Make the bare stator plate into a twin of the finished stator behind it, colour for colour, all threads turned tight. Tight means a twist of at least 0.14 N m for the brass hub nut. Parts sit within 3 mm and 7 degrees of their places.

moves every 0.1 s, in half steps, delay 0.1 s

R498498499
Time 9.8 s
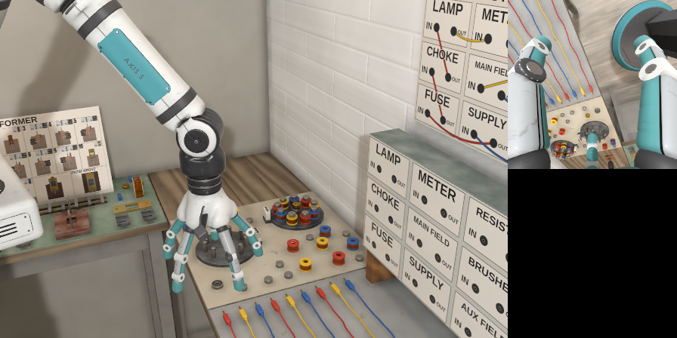C524 R476633453500600500440500580158t500410647i585472647m553573647r447573647l415472647e407495456

Ri502499499l498499499
Ri510497495l490497495
Ri519494489l481494489
Ri518494489l482494489
Ri516495489l484495489
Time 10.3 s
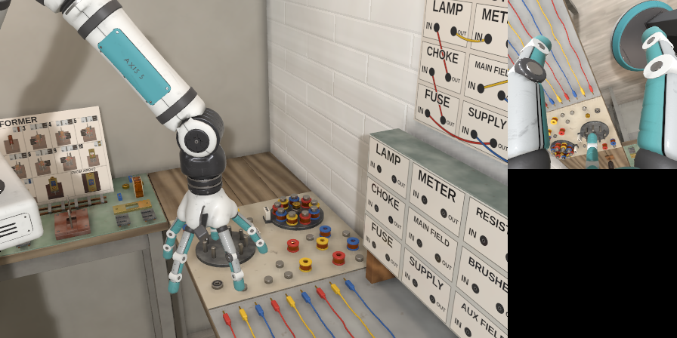C524 R476633453500600500440500580158t500410647i598468640m553573647r447573647l402468640e407495456

Ri512496491l488496491
hold
hold
hold
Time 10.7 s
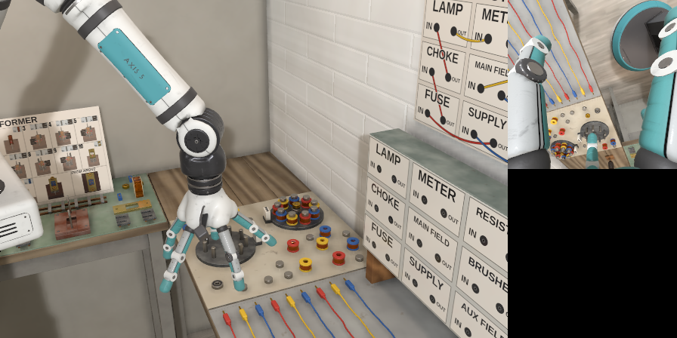C524 R476633453500600500440500580158t500410647i612463630m553573647r447573647l388463630e407495456

B503501500
B510505499
B520511499
B530516499
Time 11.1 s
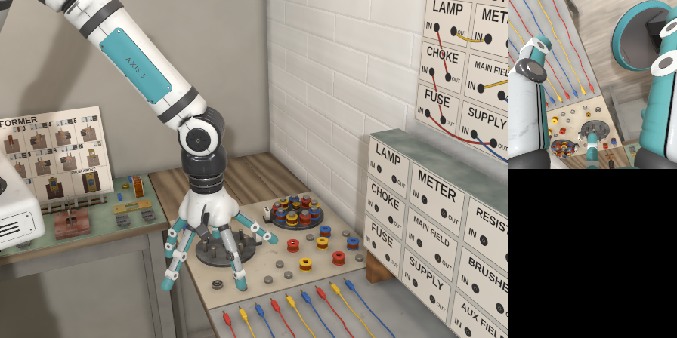C524 R477633454500600500441500580158t500410647i613463629m553573647r447573647l387463629e408495458

B538519498
B544521497
B546523497
B546523498
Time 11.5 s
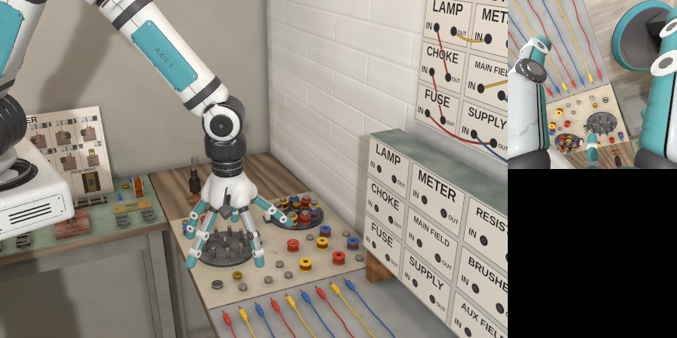C524 R486633472500600500441500581158t500410647i613463629m553573647r447573647l387463629e416495474

B545522498
B541520498
B534517498
B525513498
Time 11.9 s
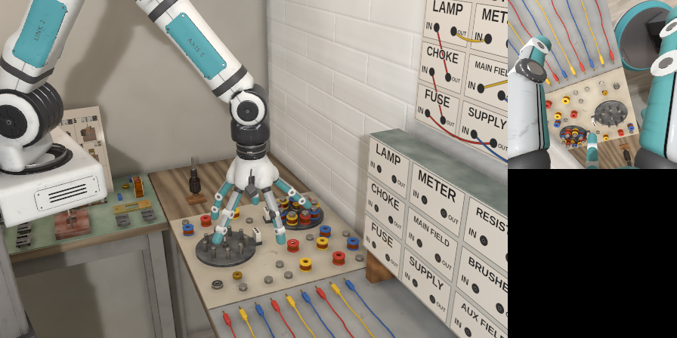C524 R496633490499600499442500581158t500410647i613463629m553573647r447573647l387463629e426495493

B515508499
hold
hold
hold
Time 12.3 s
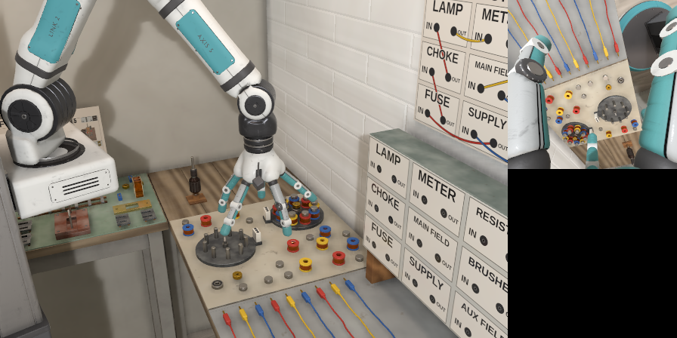C524 R499633495500600499442500581158t500410647i613463629m553573647r447573647l387463629e430495500

hold
hold
hold
hold
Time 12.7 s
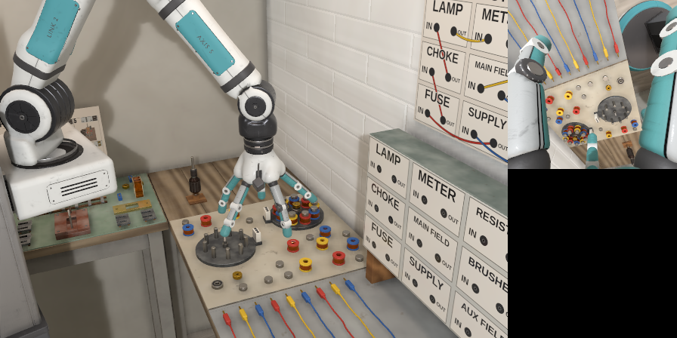C524 R499633495499600500442500581158t500410647i613463629m553573647r447573647l387463629e430495500

hold
R498500499
R498508499e500508500
R498520499e500522500
R497534500e500536500
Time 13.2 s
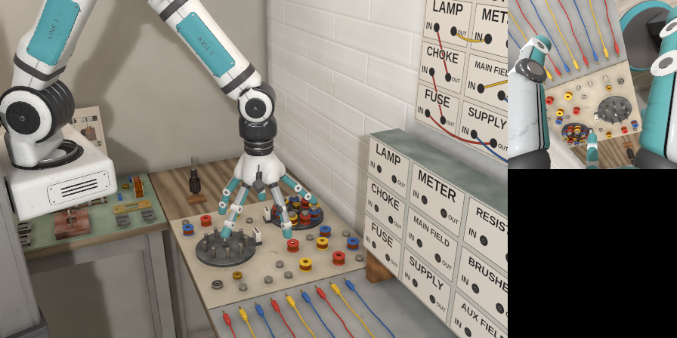C524 R499635495500600500442500581158t500410647i613463629m553573647r447573647l387463629e430496500

R497544500e503544500
R498550499e506546499
R498546499e503544500
R498542499e500542500
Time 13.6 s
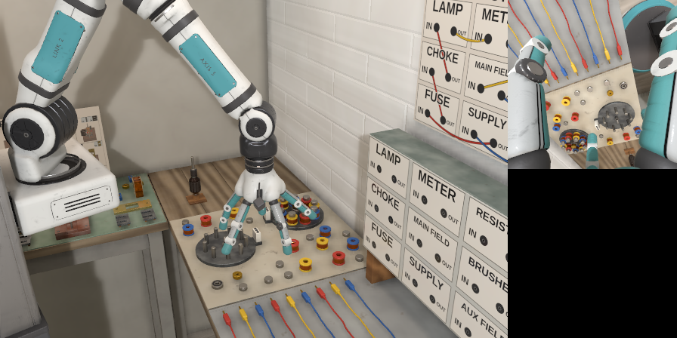C524 R499645495499600500442500581158t500410647i613463629m553573647r447573647l387463629e431505500

R498538499e500540500
R498536499e500538500
R498538499e500538500
R497538500e500540500
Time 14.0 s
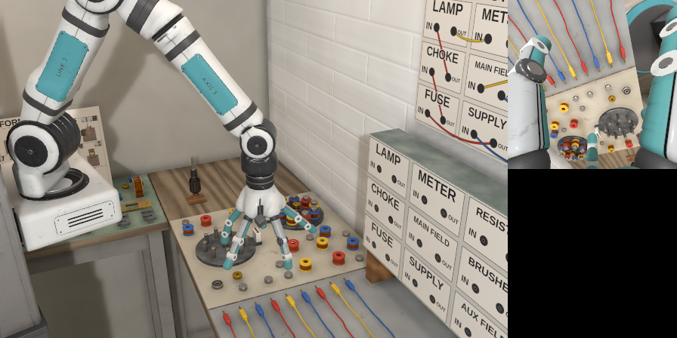C524 R499654495500600500442500581158t500410647i613463629m553573647r447573647l387463629e431514500

R497536500e497540500
R498534499e494538501
R498526499e492534501
Re493518500
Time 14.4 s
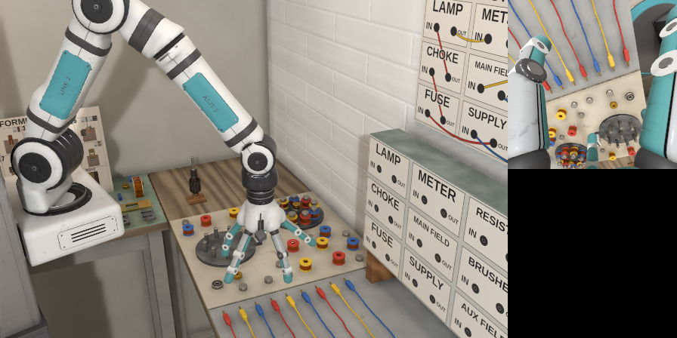C524 R499662495499600500442500581158t500410647i613463629m553573647r447573647l387463629e431523500

hold
hold
hold
hold
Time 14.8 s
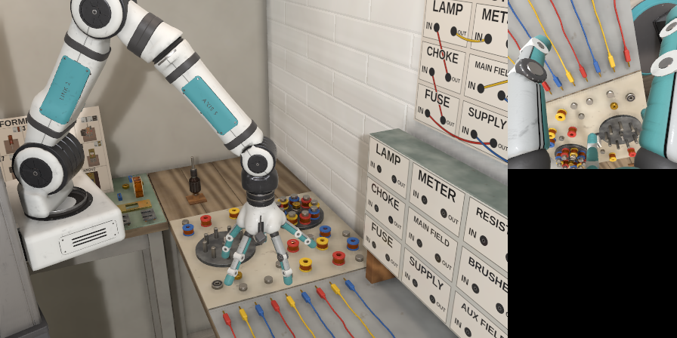C524 R499663495500600500442500581158t500410647i613463629m553573647r447573647l387463629e430525500

R493502502500502500500t500501500m499499500r501499500
R490502507500504500500t500505500m497496500r503496500
R486502509500506500500t500508500m496494500r504494500
R482504511500506500500t500510500m495493500r505493500
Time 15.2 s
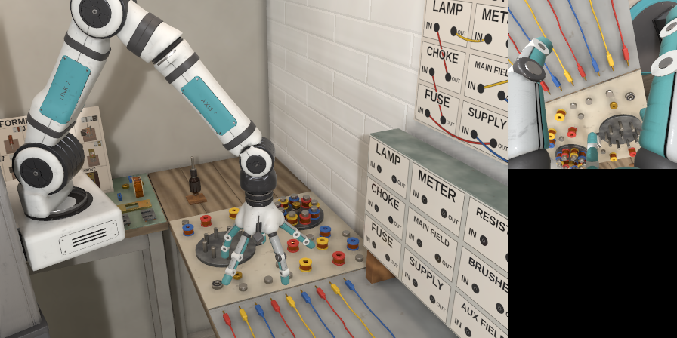C524 R498663496499600500443500582156t500413647i613463629m551570647r449570647l387463629e430525500

R476506515500508500500t500510500m494492500r506492500
R473508520500508500500t500508500m494492500r506492500
R468512523500508500500t500506500m494491500r506491500
R466514525500508500500t500505500m494491500r506491500
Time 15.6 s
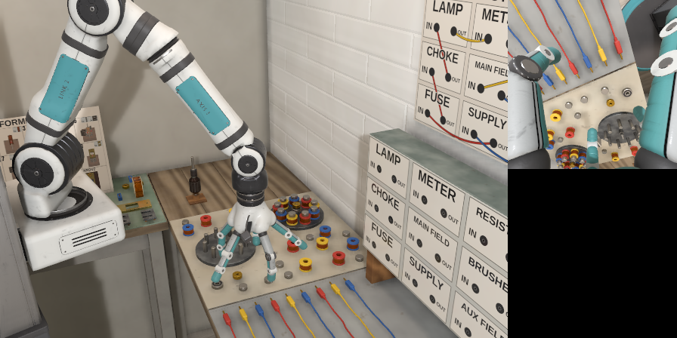C524 R492665500499600499448500586132t500426647i613463629m544560647r456560647l387463629e428524502

R464516525500508500500t500506500m494491500r506491500
R462518527501508498500t500506500m493491500r507491500
R462520527501508498500t500507500m493491500r507491500
R462524527500508500500t500508500m493491500r507491500
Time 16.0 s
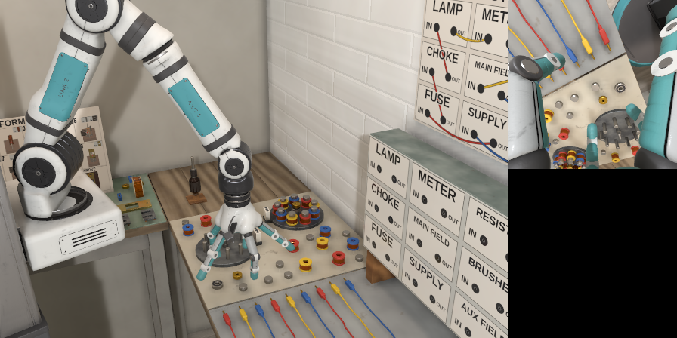C524 R485669506500600500454500589110t500433647i613463629m536549647r464549647l387463629e426523504

R465526526502508501500t500508500m493491500r507491500
R466528525502508501500t500508500m493491500r507491500
R468528523500508500500t500508500m493491496r507491496
R468530523500508500500t500509500m493490492r507490492
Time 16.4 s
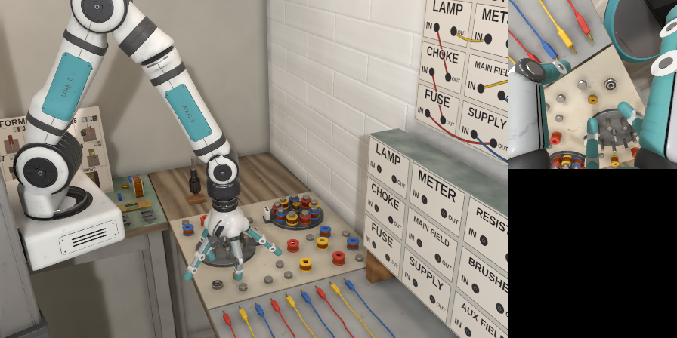C524 R477675511499600500460500592085t500443647i613463629m528538647r472538647l387463629e427524506

R470534520500508500500t500510500m493491489r507491489
R474536518500508500500t500511498m494492490r506492490
R478538516500508500500t500511494m495493493r505493493
R481536516501508498500t500511490m498497496r502497496
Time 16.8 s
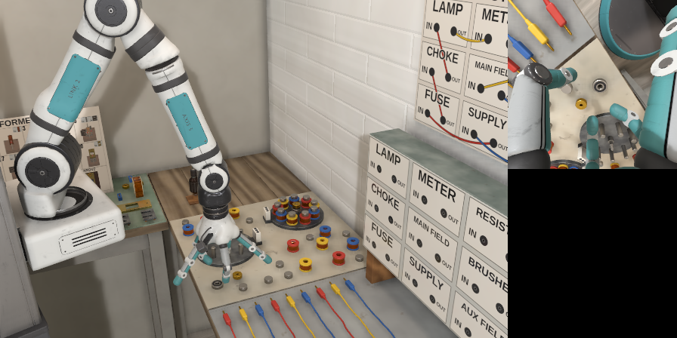C524 R471683516499600499466501594057t500456646i613463629m519527635r481526635l387463629e431526510

R484532511503508500500t500510488m498497499r502497499
R488528506502508501500t500510492
R493524502500508500500t500506498m499498499r501498499
R496518502501508498500t500504500i498501502m496494496r504494496l502501502
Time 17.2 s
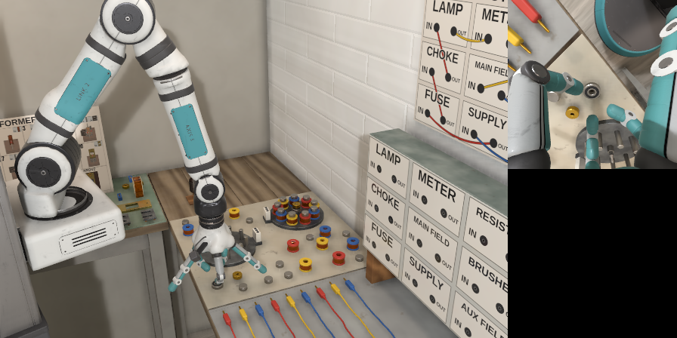C524 R468690518499600500472500596042t500469634i613463629m517523633r483523633l387463629e437530512

R497512500500508500500t500497500i500500499m500499500r500499500l500500499
R498506499t500500498i500500499m501501501r499501501l500500499
R498502499t500503498i501500499m501501501r499501501l499500499
Rt500503499m501501501r499501501
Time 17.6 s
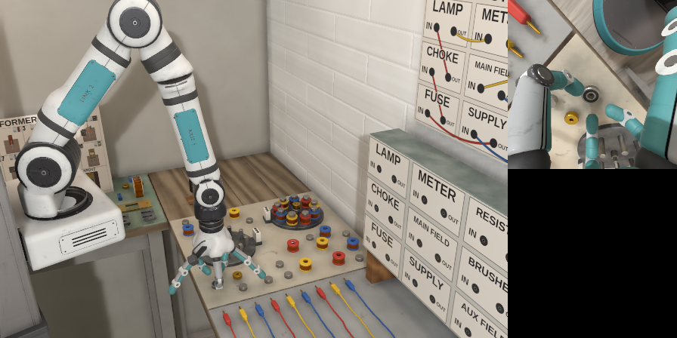C524 R468693519499600500476500597040t500470633i612464629m516521632r484521632l388464629e440532513

hold
hold
Rm500501500r500501500
hold
R498498496
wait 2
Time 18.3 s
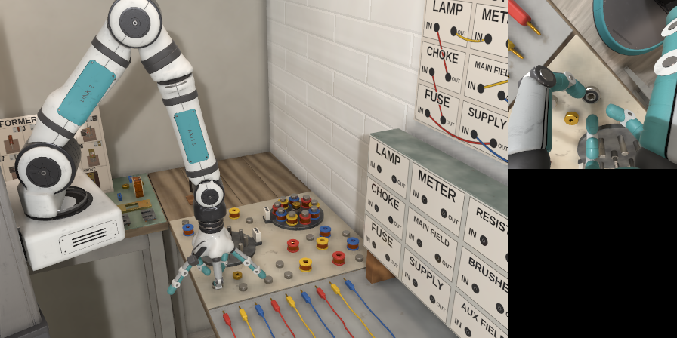C524 R468693518499600500475500597039t500472632i613464629m516523633r484523633l387464629e440532513

hold
R499508502
R502516504
R503520502
R502518501
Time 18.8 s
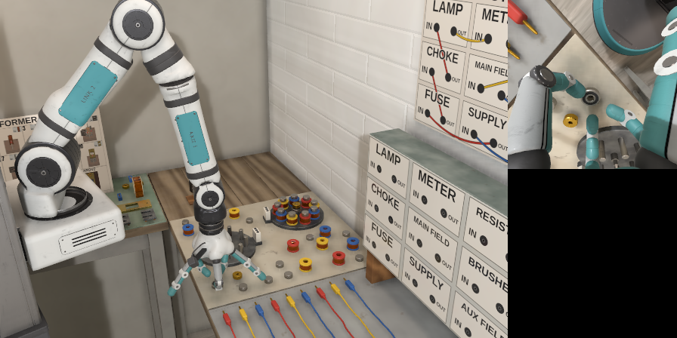C524 R468695519499600500475500597039t500472632i613464629m516523633r484523633l387464629e442534514

R501512498
R500506497
hold
hold
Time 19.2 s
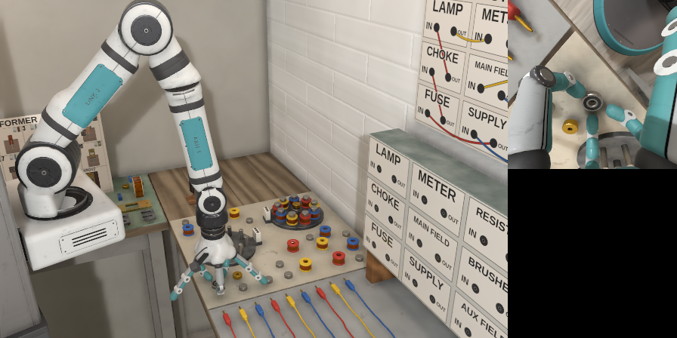C524 R469698519499600500475500597039t500472632i613464629m516523633r484523633l387464629e445536514

hold
R498500499t500504500m498497500r502497500
Rt500505500m497496500r503496500
Rt500505500m497496500r503496500
Rt500504500m497496500r503496500
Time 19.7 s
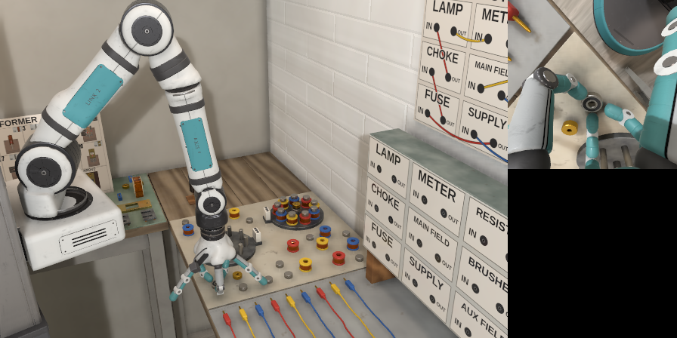C524 R469698519499600500475500597032t500476632i613464629m514520633r486520633l387464629e445537514

Rt500504500m497496500r503496500
Rt500504500m497496500r503496500
Rt500499500m497496500r501498500
Rt500501499m499499499r501499499
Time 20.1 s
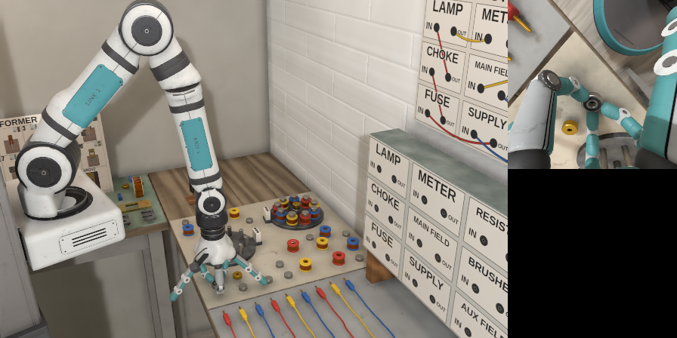C524 R469698519499600500475500597024t500480633i613464629m512516633r488517633l387464629e445536514

Rt500503497i497501503m498498497r502497497l503501503
Ri494502505l506502505
Rt500504498i494502505m499498498l506502505
Ri494502505m499498499l506502505
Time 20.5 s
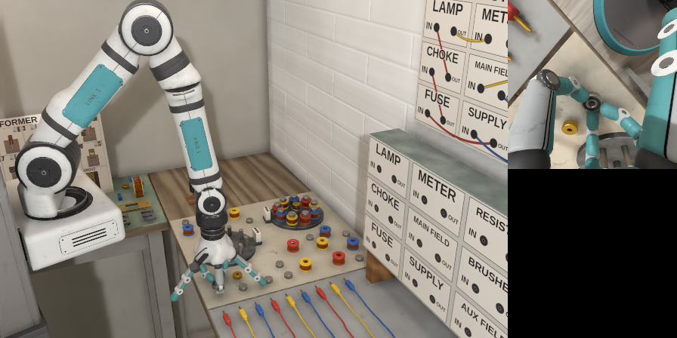C524 R469698519499600500475500597024t500479632i609465633m511516632r489516632l391465633e445536514

Ri494502504l506502504
Ri494502504l506502504
hold
R498498499
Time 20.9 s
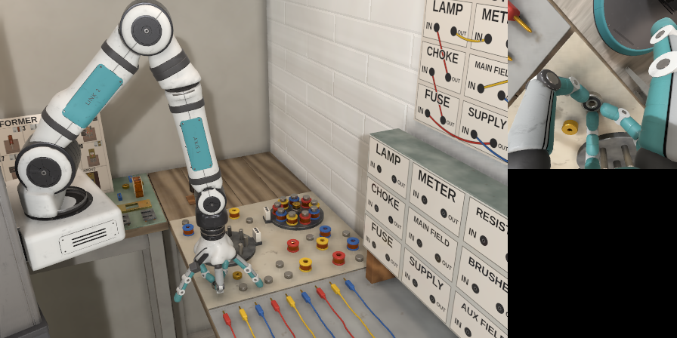C524 R469698519499600500475500597024t500480632i601467638m511516632r489516632l398467638e445536514

hold
Ri498500501r501497498l502500502
R500500500t500504498i497501502m499497498r502496498l503501502
Rt500505497i496501503m499496498l505501503
Ri496501503l506502504
Ri495502503m498496498r502495497l507502504
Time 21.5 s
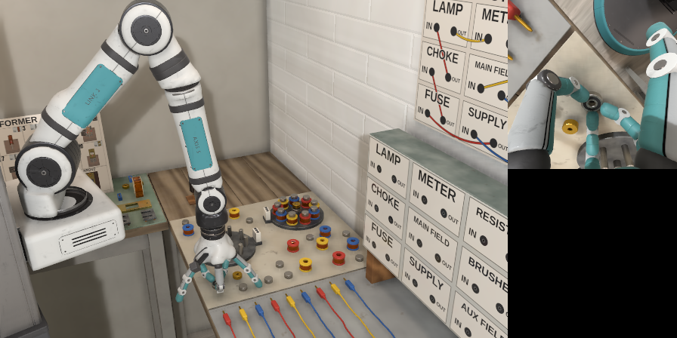C524 R469698519500600500476500597023t500480632i598468640m511516632r489516633l401467639e445536514

Ri494502503
R497498498i494502503
R497494498l507502504
R498488499
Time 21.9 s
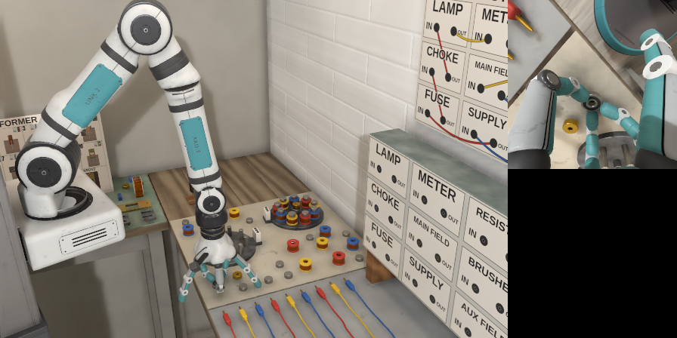C524 R469697519500600500475500597023t500480632i592470644m511516632r488516633l403468641e445536514

R498484499i498501501l506502503
R498476499
R500468500500502500500
R499460514
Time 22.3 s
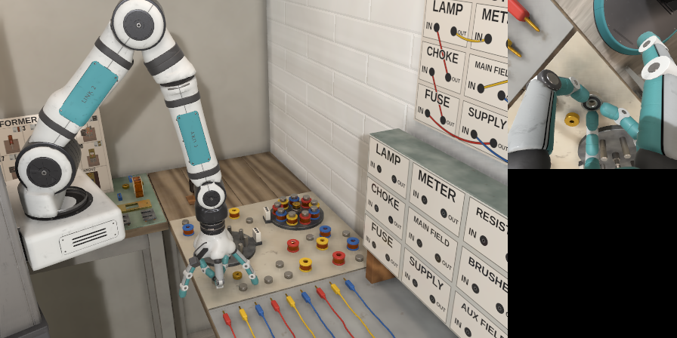C524 R469693519500600500476500597023t500480632i590471645m511516632r488516633l410470644e442534514

R498450539
R499450564
R502460587500502500500
R504474601
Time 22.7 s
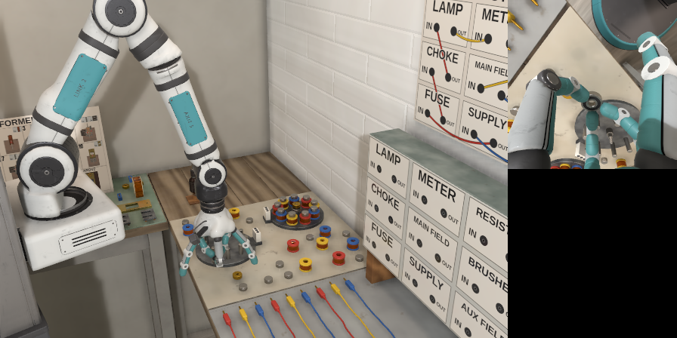C524 R469683530500600499477501597023t500480632i589471645m511516632r488516633l410470645e432527517

R505488606502502501500
R506502599
R505512586
R504518565503502500500
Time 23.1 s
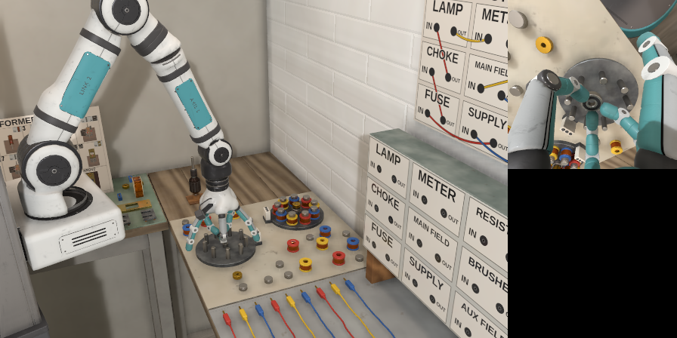C524 R470682552499600499478501598023t500480632i589471645m511516632r488516633l410470645e429528527

R501520538
R500516517
hold
hold
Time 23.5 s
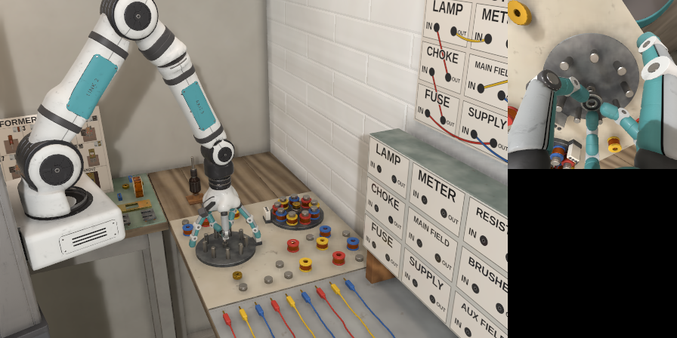C524 R471686561500600500479500598023t500480632i589471645m511516632r488516633l410470645e432532534

hold
hold
R501500498
R503500500
R503502500
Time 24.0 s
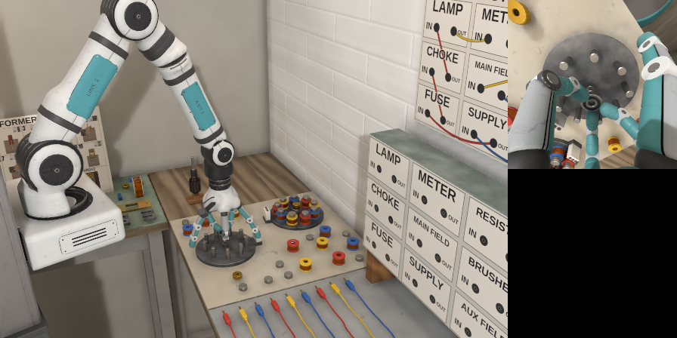C524 R471686560500600500479500598023t500480632i589471645m511516632r488516633l410470645e432533534

R501504498t500506496m499495497l501501501
R500506497
R500506497
R500508497
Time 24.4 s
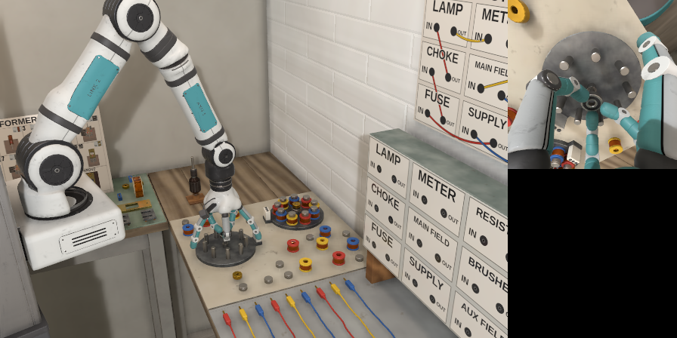C524 R471687561500600500479500598023t500480632i589471645m512515632r488516633l411471645e433534534

R501508498
R501508498
R500506497
R500506497m497497498
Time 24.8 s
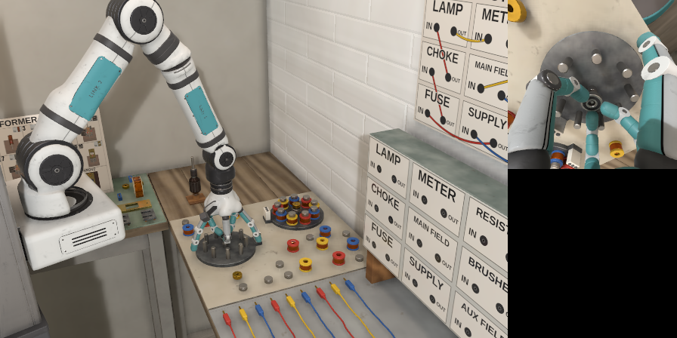C524 R471689561499600500479500598023t500480632i589471645m512515632r488516633l411471645e434535535

R498508499
R500508500
R500498497
R501494498
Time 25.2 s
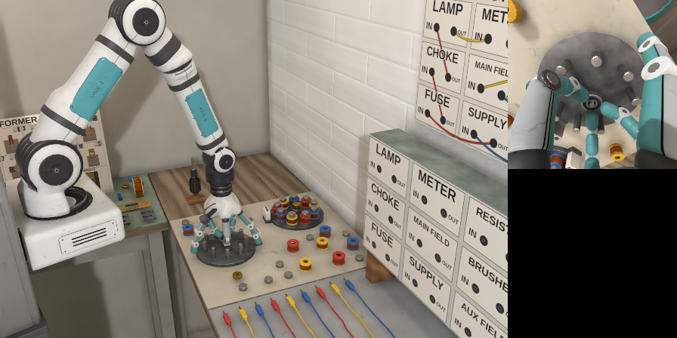C524 R471691560499600500479500598023t500480632i589471645m512515633r488516633l411471645e436536536

hold
R500498500
hold
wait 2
R501490498
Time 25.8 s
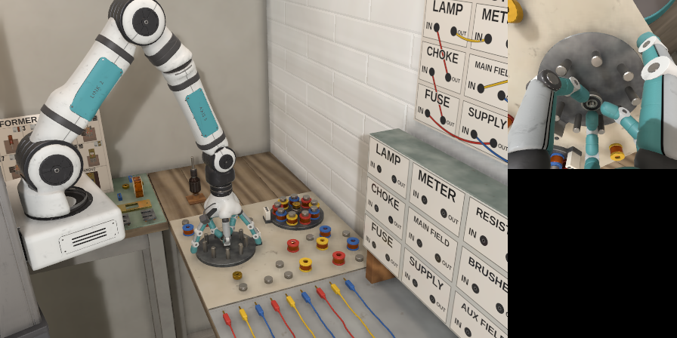C524 R471691560500600500479500598023t500480632i589471645m512515633r488516633l411471645e435536536

R503480500
R498476499
R498476499
Rm496497497
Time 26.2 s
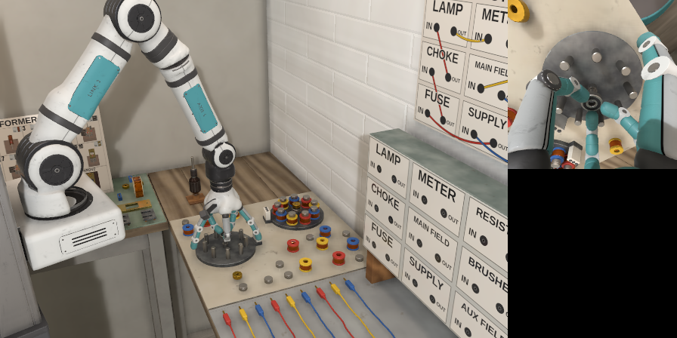C524 R471687561500600500479500598023t500480632i589471645m512515633r488516633l411471645e433534535

R500494497
R500498497
hold
hold
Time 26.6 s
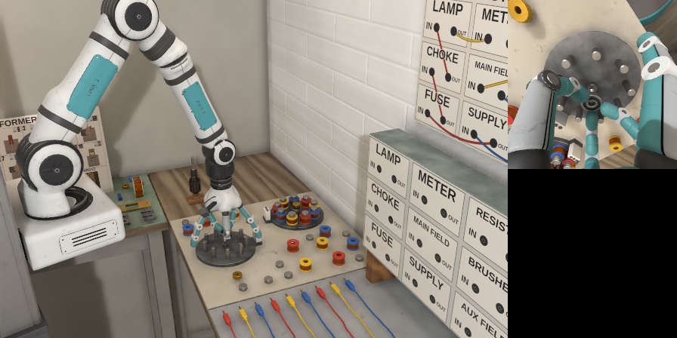C524 R471686561500600500479500598023t500480632i589471645m511516633r487516633l411471645e432533534

R498500496
R496502495
R497506498
R498508499
R498508499
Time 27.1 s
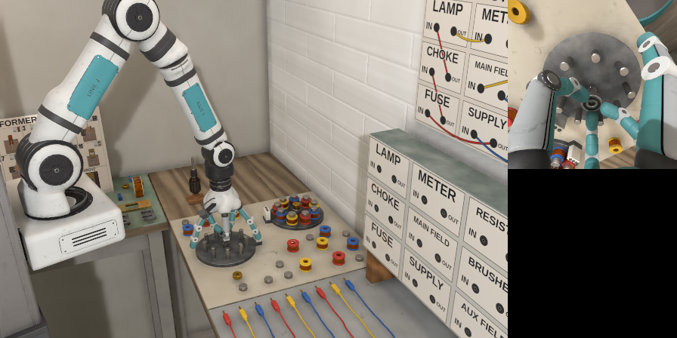C524 R471687560500600500479500598023t500480632i589471645m511516633r487516633l411471645e433533534

R500508497t500505497r504496497
R500508497
R500508497
R500506497
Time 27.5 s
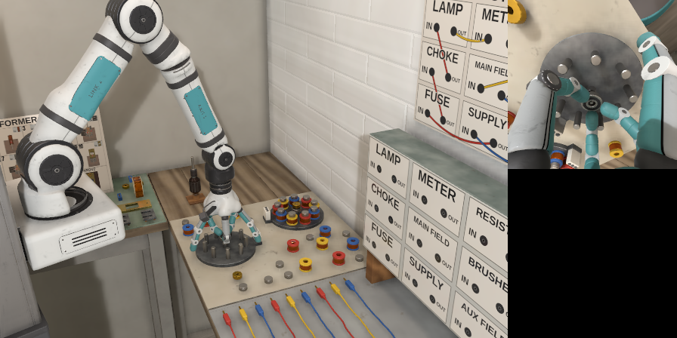C524 R471689560500600500479500598023t500480632i589471645m512516633r488516633l411471645e434535535

R500506497
R498508499
R498508499
R500508497
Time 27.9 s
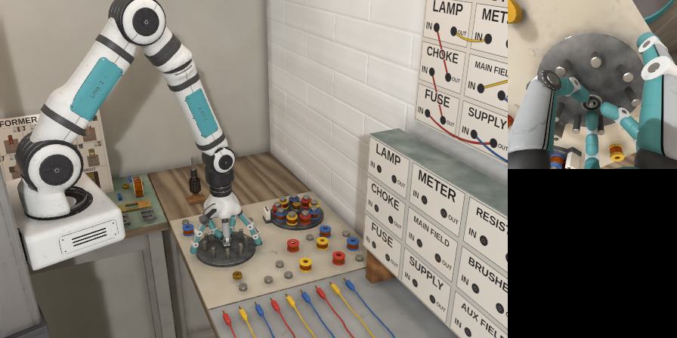C524 R471691560500600500479500598023t500480632i589471645m511516633r488516633l411471645e435536536

R500508497
hold
R500498497
hold
hold
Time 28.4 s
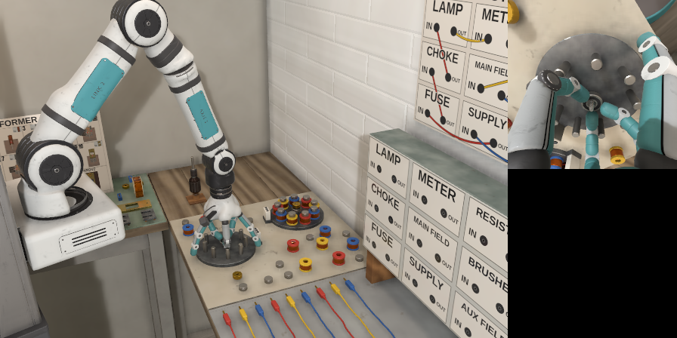C524 R471692560500600500479500598023t500480632i589471645m511516633r488516633l411471645e436537536

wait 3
R500496500m496497497
Rt500502499m498499499r502498499
Rt500499500m501500500r500501500
R500496497
R500484497t500499500m501501500r499501500
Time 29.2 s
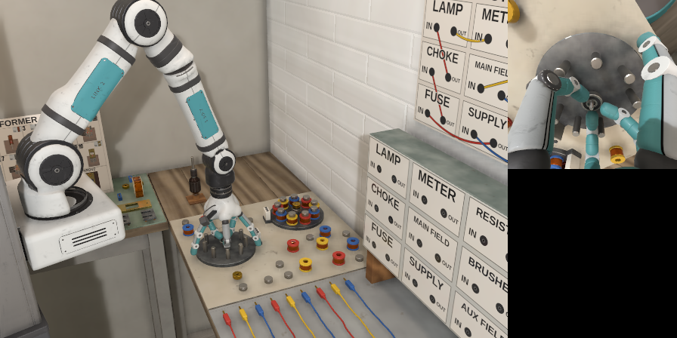C524 R471692560500600500479500598024t500480633i589471645m511516633r488516633l411471645e436537536

R500472497t500497500i507498497m502503500r498502500l493498496
R498460499t500494500i513496493m504506500r496505500l487496492
R498452499i513496492l482494488
R497460498i513496491l485495490
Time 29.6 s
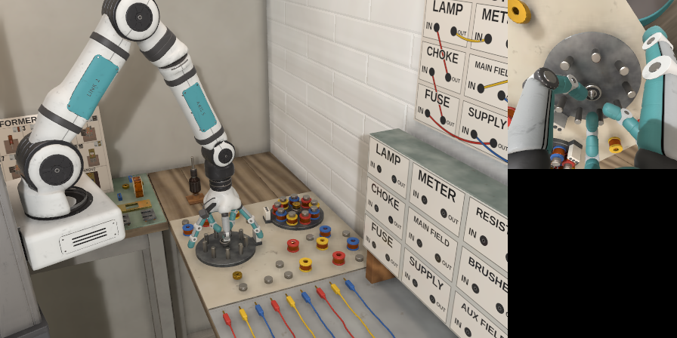C524 R471685561500600500479500598033t500475633i598469641m514519633r486519633l403469641e433533534

R500474497i512496491l489496492
R500488497i509497493l494498495
Ri505498495l496499497
Rl498499498
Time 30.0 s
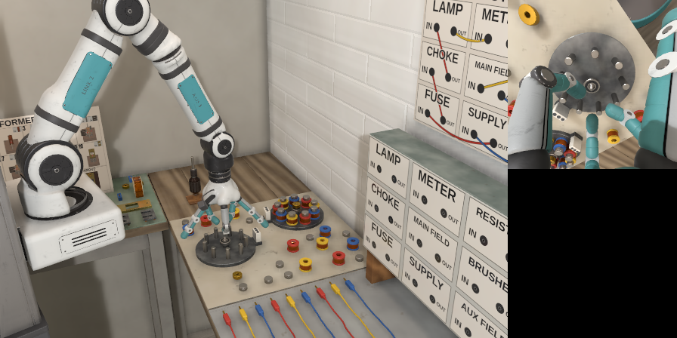C524 R471680560500600500479500598038t500473632i611464631m516522633r484522633l389464631e429530531

Ri501499498
Ri504499496
Rt500492506i501500499m504506506r496506506l503501503
Rt500475515i492503506m516522515r485522515l512504509
Rt500452515i483505511m526537515r474537515l521507514
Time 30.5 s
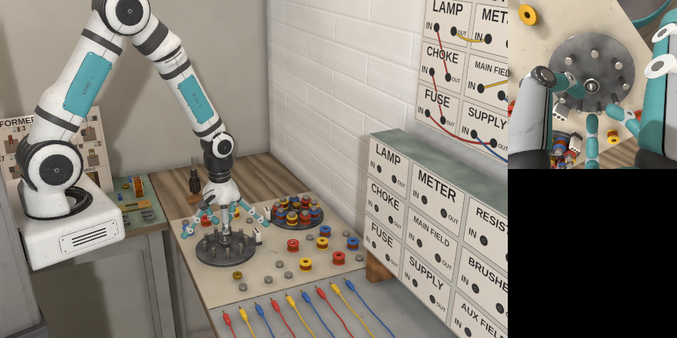C524 R471680560500600500479500598041t500471634i609465632m517523634r483523634l388464630e429530531

Rt500452508i482505511m531542507r469542507l523507514
Rt500464500i489503506m521529500r479529500
Rt500481497i496501501m512517497r488517497l508503504
Ri500500499
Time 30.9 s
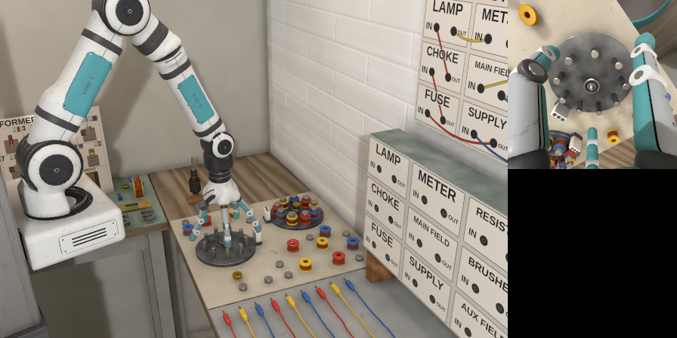C524 R471680560500600500479500598148t500418649i586472648m548566649r452566649l411471645e429530531

Ri502499498
Rt500504499i501500497m500499499r500499499l502501500
R498494499t500508500i498501497m497496500r503496500l505502500
R496490502t500511500i495502497m495493500r504494500l508502500
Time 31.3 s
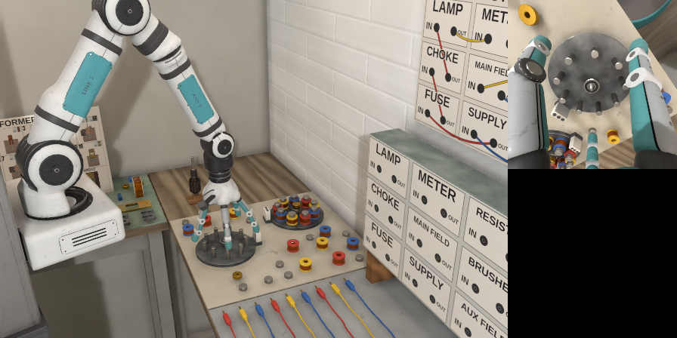C524 R471680560500600500479500598158t500411647i583473650m552572647r448572647l415472647e429530531

R492486504t500511500i493502498m494492500r505492500l509503500
R488486506t500508500i493502499m494492500r506492500l510503500
R483488510t500506499i492503499m494492499r506492499l510503499
R478488516t500504500i491503500m494492500r506492500l510503500
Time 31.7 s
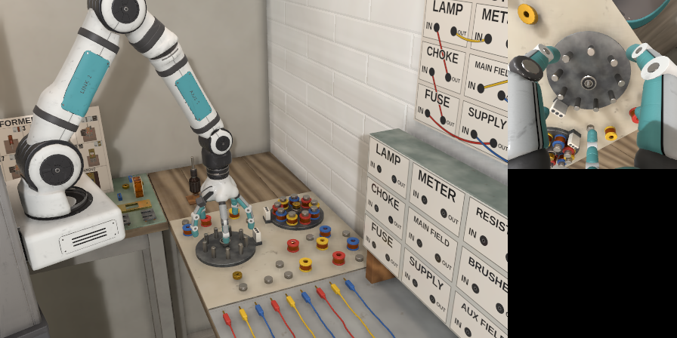C524 R469678562500600500479500598137t500425647i574476647m545562647r454563647l426476647e426528531

R473490520500498500500t500505500i490503500m494491500r506492500l510503500
R468494523t500506500i489503500m494491500r506491500l511503500
R465496526t500507500i490503500m493491500r506491500l511504500
R462496527t500507500i490504500m493491500r506491500l511504500
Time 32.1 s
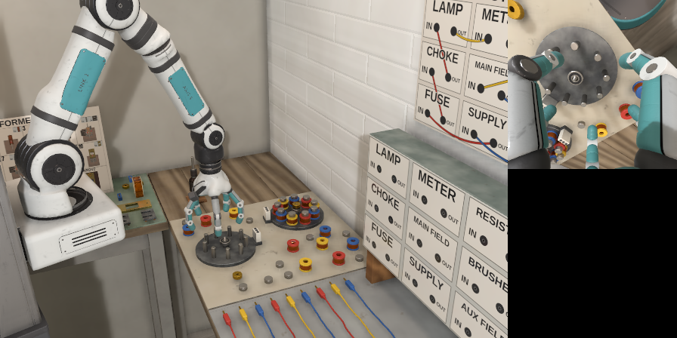C524 R464676566500600500478500598116t500431647i562479647m538552647r462553647l438480647e423527532

R461498526t500508500i490504500m493491500r507491500l511504500
R461502526t500508500i489504500m493490500r507491500l511504500
R461506528t500508500i489504500m493490500r507491500l511504500
R461510528t500508500i489503500m493490500r507491500l511504500
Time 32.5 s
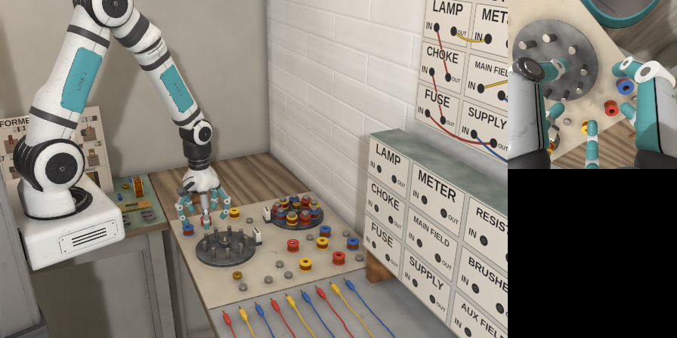C524 R455676573500600500478500598092t500441647i550484647m530541647r469542647l451484647e419526535

R462512527t500510500i489503500m493490500r507491500l511503500
R464514525t500511500i488504500m493491500r507490500l512503500
R469516522t500511500i488504500m493491500r507490500l511503500
R474520518500498500500t500511500i494502500m497495500r504495500l505502500
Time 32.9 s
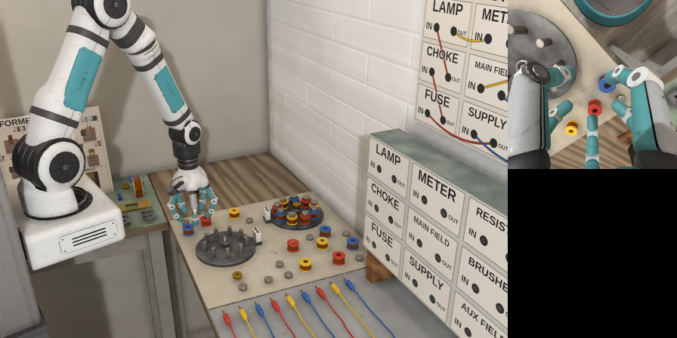C524 R447679579500600500478500598066t500452647i537488647m522530647r477531647l464488647e416528541

R480520513t500511500i495502500m497496500r504495500l505502500
R487520508t500511500i496501500
R492518501502500501500t500502499i494502498m497496498r503495498l505501498
R496516499t500504498i490503496m495493496r505492496l509503496
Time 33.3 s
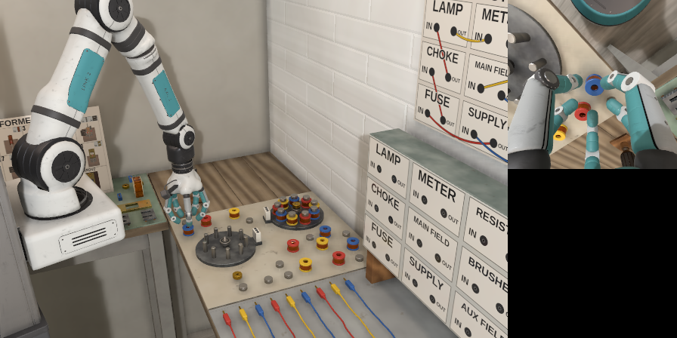C524 R442684583500600499477501597046t500467647i529491647m517524647r482525647l472491647e416530546

R498512499t500503500i500500499m501500500r500500499l499500500
R498506499t500502500i499500500m500499500r501499500l501500500
Rt500504499i496501499m498497499r502497499l503501499
Rt500507497i491503496m494492496r506492496l510503496
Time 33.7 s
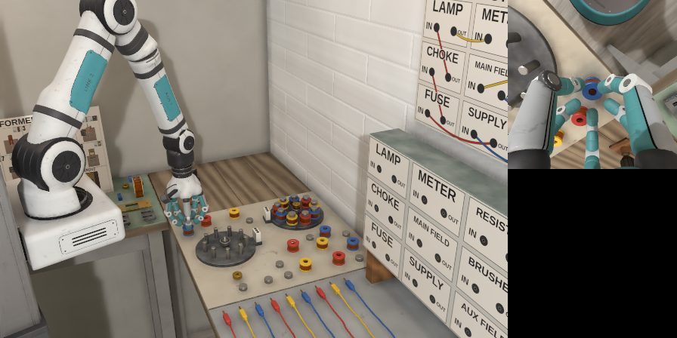C524 R442687583500600500477500597038t500470646i525492645m516521646r485521645l475492645e418532548

Rt500499501i503499501m502503501r498503501l497499501
Rt500498502i507498503m504506503l493498503
R500500497r495507503
hold
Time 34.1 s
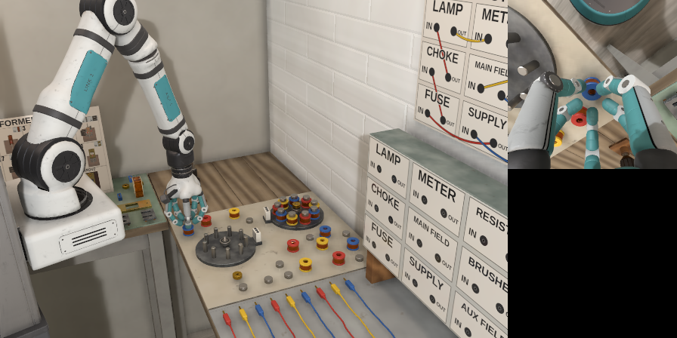C524 R442687583500600500477500597036t500472646i524492645m515520645r485520645l476492645e418532548

hold
hold
R500502497
R499512494
R499518494
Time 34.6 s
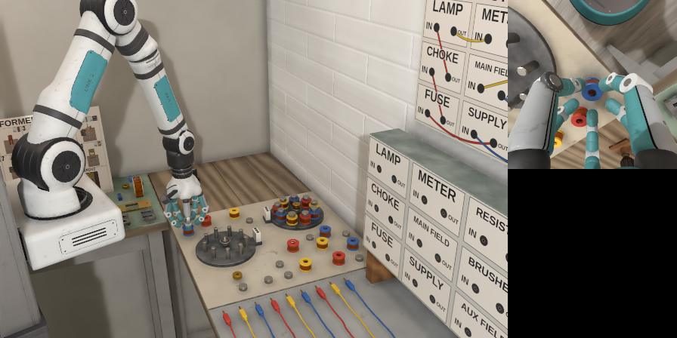C524 R442688583500600500477500597041t500471647i527491647m517523647r483523646l473491647e418532548

R500520497
R500516497
R500510497
R500504497
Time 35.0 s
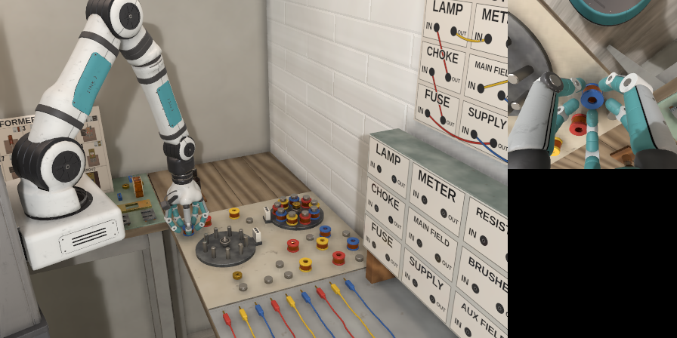C524 R442692583499600500477500597041t500471647i527491647m517523647r483523646l473491647e420535551

hold
hold
hold
R498500499t500504500i496501500m498497500r501498501l503501500
Rt500505500i495502500m497496500r502497501l505502500
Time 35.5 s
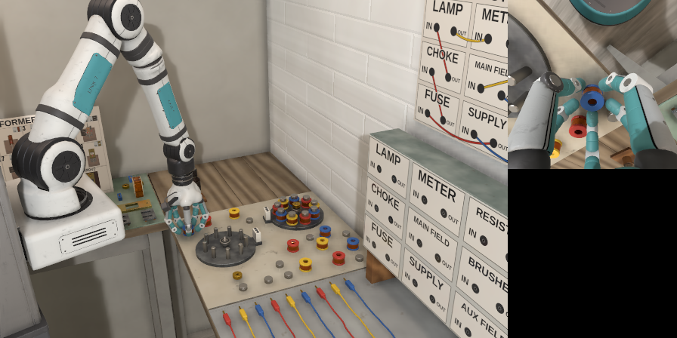C524 R442693583500600500477500597041t500471647i527491647m517523647r483523646l473491647e420536551

Rt500505500i495502500m497496500r503496500
R501498498t500505500i495502500m496495500r504495500l505502500
Rt500505500i495502500m496495500r504495500l505502500
R501496496t500501499i498500499m499499499r501499499l501500499
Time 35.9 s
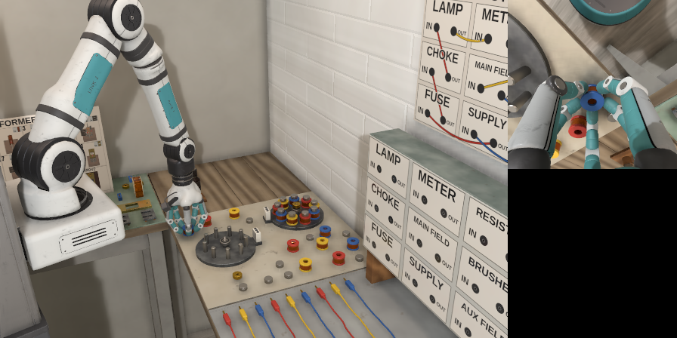C524 R442693583500600500477500597031t500477647i522493647m514519648r486520647l477493647e420536551

R501484496500496500500t500504497i493502496m495494496r504494496l507502496
R502468494500490500500t500508495i488504493m492489492r508489493l512504493
R511450486500486500500t500511495i485505492m490486492r510486492l516505492
R520442473500482500500r509487492
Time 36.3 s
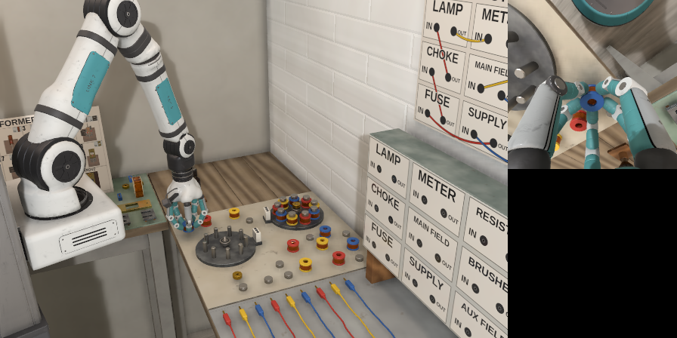C524 R442688582500600500472500596028t500478646i520493646m513518646r487518646l478493646e419534549

R538448453500480500500m490488492
R552460441500478500500i486506492
R556482439500478500500l514504493
R549502444500480500500
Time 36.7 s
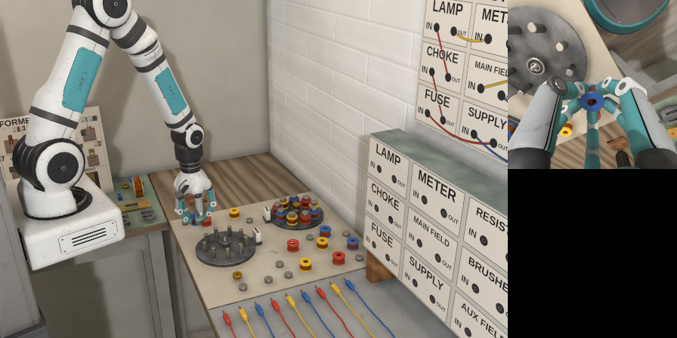C524 R451679572500600500458500591028t500478646i520493646m513517646r487518646l479493646e418527537

R532514461498484499500
R516516479498490499500
R504510491
R501502496
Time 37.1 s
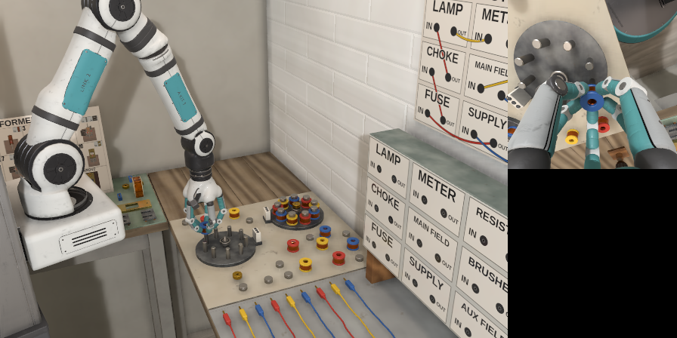C524 R458682565499600500449500586028t500478646i520493646m513517646r487518646l479493646e423528535

hold
hold
hold
R498500496
R498504496
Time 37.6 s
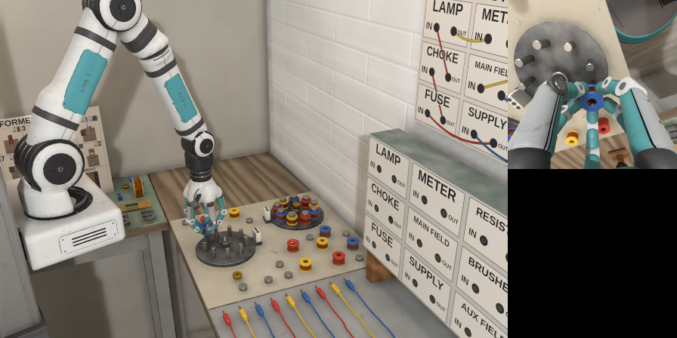C524 R458682565500600499449500586028t500478646i520493646m513517646r487518646l479493646e423528535

R500508497
R501510498r507487493l515503493
R500510497
R500508497
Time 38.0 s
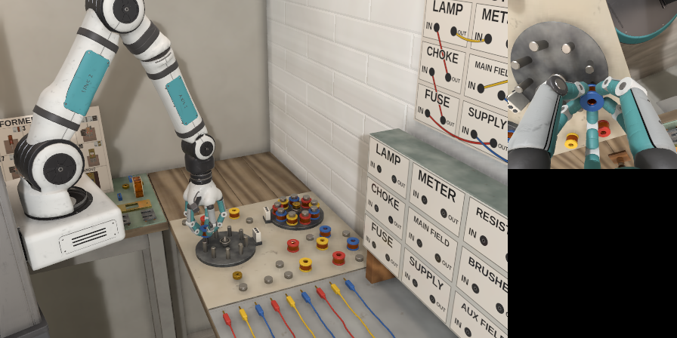C524 R458684565499600499449500586028t500478646i520493646m513517646r487518646l479493646e424529536

R500508497
R501508498
R501508498
R501508498
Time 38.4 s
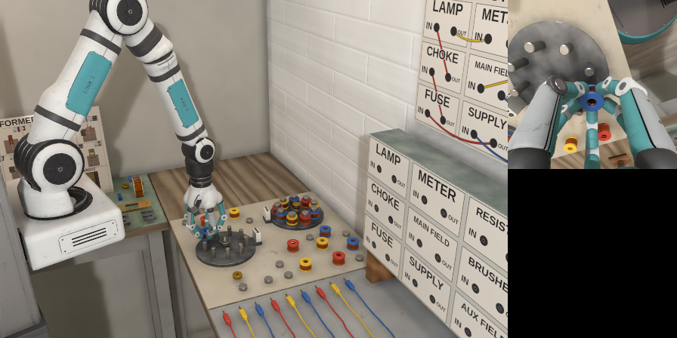C524 R458686565499600499449500586028t500478646i520493646m513517646r487518646l479493646e426531537

R500510500501498498500
R500510500
R501508498t500511495i486506493m491488493r508488493l515505493
R501508498
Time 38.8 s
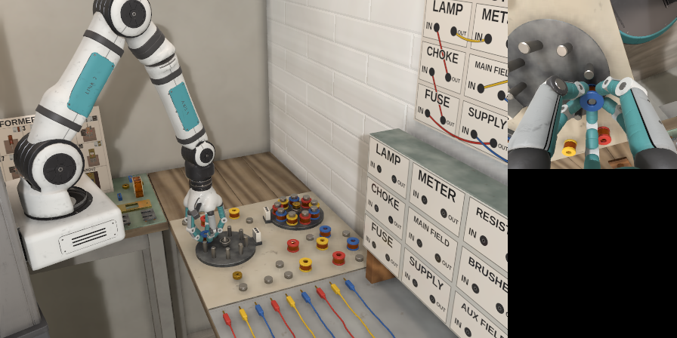C524 R457689565500600499448500585027t500478646i520493646m513517646r487517646l479492646e427532539

R501510498
R501508498
hold
hold
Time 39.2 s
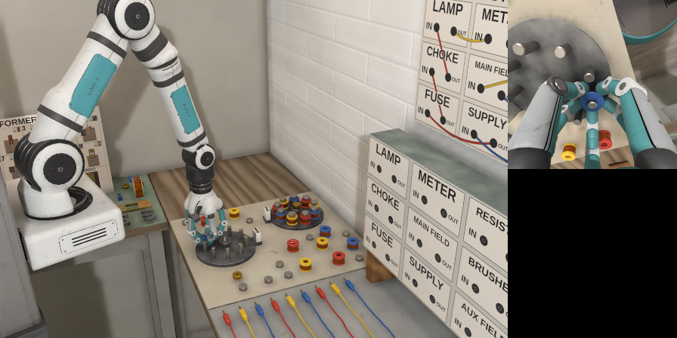C524 R458691565500600499448500585028t500478646i520493646m513517647r487518646l479493646e429533540

hold
R501496498t500505498i493503497m495494497r504494497l507502497
Rt500500499i499500500m500499500r500499500l501500500
R501496498t500499500i501500500m500501500r499500500l499500500
R501494498r499500500
R500482497t500499500i500500499m500501499r499501499l499500499
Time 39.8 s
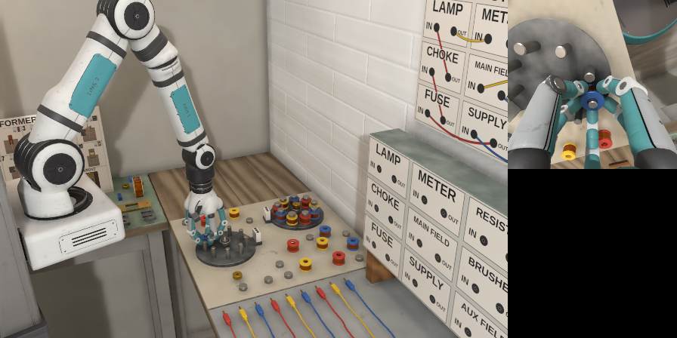C524 R458690565500600499448500585031t500477647i523493647m515519647r486519647l478493647e429533540

R498468499500502500500i500500499
R496456505500508500500t500495500i504499499m503504499r498504500l495498500
R495454516500516500500i505498500r497504500
R493464542500526500500
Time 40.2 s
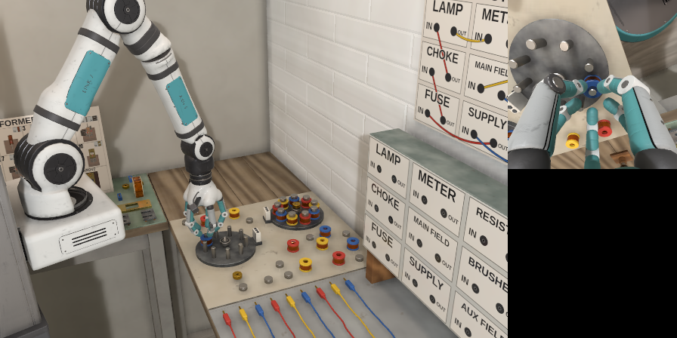C524 R457683566500600500452501588036t500473647i524492646m516521646r485521646l475492646e425530537

R490478570502534501500r499502500
R488492589502538501500i501500500l499500500
R488504593500538500500
R486520582500538500500
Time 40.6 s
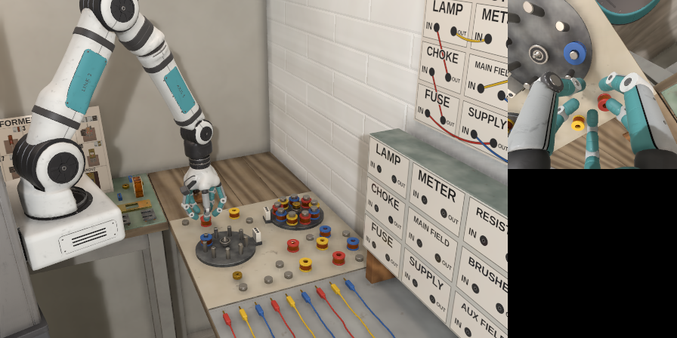C524 R455679583500600500476500597041t500471647i527491647m517523646r483523646l473491647e420529541

R488530566502536501500
R494530538502530501500
R499526514502520501500
R499514502503510500500
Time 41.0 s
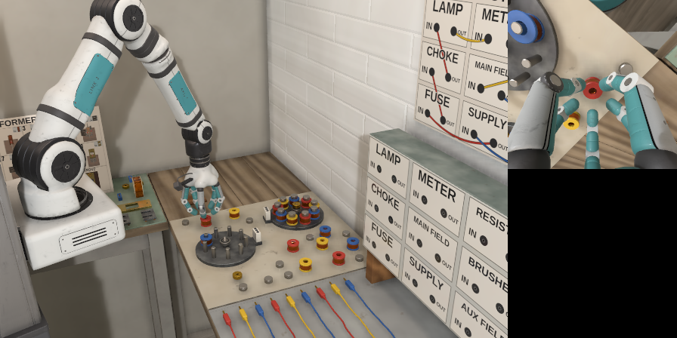C524 R453686595500600499500501600041t500471647i528491646m517523646r483523646l473491647e421536551

hold
R500498497
hold
hold
hold
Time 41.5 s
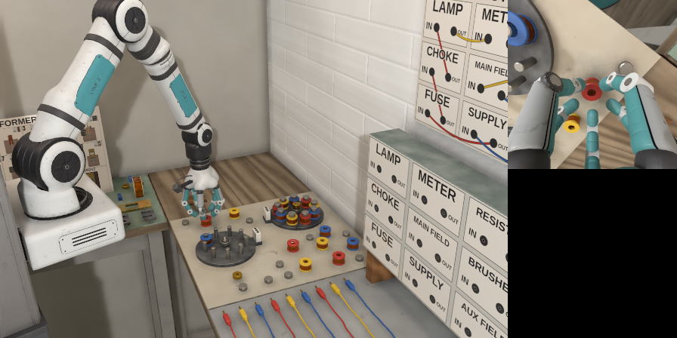C524 R453687596500600500503500600041t500471647i528491646m517523646r483523646l473491647e422537552

hold
R501498496
hold
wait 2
R501508498
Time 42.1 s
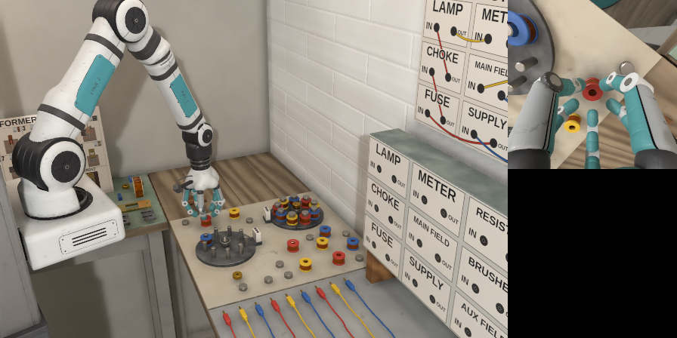C524 R454687596500600500503500600041t500471647i528491646m517523646r483523646l473491647e422537552

R503518500
R503522500
R503518500
R501512498
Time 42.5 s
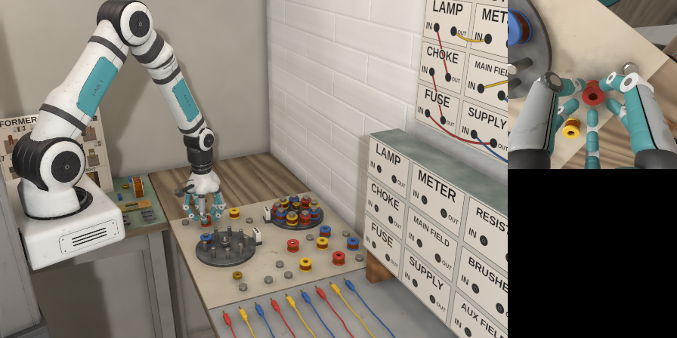C524 R454691596500600500503500600041t500471647i528491646m517523646r483523646l473491647e424540554

R501508498
hold
hold
hold
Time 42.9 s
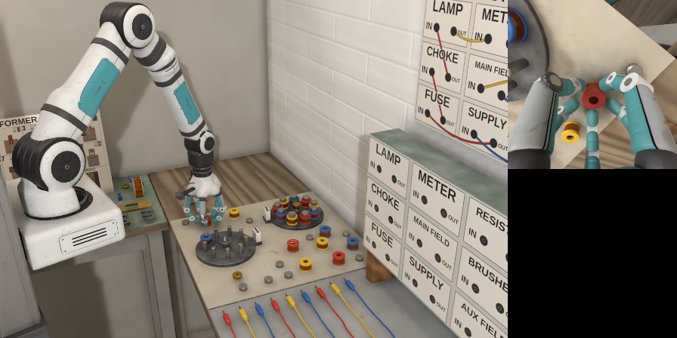C524 R454693596500600500503500600041t500471647i528491646m517523646r483523646l473491647e425541555

R500500497t500504500i497501500m498498500r501498500l503501500
Rt500505500i495501500m497497500r502497500l505501500
R500500497t500505500r502497500
Rt500505500i495502500m497497500r502497500l505502500
Rt500505500i495502500m497496500r502497500l505502500
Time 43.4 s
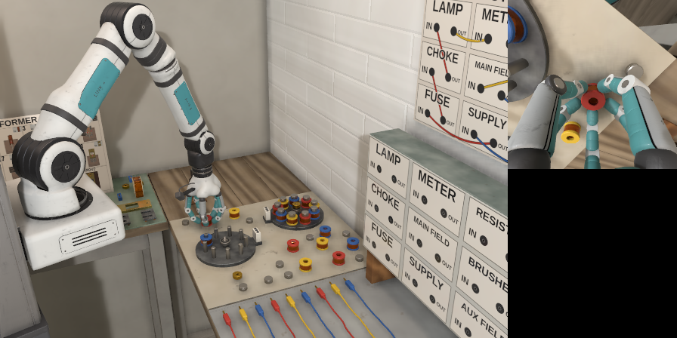C524 R454693596500600500503500600034t500476647i524492647m515521646r485521646l477492647e425542555

R497496498t500505500i495502500r502497500l505502500
R498482496t500500499i499500500m501500500r502496500l501500500
R499466494t500504498i494502497m497495497r503496498l506502497
R506450482t500509496i488504494m493490494r506491495l512504494
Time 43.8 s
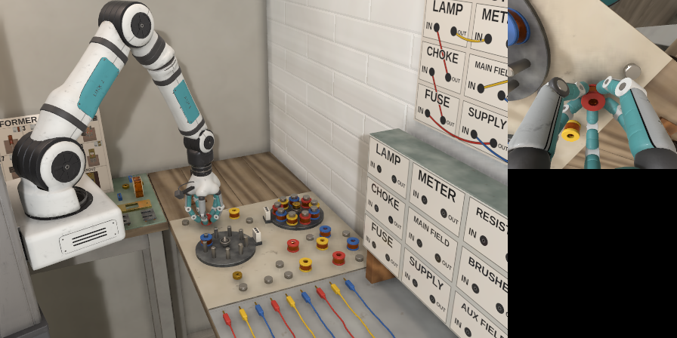C524 R454691596500600500503500600031t500478647i522493648m514520647r486519647l479493648e424541555

R513442462500502500500t500511495i486505492m491488493r507490493l514505492
R524446438t500508496i489504494m493491495r506492495l511503494
R532460421t500509495i487504493m493490494r507491494l512503493
R531482418499500502500t500509495i486504493m492488493r508489493l513504493
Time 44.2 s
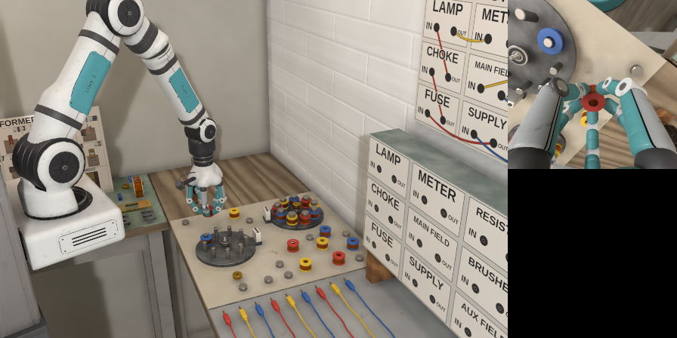C524 R458680586500600500504500600028t500480646i521494647m513519646r487519646l480494646e422533545

R527500428t500510495i485504492m491487492r509488492l515504492
R519512452
R509514474r508489493
R501508488500502500500
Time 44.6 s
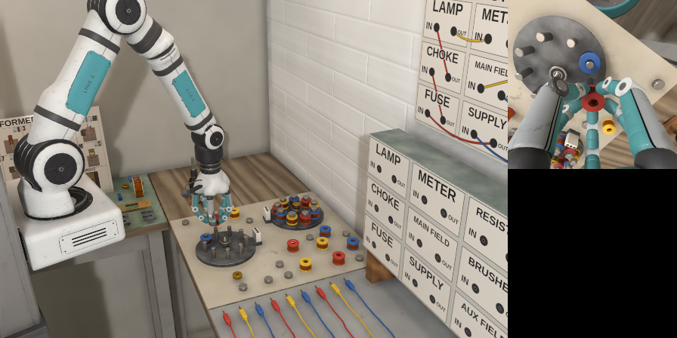C524 R463681573499600500504500600027t500480646i521493647m513519646r487518646l480494646e425530538

R499502494
hold
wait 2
R501500498
R504502498
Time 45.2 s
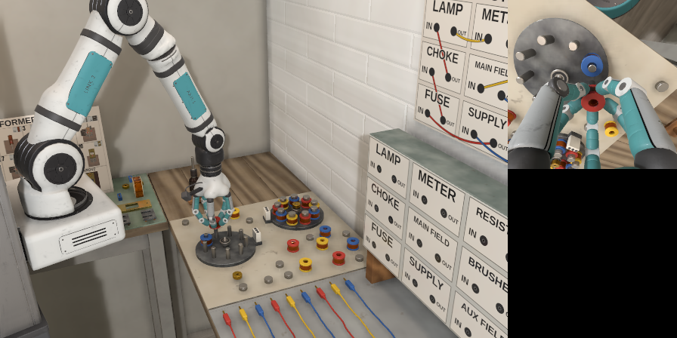C524 R463682572499600500505500600028t500480646i521493647m513519646r487518646l480494646e426531538

R504506498
R502508497
R500510497
R498510499
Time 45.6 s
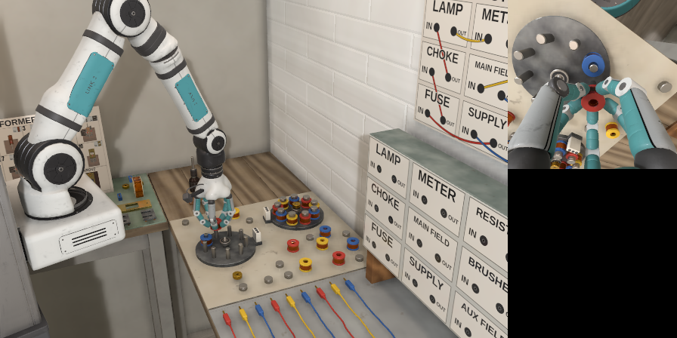C524 R464683572499600500505500600028t500480646i521493647m513519646r487518646l480494646e427532539

R500510500
R501510498
R501510498
R500510497
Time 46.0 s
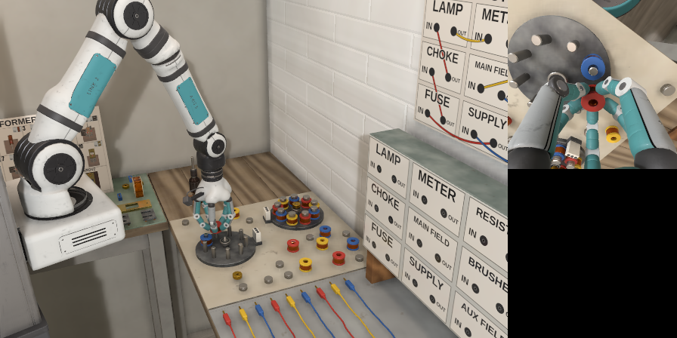C524 R464686572499600500505500600027t500480646i521493646m513518646r487518646l480493646e428533540

R500510497
R501510498
R501510498
R501508498
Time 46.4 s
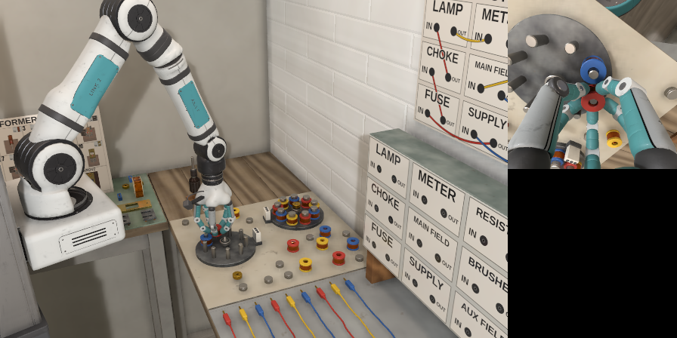C524 R464688572499600500505500600027t500480646i521493646m513518646r487518646l480493646e430535541

R501508498
R501508498
hold
R501502498
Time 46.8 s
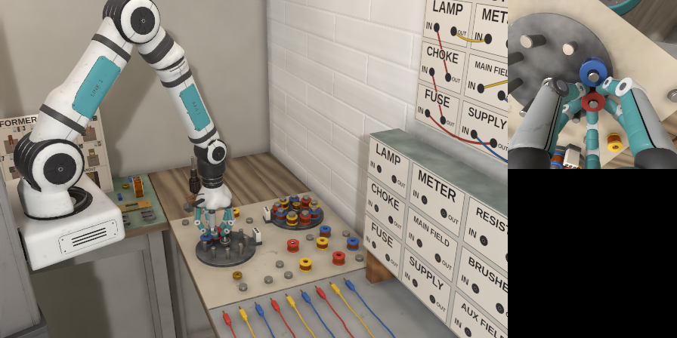C524 R464690572499600500505500600027t500480646i521494646m513519646r487518646l481493646e431536542

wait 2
R503498500t500508496i488503494m493491495r506492495l511504494
Rt500503499i496501499m498497499r502497499l504501499
R503496500t500499500i501500500m500501500r500501500l499500500
R503494500
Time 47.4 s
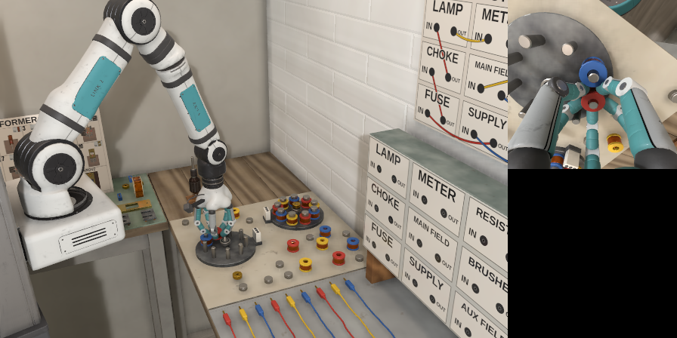C524 R464691573499600500505500600028t500479647i521494647m514519646r487518646l480493646e431537543

R502480501t500500499i500500499m500501499r499501499
R502464501t500500499i500500499l499500499
R501454508t500498499i501500499m502502500r498503500l497499500
R506452522t500496500i502499500r498503501l495498501
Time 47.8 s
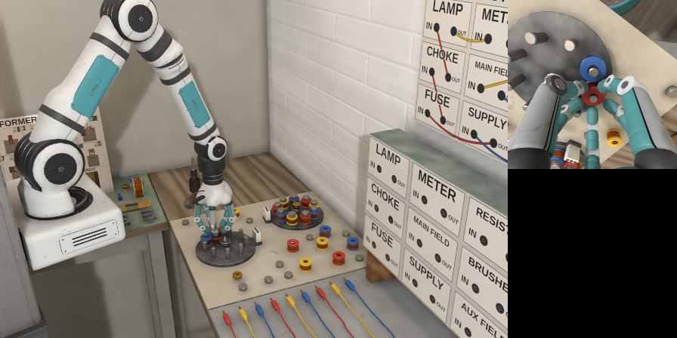C524 R464687573499600500505500600031t500477647i524493647m514520646r486519645l479493646e429534541

R516464552500498500500l496499501
R524478578r499501501
R529494594t500499500
R533506600l499500500
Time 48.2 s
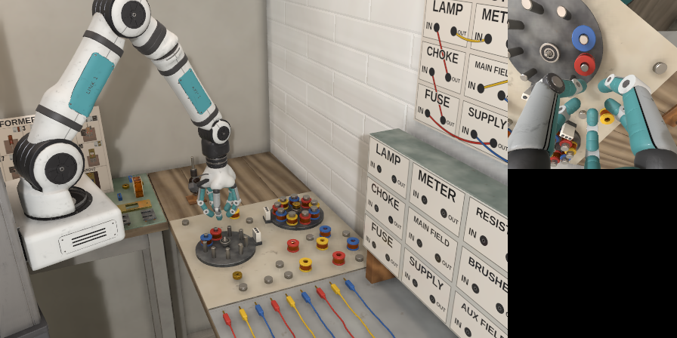C524 R468679584499600500504500600037t500473647i525492647m516522646r484522646l475492647e426534542

R530520587
R523530570501498498500
R513532542
R507526518
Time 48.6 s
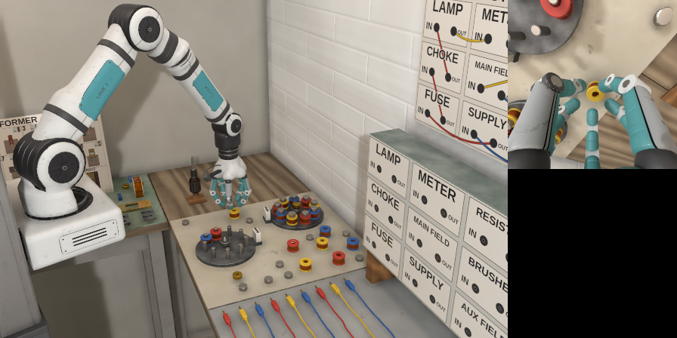C524 R474684604499600499503501600038t500473647i525492647m516522646r484522646l474492647e430544553

R503514502
hold
hold
hold
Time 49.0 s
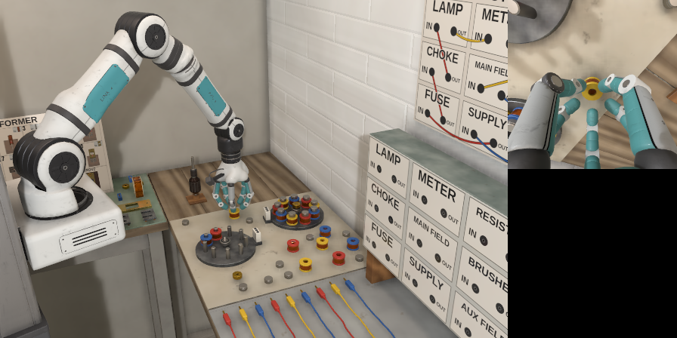C524 R475688607500600500503500600038t500473647i525492647m516522646r484522646l474492647e432547556

R500508497t500498500i502499500m501502501r499501500l498499500
R498516496
R498518496
R500516497
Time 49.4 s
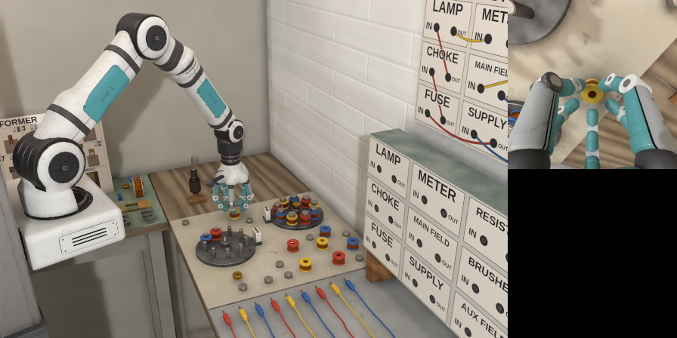C524 R475689606500600500503500600040t500471647i527492647m516523647r484523646l473491647e433548557

R500512497
R500508497
hold
hold
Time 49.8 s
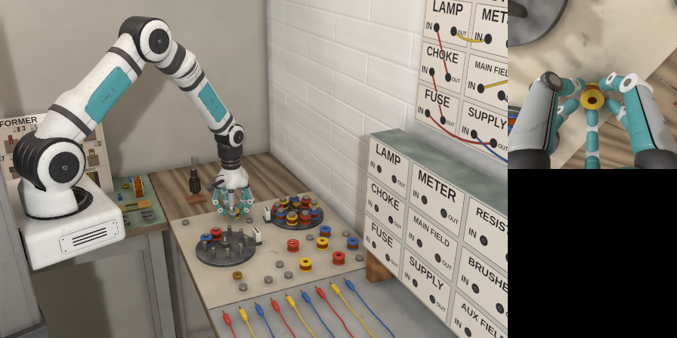C524 R475693606500600500503500600041t500471647i527491647m517524647r483523646l472491647e433550558

R500498497
hold
Rt500502500i498501500m499498500r501499500l502501500
R500500497t500505500i495502500m497495500r503496500l505502500
Rt500505500l505502500
Rt500505500i494501500m497495500r503496500l506502500
Rt500505500i494501500m496495500r503496500l506502500
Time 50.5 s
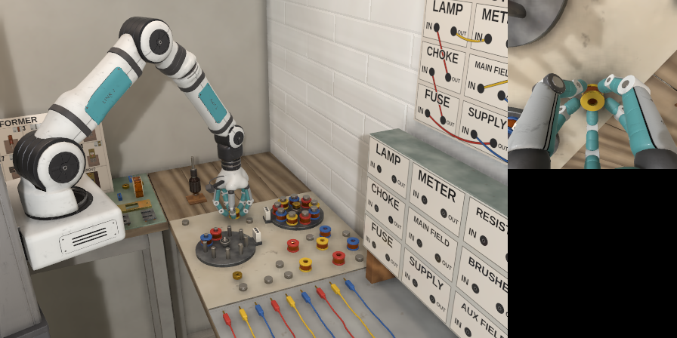C524 R475693606500600500503500600034t500475647i524493647m515520647r485520647l476492647e434551558

Rt500505500i494502500m496495500r503496500l506502500
R500496497t500502499i496502498m497496498r502497499l504502498
R500486497500494500500t500506496i490503494m494491494r506492495l510503494
R501472496500488500500t500510494i485505490m490487490r509488491l516505490
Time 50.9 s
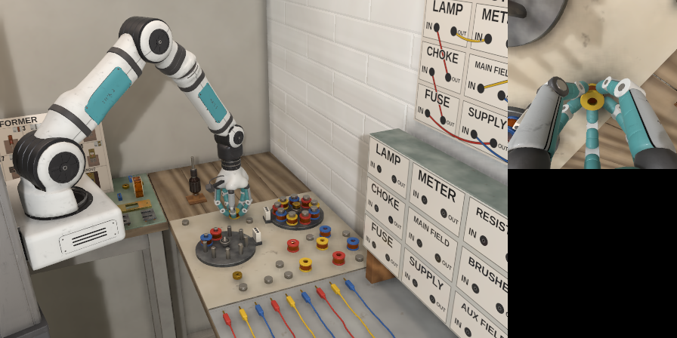C524 R475693606500600500503500600029t500477648i521493648m513518648r486519648l478493648e434550558

R500456483500480500500t500511494i484505490m490486490r509487491
R498446466500474500500t500510495i485505492
R495446444500472500500m490488492r508489493
R494456425500472500500
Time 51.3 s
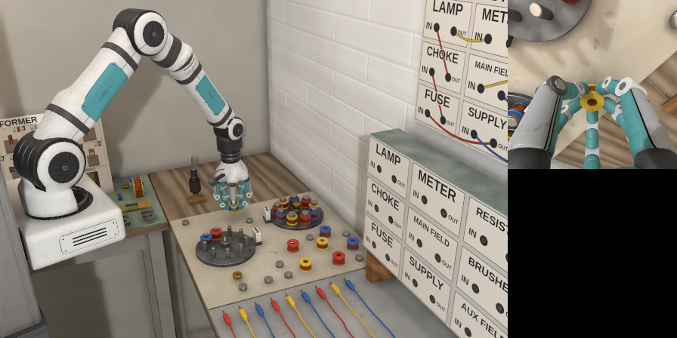C524 R475685603500600500489500599027t500478646i520493646m513517646r487517646l479493647e431544553

R496472412500472500500
R497488408500472500500
R496500419499472502500
R495508434497472500500
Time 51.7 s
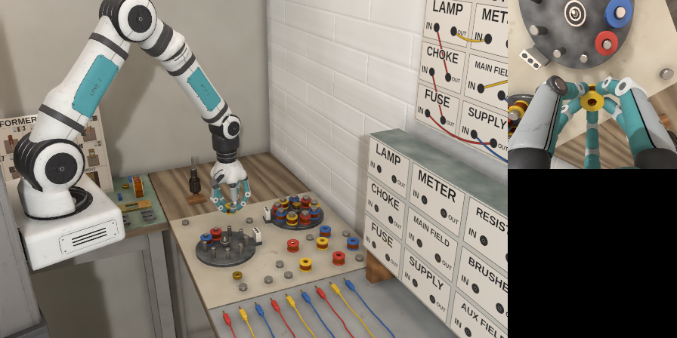C524 R474678585500600500467500595027t500478646i520493646m513517646r487517646l479493647e429535542

R498514456498478499500
R498514476500486500500
R500508490500492500500
hold
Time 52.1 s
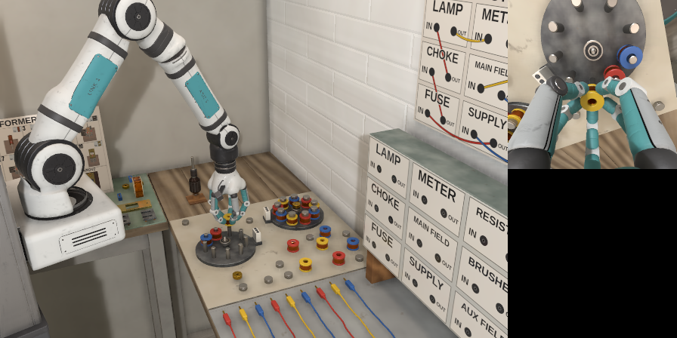C524 R474681575500600500452500588027t500478646i520493646m513517646r487517646l479493647e430534539

hold
hold
R498498496
R498500496
R497504498
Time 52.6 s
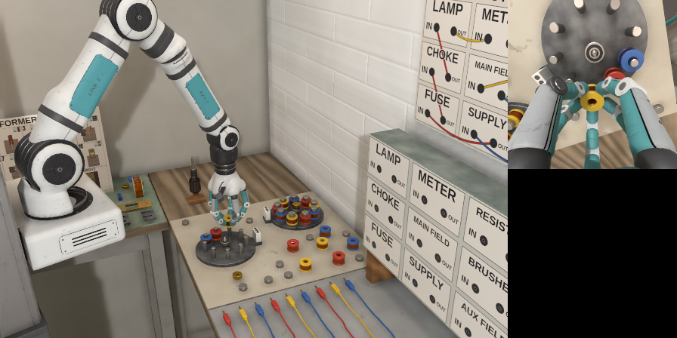C524 R473682575500600500451500587027t500478646i520493646m513517646r487517646l479493647e430534539

R498506499
R500508497
R501508496
R500510497
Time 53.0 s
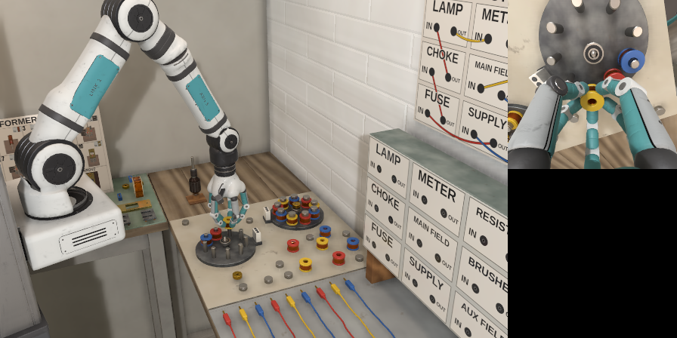C524 R473683575500600500451500587027t500478646i520493646m513517646r487517646l479493647e431535540

R500510497
R500508497
R500508497
R498510499i486506492m491488492r508488493l516504491
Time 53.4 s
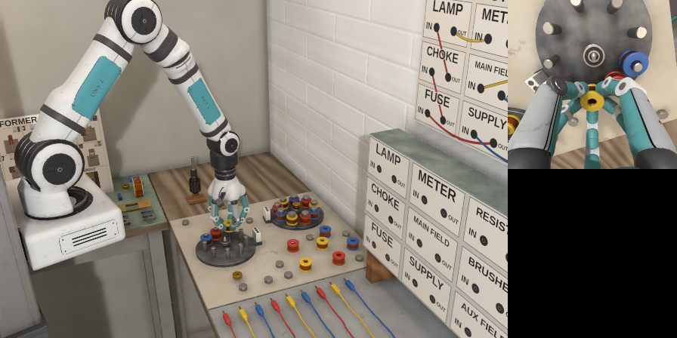C524 R473686574500600500451500587027t500478646i520493646m513517646r487517646l479493647e432536541

R500510500
R501508498
R501508496
R500510497
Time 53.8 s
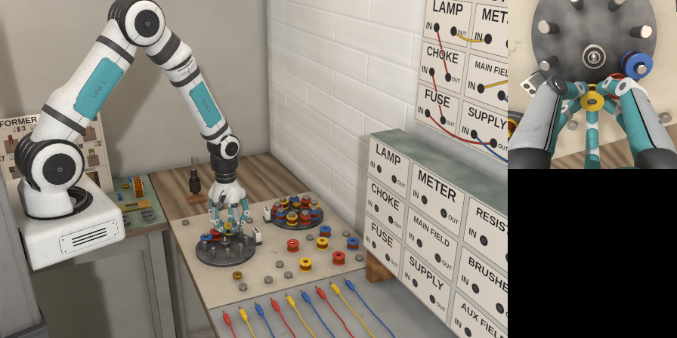C524 R473688575500600500451500587027t500478646i520493646m513517646r487517646l480493646e434538542

R500510497
hold
R500500497
hold
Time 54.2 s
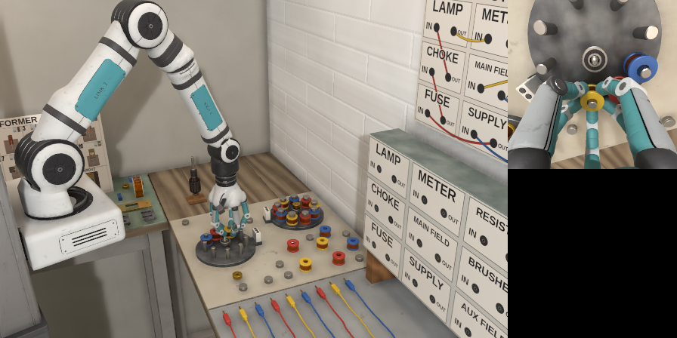C524 R474690574500600500451500587027t500478646i520493646m513517646r487517646l479493646e435539543

hold
Rt500505498i493503497m495493497r504494497l508502497
R501498498t500499500i499500500m500499500r500499500l501500500
Ri501500500m500501500r500501500l499500500
R500494497
R500482497t500500499i500500499m500501499r500500499l499500499
R502466497t500499499i501500499r499501499
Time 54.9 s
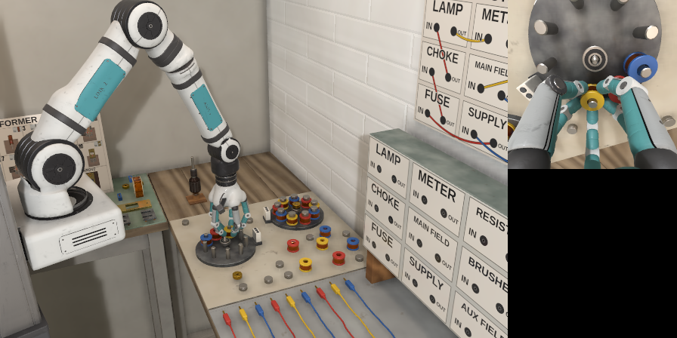C524 R474690574500600500451500587031t500476646i522493647m514519647r486519647l478493647e435539542

R510454497500502500500t500497500i503499500m502502500r498502500l497499500
R522450497m502502499r498502500
R551460498500504500500m502502500
R577474500500506500500r499501500
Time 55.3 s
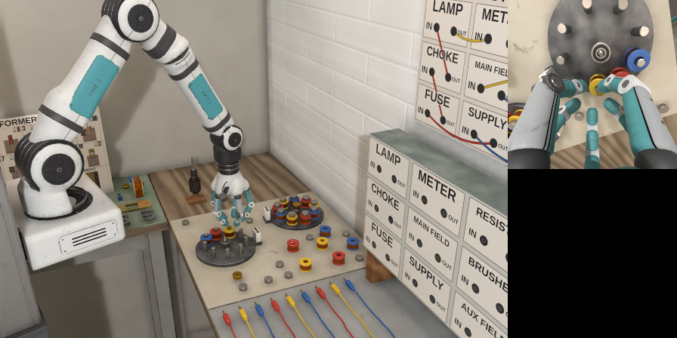C524 R478680574500600500452500588036t500474646i525492647m515521646r485521646l475492647e431534539

R596484499499506502500i501500500
R603488500500506500500t500499500
R606492499500508500500
R607496500500508500500
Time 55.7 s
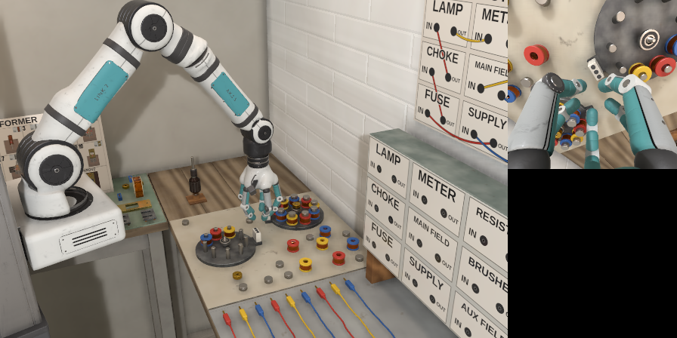C524 R499677575499600499457500590037t500473646i526492647m516522647r484521646l475492647e439539537

R607502500501506498500
R606506499501506498500
R604510498501506498500r500501500
R601516498500508497500
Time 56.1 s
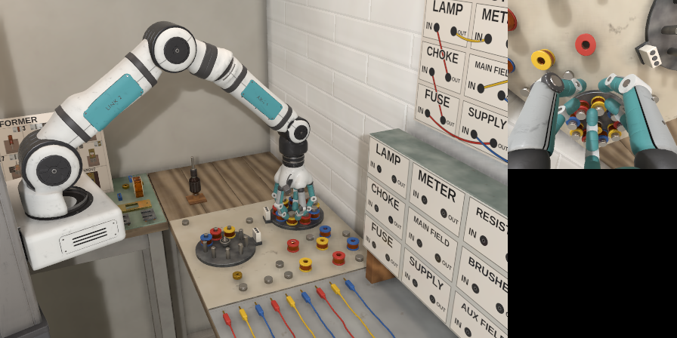C524 R523678575499600500461500592038t500473646i526492647m516522647r484521646l475492647e450551538

R590524500500508497500
R572532501501506498500
R544530501501504498500
R518524499501504498500
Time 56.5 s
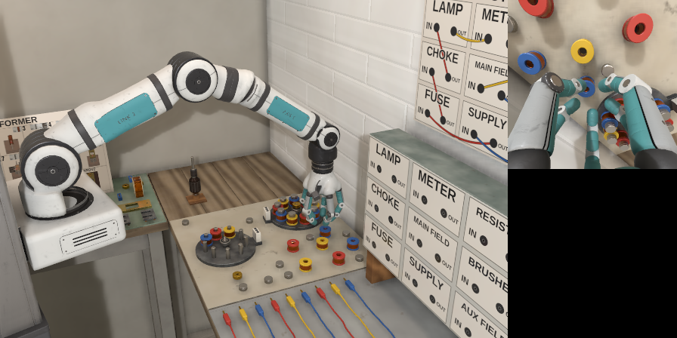C524 R541684576499600500466500594038t500473646i526492647m516522647r484522646l475492647e461568538

R504512498
hold
hold
hold
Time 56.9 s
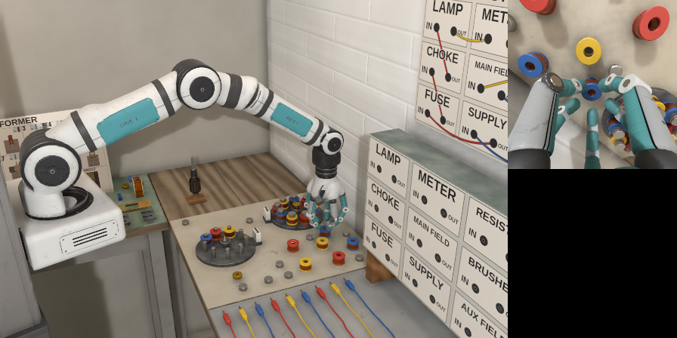C524 R542687576500600500467500594038t500473646i526492647m516522647r484522646l475492647e463573538

hold
R497498500
hold
hold
R498498499
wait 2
R500508497t500498500i502499500m501502500r499501500l498499500
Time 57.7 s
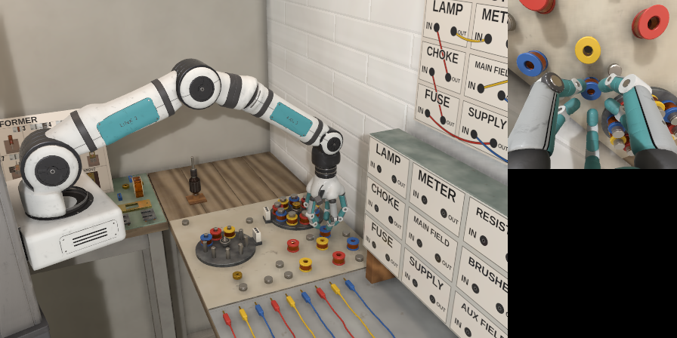C524 R542687576500600500467500594038t500473646i526492647m516522647r484522646l475492647e462573538

R500520497
R500522497
R501518498
R500514497
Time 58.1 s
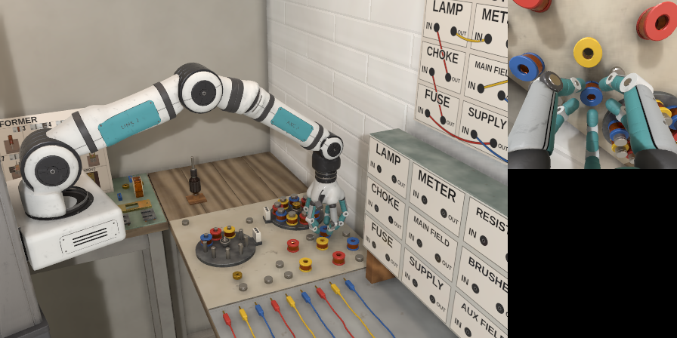C524 R542691576500600500467500594041t500471646i527491647m517523647r483523646l473491647e463575539

R500508497
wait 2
R498498499
hold
Rt500501500i498501500m499499500r500499500l502501500
R498500499t500504500i495502500m497496500r502497500l505502500
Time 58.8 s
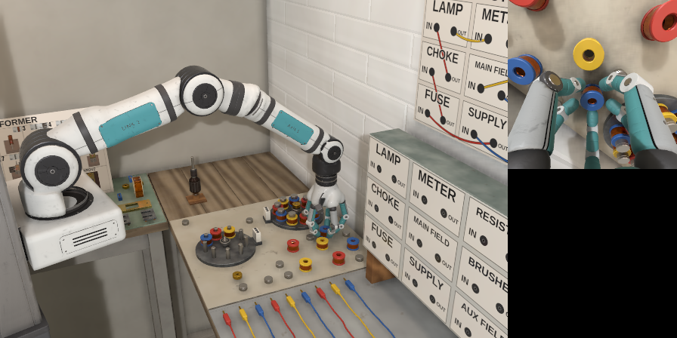C524 R543693576500600500467500594042t500471646i528491647m517523647r483523646l473491647e464577539

R498502499l505502500
Rt500504501i495502500m497496500r503497501l506502500
Rt500504501i495502500m497496500r503497501l506502500
Rt500505500i495501500m497496500r503496500l506502499
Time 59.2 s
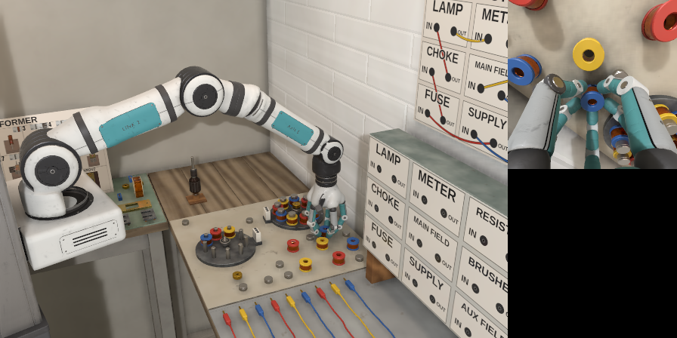C524 R543693576500600500467500594033t500475647i522493647m514519647r485520647l478493647e464577539

R497496498t500506500i499500500m500499500r504495500l501500499
R497484498500504500500t500503499i496501498m498497498r502496498l505502498
R493468500500508500500t500506497i490503495m494492495r506492495l512504495
R474450498500514500500t500510494i484505492m490487492r509487492l517506492
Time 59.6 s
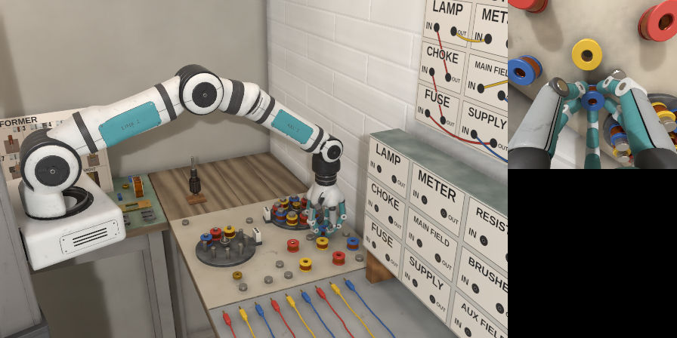C524 R542691576500600500469500595029t500478648i522493647m514519647r487519648l479493648e463576539

R452444494500518500500t500512493i482506490m489486491r510486491l518506490
R430450490500520500500t500511494r509486491
R412462487499520502500i483505491
R400470487499520502500i484505491l517505491
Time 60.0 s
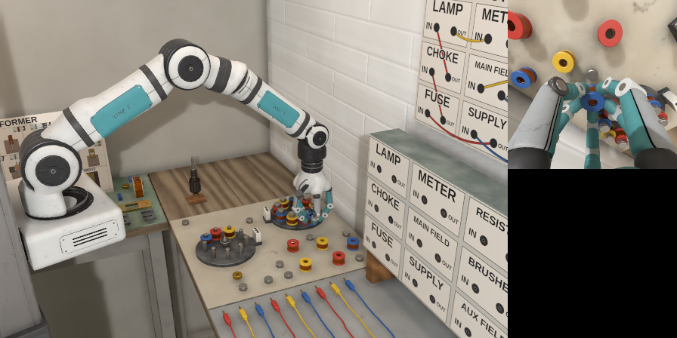C524 R530681574500600500483500598027t500479646i521494647m513518647r488518647l480494647e457561538

R396476489500520500500
R397486488500520500500
R400494487499520502500
R400500487499522502500
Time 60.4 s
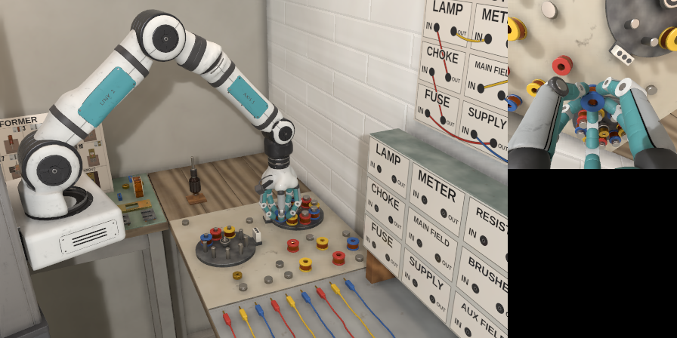C524 R508677572501600500498500600027t500479646i521494647m513518647r488518647l480494647e445544536

R400504490500520503500
R409508492500520503500
R425514494500520500500
R451518496500516500500
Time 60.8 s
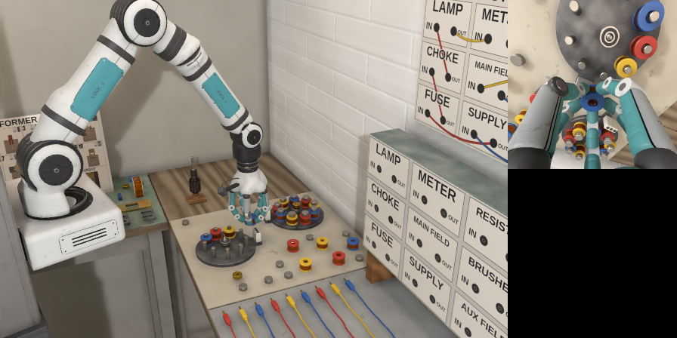C524 R487679570500600500514500599027t500479646i520494647m513518647r487518647l480493647e436536535

R475518496499510502500
R490510497
hold
R500498497502500501500
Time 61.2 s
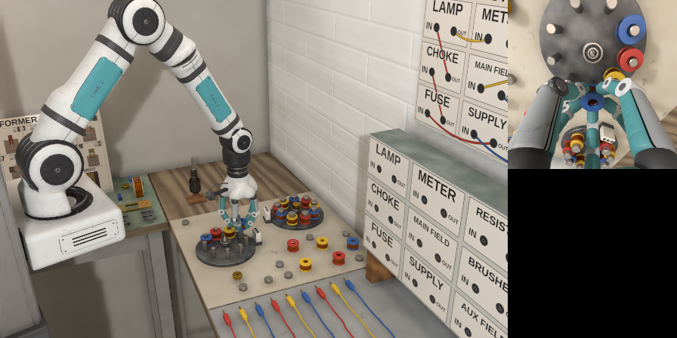C524 R482682570500600499520501598027t500479646i520494647m513518647r487518647l480493647e435536537

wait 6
R500498497
hold
hold
R500498497
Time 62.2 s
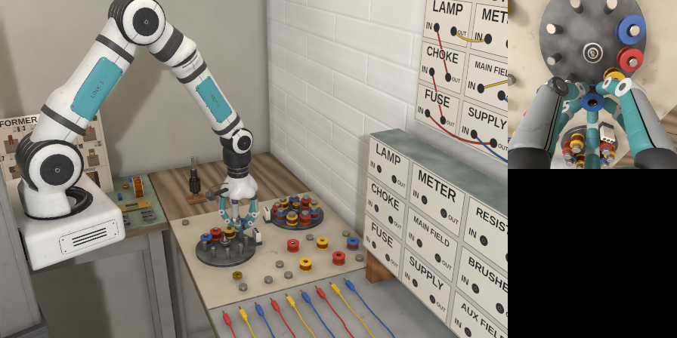C524 R482682570499600499520501598027t500479646i520494647m513518647r487518647l480493647e435536537

R499500494
R499504494
R499508494
R500508497
R500508497
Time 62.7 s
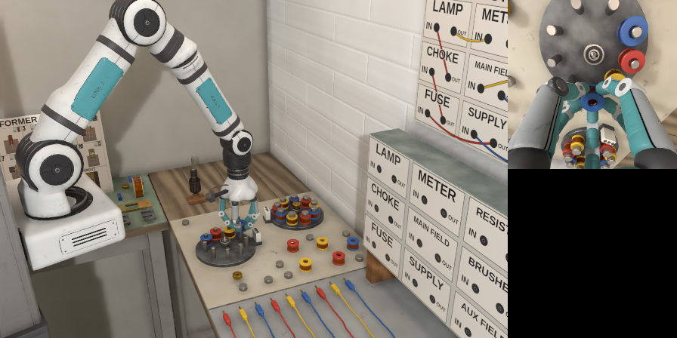C524 R482683569499600499520501598027t500479646i520494647m513518647r487518647l480493647e435536537

R500508497t500510495i484506492r510486491l517506491
R500508497
R500508497
R500510497
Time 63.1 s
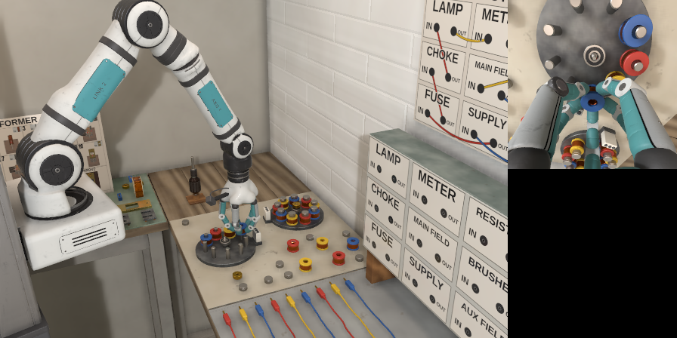C524 R482686569499600499520501598027t500479646i521494647m513518647r488518647l480494647e437538538

R500510497
R500508497
R500508497
R500508497
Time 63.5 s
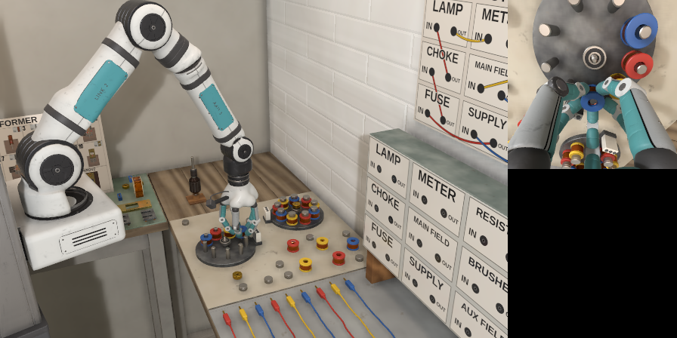C524 R482688569499600499520501598027t500479646i521494647m513518647r488518647l480494647e438539539

R500508497
R500508497
R500506497
R500502497
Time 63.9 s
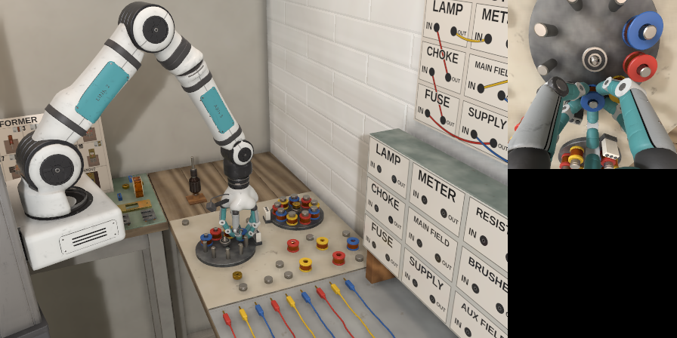C524 R482690569499600499520501598027t500479646i521494647m513518647r488518647l480494647e439541539

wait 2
R500498497t500505498i492503496m495493496r505493496l509503496
R501496496t500499500i499500500m500499500r500499500l501500500
Ri501500500m500501500r500501500l499500500
R500496497
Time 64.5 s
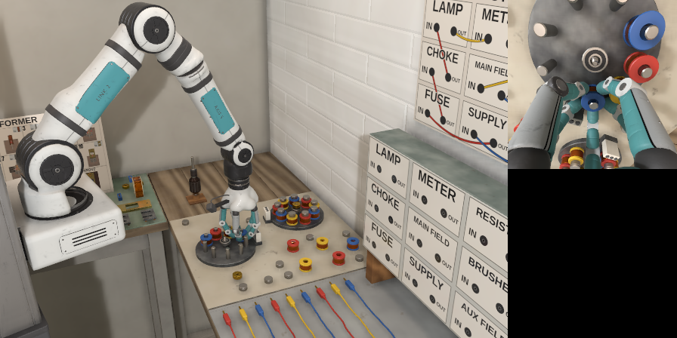C524 R482691569499600499520501598030t500478647i522494648m514519647r487519647l480494648e439541539

R500484497t500499499i500500499m500500499r500500499l499500499
R502470497i501499499m500500499r499500499
R506458495t500495500i504498499m503503499r497503499l495498499
R514454491i504498500
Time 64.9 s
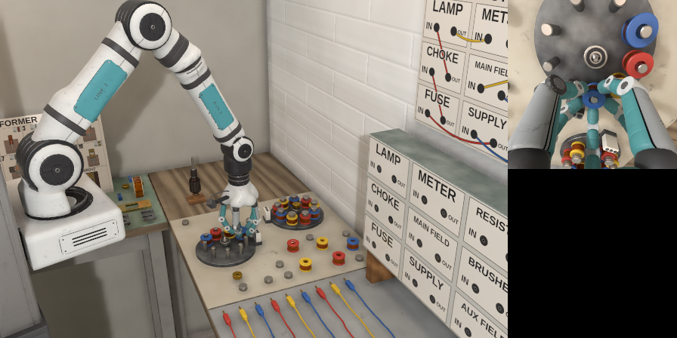C524 R483686569499600499520501598033t500477646i524493647m515521647r486520647l478493647e438539538

R536464485500498500500i503499500m502502500r498502500
R560476480500496500500i501499500m500500501
R578486476500496500500m499499500
R588494473i499500500m499499500
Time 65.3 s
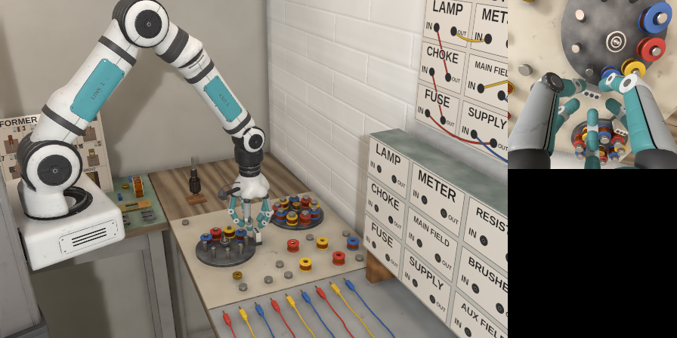C524 R493680566499600500519501598039t500473646i527492647m517523647r484523646l474492647e438537534

R590504470501498498500
R586512472501496498500
R572522477
R554530481498496499500
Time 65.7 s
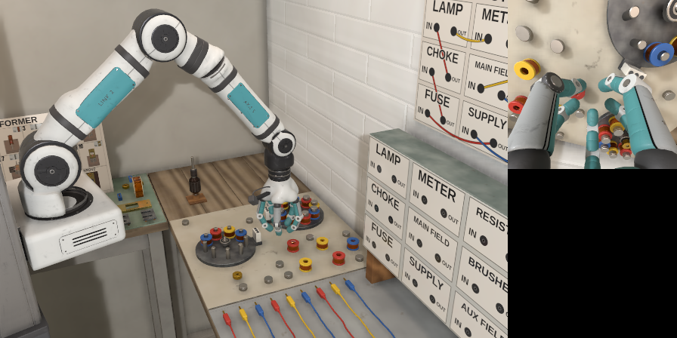C524 R512681560499600500516500599039t500473646i526492647m516522647r484523646l474492647e447544531

R534528488
R515522494
R502512497501500498500
hold
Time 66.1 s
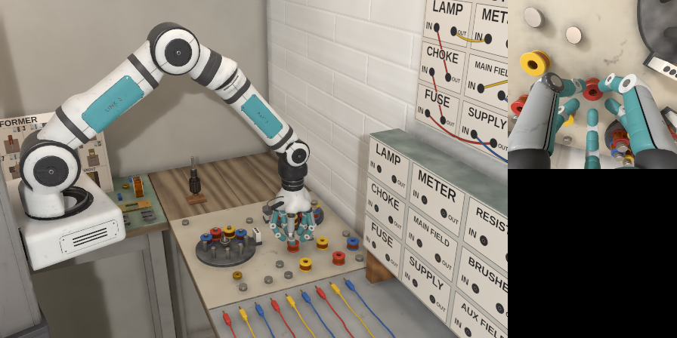C524 R518687558499600499515501599039t500473646i526492647m516522647r484523646l474491647e453551531

hold
hold
hold
R499508502t500498500i502499500m501502500r499501500l499500500
R499516504
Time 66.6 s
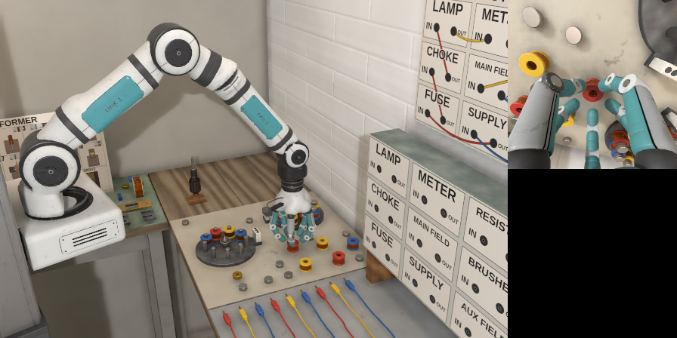C524 R518688558500600500515500599039t500473646i526492647m516522647r484523646l474491647e453551531

R500518503
R500516500
R500512500
R501508498
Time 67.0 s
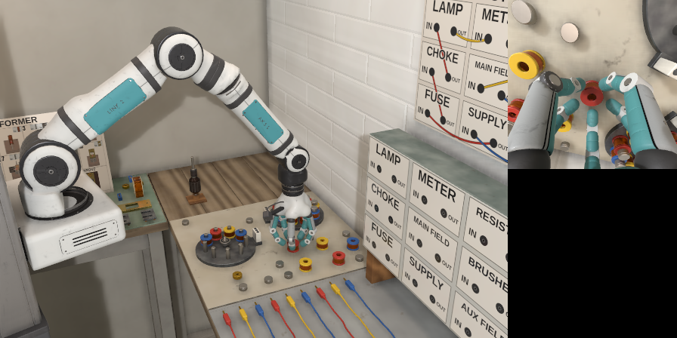C524 R519692559500600500515500599042t500471646i528491647m517524647r483523647l473491647e455554532

hold
hold
hold
R498500499t500503500i496501500m498497500r502497500l503501500
Rt500505500i495502500m497496500r503496500l505501500
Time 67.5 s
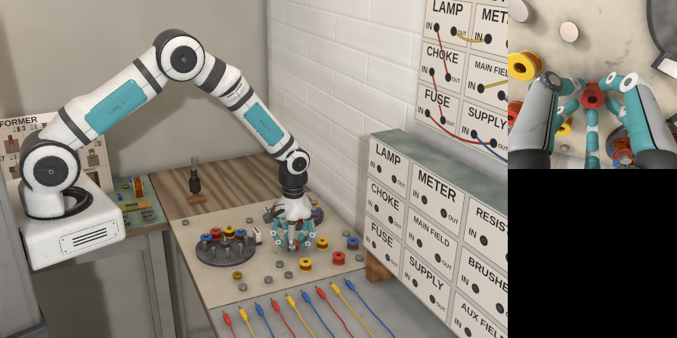C524 R519693559500600500515500599042t500471646i528491647m517524647r483523647l473491647e456555532

R498500499i495502500m497496500
Rt500505500i495502500m497496500r503496500l505501500
R497500498t500505500i495502500m497496500r503496500l505502500
R497496498500498500500t500505500i494502500m497496500r503496500l505502500
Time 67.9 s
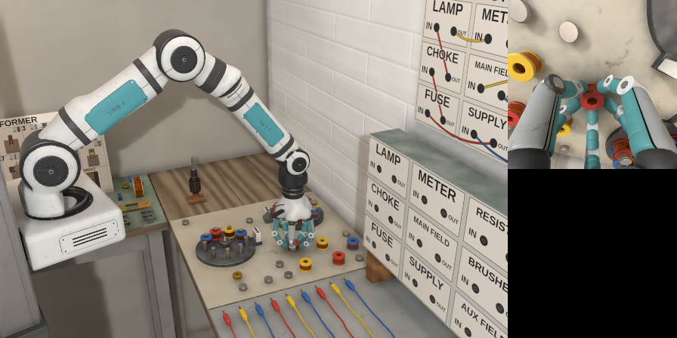C524 R519693559500600500515500599032t500476647i523493647m514520647r486520647l477492647e456555532

R497486498500494500500t500502499i496501498m498497498r502497498l503501498
R494472498500488500500t500505497i491502495m495492495r505492495l509502495
R483452500500482500500t500509495i485504492m492488492r509488492l514504492
R467442500500476500500t500511494i484505491m491487492r509487492l516505491
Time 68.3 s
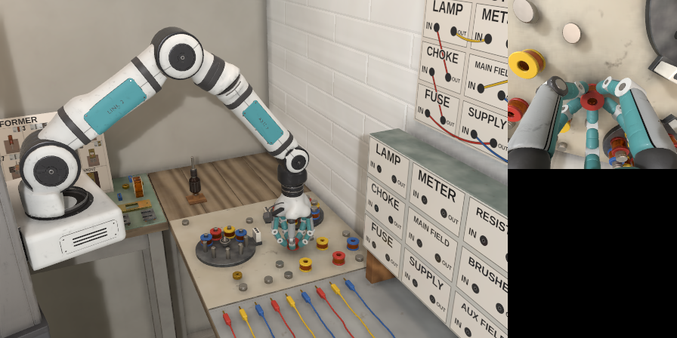C524 R518690559500600500510500600029t500477647i521493647m513518647r487518647l479493647e454553532

R442448501500472500500l515505492
R422460501500470500500
R410474503500472500500
R409486502502472501500
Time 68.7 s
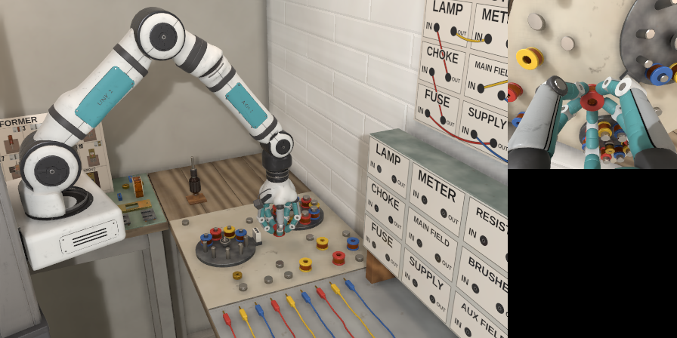C524 R507680559500600500489500599027t500478646i520494647m512518646r487517646l479493646e445541530

R418498503500472503500
R430508503499474502500
R453514502500478500500
R476516499502484501500
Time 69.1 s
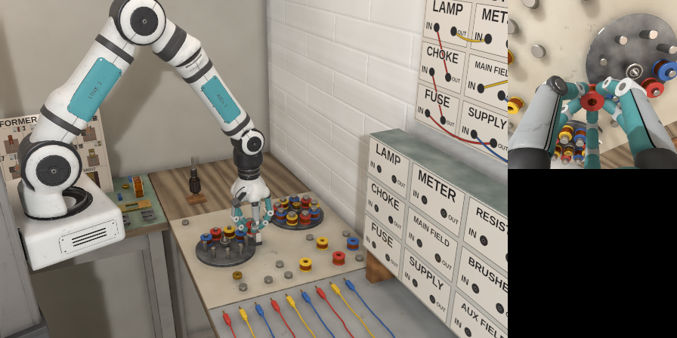C524 R489679560500600500469500595027t500478646i520494647m512518646r487517646l479493646e436534531

R491510498
hold
R500498497
hold
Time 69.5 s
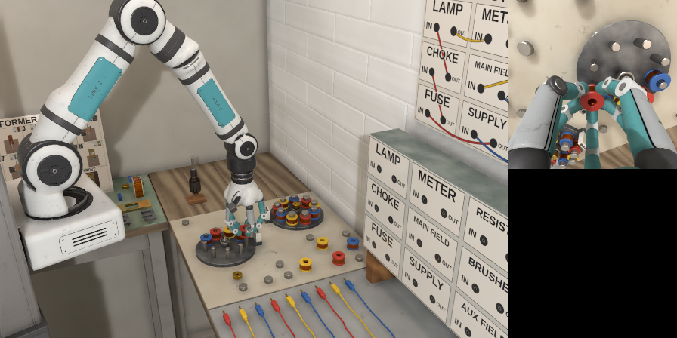C524 R486682561499600500462500593027t500478646i520494647m512518646r487517646l479493646e436535532

hold
R500500497
R500502497
R500506497
R500508497
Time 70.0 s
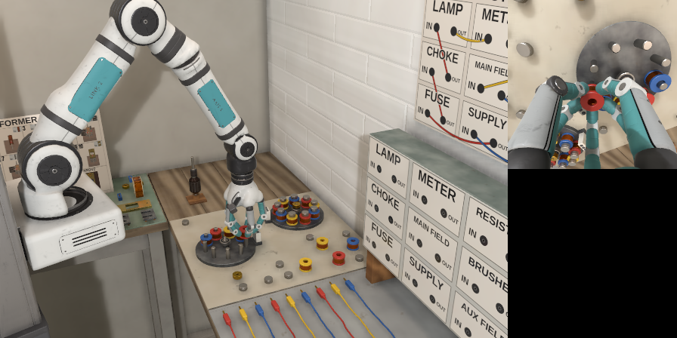C524 R486682560499600500462500593027t500478646i520494647m512518646r487517646l479493646e437535532

R498508499
R498508499
R498510499
R500510497
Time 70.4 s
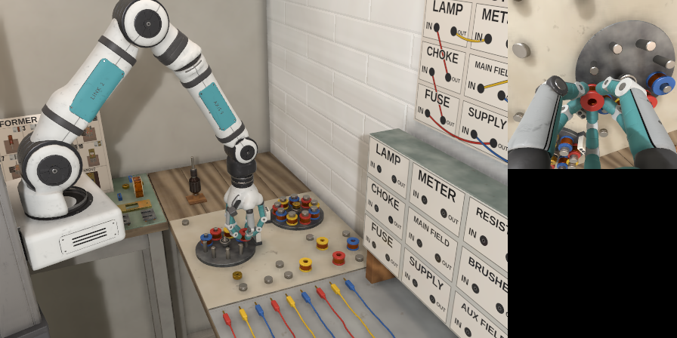C524 R485685560499600500462500593027t500478646i520494647m512518646r487517646l479493646e438536532

R500508497
R501508498
R501508498i485504492m492488493r510488492l515506492
R500508497
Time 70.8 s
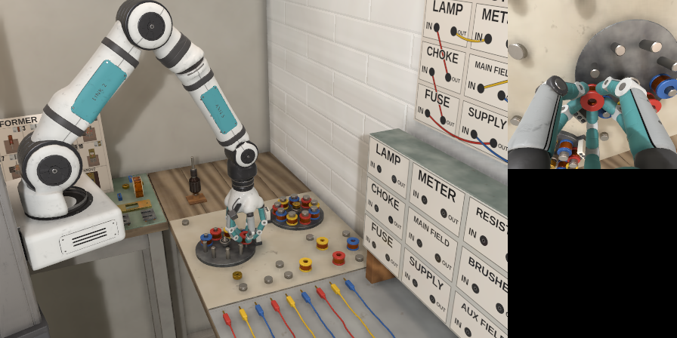C524 R486687560499600500462500593027t500478646i520494647m512518646r487517646l479493646e439538533

R500508497
R498508499
R498510499
R498508499
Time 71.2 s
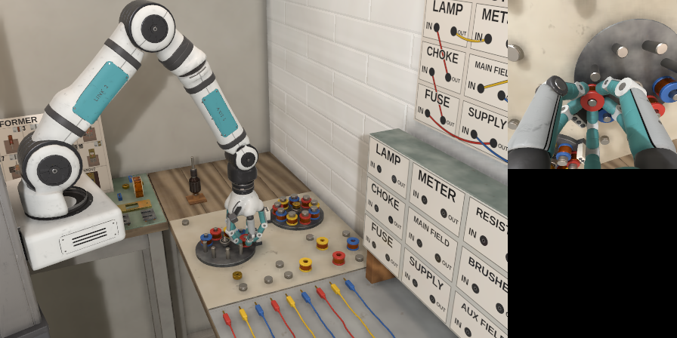C524 R486690560499600500462500593027t500479646i520493647m513517646r488518646l479494646e441539534

R498504499
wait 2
R500498497t500507497i488503494m493491495r507491495l511503495
R501498496t500502499i496501498m498497498r503497498l504501498
Rt500499500i501500500m501500500r500501500l499500500
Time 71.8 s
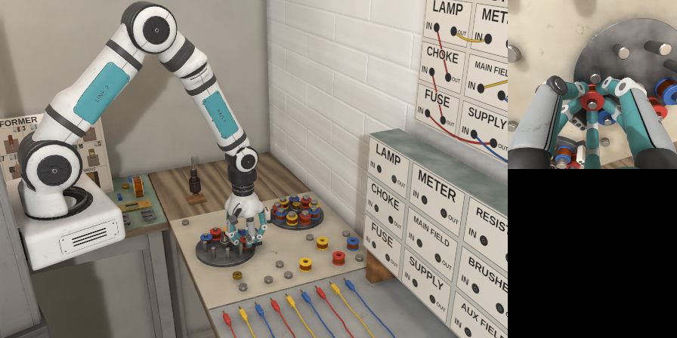C524 R486691560499600500462499593027t500478646i521493647m513518646r487518646l479493646e441540534

R500494497
R500480497t500499500m500500499r499500500l499500500
R501466496i500500499m500500499r499500500
R513454490500506500500t500497500i502499500m501502500r498502500l497499500
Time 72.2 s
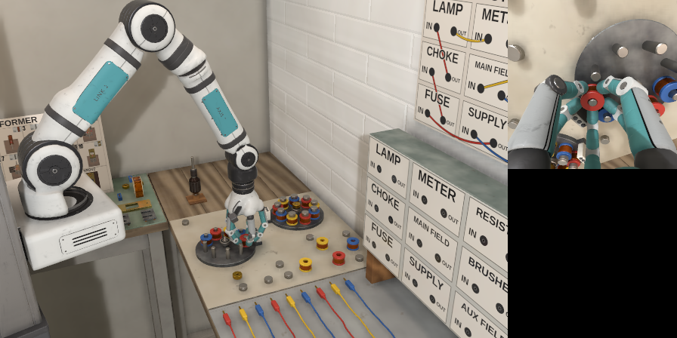C524 R486688560499600500462500593031t500477646i522493647m514519646r486520647l477493647e440539534

R527452480500514500500t500498500i503499500m502502500r499502499
R551460468500526500500t500498500i504498500m502502500
R574474455500534500500t500499500r499501500
R585486446500536500500t500499500i501499500
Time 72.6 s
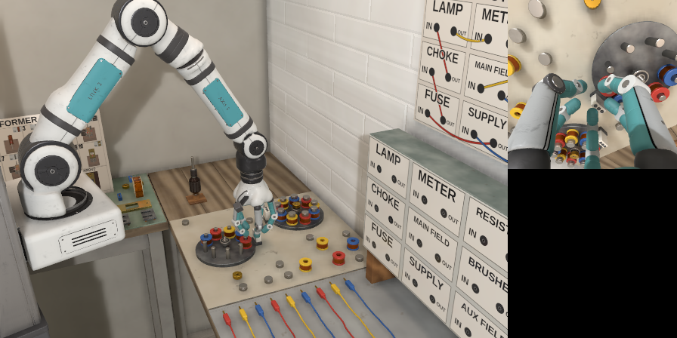C524 R494679555500600500476500597036t500474646i525492647m516521646r485521646l475492647e438535529

R589496442498536499500t500499500m500501500
R590508440498538499500
R588516443500538500500
R576526449500536500500
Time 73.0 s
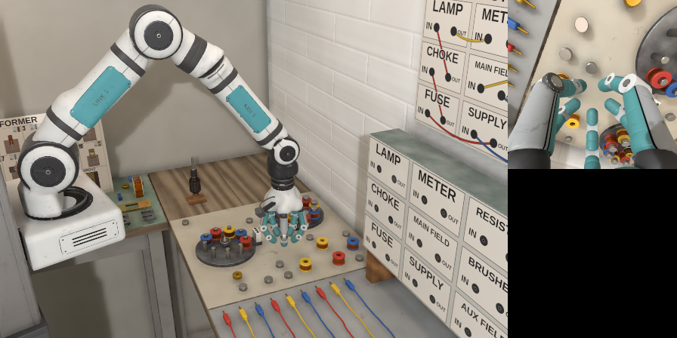C524 R514679543499600500505500600038t500473646i526491647m516522646r484521646l475492647e447540523

R561534458498534499500
R536532475498528499500
R514526488500520497500
R502514497500510497500
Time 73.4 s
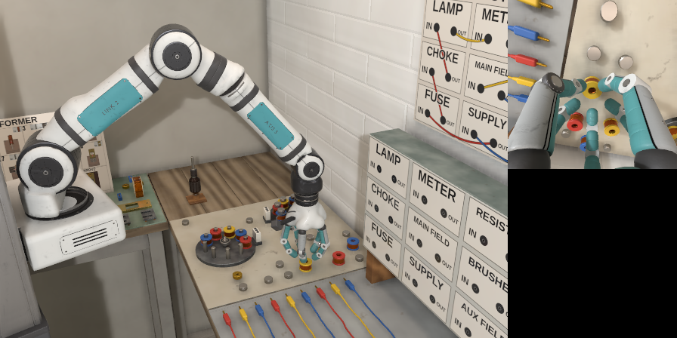C524 R526686535499600500528500596038t500473646i526491647m516522646r484521646l475492647e456550519

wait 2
R498498499500500500500
hold
R498500499t500498500i502500500m501501500r499502500l498499500
R496506499
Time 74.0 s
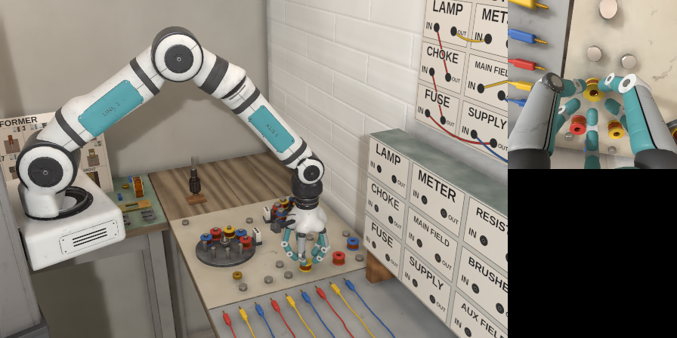C524 R526688535499600500530500595038t500473646i526491647m516522646r484521646l475492647e457551519

R494514501
R494516501
R494514501
R494510501
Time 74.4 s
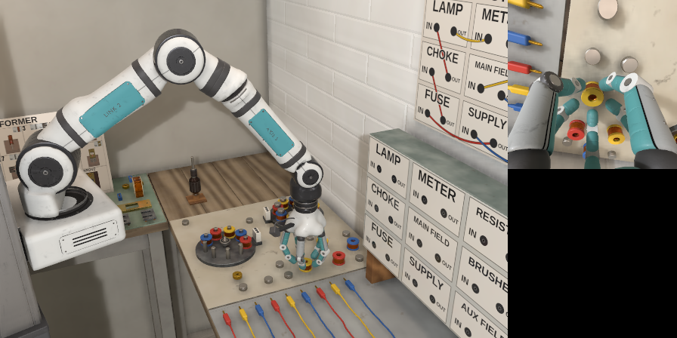C524 R525691536500600500530500595041t500471646i528491647m517523646r483523646l473491647e458553520

R496506499
R498502499
hold
hold
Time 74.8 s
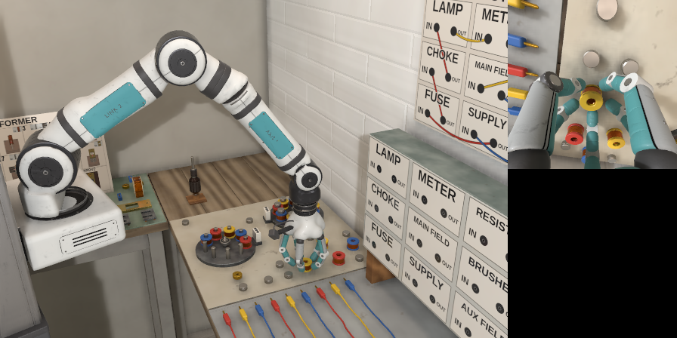C524 R525693536500600500530500595041t500471646i528491647m517523646r483523646l473491647e459554520

R498498499
Rt500501500i498501500m499499500r501499500l502501500
R498500499t500505500i495502500m498496500r503496500l505502500
hold
Rt500505500i495501500m497496500r503496500l505501500
Rt500505500i495501500m497497500r503496500l506502500
Rt500505500i495501500m497496500r503496500l506502500
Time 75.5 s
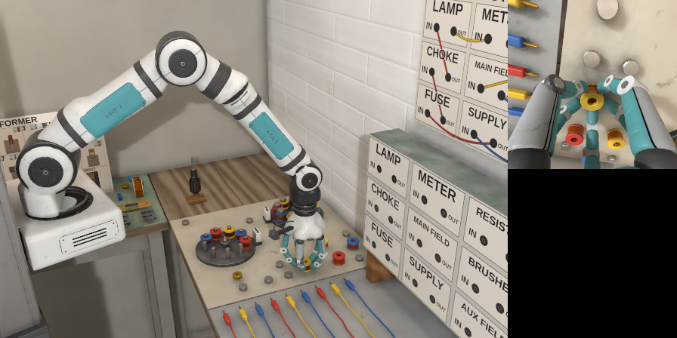C524 R525693536500600500530500595032t500476646i523493647m515520646r486520647l477493647e459554520

R498496499t500501499i498501499m499499499r501498499l503501498
R498484499t500504497i492502496m495494496r505493496l508502495
R494470501t500508495i487504492m492489493r508488492l514504492
R481454506t500511495i484505491m490487492r509487491l516505491
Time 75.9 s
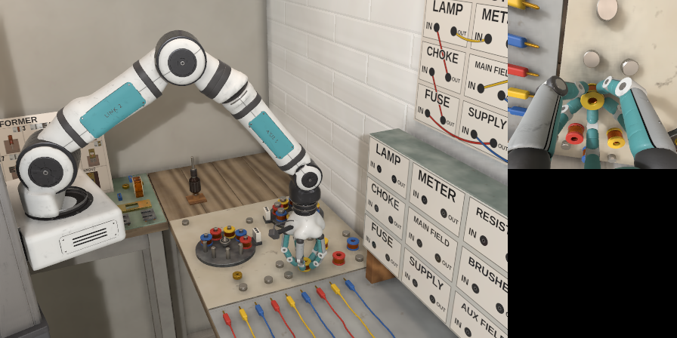C524 R525692536499600500530501595030t500478646i521493647m514519647r487519647l479493647e458553520

R460446513i485505492r509487492
R439448522m491489493
R418458529r508488493
R410472530
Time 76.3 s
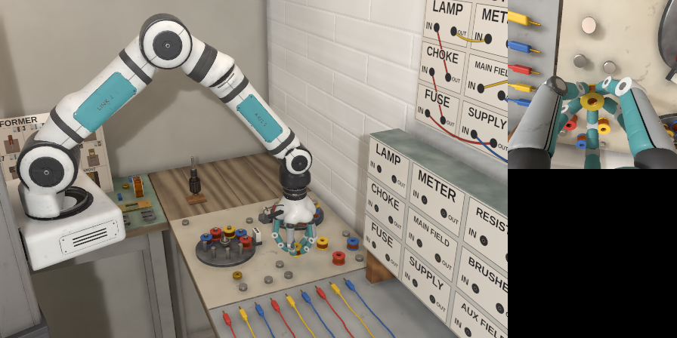C524 R517681538500600500530500595027t500479646i520493646m513517646r487518646l479493646e450543520

R407482530
R409492532
R410500530
R421508526
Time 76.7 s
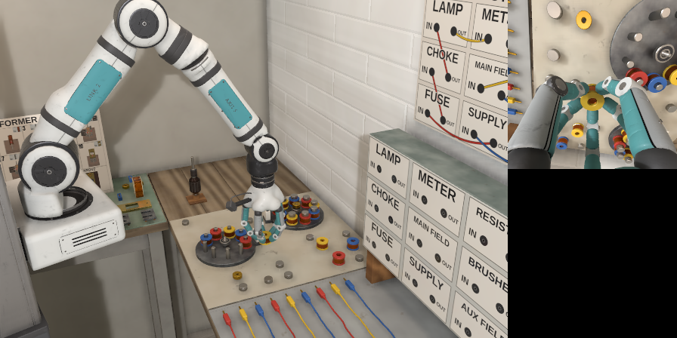C524 R497677546500600500530500595027t500479646i520493646m513518646r487518646l479493646e439534523

R436512522502502501500
R459516514
R478516506
R489510502
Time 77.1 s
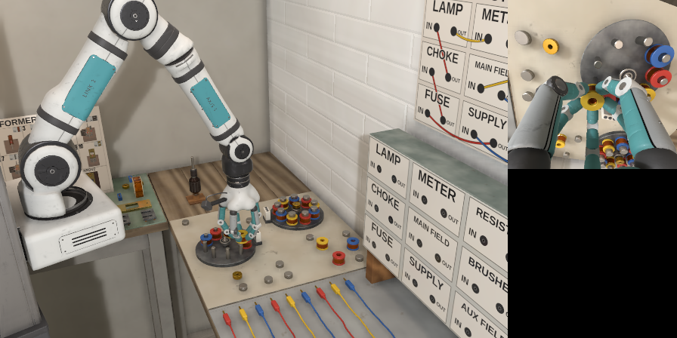C524 R483680551500600500531500595027t500479646i520493646m513518646r487518646l479493646e434531526

hold
hold
hold
R501498498
R504500498
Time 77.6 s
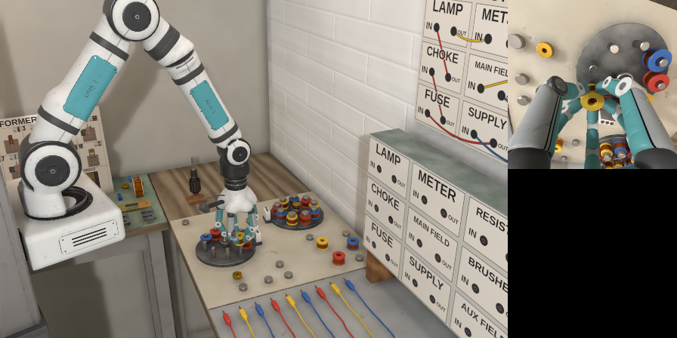C524 R482681551500600500531500595027t500479646i520493646m513518646r487518646l479493646e435532527

R504504498i486506492l515504493
R501508498
R500508497
R500508497
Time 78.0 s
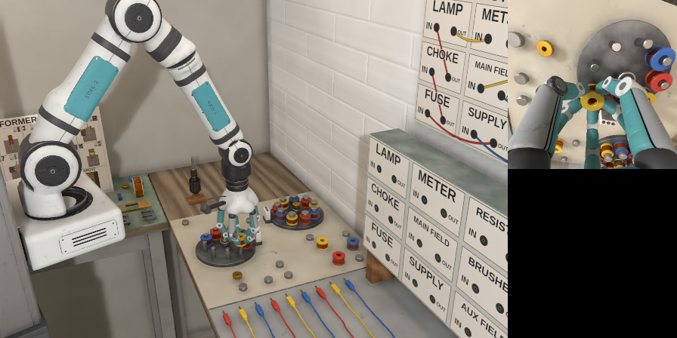C524 R483683551500600500531500595027t500479646i521493646m513518646r487518646l479493647e436533528

R500510497
R498510499
R500510500
R501510498
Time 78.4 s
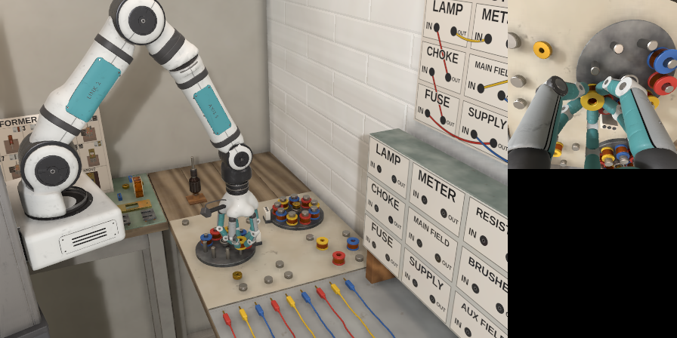C524 R483685551499600500531500595028t500479646i521493646m513518646r487518646l479493647e437534528

R500510497
R501508498
R501508498
R501508498
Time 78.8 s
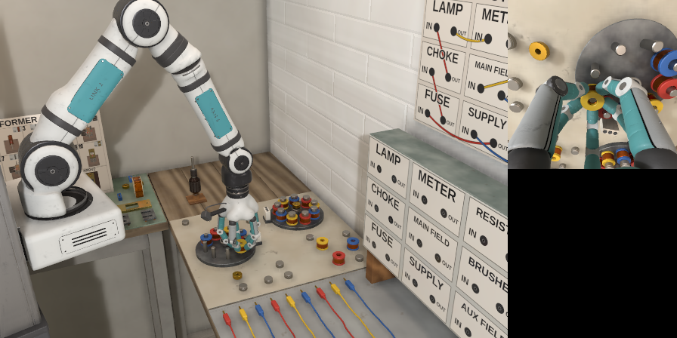C524 R483688551499600500531500595027t500479646i521493646m513518646r487518646l480493647e439536529

R501510498
R501510498
R501506498
hold
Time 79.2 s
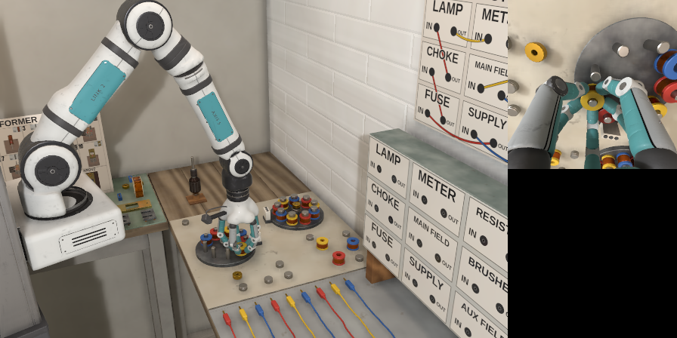C524 R483690551499600500531500595027t500479646i521493646m514517646r487518646l480493647e441537530

hold
R500498497t500508496i489505494m492492495r505491495l511503494
Rt500503499i496502499m497497499r502497499l504501499
R500496497t500499500i501500500m501500500r500501500l499500500
R500494497
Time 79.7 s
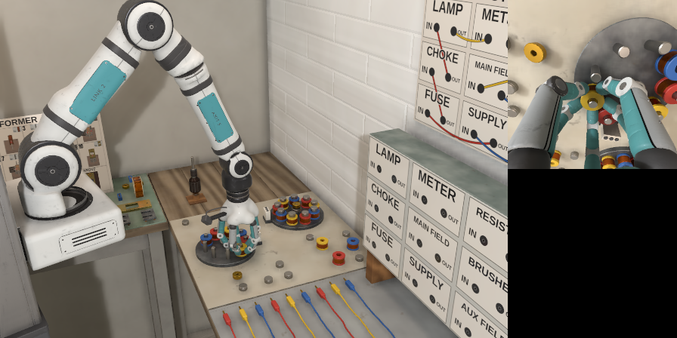C524 R483690551499600500531500595028t500478646i521493647m514518646r487518646l479493647e441537530

R497482498m500500499r500500499
R500470497500498500500t500499499i500500499m500501499r499500499l499500499
R513462500500494500500t500497500i503499500m501502500r498502500l497499500
R532462501500488500500t500497500m502503500l497499500
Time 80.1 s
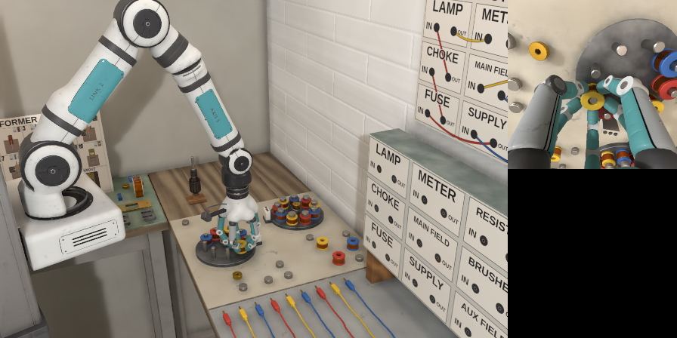C524 R483687551500600500531500595032t500477646i523493647m515519646r486520646l478493647e438535529

R560468507500478500500i502499499m501502500l498499500
R580478510500470500500m500501500l498499500
R592486514500468500500t500499500i501500500
R598492516500468500500r499501500
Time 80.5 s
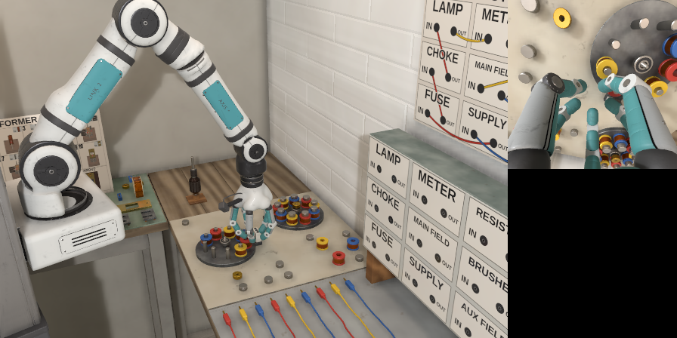C524 R495680553500600500515500599037t500474646i526492646m516521646r485521646l475492647e440536527

R601498516501468498500
R602502514501468498500
R601508516500468500500m500501500
R596516515501466498500
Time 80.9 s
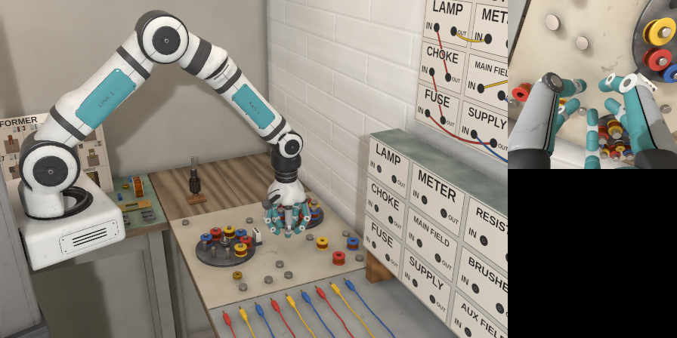C524 R517680557499600500491500600038t500473646i526492647m516521646r484522646l474492647e450546529

R585520514501466498500
R567522510501470498500
R542522507500476497500
R520520503500484497500
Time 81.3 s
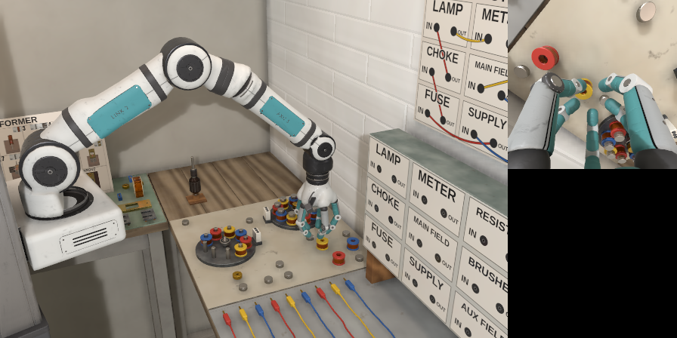C524 R536684560499600500466499594038t500473646i526492647m516522646r484522646l474492647e460560531

R506512502501492498500
hold
hold
hold
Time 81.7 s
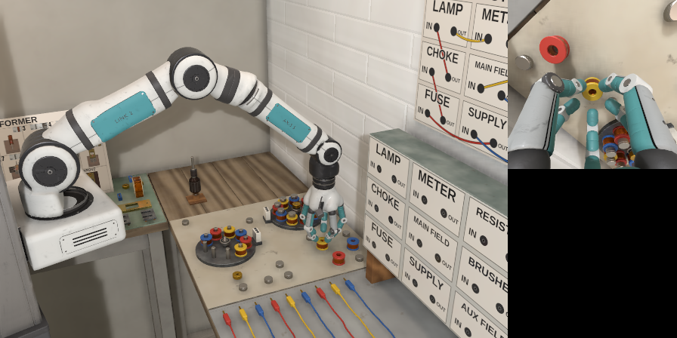C524 R539687561499600500459499591039t500473646i526492647m516522646r484522646l474492647e462565531

R498508499t500498500i501499500m501501500r499501500l498499500
R498516496
R498520496
R497516498
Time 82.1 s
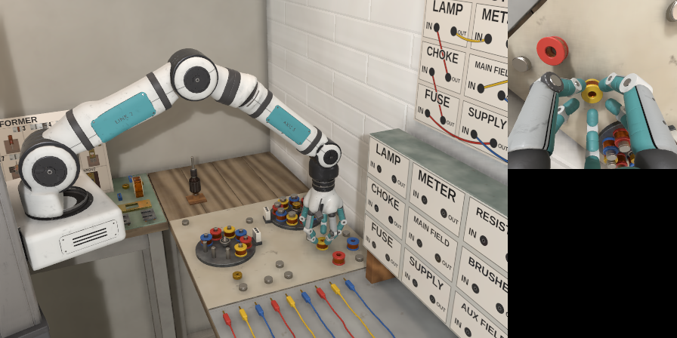C524 R539689560499600500459499591041t500472646i527491647m517523646r484523646l473491647e462566531

R497512498
R498508499
hold
hold
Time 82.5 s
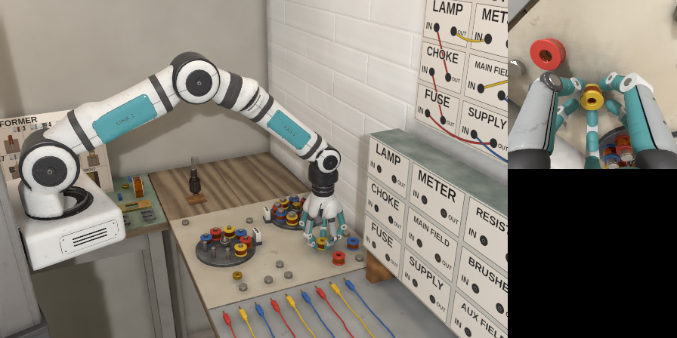C524 R539693560500600500459499591041t500471646i527491647m517523646r483523646l472491647e463567531

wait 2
R498500499t500501500i499501500m499499500r501499500l502501500
Rt500504500i495502500m497496500r503496500l505502500
Rt500504500l505502500
Rt500504500i495501500m497496500r503496500l505502500
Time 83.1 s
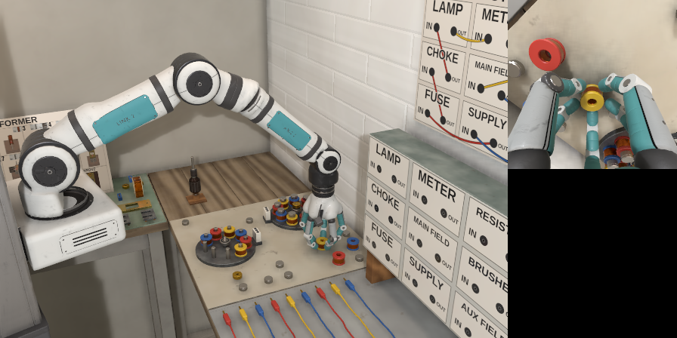C524 R539693560500600500459499591037t500473646i525492647m516521646r485521647l475492647e463568531

Rt500504500i495502500m497496500r503496500l506502500
R498496499500498500500t500504500i495502500m497496500r503496500l506502499
R497484498500494500500t500501500i498501499m499499499r501498499l503501499
R492468497500490500500t500504498i493502496m496494496r504494496l508503496
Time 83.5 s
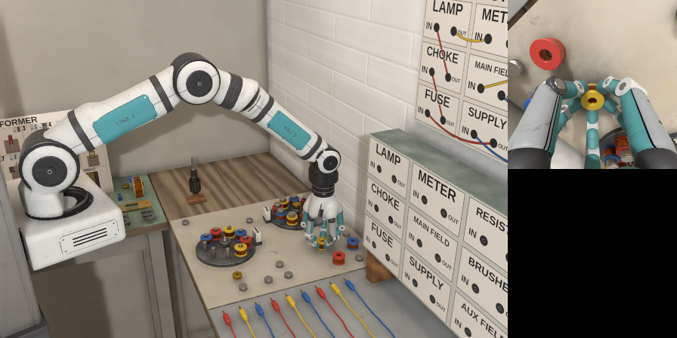C524 R539693560499600500458499591031t500477647i522493648m514519648r486519648l478493648e463568532

R474454495500484500500t500508496i487504493m492489493r508489493l513505493
R454448495500478500500t500510495i484505491m491487492r510487492l516506491
R431450496500474500500
R411460496500474500500
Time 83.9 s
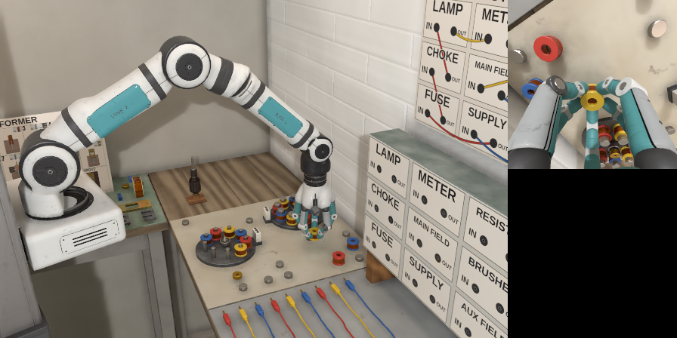C524 R532683559500600500446500584028t500478646i521493646m513518646r487518646l479493647e459558530

R400470493500474500500i485504492
R399476492500474500500
R400480493499474502500
R400484493499476502500
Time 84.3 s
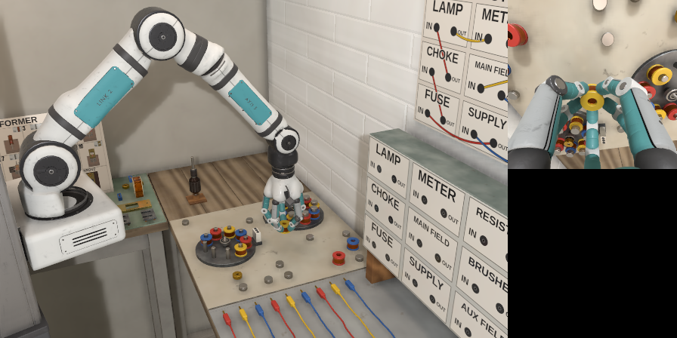C524 R510677558501600500430500572028t500478646i521493646m513518646r487518646l479493647e447542529

R399488494499476502500
R399494494499474502500
R400498493500474500500
R400500490502474501500
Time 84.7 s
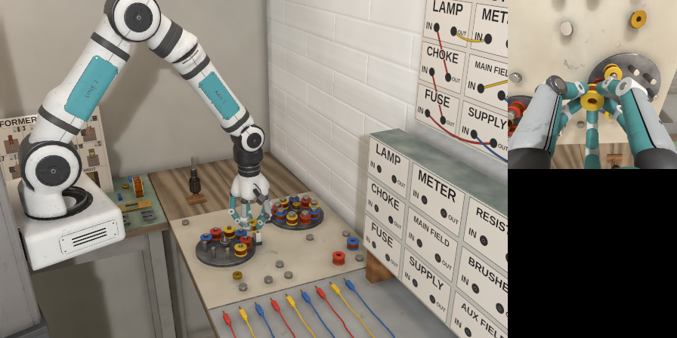C524 R488675557501600499418501557028t500478646i521493646m513518646r487518646l479493647e435532528

R400504490500474503500
R404510491499476502500
R414514491500476500500
R429516492500476500500
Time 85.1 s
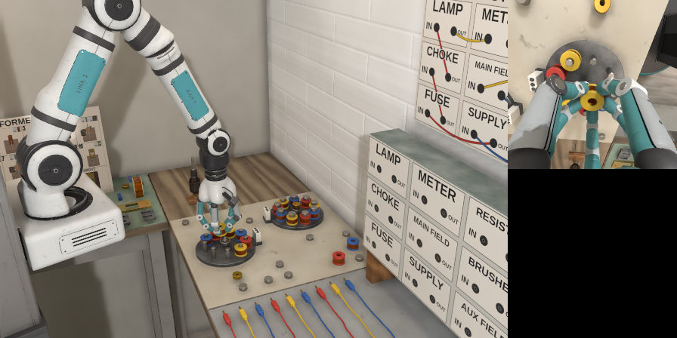C524 R467677555501600499408501540028t500478646i521493646m513518646r487518646l479493647e425526528

R452520494502480501500
R474518495502486501500
R491510496
hold
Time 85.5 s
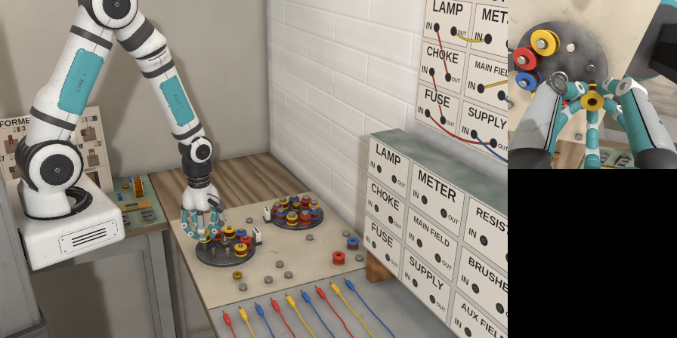C524 R458681555501600500404501527028t500478646i521493646m513518646r487518646l479493647e423526529

hold
hold
R498500499
R499502502
R499504502
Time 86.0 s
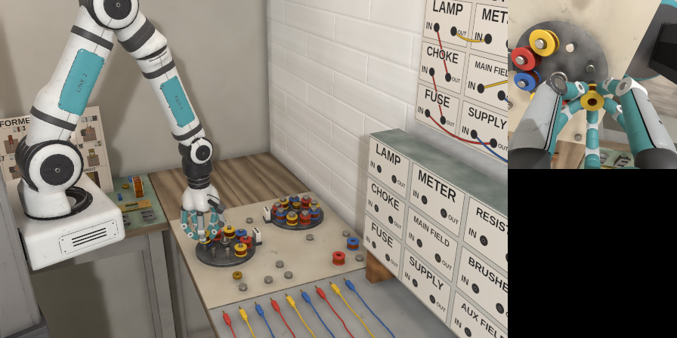C524 R458682555500600500404500527028t500478646i521493646m513518646r487518646l479493647e424526530

R500506500
R500508500t500509495i485503492r510489492l515507491
R498508499
R500508497
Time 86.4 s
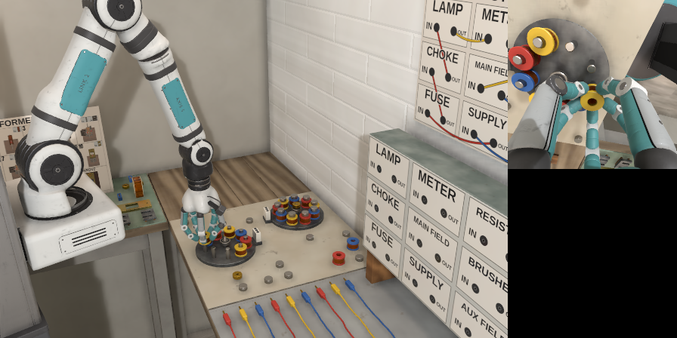C524 R458683555500600500404500528028t500478646i521493646m513517646r487518646l479493647e425527531

R500508497
R500508497
R498508499
R500508500
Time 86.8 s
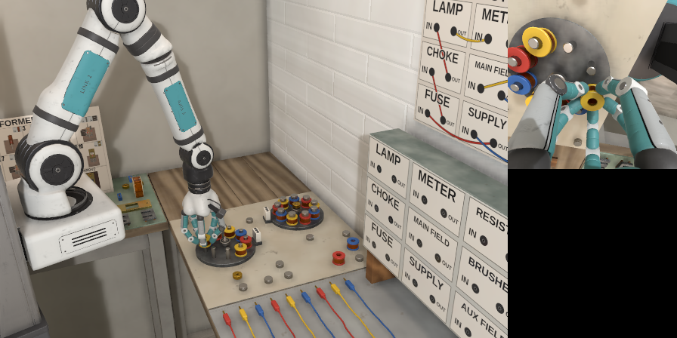C524 R458686555500600500404500527028t500478646i521493646m513517646r488518646l479494646e426529532

R500508500
R498508499m491489493r508489493l515505492
R500508500
R500508500
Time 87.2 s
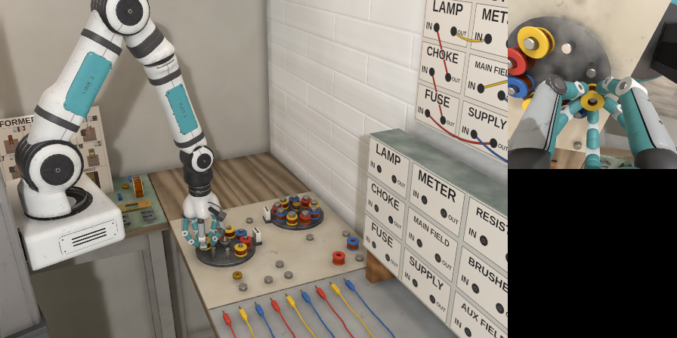C524 R458688555500600500404500528028t500478646i521493646m514517646r488518646l479494646e428530533

R501508498
R501510498
R500510500
R500506500
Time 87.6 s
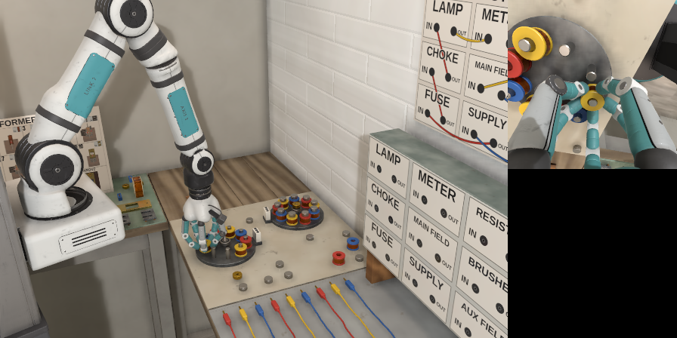C524 R458690555500600500404500528028t500478646i521493646m514517646r488518646l480493646e430531535

hold
hold
R500498497t500507496i488503494m492492495r506491495l511504494
Rt500502499i496501498m497497498r502497498l504502498
R500496497t500499500i501500500m501500500r500501500l499500500
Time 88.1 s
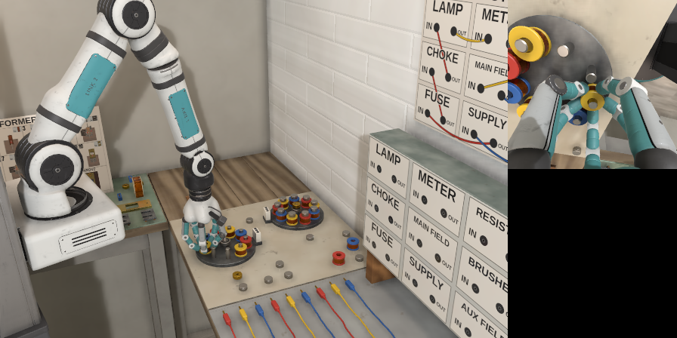C524 R458691555500600500404500528028t500478646i521493646m513517646r488518646l479493646e430532535

R500494497m501500500
R500484497t500499500m501500500
R500468497i500499500m500501500r499500500l499500500
R512458494500504500500t500498500i501499500m501502500r499501500l498499500
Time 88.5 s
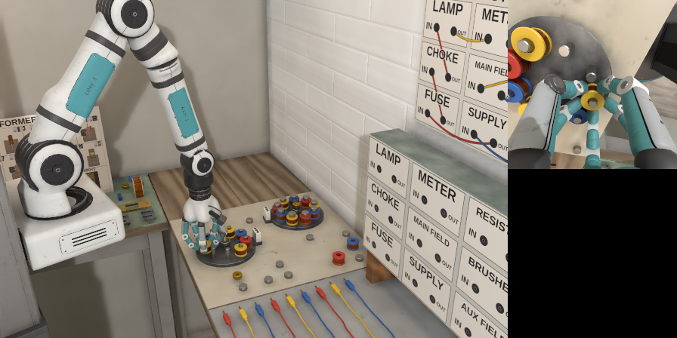C524 R458689555500600500404500528031t500476646i523493647m515519646r487519646l478492647e429531534

R530456490500510500500i502499499m501501499
R556462489500518500500m501502500r498502500l497499500
R580468487500524500500i502500500
R597476488499526502500t500499501
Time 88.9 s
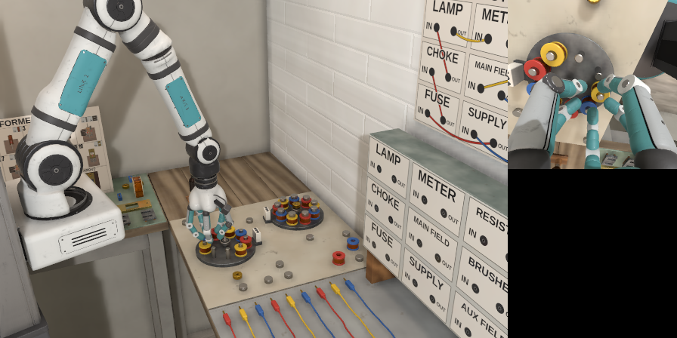C524 R465680554501600500406500535035t500474646i524492646m516520646r486520646l476492647e426527528

R602482487499528502500
R605486484500528500500m500501500r499501500
R603488482500526497500
R602492481498526499500
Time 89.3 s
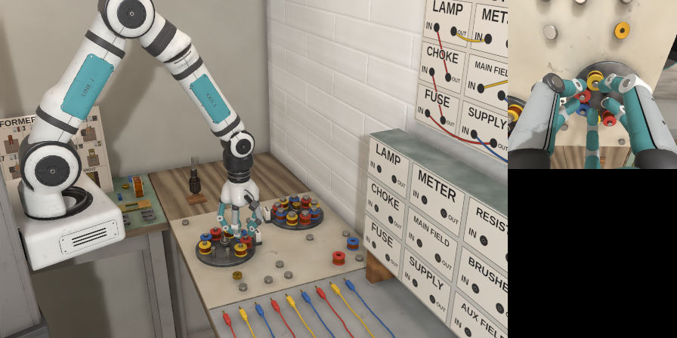C524 R487676551499600500416499554037t500473647i525492646m516521646r485522646l474491647e434531525

R602496481500526500500
R602502481501526498500
R599504482500526497500
R600508483498528499500
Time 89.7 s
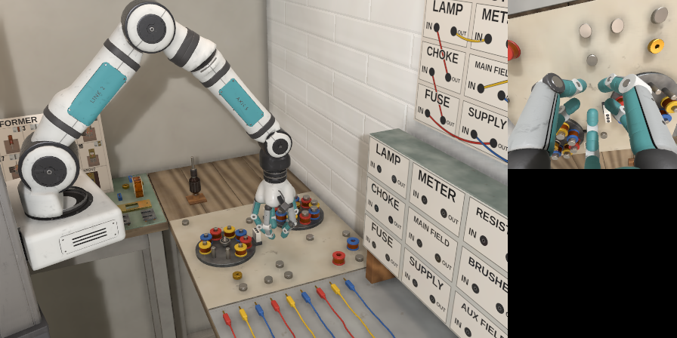C524 R510676547499600500428499569038t500473647i525492646m516522646r484522646l474491647e445538524

R599512484500528500500
R599518484501526498500
R598522483500526497500
R585526486498526499500
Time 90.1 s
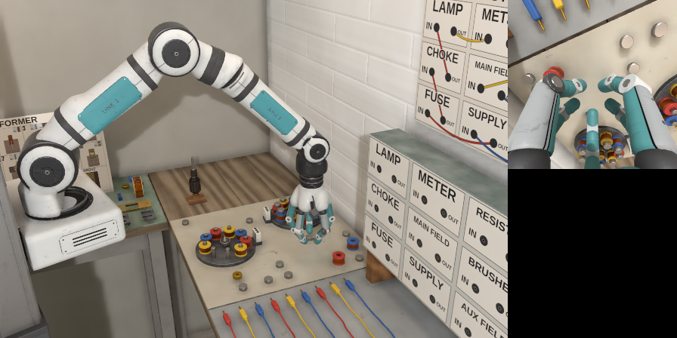C524 R532679544499600500444500583038t500473647i525492646m516522646r484522646l474491647e457551523

R566530489501526498500
R539530494501520498500
R517524498500514497500
R504514501
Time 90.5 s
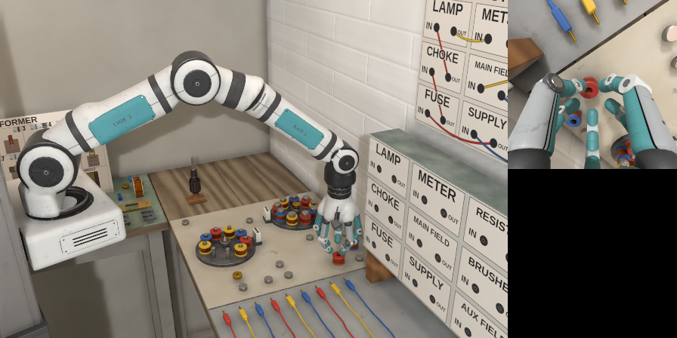C524 R547686542499600500460500592038t500473647i525492646m516522646r484522646l474491647e465566522

hold
R498498499500500500500
hold
hold
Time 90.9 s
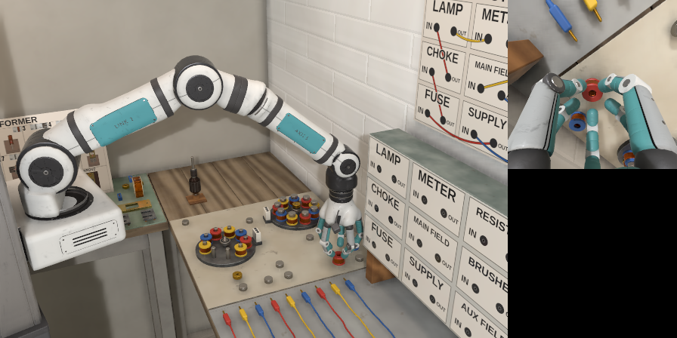C524 R548687542499600499463500593038t500473647i525492646m516522646r484522646l474491647e466567522

R497498500
hold
R497498500
R496498502
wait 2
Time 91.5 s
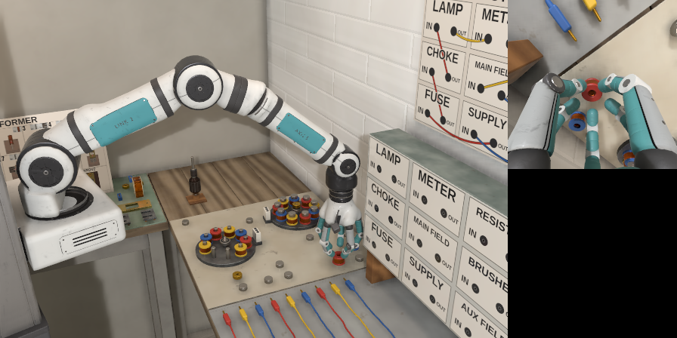C524 R548687542499600499463500593038t500473647i525492646m516522646r484522646l474491647e466567522

hold
R500506497t500498500i502499500m501502500r499501500l498500500
R500514497
R498518499
R500516500
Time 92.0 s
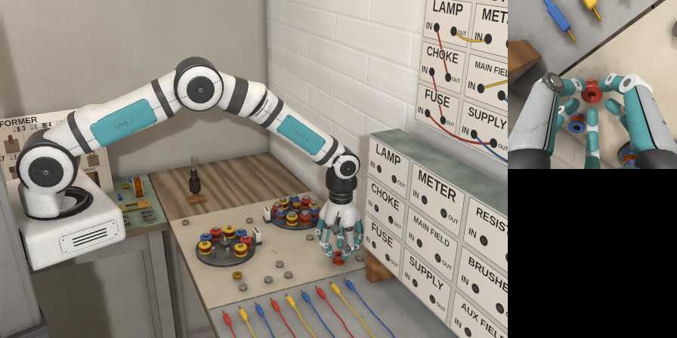C524 R548689542499600499463500593040t500472647i527491646m517523646r484523646l473491647e466569522

R498512499
R497508500
hold
hold
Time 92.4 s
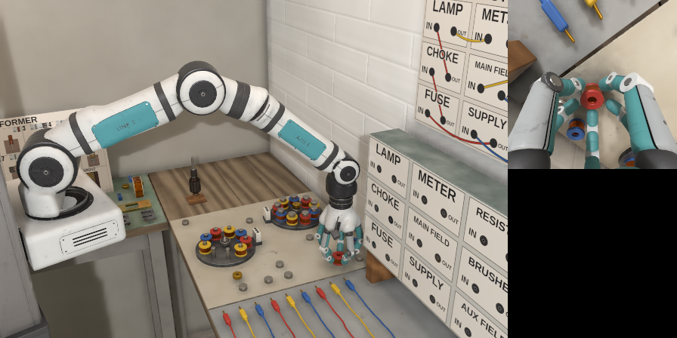C524 R548692542499600499463500593042t500471647i527491646m517524646r483523646l473491647e467571523

R498498499
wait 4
R500498497
hold
hold
hold
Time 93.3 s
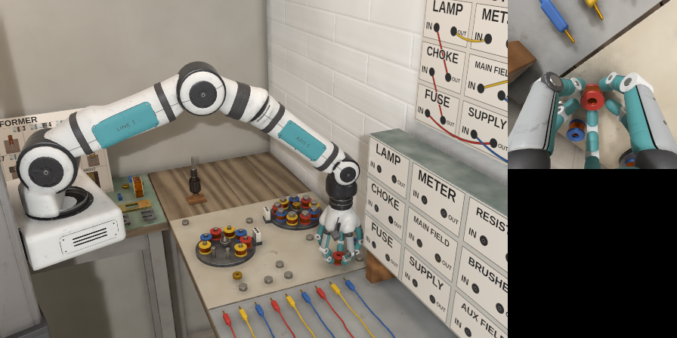C524 R548693542499600499463500593042t500471647i527491646m517524646r483523646l473491647e467571523

Rt500504500i497501500m498498500r502498500l504501500
R499500502t500506500i496502500m498496500r503496500l505502500
Rt500506500i496502500m498496500l505502500
Rt500506500i495502500m497496500r503496500l506502500
Rt500504500i495501500m497496500r503496500l506502500
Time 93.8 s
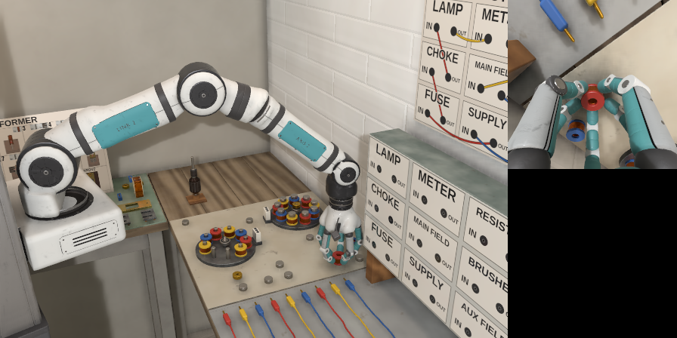C524 R548693542499600499463500593033t500477647i524493647m515520646r486520647l477493647e467571523

R498496499t500500499i495501500m499500500r499500500l501500499
R497484500500506500500t500505497i495502497m497495497r503495497l506502496
R492468501500512500500t500510495i490503494m493491494r507490494l512504493
R472452501500518500500t500513494i486505491m491487492r510486491l517505491
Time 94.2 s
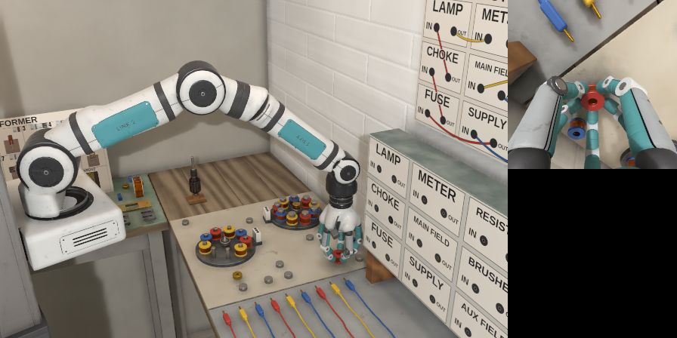C524 R548691542499600499466500594030t500478647i521493647m514519647r486519647l478493647e467570523

R447446500500524500500
R425450504500526500500t500511495i487505493m491488493r509487492
R406460505500526500500
R399470504500526500500
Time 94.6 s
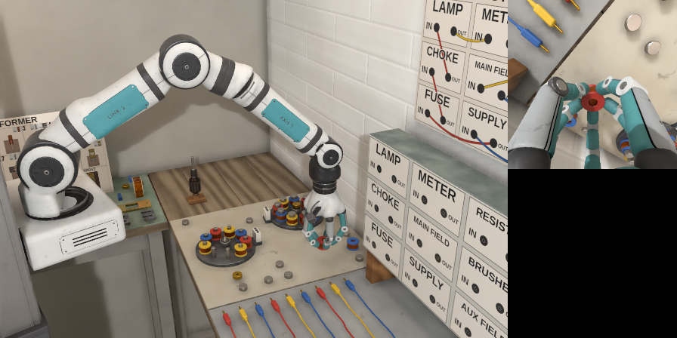C524 R535681543500600500483500599028t500479646i521493646m514519646r487519646l479494646e460556522

R396478505500528500500
R397482508500528503500
R398484509500526503500
R397490508500526500500
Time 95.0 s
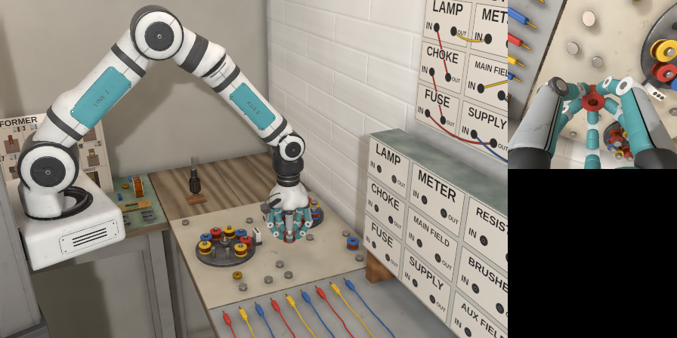C524 R513676545500600500504500600028t500479646i521493646m514519646r487519646l480494646e447541523

R395494506500526500500
R395498506500526503500
R398502506500526503500m490488493r508486493l515503493
R399506504500528500500
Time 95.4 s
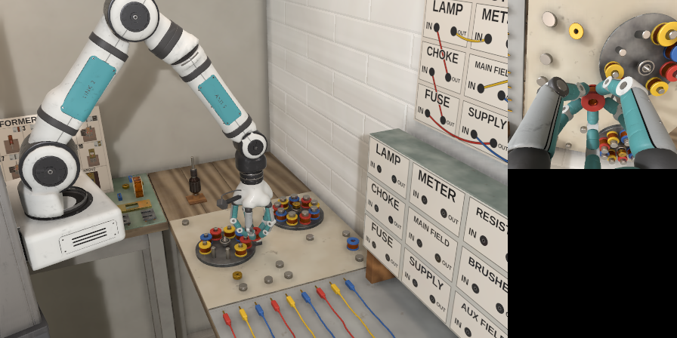C524 R490676546500600500524500597028t500480646i521493646m514519646r487519646l480494646e436531523

R400510503500528500500
R410514500502526501500
R426518499502524501500
R452520501500520503500
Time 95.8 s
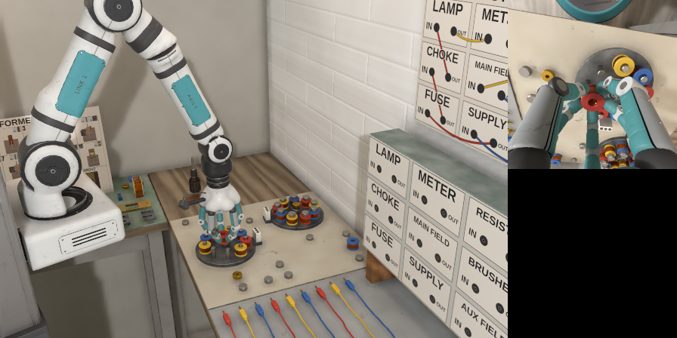C524 R469678547500600500544500590028t500479647i521493646m514519646r487519646l480494647e427526524

R474518501500514503500
R490510500
R497502498500502500500
hold
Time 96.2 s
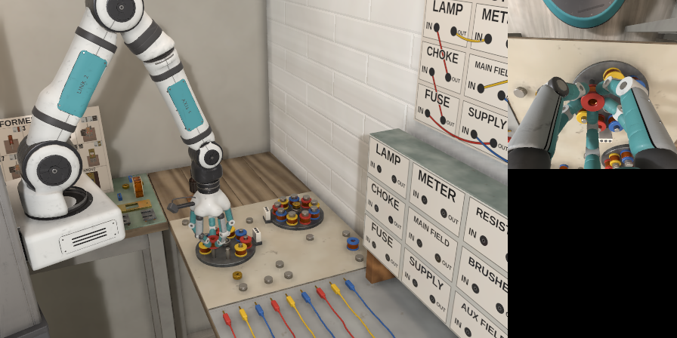C524 R464682548500600500551500586028t500479647i521493646m514519646r487519646l480494647e427527526

hold
R498498499
hold
R500498497i487506493m490489492r508487492l515504492
R499500494
R499504494
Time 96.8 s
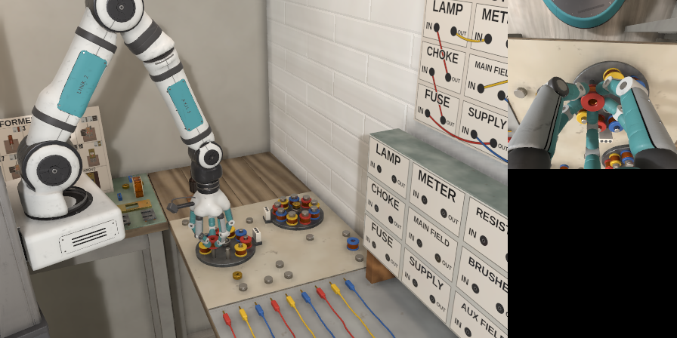C524 R464682548500600500552500586028t500479647i521493646m514519646r487519646l480494646e427527526

R498506496
R500508497
R498510499
R498510499
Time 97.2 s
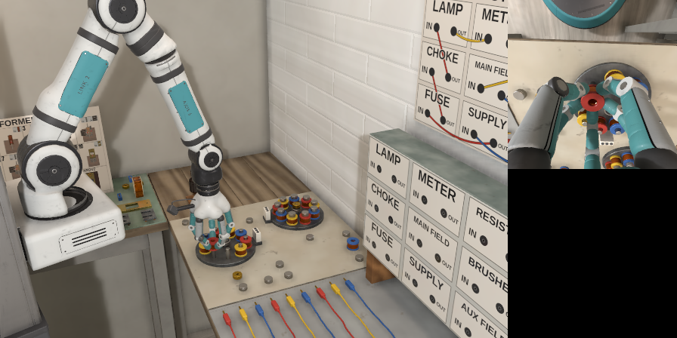C524 R464683547499600500552500586028t500479647i521494646m514519646r487519646l479494646e428528527

R498508499
R498508499
R498508499
R500510497
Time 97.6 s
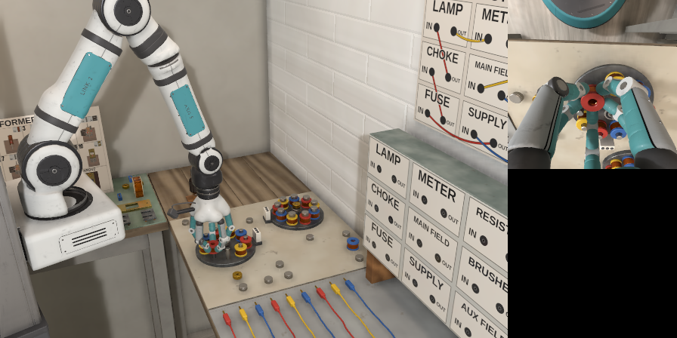C524 R464686547499600500552501586028t500479647i521494646m514519646r487519646l479494646e430529528

R500510497
R500510497
R500510497
R498510499
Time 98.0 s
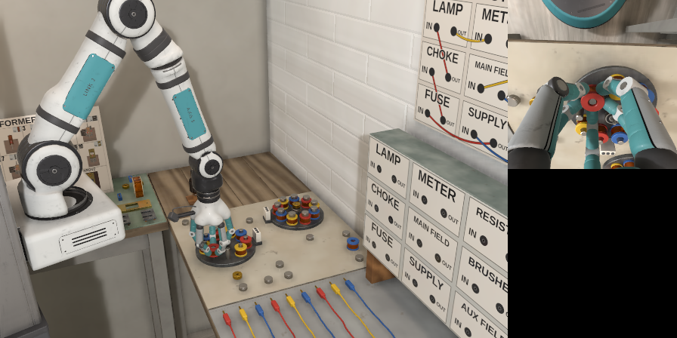C524 R464688547500600500552500586028t500479647i521494646m514519646r487519646l480494646e432531529

R498508499
R498506499
hold
hold
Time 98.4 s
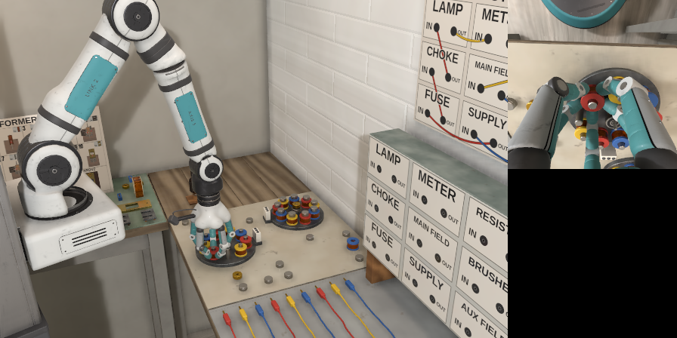C524 R464691547500600500552500586028t500479647i521494646m513519646r486518646l479494647e434532530

R500498497t500508496i491504495m493491495r507490494l511504494
R501496496t500503499i497501499m498497499r503496499l504501499
Rt500499500i501500500m500501500r499500500l500499500
R500494497r499500500l499500500
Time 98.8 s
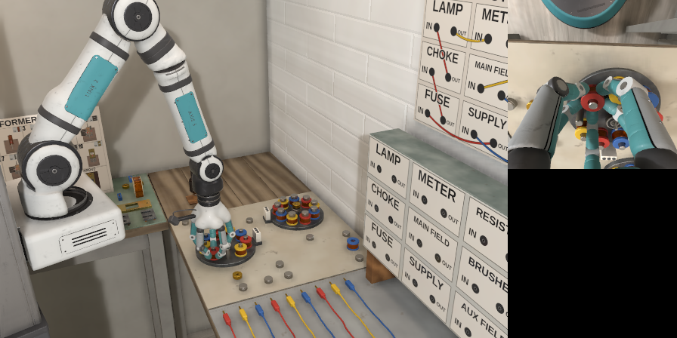C524 R464690547500600500552500586029t500479647i521494646m514519646r486519646l479494647e434532530

R498482499m500500499r499500499l499500499
R501468498t500499499i500500499m500500499r500501499l499500499
R516458499500496500500t500497500i503499500m502502500r499502500l497499500
R534456498500492500500t500492500i507497500m504505500r497505500l494498500
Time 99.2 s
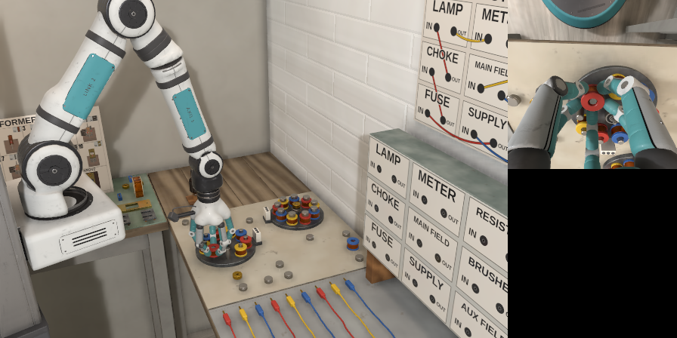C524 R464687547500600500552500586032t500477647i523493646m514521646r485520646l477493646e431530528

R562464501500488500500t500493500i506498500r497504500
R586474505500486500500t500496500i503499501m502503501
R600484507500484500500m501500501
R603490510500482500500
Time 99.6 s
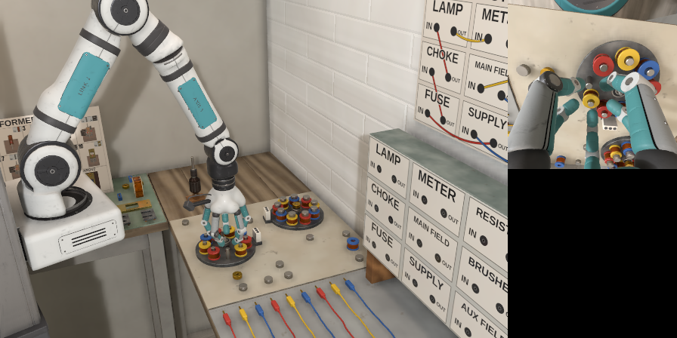C524 R477679548500600500544500590044t500470647i528491646m518525646r483524646l472491646e431529525

R603494512500482500500
R605494514501482498500
R605496514501482498500
R602500514501484498500
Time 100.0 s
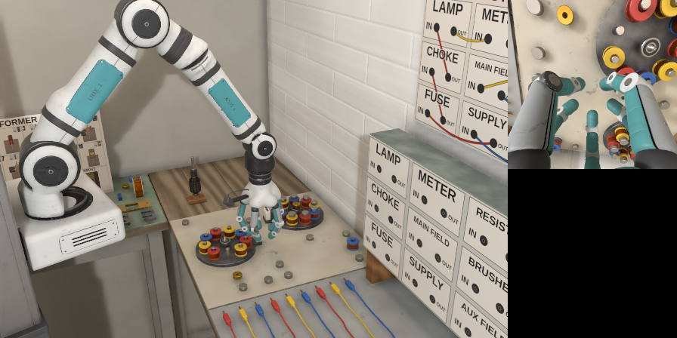C524 R500678551499600500531500595044t500470647i528491647m518524647r482524646l472491646e441536526

R603504512501484498500
R606504509500482497500
R607504510500482497500
R606506509501482498500
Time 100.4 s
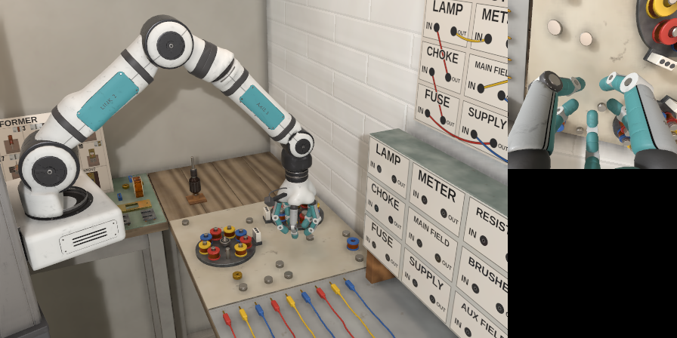C524 R524679554499600500518500598044t500470647i528491647m518524647r482524646l472491646e452548527

R604510511501484498500
R600514513501484498500
R588520513501482498500
R571524508500482497500
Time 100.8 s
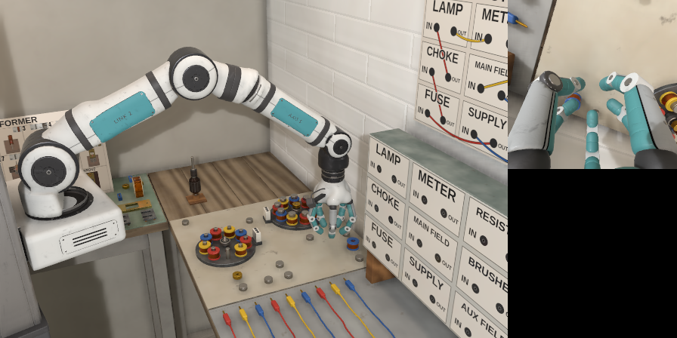C524 R547681557499600500505500600044t500470647i528491647m518524647r482525646l472491646e464567529

R545524504500488497500
R522522501501492498500
R507512500
hold
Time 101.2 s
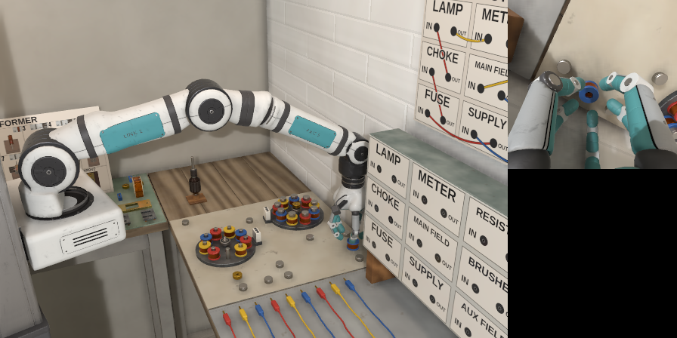C524 R558687558499600500495500600044t500470647i528491647m518524647r482525646l472491647e469583529

hold
hold
R500506500
R500516500
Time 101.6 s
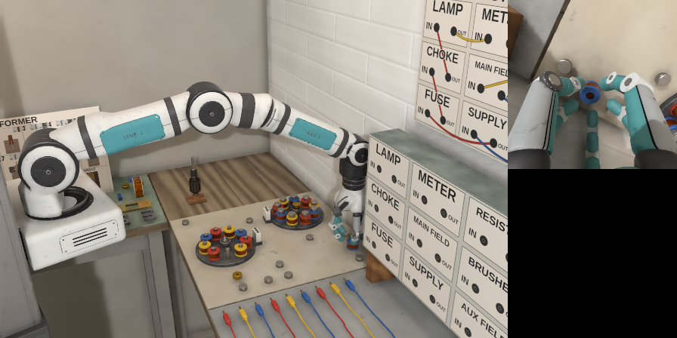C524 R558687558499600500495500600044t500470647i528491647m518524647r482525646l472491647e469584529

R500520500
R500516500
R498512499
R497506498
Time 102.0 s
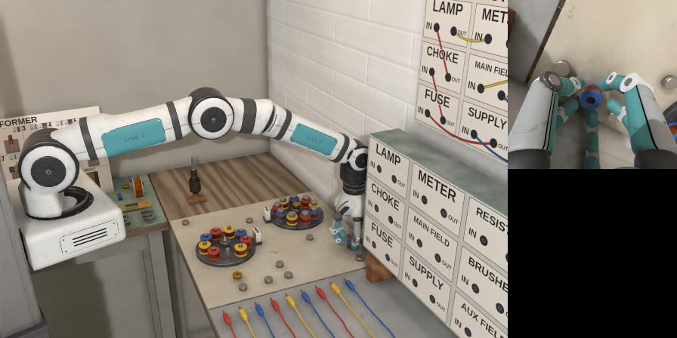C524 R559691559499600500495500600044t500470647i528491647m518524647r482525646l472491647e470588530

hold
hold
hold
R498500499t500504500i496501500m498497500r502498500l503501500
R500502500t500505500i494502500m497496500r502497500l505501500
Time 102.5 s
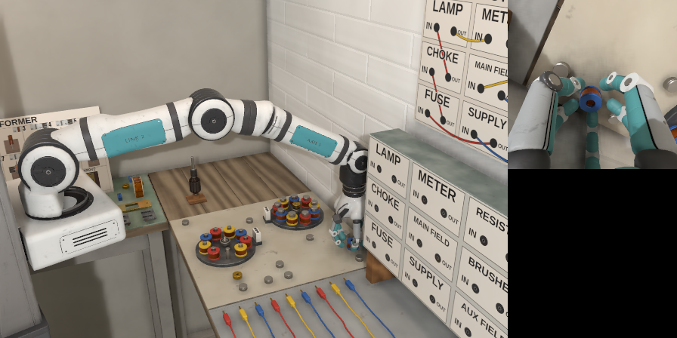C524 R559692558500600500495500600044t500470647i528491647m518524647r482524646l472491646e470588530

Rt500505500m497496500r502497500
R497498500t500505500i494502500m497496500r502496500l505501500
Rt500505500i494502500m497496500r503496500l505502500
R498498499t500505500i494502500m497496500r503496500l505502500
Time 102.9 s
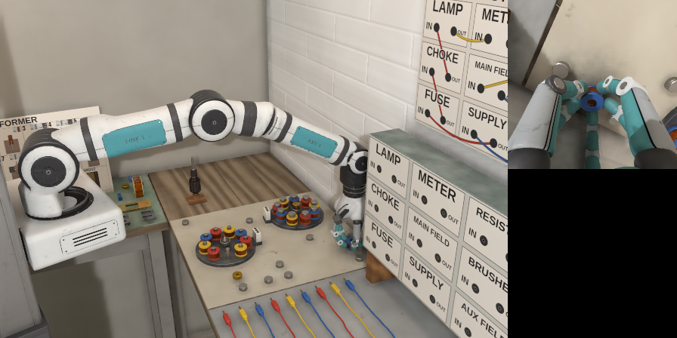C524 R559693559500600500495500600033t500477647i522493647m515520647r484521646l477492647e470589530

Rt500505500i498500499m499499500r501500500l500500499
R498496499t500504498i493502496m496495497r503495497l506502497
R498484499500506500500t500507495i487504492m492490493r507490494l512504493
R494466498500512500500t500510493i483505490m489485490r510486491l517505491
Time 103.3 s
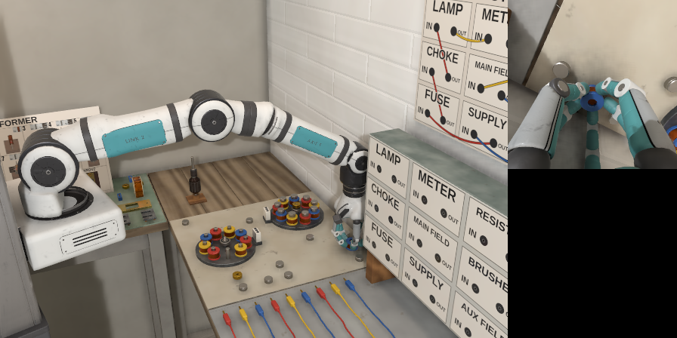C524 R559693559499600500495500600030t500479647i520494647m514519647r485520647l478493647e470589530

R472452494500522500500i484505491m490487491r509487492l516505492
R446446492500528500500t500509495i485505492m491487492
R424450488500530500500
R408458486500532500500
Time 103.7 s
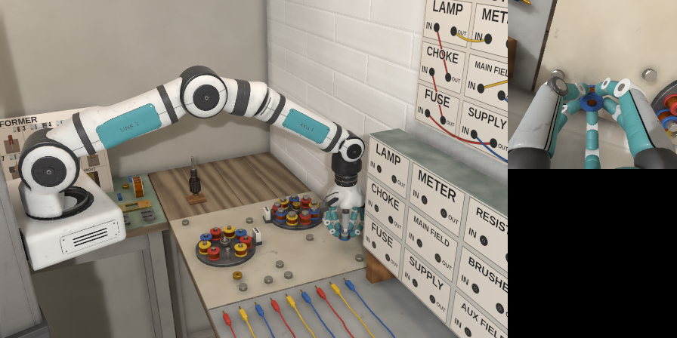C524 R551683557500600501513499599028t500480646i519494646m513518646r486519646l479493646e467574529

R400468487500532500500
R397476488499532502500
R395482486499532502500
R395484484499532502500
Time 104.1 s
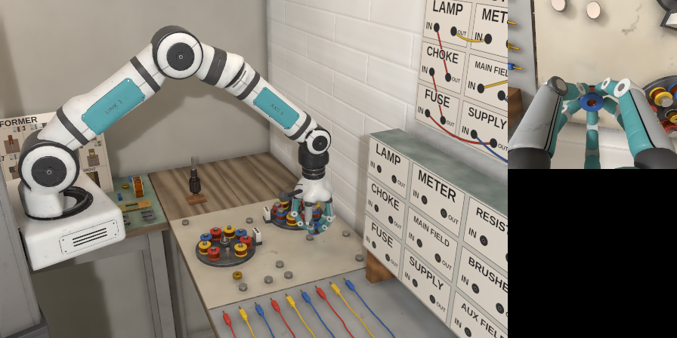C524 R529677555501600500537500593028t500480646i519494646m513517646r486519646l479493646e456552528

R393488482499532502500
R395492484499530502500
R396496485500530503500
R398500483500532503500
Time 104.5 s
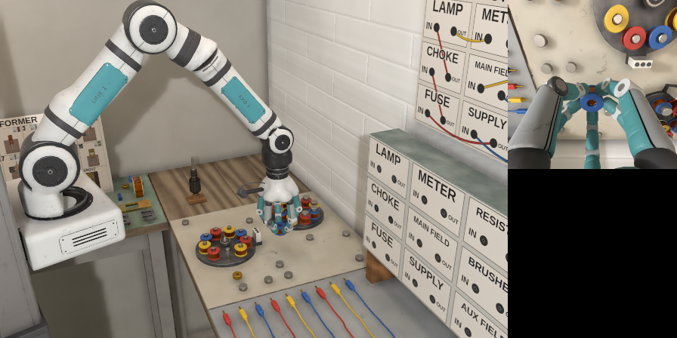C524 R506675551501600500558500582028t500480646i519494646m513517646r486519646l479493646e443538526

R399504484500532500500i486506492m490488492
R400510487500532500500
R408516486499532502500
R422520487499530502500
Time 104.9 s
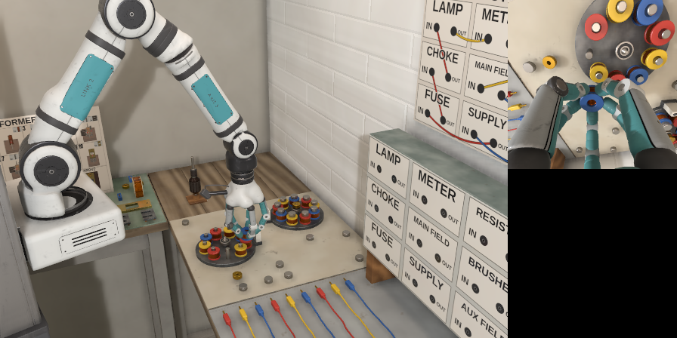C524 R484677548501600500576500565028t500480646i519494646m513518646r486519646l479493646e433530524

R447520490502524501500
R470518493502518501500
R489510494
hold
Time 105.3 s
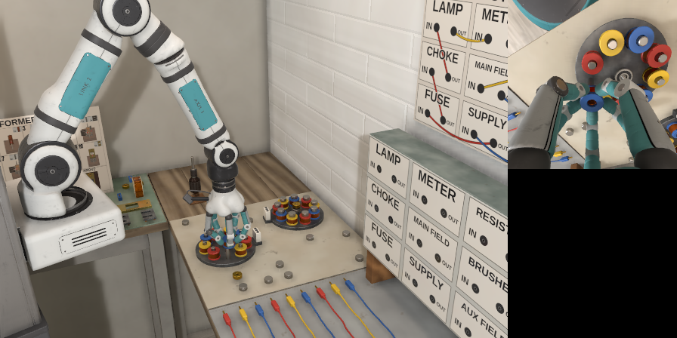C524 R474681547500600500586500551028t500480646i519494646m513518646r486519646l479493646e431529525

hold
hold
R497500498
R495500496
R494500495
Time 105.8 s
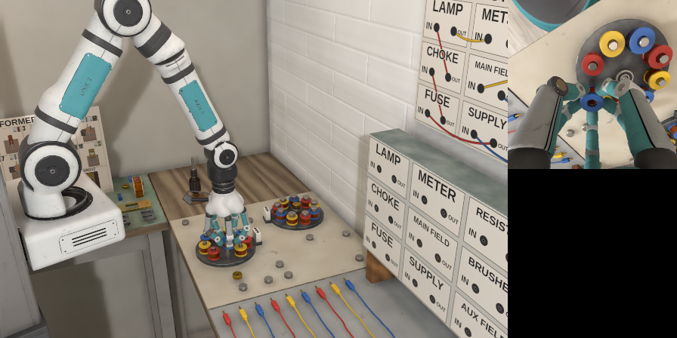C524 R474681547500600500586500551028t500480646i519494646m513518646r486519646l479493646e431529525

R494502495
R495504496500502500500
R500506497
R500508497
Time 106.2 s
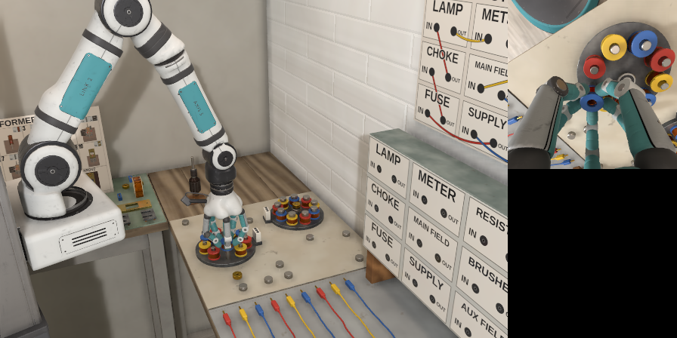C524 R473682546500600500586500550028t500480646i519494646m513518646r486519646l479493646e431529525

R500508497t500509496m490488492r508487493l515506492
R498508499
R498508499
R498508499
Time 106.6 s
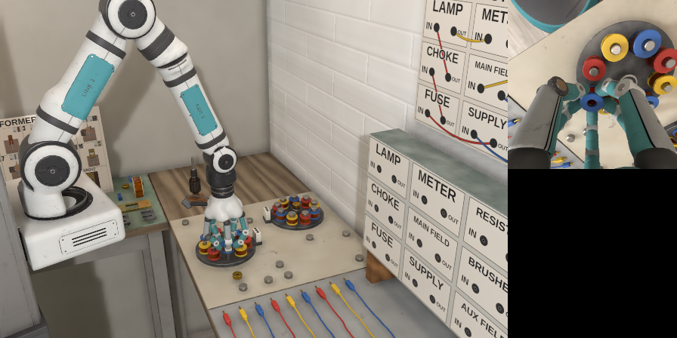C524 R473685546500600500586500550028t500480646i519494646m513518646r486519646l479493646e433530526

R498508499
R498508499
R500508497
R500508497
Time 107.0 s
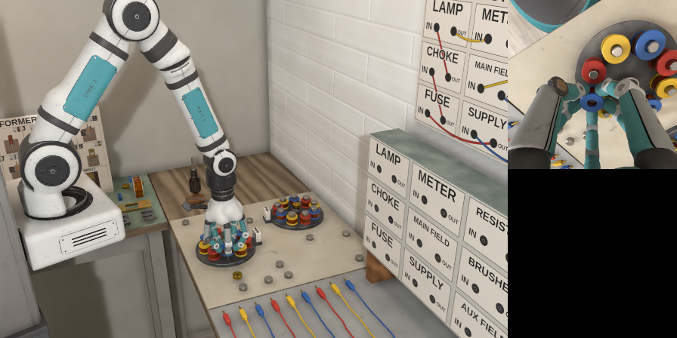C524 R473687546500600500586500550028t500480646i519494646m513518646r486519646l479493646e435532527

R500508497
R500508497
R500508497
R498508499
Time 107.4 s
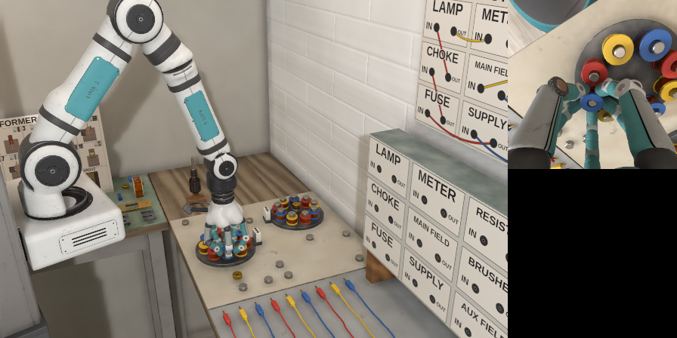C524 R473689546500600500586500550028t500480646i519495646m513518646r486519646l479493646e436533528

R498508499
R498508499
hold
R498502496i486503493r510487492l514507492
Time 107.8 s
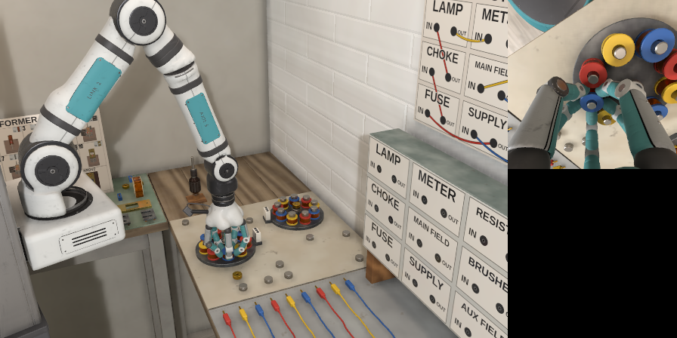C524 R473690546500600500587500550028t500480646i519496646m513518646r485519646l479492646e437534528

hold
hold
R498500496t500505497i492501496m494493496r505493496l508504496
R499498494t500501500i499500500m499499500r500499500l501500500
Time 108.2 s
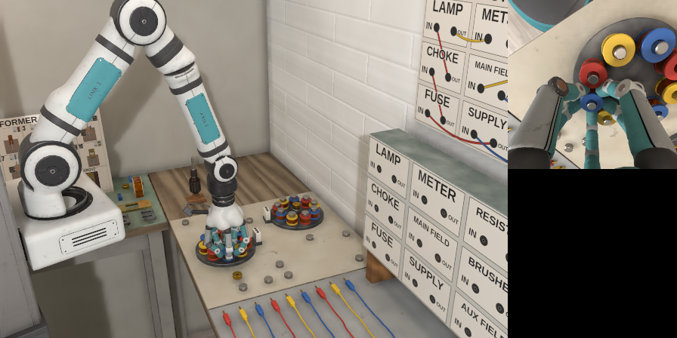C524 R474690546500600500587500550028t500480646i519496646m513518646r485519646l478493646e438534528

Rt500499500i501500500m500501500r499500500l499500500
R498496496r499500500l499500500
R498484496t500499499i500499499m500500499r500500499
R498470493i500498499m500500499r500501499l499500499
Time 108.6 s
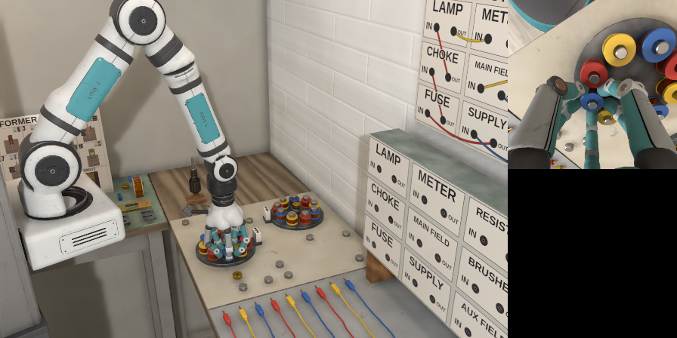C524 R473690546500600500587500550032t500478646i521496647m514520647r484520646l477492647e437534528

R505462484500498500500t500497500i502498500m502502500r498503500l497499500
R510462470t500496500i503498500m501502499r498503500l498499500
R521472446500498500500i505498500m501502500r499502500
R530484423500496500500t500498500i503498500m501501500r501500500l499500500
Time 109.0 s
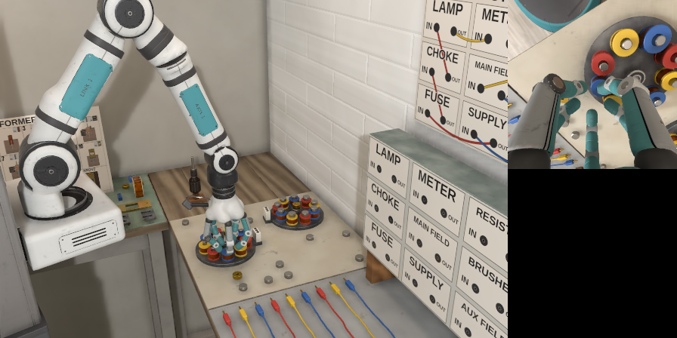C524 R475682541500600500586500551037t500475646i523494646m515521646r483523646l475491646e433529524

R534502408500496500500t500498501r501499501
R534514405500496500500t500499501
R527526418500496500500
R520534437498496499500
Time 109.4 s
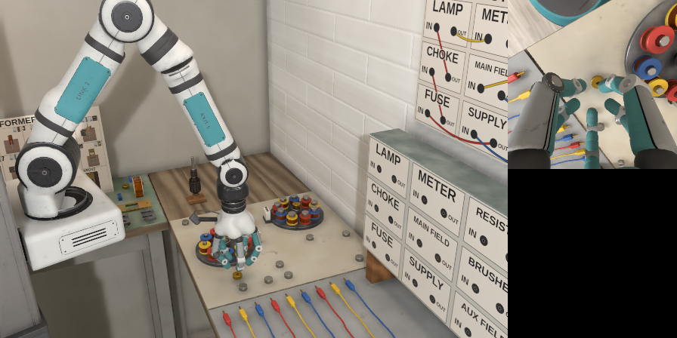C524 R482684522499600501584500554038t500473647i525492646m516522646r483522647l474491646e436530514

R512534464498496499500
R504526485
R498514496
hold
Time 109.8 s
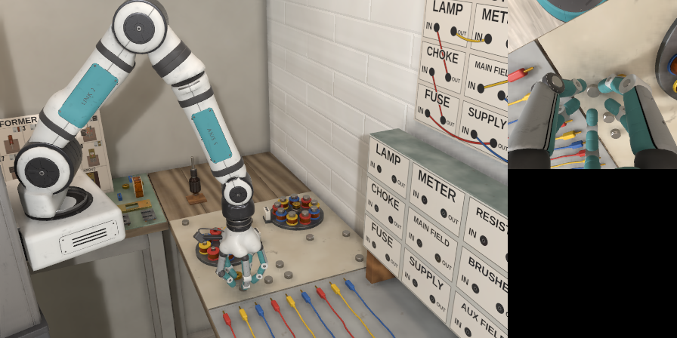C524 R485690515499600500583500556038t500473647i525492646m516522646r484522647l474491646e443534510

hold
R502506501
R503516502
R502520501
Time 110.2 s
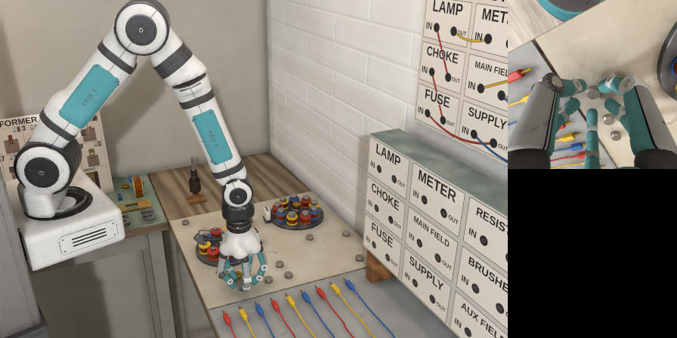C524 R485692516500600500583500556038t500473647i525492646m516522646r484522647l474491646e444535510

R499516502
R498512499
R498508499
hold
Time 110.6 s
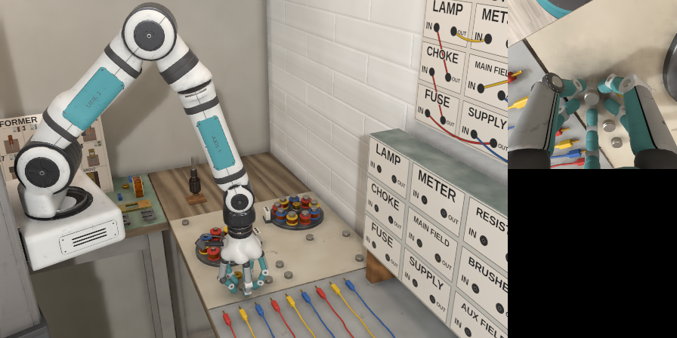C524 R485695516500600500583500556038t500473647i525492646m516522646r484522647l474491646e447538511

R498502499
hold
Rr500501500
Rt500502500i499500500m500499500r501499500l501500500
Rt500505500i496501500m498497500r503496500l504501500
hold
R500502500t500505500i496501500m497497500r503496500l504502500
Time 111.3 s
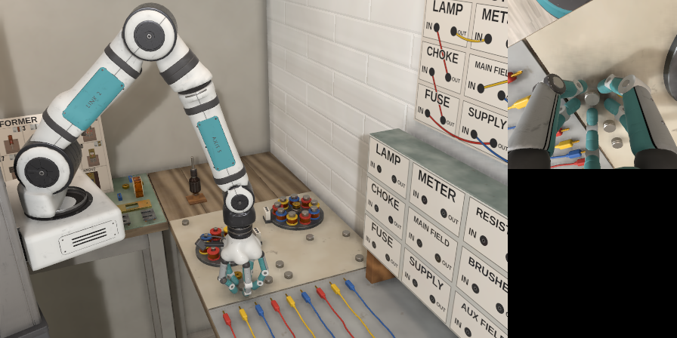C524 R485695516500600500583500556034t500476647i523493646m515520646r485520647l476492646e448538511

Rt500505500i496501500m497497500r503496500l504502500
Rt500505500i496501500m498497500r503496500l504502500
Rt500505500i496501500m498496500r503496500l504501500
Rt500505500i496501500m498496500r503496500l505501500
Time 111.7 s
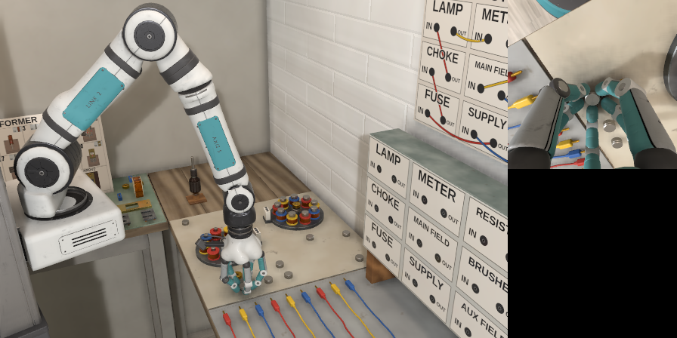C524 R485695516500600500583500556023t500481647i519494646m512517646r488516647l481494646e448538511

Rt500505500i496501500m497496500r503496500
Rt500500499i498501500m497496500r500500499l505502500
Rt500502499m499499499r501498499l501500499
Rt500505497i494502497m497496497r504495497l505502497
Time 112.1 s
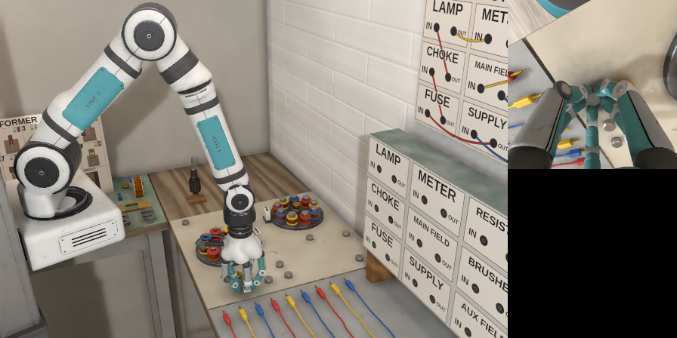C524 R486695516500600500583500556019t500483647i517494647m511514647r489514647l484495647e447538511

Rt500509496i490503495m494493495r507491495l509503495
Rt500510496i489504494m493491494r508490494l511504494
Rt500509496
R498500499
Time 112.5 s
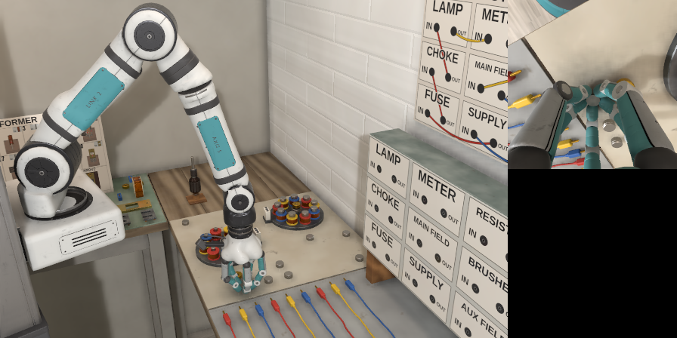C524 R486695516500600500583500556017t500485647i516495646m510514646r490514647l485495646e448538511

R497488500
R498474503
R493456512500502500500
R488446526
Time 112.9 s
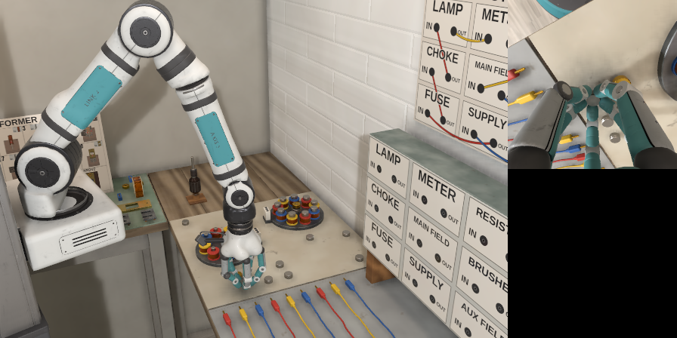C524 R485692517500600500583500555017t500485647i516495646m510514646r490514647l485495646e446537511

R482448551500502500500
R473460570500504500500
R469474582502504501500
R469488584502504501500
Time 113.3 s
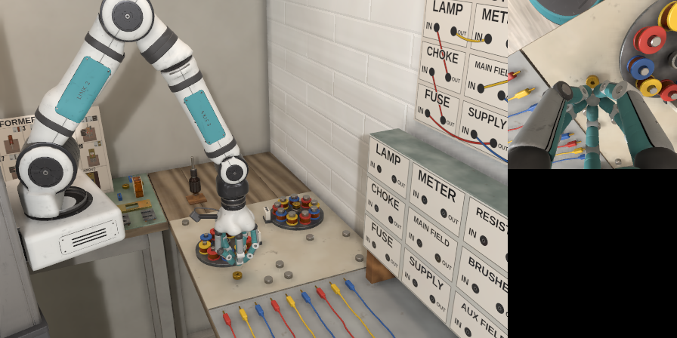C524 R481682529500600499585500553017t500485647i516495646m510514646r490514647l485495646e436530516

R469500574
R473510560503502500500
R482514537503504500500
R490514517
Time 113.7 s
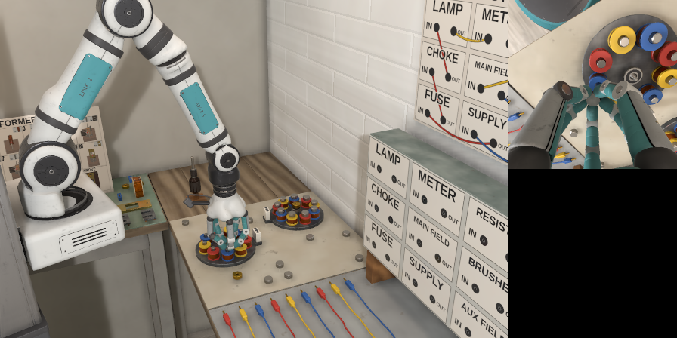C524 R475683545500600500586500551017t500485647i516495646m510514646r490514647l485495646e432529524

R495508506
hold
hold
R500498497
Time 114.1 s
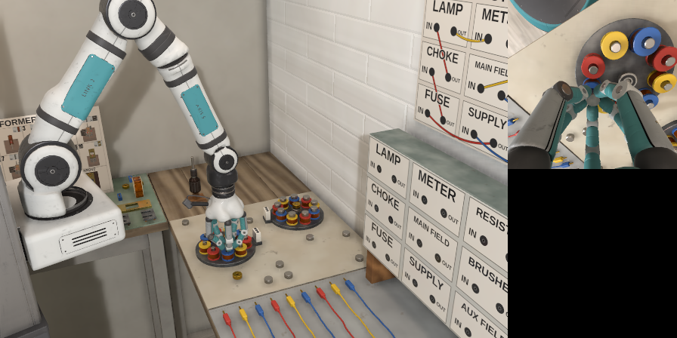C524 R474684546500600500586500551017t500485647i516495646m510514646r490514647l485495646e433530526

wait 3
R500500497
hold
Rr507489494l509504495
R500498497
hold
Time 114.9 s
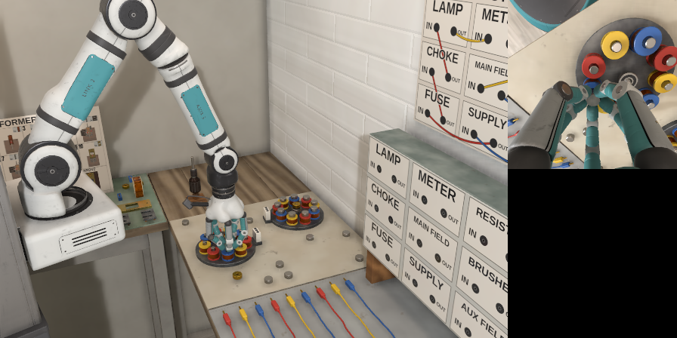C524 R474684546500600501586500551017t500485647i516495646m510514646r490514647l485495646e433530526

hold
R497500498
R497504498
R497506498
R498506499
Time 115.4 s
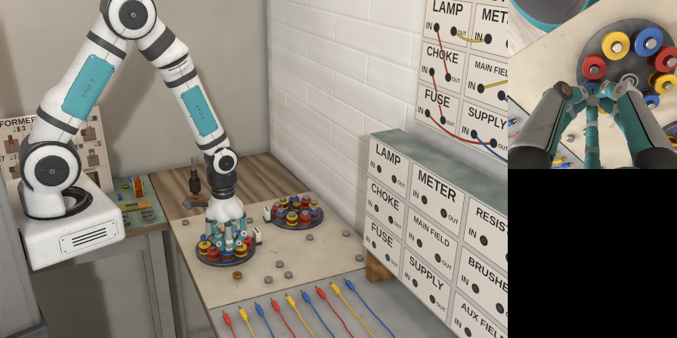C524 R474685546500600501586500551017t500485647i516495646m510514646r490514647l485495646e434531526

R498506499
R498506499
R498508499
hold
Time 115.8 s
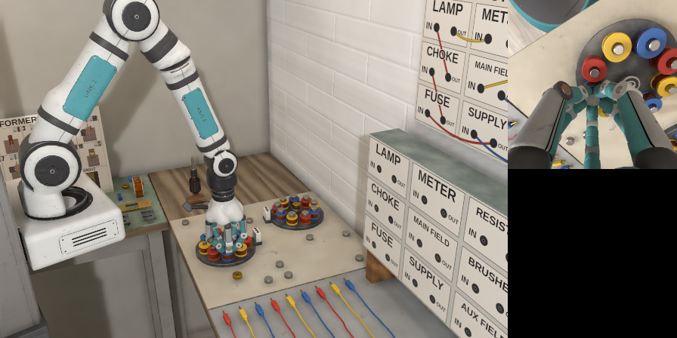C524 R474687546500600501586500551017t500485647i516495646m510514646r490514647l485495646e435532527

hold
R498502499
R498496499
R498494499
hold
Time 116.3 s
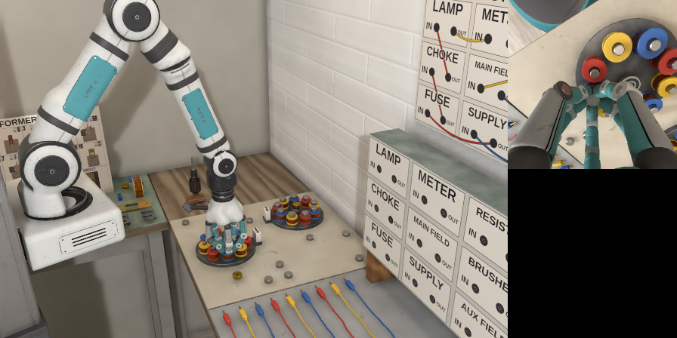C524 R474687546500600501586500551017t500485647i516495646m510514646r490514647l485495646e435532527

Rt500508496i491504495m492492495r508490493l510503495
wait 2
Rt500504498i495502497m496496497r504494496l505502497
R498494499t500501500i500499500m500500499r500499500l500501500
Rt500499500i501500500m501500500r499500500l499500500
R498492499i501500500m501500500r500501500
R500480500t500499499m501501499r500501499l500500499
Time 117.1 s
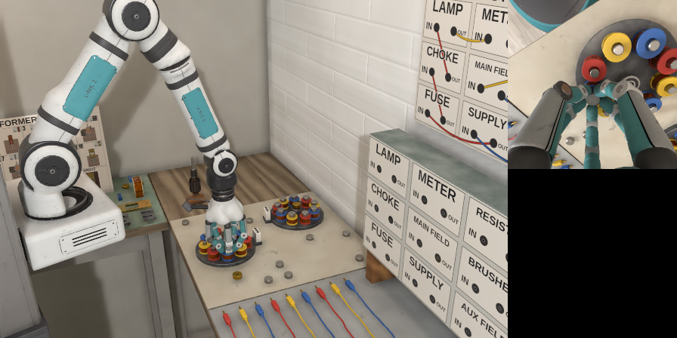C524 R474686546500600501586500551020t500483648i517494647m511515647r488515648l483495647e435531526

R504468498i501499500m501501500l499500500
R523466492500508500500t500494500i505498500m503504500r497503500l495498500
R547472488500516500500t500491500i508497500m505507500r496506500l492497500
R572484484500526500500t500491500i509497500m505507500r496506500l492497500
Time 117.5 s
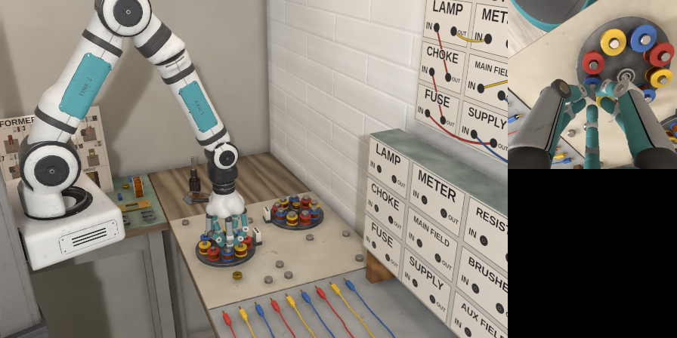C524 R476681546500600501587500549023t500481647i518494646m512516646r488516647l482495647e431529524

R592494481499534502500i505498500m503504500
R600508480500538500500i503499500
R597522480500538500500
R580536483500538500500
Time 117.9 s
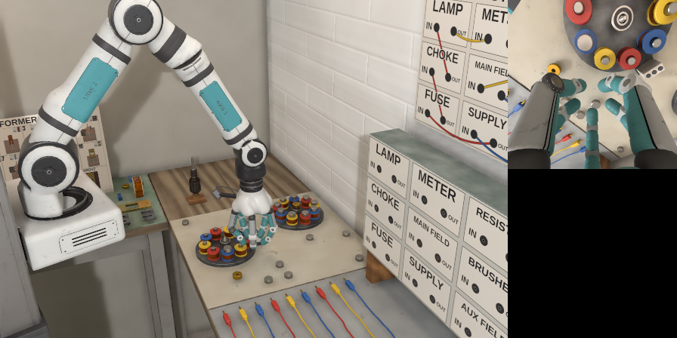C524 R495679542499600500596500527038t500473647i526491646m517522646r484521647l475492647e440534522

R560544487500536497500
R533538492500530497500
R512528497500520497500
R502514497501510498500
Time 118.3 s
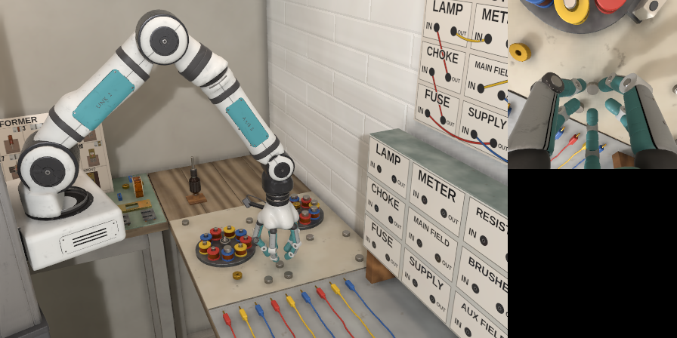C524 R509688540499600500600501500039t500473647i526491646m517522646r484522647l474492647e450544522

hold
hold
hold
hold
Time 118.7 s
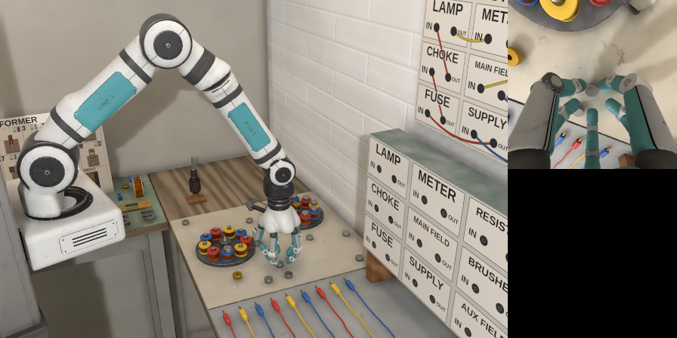C524 R509690539500600501600500496039t500473647i526491646m517522646r484522647l474492647e452545522

hold
R497498500
hold
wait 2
R497508498
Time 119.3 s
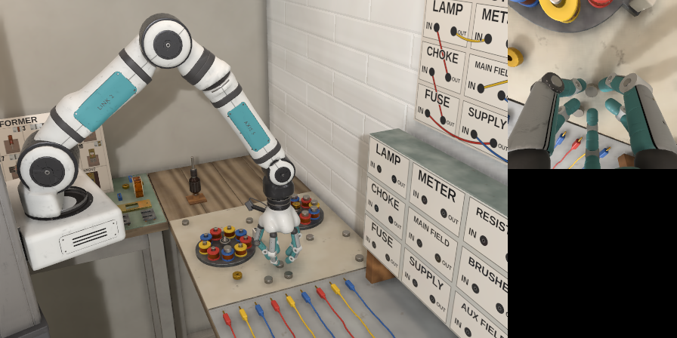C524 R509690540500600501600500496039t500473647i526491646m517522646r484522647l474492647e452545522

R496520495
R496522495
R497518498
R498512499
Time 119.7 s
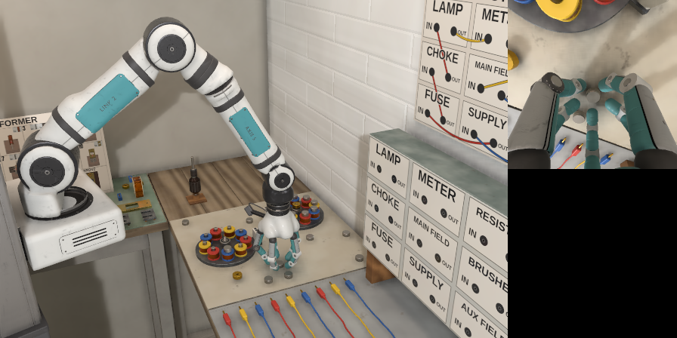C524 R508694539500600501600500496039t500473647i526491646m517522646r484522647l474492647e453547522

R498508499
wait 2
Rt500503500i497501500m498498500r502497500l503501500
R497502500t500505500i496502500m497497500r503496500l504501500
Rm497497500l504501500
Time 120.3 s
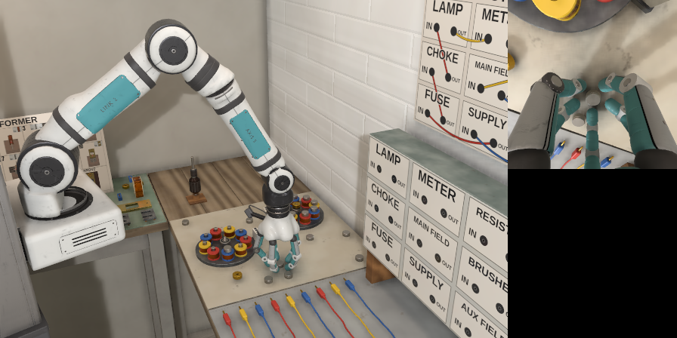C524 R509695539500600501600500496038t500473647i526491646m516522646r484521647l475492646e454548523

Rt500505500i496502500m497496500r503496500l505501500
Rt500505500i496501500m498496500r503496500l504501500
R498504499500500500500t500505500i496501500m497496500r503496500l504502500
Rt500505500i495501500m497496500r503496500l505502500
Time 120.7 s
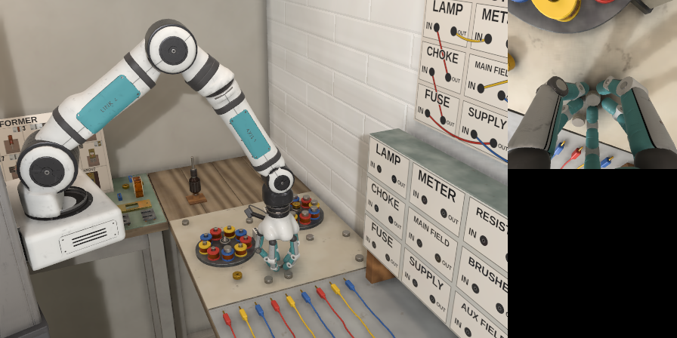C524 R508695539500600501600500496026t500479647i521493646m513518646r488517647l480493647e454548523

R497502500t500505500m497496500r503496500
Rt500503500i495501500m497496500r502498500l505501500
R498504499t500499500i499500500m500500499r500500499l505502500
Rt500503498i497501498m498497498r503497498l503501498
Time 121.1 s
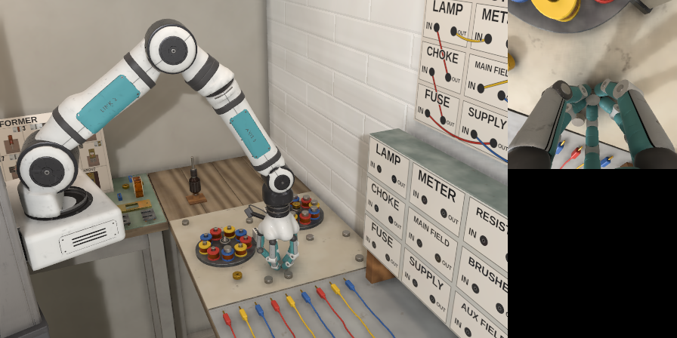C524 R509695539500600500600500496019t500483647i518494647m511515647r489514647l484495647e454548523

Rt500507497i493503496m495493496r505493496l506502496
Rt500510496i488504494m492489494r508490494l510503494
hold
Rt500508496m494490494
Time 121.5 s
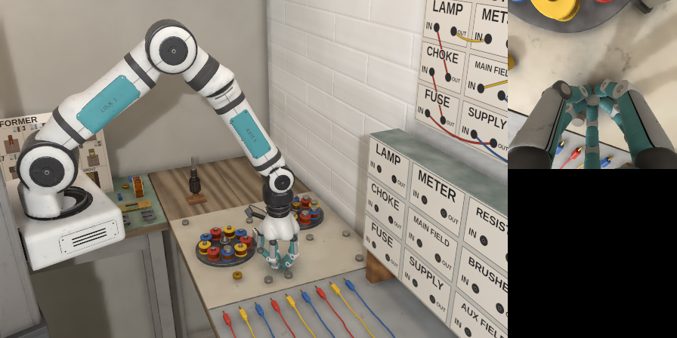C524 R509695539500600500600500496017t500484647i517495646m510515647r490513647l485495646e454548523

R496494499
R496476499
R486454505500502500500
R469438514
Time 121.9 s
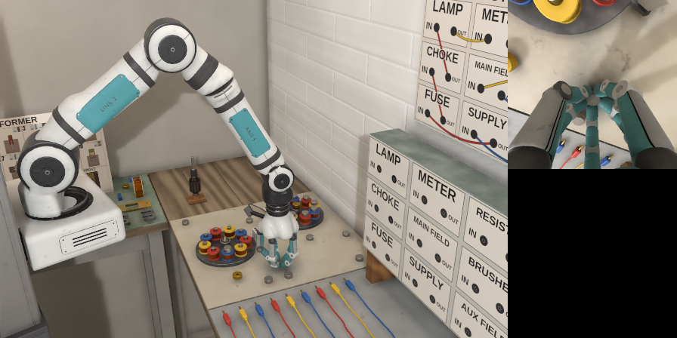C524 R508693540500600501600500496017t500484647i516495647m510515647r490513647l485495646e453547523

R446440525
R422452534
R413474540500502500500
R417494538
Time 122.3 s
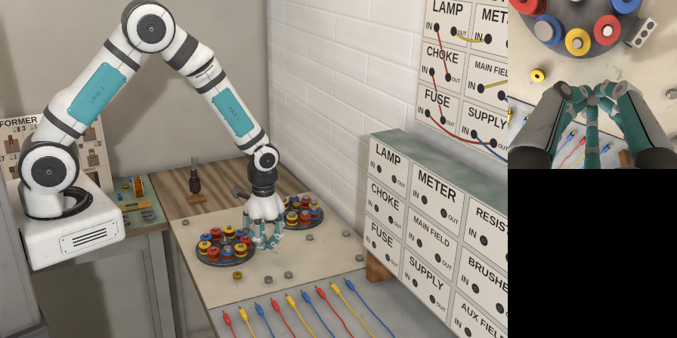C524 R497682545500600500600500495017t500484647i516494647m510515647r490513647l485495646e442536524

R436510529499502502500
R461518516
R481516506m494489494l509504495
R494506501
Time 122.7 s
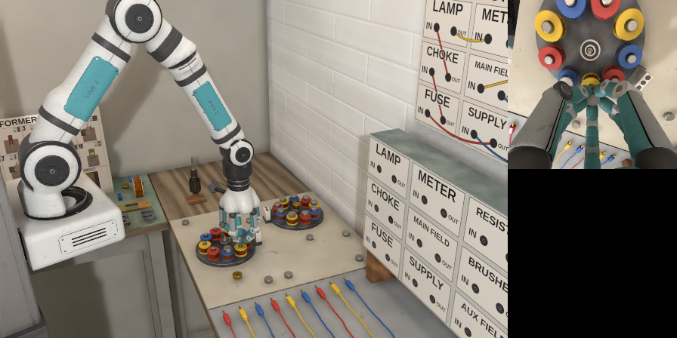C524 R483683551500600499600500494017t500484647i516494647m510515647r490513646l486495646e436533528

R498500499
hold
hold
R498500496
R499502492i490505494
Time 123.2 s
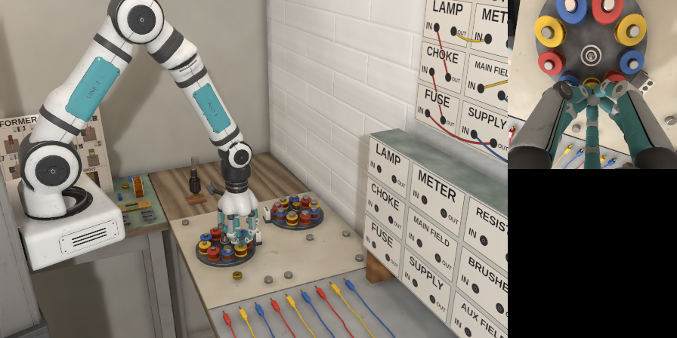C524 R482684552500600500600500494017t500484647i516494647m510514647r490513646l485496646e436533528

R499504492
R499508494
R498510496
R498510496
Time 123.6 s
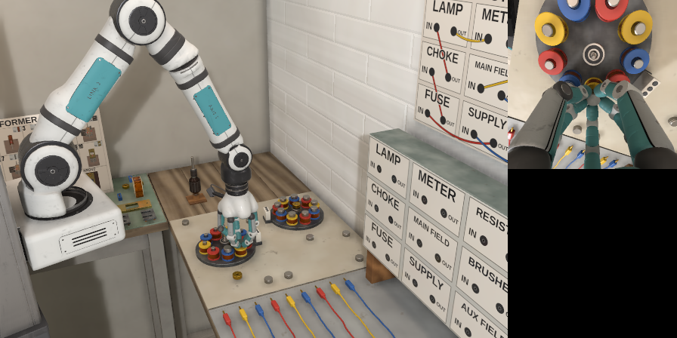C524 R482685551500600500600500494017t500485647i517495646m510514647r490513647l486496646e437534528

R498512496
R498510496
R497508498
hold
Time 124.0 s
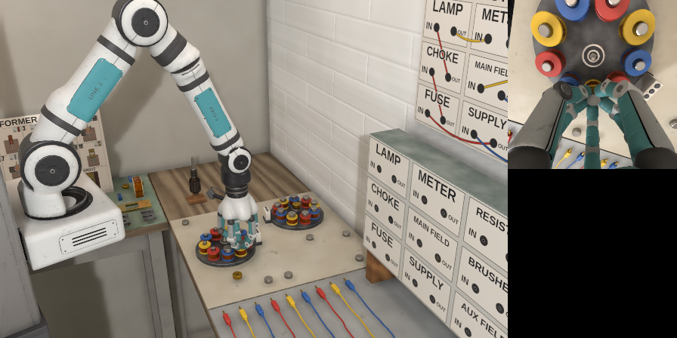C524 R482687551500600500600500494017t500484647i517495646m510514646r491513646l486496646e438535529

R498506496
R498502496
R498500496
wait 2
R498498496t500504498i494503497m497494497r503496498l504501498
Rt500499500i499500500m500499500r500499500l501500500
R498498496i501500500m500501500r499500500l499500500
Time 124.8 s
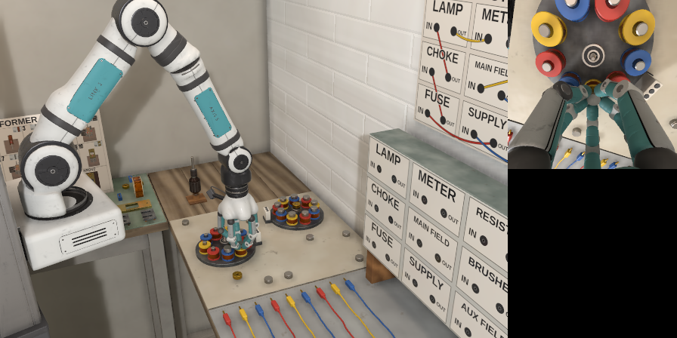C524 R482687551500600500600500494018t500484647i518494647m511515647r490513647l485495646e438535529

R498496496r500501500
R497484498t500499499i500500499m500500499r499501499l499500499
R499470494t500499500i500500499m500500499l498499500
R510466480t500495500i504498499m502503499r497504499l495498500
R524470461t500492500i508497500m505506500r495507500l491497500
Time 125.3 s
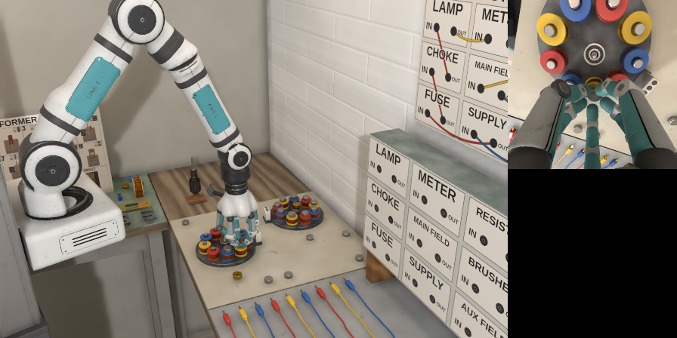C524 R482684550500600500600500494020t500482647i518494646m511516647r490514646l484495646e436533527

R540482440t500491500i508497501m505507500r495507501l491497501
R551494426i505499501m503504500
R556508419500498500500i501500500
R554520421
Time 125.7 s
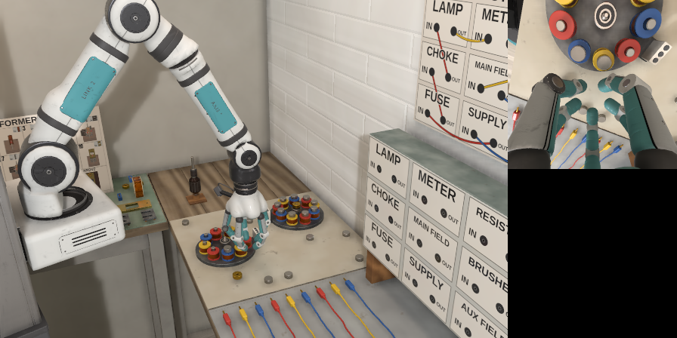C524 R490680539500600500600500494037t500473647i526491647m516522646r485521647l476492646e438532520

R543534432500498500500
R531540448
R517536470
R507528488
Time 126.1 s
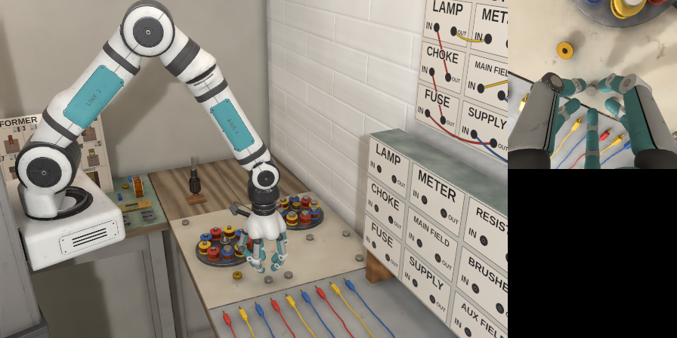C524 R500686524499600501600501495039t500472647i526492646m516522646r484522647l474492647e447538514

R500514497
hold
R498498499
hold
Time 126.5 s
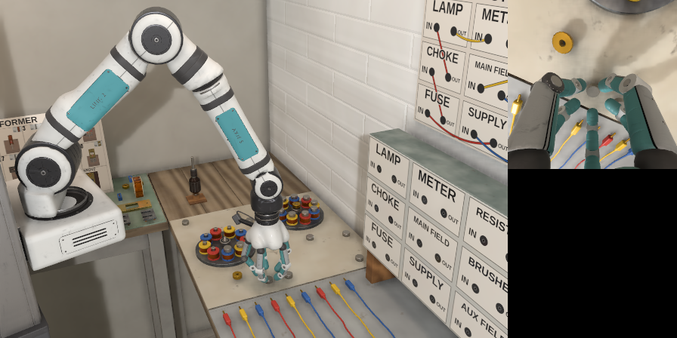C524 R501690523499600500600501495039t500472647i526492646m516522646r484522647l474492647e449541514

R498500499
R498508499
R499516502
R499520502
R497518500
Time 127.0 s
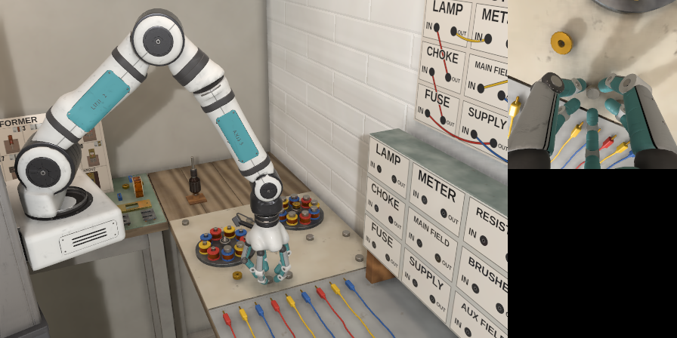C524 R501692523500600500600500495039t500472647i526492646m516522646r484522647l474492647e451542514

R496514499
R498508499
R498504499
Rr499501500l499500500
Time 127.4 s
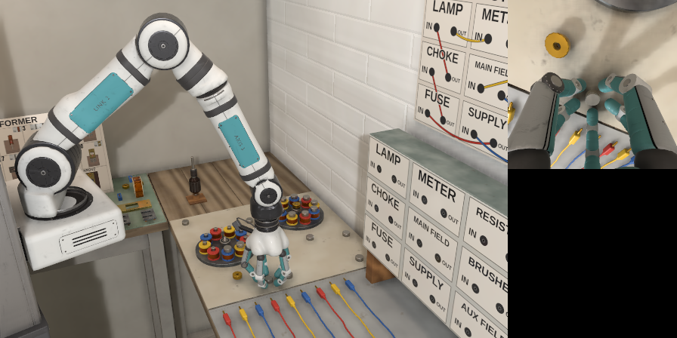C524 R501695523500600500600500495038t500472647i526492646m516522646r484522647l475492647e452544514

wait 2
Rt500504500i497501500m498498500r502498500l503501500
Rt500505500i496501500m498497500r502497500l504502500
Rt500505500i496501500
Rt500505500i496501500m498496500r503496500l505501500
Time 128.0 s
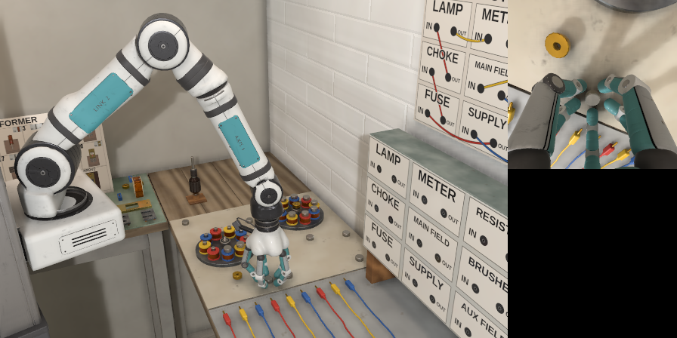C524 R501695523499600500600501495035t500475647i524492646m515521646r485521646l476492647e452544514

Rt500505500i496501500m498497500l505501500
Rt500505500i496501500m498497500r503496500
Rt500505500i496502500m497497500r503496500l505502500
Rt500505500i496502500m497497500r503496500l505502500
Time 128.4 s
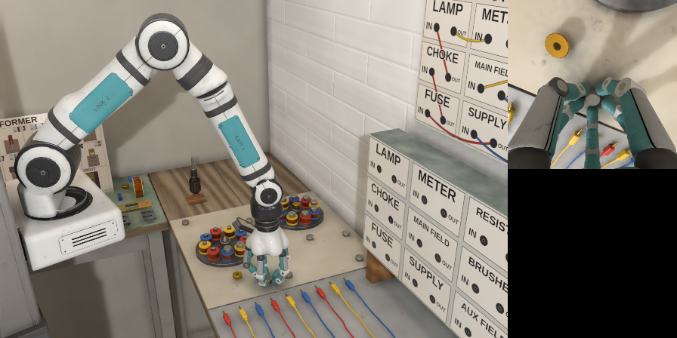C524 R501695523499600500600501495025t500480647i519493646m513517646r488517646l481494647e452544514

R497504500t500505500i496502500m497496500r503496500l505502500
Rt500501500i499500500m497496500r499500500l501500500
Rt500503498i496501498m498497498r503496498l504501498
Rt500506496i491503495m495493495r506493495l509503495
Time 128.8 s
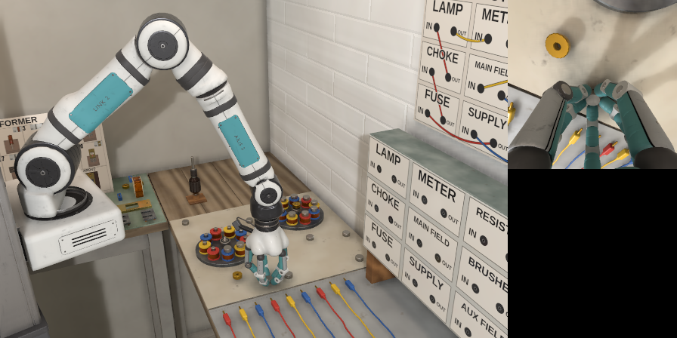C524 R501695523499600500600501495019t500484648i517495647m511515647r489515647l484495647e452544514

Rt500509495i489504494m494492494r508490494l512504493
Rt500508496r507491494l511504494
hold
R496494499500496500500
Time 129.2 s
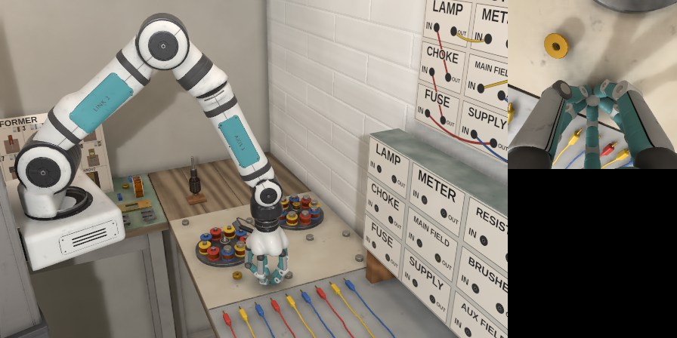C524 R501695523500600500600500495017t500484646i516495646m510515646r490513646l485495646e452544514

R497478500500488500500
R493458512500480500500
R483444532500472500500
R471444556500466500500
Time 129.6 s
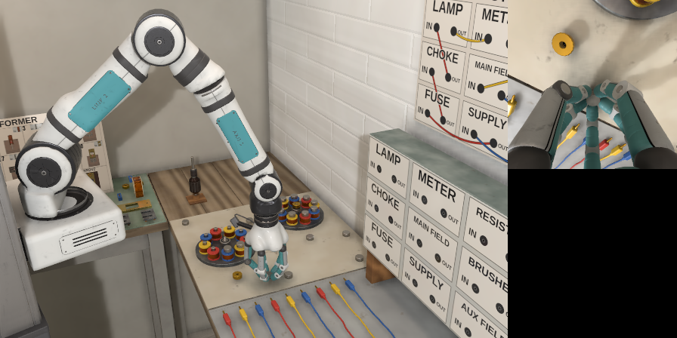C524 R501691524500600500600500504017t500484646i516495646m510515646r490513646l485495646e449541515

R465452576500464500500
R462466591500462500500
R463480600502462501500m495491495l510503495
R465494594502464501500
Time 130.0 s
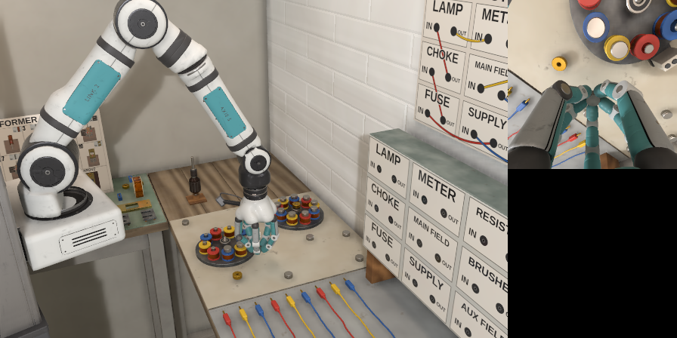C524 R494681540500600500595500531017t500484646i516495646m510515646r490513646l485495646e440534522

R469506582502464501500
R474516561502468501500
R482520537503478500500
R491516516503488500500
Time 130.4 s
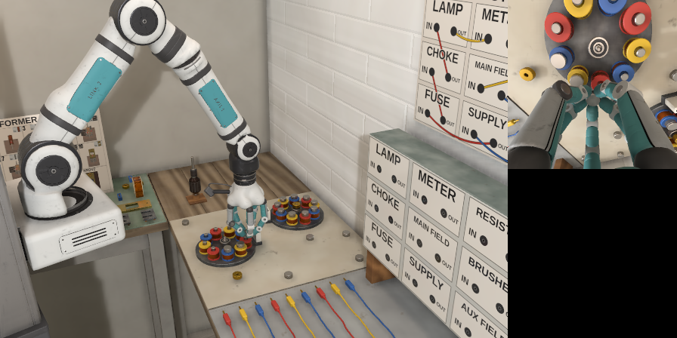C524 R487682558499600500584501555017t500484646i516495646m510515646r490513646l485495646e437535531

R496506502500494500500
R498500499500498500500
hold
hold
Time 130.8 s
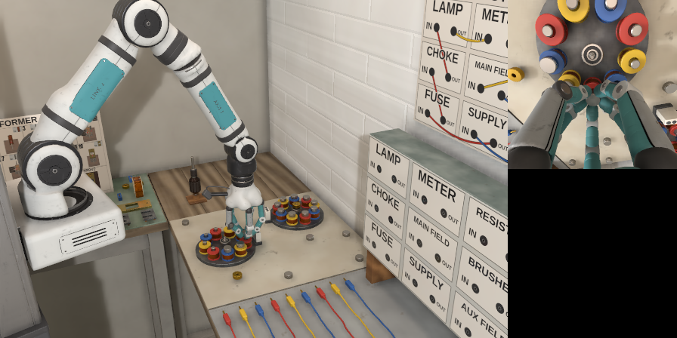C524 R486684561500600500580500560017t500484646i516495646m510515646r490513646l485495646e438536533

R500500497
R499502494
R499504494
R498506496
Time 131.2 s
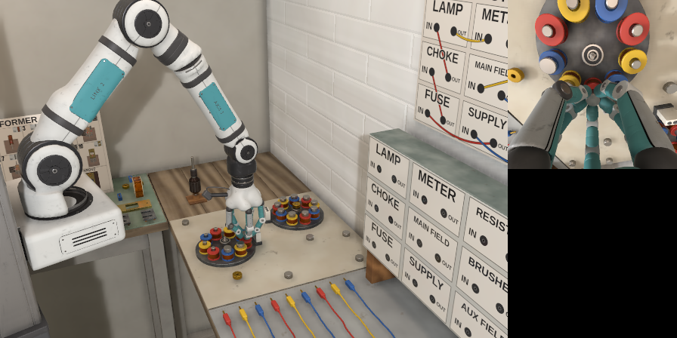C524 R486685560500600500580500560017t500484646i516495646m510515646r490513646l485495646e438536533

R500508497
R500508497
R500508497
R497508498
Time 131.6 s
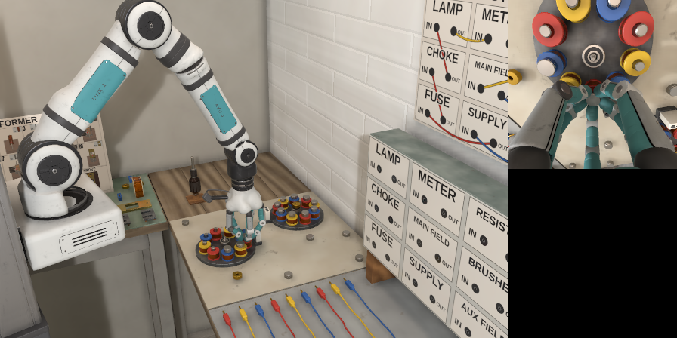C524 R486687560500600500580500560017t500484646i516495646m510515646r490513646l485495646e439537533

R497508498t500507497l509504495
hold
R497504498
R498498499
R498496499
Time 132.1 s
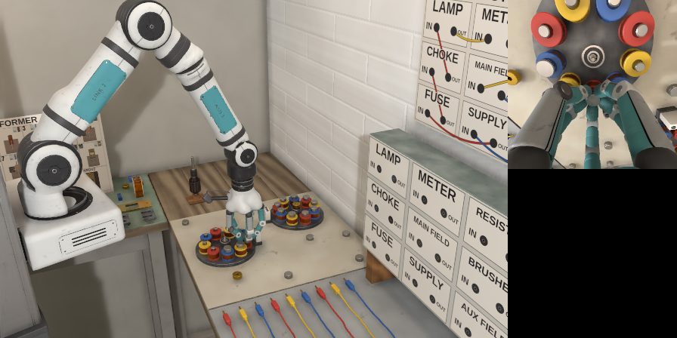C524 R486687560500600500580500560017t500485647i516495646m510515646r490513646l485495646e439538533

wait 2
R500496497t500503498i495502497m498495497r503496497l505502497
R500494497t500499500i499500500m500499500r500499500l501500500
Ri501500500m500501500r500501500l499500500
R498492499l499500500
R498480499t500499499i501500499m500501499r500501499
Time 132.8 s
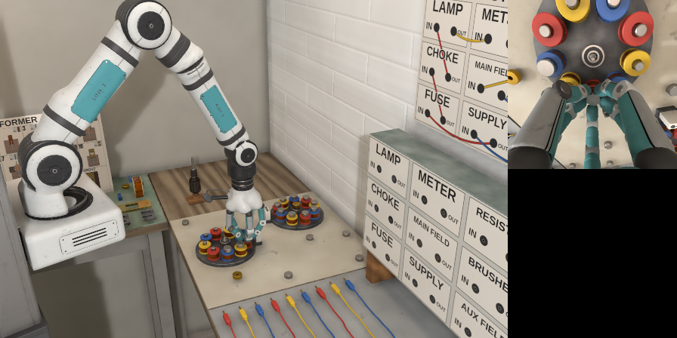C524 R486686560500600500580500560020t500483647i518494647m511516647r489515647l484495647e439537533

R500466503t500499500m501501500r499501500l499500500
R500466523500506500500t500494500i505498500m503504500r497504500l495498500
R501472548500516500500t500491500i508497500m505506500r495507500l492497500
R502482577500524500500t500491500m505506500r495506500l491497500
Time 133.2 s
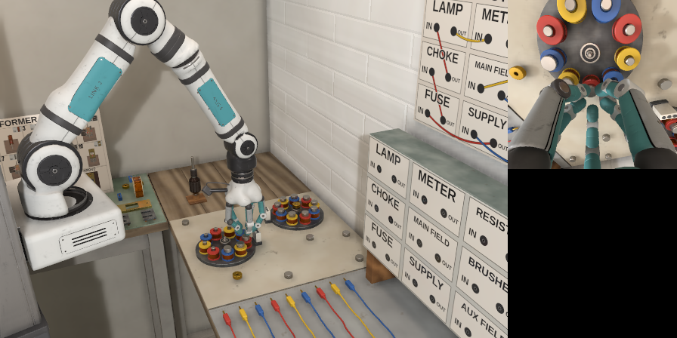C524 R486681563500600500581500558023t500481647i519494646m512517646r489516646l483495647e436535532

R504494595500532500500t500495500
R505508604500536500500m501501500
R504520601503536500500
R503534582503536500500
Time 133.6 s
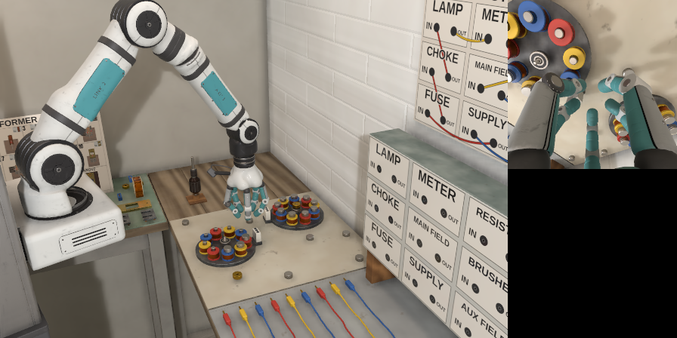C524 R486680583500600499592500538039t500473647i526492646m516523646r484522646l474492647e435539542

R502544561503534500500
R501540536503526500500
R499530514500518500500
R500516503500510500500
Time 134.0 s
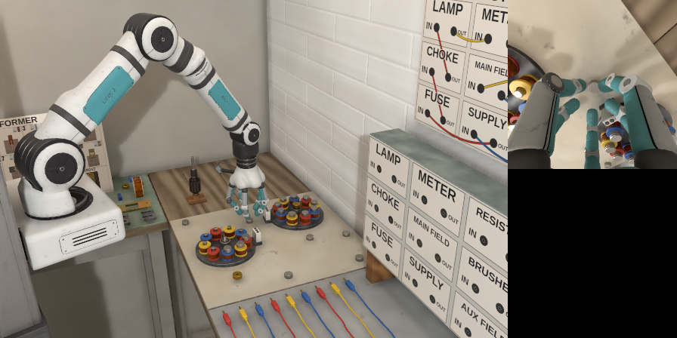C524 R487688597500600500599500515038t500473647i526492646m516522646r484522646l474492647e438548551

hold
hold
hold
hold
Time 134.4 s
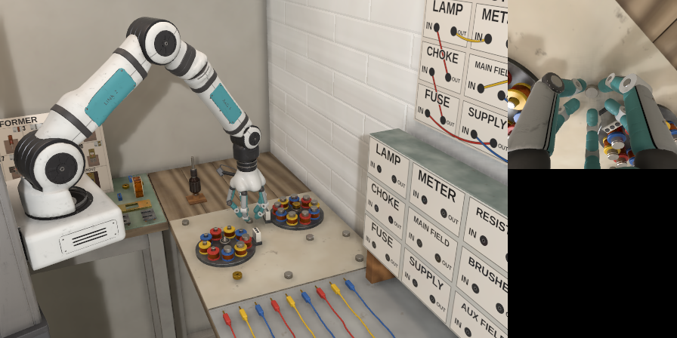C524 R487691598500600500599500510038t500473647i526492646m516522646r484522646l474492647e439550552

hold
hold
R501498496
hold
R500498497
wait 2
R498508496
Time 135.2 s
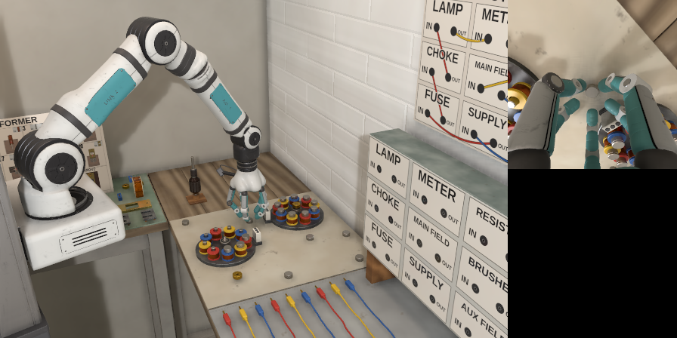C524 R487691598500600500599500510038t500473647i526492646m516522646r484522646l474492647e439550552

R496516495
R496518495
R498516496
R498512496
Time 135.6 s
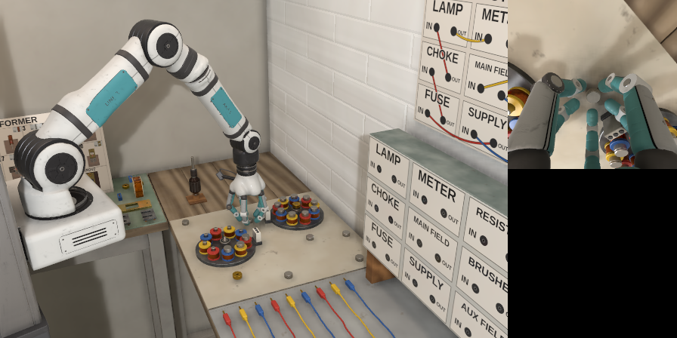C524 R487694597500600500599500510038t500473647i526492646m516522646r484522646l474492647e440552553

R500506497
R500502497
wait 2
Rt500503500i498501500m499498500r502498500l503501500
Rt500505500i496501500m498497500r503497500l505501500
Rm498497500r503497500
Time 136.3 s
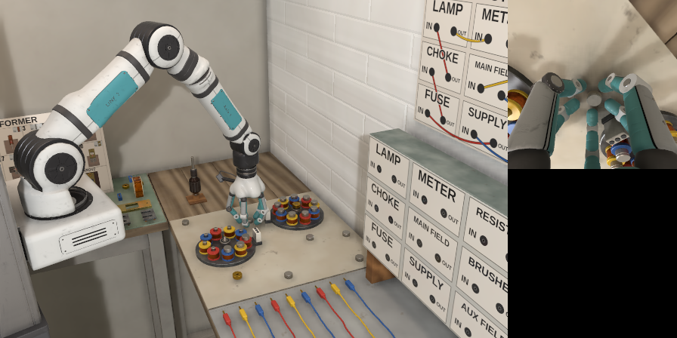C524 R487695597500600500599500510038t500473647i526492646m516522646r484522646l474492647e440553553

R501502498t500505500i496501500m498497500r502496500l505501500
Rt500505500i496501500m498497500r502496500l505502500
Rt500505500i496501500m498497500r502496500
Rt500505500i496502500m498496500r503496500l505502500
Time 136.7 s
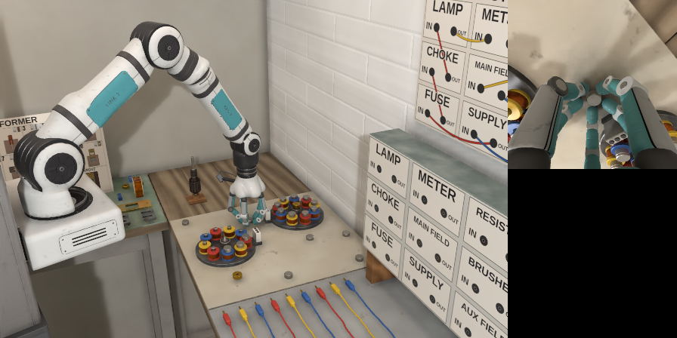C524 R487695597500600500599500510027t500480647i521493646m513518646r487518646l480493647e441553553

Rt500505500i496502500m498496500r503496500l505502500
Rt500505500i496502500m497496500r503496500l505502500
Rt500499500i500500501m500501500r501500500l505502500
Rt500502499i498501499m498498499r502498499l502501499
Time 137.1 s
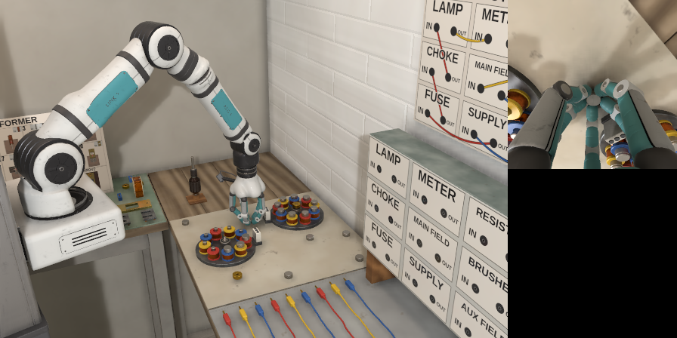C524 R487695597500600500599500510019t500484647i518494647m511516647r489514647l485495647e440553553

Rt500505497i493502496m496494496r505494496l506502496
Rt500509496i488504494m493489494r507490494l510503494
Ri489504494l510503494
hold
R498494496
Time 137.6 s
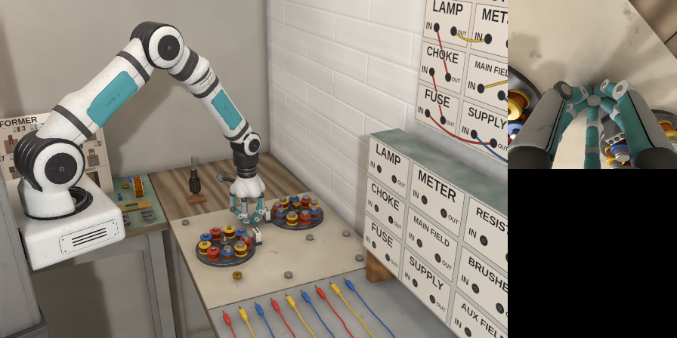C524 R487695597500600500599500510017t500485646i516495646m511515646r490513646l486495646e441553553

R498478496
R496456485
R494442465501502498500
R489442442
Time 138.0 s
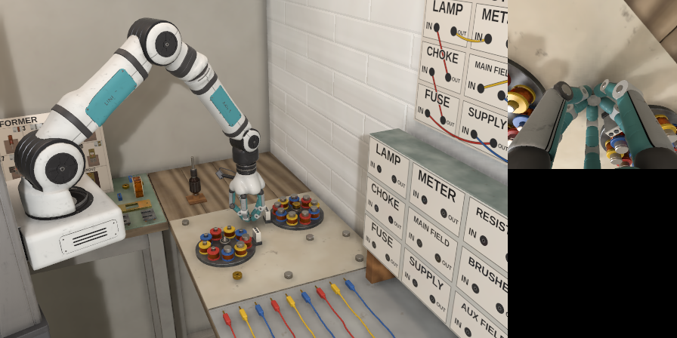C524 R486691596500600500599500510017t500485647i516495646m511515646r490513646l486496646e439549551

R484454418
R484472405499502502500
R486490409
R489504432500502500500
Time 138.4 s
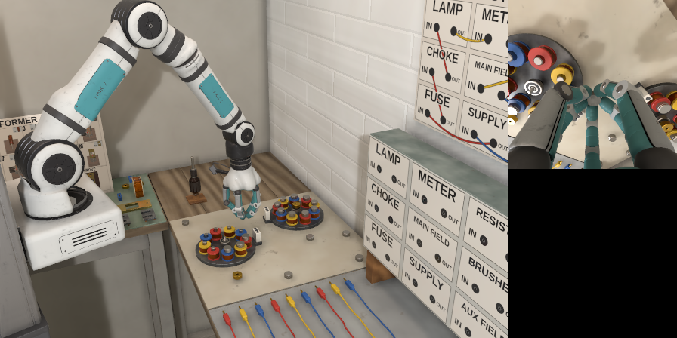C524 R484681580500600501600500509017t500485647i516495646m511515646r490513646l486496646e434538541

R493514460
R497514480
R499508492
hold
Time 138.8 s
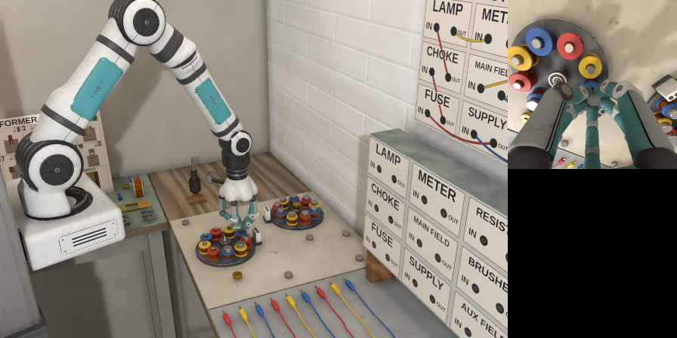C524 R482684570500600501600500508017t500485647i516495646m511515646r490513646l486495646e435536537

hold
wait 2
R498500496
R498504496i490505494m495489494l508503495
R498508496
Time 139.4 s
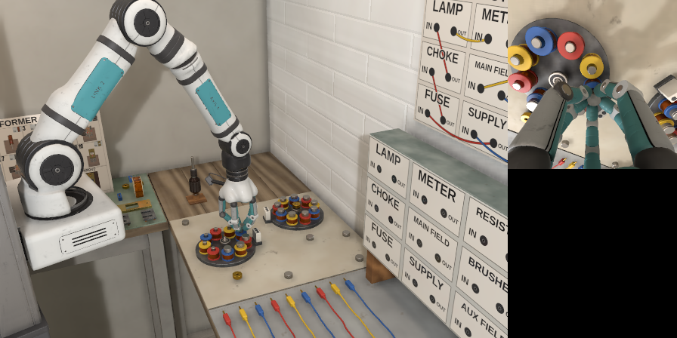C524 R482684570500600501600500508017t500485647i516495646m511515646r490513646l486495646e435536537

R500510497
R501510496
R501510496
R500508497
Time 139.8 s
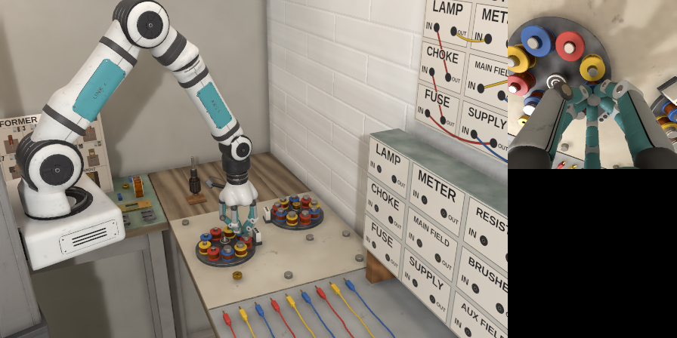C524 R482687569500600501600500508017t500485647i517495646m512515646r490513646l486496646e437538538

R500508497
hold
R500504497
R498500496
R498496496
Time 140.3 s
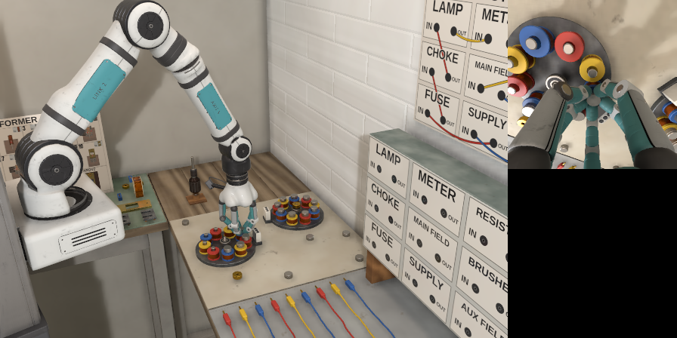C524 R482687570501600501600499508017t500485647i516494646m511514646r490513646l486495646e437538538

hold
Rt500508495m494491494l508502496
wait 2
Rt500504498i495502497m497495497r503496497l504501498
R500496497t500500501i499500500m500499500r500499500l499500500
Rt500499500i501500500m501500500r499500500
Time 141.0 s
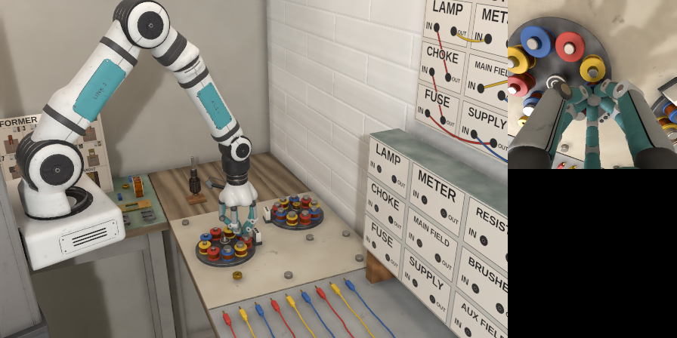C524 R482687569500600501600500508018t500485646i517494646m512515646r490514646l486495646e437538538

R498494496r499500500l499500500
R498480496500496500500t500499499i501500499m500500499r500501499
R493468500500490500500t500499500m500500499r499501500l499499500
R475464514500484500500t500494500i504498500m502504500r497504500l495498500
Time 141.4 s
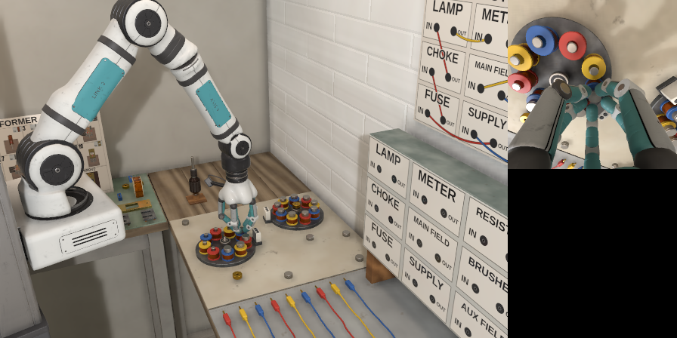C524 R481684569500600501599500510020t500483646i518494646m513516646r489514646l485495646e436537537

R454468528500480500500t500491500i508497500m505507500r495507500l491497500
R430476543500478500500t500491500i508497501m505507501r495507500l490497501
R413484552502478501500m503504500r497505500
R408492556500478503500i502500500m500501500
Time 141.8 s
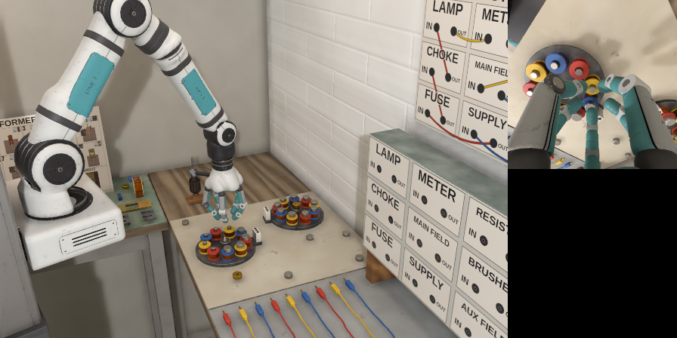C524 R469678577501600501597499525037t500474646i526492646m517522646r485521646l476492646e428532538

R407502558499478502500t500499500
R407514558500478500500
R411522556502478501500
R424534545500476503500
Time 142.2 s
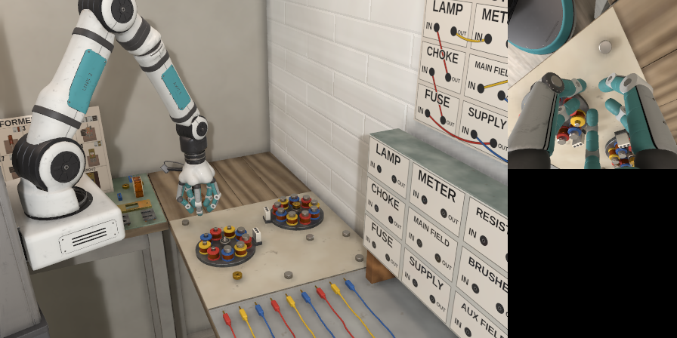C524 R449680590500600500591500541039t500473646i526492646m516523646r484522646l474491647e418530544

R439542534502478501500
R463540520502484501500
R485532506502488501500
R496518499
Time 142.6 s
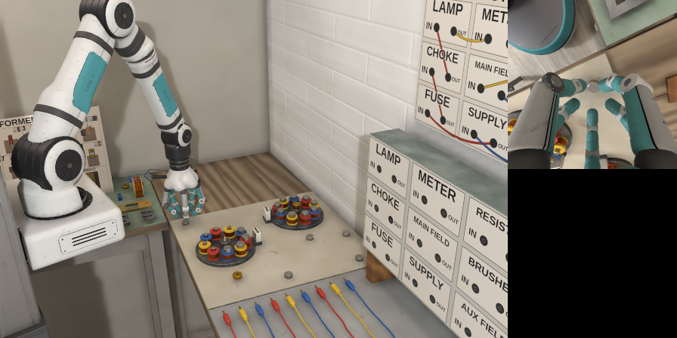C524 R438688597500600500584500554039t500473646i526492646m516523646r484522646l474491647e415535554

hold
hold
hold
R501508498
R501518498
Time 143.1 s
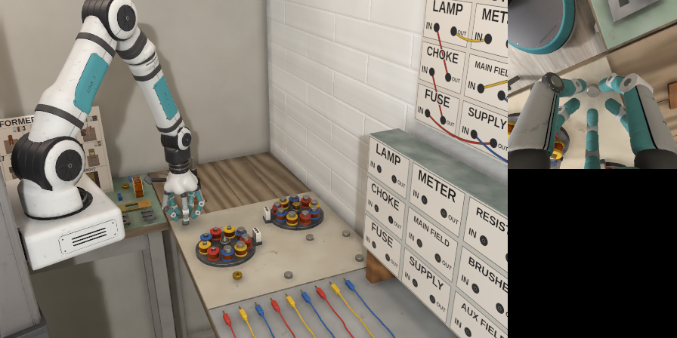C524 R437690597499600500583500555039t500473646i526492646m516523646r484522646l474491647e415537555

R500520497
R500518497
R500512497
R500508497
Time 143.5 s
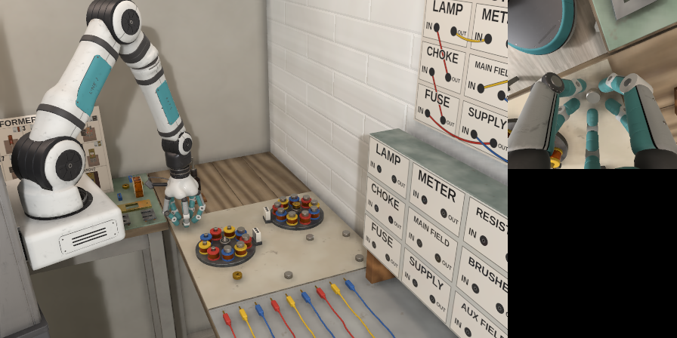C524 R438694597499600500583500555039t500473646i526492646m516523646r484522646l474491647e417540558

R500504497
hold
hold
Rt500503500i498500500m498498500r501498500l503501500
Rt500505500i496501500m498497500r502496500l504502500
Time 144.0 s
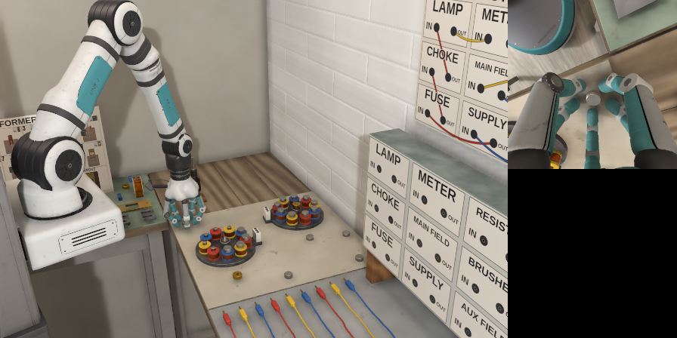C524 R438695597500600500583500555039t500473646i526492646m516522646r484522646l474491646e417540559

Rm498497500
Rt500505500i496501500m498496500r503496500l504502500
Rt500505500i496501500m498497500r503497500l504502500
Ri496501500m497497500r503497500l504501500
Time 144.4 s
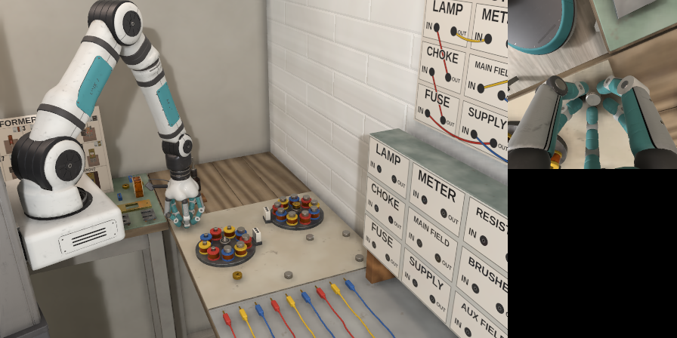C524 R438695597500600500583500555029t500479646i522493646m514519646r487518646l478493646e417540559

Rt500505500i496501500m497497500r503496500l504501500
R498502499t500504500i496501500m497497500l504501500
Rt500505500i496501500m498496500r503496500l504501500
Rt500499500i496502500m501500500r500500501l505501500
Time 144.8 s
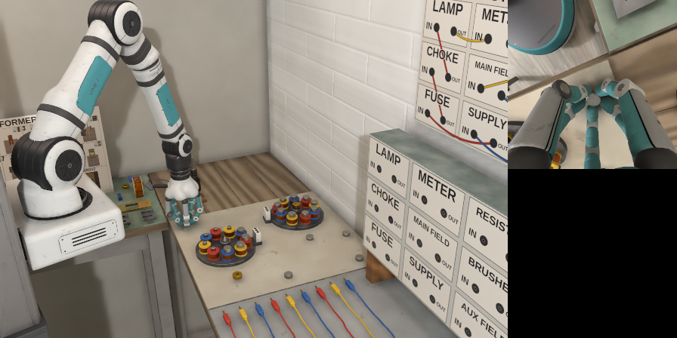C524 R438695597500600500583500555020t500483647i518494647m511516647r489515647l483495647e417540559

R500504497i500501500m501500500l505501500
Rt500503499i498501499m498497499r502498499l502501499
Rt500507497i493503496m495493496r505494496l506502496
Rt500510496i488504494m492489494r507490494l510503494
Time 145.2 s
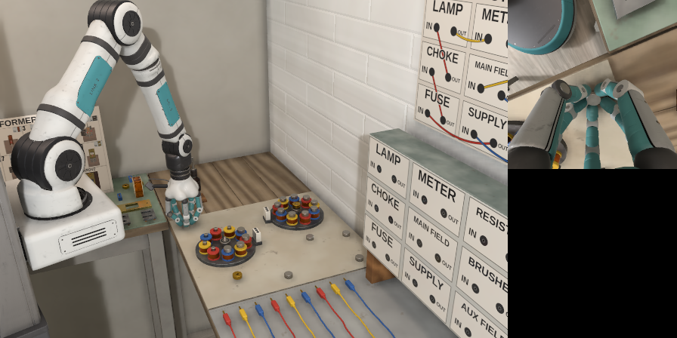C524 R438695597500600500583500555019t500484647i518494647m511516647r490514647l485495647e417540559

Rm493490494
R500494497500498500500t500508496r507491494
R504478495
R516456489500496500500l509504494
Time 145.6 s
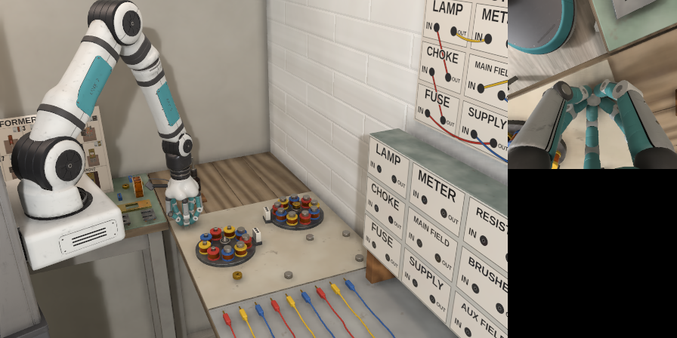C524 R438695597500600500583500556017t500485647i516494646m510515646r490513646l486495646e417540559

R532440477500492500500
R552440464500490500500
R573454452500490500500l508503496
R588472446500490500500
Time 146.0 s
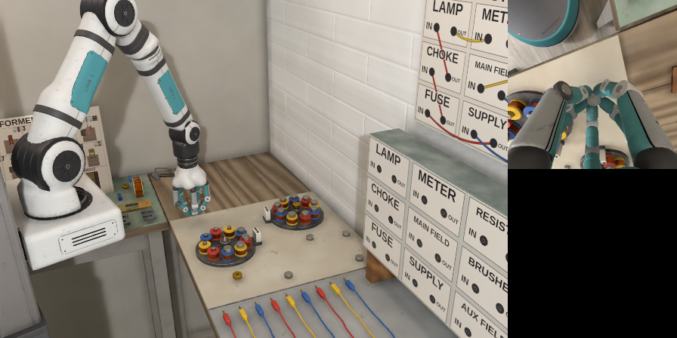C524 R447683592499600501579500561017t500485646i516494647m510515646r490513646l486496645e417533550

R592486444500492500500
R586500445498492499500
R577512448498490499500
R560518457498492499500
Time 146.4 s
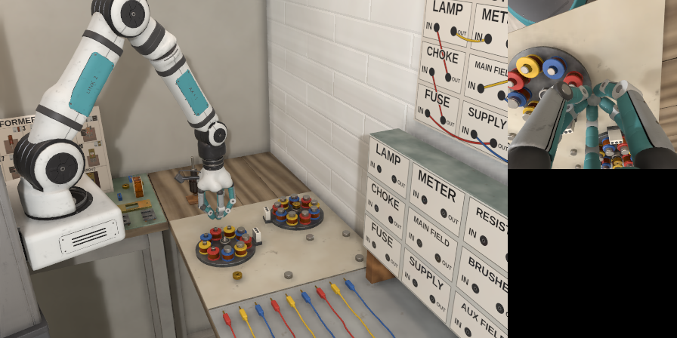C524 R466681580499600500575500566017t500485646i516494646m510515646r490513646l486495646e425532542

R538518473498494499500
R516514485i490505494m495489494r507492495
hold
R500500497501500498500
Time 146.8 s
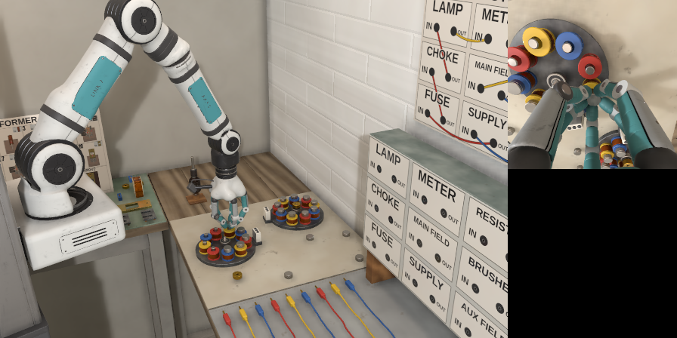C524 R474685575499600500572501569017t500485646i516494646m511515646r490513646l486495646e432536540

hold
R500498497
hold
R499500494
R498502493
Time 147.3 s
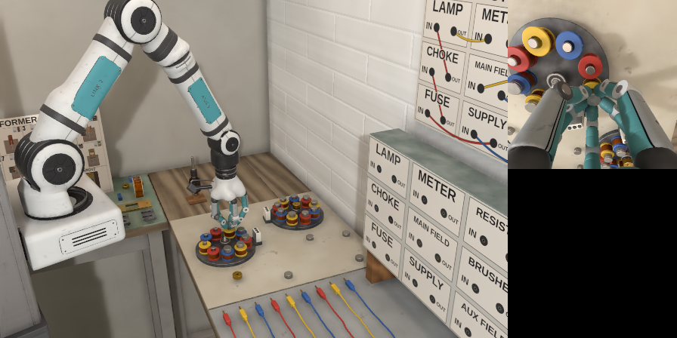C524 R474685575500600500572500569017t500485646i516494646m511515646r490513646l486495646e432536540

R499504494
R500504497i490506494l507503496
R500504497
R500506497
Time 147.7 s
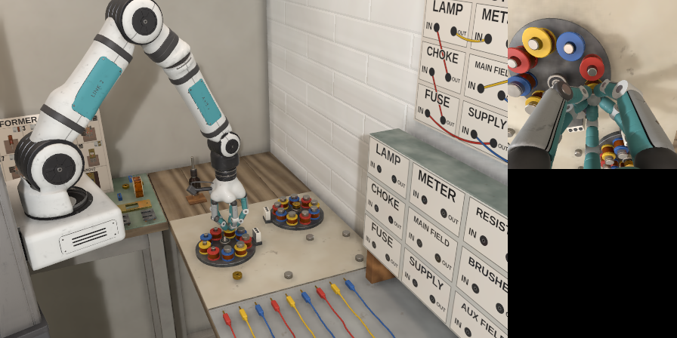C524 R473686574499600500572500569017t500485646i516494646m511515646r490513646l486496646e433536540

R500506497
R500504497
hold
R500500497
R500494497
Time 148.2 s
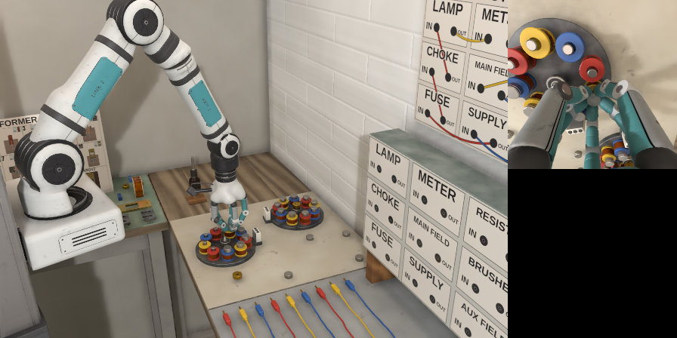C524 R473687574500600500572500569017t500485646i516494646m511515646r490513646l486496646e433537541

R500492497
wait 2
Rt500504498i495503497m497494497r504496497l503501498
R500492497t500499500i499500500m500499500r500499500l501500500
Ri501500500m500501500r500501500l499500500
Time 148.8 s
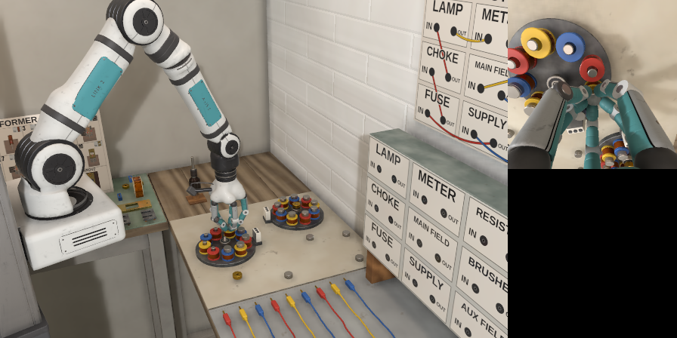C524 R473687574499600500572500569018t500485646i517494646m511515647r490514646l486496646e433536541

R500492497r500501500l499500500
R500482497t500499499i501500499m500501499r499501499
R504472495t500498500m501501500r499501500l498499500
R522468494t500494500i505498500m504504500r497504500l494498500
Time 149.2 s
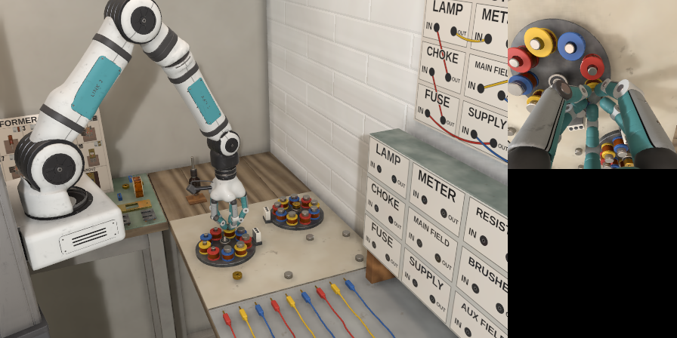C524 R473684574500600500572500569020t500484646i518494646m511516647r490515646l485495646e432535540

R545468494t500491500i508497500m505506500r495507500l491497500
R572476494t500491500i508498501m505506500l491497501
R590484493500498500500i505499500m503504500
R600490493m501501500
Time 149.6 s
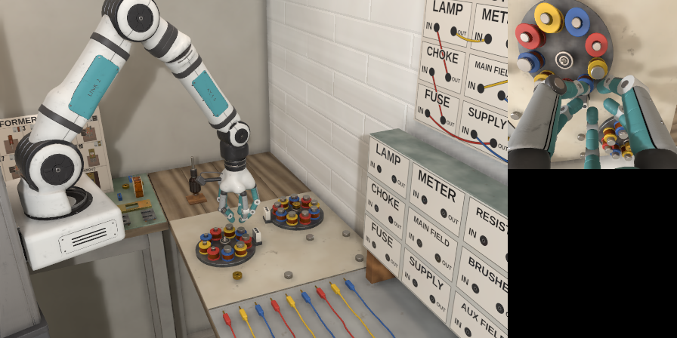C524 R483678573500600500572500569034t500475646i524492646m515521646r486520646l477493646e433535537

R602496494
R602506494
R602514494500498500500
R599520494
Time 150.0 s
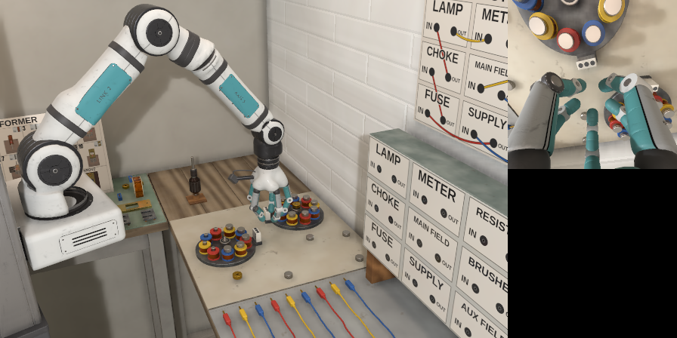C524 R506678573499600500572501570039t500473646i526492646m516523646r484522646l475492647e444543536

R594524495
R578534496500498497500
R558540496
R534536498
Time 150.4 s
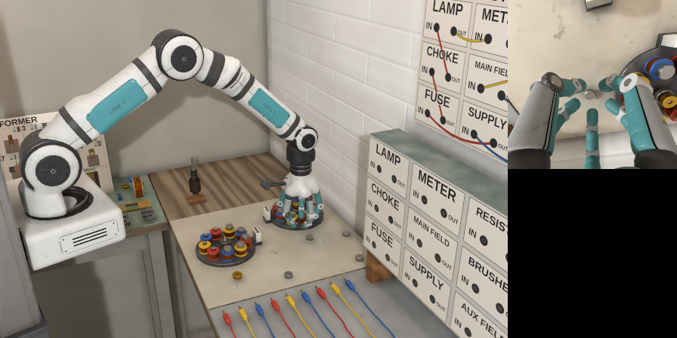C524 R526684572499600500571501571039t500473646i526492646m516523646r484522646l475492647e455557537

R516526499
R504514498
R500504497501500498500
hold
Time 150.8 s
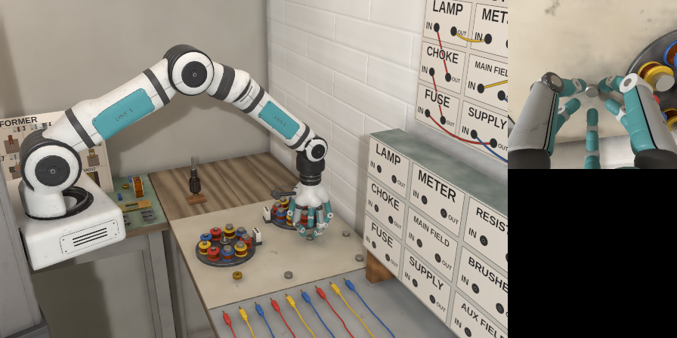C524 R531690572499600500570501571039t500473646i526492646m516523646r484522646l475492647e459564537

hold
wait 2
R497496500
hold
hold
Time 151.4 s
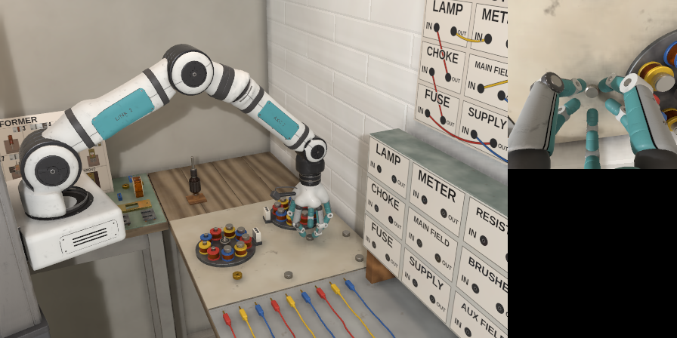C524 R531690572500600500570500571039t500473646i526492646m516523646r484522646l475492647e459564537

hold
R501510496
R502518494
R501520496
R501516498
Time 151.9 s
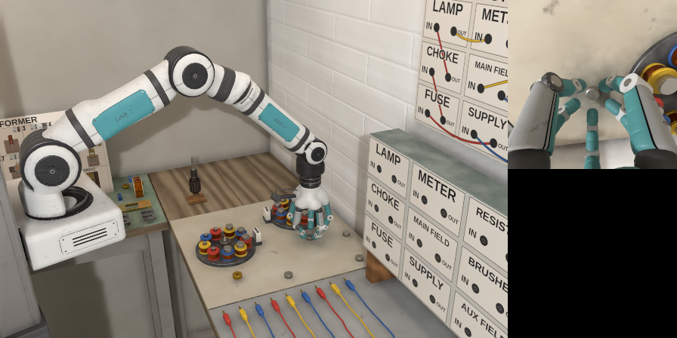C524 R531692571499600500570501571039t500473646i526492646m516523646r484522646l475492647e460565537

R500512500
R498506499
R498502499
hold
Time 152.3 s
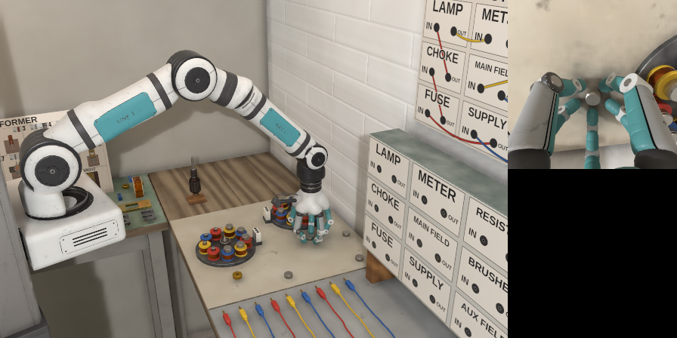C524 R532695571500600500570500571039t500473646i526492646m516523646r484522646l475492647e460567538

Rl499499500
hold
Rt500501500i499500500m499499500r501499500l501500500
R497502498t500505500i496501500m497497500r502497500l504501500
R500504497
Rt500505500i496501500m497496500r502496500l504501500
Rt500504500i496501500m498496500r502496500l504502500
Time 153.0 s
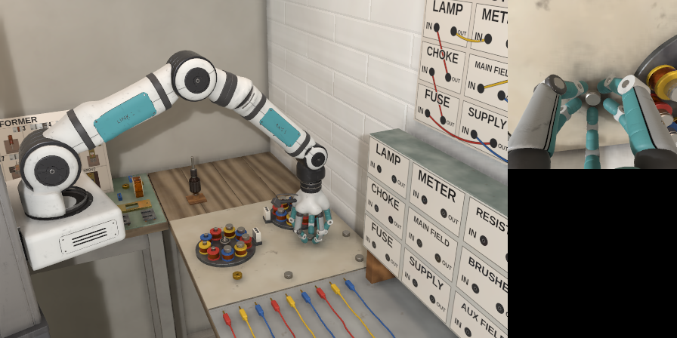C524 R532695571500600500570500571032t500477646i523493646m514520646r486519646l477492646e461568538

Rt500504500i496501500m498496500r502497500l504502500
R496504499t500504500i496501500m497496500r503497500l504502500
Rt500504500i496501500r503497500l504502500
R497504498t500504500i496501500m497497500r503497500l504501500
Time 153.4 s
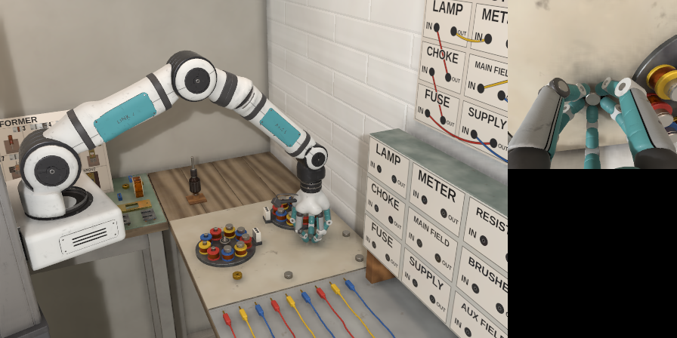C524 R532695571500600500570500571022t500482646i519494646m511516646r489516646l482494646e461568538

Rt500501500i496501500m497496500r503496500l504501500
Rt500499500i501500500m501500500r499500500l505501500
Rt500503498i497501498m498497498r502498498l503501498
Rt500507497i493503496m496494496r504495496l506502496
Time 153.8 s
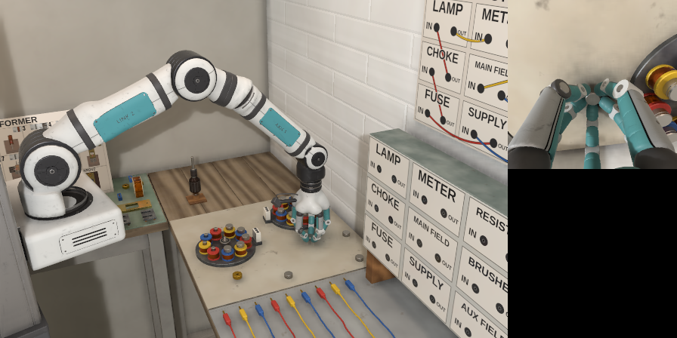C524 R532695571500600500570500571020t500482647i518494647m511515647r490514647l485495647e461568538

Rt500509496i488504494m493490494r507491494l510503494
Rr506491495
R497502498t500507497m494491495
R495486496500496500500
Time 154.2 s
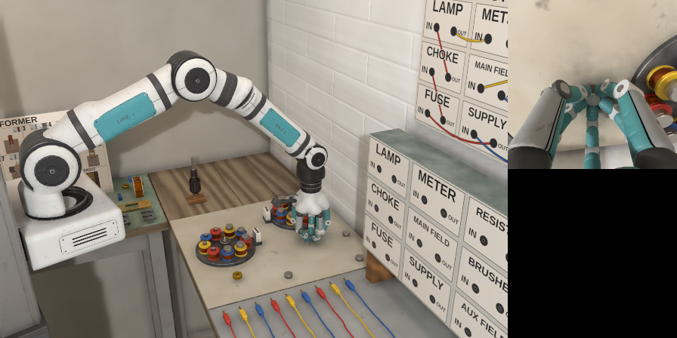C524 R532695571500600500570500571017t500484646i517495646m510514646r491513646l485495646e461568538

R490468497500490500500l509503495
R470450497501482498500
R441442498500478500500
R416446502500476500500
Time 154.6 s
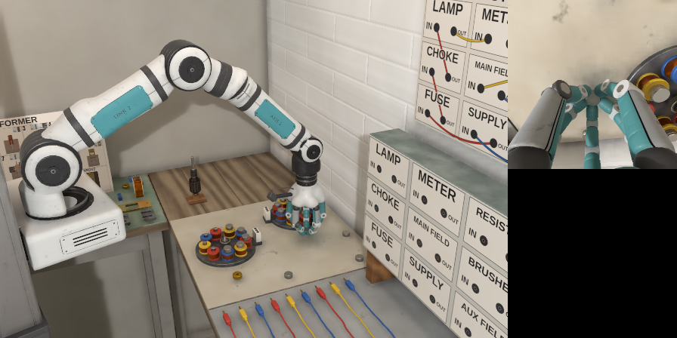C524 R527688571500600500563500578017t500484646i517495646m510514646r490513646l485495646e458561537

R401458506500474500500
R393470502499474502500
R390480500499476502500
R387488500502476501500
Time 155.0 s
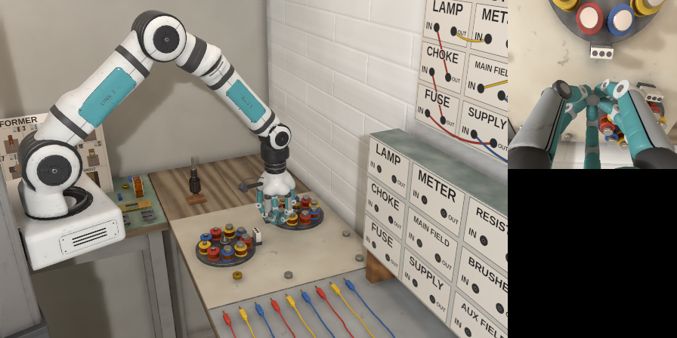C524 R505680572500600500547500588017t500484646i517495646m510514646r490513646l486495646e445545536

R386494502502476501500
R389500502499476502500
R391504498499476502500
R402512497502474501500t500507496i489502495m495490495r506493495l508504495
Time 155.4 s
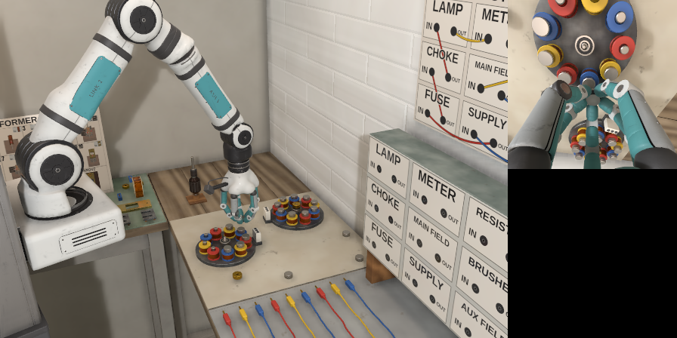C524 R480680573500600500530500595017t500484646i517495646m510514646r490513646l486495646e433535537

R415518496502476501500
R442520497499482502500
R470518497499488502500
R487510498
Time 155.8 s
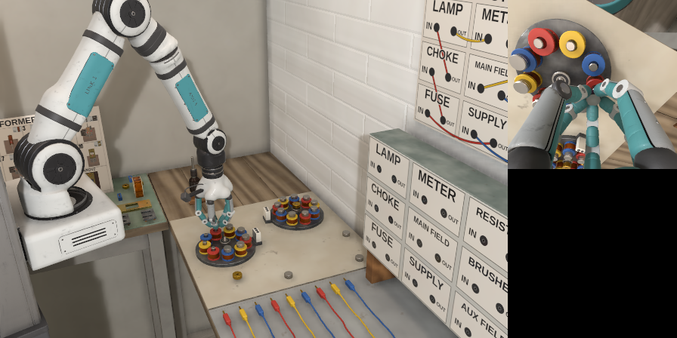C524 R464684572500600500514500599017t500484646i517494646m511514646r491513646l486496646e427532539

R495502496502498501500
R500498497
hold
hold
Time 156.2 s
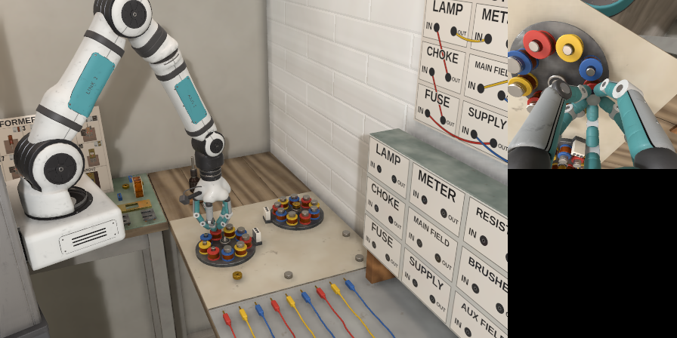C524 R463685572500600500512500599017t500484646i517494646m511514646r491513646l486496646e427532539

Ri489504494l508503496
hold
R501498496
hold
hold
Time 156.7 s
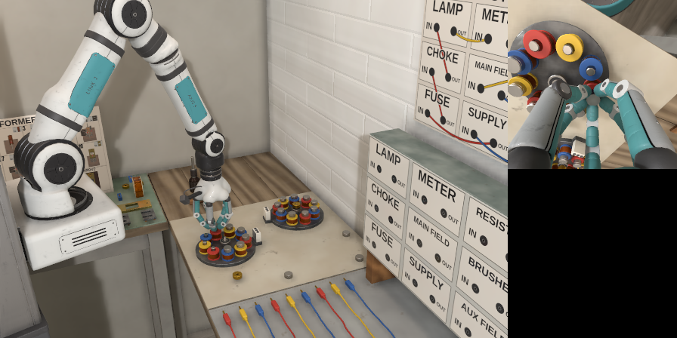C524 R464685572499600500512500599017t500484646i517494646m511514646r491513646l485496646e427532539

hold
R501500498
R503502502
R503504502
R500504500
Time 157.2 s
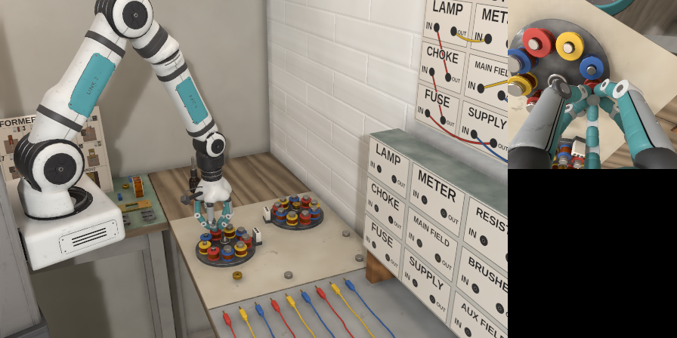C524 R464685573499600500512500599017t500484646i517494646m511514646r491513646l485496646e428533540

R500506497
R500508497
R501508498t500508496i489504494m493491494r505492496l508502496
R501506498
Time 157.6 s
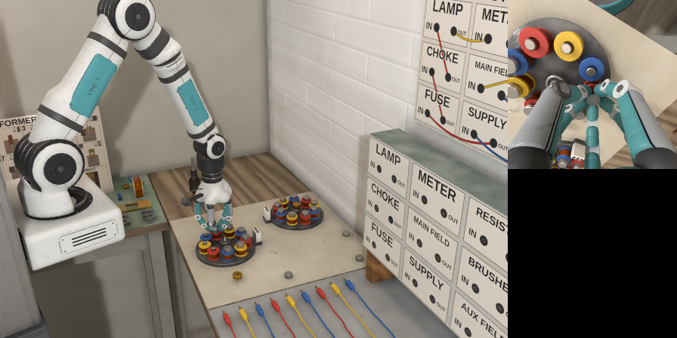C524 R464687573499600500512500599017t500484646i517494646m510514646r491513646l485496646e429534541

R500506497
hold
R501502498
R501498498
R501496498
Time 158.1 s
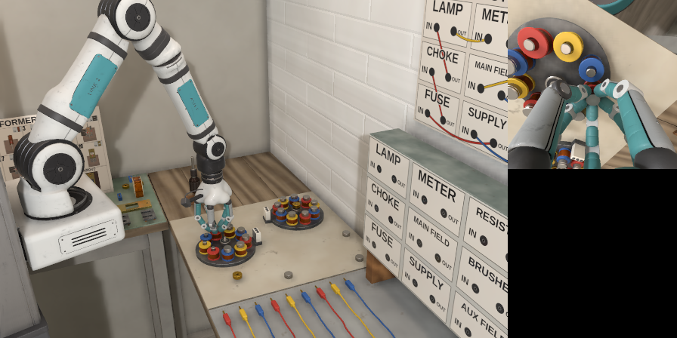C524 R464687573499600500512500599017t500484646i517495646m510514646r491513646l485495646e429534541

R501496498
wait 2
R501494498t500504498i494502497m497495497r503496497l504501498
Rt500499500i499500500m500499500r500499500l501500500
Ri501500500m500501500r500501500l499500500
R500492497m500501500r499501500
R500482497t500500499i500500499l499500499
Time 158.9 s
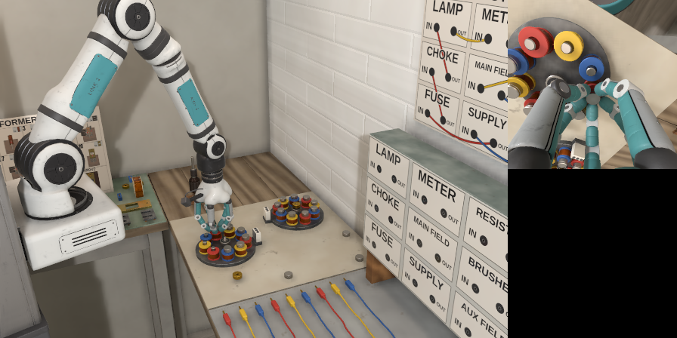C524 R464686573499600500512500599019t500482647i519494647m511515647r490513647l485494647e429534541

R502470494t500499499i500500499m501501499r499501499l498500499
R516466482t500495500i505498500m503504500r497505500l494498500
R531468468t500492500i508497500m505507500r495508500l491497500
R552474454t500492501r495507501l492497501
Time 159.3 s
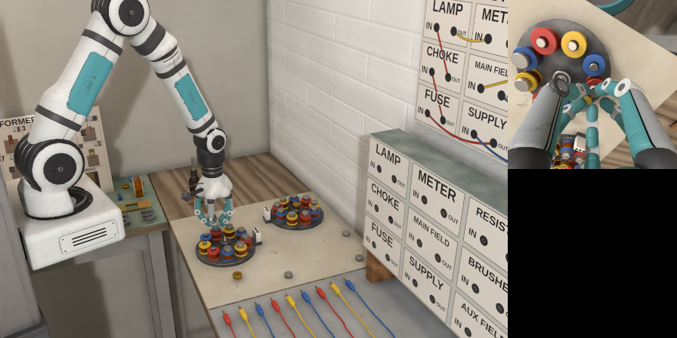C524 R466681571500600500512500599023t500480646i520494646m512516646r489515646l482494645e427531537

R567482440l494498501
R573488432
R574492431r499501500
R573500430498498499500
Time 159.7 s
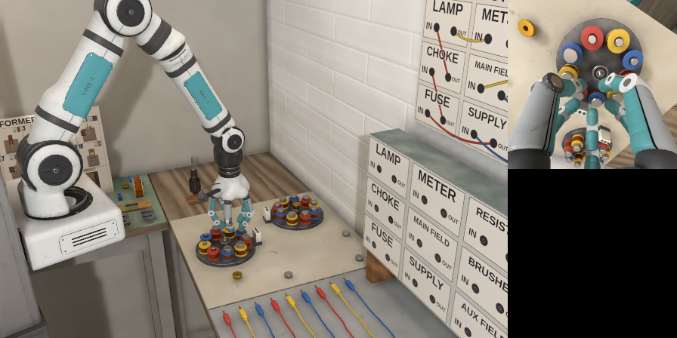C524 R479677560499600501512499599038t500473647i526491646m516522646r484521647l474492646e431530529

R574506428
R576510429
R574514431
R573520432
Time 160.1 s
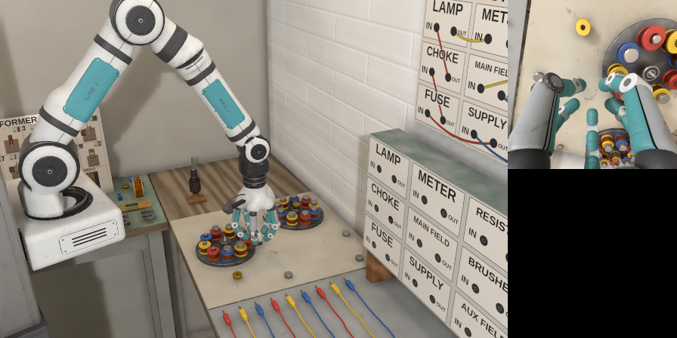C524 R496678544499600500511500599038t500472647i526491646m516522646r484522646l474491646e439534523

R566526435
R555534444
R542540457
R525536476
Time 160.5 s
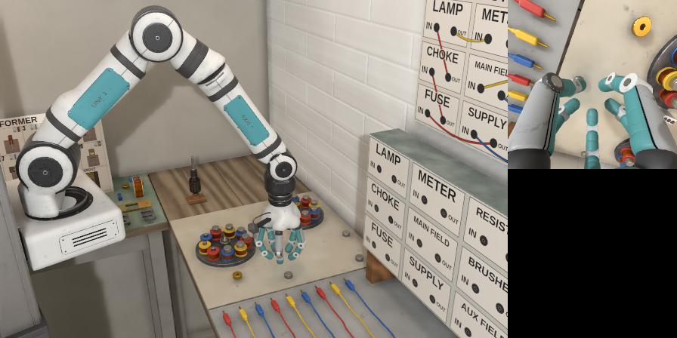C524 R511684531499600500511500599039t500472647i526491646m516522646r484522646l474491646e450541517

R510526490
R500512497
hold
hold
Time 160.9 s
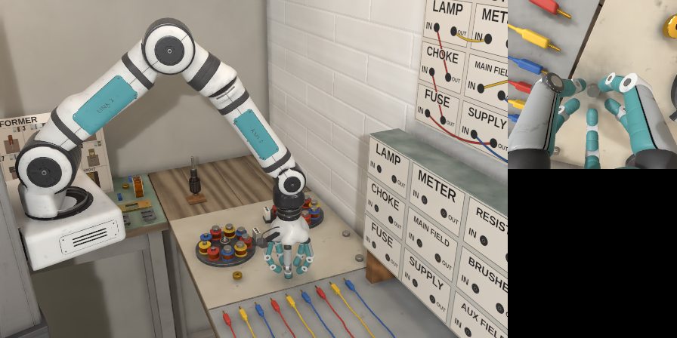C524 R514691527499600500511500599039t500472647i526491646m516522646r484522646l474491646e454546516

hold
hold
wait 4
R497506500
R496516499
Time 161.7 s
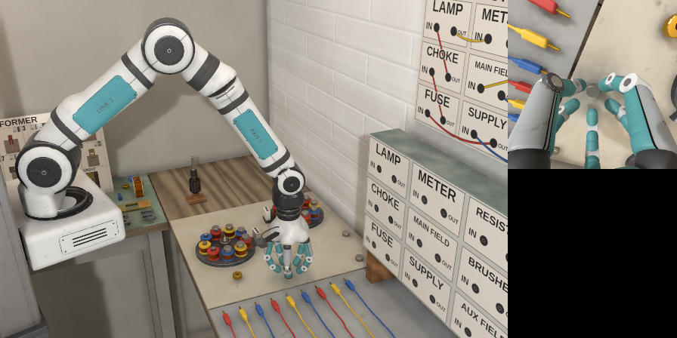C524 R514691527500600500512500599039t500472647i526491646m516522646r484522646l474491646e454546516

R496520499
R497516498
R497512498
R497508498
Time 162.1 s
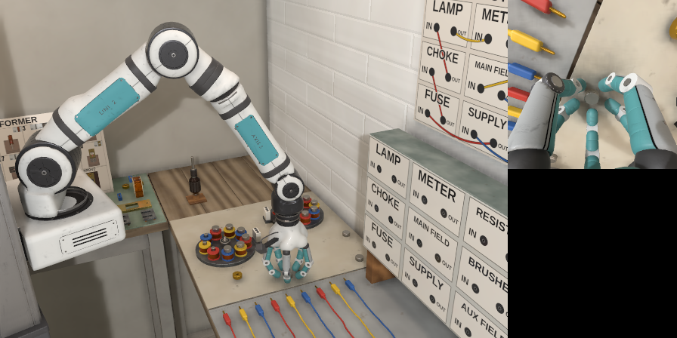C524 R514695527499600500512500599039t500472647i526491646m516522646r484522646l474491646e456549516

hold
hold
Rt500504500i497501500m498498500r502498500l503501500
Rt500505500i496502500m498496500r503496500l504501500
Rt500505500m498496500l505501500
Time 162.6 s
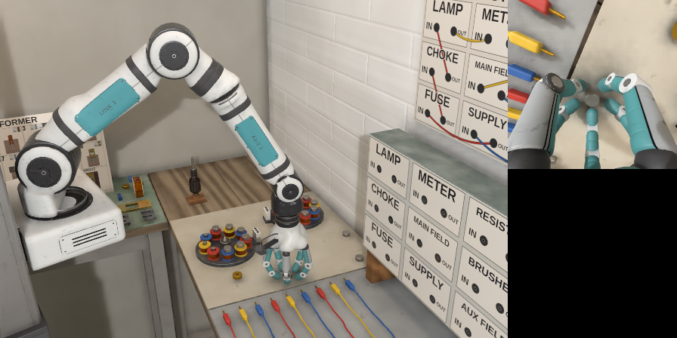C524 R514695527500600500512500599036t500474647i525492646m515521646r485521646l475492647e456549516

Rt500505500i496501500m497496500r503496500l505502500
Rt500505500i496501500m497496500r503496500l505502500
Rt500505500i496501500r503496500l505502500
R497500500t500505500i496501500m497496500r503496500l505502500
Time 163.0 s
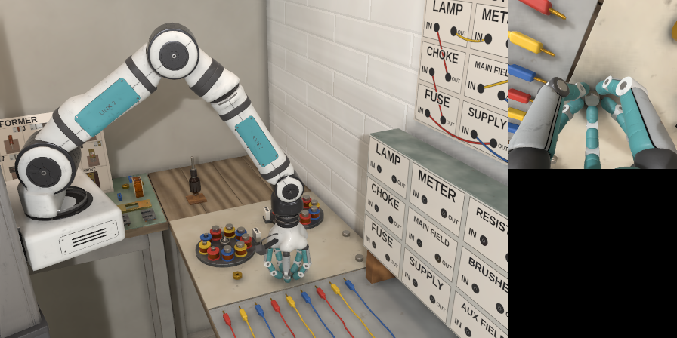C524 R514695527500600500512500599024t500480647i521493646m512516647r488516647l481494647e456549516

Rt500505500i496501500m497496500r503496500l505502500
Rt500501500i496502500m497496500r502498500l505502500
Ri495502500m500500499r500500499l500500499
Rt500503498i498501499m498497498r502497498l504501498
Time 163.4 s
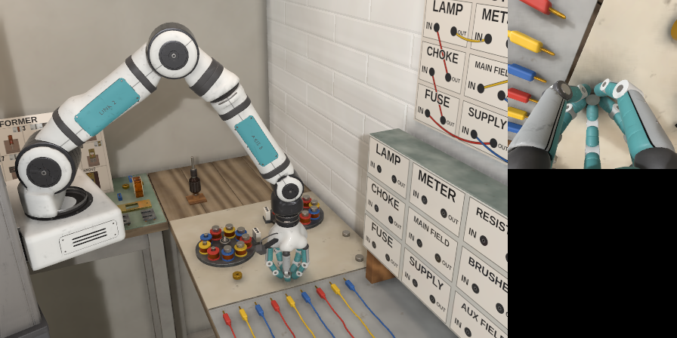C524 R514695527500600500512500599019t500483648i517494647m511514648r490514647l484495648e456549516

Rt500507497i494502496m495494496r505493496l508503496
R498502499t500510495i491503494m492490494r508489494l513504493
Ri490503494m492490494
Rt500509496
R497492500500498500500m493490494l511504494
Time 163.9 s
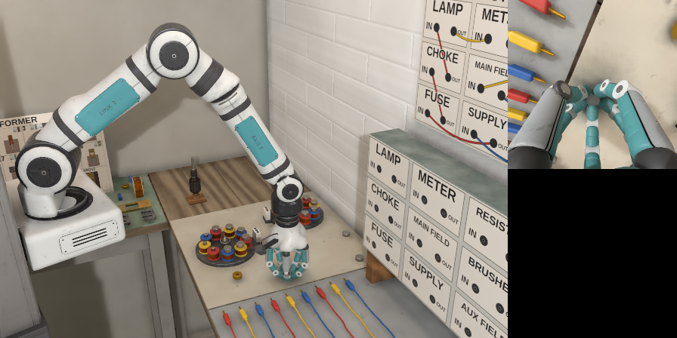C524 R514695527500600500512500599017t500484647i516495646m510514647r490513647l485495647e456549516

R494476501500492500500
R484456508500486500500
R462444521500478500500
R441444538500474500500
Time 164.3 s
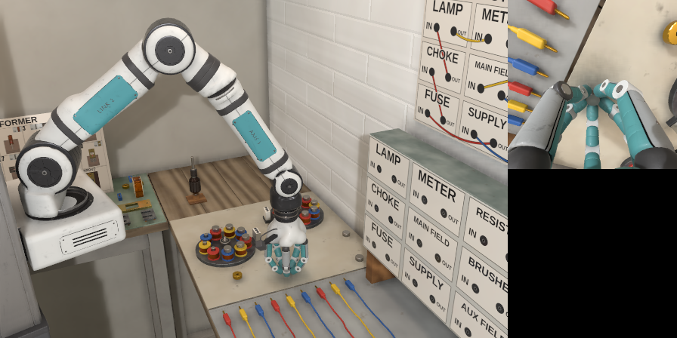C524 R512691528500600500506500600017t500484647i516495646m510514647r490514647l485495647e453545516

R423452552500474500500
R413464560500474500500
R407474560502474501500
R407482560502474501500
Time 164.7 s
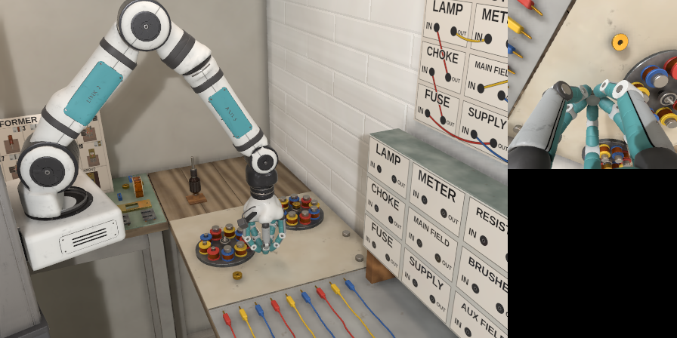C524 R497680539501600500486500599017t500484647i516495646m510514647r490514647l485495647e441534521

R410490560500474503500
R410496563500474503500
R408504563502474501500
R410512557502474501500
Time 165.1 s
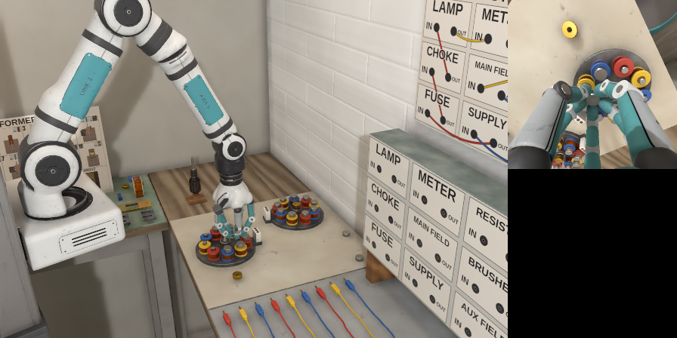C524 R477678553500600500467500594017t500484647i516495646m510514647r490514647l485495647e430529527

R421516548502474501500
R442518537502478501500
R465522524502482501500
R483518510502490501500
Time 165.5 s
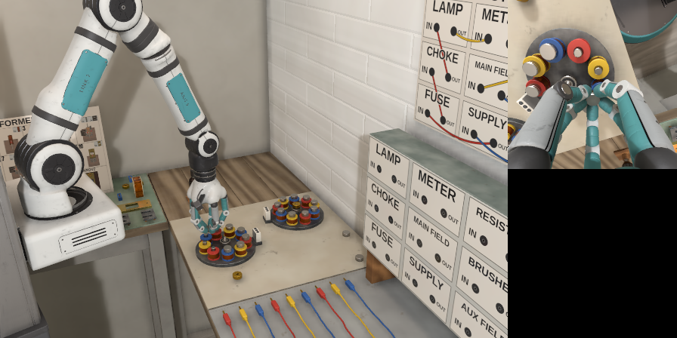C524 R460681564500600500449500586017t500484647i516495646m510514647r490514647l485495647e424528534

hold
R498500496
hold
R500498497500498500500
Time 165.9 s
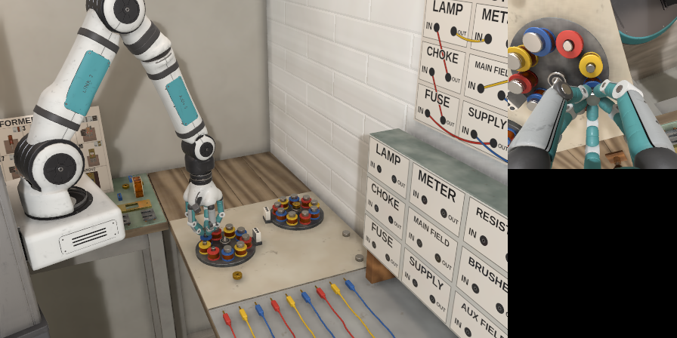C524 R457684565499600500446500584017t500484647i516495646m510514647r490514647l485495647e425529536

hold
R500498497500500500500i491504495m494489494l510505495
R500500497
R500502497
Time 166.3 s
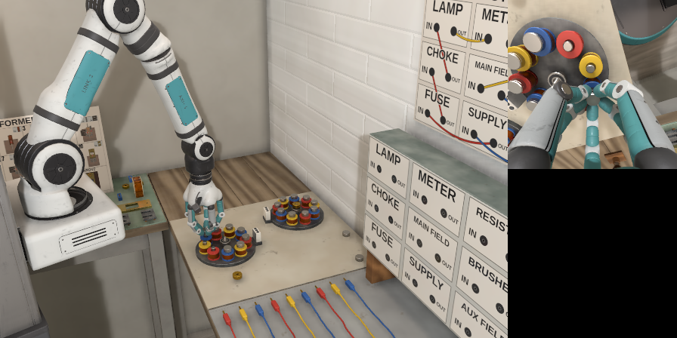C524 R457684565499600500445500583017t500484647i516495646m510514647r490514647l485495647e425529536

R501504496
R501506496
R500506497
R498506499
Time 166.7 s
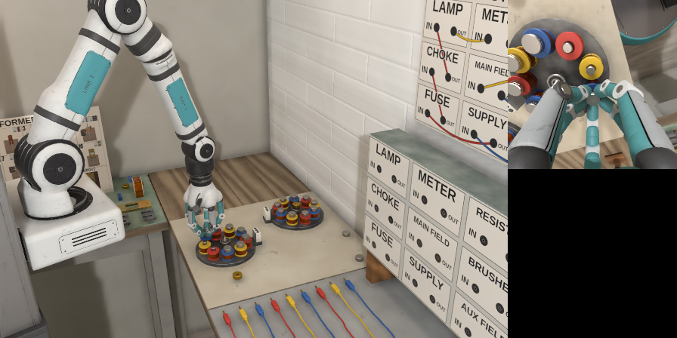C524 R458685565499600500445500584017t500484647i516495646m511514647r491514647l485496647e426530537

R498508499
R500510497m493490494r507489493l511503494
R500508497
hold
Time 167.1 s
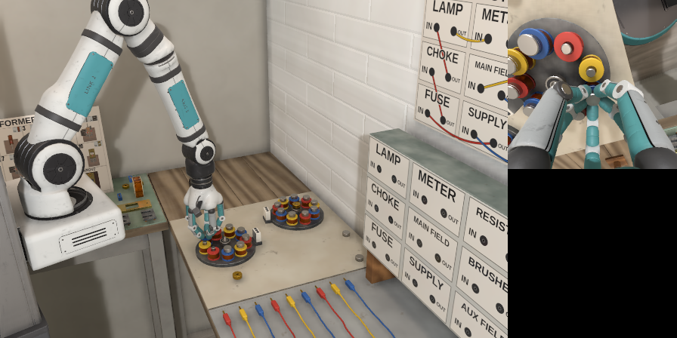C524 R458687565499600500445500584017t500484647i516495646m511514647r491513647l485496647e427531538

R498502499r506490494
R498498499
R498496499
R498496499
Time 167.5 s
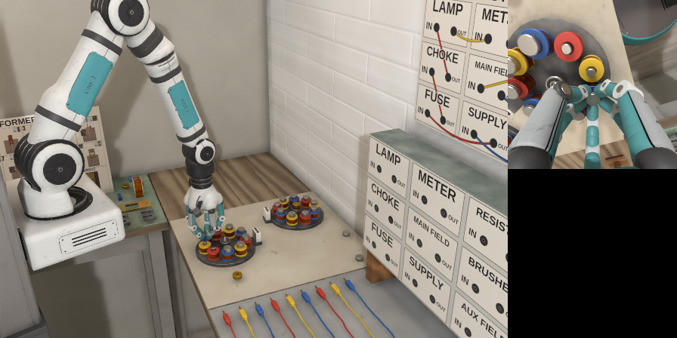C524 R458687565499600500445500584017t500484647i517495646m511513647r491513647l485495647e427531538

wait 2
R498494499t500505497i495502497m496495497r503495497l505502497
Rt500501500i499500500m500499500r501500500l501500500
Rt500499500i501500500m500501500r500501500l499500500
R498492499m501501500r500501500
R500480497t500500499i501500499r499501499
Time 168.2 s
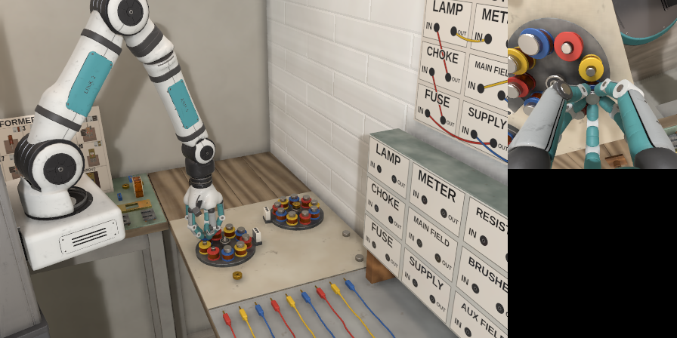C524 R458686565499600500445500584020t500482648i518494647m511514647r490514647l483494648e426531537

R505468496t500500499m501501499l499500499
R523464492500504500500t500495500i505498500m503504500r497504500l495498500
R547466488500510500500t500493500i506498501m503505500r496505501l493498500
R575470484500516500500m502504500r497504500
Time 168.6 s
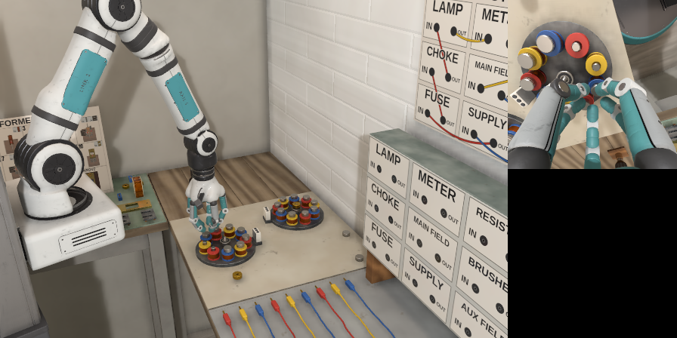C524 R461680564500600500447500585025t500479647i520493646m513517647r489516646l481494647e424528534

R593478480500520500500t500498499i502499500r498502500l497499500
R598484479500522500500
R600486480500522500500i499500500
R602490477498522499500
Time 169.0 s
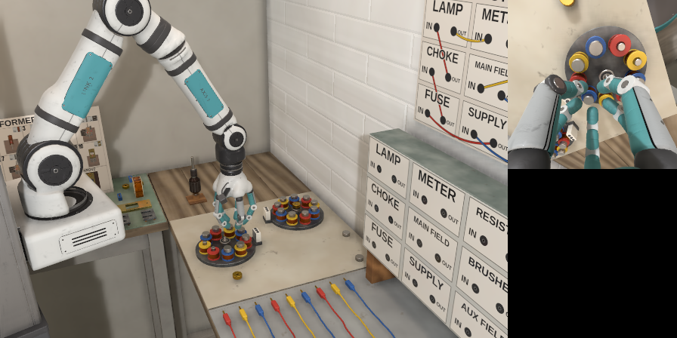C524 R481675561499600500460499592032t500476646i523492646m514519646r486519647l477493647e429529530

R604494475500522497500
R604498475501522498500
R604500475500522500500
R599500474498522499500
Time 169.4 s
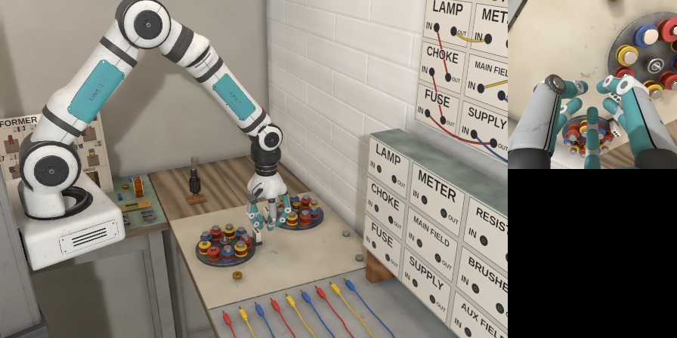C524 R504675556499600500477499597032t500476646i523492647m514519646r486519647l477493647e440536528

R596502475500524497500
R598506476500524497500
R600512477501522498500
R601516478501522498500
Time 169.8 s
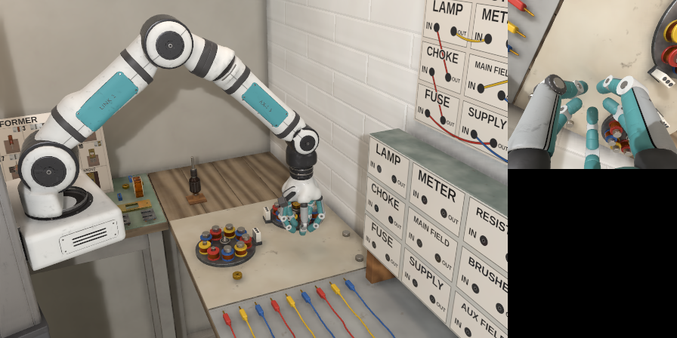C524 R527676551499600500494500600032t500476646i523492647m514519647r486519647l477493647e451546526

R600518480500522497500
R599522482500522497500
R596528482501522498500
R582534484500522500500
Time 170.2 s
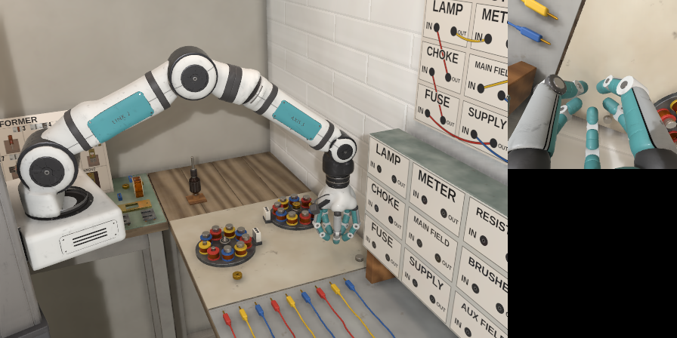C524 R549681547499600500511500599032t500476646i523492647m514519646r486519647l477493647e463563524

R565538486500522497500
R539534492500516497500
R517524498500510497500
R504512501500506497500
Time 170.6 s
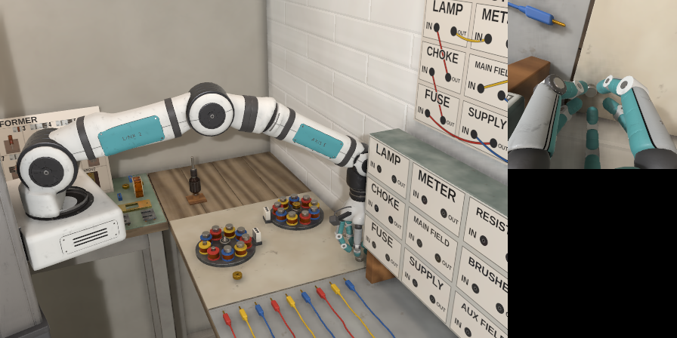C524 R561689544499600500525500597032t500476646i523492647m514519646r486519647l477493647e471583523

hold
hold
hold
R500508500
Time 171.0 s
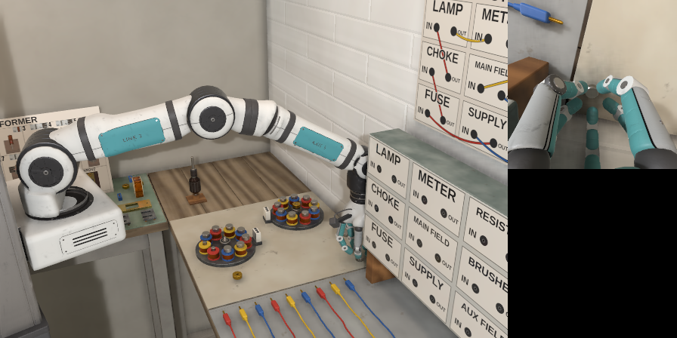C524 R562690544500600500527500596032t500476646i523492647m514519647r486519647l477493647e471585523

R502518501
R500520500
R498516499
R498512499
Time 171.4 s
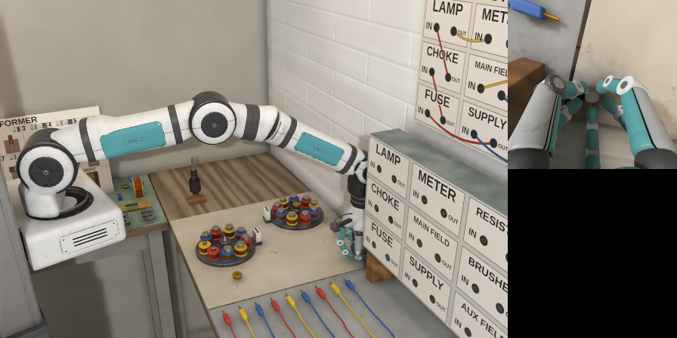C524 R562694545500600500527500596032t500476646i523492647m514519646r486519647l477493647e472588523

R498510499
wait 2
Rt500501500i499501500m499499500r501499500l502500500
Rt500504500i496502500m497496500r503496500l505501500
R498502499
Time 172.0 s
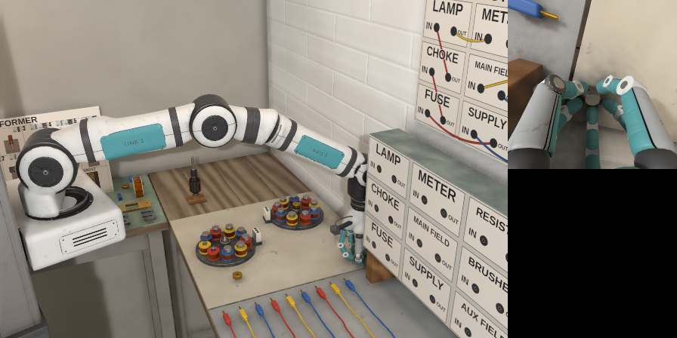C524 R562695545500600500527500596031t500476646i522492646m514519646r486519647l478493647e472590523

Rt500504500i495501500m497496500r503496500l505502500
R496502499t500504500i495501500m497496500r503496500l505502500
Rt500504500i495501500m497496500r503496500l505502500
Rt500504500i498501500m497496500r503496500l501500500
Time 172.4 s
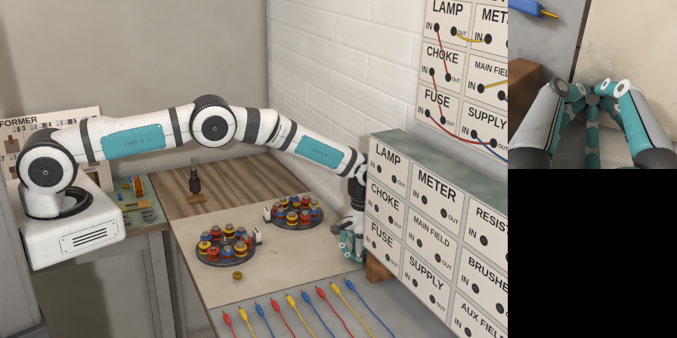C524 R563695545500600500527500596021t500481646i518494647m511515647r489515647l483494647e472590523

Rt500502499i496501498m498497498r502497498l504501498
Rt500505497i492503495m495493495r505493495l509503495
Rt500507495i489504493m493491493r507491493l512504493
hold
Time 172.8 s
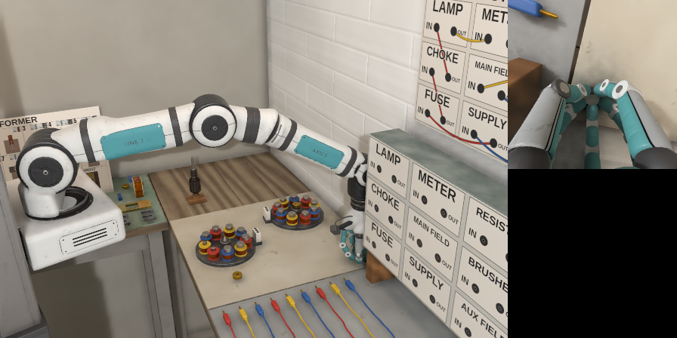C524 R563695545500600500527500596017t500483646i516495646m510513646r490513647l484495647e472589523

hold
Ri490503495m495492495
hold
R498502499
hold
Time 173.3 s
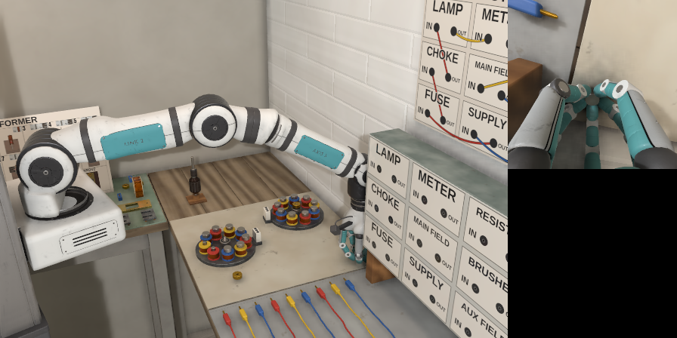C524 R563695545500600500527500596017t500483646i516495646m510513646r491513646l485495646e472590523

hold
hold
R494484498500492500500
R488466499500482500500
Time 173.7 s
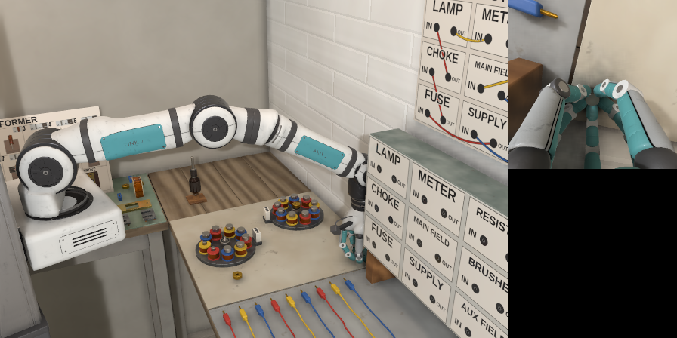C524 R562695545500600500526500597017t500483646i516494646m510513646r491513646l485495646e472590523

R466448502500472500500
R441442506500464500500
R417446510500460500500
R399458512500460500500
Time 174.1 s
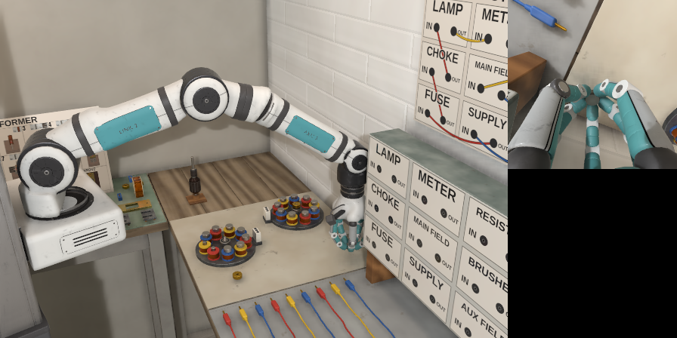C524 R554685545501600500503500600017t500483646i516494646m510513646r491513646l485495646e468574523

R393466510500460503500
R391472508500460503500r505493495l510503495
R387480510499460502500
R387486510499460502500
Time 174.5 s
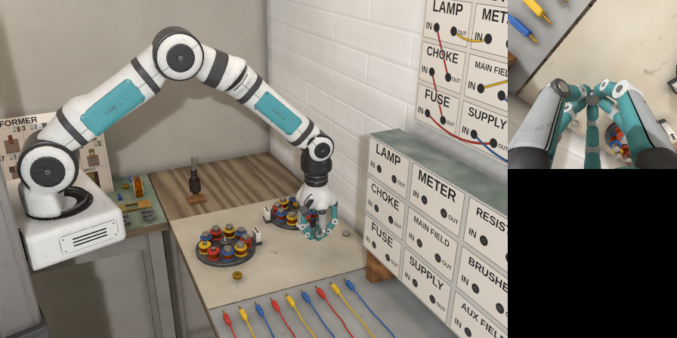C524 R530678548501600500472500596017t500483646i516494646m510513646r491513646l485495646e457552524

R389490512500458503500
R390492510500458503500
R388494509499460502500
R387496508500460500500
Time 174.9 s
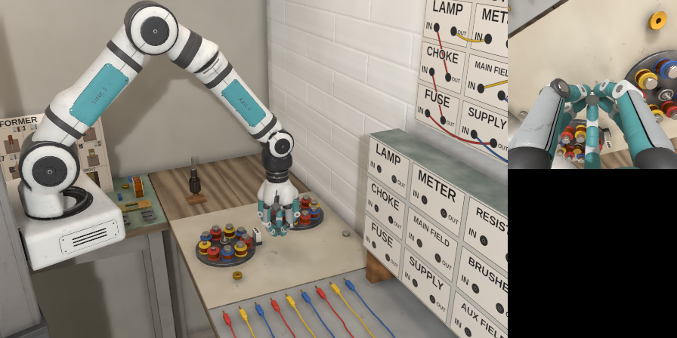C524 R506676550500600500444500583017t500483646i516494646m510513646r491513646l485495646e444539525

R387500510502458501500
R386504512500458503500
R386508512499460502500t500506497i489505494
R390512510499460502500
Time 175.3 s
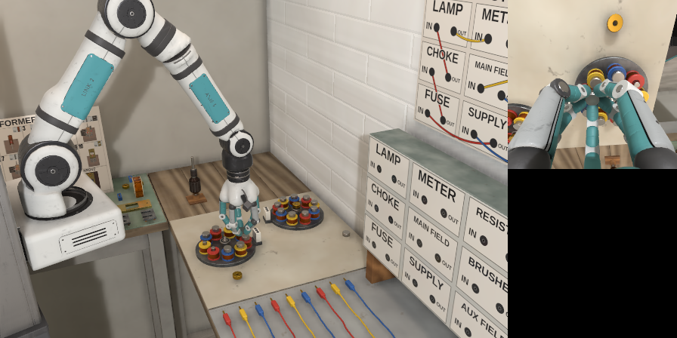C524 R481677553500600500421500561017t500483646i516494646m510513646r491513646l485495646e432530526

R400518510500460503500
R414522508502460501500
R440524503502468501500
R467520500502478501500
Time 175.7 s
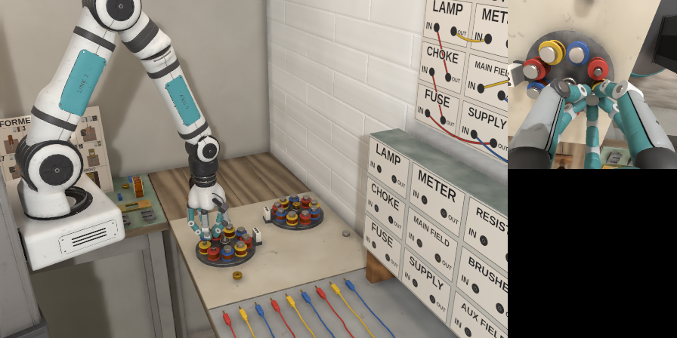C524 R460682555500600499406500534017t500483646i516495646m510513646r491513646l485495646e425527530

R487512498500488500500
hold
hold
R500498497
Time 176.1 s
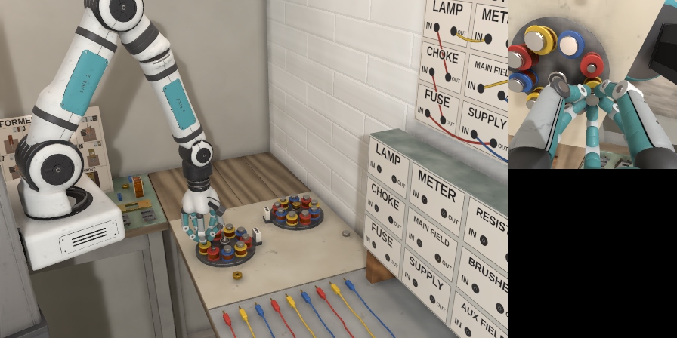C524 R458684555500600499404500527017t500483646i516495646m510513646r491513646l485495646e425528532

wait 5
R501500496
R499502494
R499504494
R501506496
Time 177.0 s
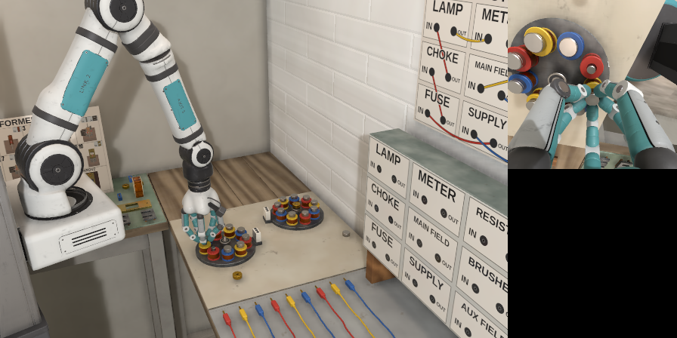C524 R458684555500600499404500527017t500483646i516495646m510513646r491513646l485495646e426528532

R501508498
R500510497
R498510496
R498510496
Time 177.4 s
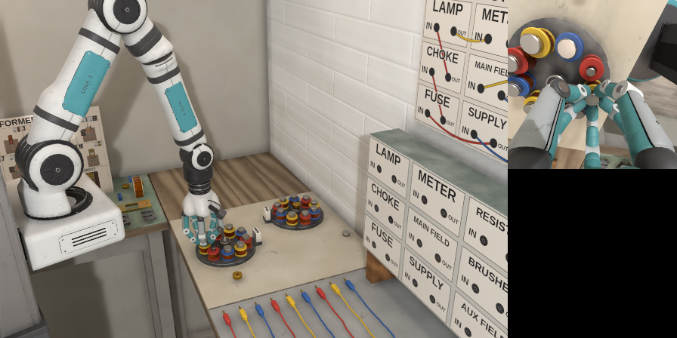C524 R458686555500600499404500527017t500483646i516495646m510513646r491513646l485495646e427529533

R498508496
hold
R499506494
R499500494i489503495m494491495r505493496
R499498494
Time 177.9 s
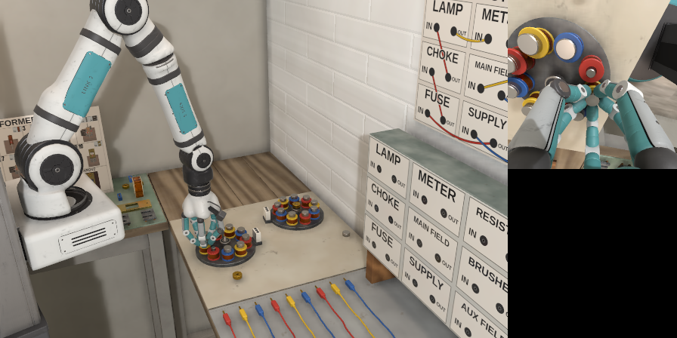C524 R458687555500600500404501527017t500483645i516495646m510513646r490513646l485495646e428530533

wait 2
R500496497t500505498i491503495m494492495
Rt500502499i496501498m497496498r503497498l505501498
Rt500500499i500501500m501500500r500501500l500500499
R500494497t500499500i501500500m501500500l499500500
R501482496m501500500r499500500
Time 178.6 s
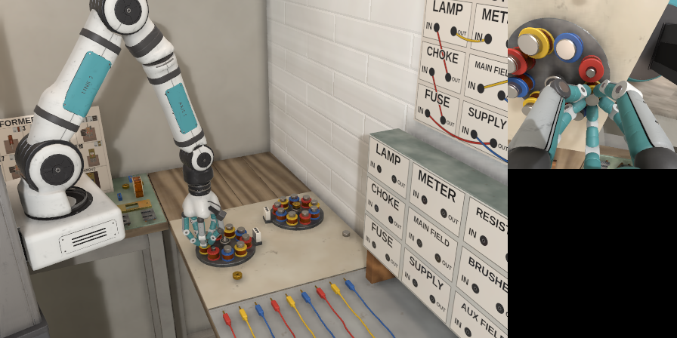C524 R458687555500600499404500527019t500483646i516495647m510514647r490514647l484495647e427529533

R504470495t500499500i501499500m500501500r499500500l499500500
R514458498t500497500i503499500m501502500r498502500l498499500
R527452500t500495501i506498500m503505500r497504500l495498500
R555458504l495498500
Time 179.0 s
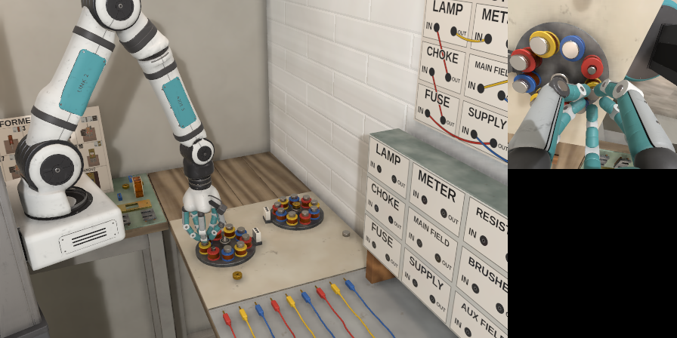C524 R459681555500600499404500527022t500481646i518494647m511515647r488515647l482494647e424526529

R574472505t500497501r498503500
R576492505
R568508503502500501500t500499500
R543516500
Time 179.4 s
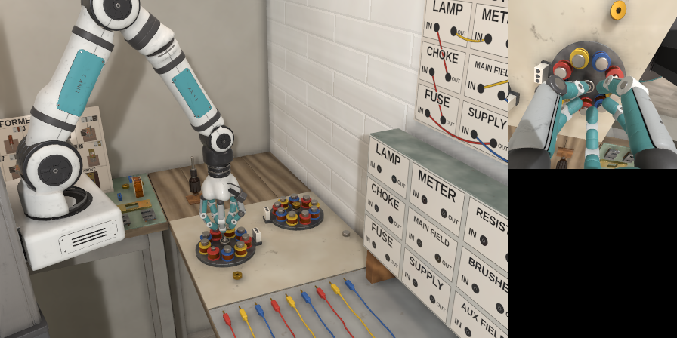C524 R473675556500600499404500527031t500477647i522493647m514519647r486519647l478493647e426527527

R521518498
R507510498
hold
hold
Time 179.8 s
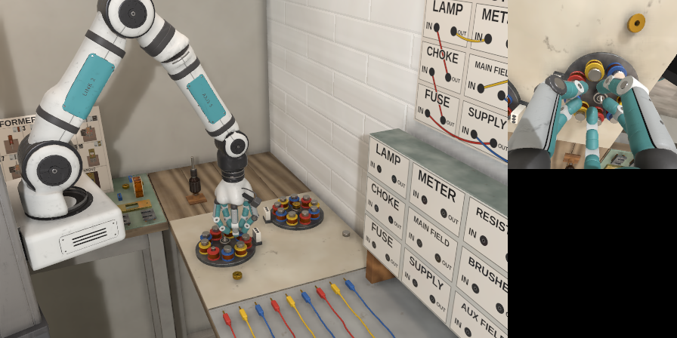C524 R480678556499600500404499527032t500476647i523492647m514519647r486519647l477492647e432530528

R501486498t500498500i502500500m501501500r499501500l499500500
R507474498t500495500i505499500m503504500r497504500l495499500
R528480499t500492500i508497500m505507500r496507500l492498500
R556496499t500490500i510497500m506509500r494509500l490497500
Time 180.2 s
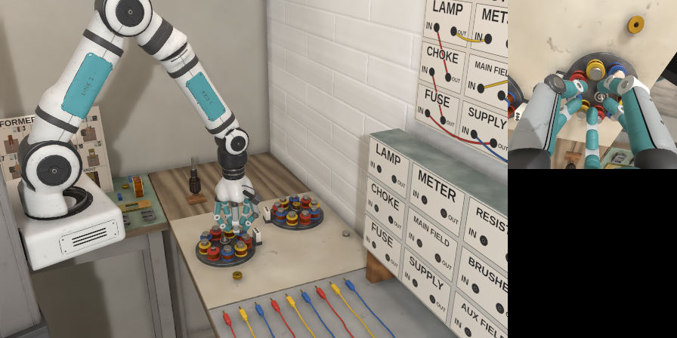C524 R481676556500600500404500527035t500474647i524492647m515520647r485520647l476492647e430529527

R582506501t500489500i511496500m507509500r493510500l489496500
R598508503t500489500i511496500m507510500r493510500l489496500
R602508504t500489500i511496500m507510500r493510500l489496500
R602506504t500489500i511496500m507510500r493509500l489496500
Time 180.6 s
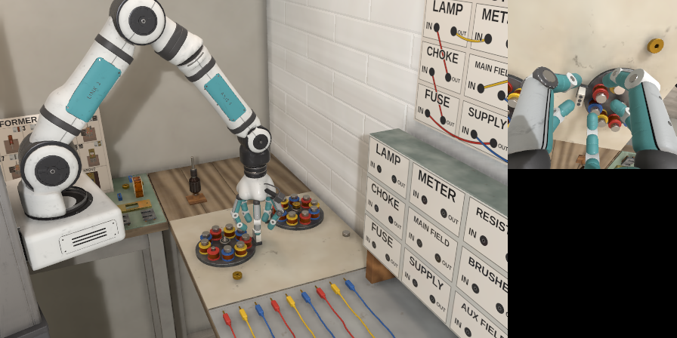C524 R497676557499600500404499527061t500461647i536488647m522531647r477531647l464488647e439535528

R602506504t500489500i511496500m507509500r493509500l488496500
R604508505500500497500t500490500i510497500m506508500r494508500l490497500
R605512506
R607516508
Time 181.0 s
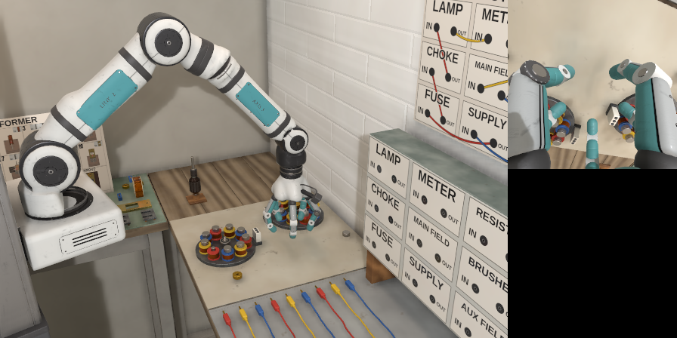C524 R520678558499600500404499527088t500448647i549484647m530542647r470542647l451484647e451547529

R605520506
R602522507
R589526504
R572530504
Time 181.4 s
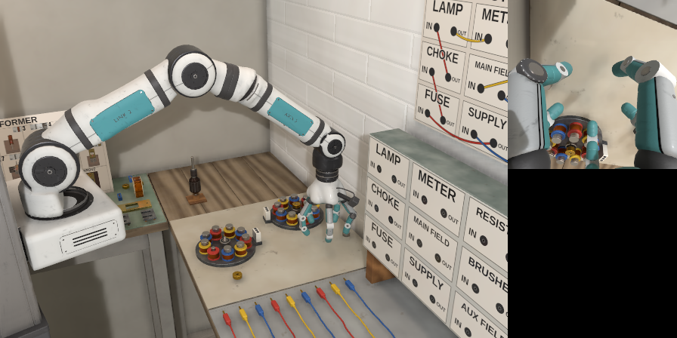C524 R544683560499600500404499527094t500444647i552483647m532544647r468544647l448483647e463566531

R546528505
R522522504
R507510500
R498502499
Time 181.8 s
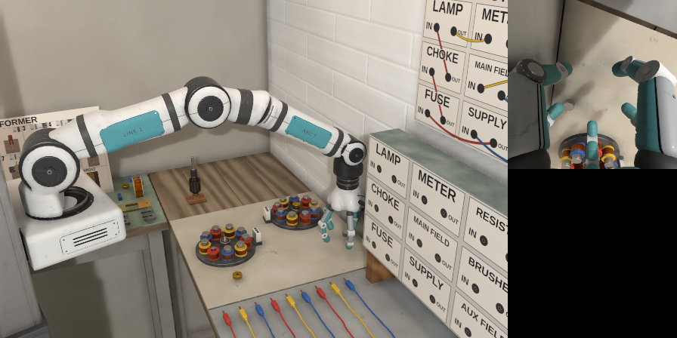C524 R555689561499600500404499527094t500444647i552483647m532544647r468544647l448483647e468582531

hold
hold
hold
hold
hold
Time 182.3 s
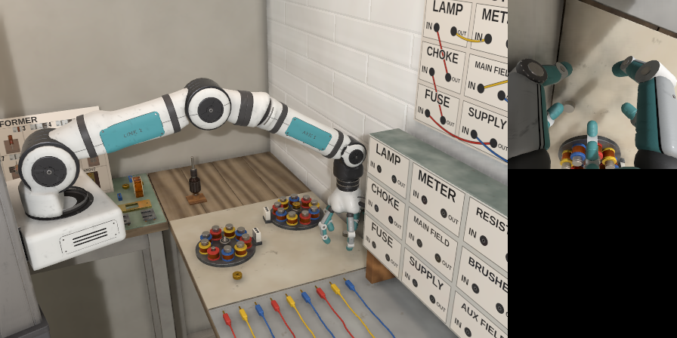C524 R555690561500600500404500527094t500444647i552483647m532544647r468544647l448483647e468582531

hold
R497496500
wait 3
R498508499
R498518496
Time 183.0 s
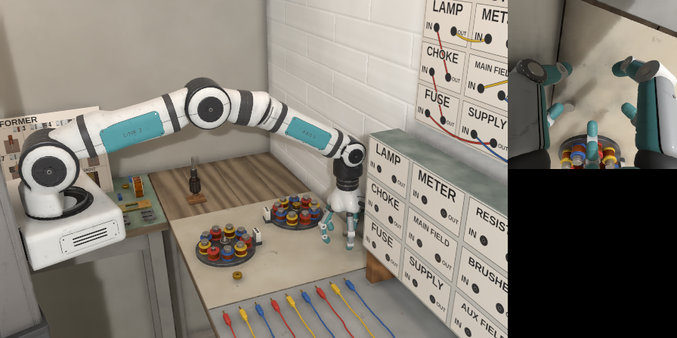C524 R555689562500600500404500527094t500444647i552483647m532544647r468544647l448483647e468582531

R498522496
R498518499
R498512499
R498506499
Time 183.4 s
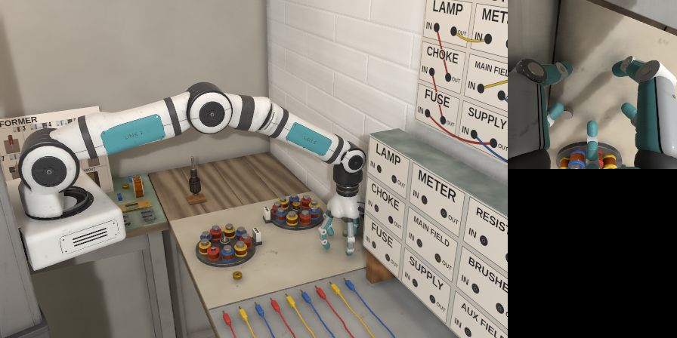C524 R555694561500600500404500527094t500444647i552483647m532544647r468544647l448483647e469585531

hold
R498500499
hold
hold
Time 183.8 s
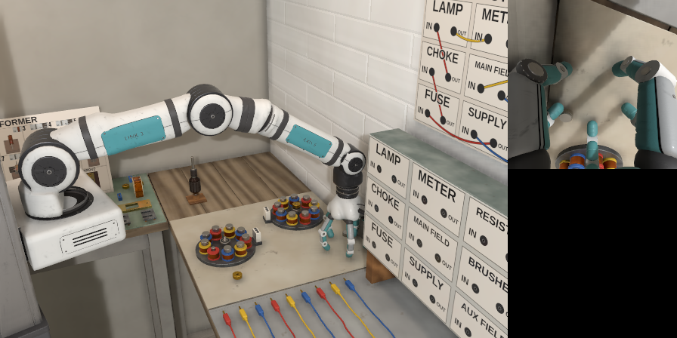C524 R555695561500600500404500527094t500444647i552483647m532544647r468544647l448483647e469586531

R492498501
R486500502
R482500507
R480498510
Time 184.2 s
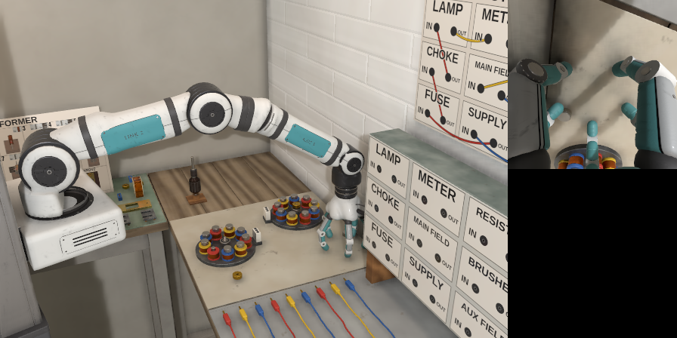C524 R554695562500600500404500527094t500444647i552483647m532544647r468544647l448483647e469584532

R477498510
R477498508
R477498508l499500500
R477498508m501501500
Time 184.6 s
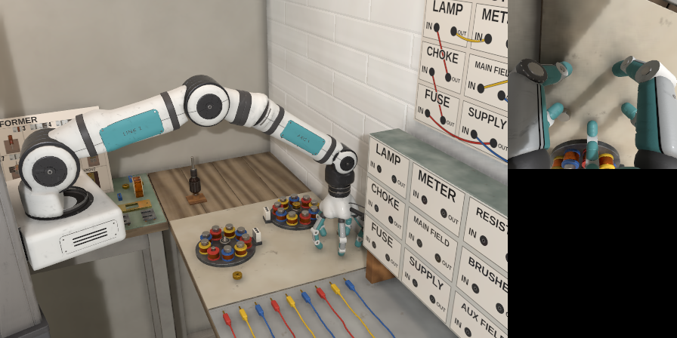C524 R550695564500600500404500527094t500444647i552483647m532544647r468544647l448483647e467580533

R481498506
R486498505
hold
R500496500
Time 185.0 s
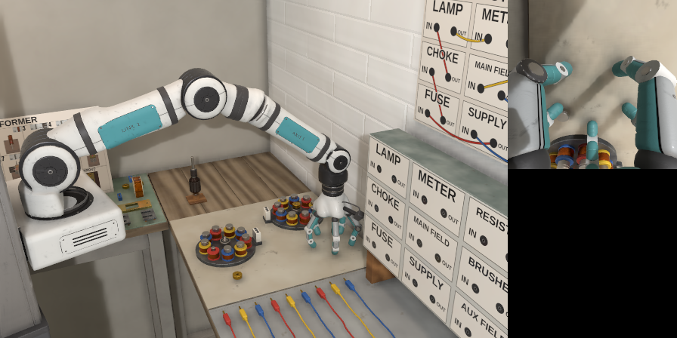C524 R546695565500600500404500527095t500444647i552483647m533545647r468544647l447483647e466577534

R501488498
R500478497
R500472497
R498472499
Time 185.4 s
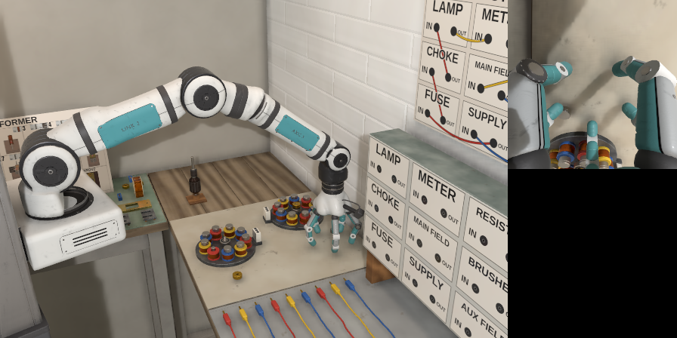C524 R546693566500600500404500527095t500444647i552483647m533545647r468544647l447483647e465576534

R498484499
hold
hold
hold
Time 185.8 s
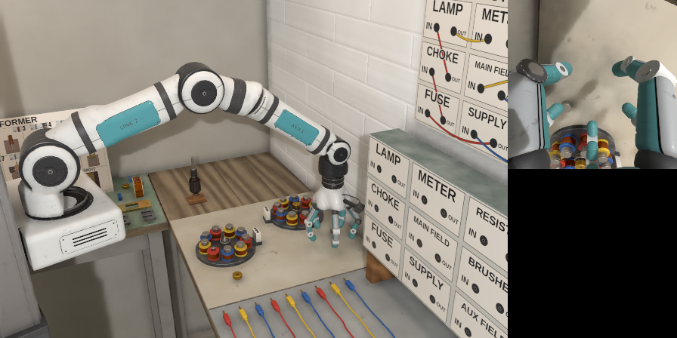C524 R546690565500600500404500527095t500444647i552483647m533545647r468544647l447483647e465574534

R499492502t500502500i498501500m499499500r501499500l502501500
R501486506t500505500i495502500m497496500r503496500l505502500
R504484515t500509500i492503500m495493500r505493500l508503500
R506488522500502500500t500510500i490503500m493491500r507491500l510503500
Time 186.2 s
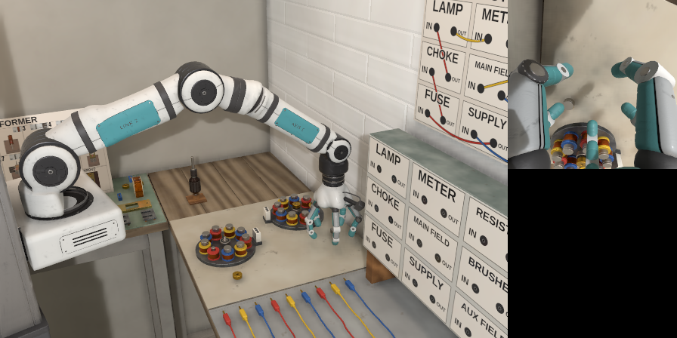C524 R547688567500600500404500527089t500448647i550484647m532543647r469542647l450484647e465573534

R507492530t500511500i489503500m493491500r507491500l511503500
R508494536500502500500t500511500i489504500m493491500r507490500l511503500
R507500538t500511500i489504500m493491500r507490500l511504500
R506504535500502500500t500511500i489504500m493490500r507490500l511504500
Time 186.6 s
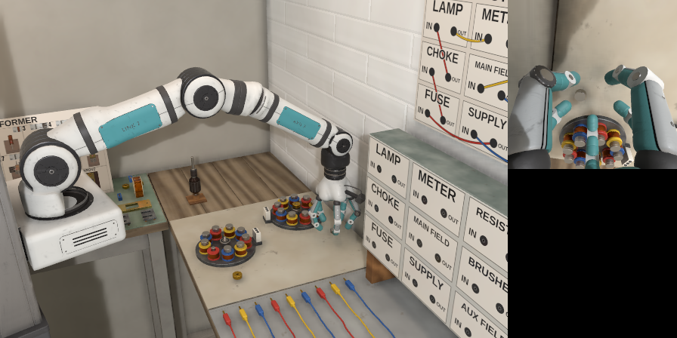C524 R549687574500600500404500529062t500462647i537488647m524532647r477531647l462488647e465577537

R505508526t500502499i498500499m498498499r501498499l502501499
R503510520500502500500t500505499i493502498m496494498r504494498l507502498
R502510511t500502500i498500500m499499500r501499500l502501500
R500508503t500504501i497501501m498497501r502497501l504501501
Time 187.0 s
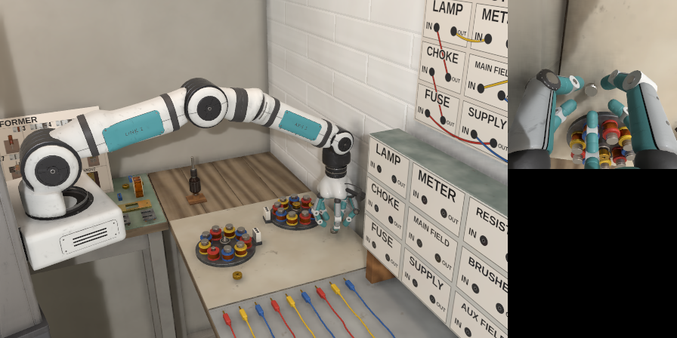C524 R550689580500600499405500530046t500469646i529490646m518525646r482524646l470490646e465584540

R498504499t500503501i498501501m498498501l503501501
Rt500503499i496502499m497496499r503496499l505501499
Rt500501500i499501500m499499500r501499500l502500500
Ri499500500m500499500
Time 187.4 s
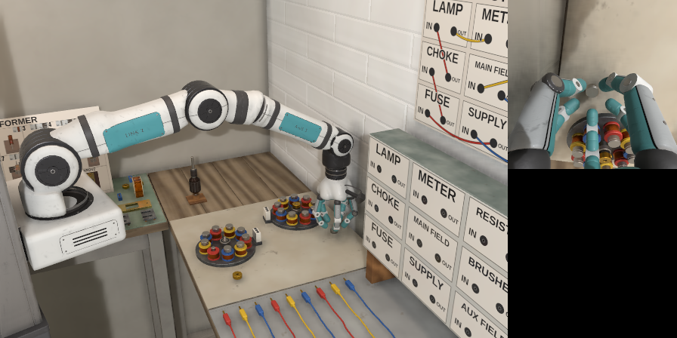C524 R550690580500600499405500530038t500473646i526492646m516522646r484522646l474492646e466586540

Rl499500500
R500508497
R500518497
R498520499
R498516499
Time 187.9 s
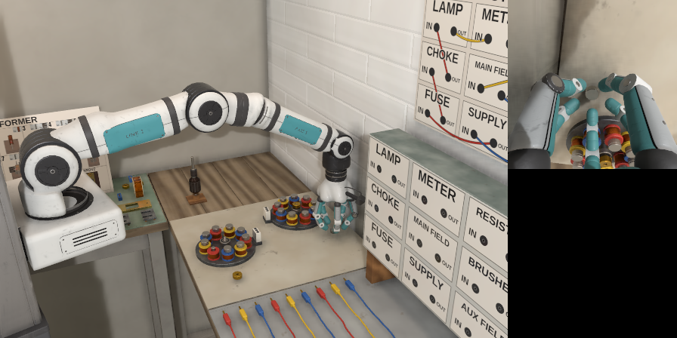C524 R550693580500600499405500530039t500472647i526491647m517522647r484522647l474491646e466588540

R497512498
R498508496
R500502497
hold
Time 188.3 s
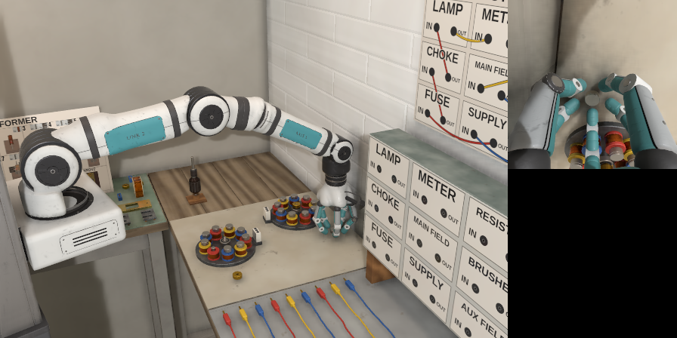C524 R550695580500600499405500530039t500473647i526491647m517522647r484522647l474491646e466589540

hold
Rt500504500i497501500m498497500r502497500l503501500
Rt500505500i495502500m497496500r503496500l504501500
Rt500505500m497496500r503496500l504501500
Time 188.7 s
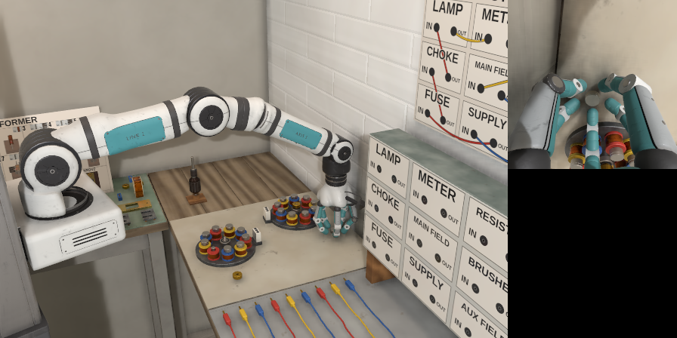C524 R550695580500600499405500530036t500475647i525492647m516521647r485521647l475492646e466590540

Rt500505500i495502500m497496500r503496500l504502500
R497502498t500505500i495501500m497496500r503496500l504502500
Rt500505500i495501500m497496500r503496500l505502500
Rt500505500i495502500m497496500r503496500l505501500
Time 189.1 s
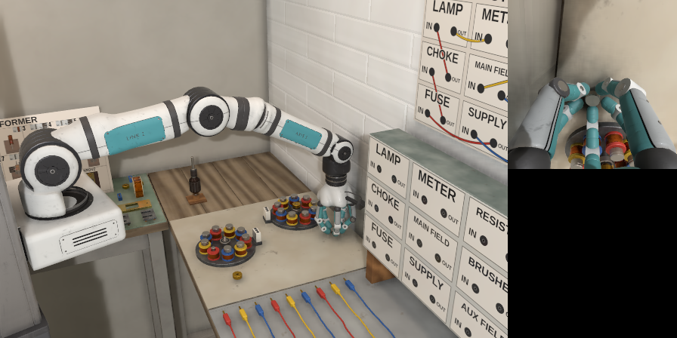C524 R550695580500600499405500530024t500481647i519494647m512516647r488517647l480494647e466590540

Rt500505500i495502500m497496500r503496500l505501500
Rt500501500i495502500m499499500r500499500l505501500
Rt500502499i497501499m498498499r502497499l502501499
Rt500506497i493502496m495494496r505493496l506502496
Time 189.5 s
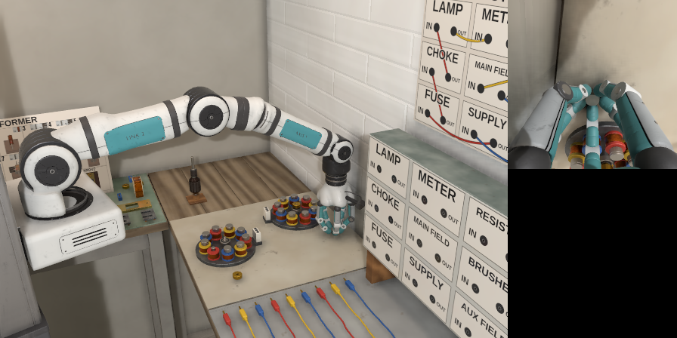C524 R550695580500600499405500530020t500483648i516495648m511515648r489515648l483495648e466590540

Rt500509495i489503493m493490493r508489493l511503493
Rm492490493
hold
Ri490504494m493491494
R498494496498502499500l510504495
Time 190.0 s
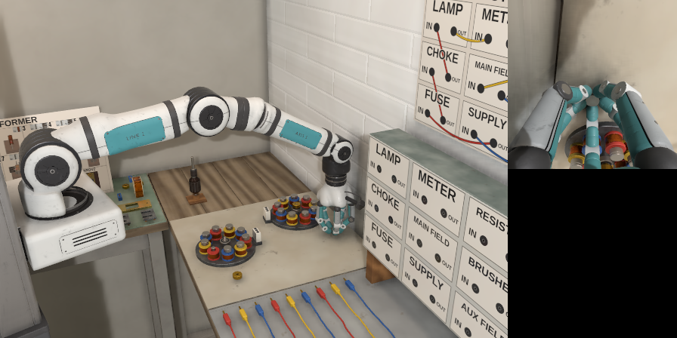C524 R550695580500600500405500530017t500485647i515495646m510513647r490514647l484495646e466590540

R496478495498506499500
R483458490501508498500
R457444480501512498500
R435444474500514500500
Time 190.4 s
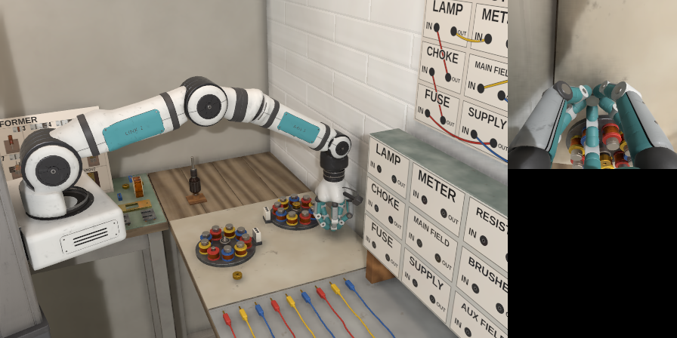C524 R547690578501600499406501535017t500485647i515495646m510513647r489514647l484495646e465583540

R416454469499514502500
R405466466499514502500
R400474463500516500500
R397480460500516500500
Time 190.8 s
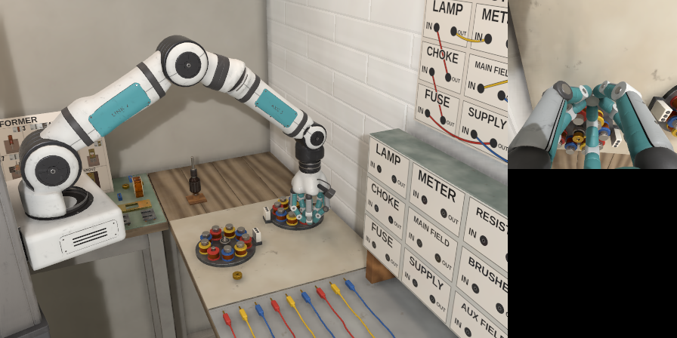C524 R529681572501600499411501545017t500485647i515495646m510513647r489514647l484495646e456559537

R396484459500514503500
R394490458500514503500
R394492458499516502500m492491494r509491494
R396494459499516502500
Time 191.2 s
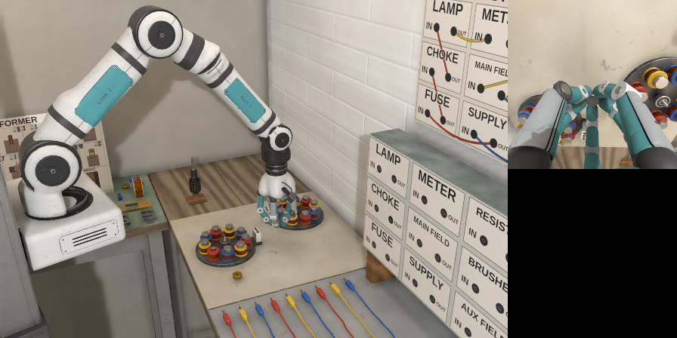C524 R506678563501600500417501555017t500485647i515495646m510513647r489514647l484495646e445542532

R398496459499514502500
R397500458499514502500
R397504458499516502500
R402510461502516501500
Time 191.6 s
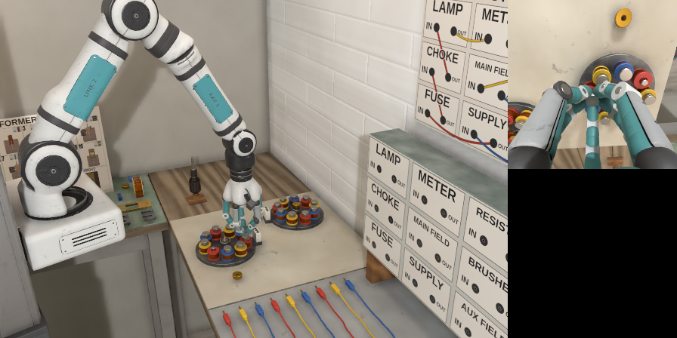C524 R483678554501600499424501565017t500485646i515495646m510513647r490515647l484495646e434531528

R412518467502514501500
R430524473499514502500
R456524482499512502500
R477520490r507489493l510504494
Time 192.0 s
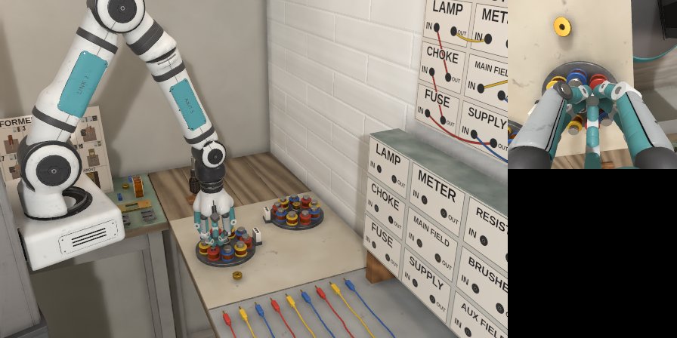C524 R466682548500600499431501573017t500485646i515495646m510513647r490515647l484495646e428527526

R491510496500502500500
hold
hold
hold
R500500500
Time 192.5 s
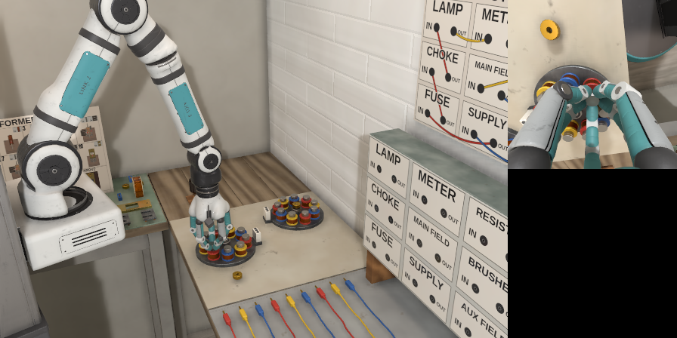C524 R464684547500600499433501574017t500485646i515495646m510513647r489514647l484495646e429528527

R501502498
R501504498
R501506498
R498506499
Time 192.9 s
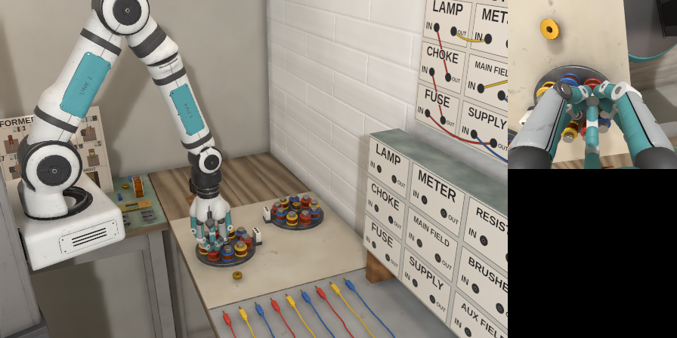C524 R464685547500600499433501574017t500485646i515495646m510513647r489514647l484495646e429529528

R498506499
R500506497i491503495m492492494r509490493
R500506497
hold
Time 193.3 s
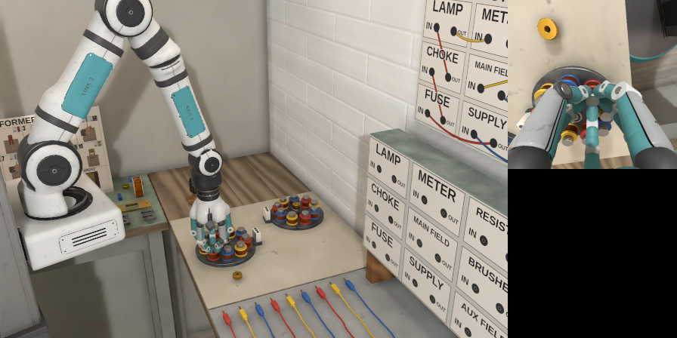C524 R464687547500600499433501574017t500485646i515495646m510513647r490514647l484495646e431530528

hold
R498500499
R498496499
R498494499
hold
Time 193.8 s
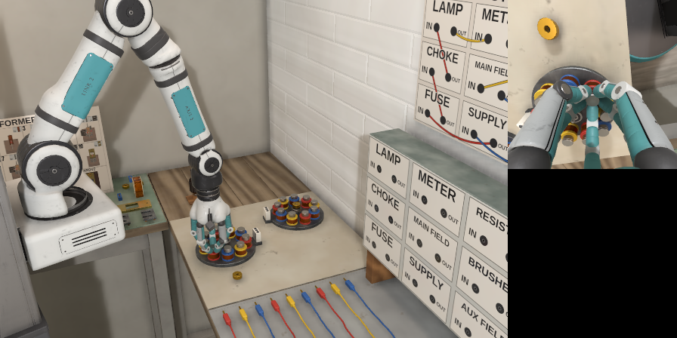C524 R464687547500600499433501574017t500485647i515495646m510513646r490514647l484495646e431530528

hold
R498494499t500505498i494502497m495495497r505494496l506502497
R498492499t500501500i499500500m499499500r501499500l501500500
Rt500499500i501500500m500501500r500501500l499500500
R500492497m500501499
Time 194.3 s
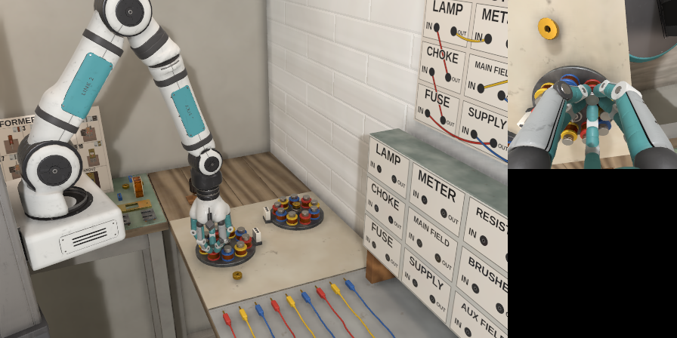C524 R464686547500600499433501574019t500483647i516494647m511514647r489515647l483494647e430529528

R501480498t500500499i501500499m500501499r500501499l499500499
R505468494t500499500m501501500r499501500
R518466476t500495500i505498500m503504500r497503500l496499500
R534474455t500492500i508498500m505506500r495506500l492498500
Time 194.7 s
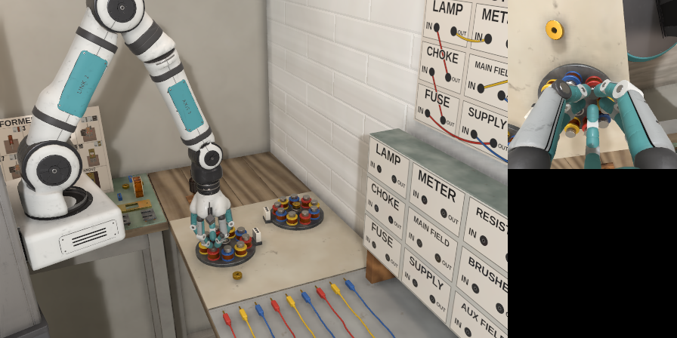C524 R465681546501600499433501574021t500482647i517494646m511515646r489516647l482494646e427527526

R551490436t500491500i509497500m505507500r495506500l491497501
R560508423l494498501
R553528430502500501500
R540542447
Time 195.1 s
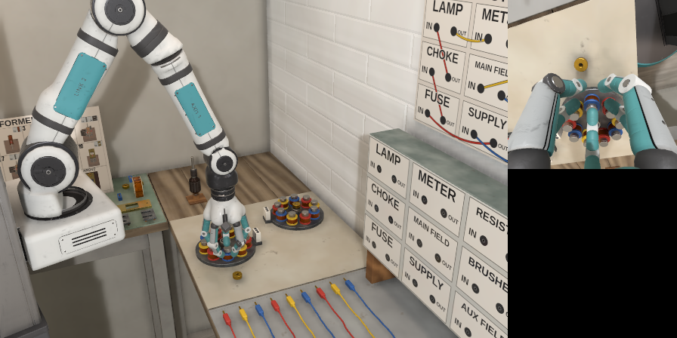C524 R477681533500600500433500574038t500473647i525492646m516522646r484522647l474492647e431527519

R523542470
R510532487
R501516496
hold
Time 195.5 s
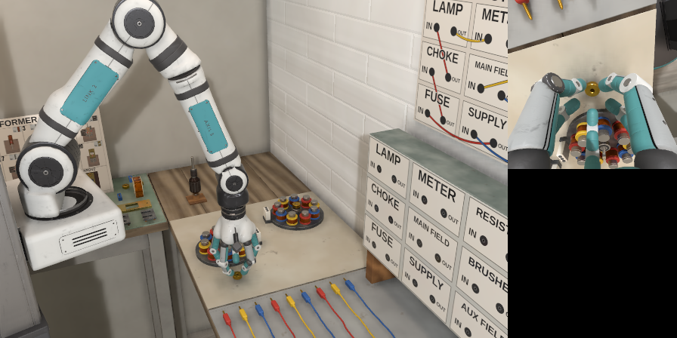C524 R481689527499600500433499574039t500473647i526491646m516522646r484522647l474492647e441533516

hold
hold
R498508499
R500518497
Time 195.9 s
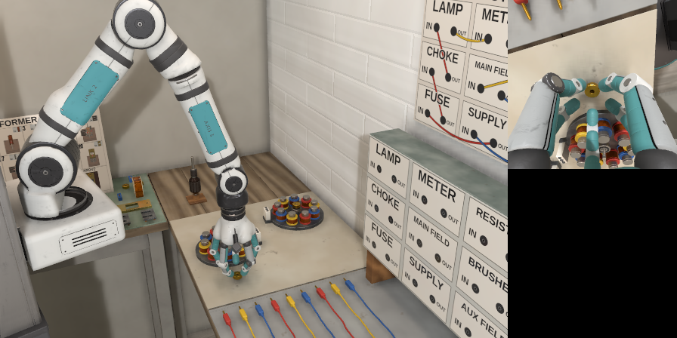C524 R481689527500600500433500574039t500473647i526491646m516523646r484522647l474492647e441533517

R500520497
R500518497
R500514497
R500508497
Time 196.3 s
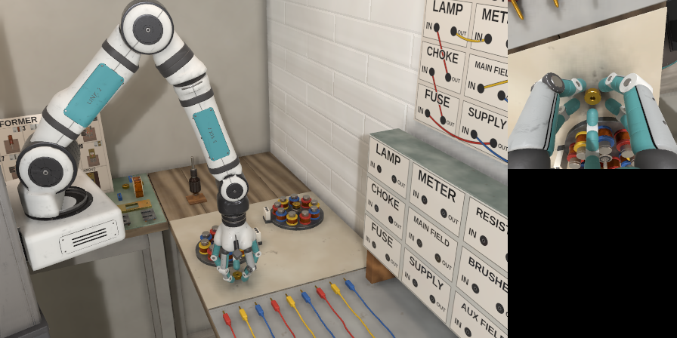C524 R481694527500600500433500574039t500473647i526491646m516523646r484522647l474492647e444536517

hold
R498500499
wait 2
R498500499t500503500i499500500m499499500r501498500l502500500
R498502499t500506500i496501500m497496500r503496500l505501500
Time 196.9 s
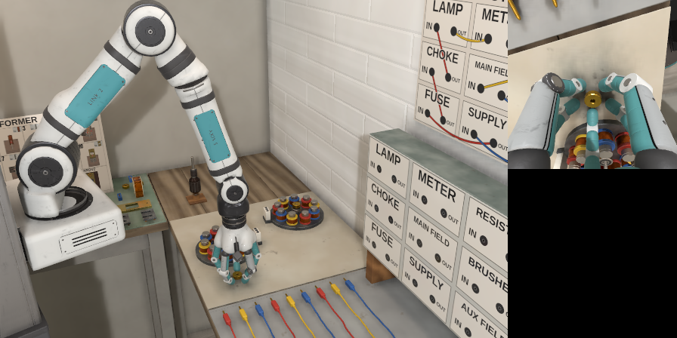C524 R481695527500600500433500574039t500473647i526491646m516523646r484522647l474492647e445537517

Rr503496500
Rt500506500i496502500m497496500r503495500l505502500
Rt500506500i496502500m497496500r503495500l505502500
R498500499t500506500i496502500m497496500r503495500l505502500
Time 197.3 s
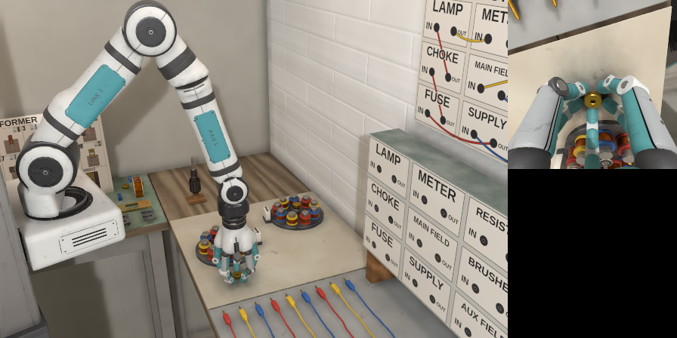C524 R481695527500600500433500574027t500480647i522493646m513518647r487518647l479493647e446538518

Rt500506500i496501500m497496500r504495500l506502500
Rt500501499i495501500m497496500r501499499l506502499
Ri495501500m500500499l502500499
Rt500503499i499500500m498498499r502497499l503501499
Rt500508497i495502497m495494496r506492496l508503496
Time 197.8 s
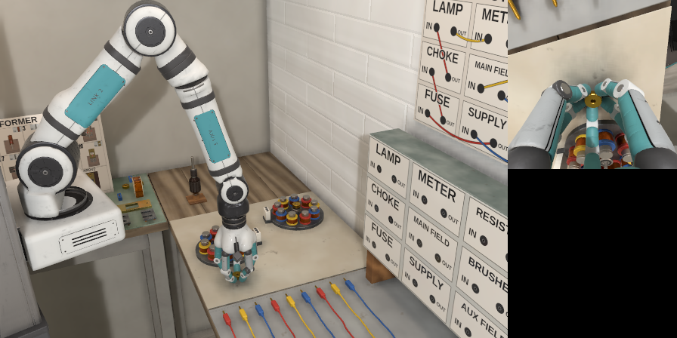C524 R481695527500600500433500574022t500482647i518494647m512516648r488516647l483494648e445537518

Rt500512495i490504493m491488493r509488493l514505493
R498498499t500513493i485505491m489485491r511485490l517506490
R498486499
R498470503l516505490
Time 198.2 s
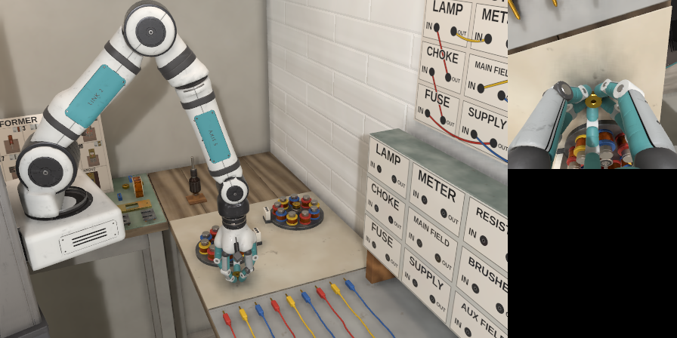C524 R481695527500600500433500574019t500484647i517495646m511515647r490515647l485495647e445538518

R492452517
R488442533
R484446558
R478458579
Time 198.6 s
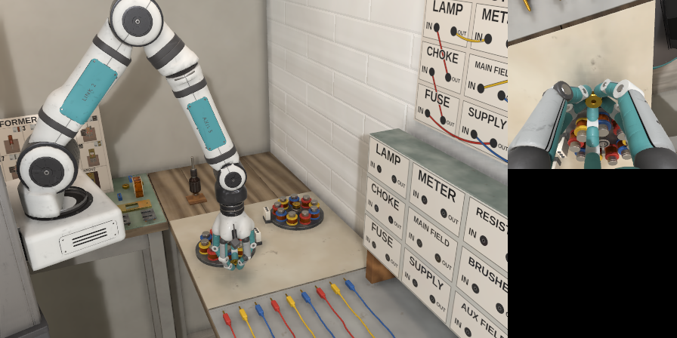C524 R480686530500600500433500574019t500485647i517495646m512515647r490515647l485496647e438531518

R473474590
R470486590
R474498581
R481508566r509485490l516504491
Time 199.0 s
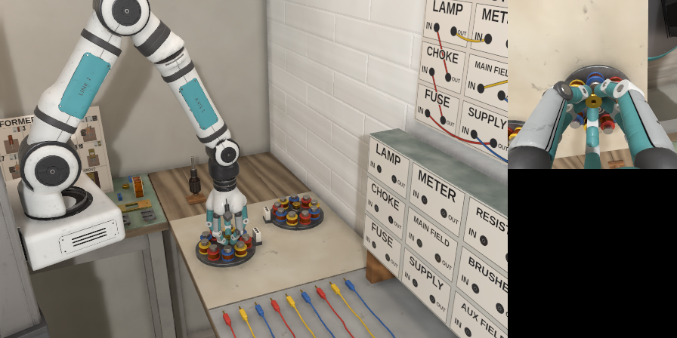C524 R475680549500600499433501574019t500485647i517495646m512515647r490515647l485496647e430528526

R486516542
R492516521
R495510506m488486490r509485491
R498502499
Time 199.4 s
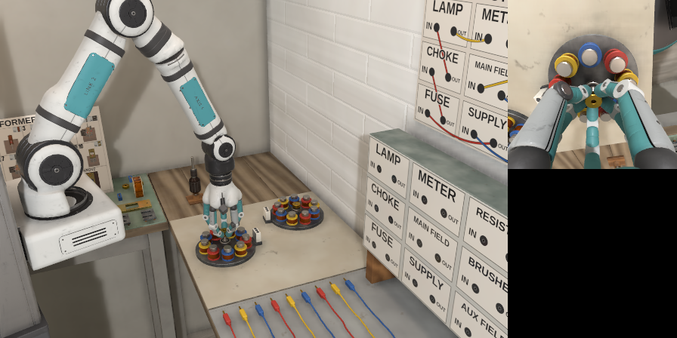C524 R471683560500600499433500574019t500484647i517495646m511515647r490515647l485495647e430531532

hold
hold
hold
hold
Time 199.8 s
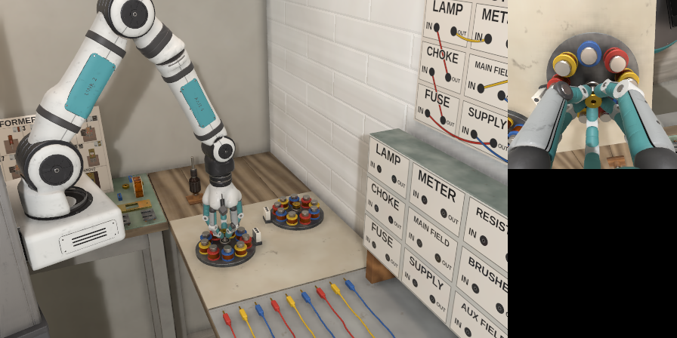C524 R471683560500600500433500574019t500484647i517495646m511515647r489514647l485495647e431531533

hold
R501500496
hold
R500498497
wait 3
R500502497
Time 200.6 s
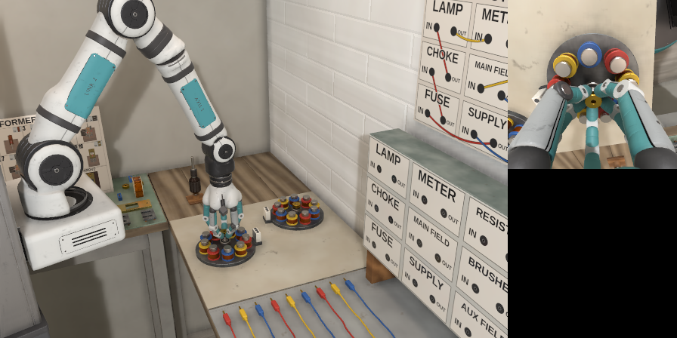C524 R471683560500600500433500574019t500484647i517495646m511515647r489514647l485495647e431531533

R500506497
R498508499
R500508500
R501508498
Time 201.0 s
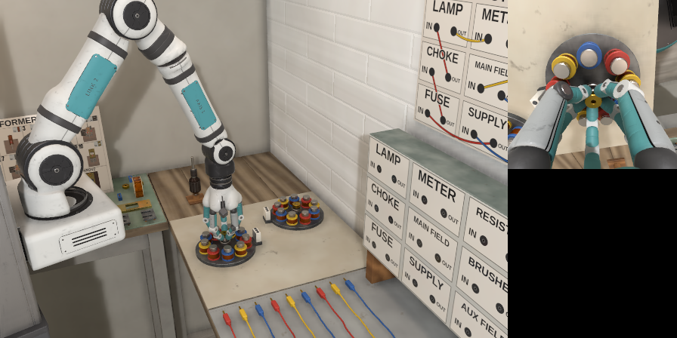C524 R471685560500600500433500574019t500484647i517495646m511515647r489514647l485495647e432532533

R500508497i487504492r510485490l515506491
R500508497
R500506497
R500498497
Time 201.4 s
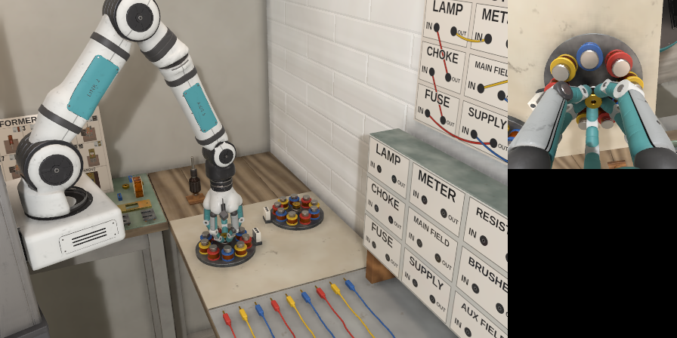C524 R472687560500600500433500574019t500484647i517495646m511515647r489514647l485495647e433533534

hold
hold
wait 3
R497500498500516500500
R494500498500538500500t500511494i487504493m490486490r510486491
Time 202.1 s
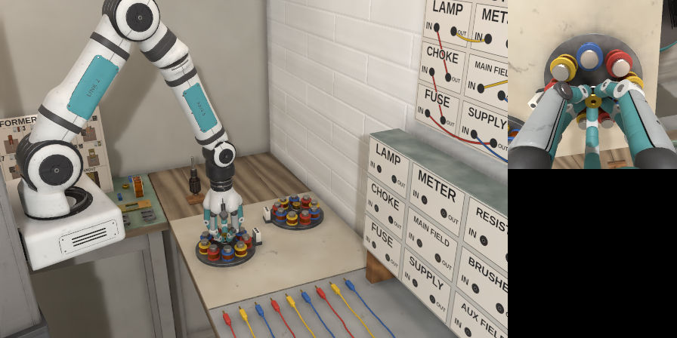C524 R472686560500600500433500574019t500484647i517495646m511515647r489514647l485495647e433533534

R494500498500564500500
R494500498500588500500
R494500498500600500500i488505494m490488492r509487492l515505492
R494500498499602502500
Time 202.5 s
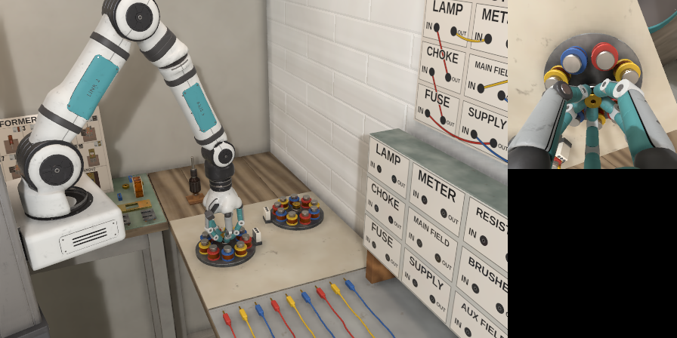C524 R471687560500600500472500596019t500484647i517494646m511514646r490514647l484495647e433533534

R496500499500602503500
R497500498502600501500
R497500498500600500500
R496500499500602500500
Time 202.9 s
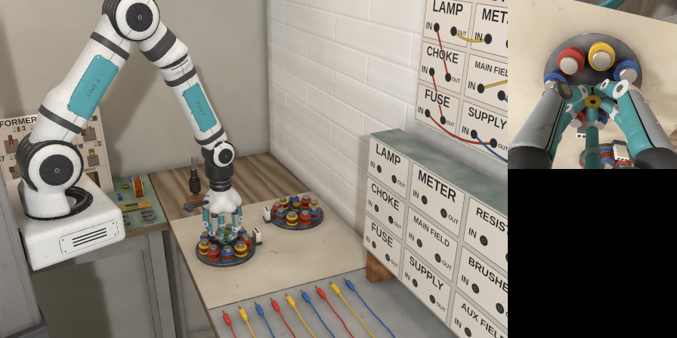C524 R471686560500600500547500588019t500484647i517494646m511515647r489514647l484495647e433533534

R496500499500602500500
R497500498502600501500
R498502499502600501500
R498502499500602500500
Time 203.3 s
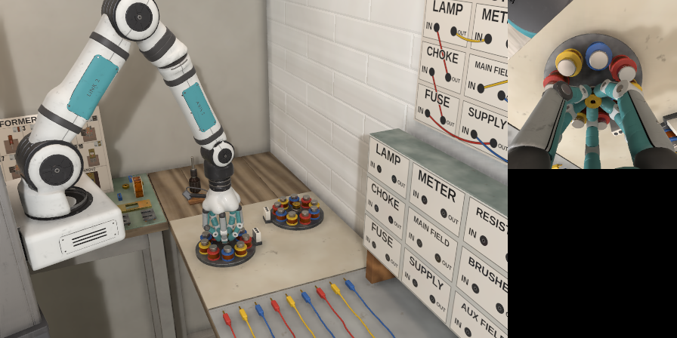C524 R471687560500600500595500531019t500484647i517495646m511515647r489515647l484495647e432533534

R497500498500600500500t500511495m489488491r508486492l515504491
R498502496500600500500
R498502496500600500500
R500502497502600501500
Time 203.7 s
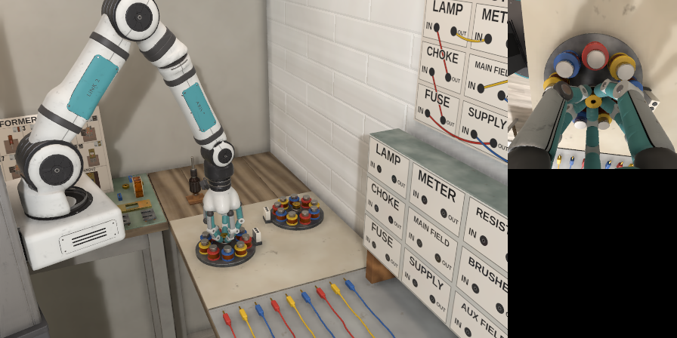C524 R471687560500600500590500456019t500484647i517495646m511515647r490514647l485495647e433533534

R499502494502600501500
R499502494500602500500
R498502496500602500500
R498502496500600500500
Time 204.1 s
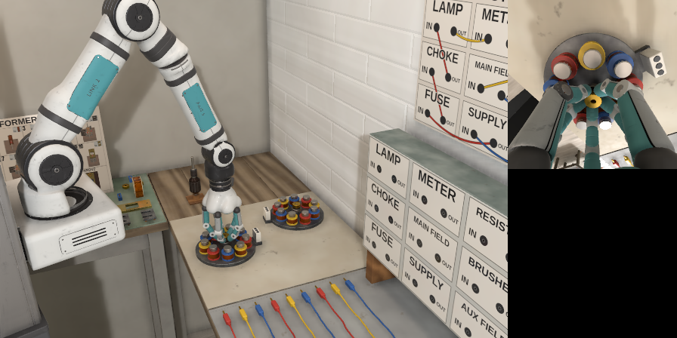C524 R471687560500600500534500406019t500484648i517494646m511515647r490514647l485495647e433533534

R499502494500600500500
R498502496500598500500
R496502495500586500500
R496502495499568502500
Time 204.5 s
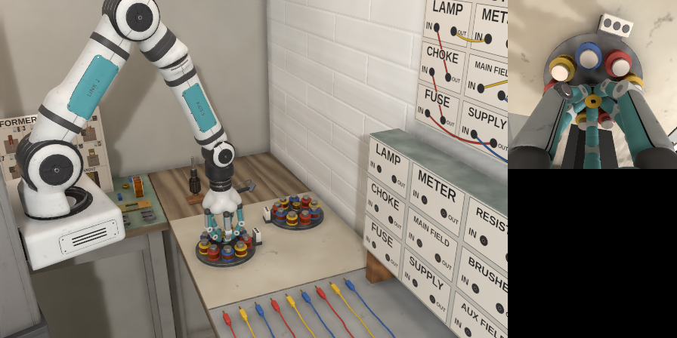C524 R471687561501600500460501408019t500484648i517494646m511515646r489514647l485495647e433533534

R496502495499538502500
Ri488505492m490489492r508488492l514505492
hold
hold
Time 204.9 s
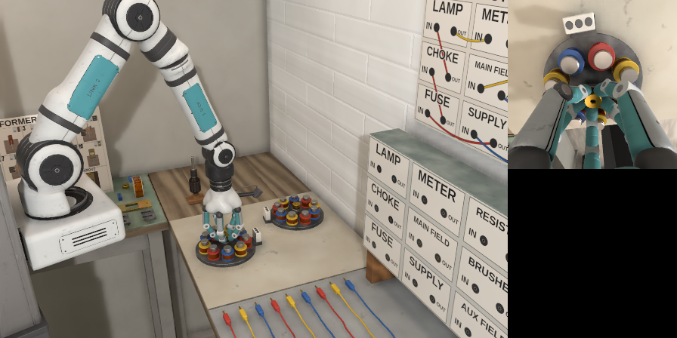C524 R471687561500600500433500426019t500484648i517494646m511515646r489514647l485495647e433533534

R496500492t500506497i494503497m495494497r504494497l507502497
R496496492500494500500t500501500i500500501m499500500r500500501l501500500
R496498492500484500500t500499500m500501500r500501500l499500500
R498500493499470502500i501500500m500501500r500501500
R498500496499440502500t500500499m501501499r500501499l500501499
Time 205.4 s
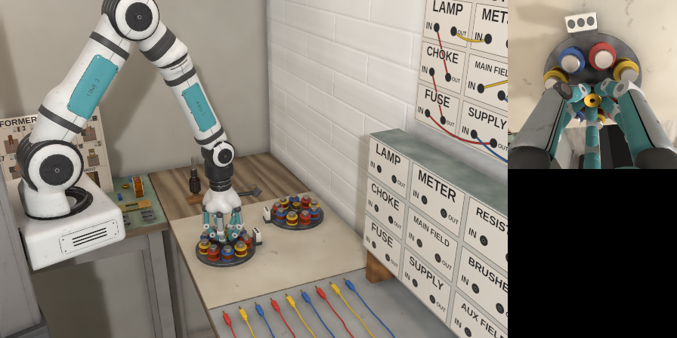C524 R471686560501600500437501422021t500481649i518493647m511515647r489514648l483493648e432533534

R498500496500410500500i501500499r499501500l500501499
R497498498500398500500t500497499i505499500m503504500r497504500l496500499
R497498498500396500500t500494498i507498500m504505501r497504500l494500499
R500498497500394500500i507497499m502503500
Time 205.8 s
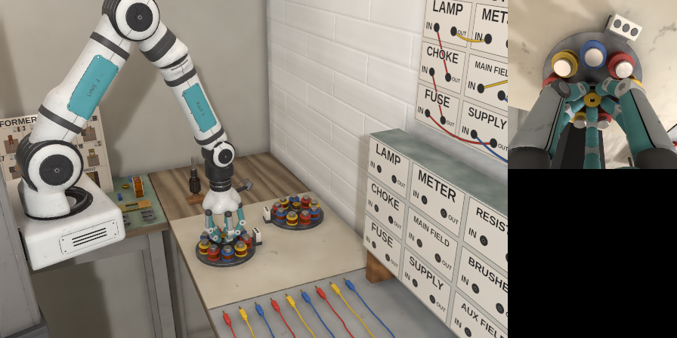C524 R471686560500600500490500400025t500479648i521493647m512517646r488516647l482493647e433533534

R501498498500396500500t500498499i502499500r499502499l498500500
R500500500500398500500t500501500i499500500m499499500
R498500499500398500500i497501500
R500498497500396500500i497501500
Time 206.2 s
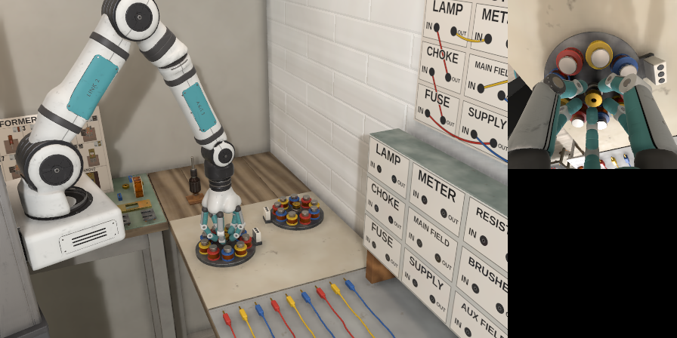C524 R471687560500600500564500423032t500475647i525492646m514519646r486519646l477493647e433533534

R500498497500396500500
R500498497502398501500r501500500
R500498497502398501500
R501498498500396500500
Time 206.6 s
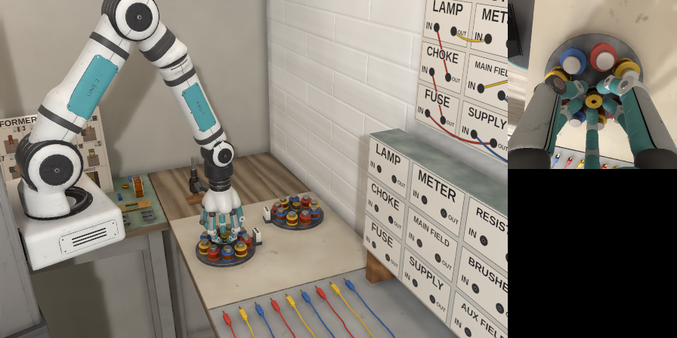C524 R471687560500600500600500492031t500476647i523492646m514519647r486519646l477493647e432533534

R500498497500396500500
R498500499500398500500
R500500497500398500500
R500498497500396500500
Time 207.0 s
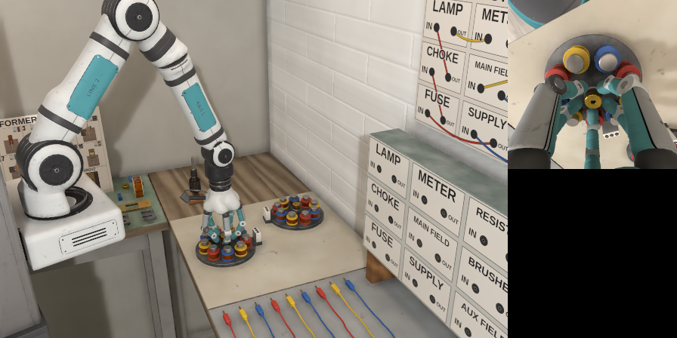C524 R471687560500600500576500565031t500476647i523493646m514519647r486519646l477493647e433533534

R500498497500396500500
R500498497500396500500
R500500497500398500500
R498498499500398500500
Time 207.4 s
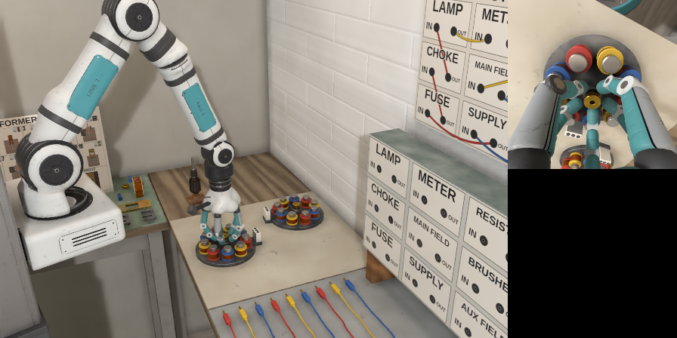C524 R471687560500600500508500600031t500476647i523493646m514519647r486519646l477493647e433533534

R498498499500396500500
R500498497500396500500
R500498497500398500500
R500498497500398500500
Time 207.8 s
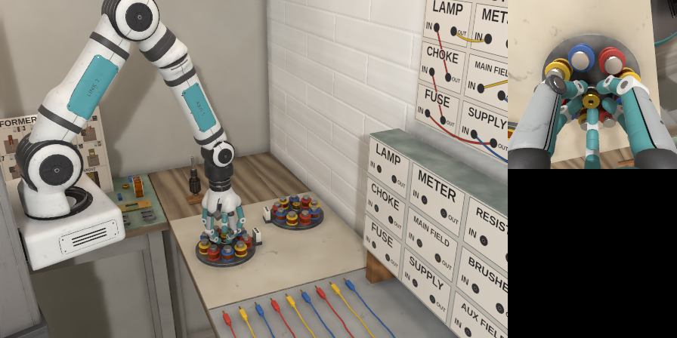C524 R471687560500600499435500576031t500476647i523493646m514519647r486519646l477493647e433533534

R500498497502396501500
R500498497502396501500
R500500497501408498500
R498500499501422498500
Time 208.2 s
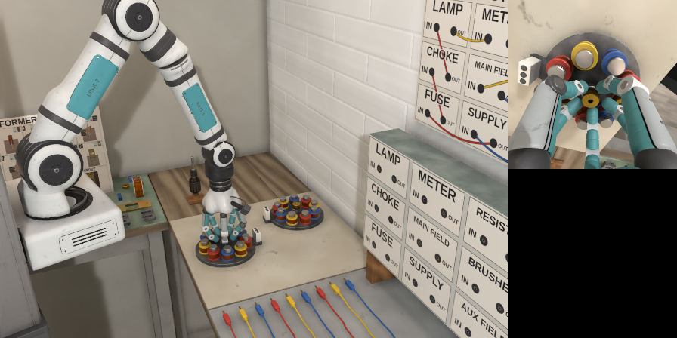C524 R471686560499600500400499507031t500476647i523493646m514519647r486519646l477493647e433533534

R498498499500448500500
hold
hold
R501498498500502500500t500501500l501500500
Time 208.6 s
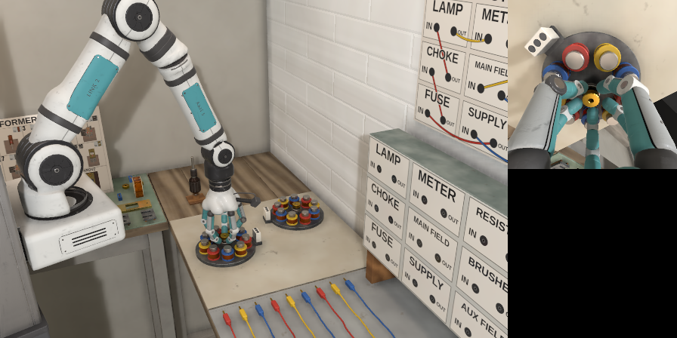C524 R471687560500600500405500468031t500476647i523493646m514519647r486519646l477493647e433533534

R503498500500506500500t500504500i497501500m498497500r502497500l504501500
R503498500500514500500t500505500i496502500m497496500l505501500
R500498500500526500500t500505500i496502500m497496500r502496500l505501500
R498498499500542500500t500505500i495502500m497496500r502496500l505502500
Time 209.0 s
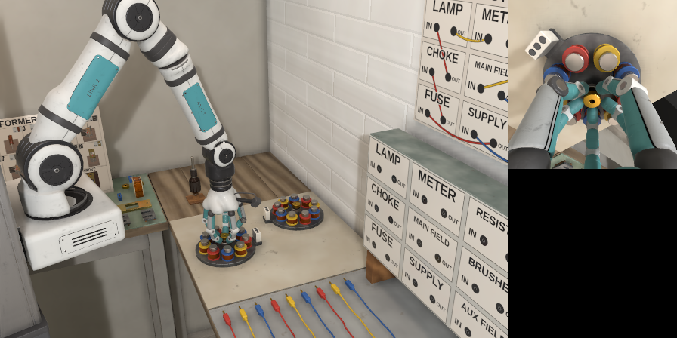C524 R471686560500600499404500473026t500479647i521493647m512517647r488518646l480494647e433533534

R500498497501560498500t500501500i495501500m500499500r502496500l501500500
R498500496501580498500t500502499i499500500m498498499r500499500l502500499
R498500496500596500500t500505497i494502497m494494496r504495497l508502496
R500500497500602500500t500509495i490504493m492490493r507491493l513504493
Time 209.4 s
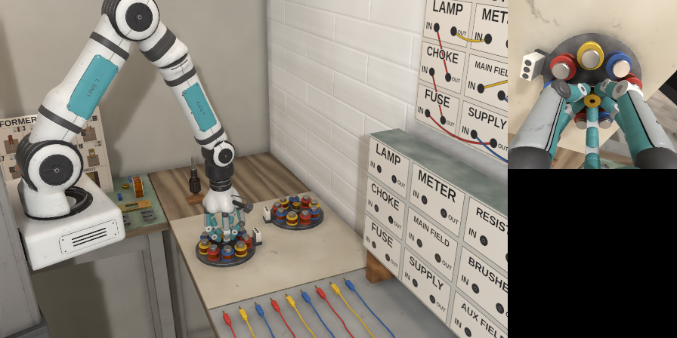C524 R471686560500600500402501518022t500481647i517494647m512515647r489516647l482494647e433533534

R500498497500604500500t500511494i488505492m491488492r508488492l516504491
R498498499502604501500t500510495
R500498500502604501500i489504494m491489493r507489493
R501498498500604500500
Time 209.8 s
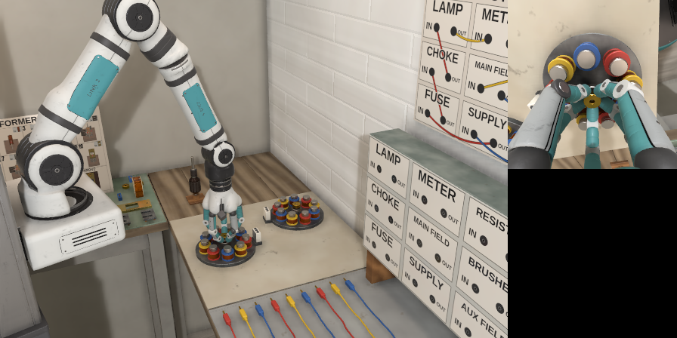C524 R471687560500600500443500582019t500483646i516495646m511514646r490515646l483495646e433533534

R501498498500602500500l514504493
R500498497500602500500
R500498497500604500500
R500498497500604500500
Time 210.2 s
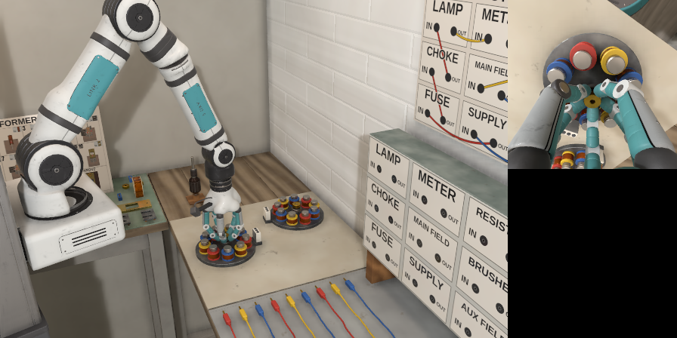C524 R471687560500600500518500598019t500483646i517495646m511514647r490515646l483495646e433533534

R500498497500604500500
R500498497500604500500
R500498497500604500500
R500498497500604500500
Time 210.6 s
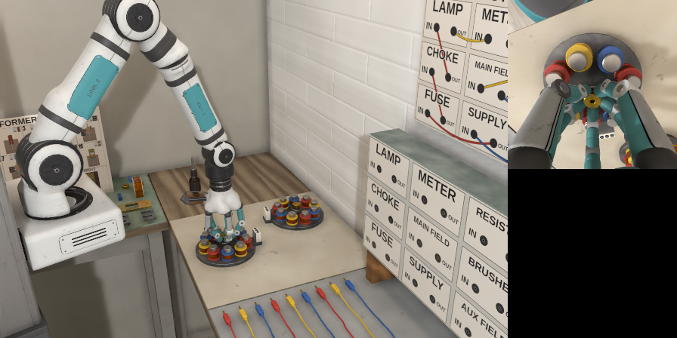C524 R471687560500600500583500556019t500483646i517494646m511514647r490515646l484495647e433533534

R500498497500604500500
R500498497501602498500i489505493r505488493l514502492
R500498497501602498500
R500498497500604500500
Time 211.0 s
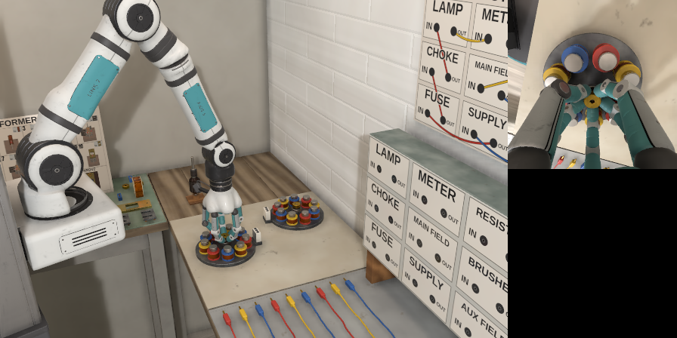C524 R471687560500600500598500481019t500483646i517495646m511514647r490514646l484495647e433533534

R500498497500604500500
R500498497500604500500
R500498497500604500500
R500498497500604500500
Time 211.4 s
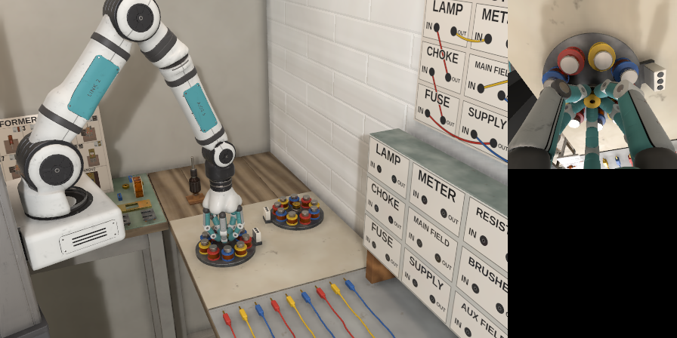C524 R471687560500600500556500417019t500483646i517495646m510514647r489514646l484494646e433533534

R500498497501604498500i489504494r507490493l514504492
R500498497501602498500
R500498497500600500500
R500498497500588500500
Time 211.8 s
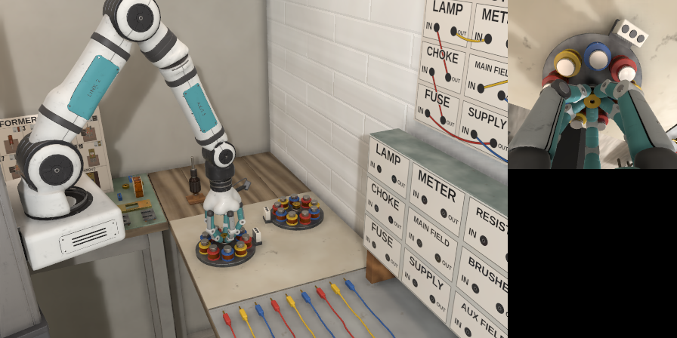C524 R471687560500600500481500402019t500483646i516495646m510514646r489514646l483494646e433533534

R500498497500570500500
R500498497500540500500
hold
hold
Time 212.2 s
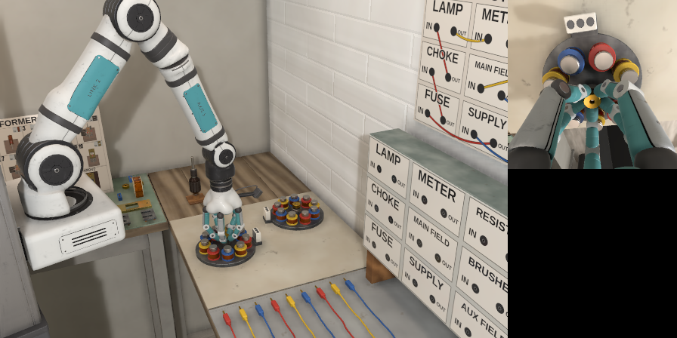C524 R471687560500600500434500424019t500483646i516495646m510514646r489514646l483494646e433533534

R500498497500498500500t500507497i492503496m493492495r505492496l511503495
R500498497500494500500t500502499i497501499m498497499r502497499l504501499
R500498497500486500500t500499500i501500500m501500500r500501500l499500500
R497498498500472500500m501500500
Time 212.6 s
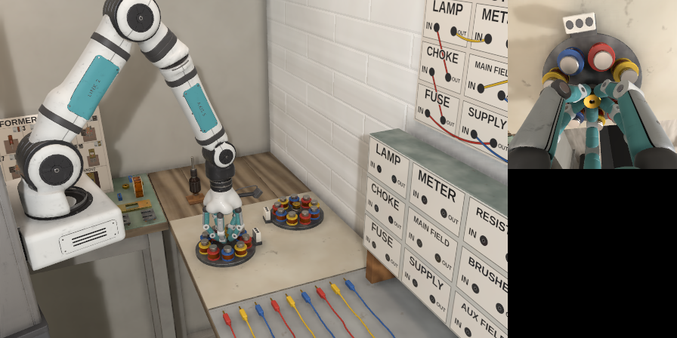C524 R471687560500600500436500424020t500482647i517495646m510514647r489515646l483494647e433533534

R497498498500442500500m501501499r500501499
R498498499500412500500t500500499i500499499l499500499
R500498497500400500500t500498499i502498499m502502499r498503499l497499499
R500498497500398500500t500496499i503498499m502503500r498503500l496499499
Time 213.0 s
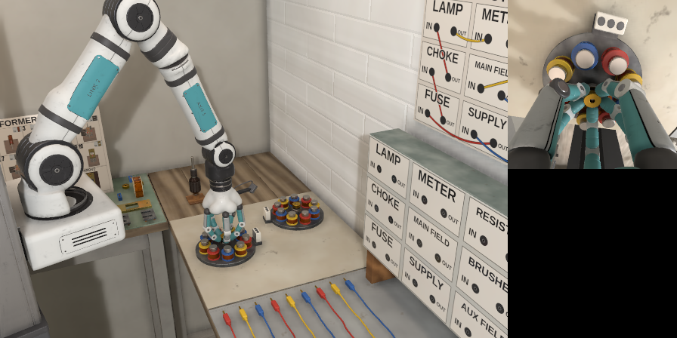C524 R471687560500600500473500404023t500480647i519495646m511516647r488516646l482494647e433533534

R501498498502396501500l497499500
R500498500502396501500i502500501r499501501
R500500497500398500500t500500501m501501500
R500500497500398500500t500500501
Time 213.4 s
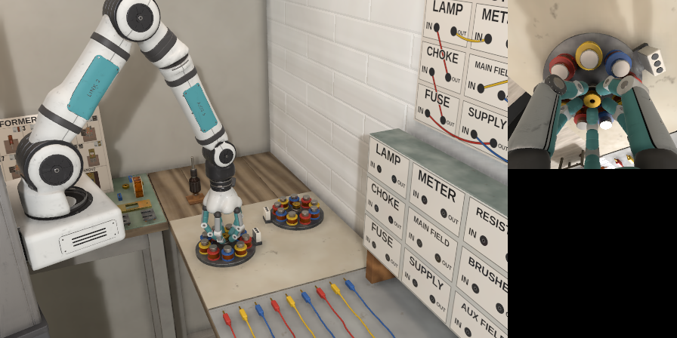C524 R471687560500600500549500413030t500477646i522493645m513518646r487518646l478493646e433533534

R498498499500398500500
R498498499500396500500
R500498497500396500500r500501500
R500500497502398501500
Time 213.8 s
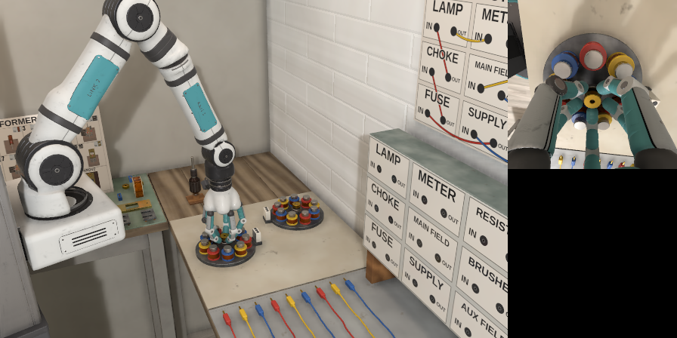C524 R471687561500600500596500473030t500477647i522493646m514519646r486518646l478493646e433533534

R500498497502398501500
R500498497500396500500
R500498497500396500500
R500498497500398500500
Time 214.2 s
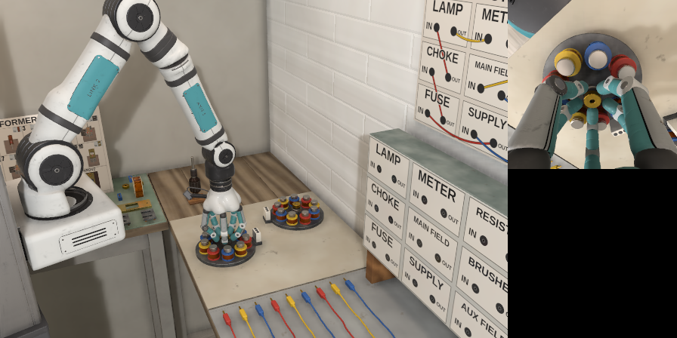C524 R471687560500600500587500549031t500477647i522493646m514519646r486519646l478493646e433533534

R500498497500398500500
R500498497500396500500
R498498499500396500500
R498498499500398500500
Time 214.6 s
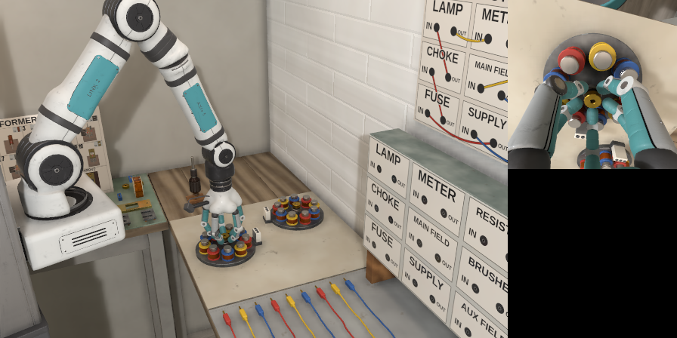C524 R471687560500600500527500596031t500477647i522493646m514519646r486519646l478493646e433533534

R500500497500398500500
R500500497500398500500
R500498497500398500500
R500498497500396500500
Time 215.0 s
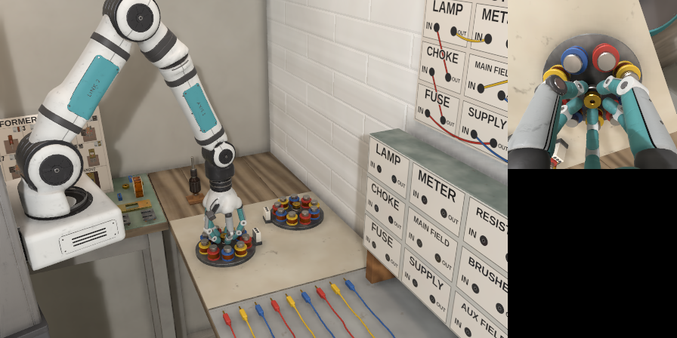C524 R471687560500600499451500587031t500477647i522493646m514519646r486519646l478493646e433533534

R500498497502396501500
R500498497502398501500
R500498497501398498500
R498498499501406498500
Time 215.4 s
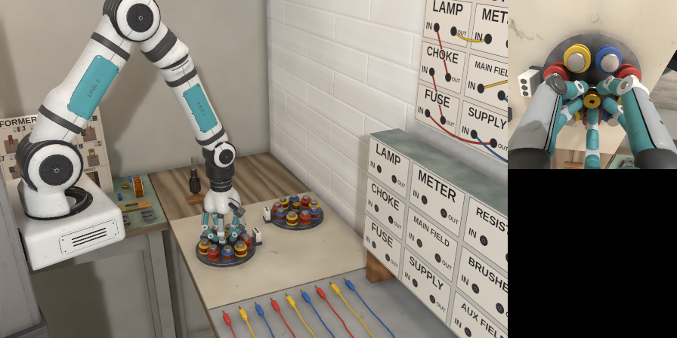C524 R471687560499600500404499527031t500477647i522493646m514519646r486519646l478493646e433533534

R498498499500420500500
R501500498500450500500
R501500498500480500500
R500498497
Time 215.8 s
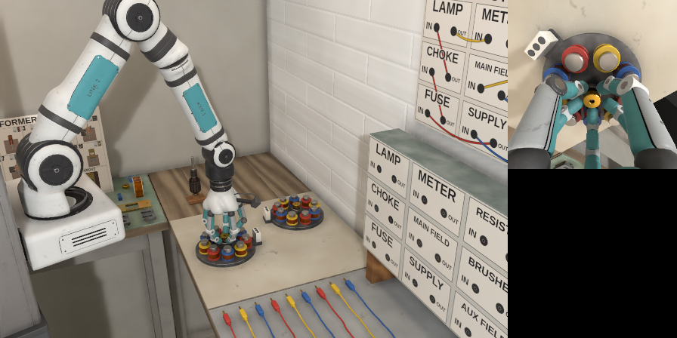C524 R471687560500600500405500470031t500477647i522493646m514519646r486519646l478493646e433533534

hold
Rt500501500
R498498499500502500500t500505500i497501500m498497500r502497500l503501500
R498498499500504500500t500505500i496501500m497496500l504501500
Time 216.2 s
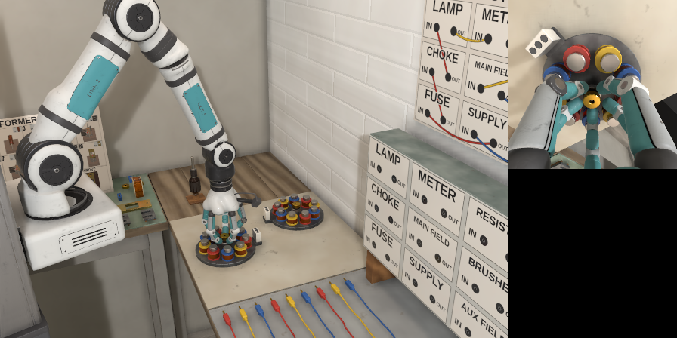C524 R471687560500600500405500468030t500477647i522493646m514519646r486519646l478493646e433533534

R498498499500512500500t500505500i496501500r502496500l504502500
R498500499500522500500t500504500i496501500m497496500r502496500l504502500
R497500498500538500500t500500499i496501500m497496500r502496500l504502500
R497498498500554500500t500502499i499500500m499499500r500499500l501500500
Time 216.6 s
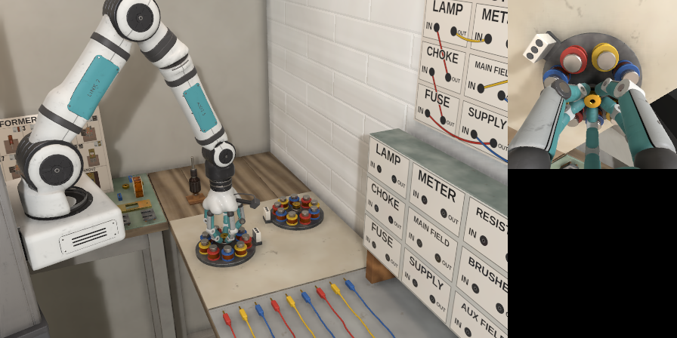C524 R471687560500600499402500481022t500481648i519494647m512515647r489516647l482494647e433533534

R497498498500574500500t500506497i494502497m496495497r503496497l505501497
R500500497500592500500t500511496i490504494m493492494r506493495l510503494
R500500497500602500500t500513494i486505492m491489492r508490493l514504492
R498498499500604500500
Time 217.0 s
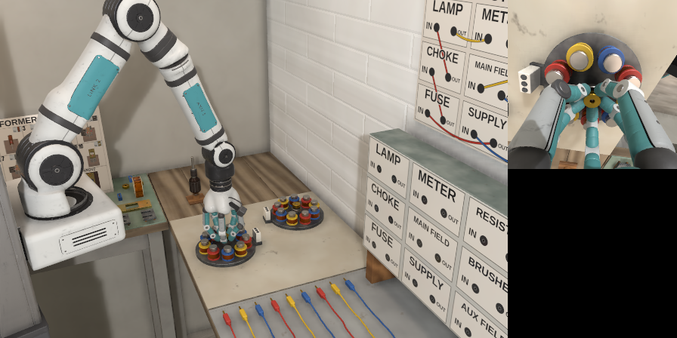C524 R471687560500600499408500540019t500482647i517495646m510514647r489514646l483495646e433533534

R498498499501604498500t500511494i488504493
R498498499501602498500m493489493
R498498499500602500500
R498498499500604500500
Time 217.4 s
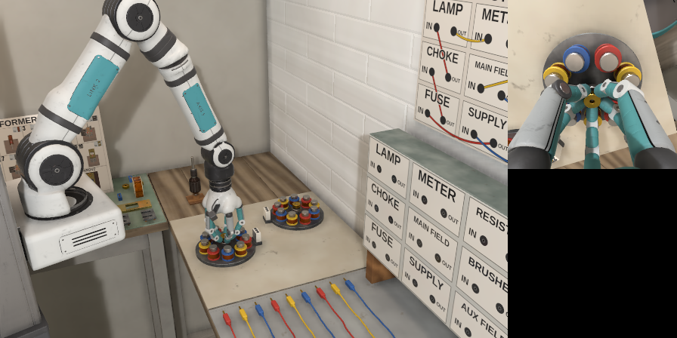C524 R471687560500600500464500593019t500483647i517495646m510514646r489514646l483494646e433533534

R498498499500604500500
R498498499502604501500
R497498498502604501500
R497498498500604500500
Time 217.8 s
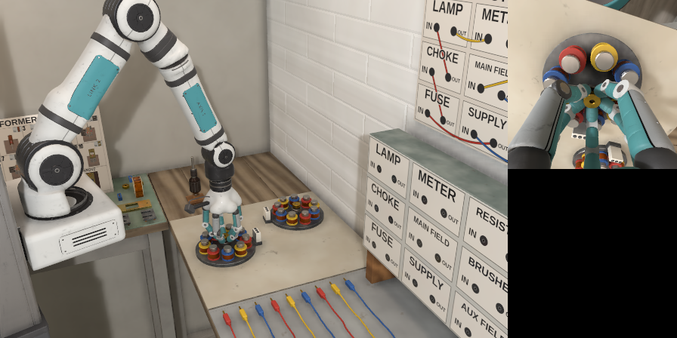C524 R471687560500600500541500591019t500483647i517495646m510514646r489514646l483495646e433533534

R498498499500604500500
R498498499500604500500i488502494l513504493
R500498497500604500500
R500498497500602500500
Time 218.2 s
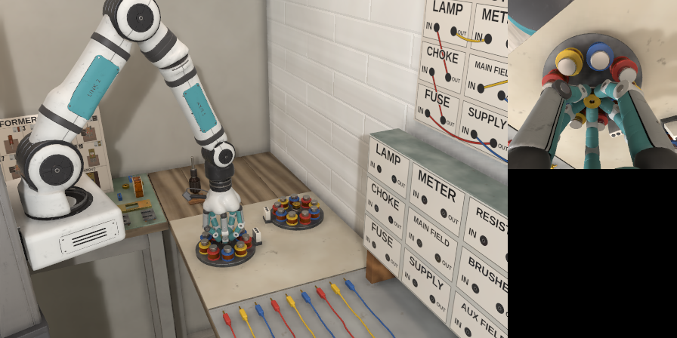C524 R471687560500600500594500535019t500483647i516495646m510514646r489515646l483495646e433533534

R500498497500602500500
R498498499500604500500
R498498499501604498500
R500500497501604498500
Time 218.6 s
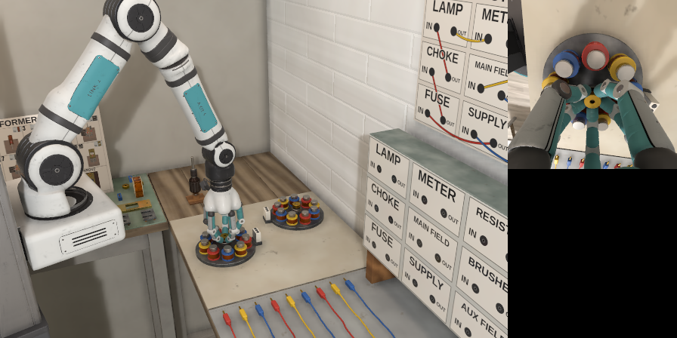C524 R471687560500600500591500458019t500483647i517495646m511514647r490515646l483495646e433534535

R500498497500604500500
R498498499500604500500
R498498499500604500500
R498498499500604500500
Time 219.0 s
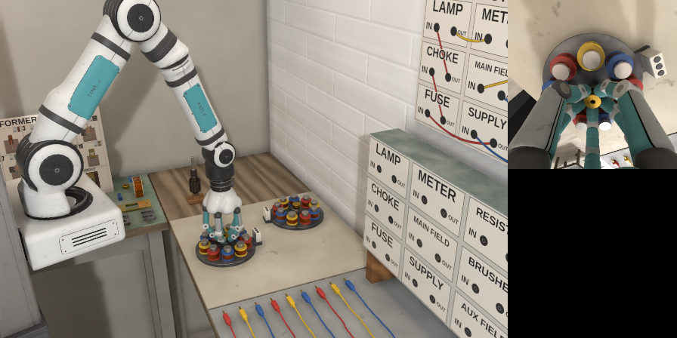C524 R471687561500600500534500406019t500483647i517495646m511514647r490515646l483495646e433534535

R500500497500604500500t500510495i488503493m492488492r506489493l512502493
R500500497501602498500
R498498499501592498500
R498498499500576500500
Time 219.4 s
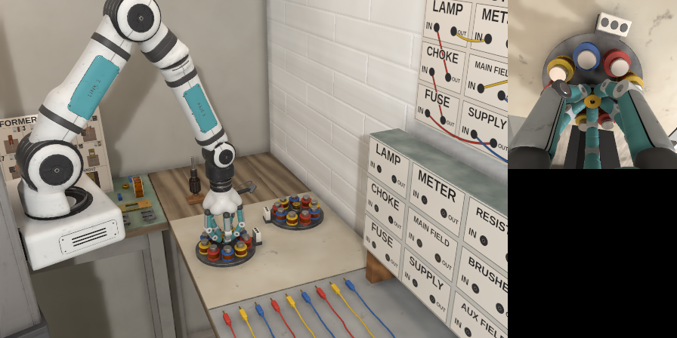C524 R471687560500600500459500409019t500483647i517494646m511514646r489514646l483495646e433534534

R500500497500548500500
R500500497500520500500
hold
hold
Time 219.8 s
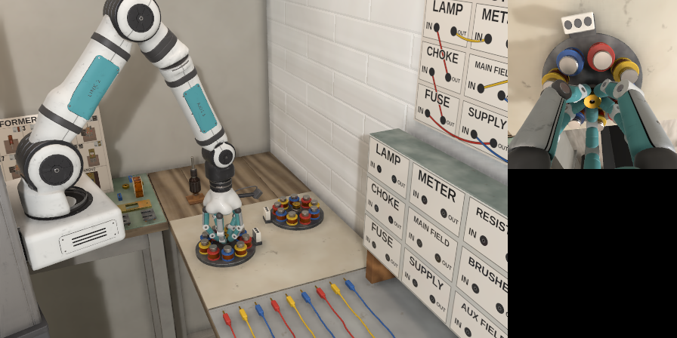C524 R471687560500600500433500425019t500483647i517494646m510514646r489514645l483494646e433534534

R498498499500498500500t500507497i493502497m495492496r505494497l508502496
R498498499500494500500t500502499i498501499m499498499r501498499l502501499
R498498499500486500500t500499500i500499500m500501500r499500500l499500500
R498498499500472500500i500499500r500501500
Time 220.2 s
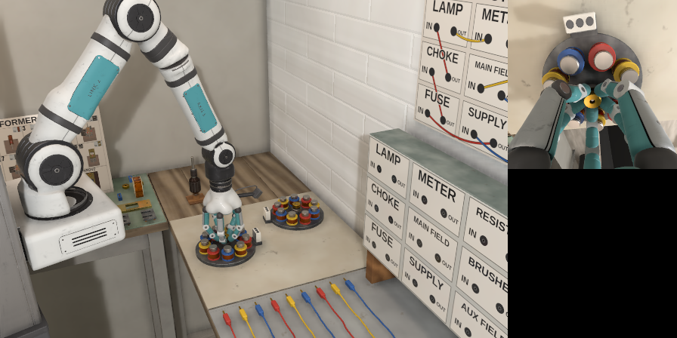C524 R471687560500600500436500423020t500482647i518495646m511515647r489514646l483494646e433534534

R498500499500442500500t500499500i500499500m501500500r500501500l499500500
R498500499500412500500i501500499m501500499
R500498497502398501500t500496499i503499499m503502499r498503499l496499500
R500498497502396501500i503499499m503502499
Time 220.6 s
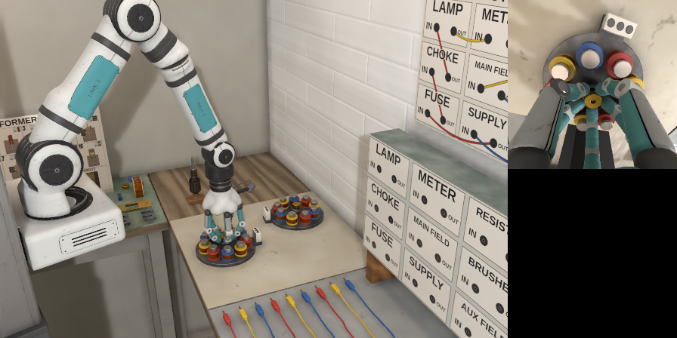C524 R471687561500600500482500402024t500480647i520494646m512517647r488516646l482494646e433534535

R500498497500398500500l498499500
R498498499500396500500m501501500r499502501
R498498499500396500500r500501501l499500500
R500498497500398500500i500500501m500501501
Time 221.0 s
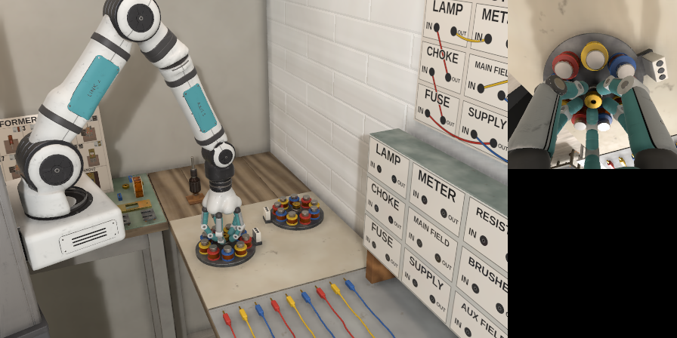C524 R471687561500600500557500418030t500477646i522493646m514518646r486518646l479493646e433534535

R500498497500398500500
R500498497500396500500l499500501
R500498497500396500500
R500498497500396500500
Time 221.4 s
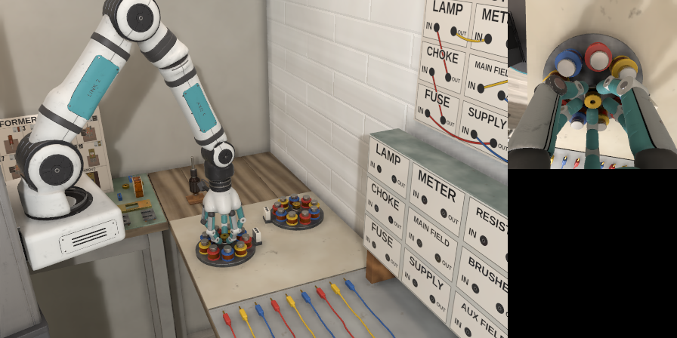C524 R471687560500600500598500483031t500477646i522493647m514519647r487519646l478493646e433533535

R500498497502396501500
R500498497500398500500
R498498499500398500500
R498498499500396500500
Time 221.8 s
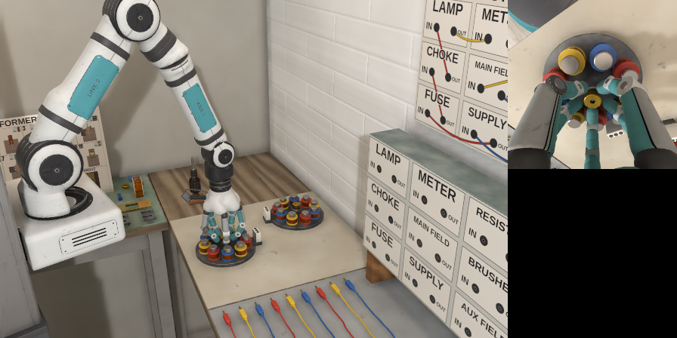C524 R471687560500600500582500557031t500477646i522493647m514519647r487519646l477493647e433533534

R498500499500396500500
R500500497500398500500
R500498497500398500500
R500498497500396500500
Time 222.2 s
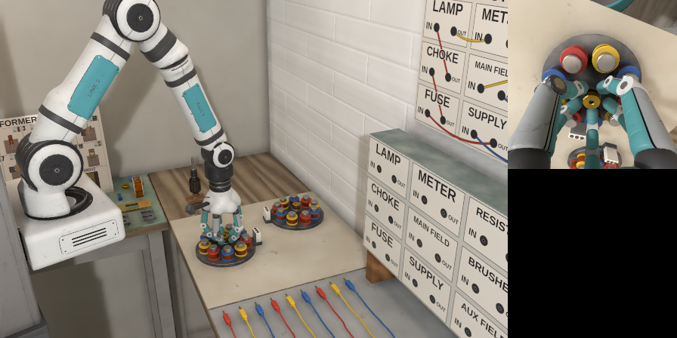C524 R471687560500600500517500599031t500477646i522493647m514519647r487519646l477493647e433533534

R498498499500396500500
R500498500500396500500
R501498498500398500500
R500500497500398500500
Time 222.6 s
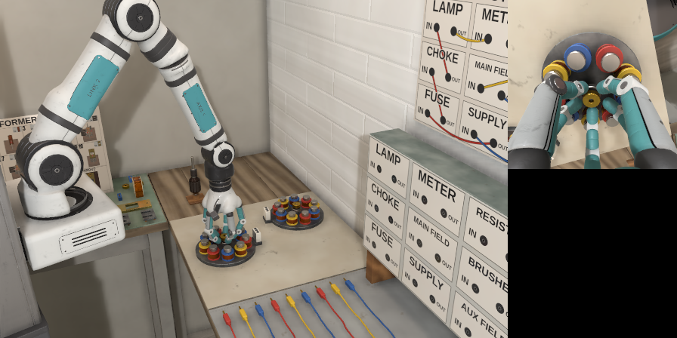C524 R471687560500600500442500581031t500477646i522493647m514519647r487519646l477493647e433533534

R498500496500396500500
R500498497500396500500
R500498497500398500500
R498498499500408500500
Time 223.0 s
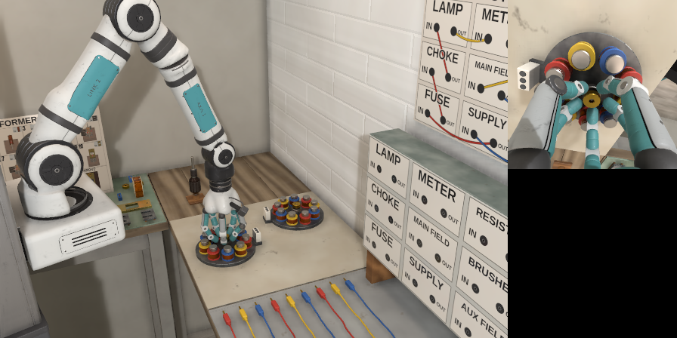C524 R471687560500600499401500516031t500477646i522493647m514519647r487519646l477493647e433533534

R498498499500420500500
R500498497502448501500
R500498497502480501500
hold
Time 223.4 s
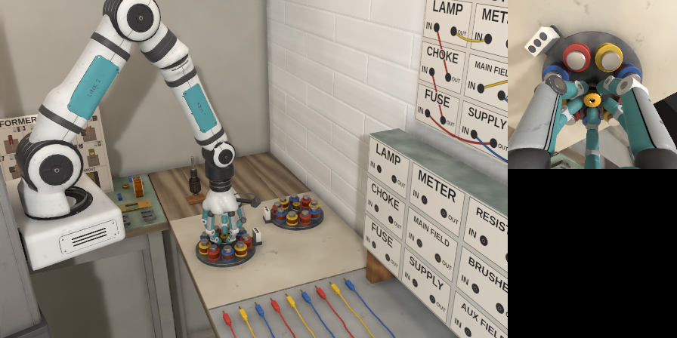C524 R471687560500600500405499468031t500477646i522493647m514519647r487519646l477493647e433533534

hold
R501498498501502498500t500502500i498501500m498498500r501499501l503501500
R502498497501506498500t500505500i495501500m497496500r502497501l506501500
R502498497500514500500m497495500r502496500l506502500
R501500498500526500500t500505500i495501500m497495500r503495500l506502500
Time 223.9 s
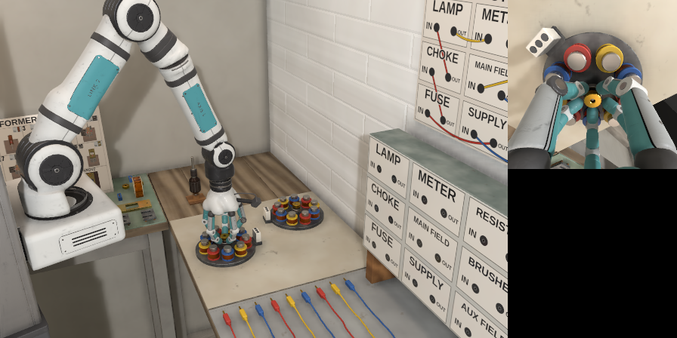C524 R471687560500600500405500469027t500479646i521494647m513518647r487518647l479494647e433533534

R498500499500542500500t500505501i495502500m496495500r503495500l506502500
R498498499500560500500t500501500i499501499m498498499r501498499l503501499
R500500497500580500500t500505496i491504494m493492494r506492494l510503494
R500502497500596500500t500511492i483506489m488485488r510486489l518505488
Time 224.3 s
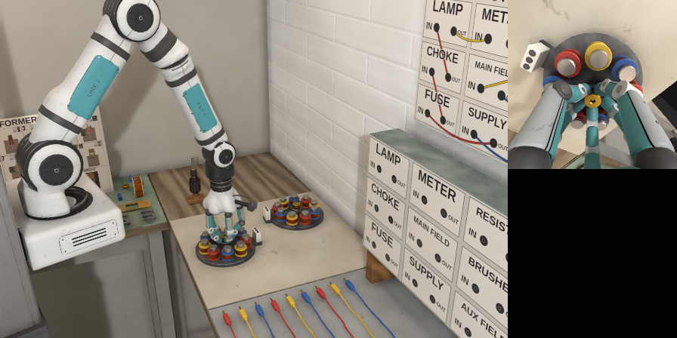C524 R471687560500600500400500500021t500482648i518494648m512515648r489515648l483495648e433533534

R500500497500604500500t500515491i479507487m486482486r513482487l522507485
R500498497500604500500t500514492
R500498497500604500500r512484488l521506487
R500498497500604500500
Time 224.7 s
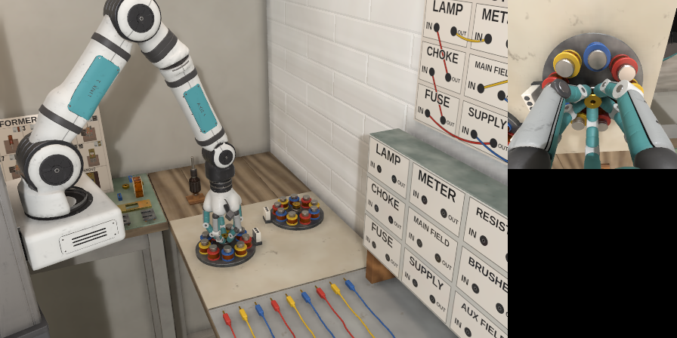C524 R471687560500600500427500569018t500483646i516494646m511514647r490514646l484495647e433534534

R498498499500604500500
R498498499500604500500
R498498499500604500500
R498498499500604500500
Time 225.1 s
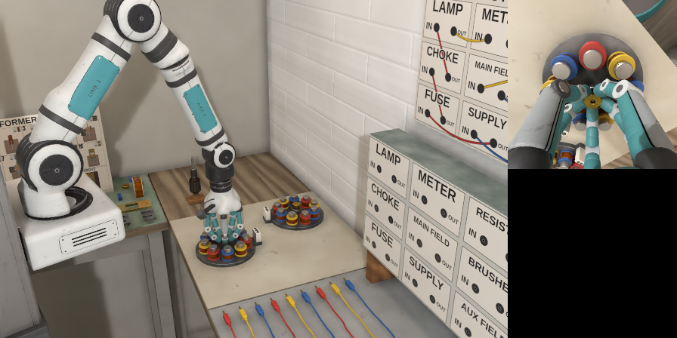C524 R471687560500600500498500600018t500483646i516494646m511514647r490514646l484495647e433534534

R500498500500604500500
R501498498500604500500
R501498498501604498500
R500498500501604498500
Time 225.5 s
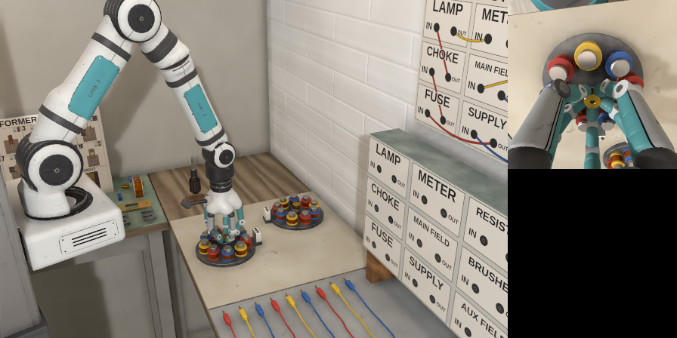C524 R471687560500600500570501572018t500483646i516494646m511514647r490514646l484495647e433534535

R500498500500604500500
R501498498500604500500
R501498498501604498500
R500498497501604498500
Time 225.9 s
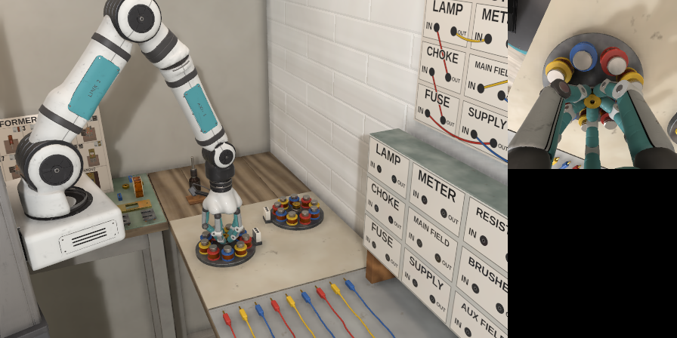C524 R471688560500600499600500500018t500483646i516494646m511514646r490514646l484495647e433534535

R501498498500604500500
R501498498500604500500
R501498498501604498500
R501498498501604498500
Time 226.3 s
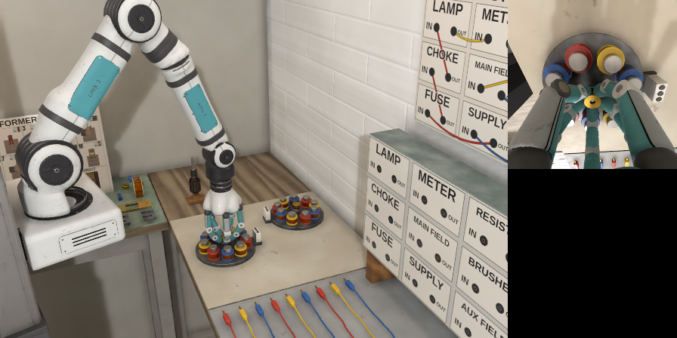C524 R471688560500600499571500429018t500483646i516494646m511514646r490514646l484495647e433534535

R501498498500604500500
R501498498500604500500
R501498498501604498500
R501498498501600498500
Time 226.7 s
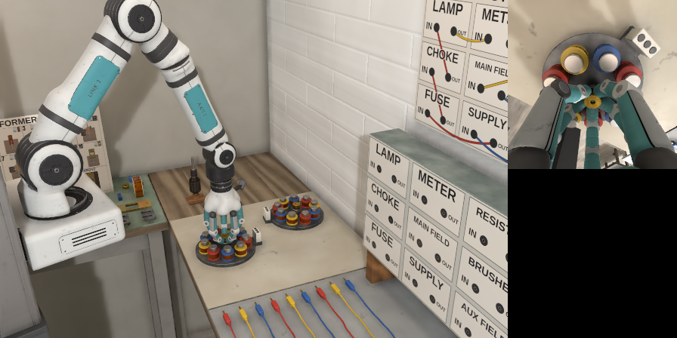C524 R471688560500600500499500400018t500483646i516494646m511514646r490514646l484495647e434534535

R501498498500588500500
R501498498500570500500
R500498497500540500500
hold
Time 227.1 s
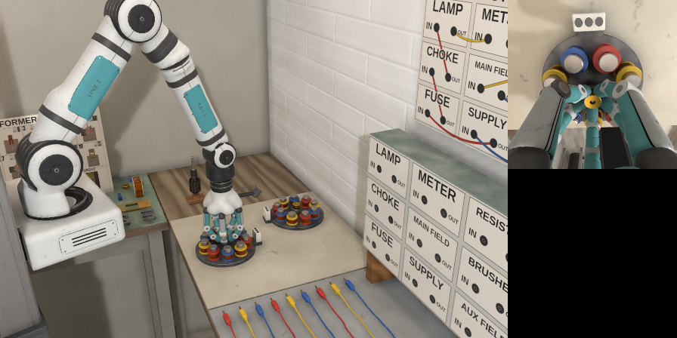C524 R471688560500600500438500422018t500483646i516494646m511514647r490514646l484495647e434534535

R500498497500502500500
hold
hold
R500498497501498498500t500510495i485506492m490487491r508488492l516505491
R500498497501494498500t500503498i495502497m496495497r503496497l506502497
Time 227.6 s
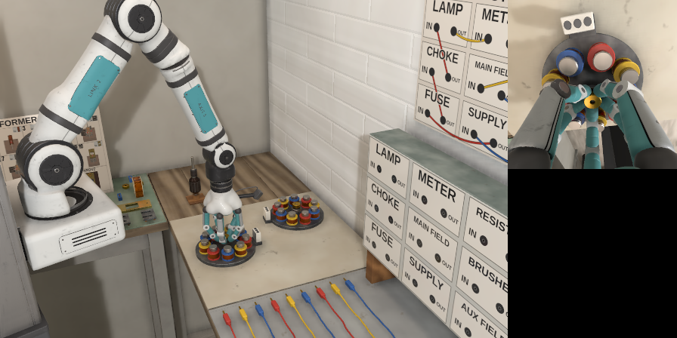C524 R471688560500600500433500426018t500483646i516494646m511514646r490514646l484495647e434534535

R500498497500486500500t500499500i500499500m501500500r500501500l499500500
R500498497500472500500i500499500m501500500
R500498497500442500500t500499500i501499500m501500500r500501500
R500498497500412500500m501500499l500500499
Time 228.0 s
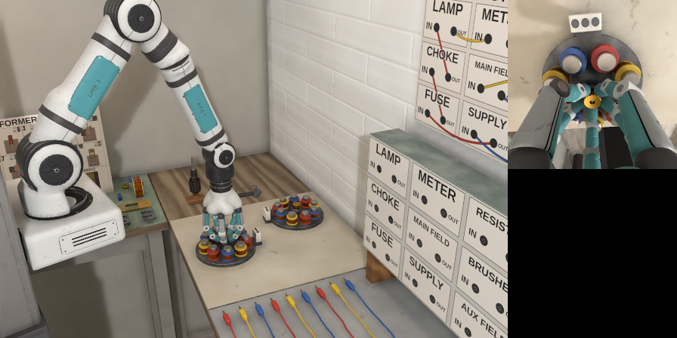C524 R471687560500600500443500418022t500482646i518494646m512515647r488515647l482494647e433534534

R500498497500398500500t500497499i503499499m502502499r499502499l498500499
R500498497500396500500t500496499i504499499m502503499r499503499l497500499
R500498497500398500500i503499499l497500499
R498500499500398500500t500499500i502500500r499501500l497499500
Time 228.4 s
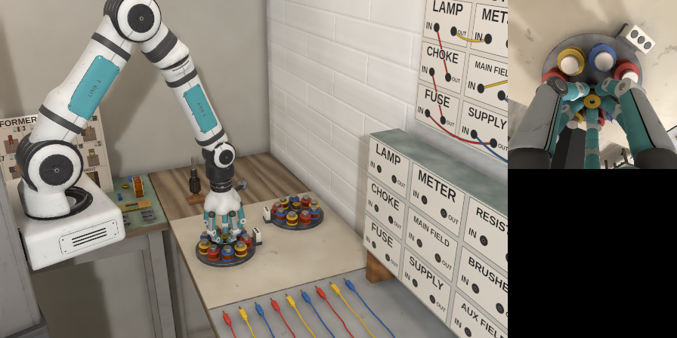C524 R471687560500600500511500401026t500479645i520493646m513517646r488517646l480494647e433534534

R498500499500396500500t500500501i501500501m500501501
R500498497500396500500t500500501r499500501
R500498497500398500500
R500498497500398500500
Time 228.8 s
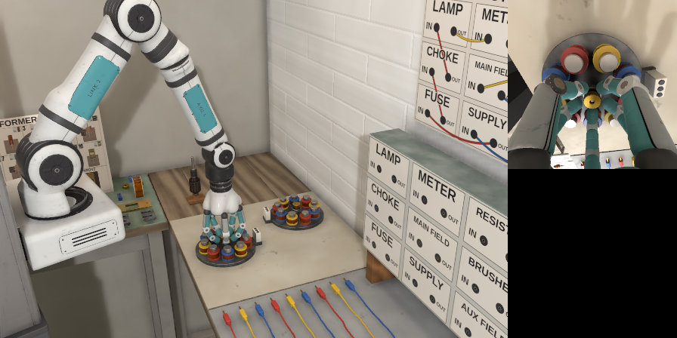C524 R471687560500600500578500438030t500477646i522493646m514519647r486518646l478493646e433534535

R500500497500396500500t500499500
R500500497500396500500
R500500497500396500500
R500498497500398500500
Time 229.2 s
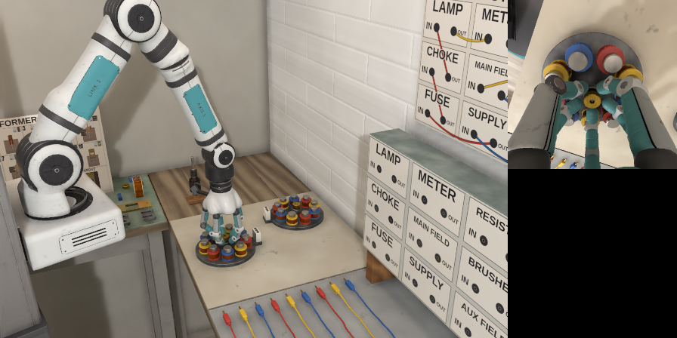C524 R471688560500600500599500511031t500477646i522493646m514519647r486519647l478493647e433534535

R498498499500398500500
R498498499500396500500
R500498497500396500500
R500498497500398500500
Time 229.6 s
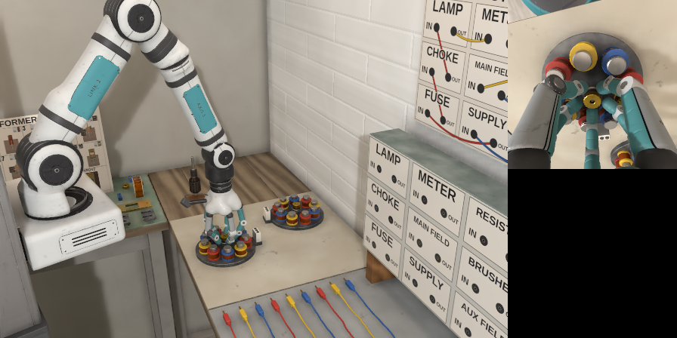C524 R471688560500600500562500579031t500476646i522493646m514519647r486519647l478493647e433534534

R501498498500398500500
R500498500500396500500
R498498499500396500500
R500498497500396500500
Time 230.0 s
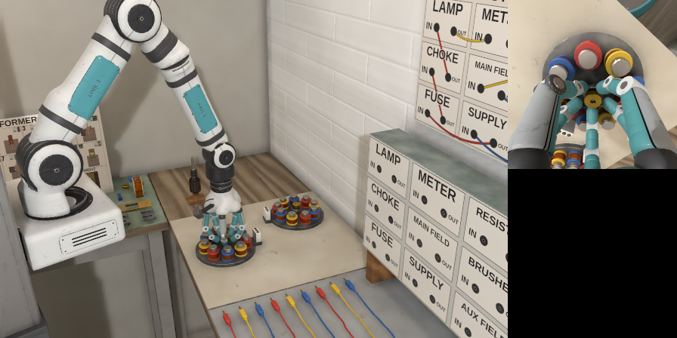C524 R471688560500600500488500599031t500476646i522493646m514519647r486519647l478493647e433534534

R500500497500396500500
R500500497500398500500
R500498497500398500500
R500498497501396498500
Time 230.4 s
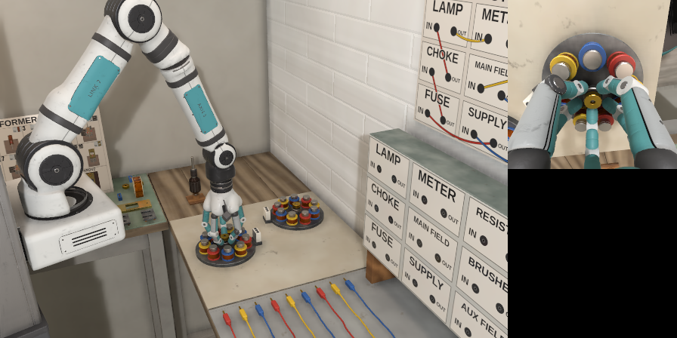C524 R471688560499600500421500562031t500476646i522493646m514519647r486519647l478493647e434534534

R500498497501396498500
R498498499500408500500
R500498500500422500500
R501498498500448500500
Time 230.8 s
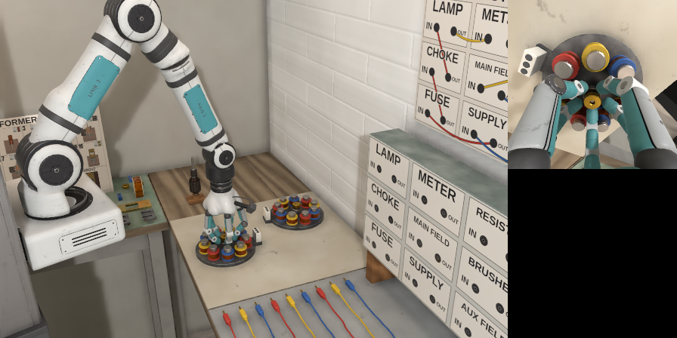C524 R472688560500600500400500491031t500476646i522493646m514519647r486519647l478493647e433534534

R500498497
hold
R498500499500500500500
Rm499499500r501500500l501500500
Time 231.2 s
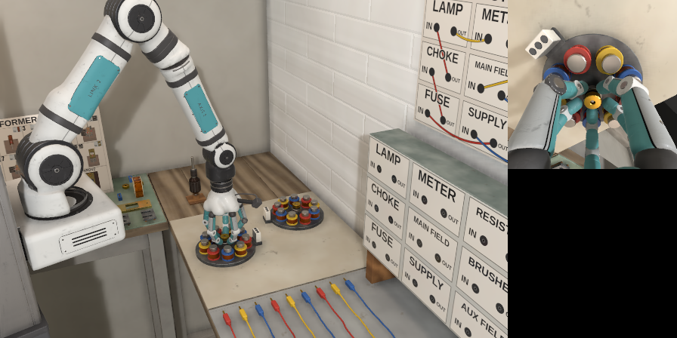C524 R472688560500600500405500468031t500476646i522493646m514519647r486519647l478493647e434534534

R500498497500502500500t500503500i496501500m497496499r503497500l504501500
R498496496500504500500t500504500m497495499r503496500l505501500
R498498496500512500500t500504500i495502500m497496500r503496500l505502500
R498498499501522498500t500504500i495502500m497496500r503495500l505502500
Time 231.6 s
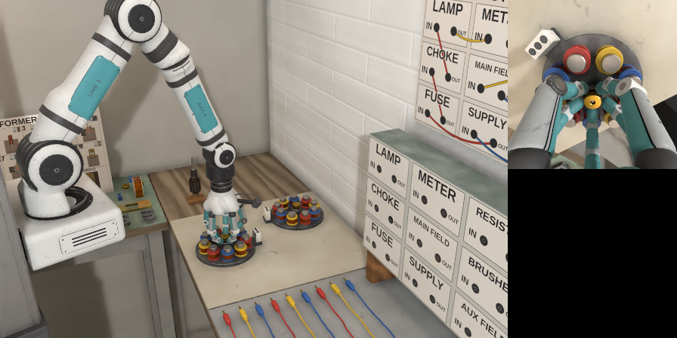C524 R471687560500600499405500469025t500479646i520493647m512516646r488517647l480493647e433534534

R498498499501538498500t500504501i495502500m500501500r500499500l501500500
R498500499500554500500t500501500i498501499m498498499r502497499l503501499
R500500497500574500500t500506496i490504494m492491494r507490494l511503494
R500500497500592500500t500511493i482506489m488484489r511484489l519506489
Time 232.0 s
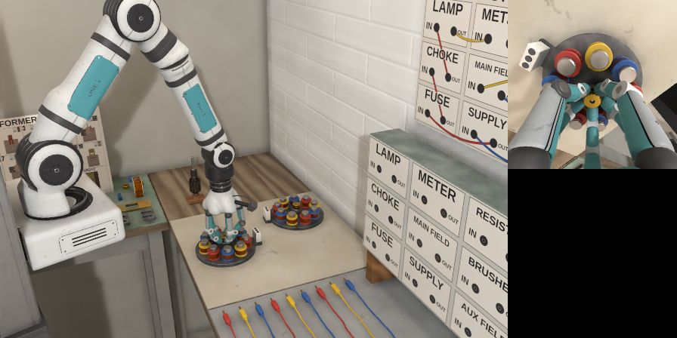C524 R471687560500600500400500497022t500481647i518494648m512515647r489516648l482494647e433534534

R498498499502602501500t500514491i479507486m486482486r513481485l522507486
R500498500500604500500t500513492m487483487r513482486
R501498498500604500500r512483487l520507487
R500496497500604500500
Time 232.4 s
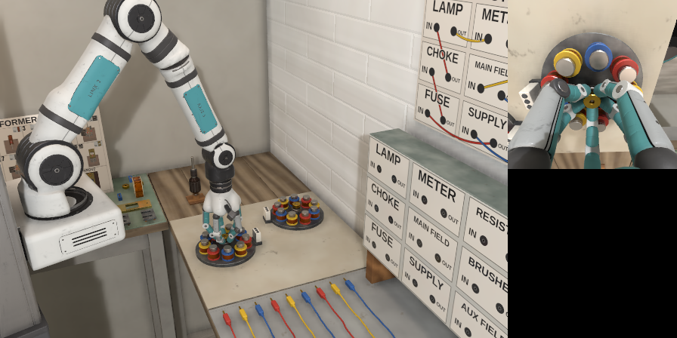C524 R471688560500600500424500565018t500482645i516495646m510513646r490514646l484494646e433534535

R500498497500604500500
R500498497500604500500
R500498497500604500500
R500498497500604500500
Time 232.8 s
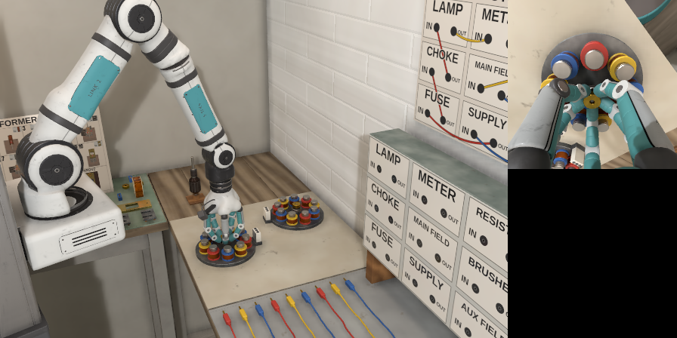C524 R471688560500600500493500600018t500482645i516495646m510513646r490514646l483494646e433534535

R500498497500604500500
R500498497500604500500
R498496496500602500500
R498496496500592500500
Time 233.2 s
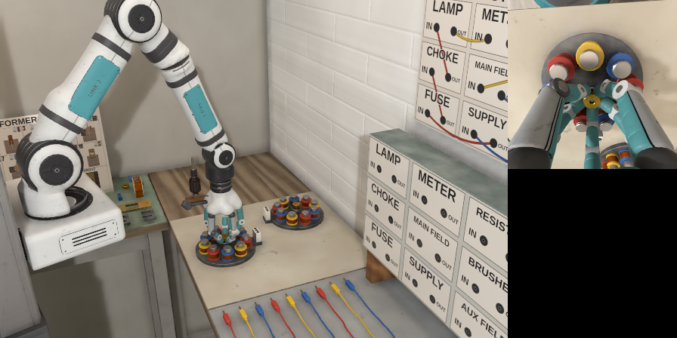C524 R471688560500600500566500575018t500482645i516495646m510513646r490514646l484494646e433534535

R498498496500580500500
R498496496500576500500
R498496496500576500500
R498496496500576500500
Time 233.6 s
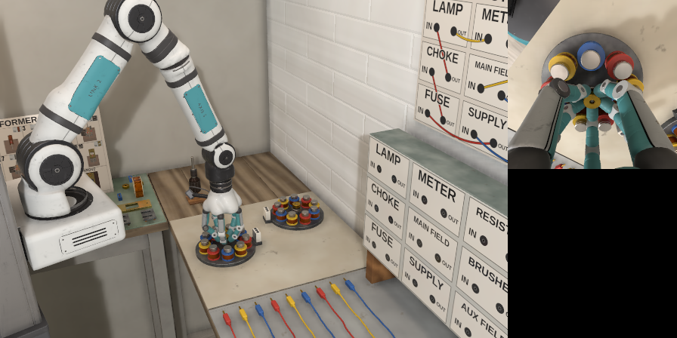C524 R471688560500600500598500520018t500483645i516495646m510513646r490514646l484495646e433534535

R498496496500576500500
R498496496500574500500
R498496496500574500500
R498496496500576500500
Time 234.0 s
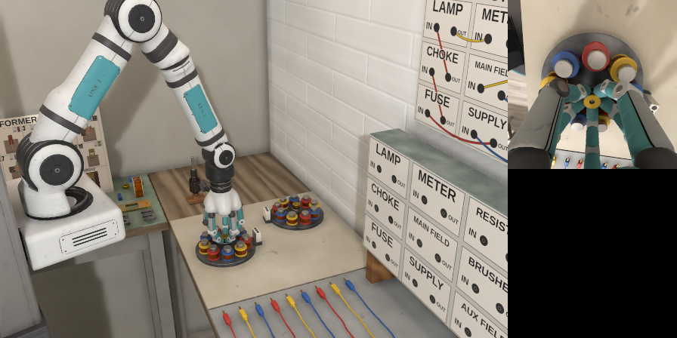C524 R471688560500600500593500463018t500482645i516495646m510513646r490514646l484494646e433534535

R498496496500576500500r513483487l520508487
R498496496500576500500
R500496497500576500500
R500496497500576500500t500513493i481510487m484486488r509481488l521503488
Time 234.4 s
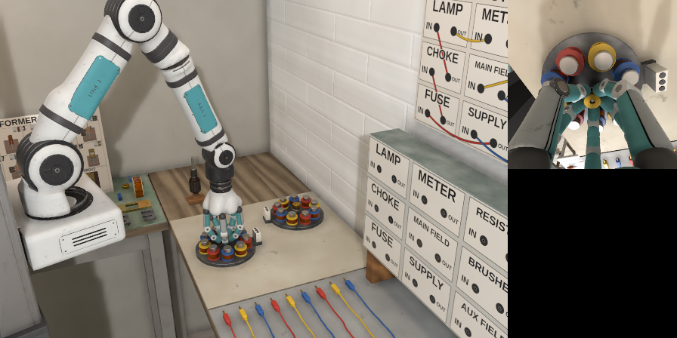C524 R471688560500600500558500418019t500482645i516492646m512512646r492515646l483497646e433534535

R500496497500576500500i482513488m482488488r507479488l522499488
R498496496500576500500i483515487m480490488r504478488l523496487
R497496498501576498500
R498496499501576498500i484516488r503478489l523496488
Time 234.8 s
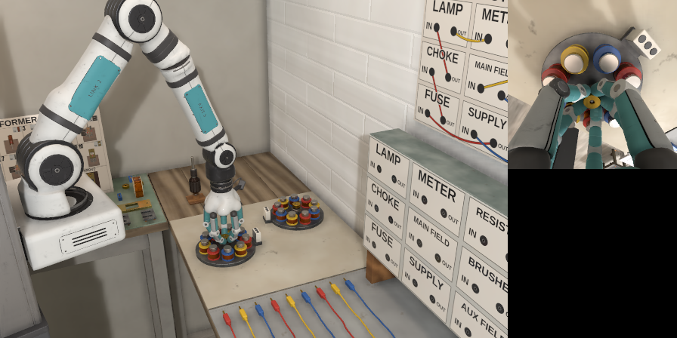C524 R471688560500600500504500400018t500482645i514490646m513510646r495516646l483499646e434534535

R500496497500572500500i484517488m480490488r503478488l522495488
R500498497500490500500i485518488m479491488r502477488l523495488
Rr501477488l524493487
hold
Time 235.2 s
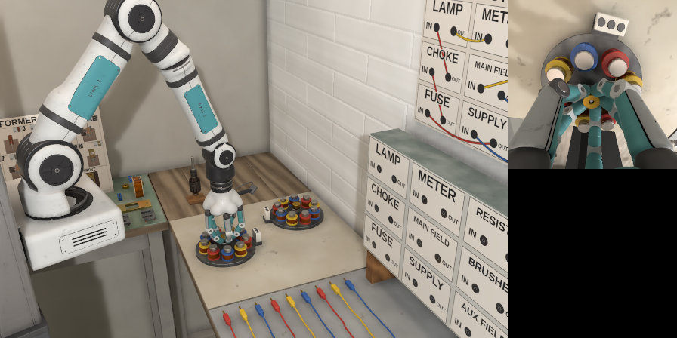C524 R472688560500600500474500404017t500482646i514492645m512510646r494516646l482498646e434534534

Ri485516488m482491489r504477487l525495486
hold
Rt500511494i487511491m488490492r506482490l521500489
R496498499t500504498i495505497m495497497r501493497l508499497
Rt500499500i501500500m501500500r499500500l500501500
R496498499m500501500r499500500l499500500
R496496499t500499500r499500500l499499500
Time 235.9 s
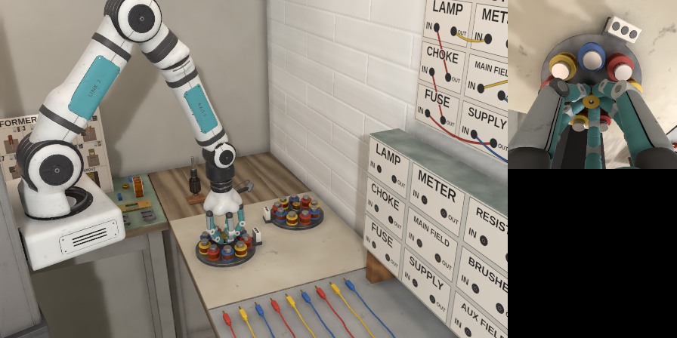C524 R472688560501600500480500402020t500481646i515492646m512512646r492516647l481496647e433534534

R497482498i500501499m499501499
R497466498t500498500i502500499m499502499r498501499l497498500
R492444501t500494500i507499499m503507499r494506499l494497500
R481430508t500490500i511498500m506510500r492508499l492496499
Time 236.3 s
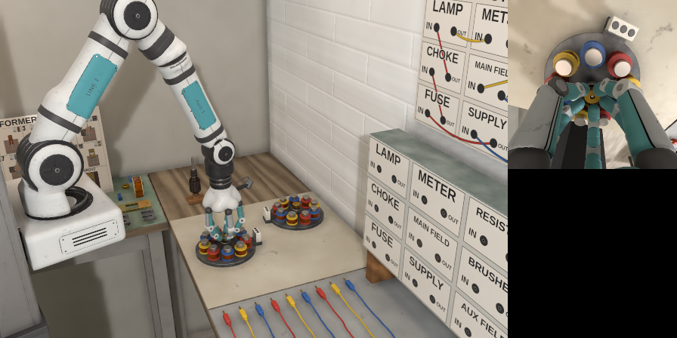C524 R471684560501600500480500402022t500480646i517493646m512513646r491517647l479495647e431531533

R462428521t500488500i513497501m507512501r492509500l490496499
R438432533t500488500i513497501m507511501r492509501l489496500
R423442542t500491501i510497501m505509501r494507501
R417452548t500496500
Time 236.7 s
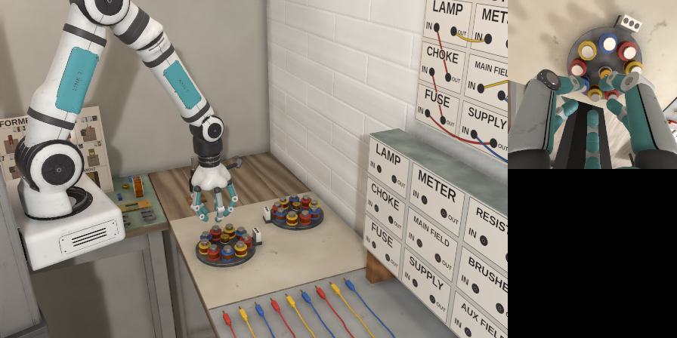C524 R463669565501600500480500402049t500466646i530490646m519525646r482526646l469490646e417523528

R421466546
R429476544i501500500m501501500l499499500
R448484533
R467490520
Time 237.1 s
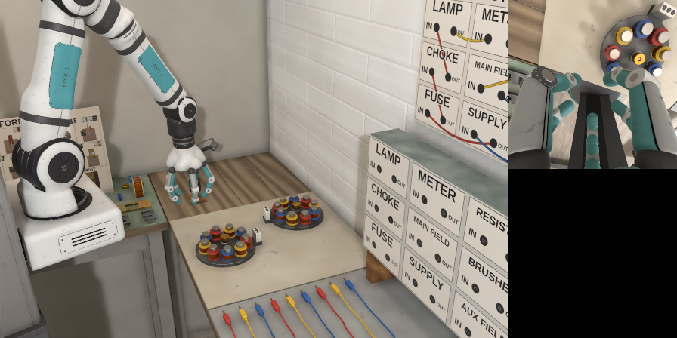C524 R446661575501600499480500402059t500463646i536488647m522531647r478530647l464489647e405519526

R484494508
hold
hold
hold
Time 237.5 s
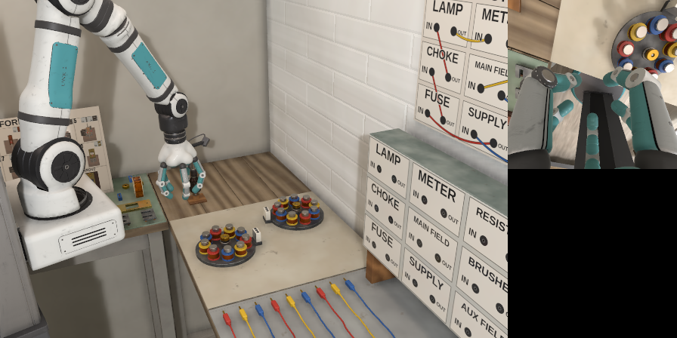C524 R441660579501600500480500402059t500463646i536488647m522531647r478530647l464488647e403518526

hold
hold
hold
hold
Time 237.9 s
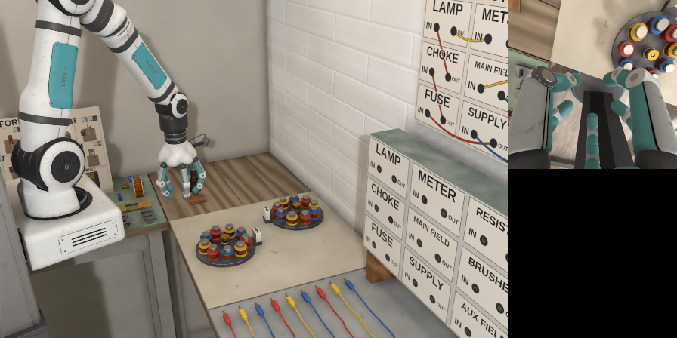C524 R441660579501600500480500402059t500463646i536488647m522531647r478530647l464488647e403518526

hold
hold
hold
hold
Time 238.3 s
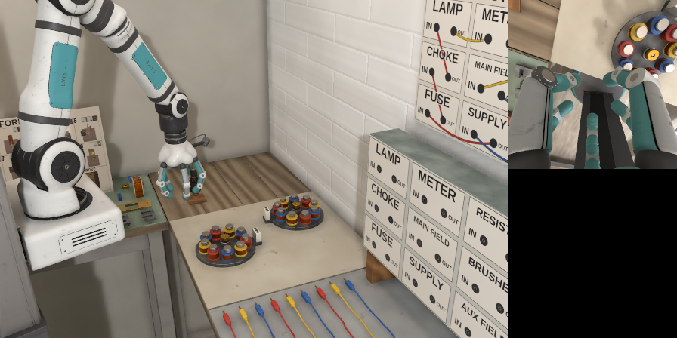C524 R441660579501600500480500402059t500463646i536488647m522531647r478530647l464488647e403518526

done
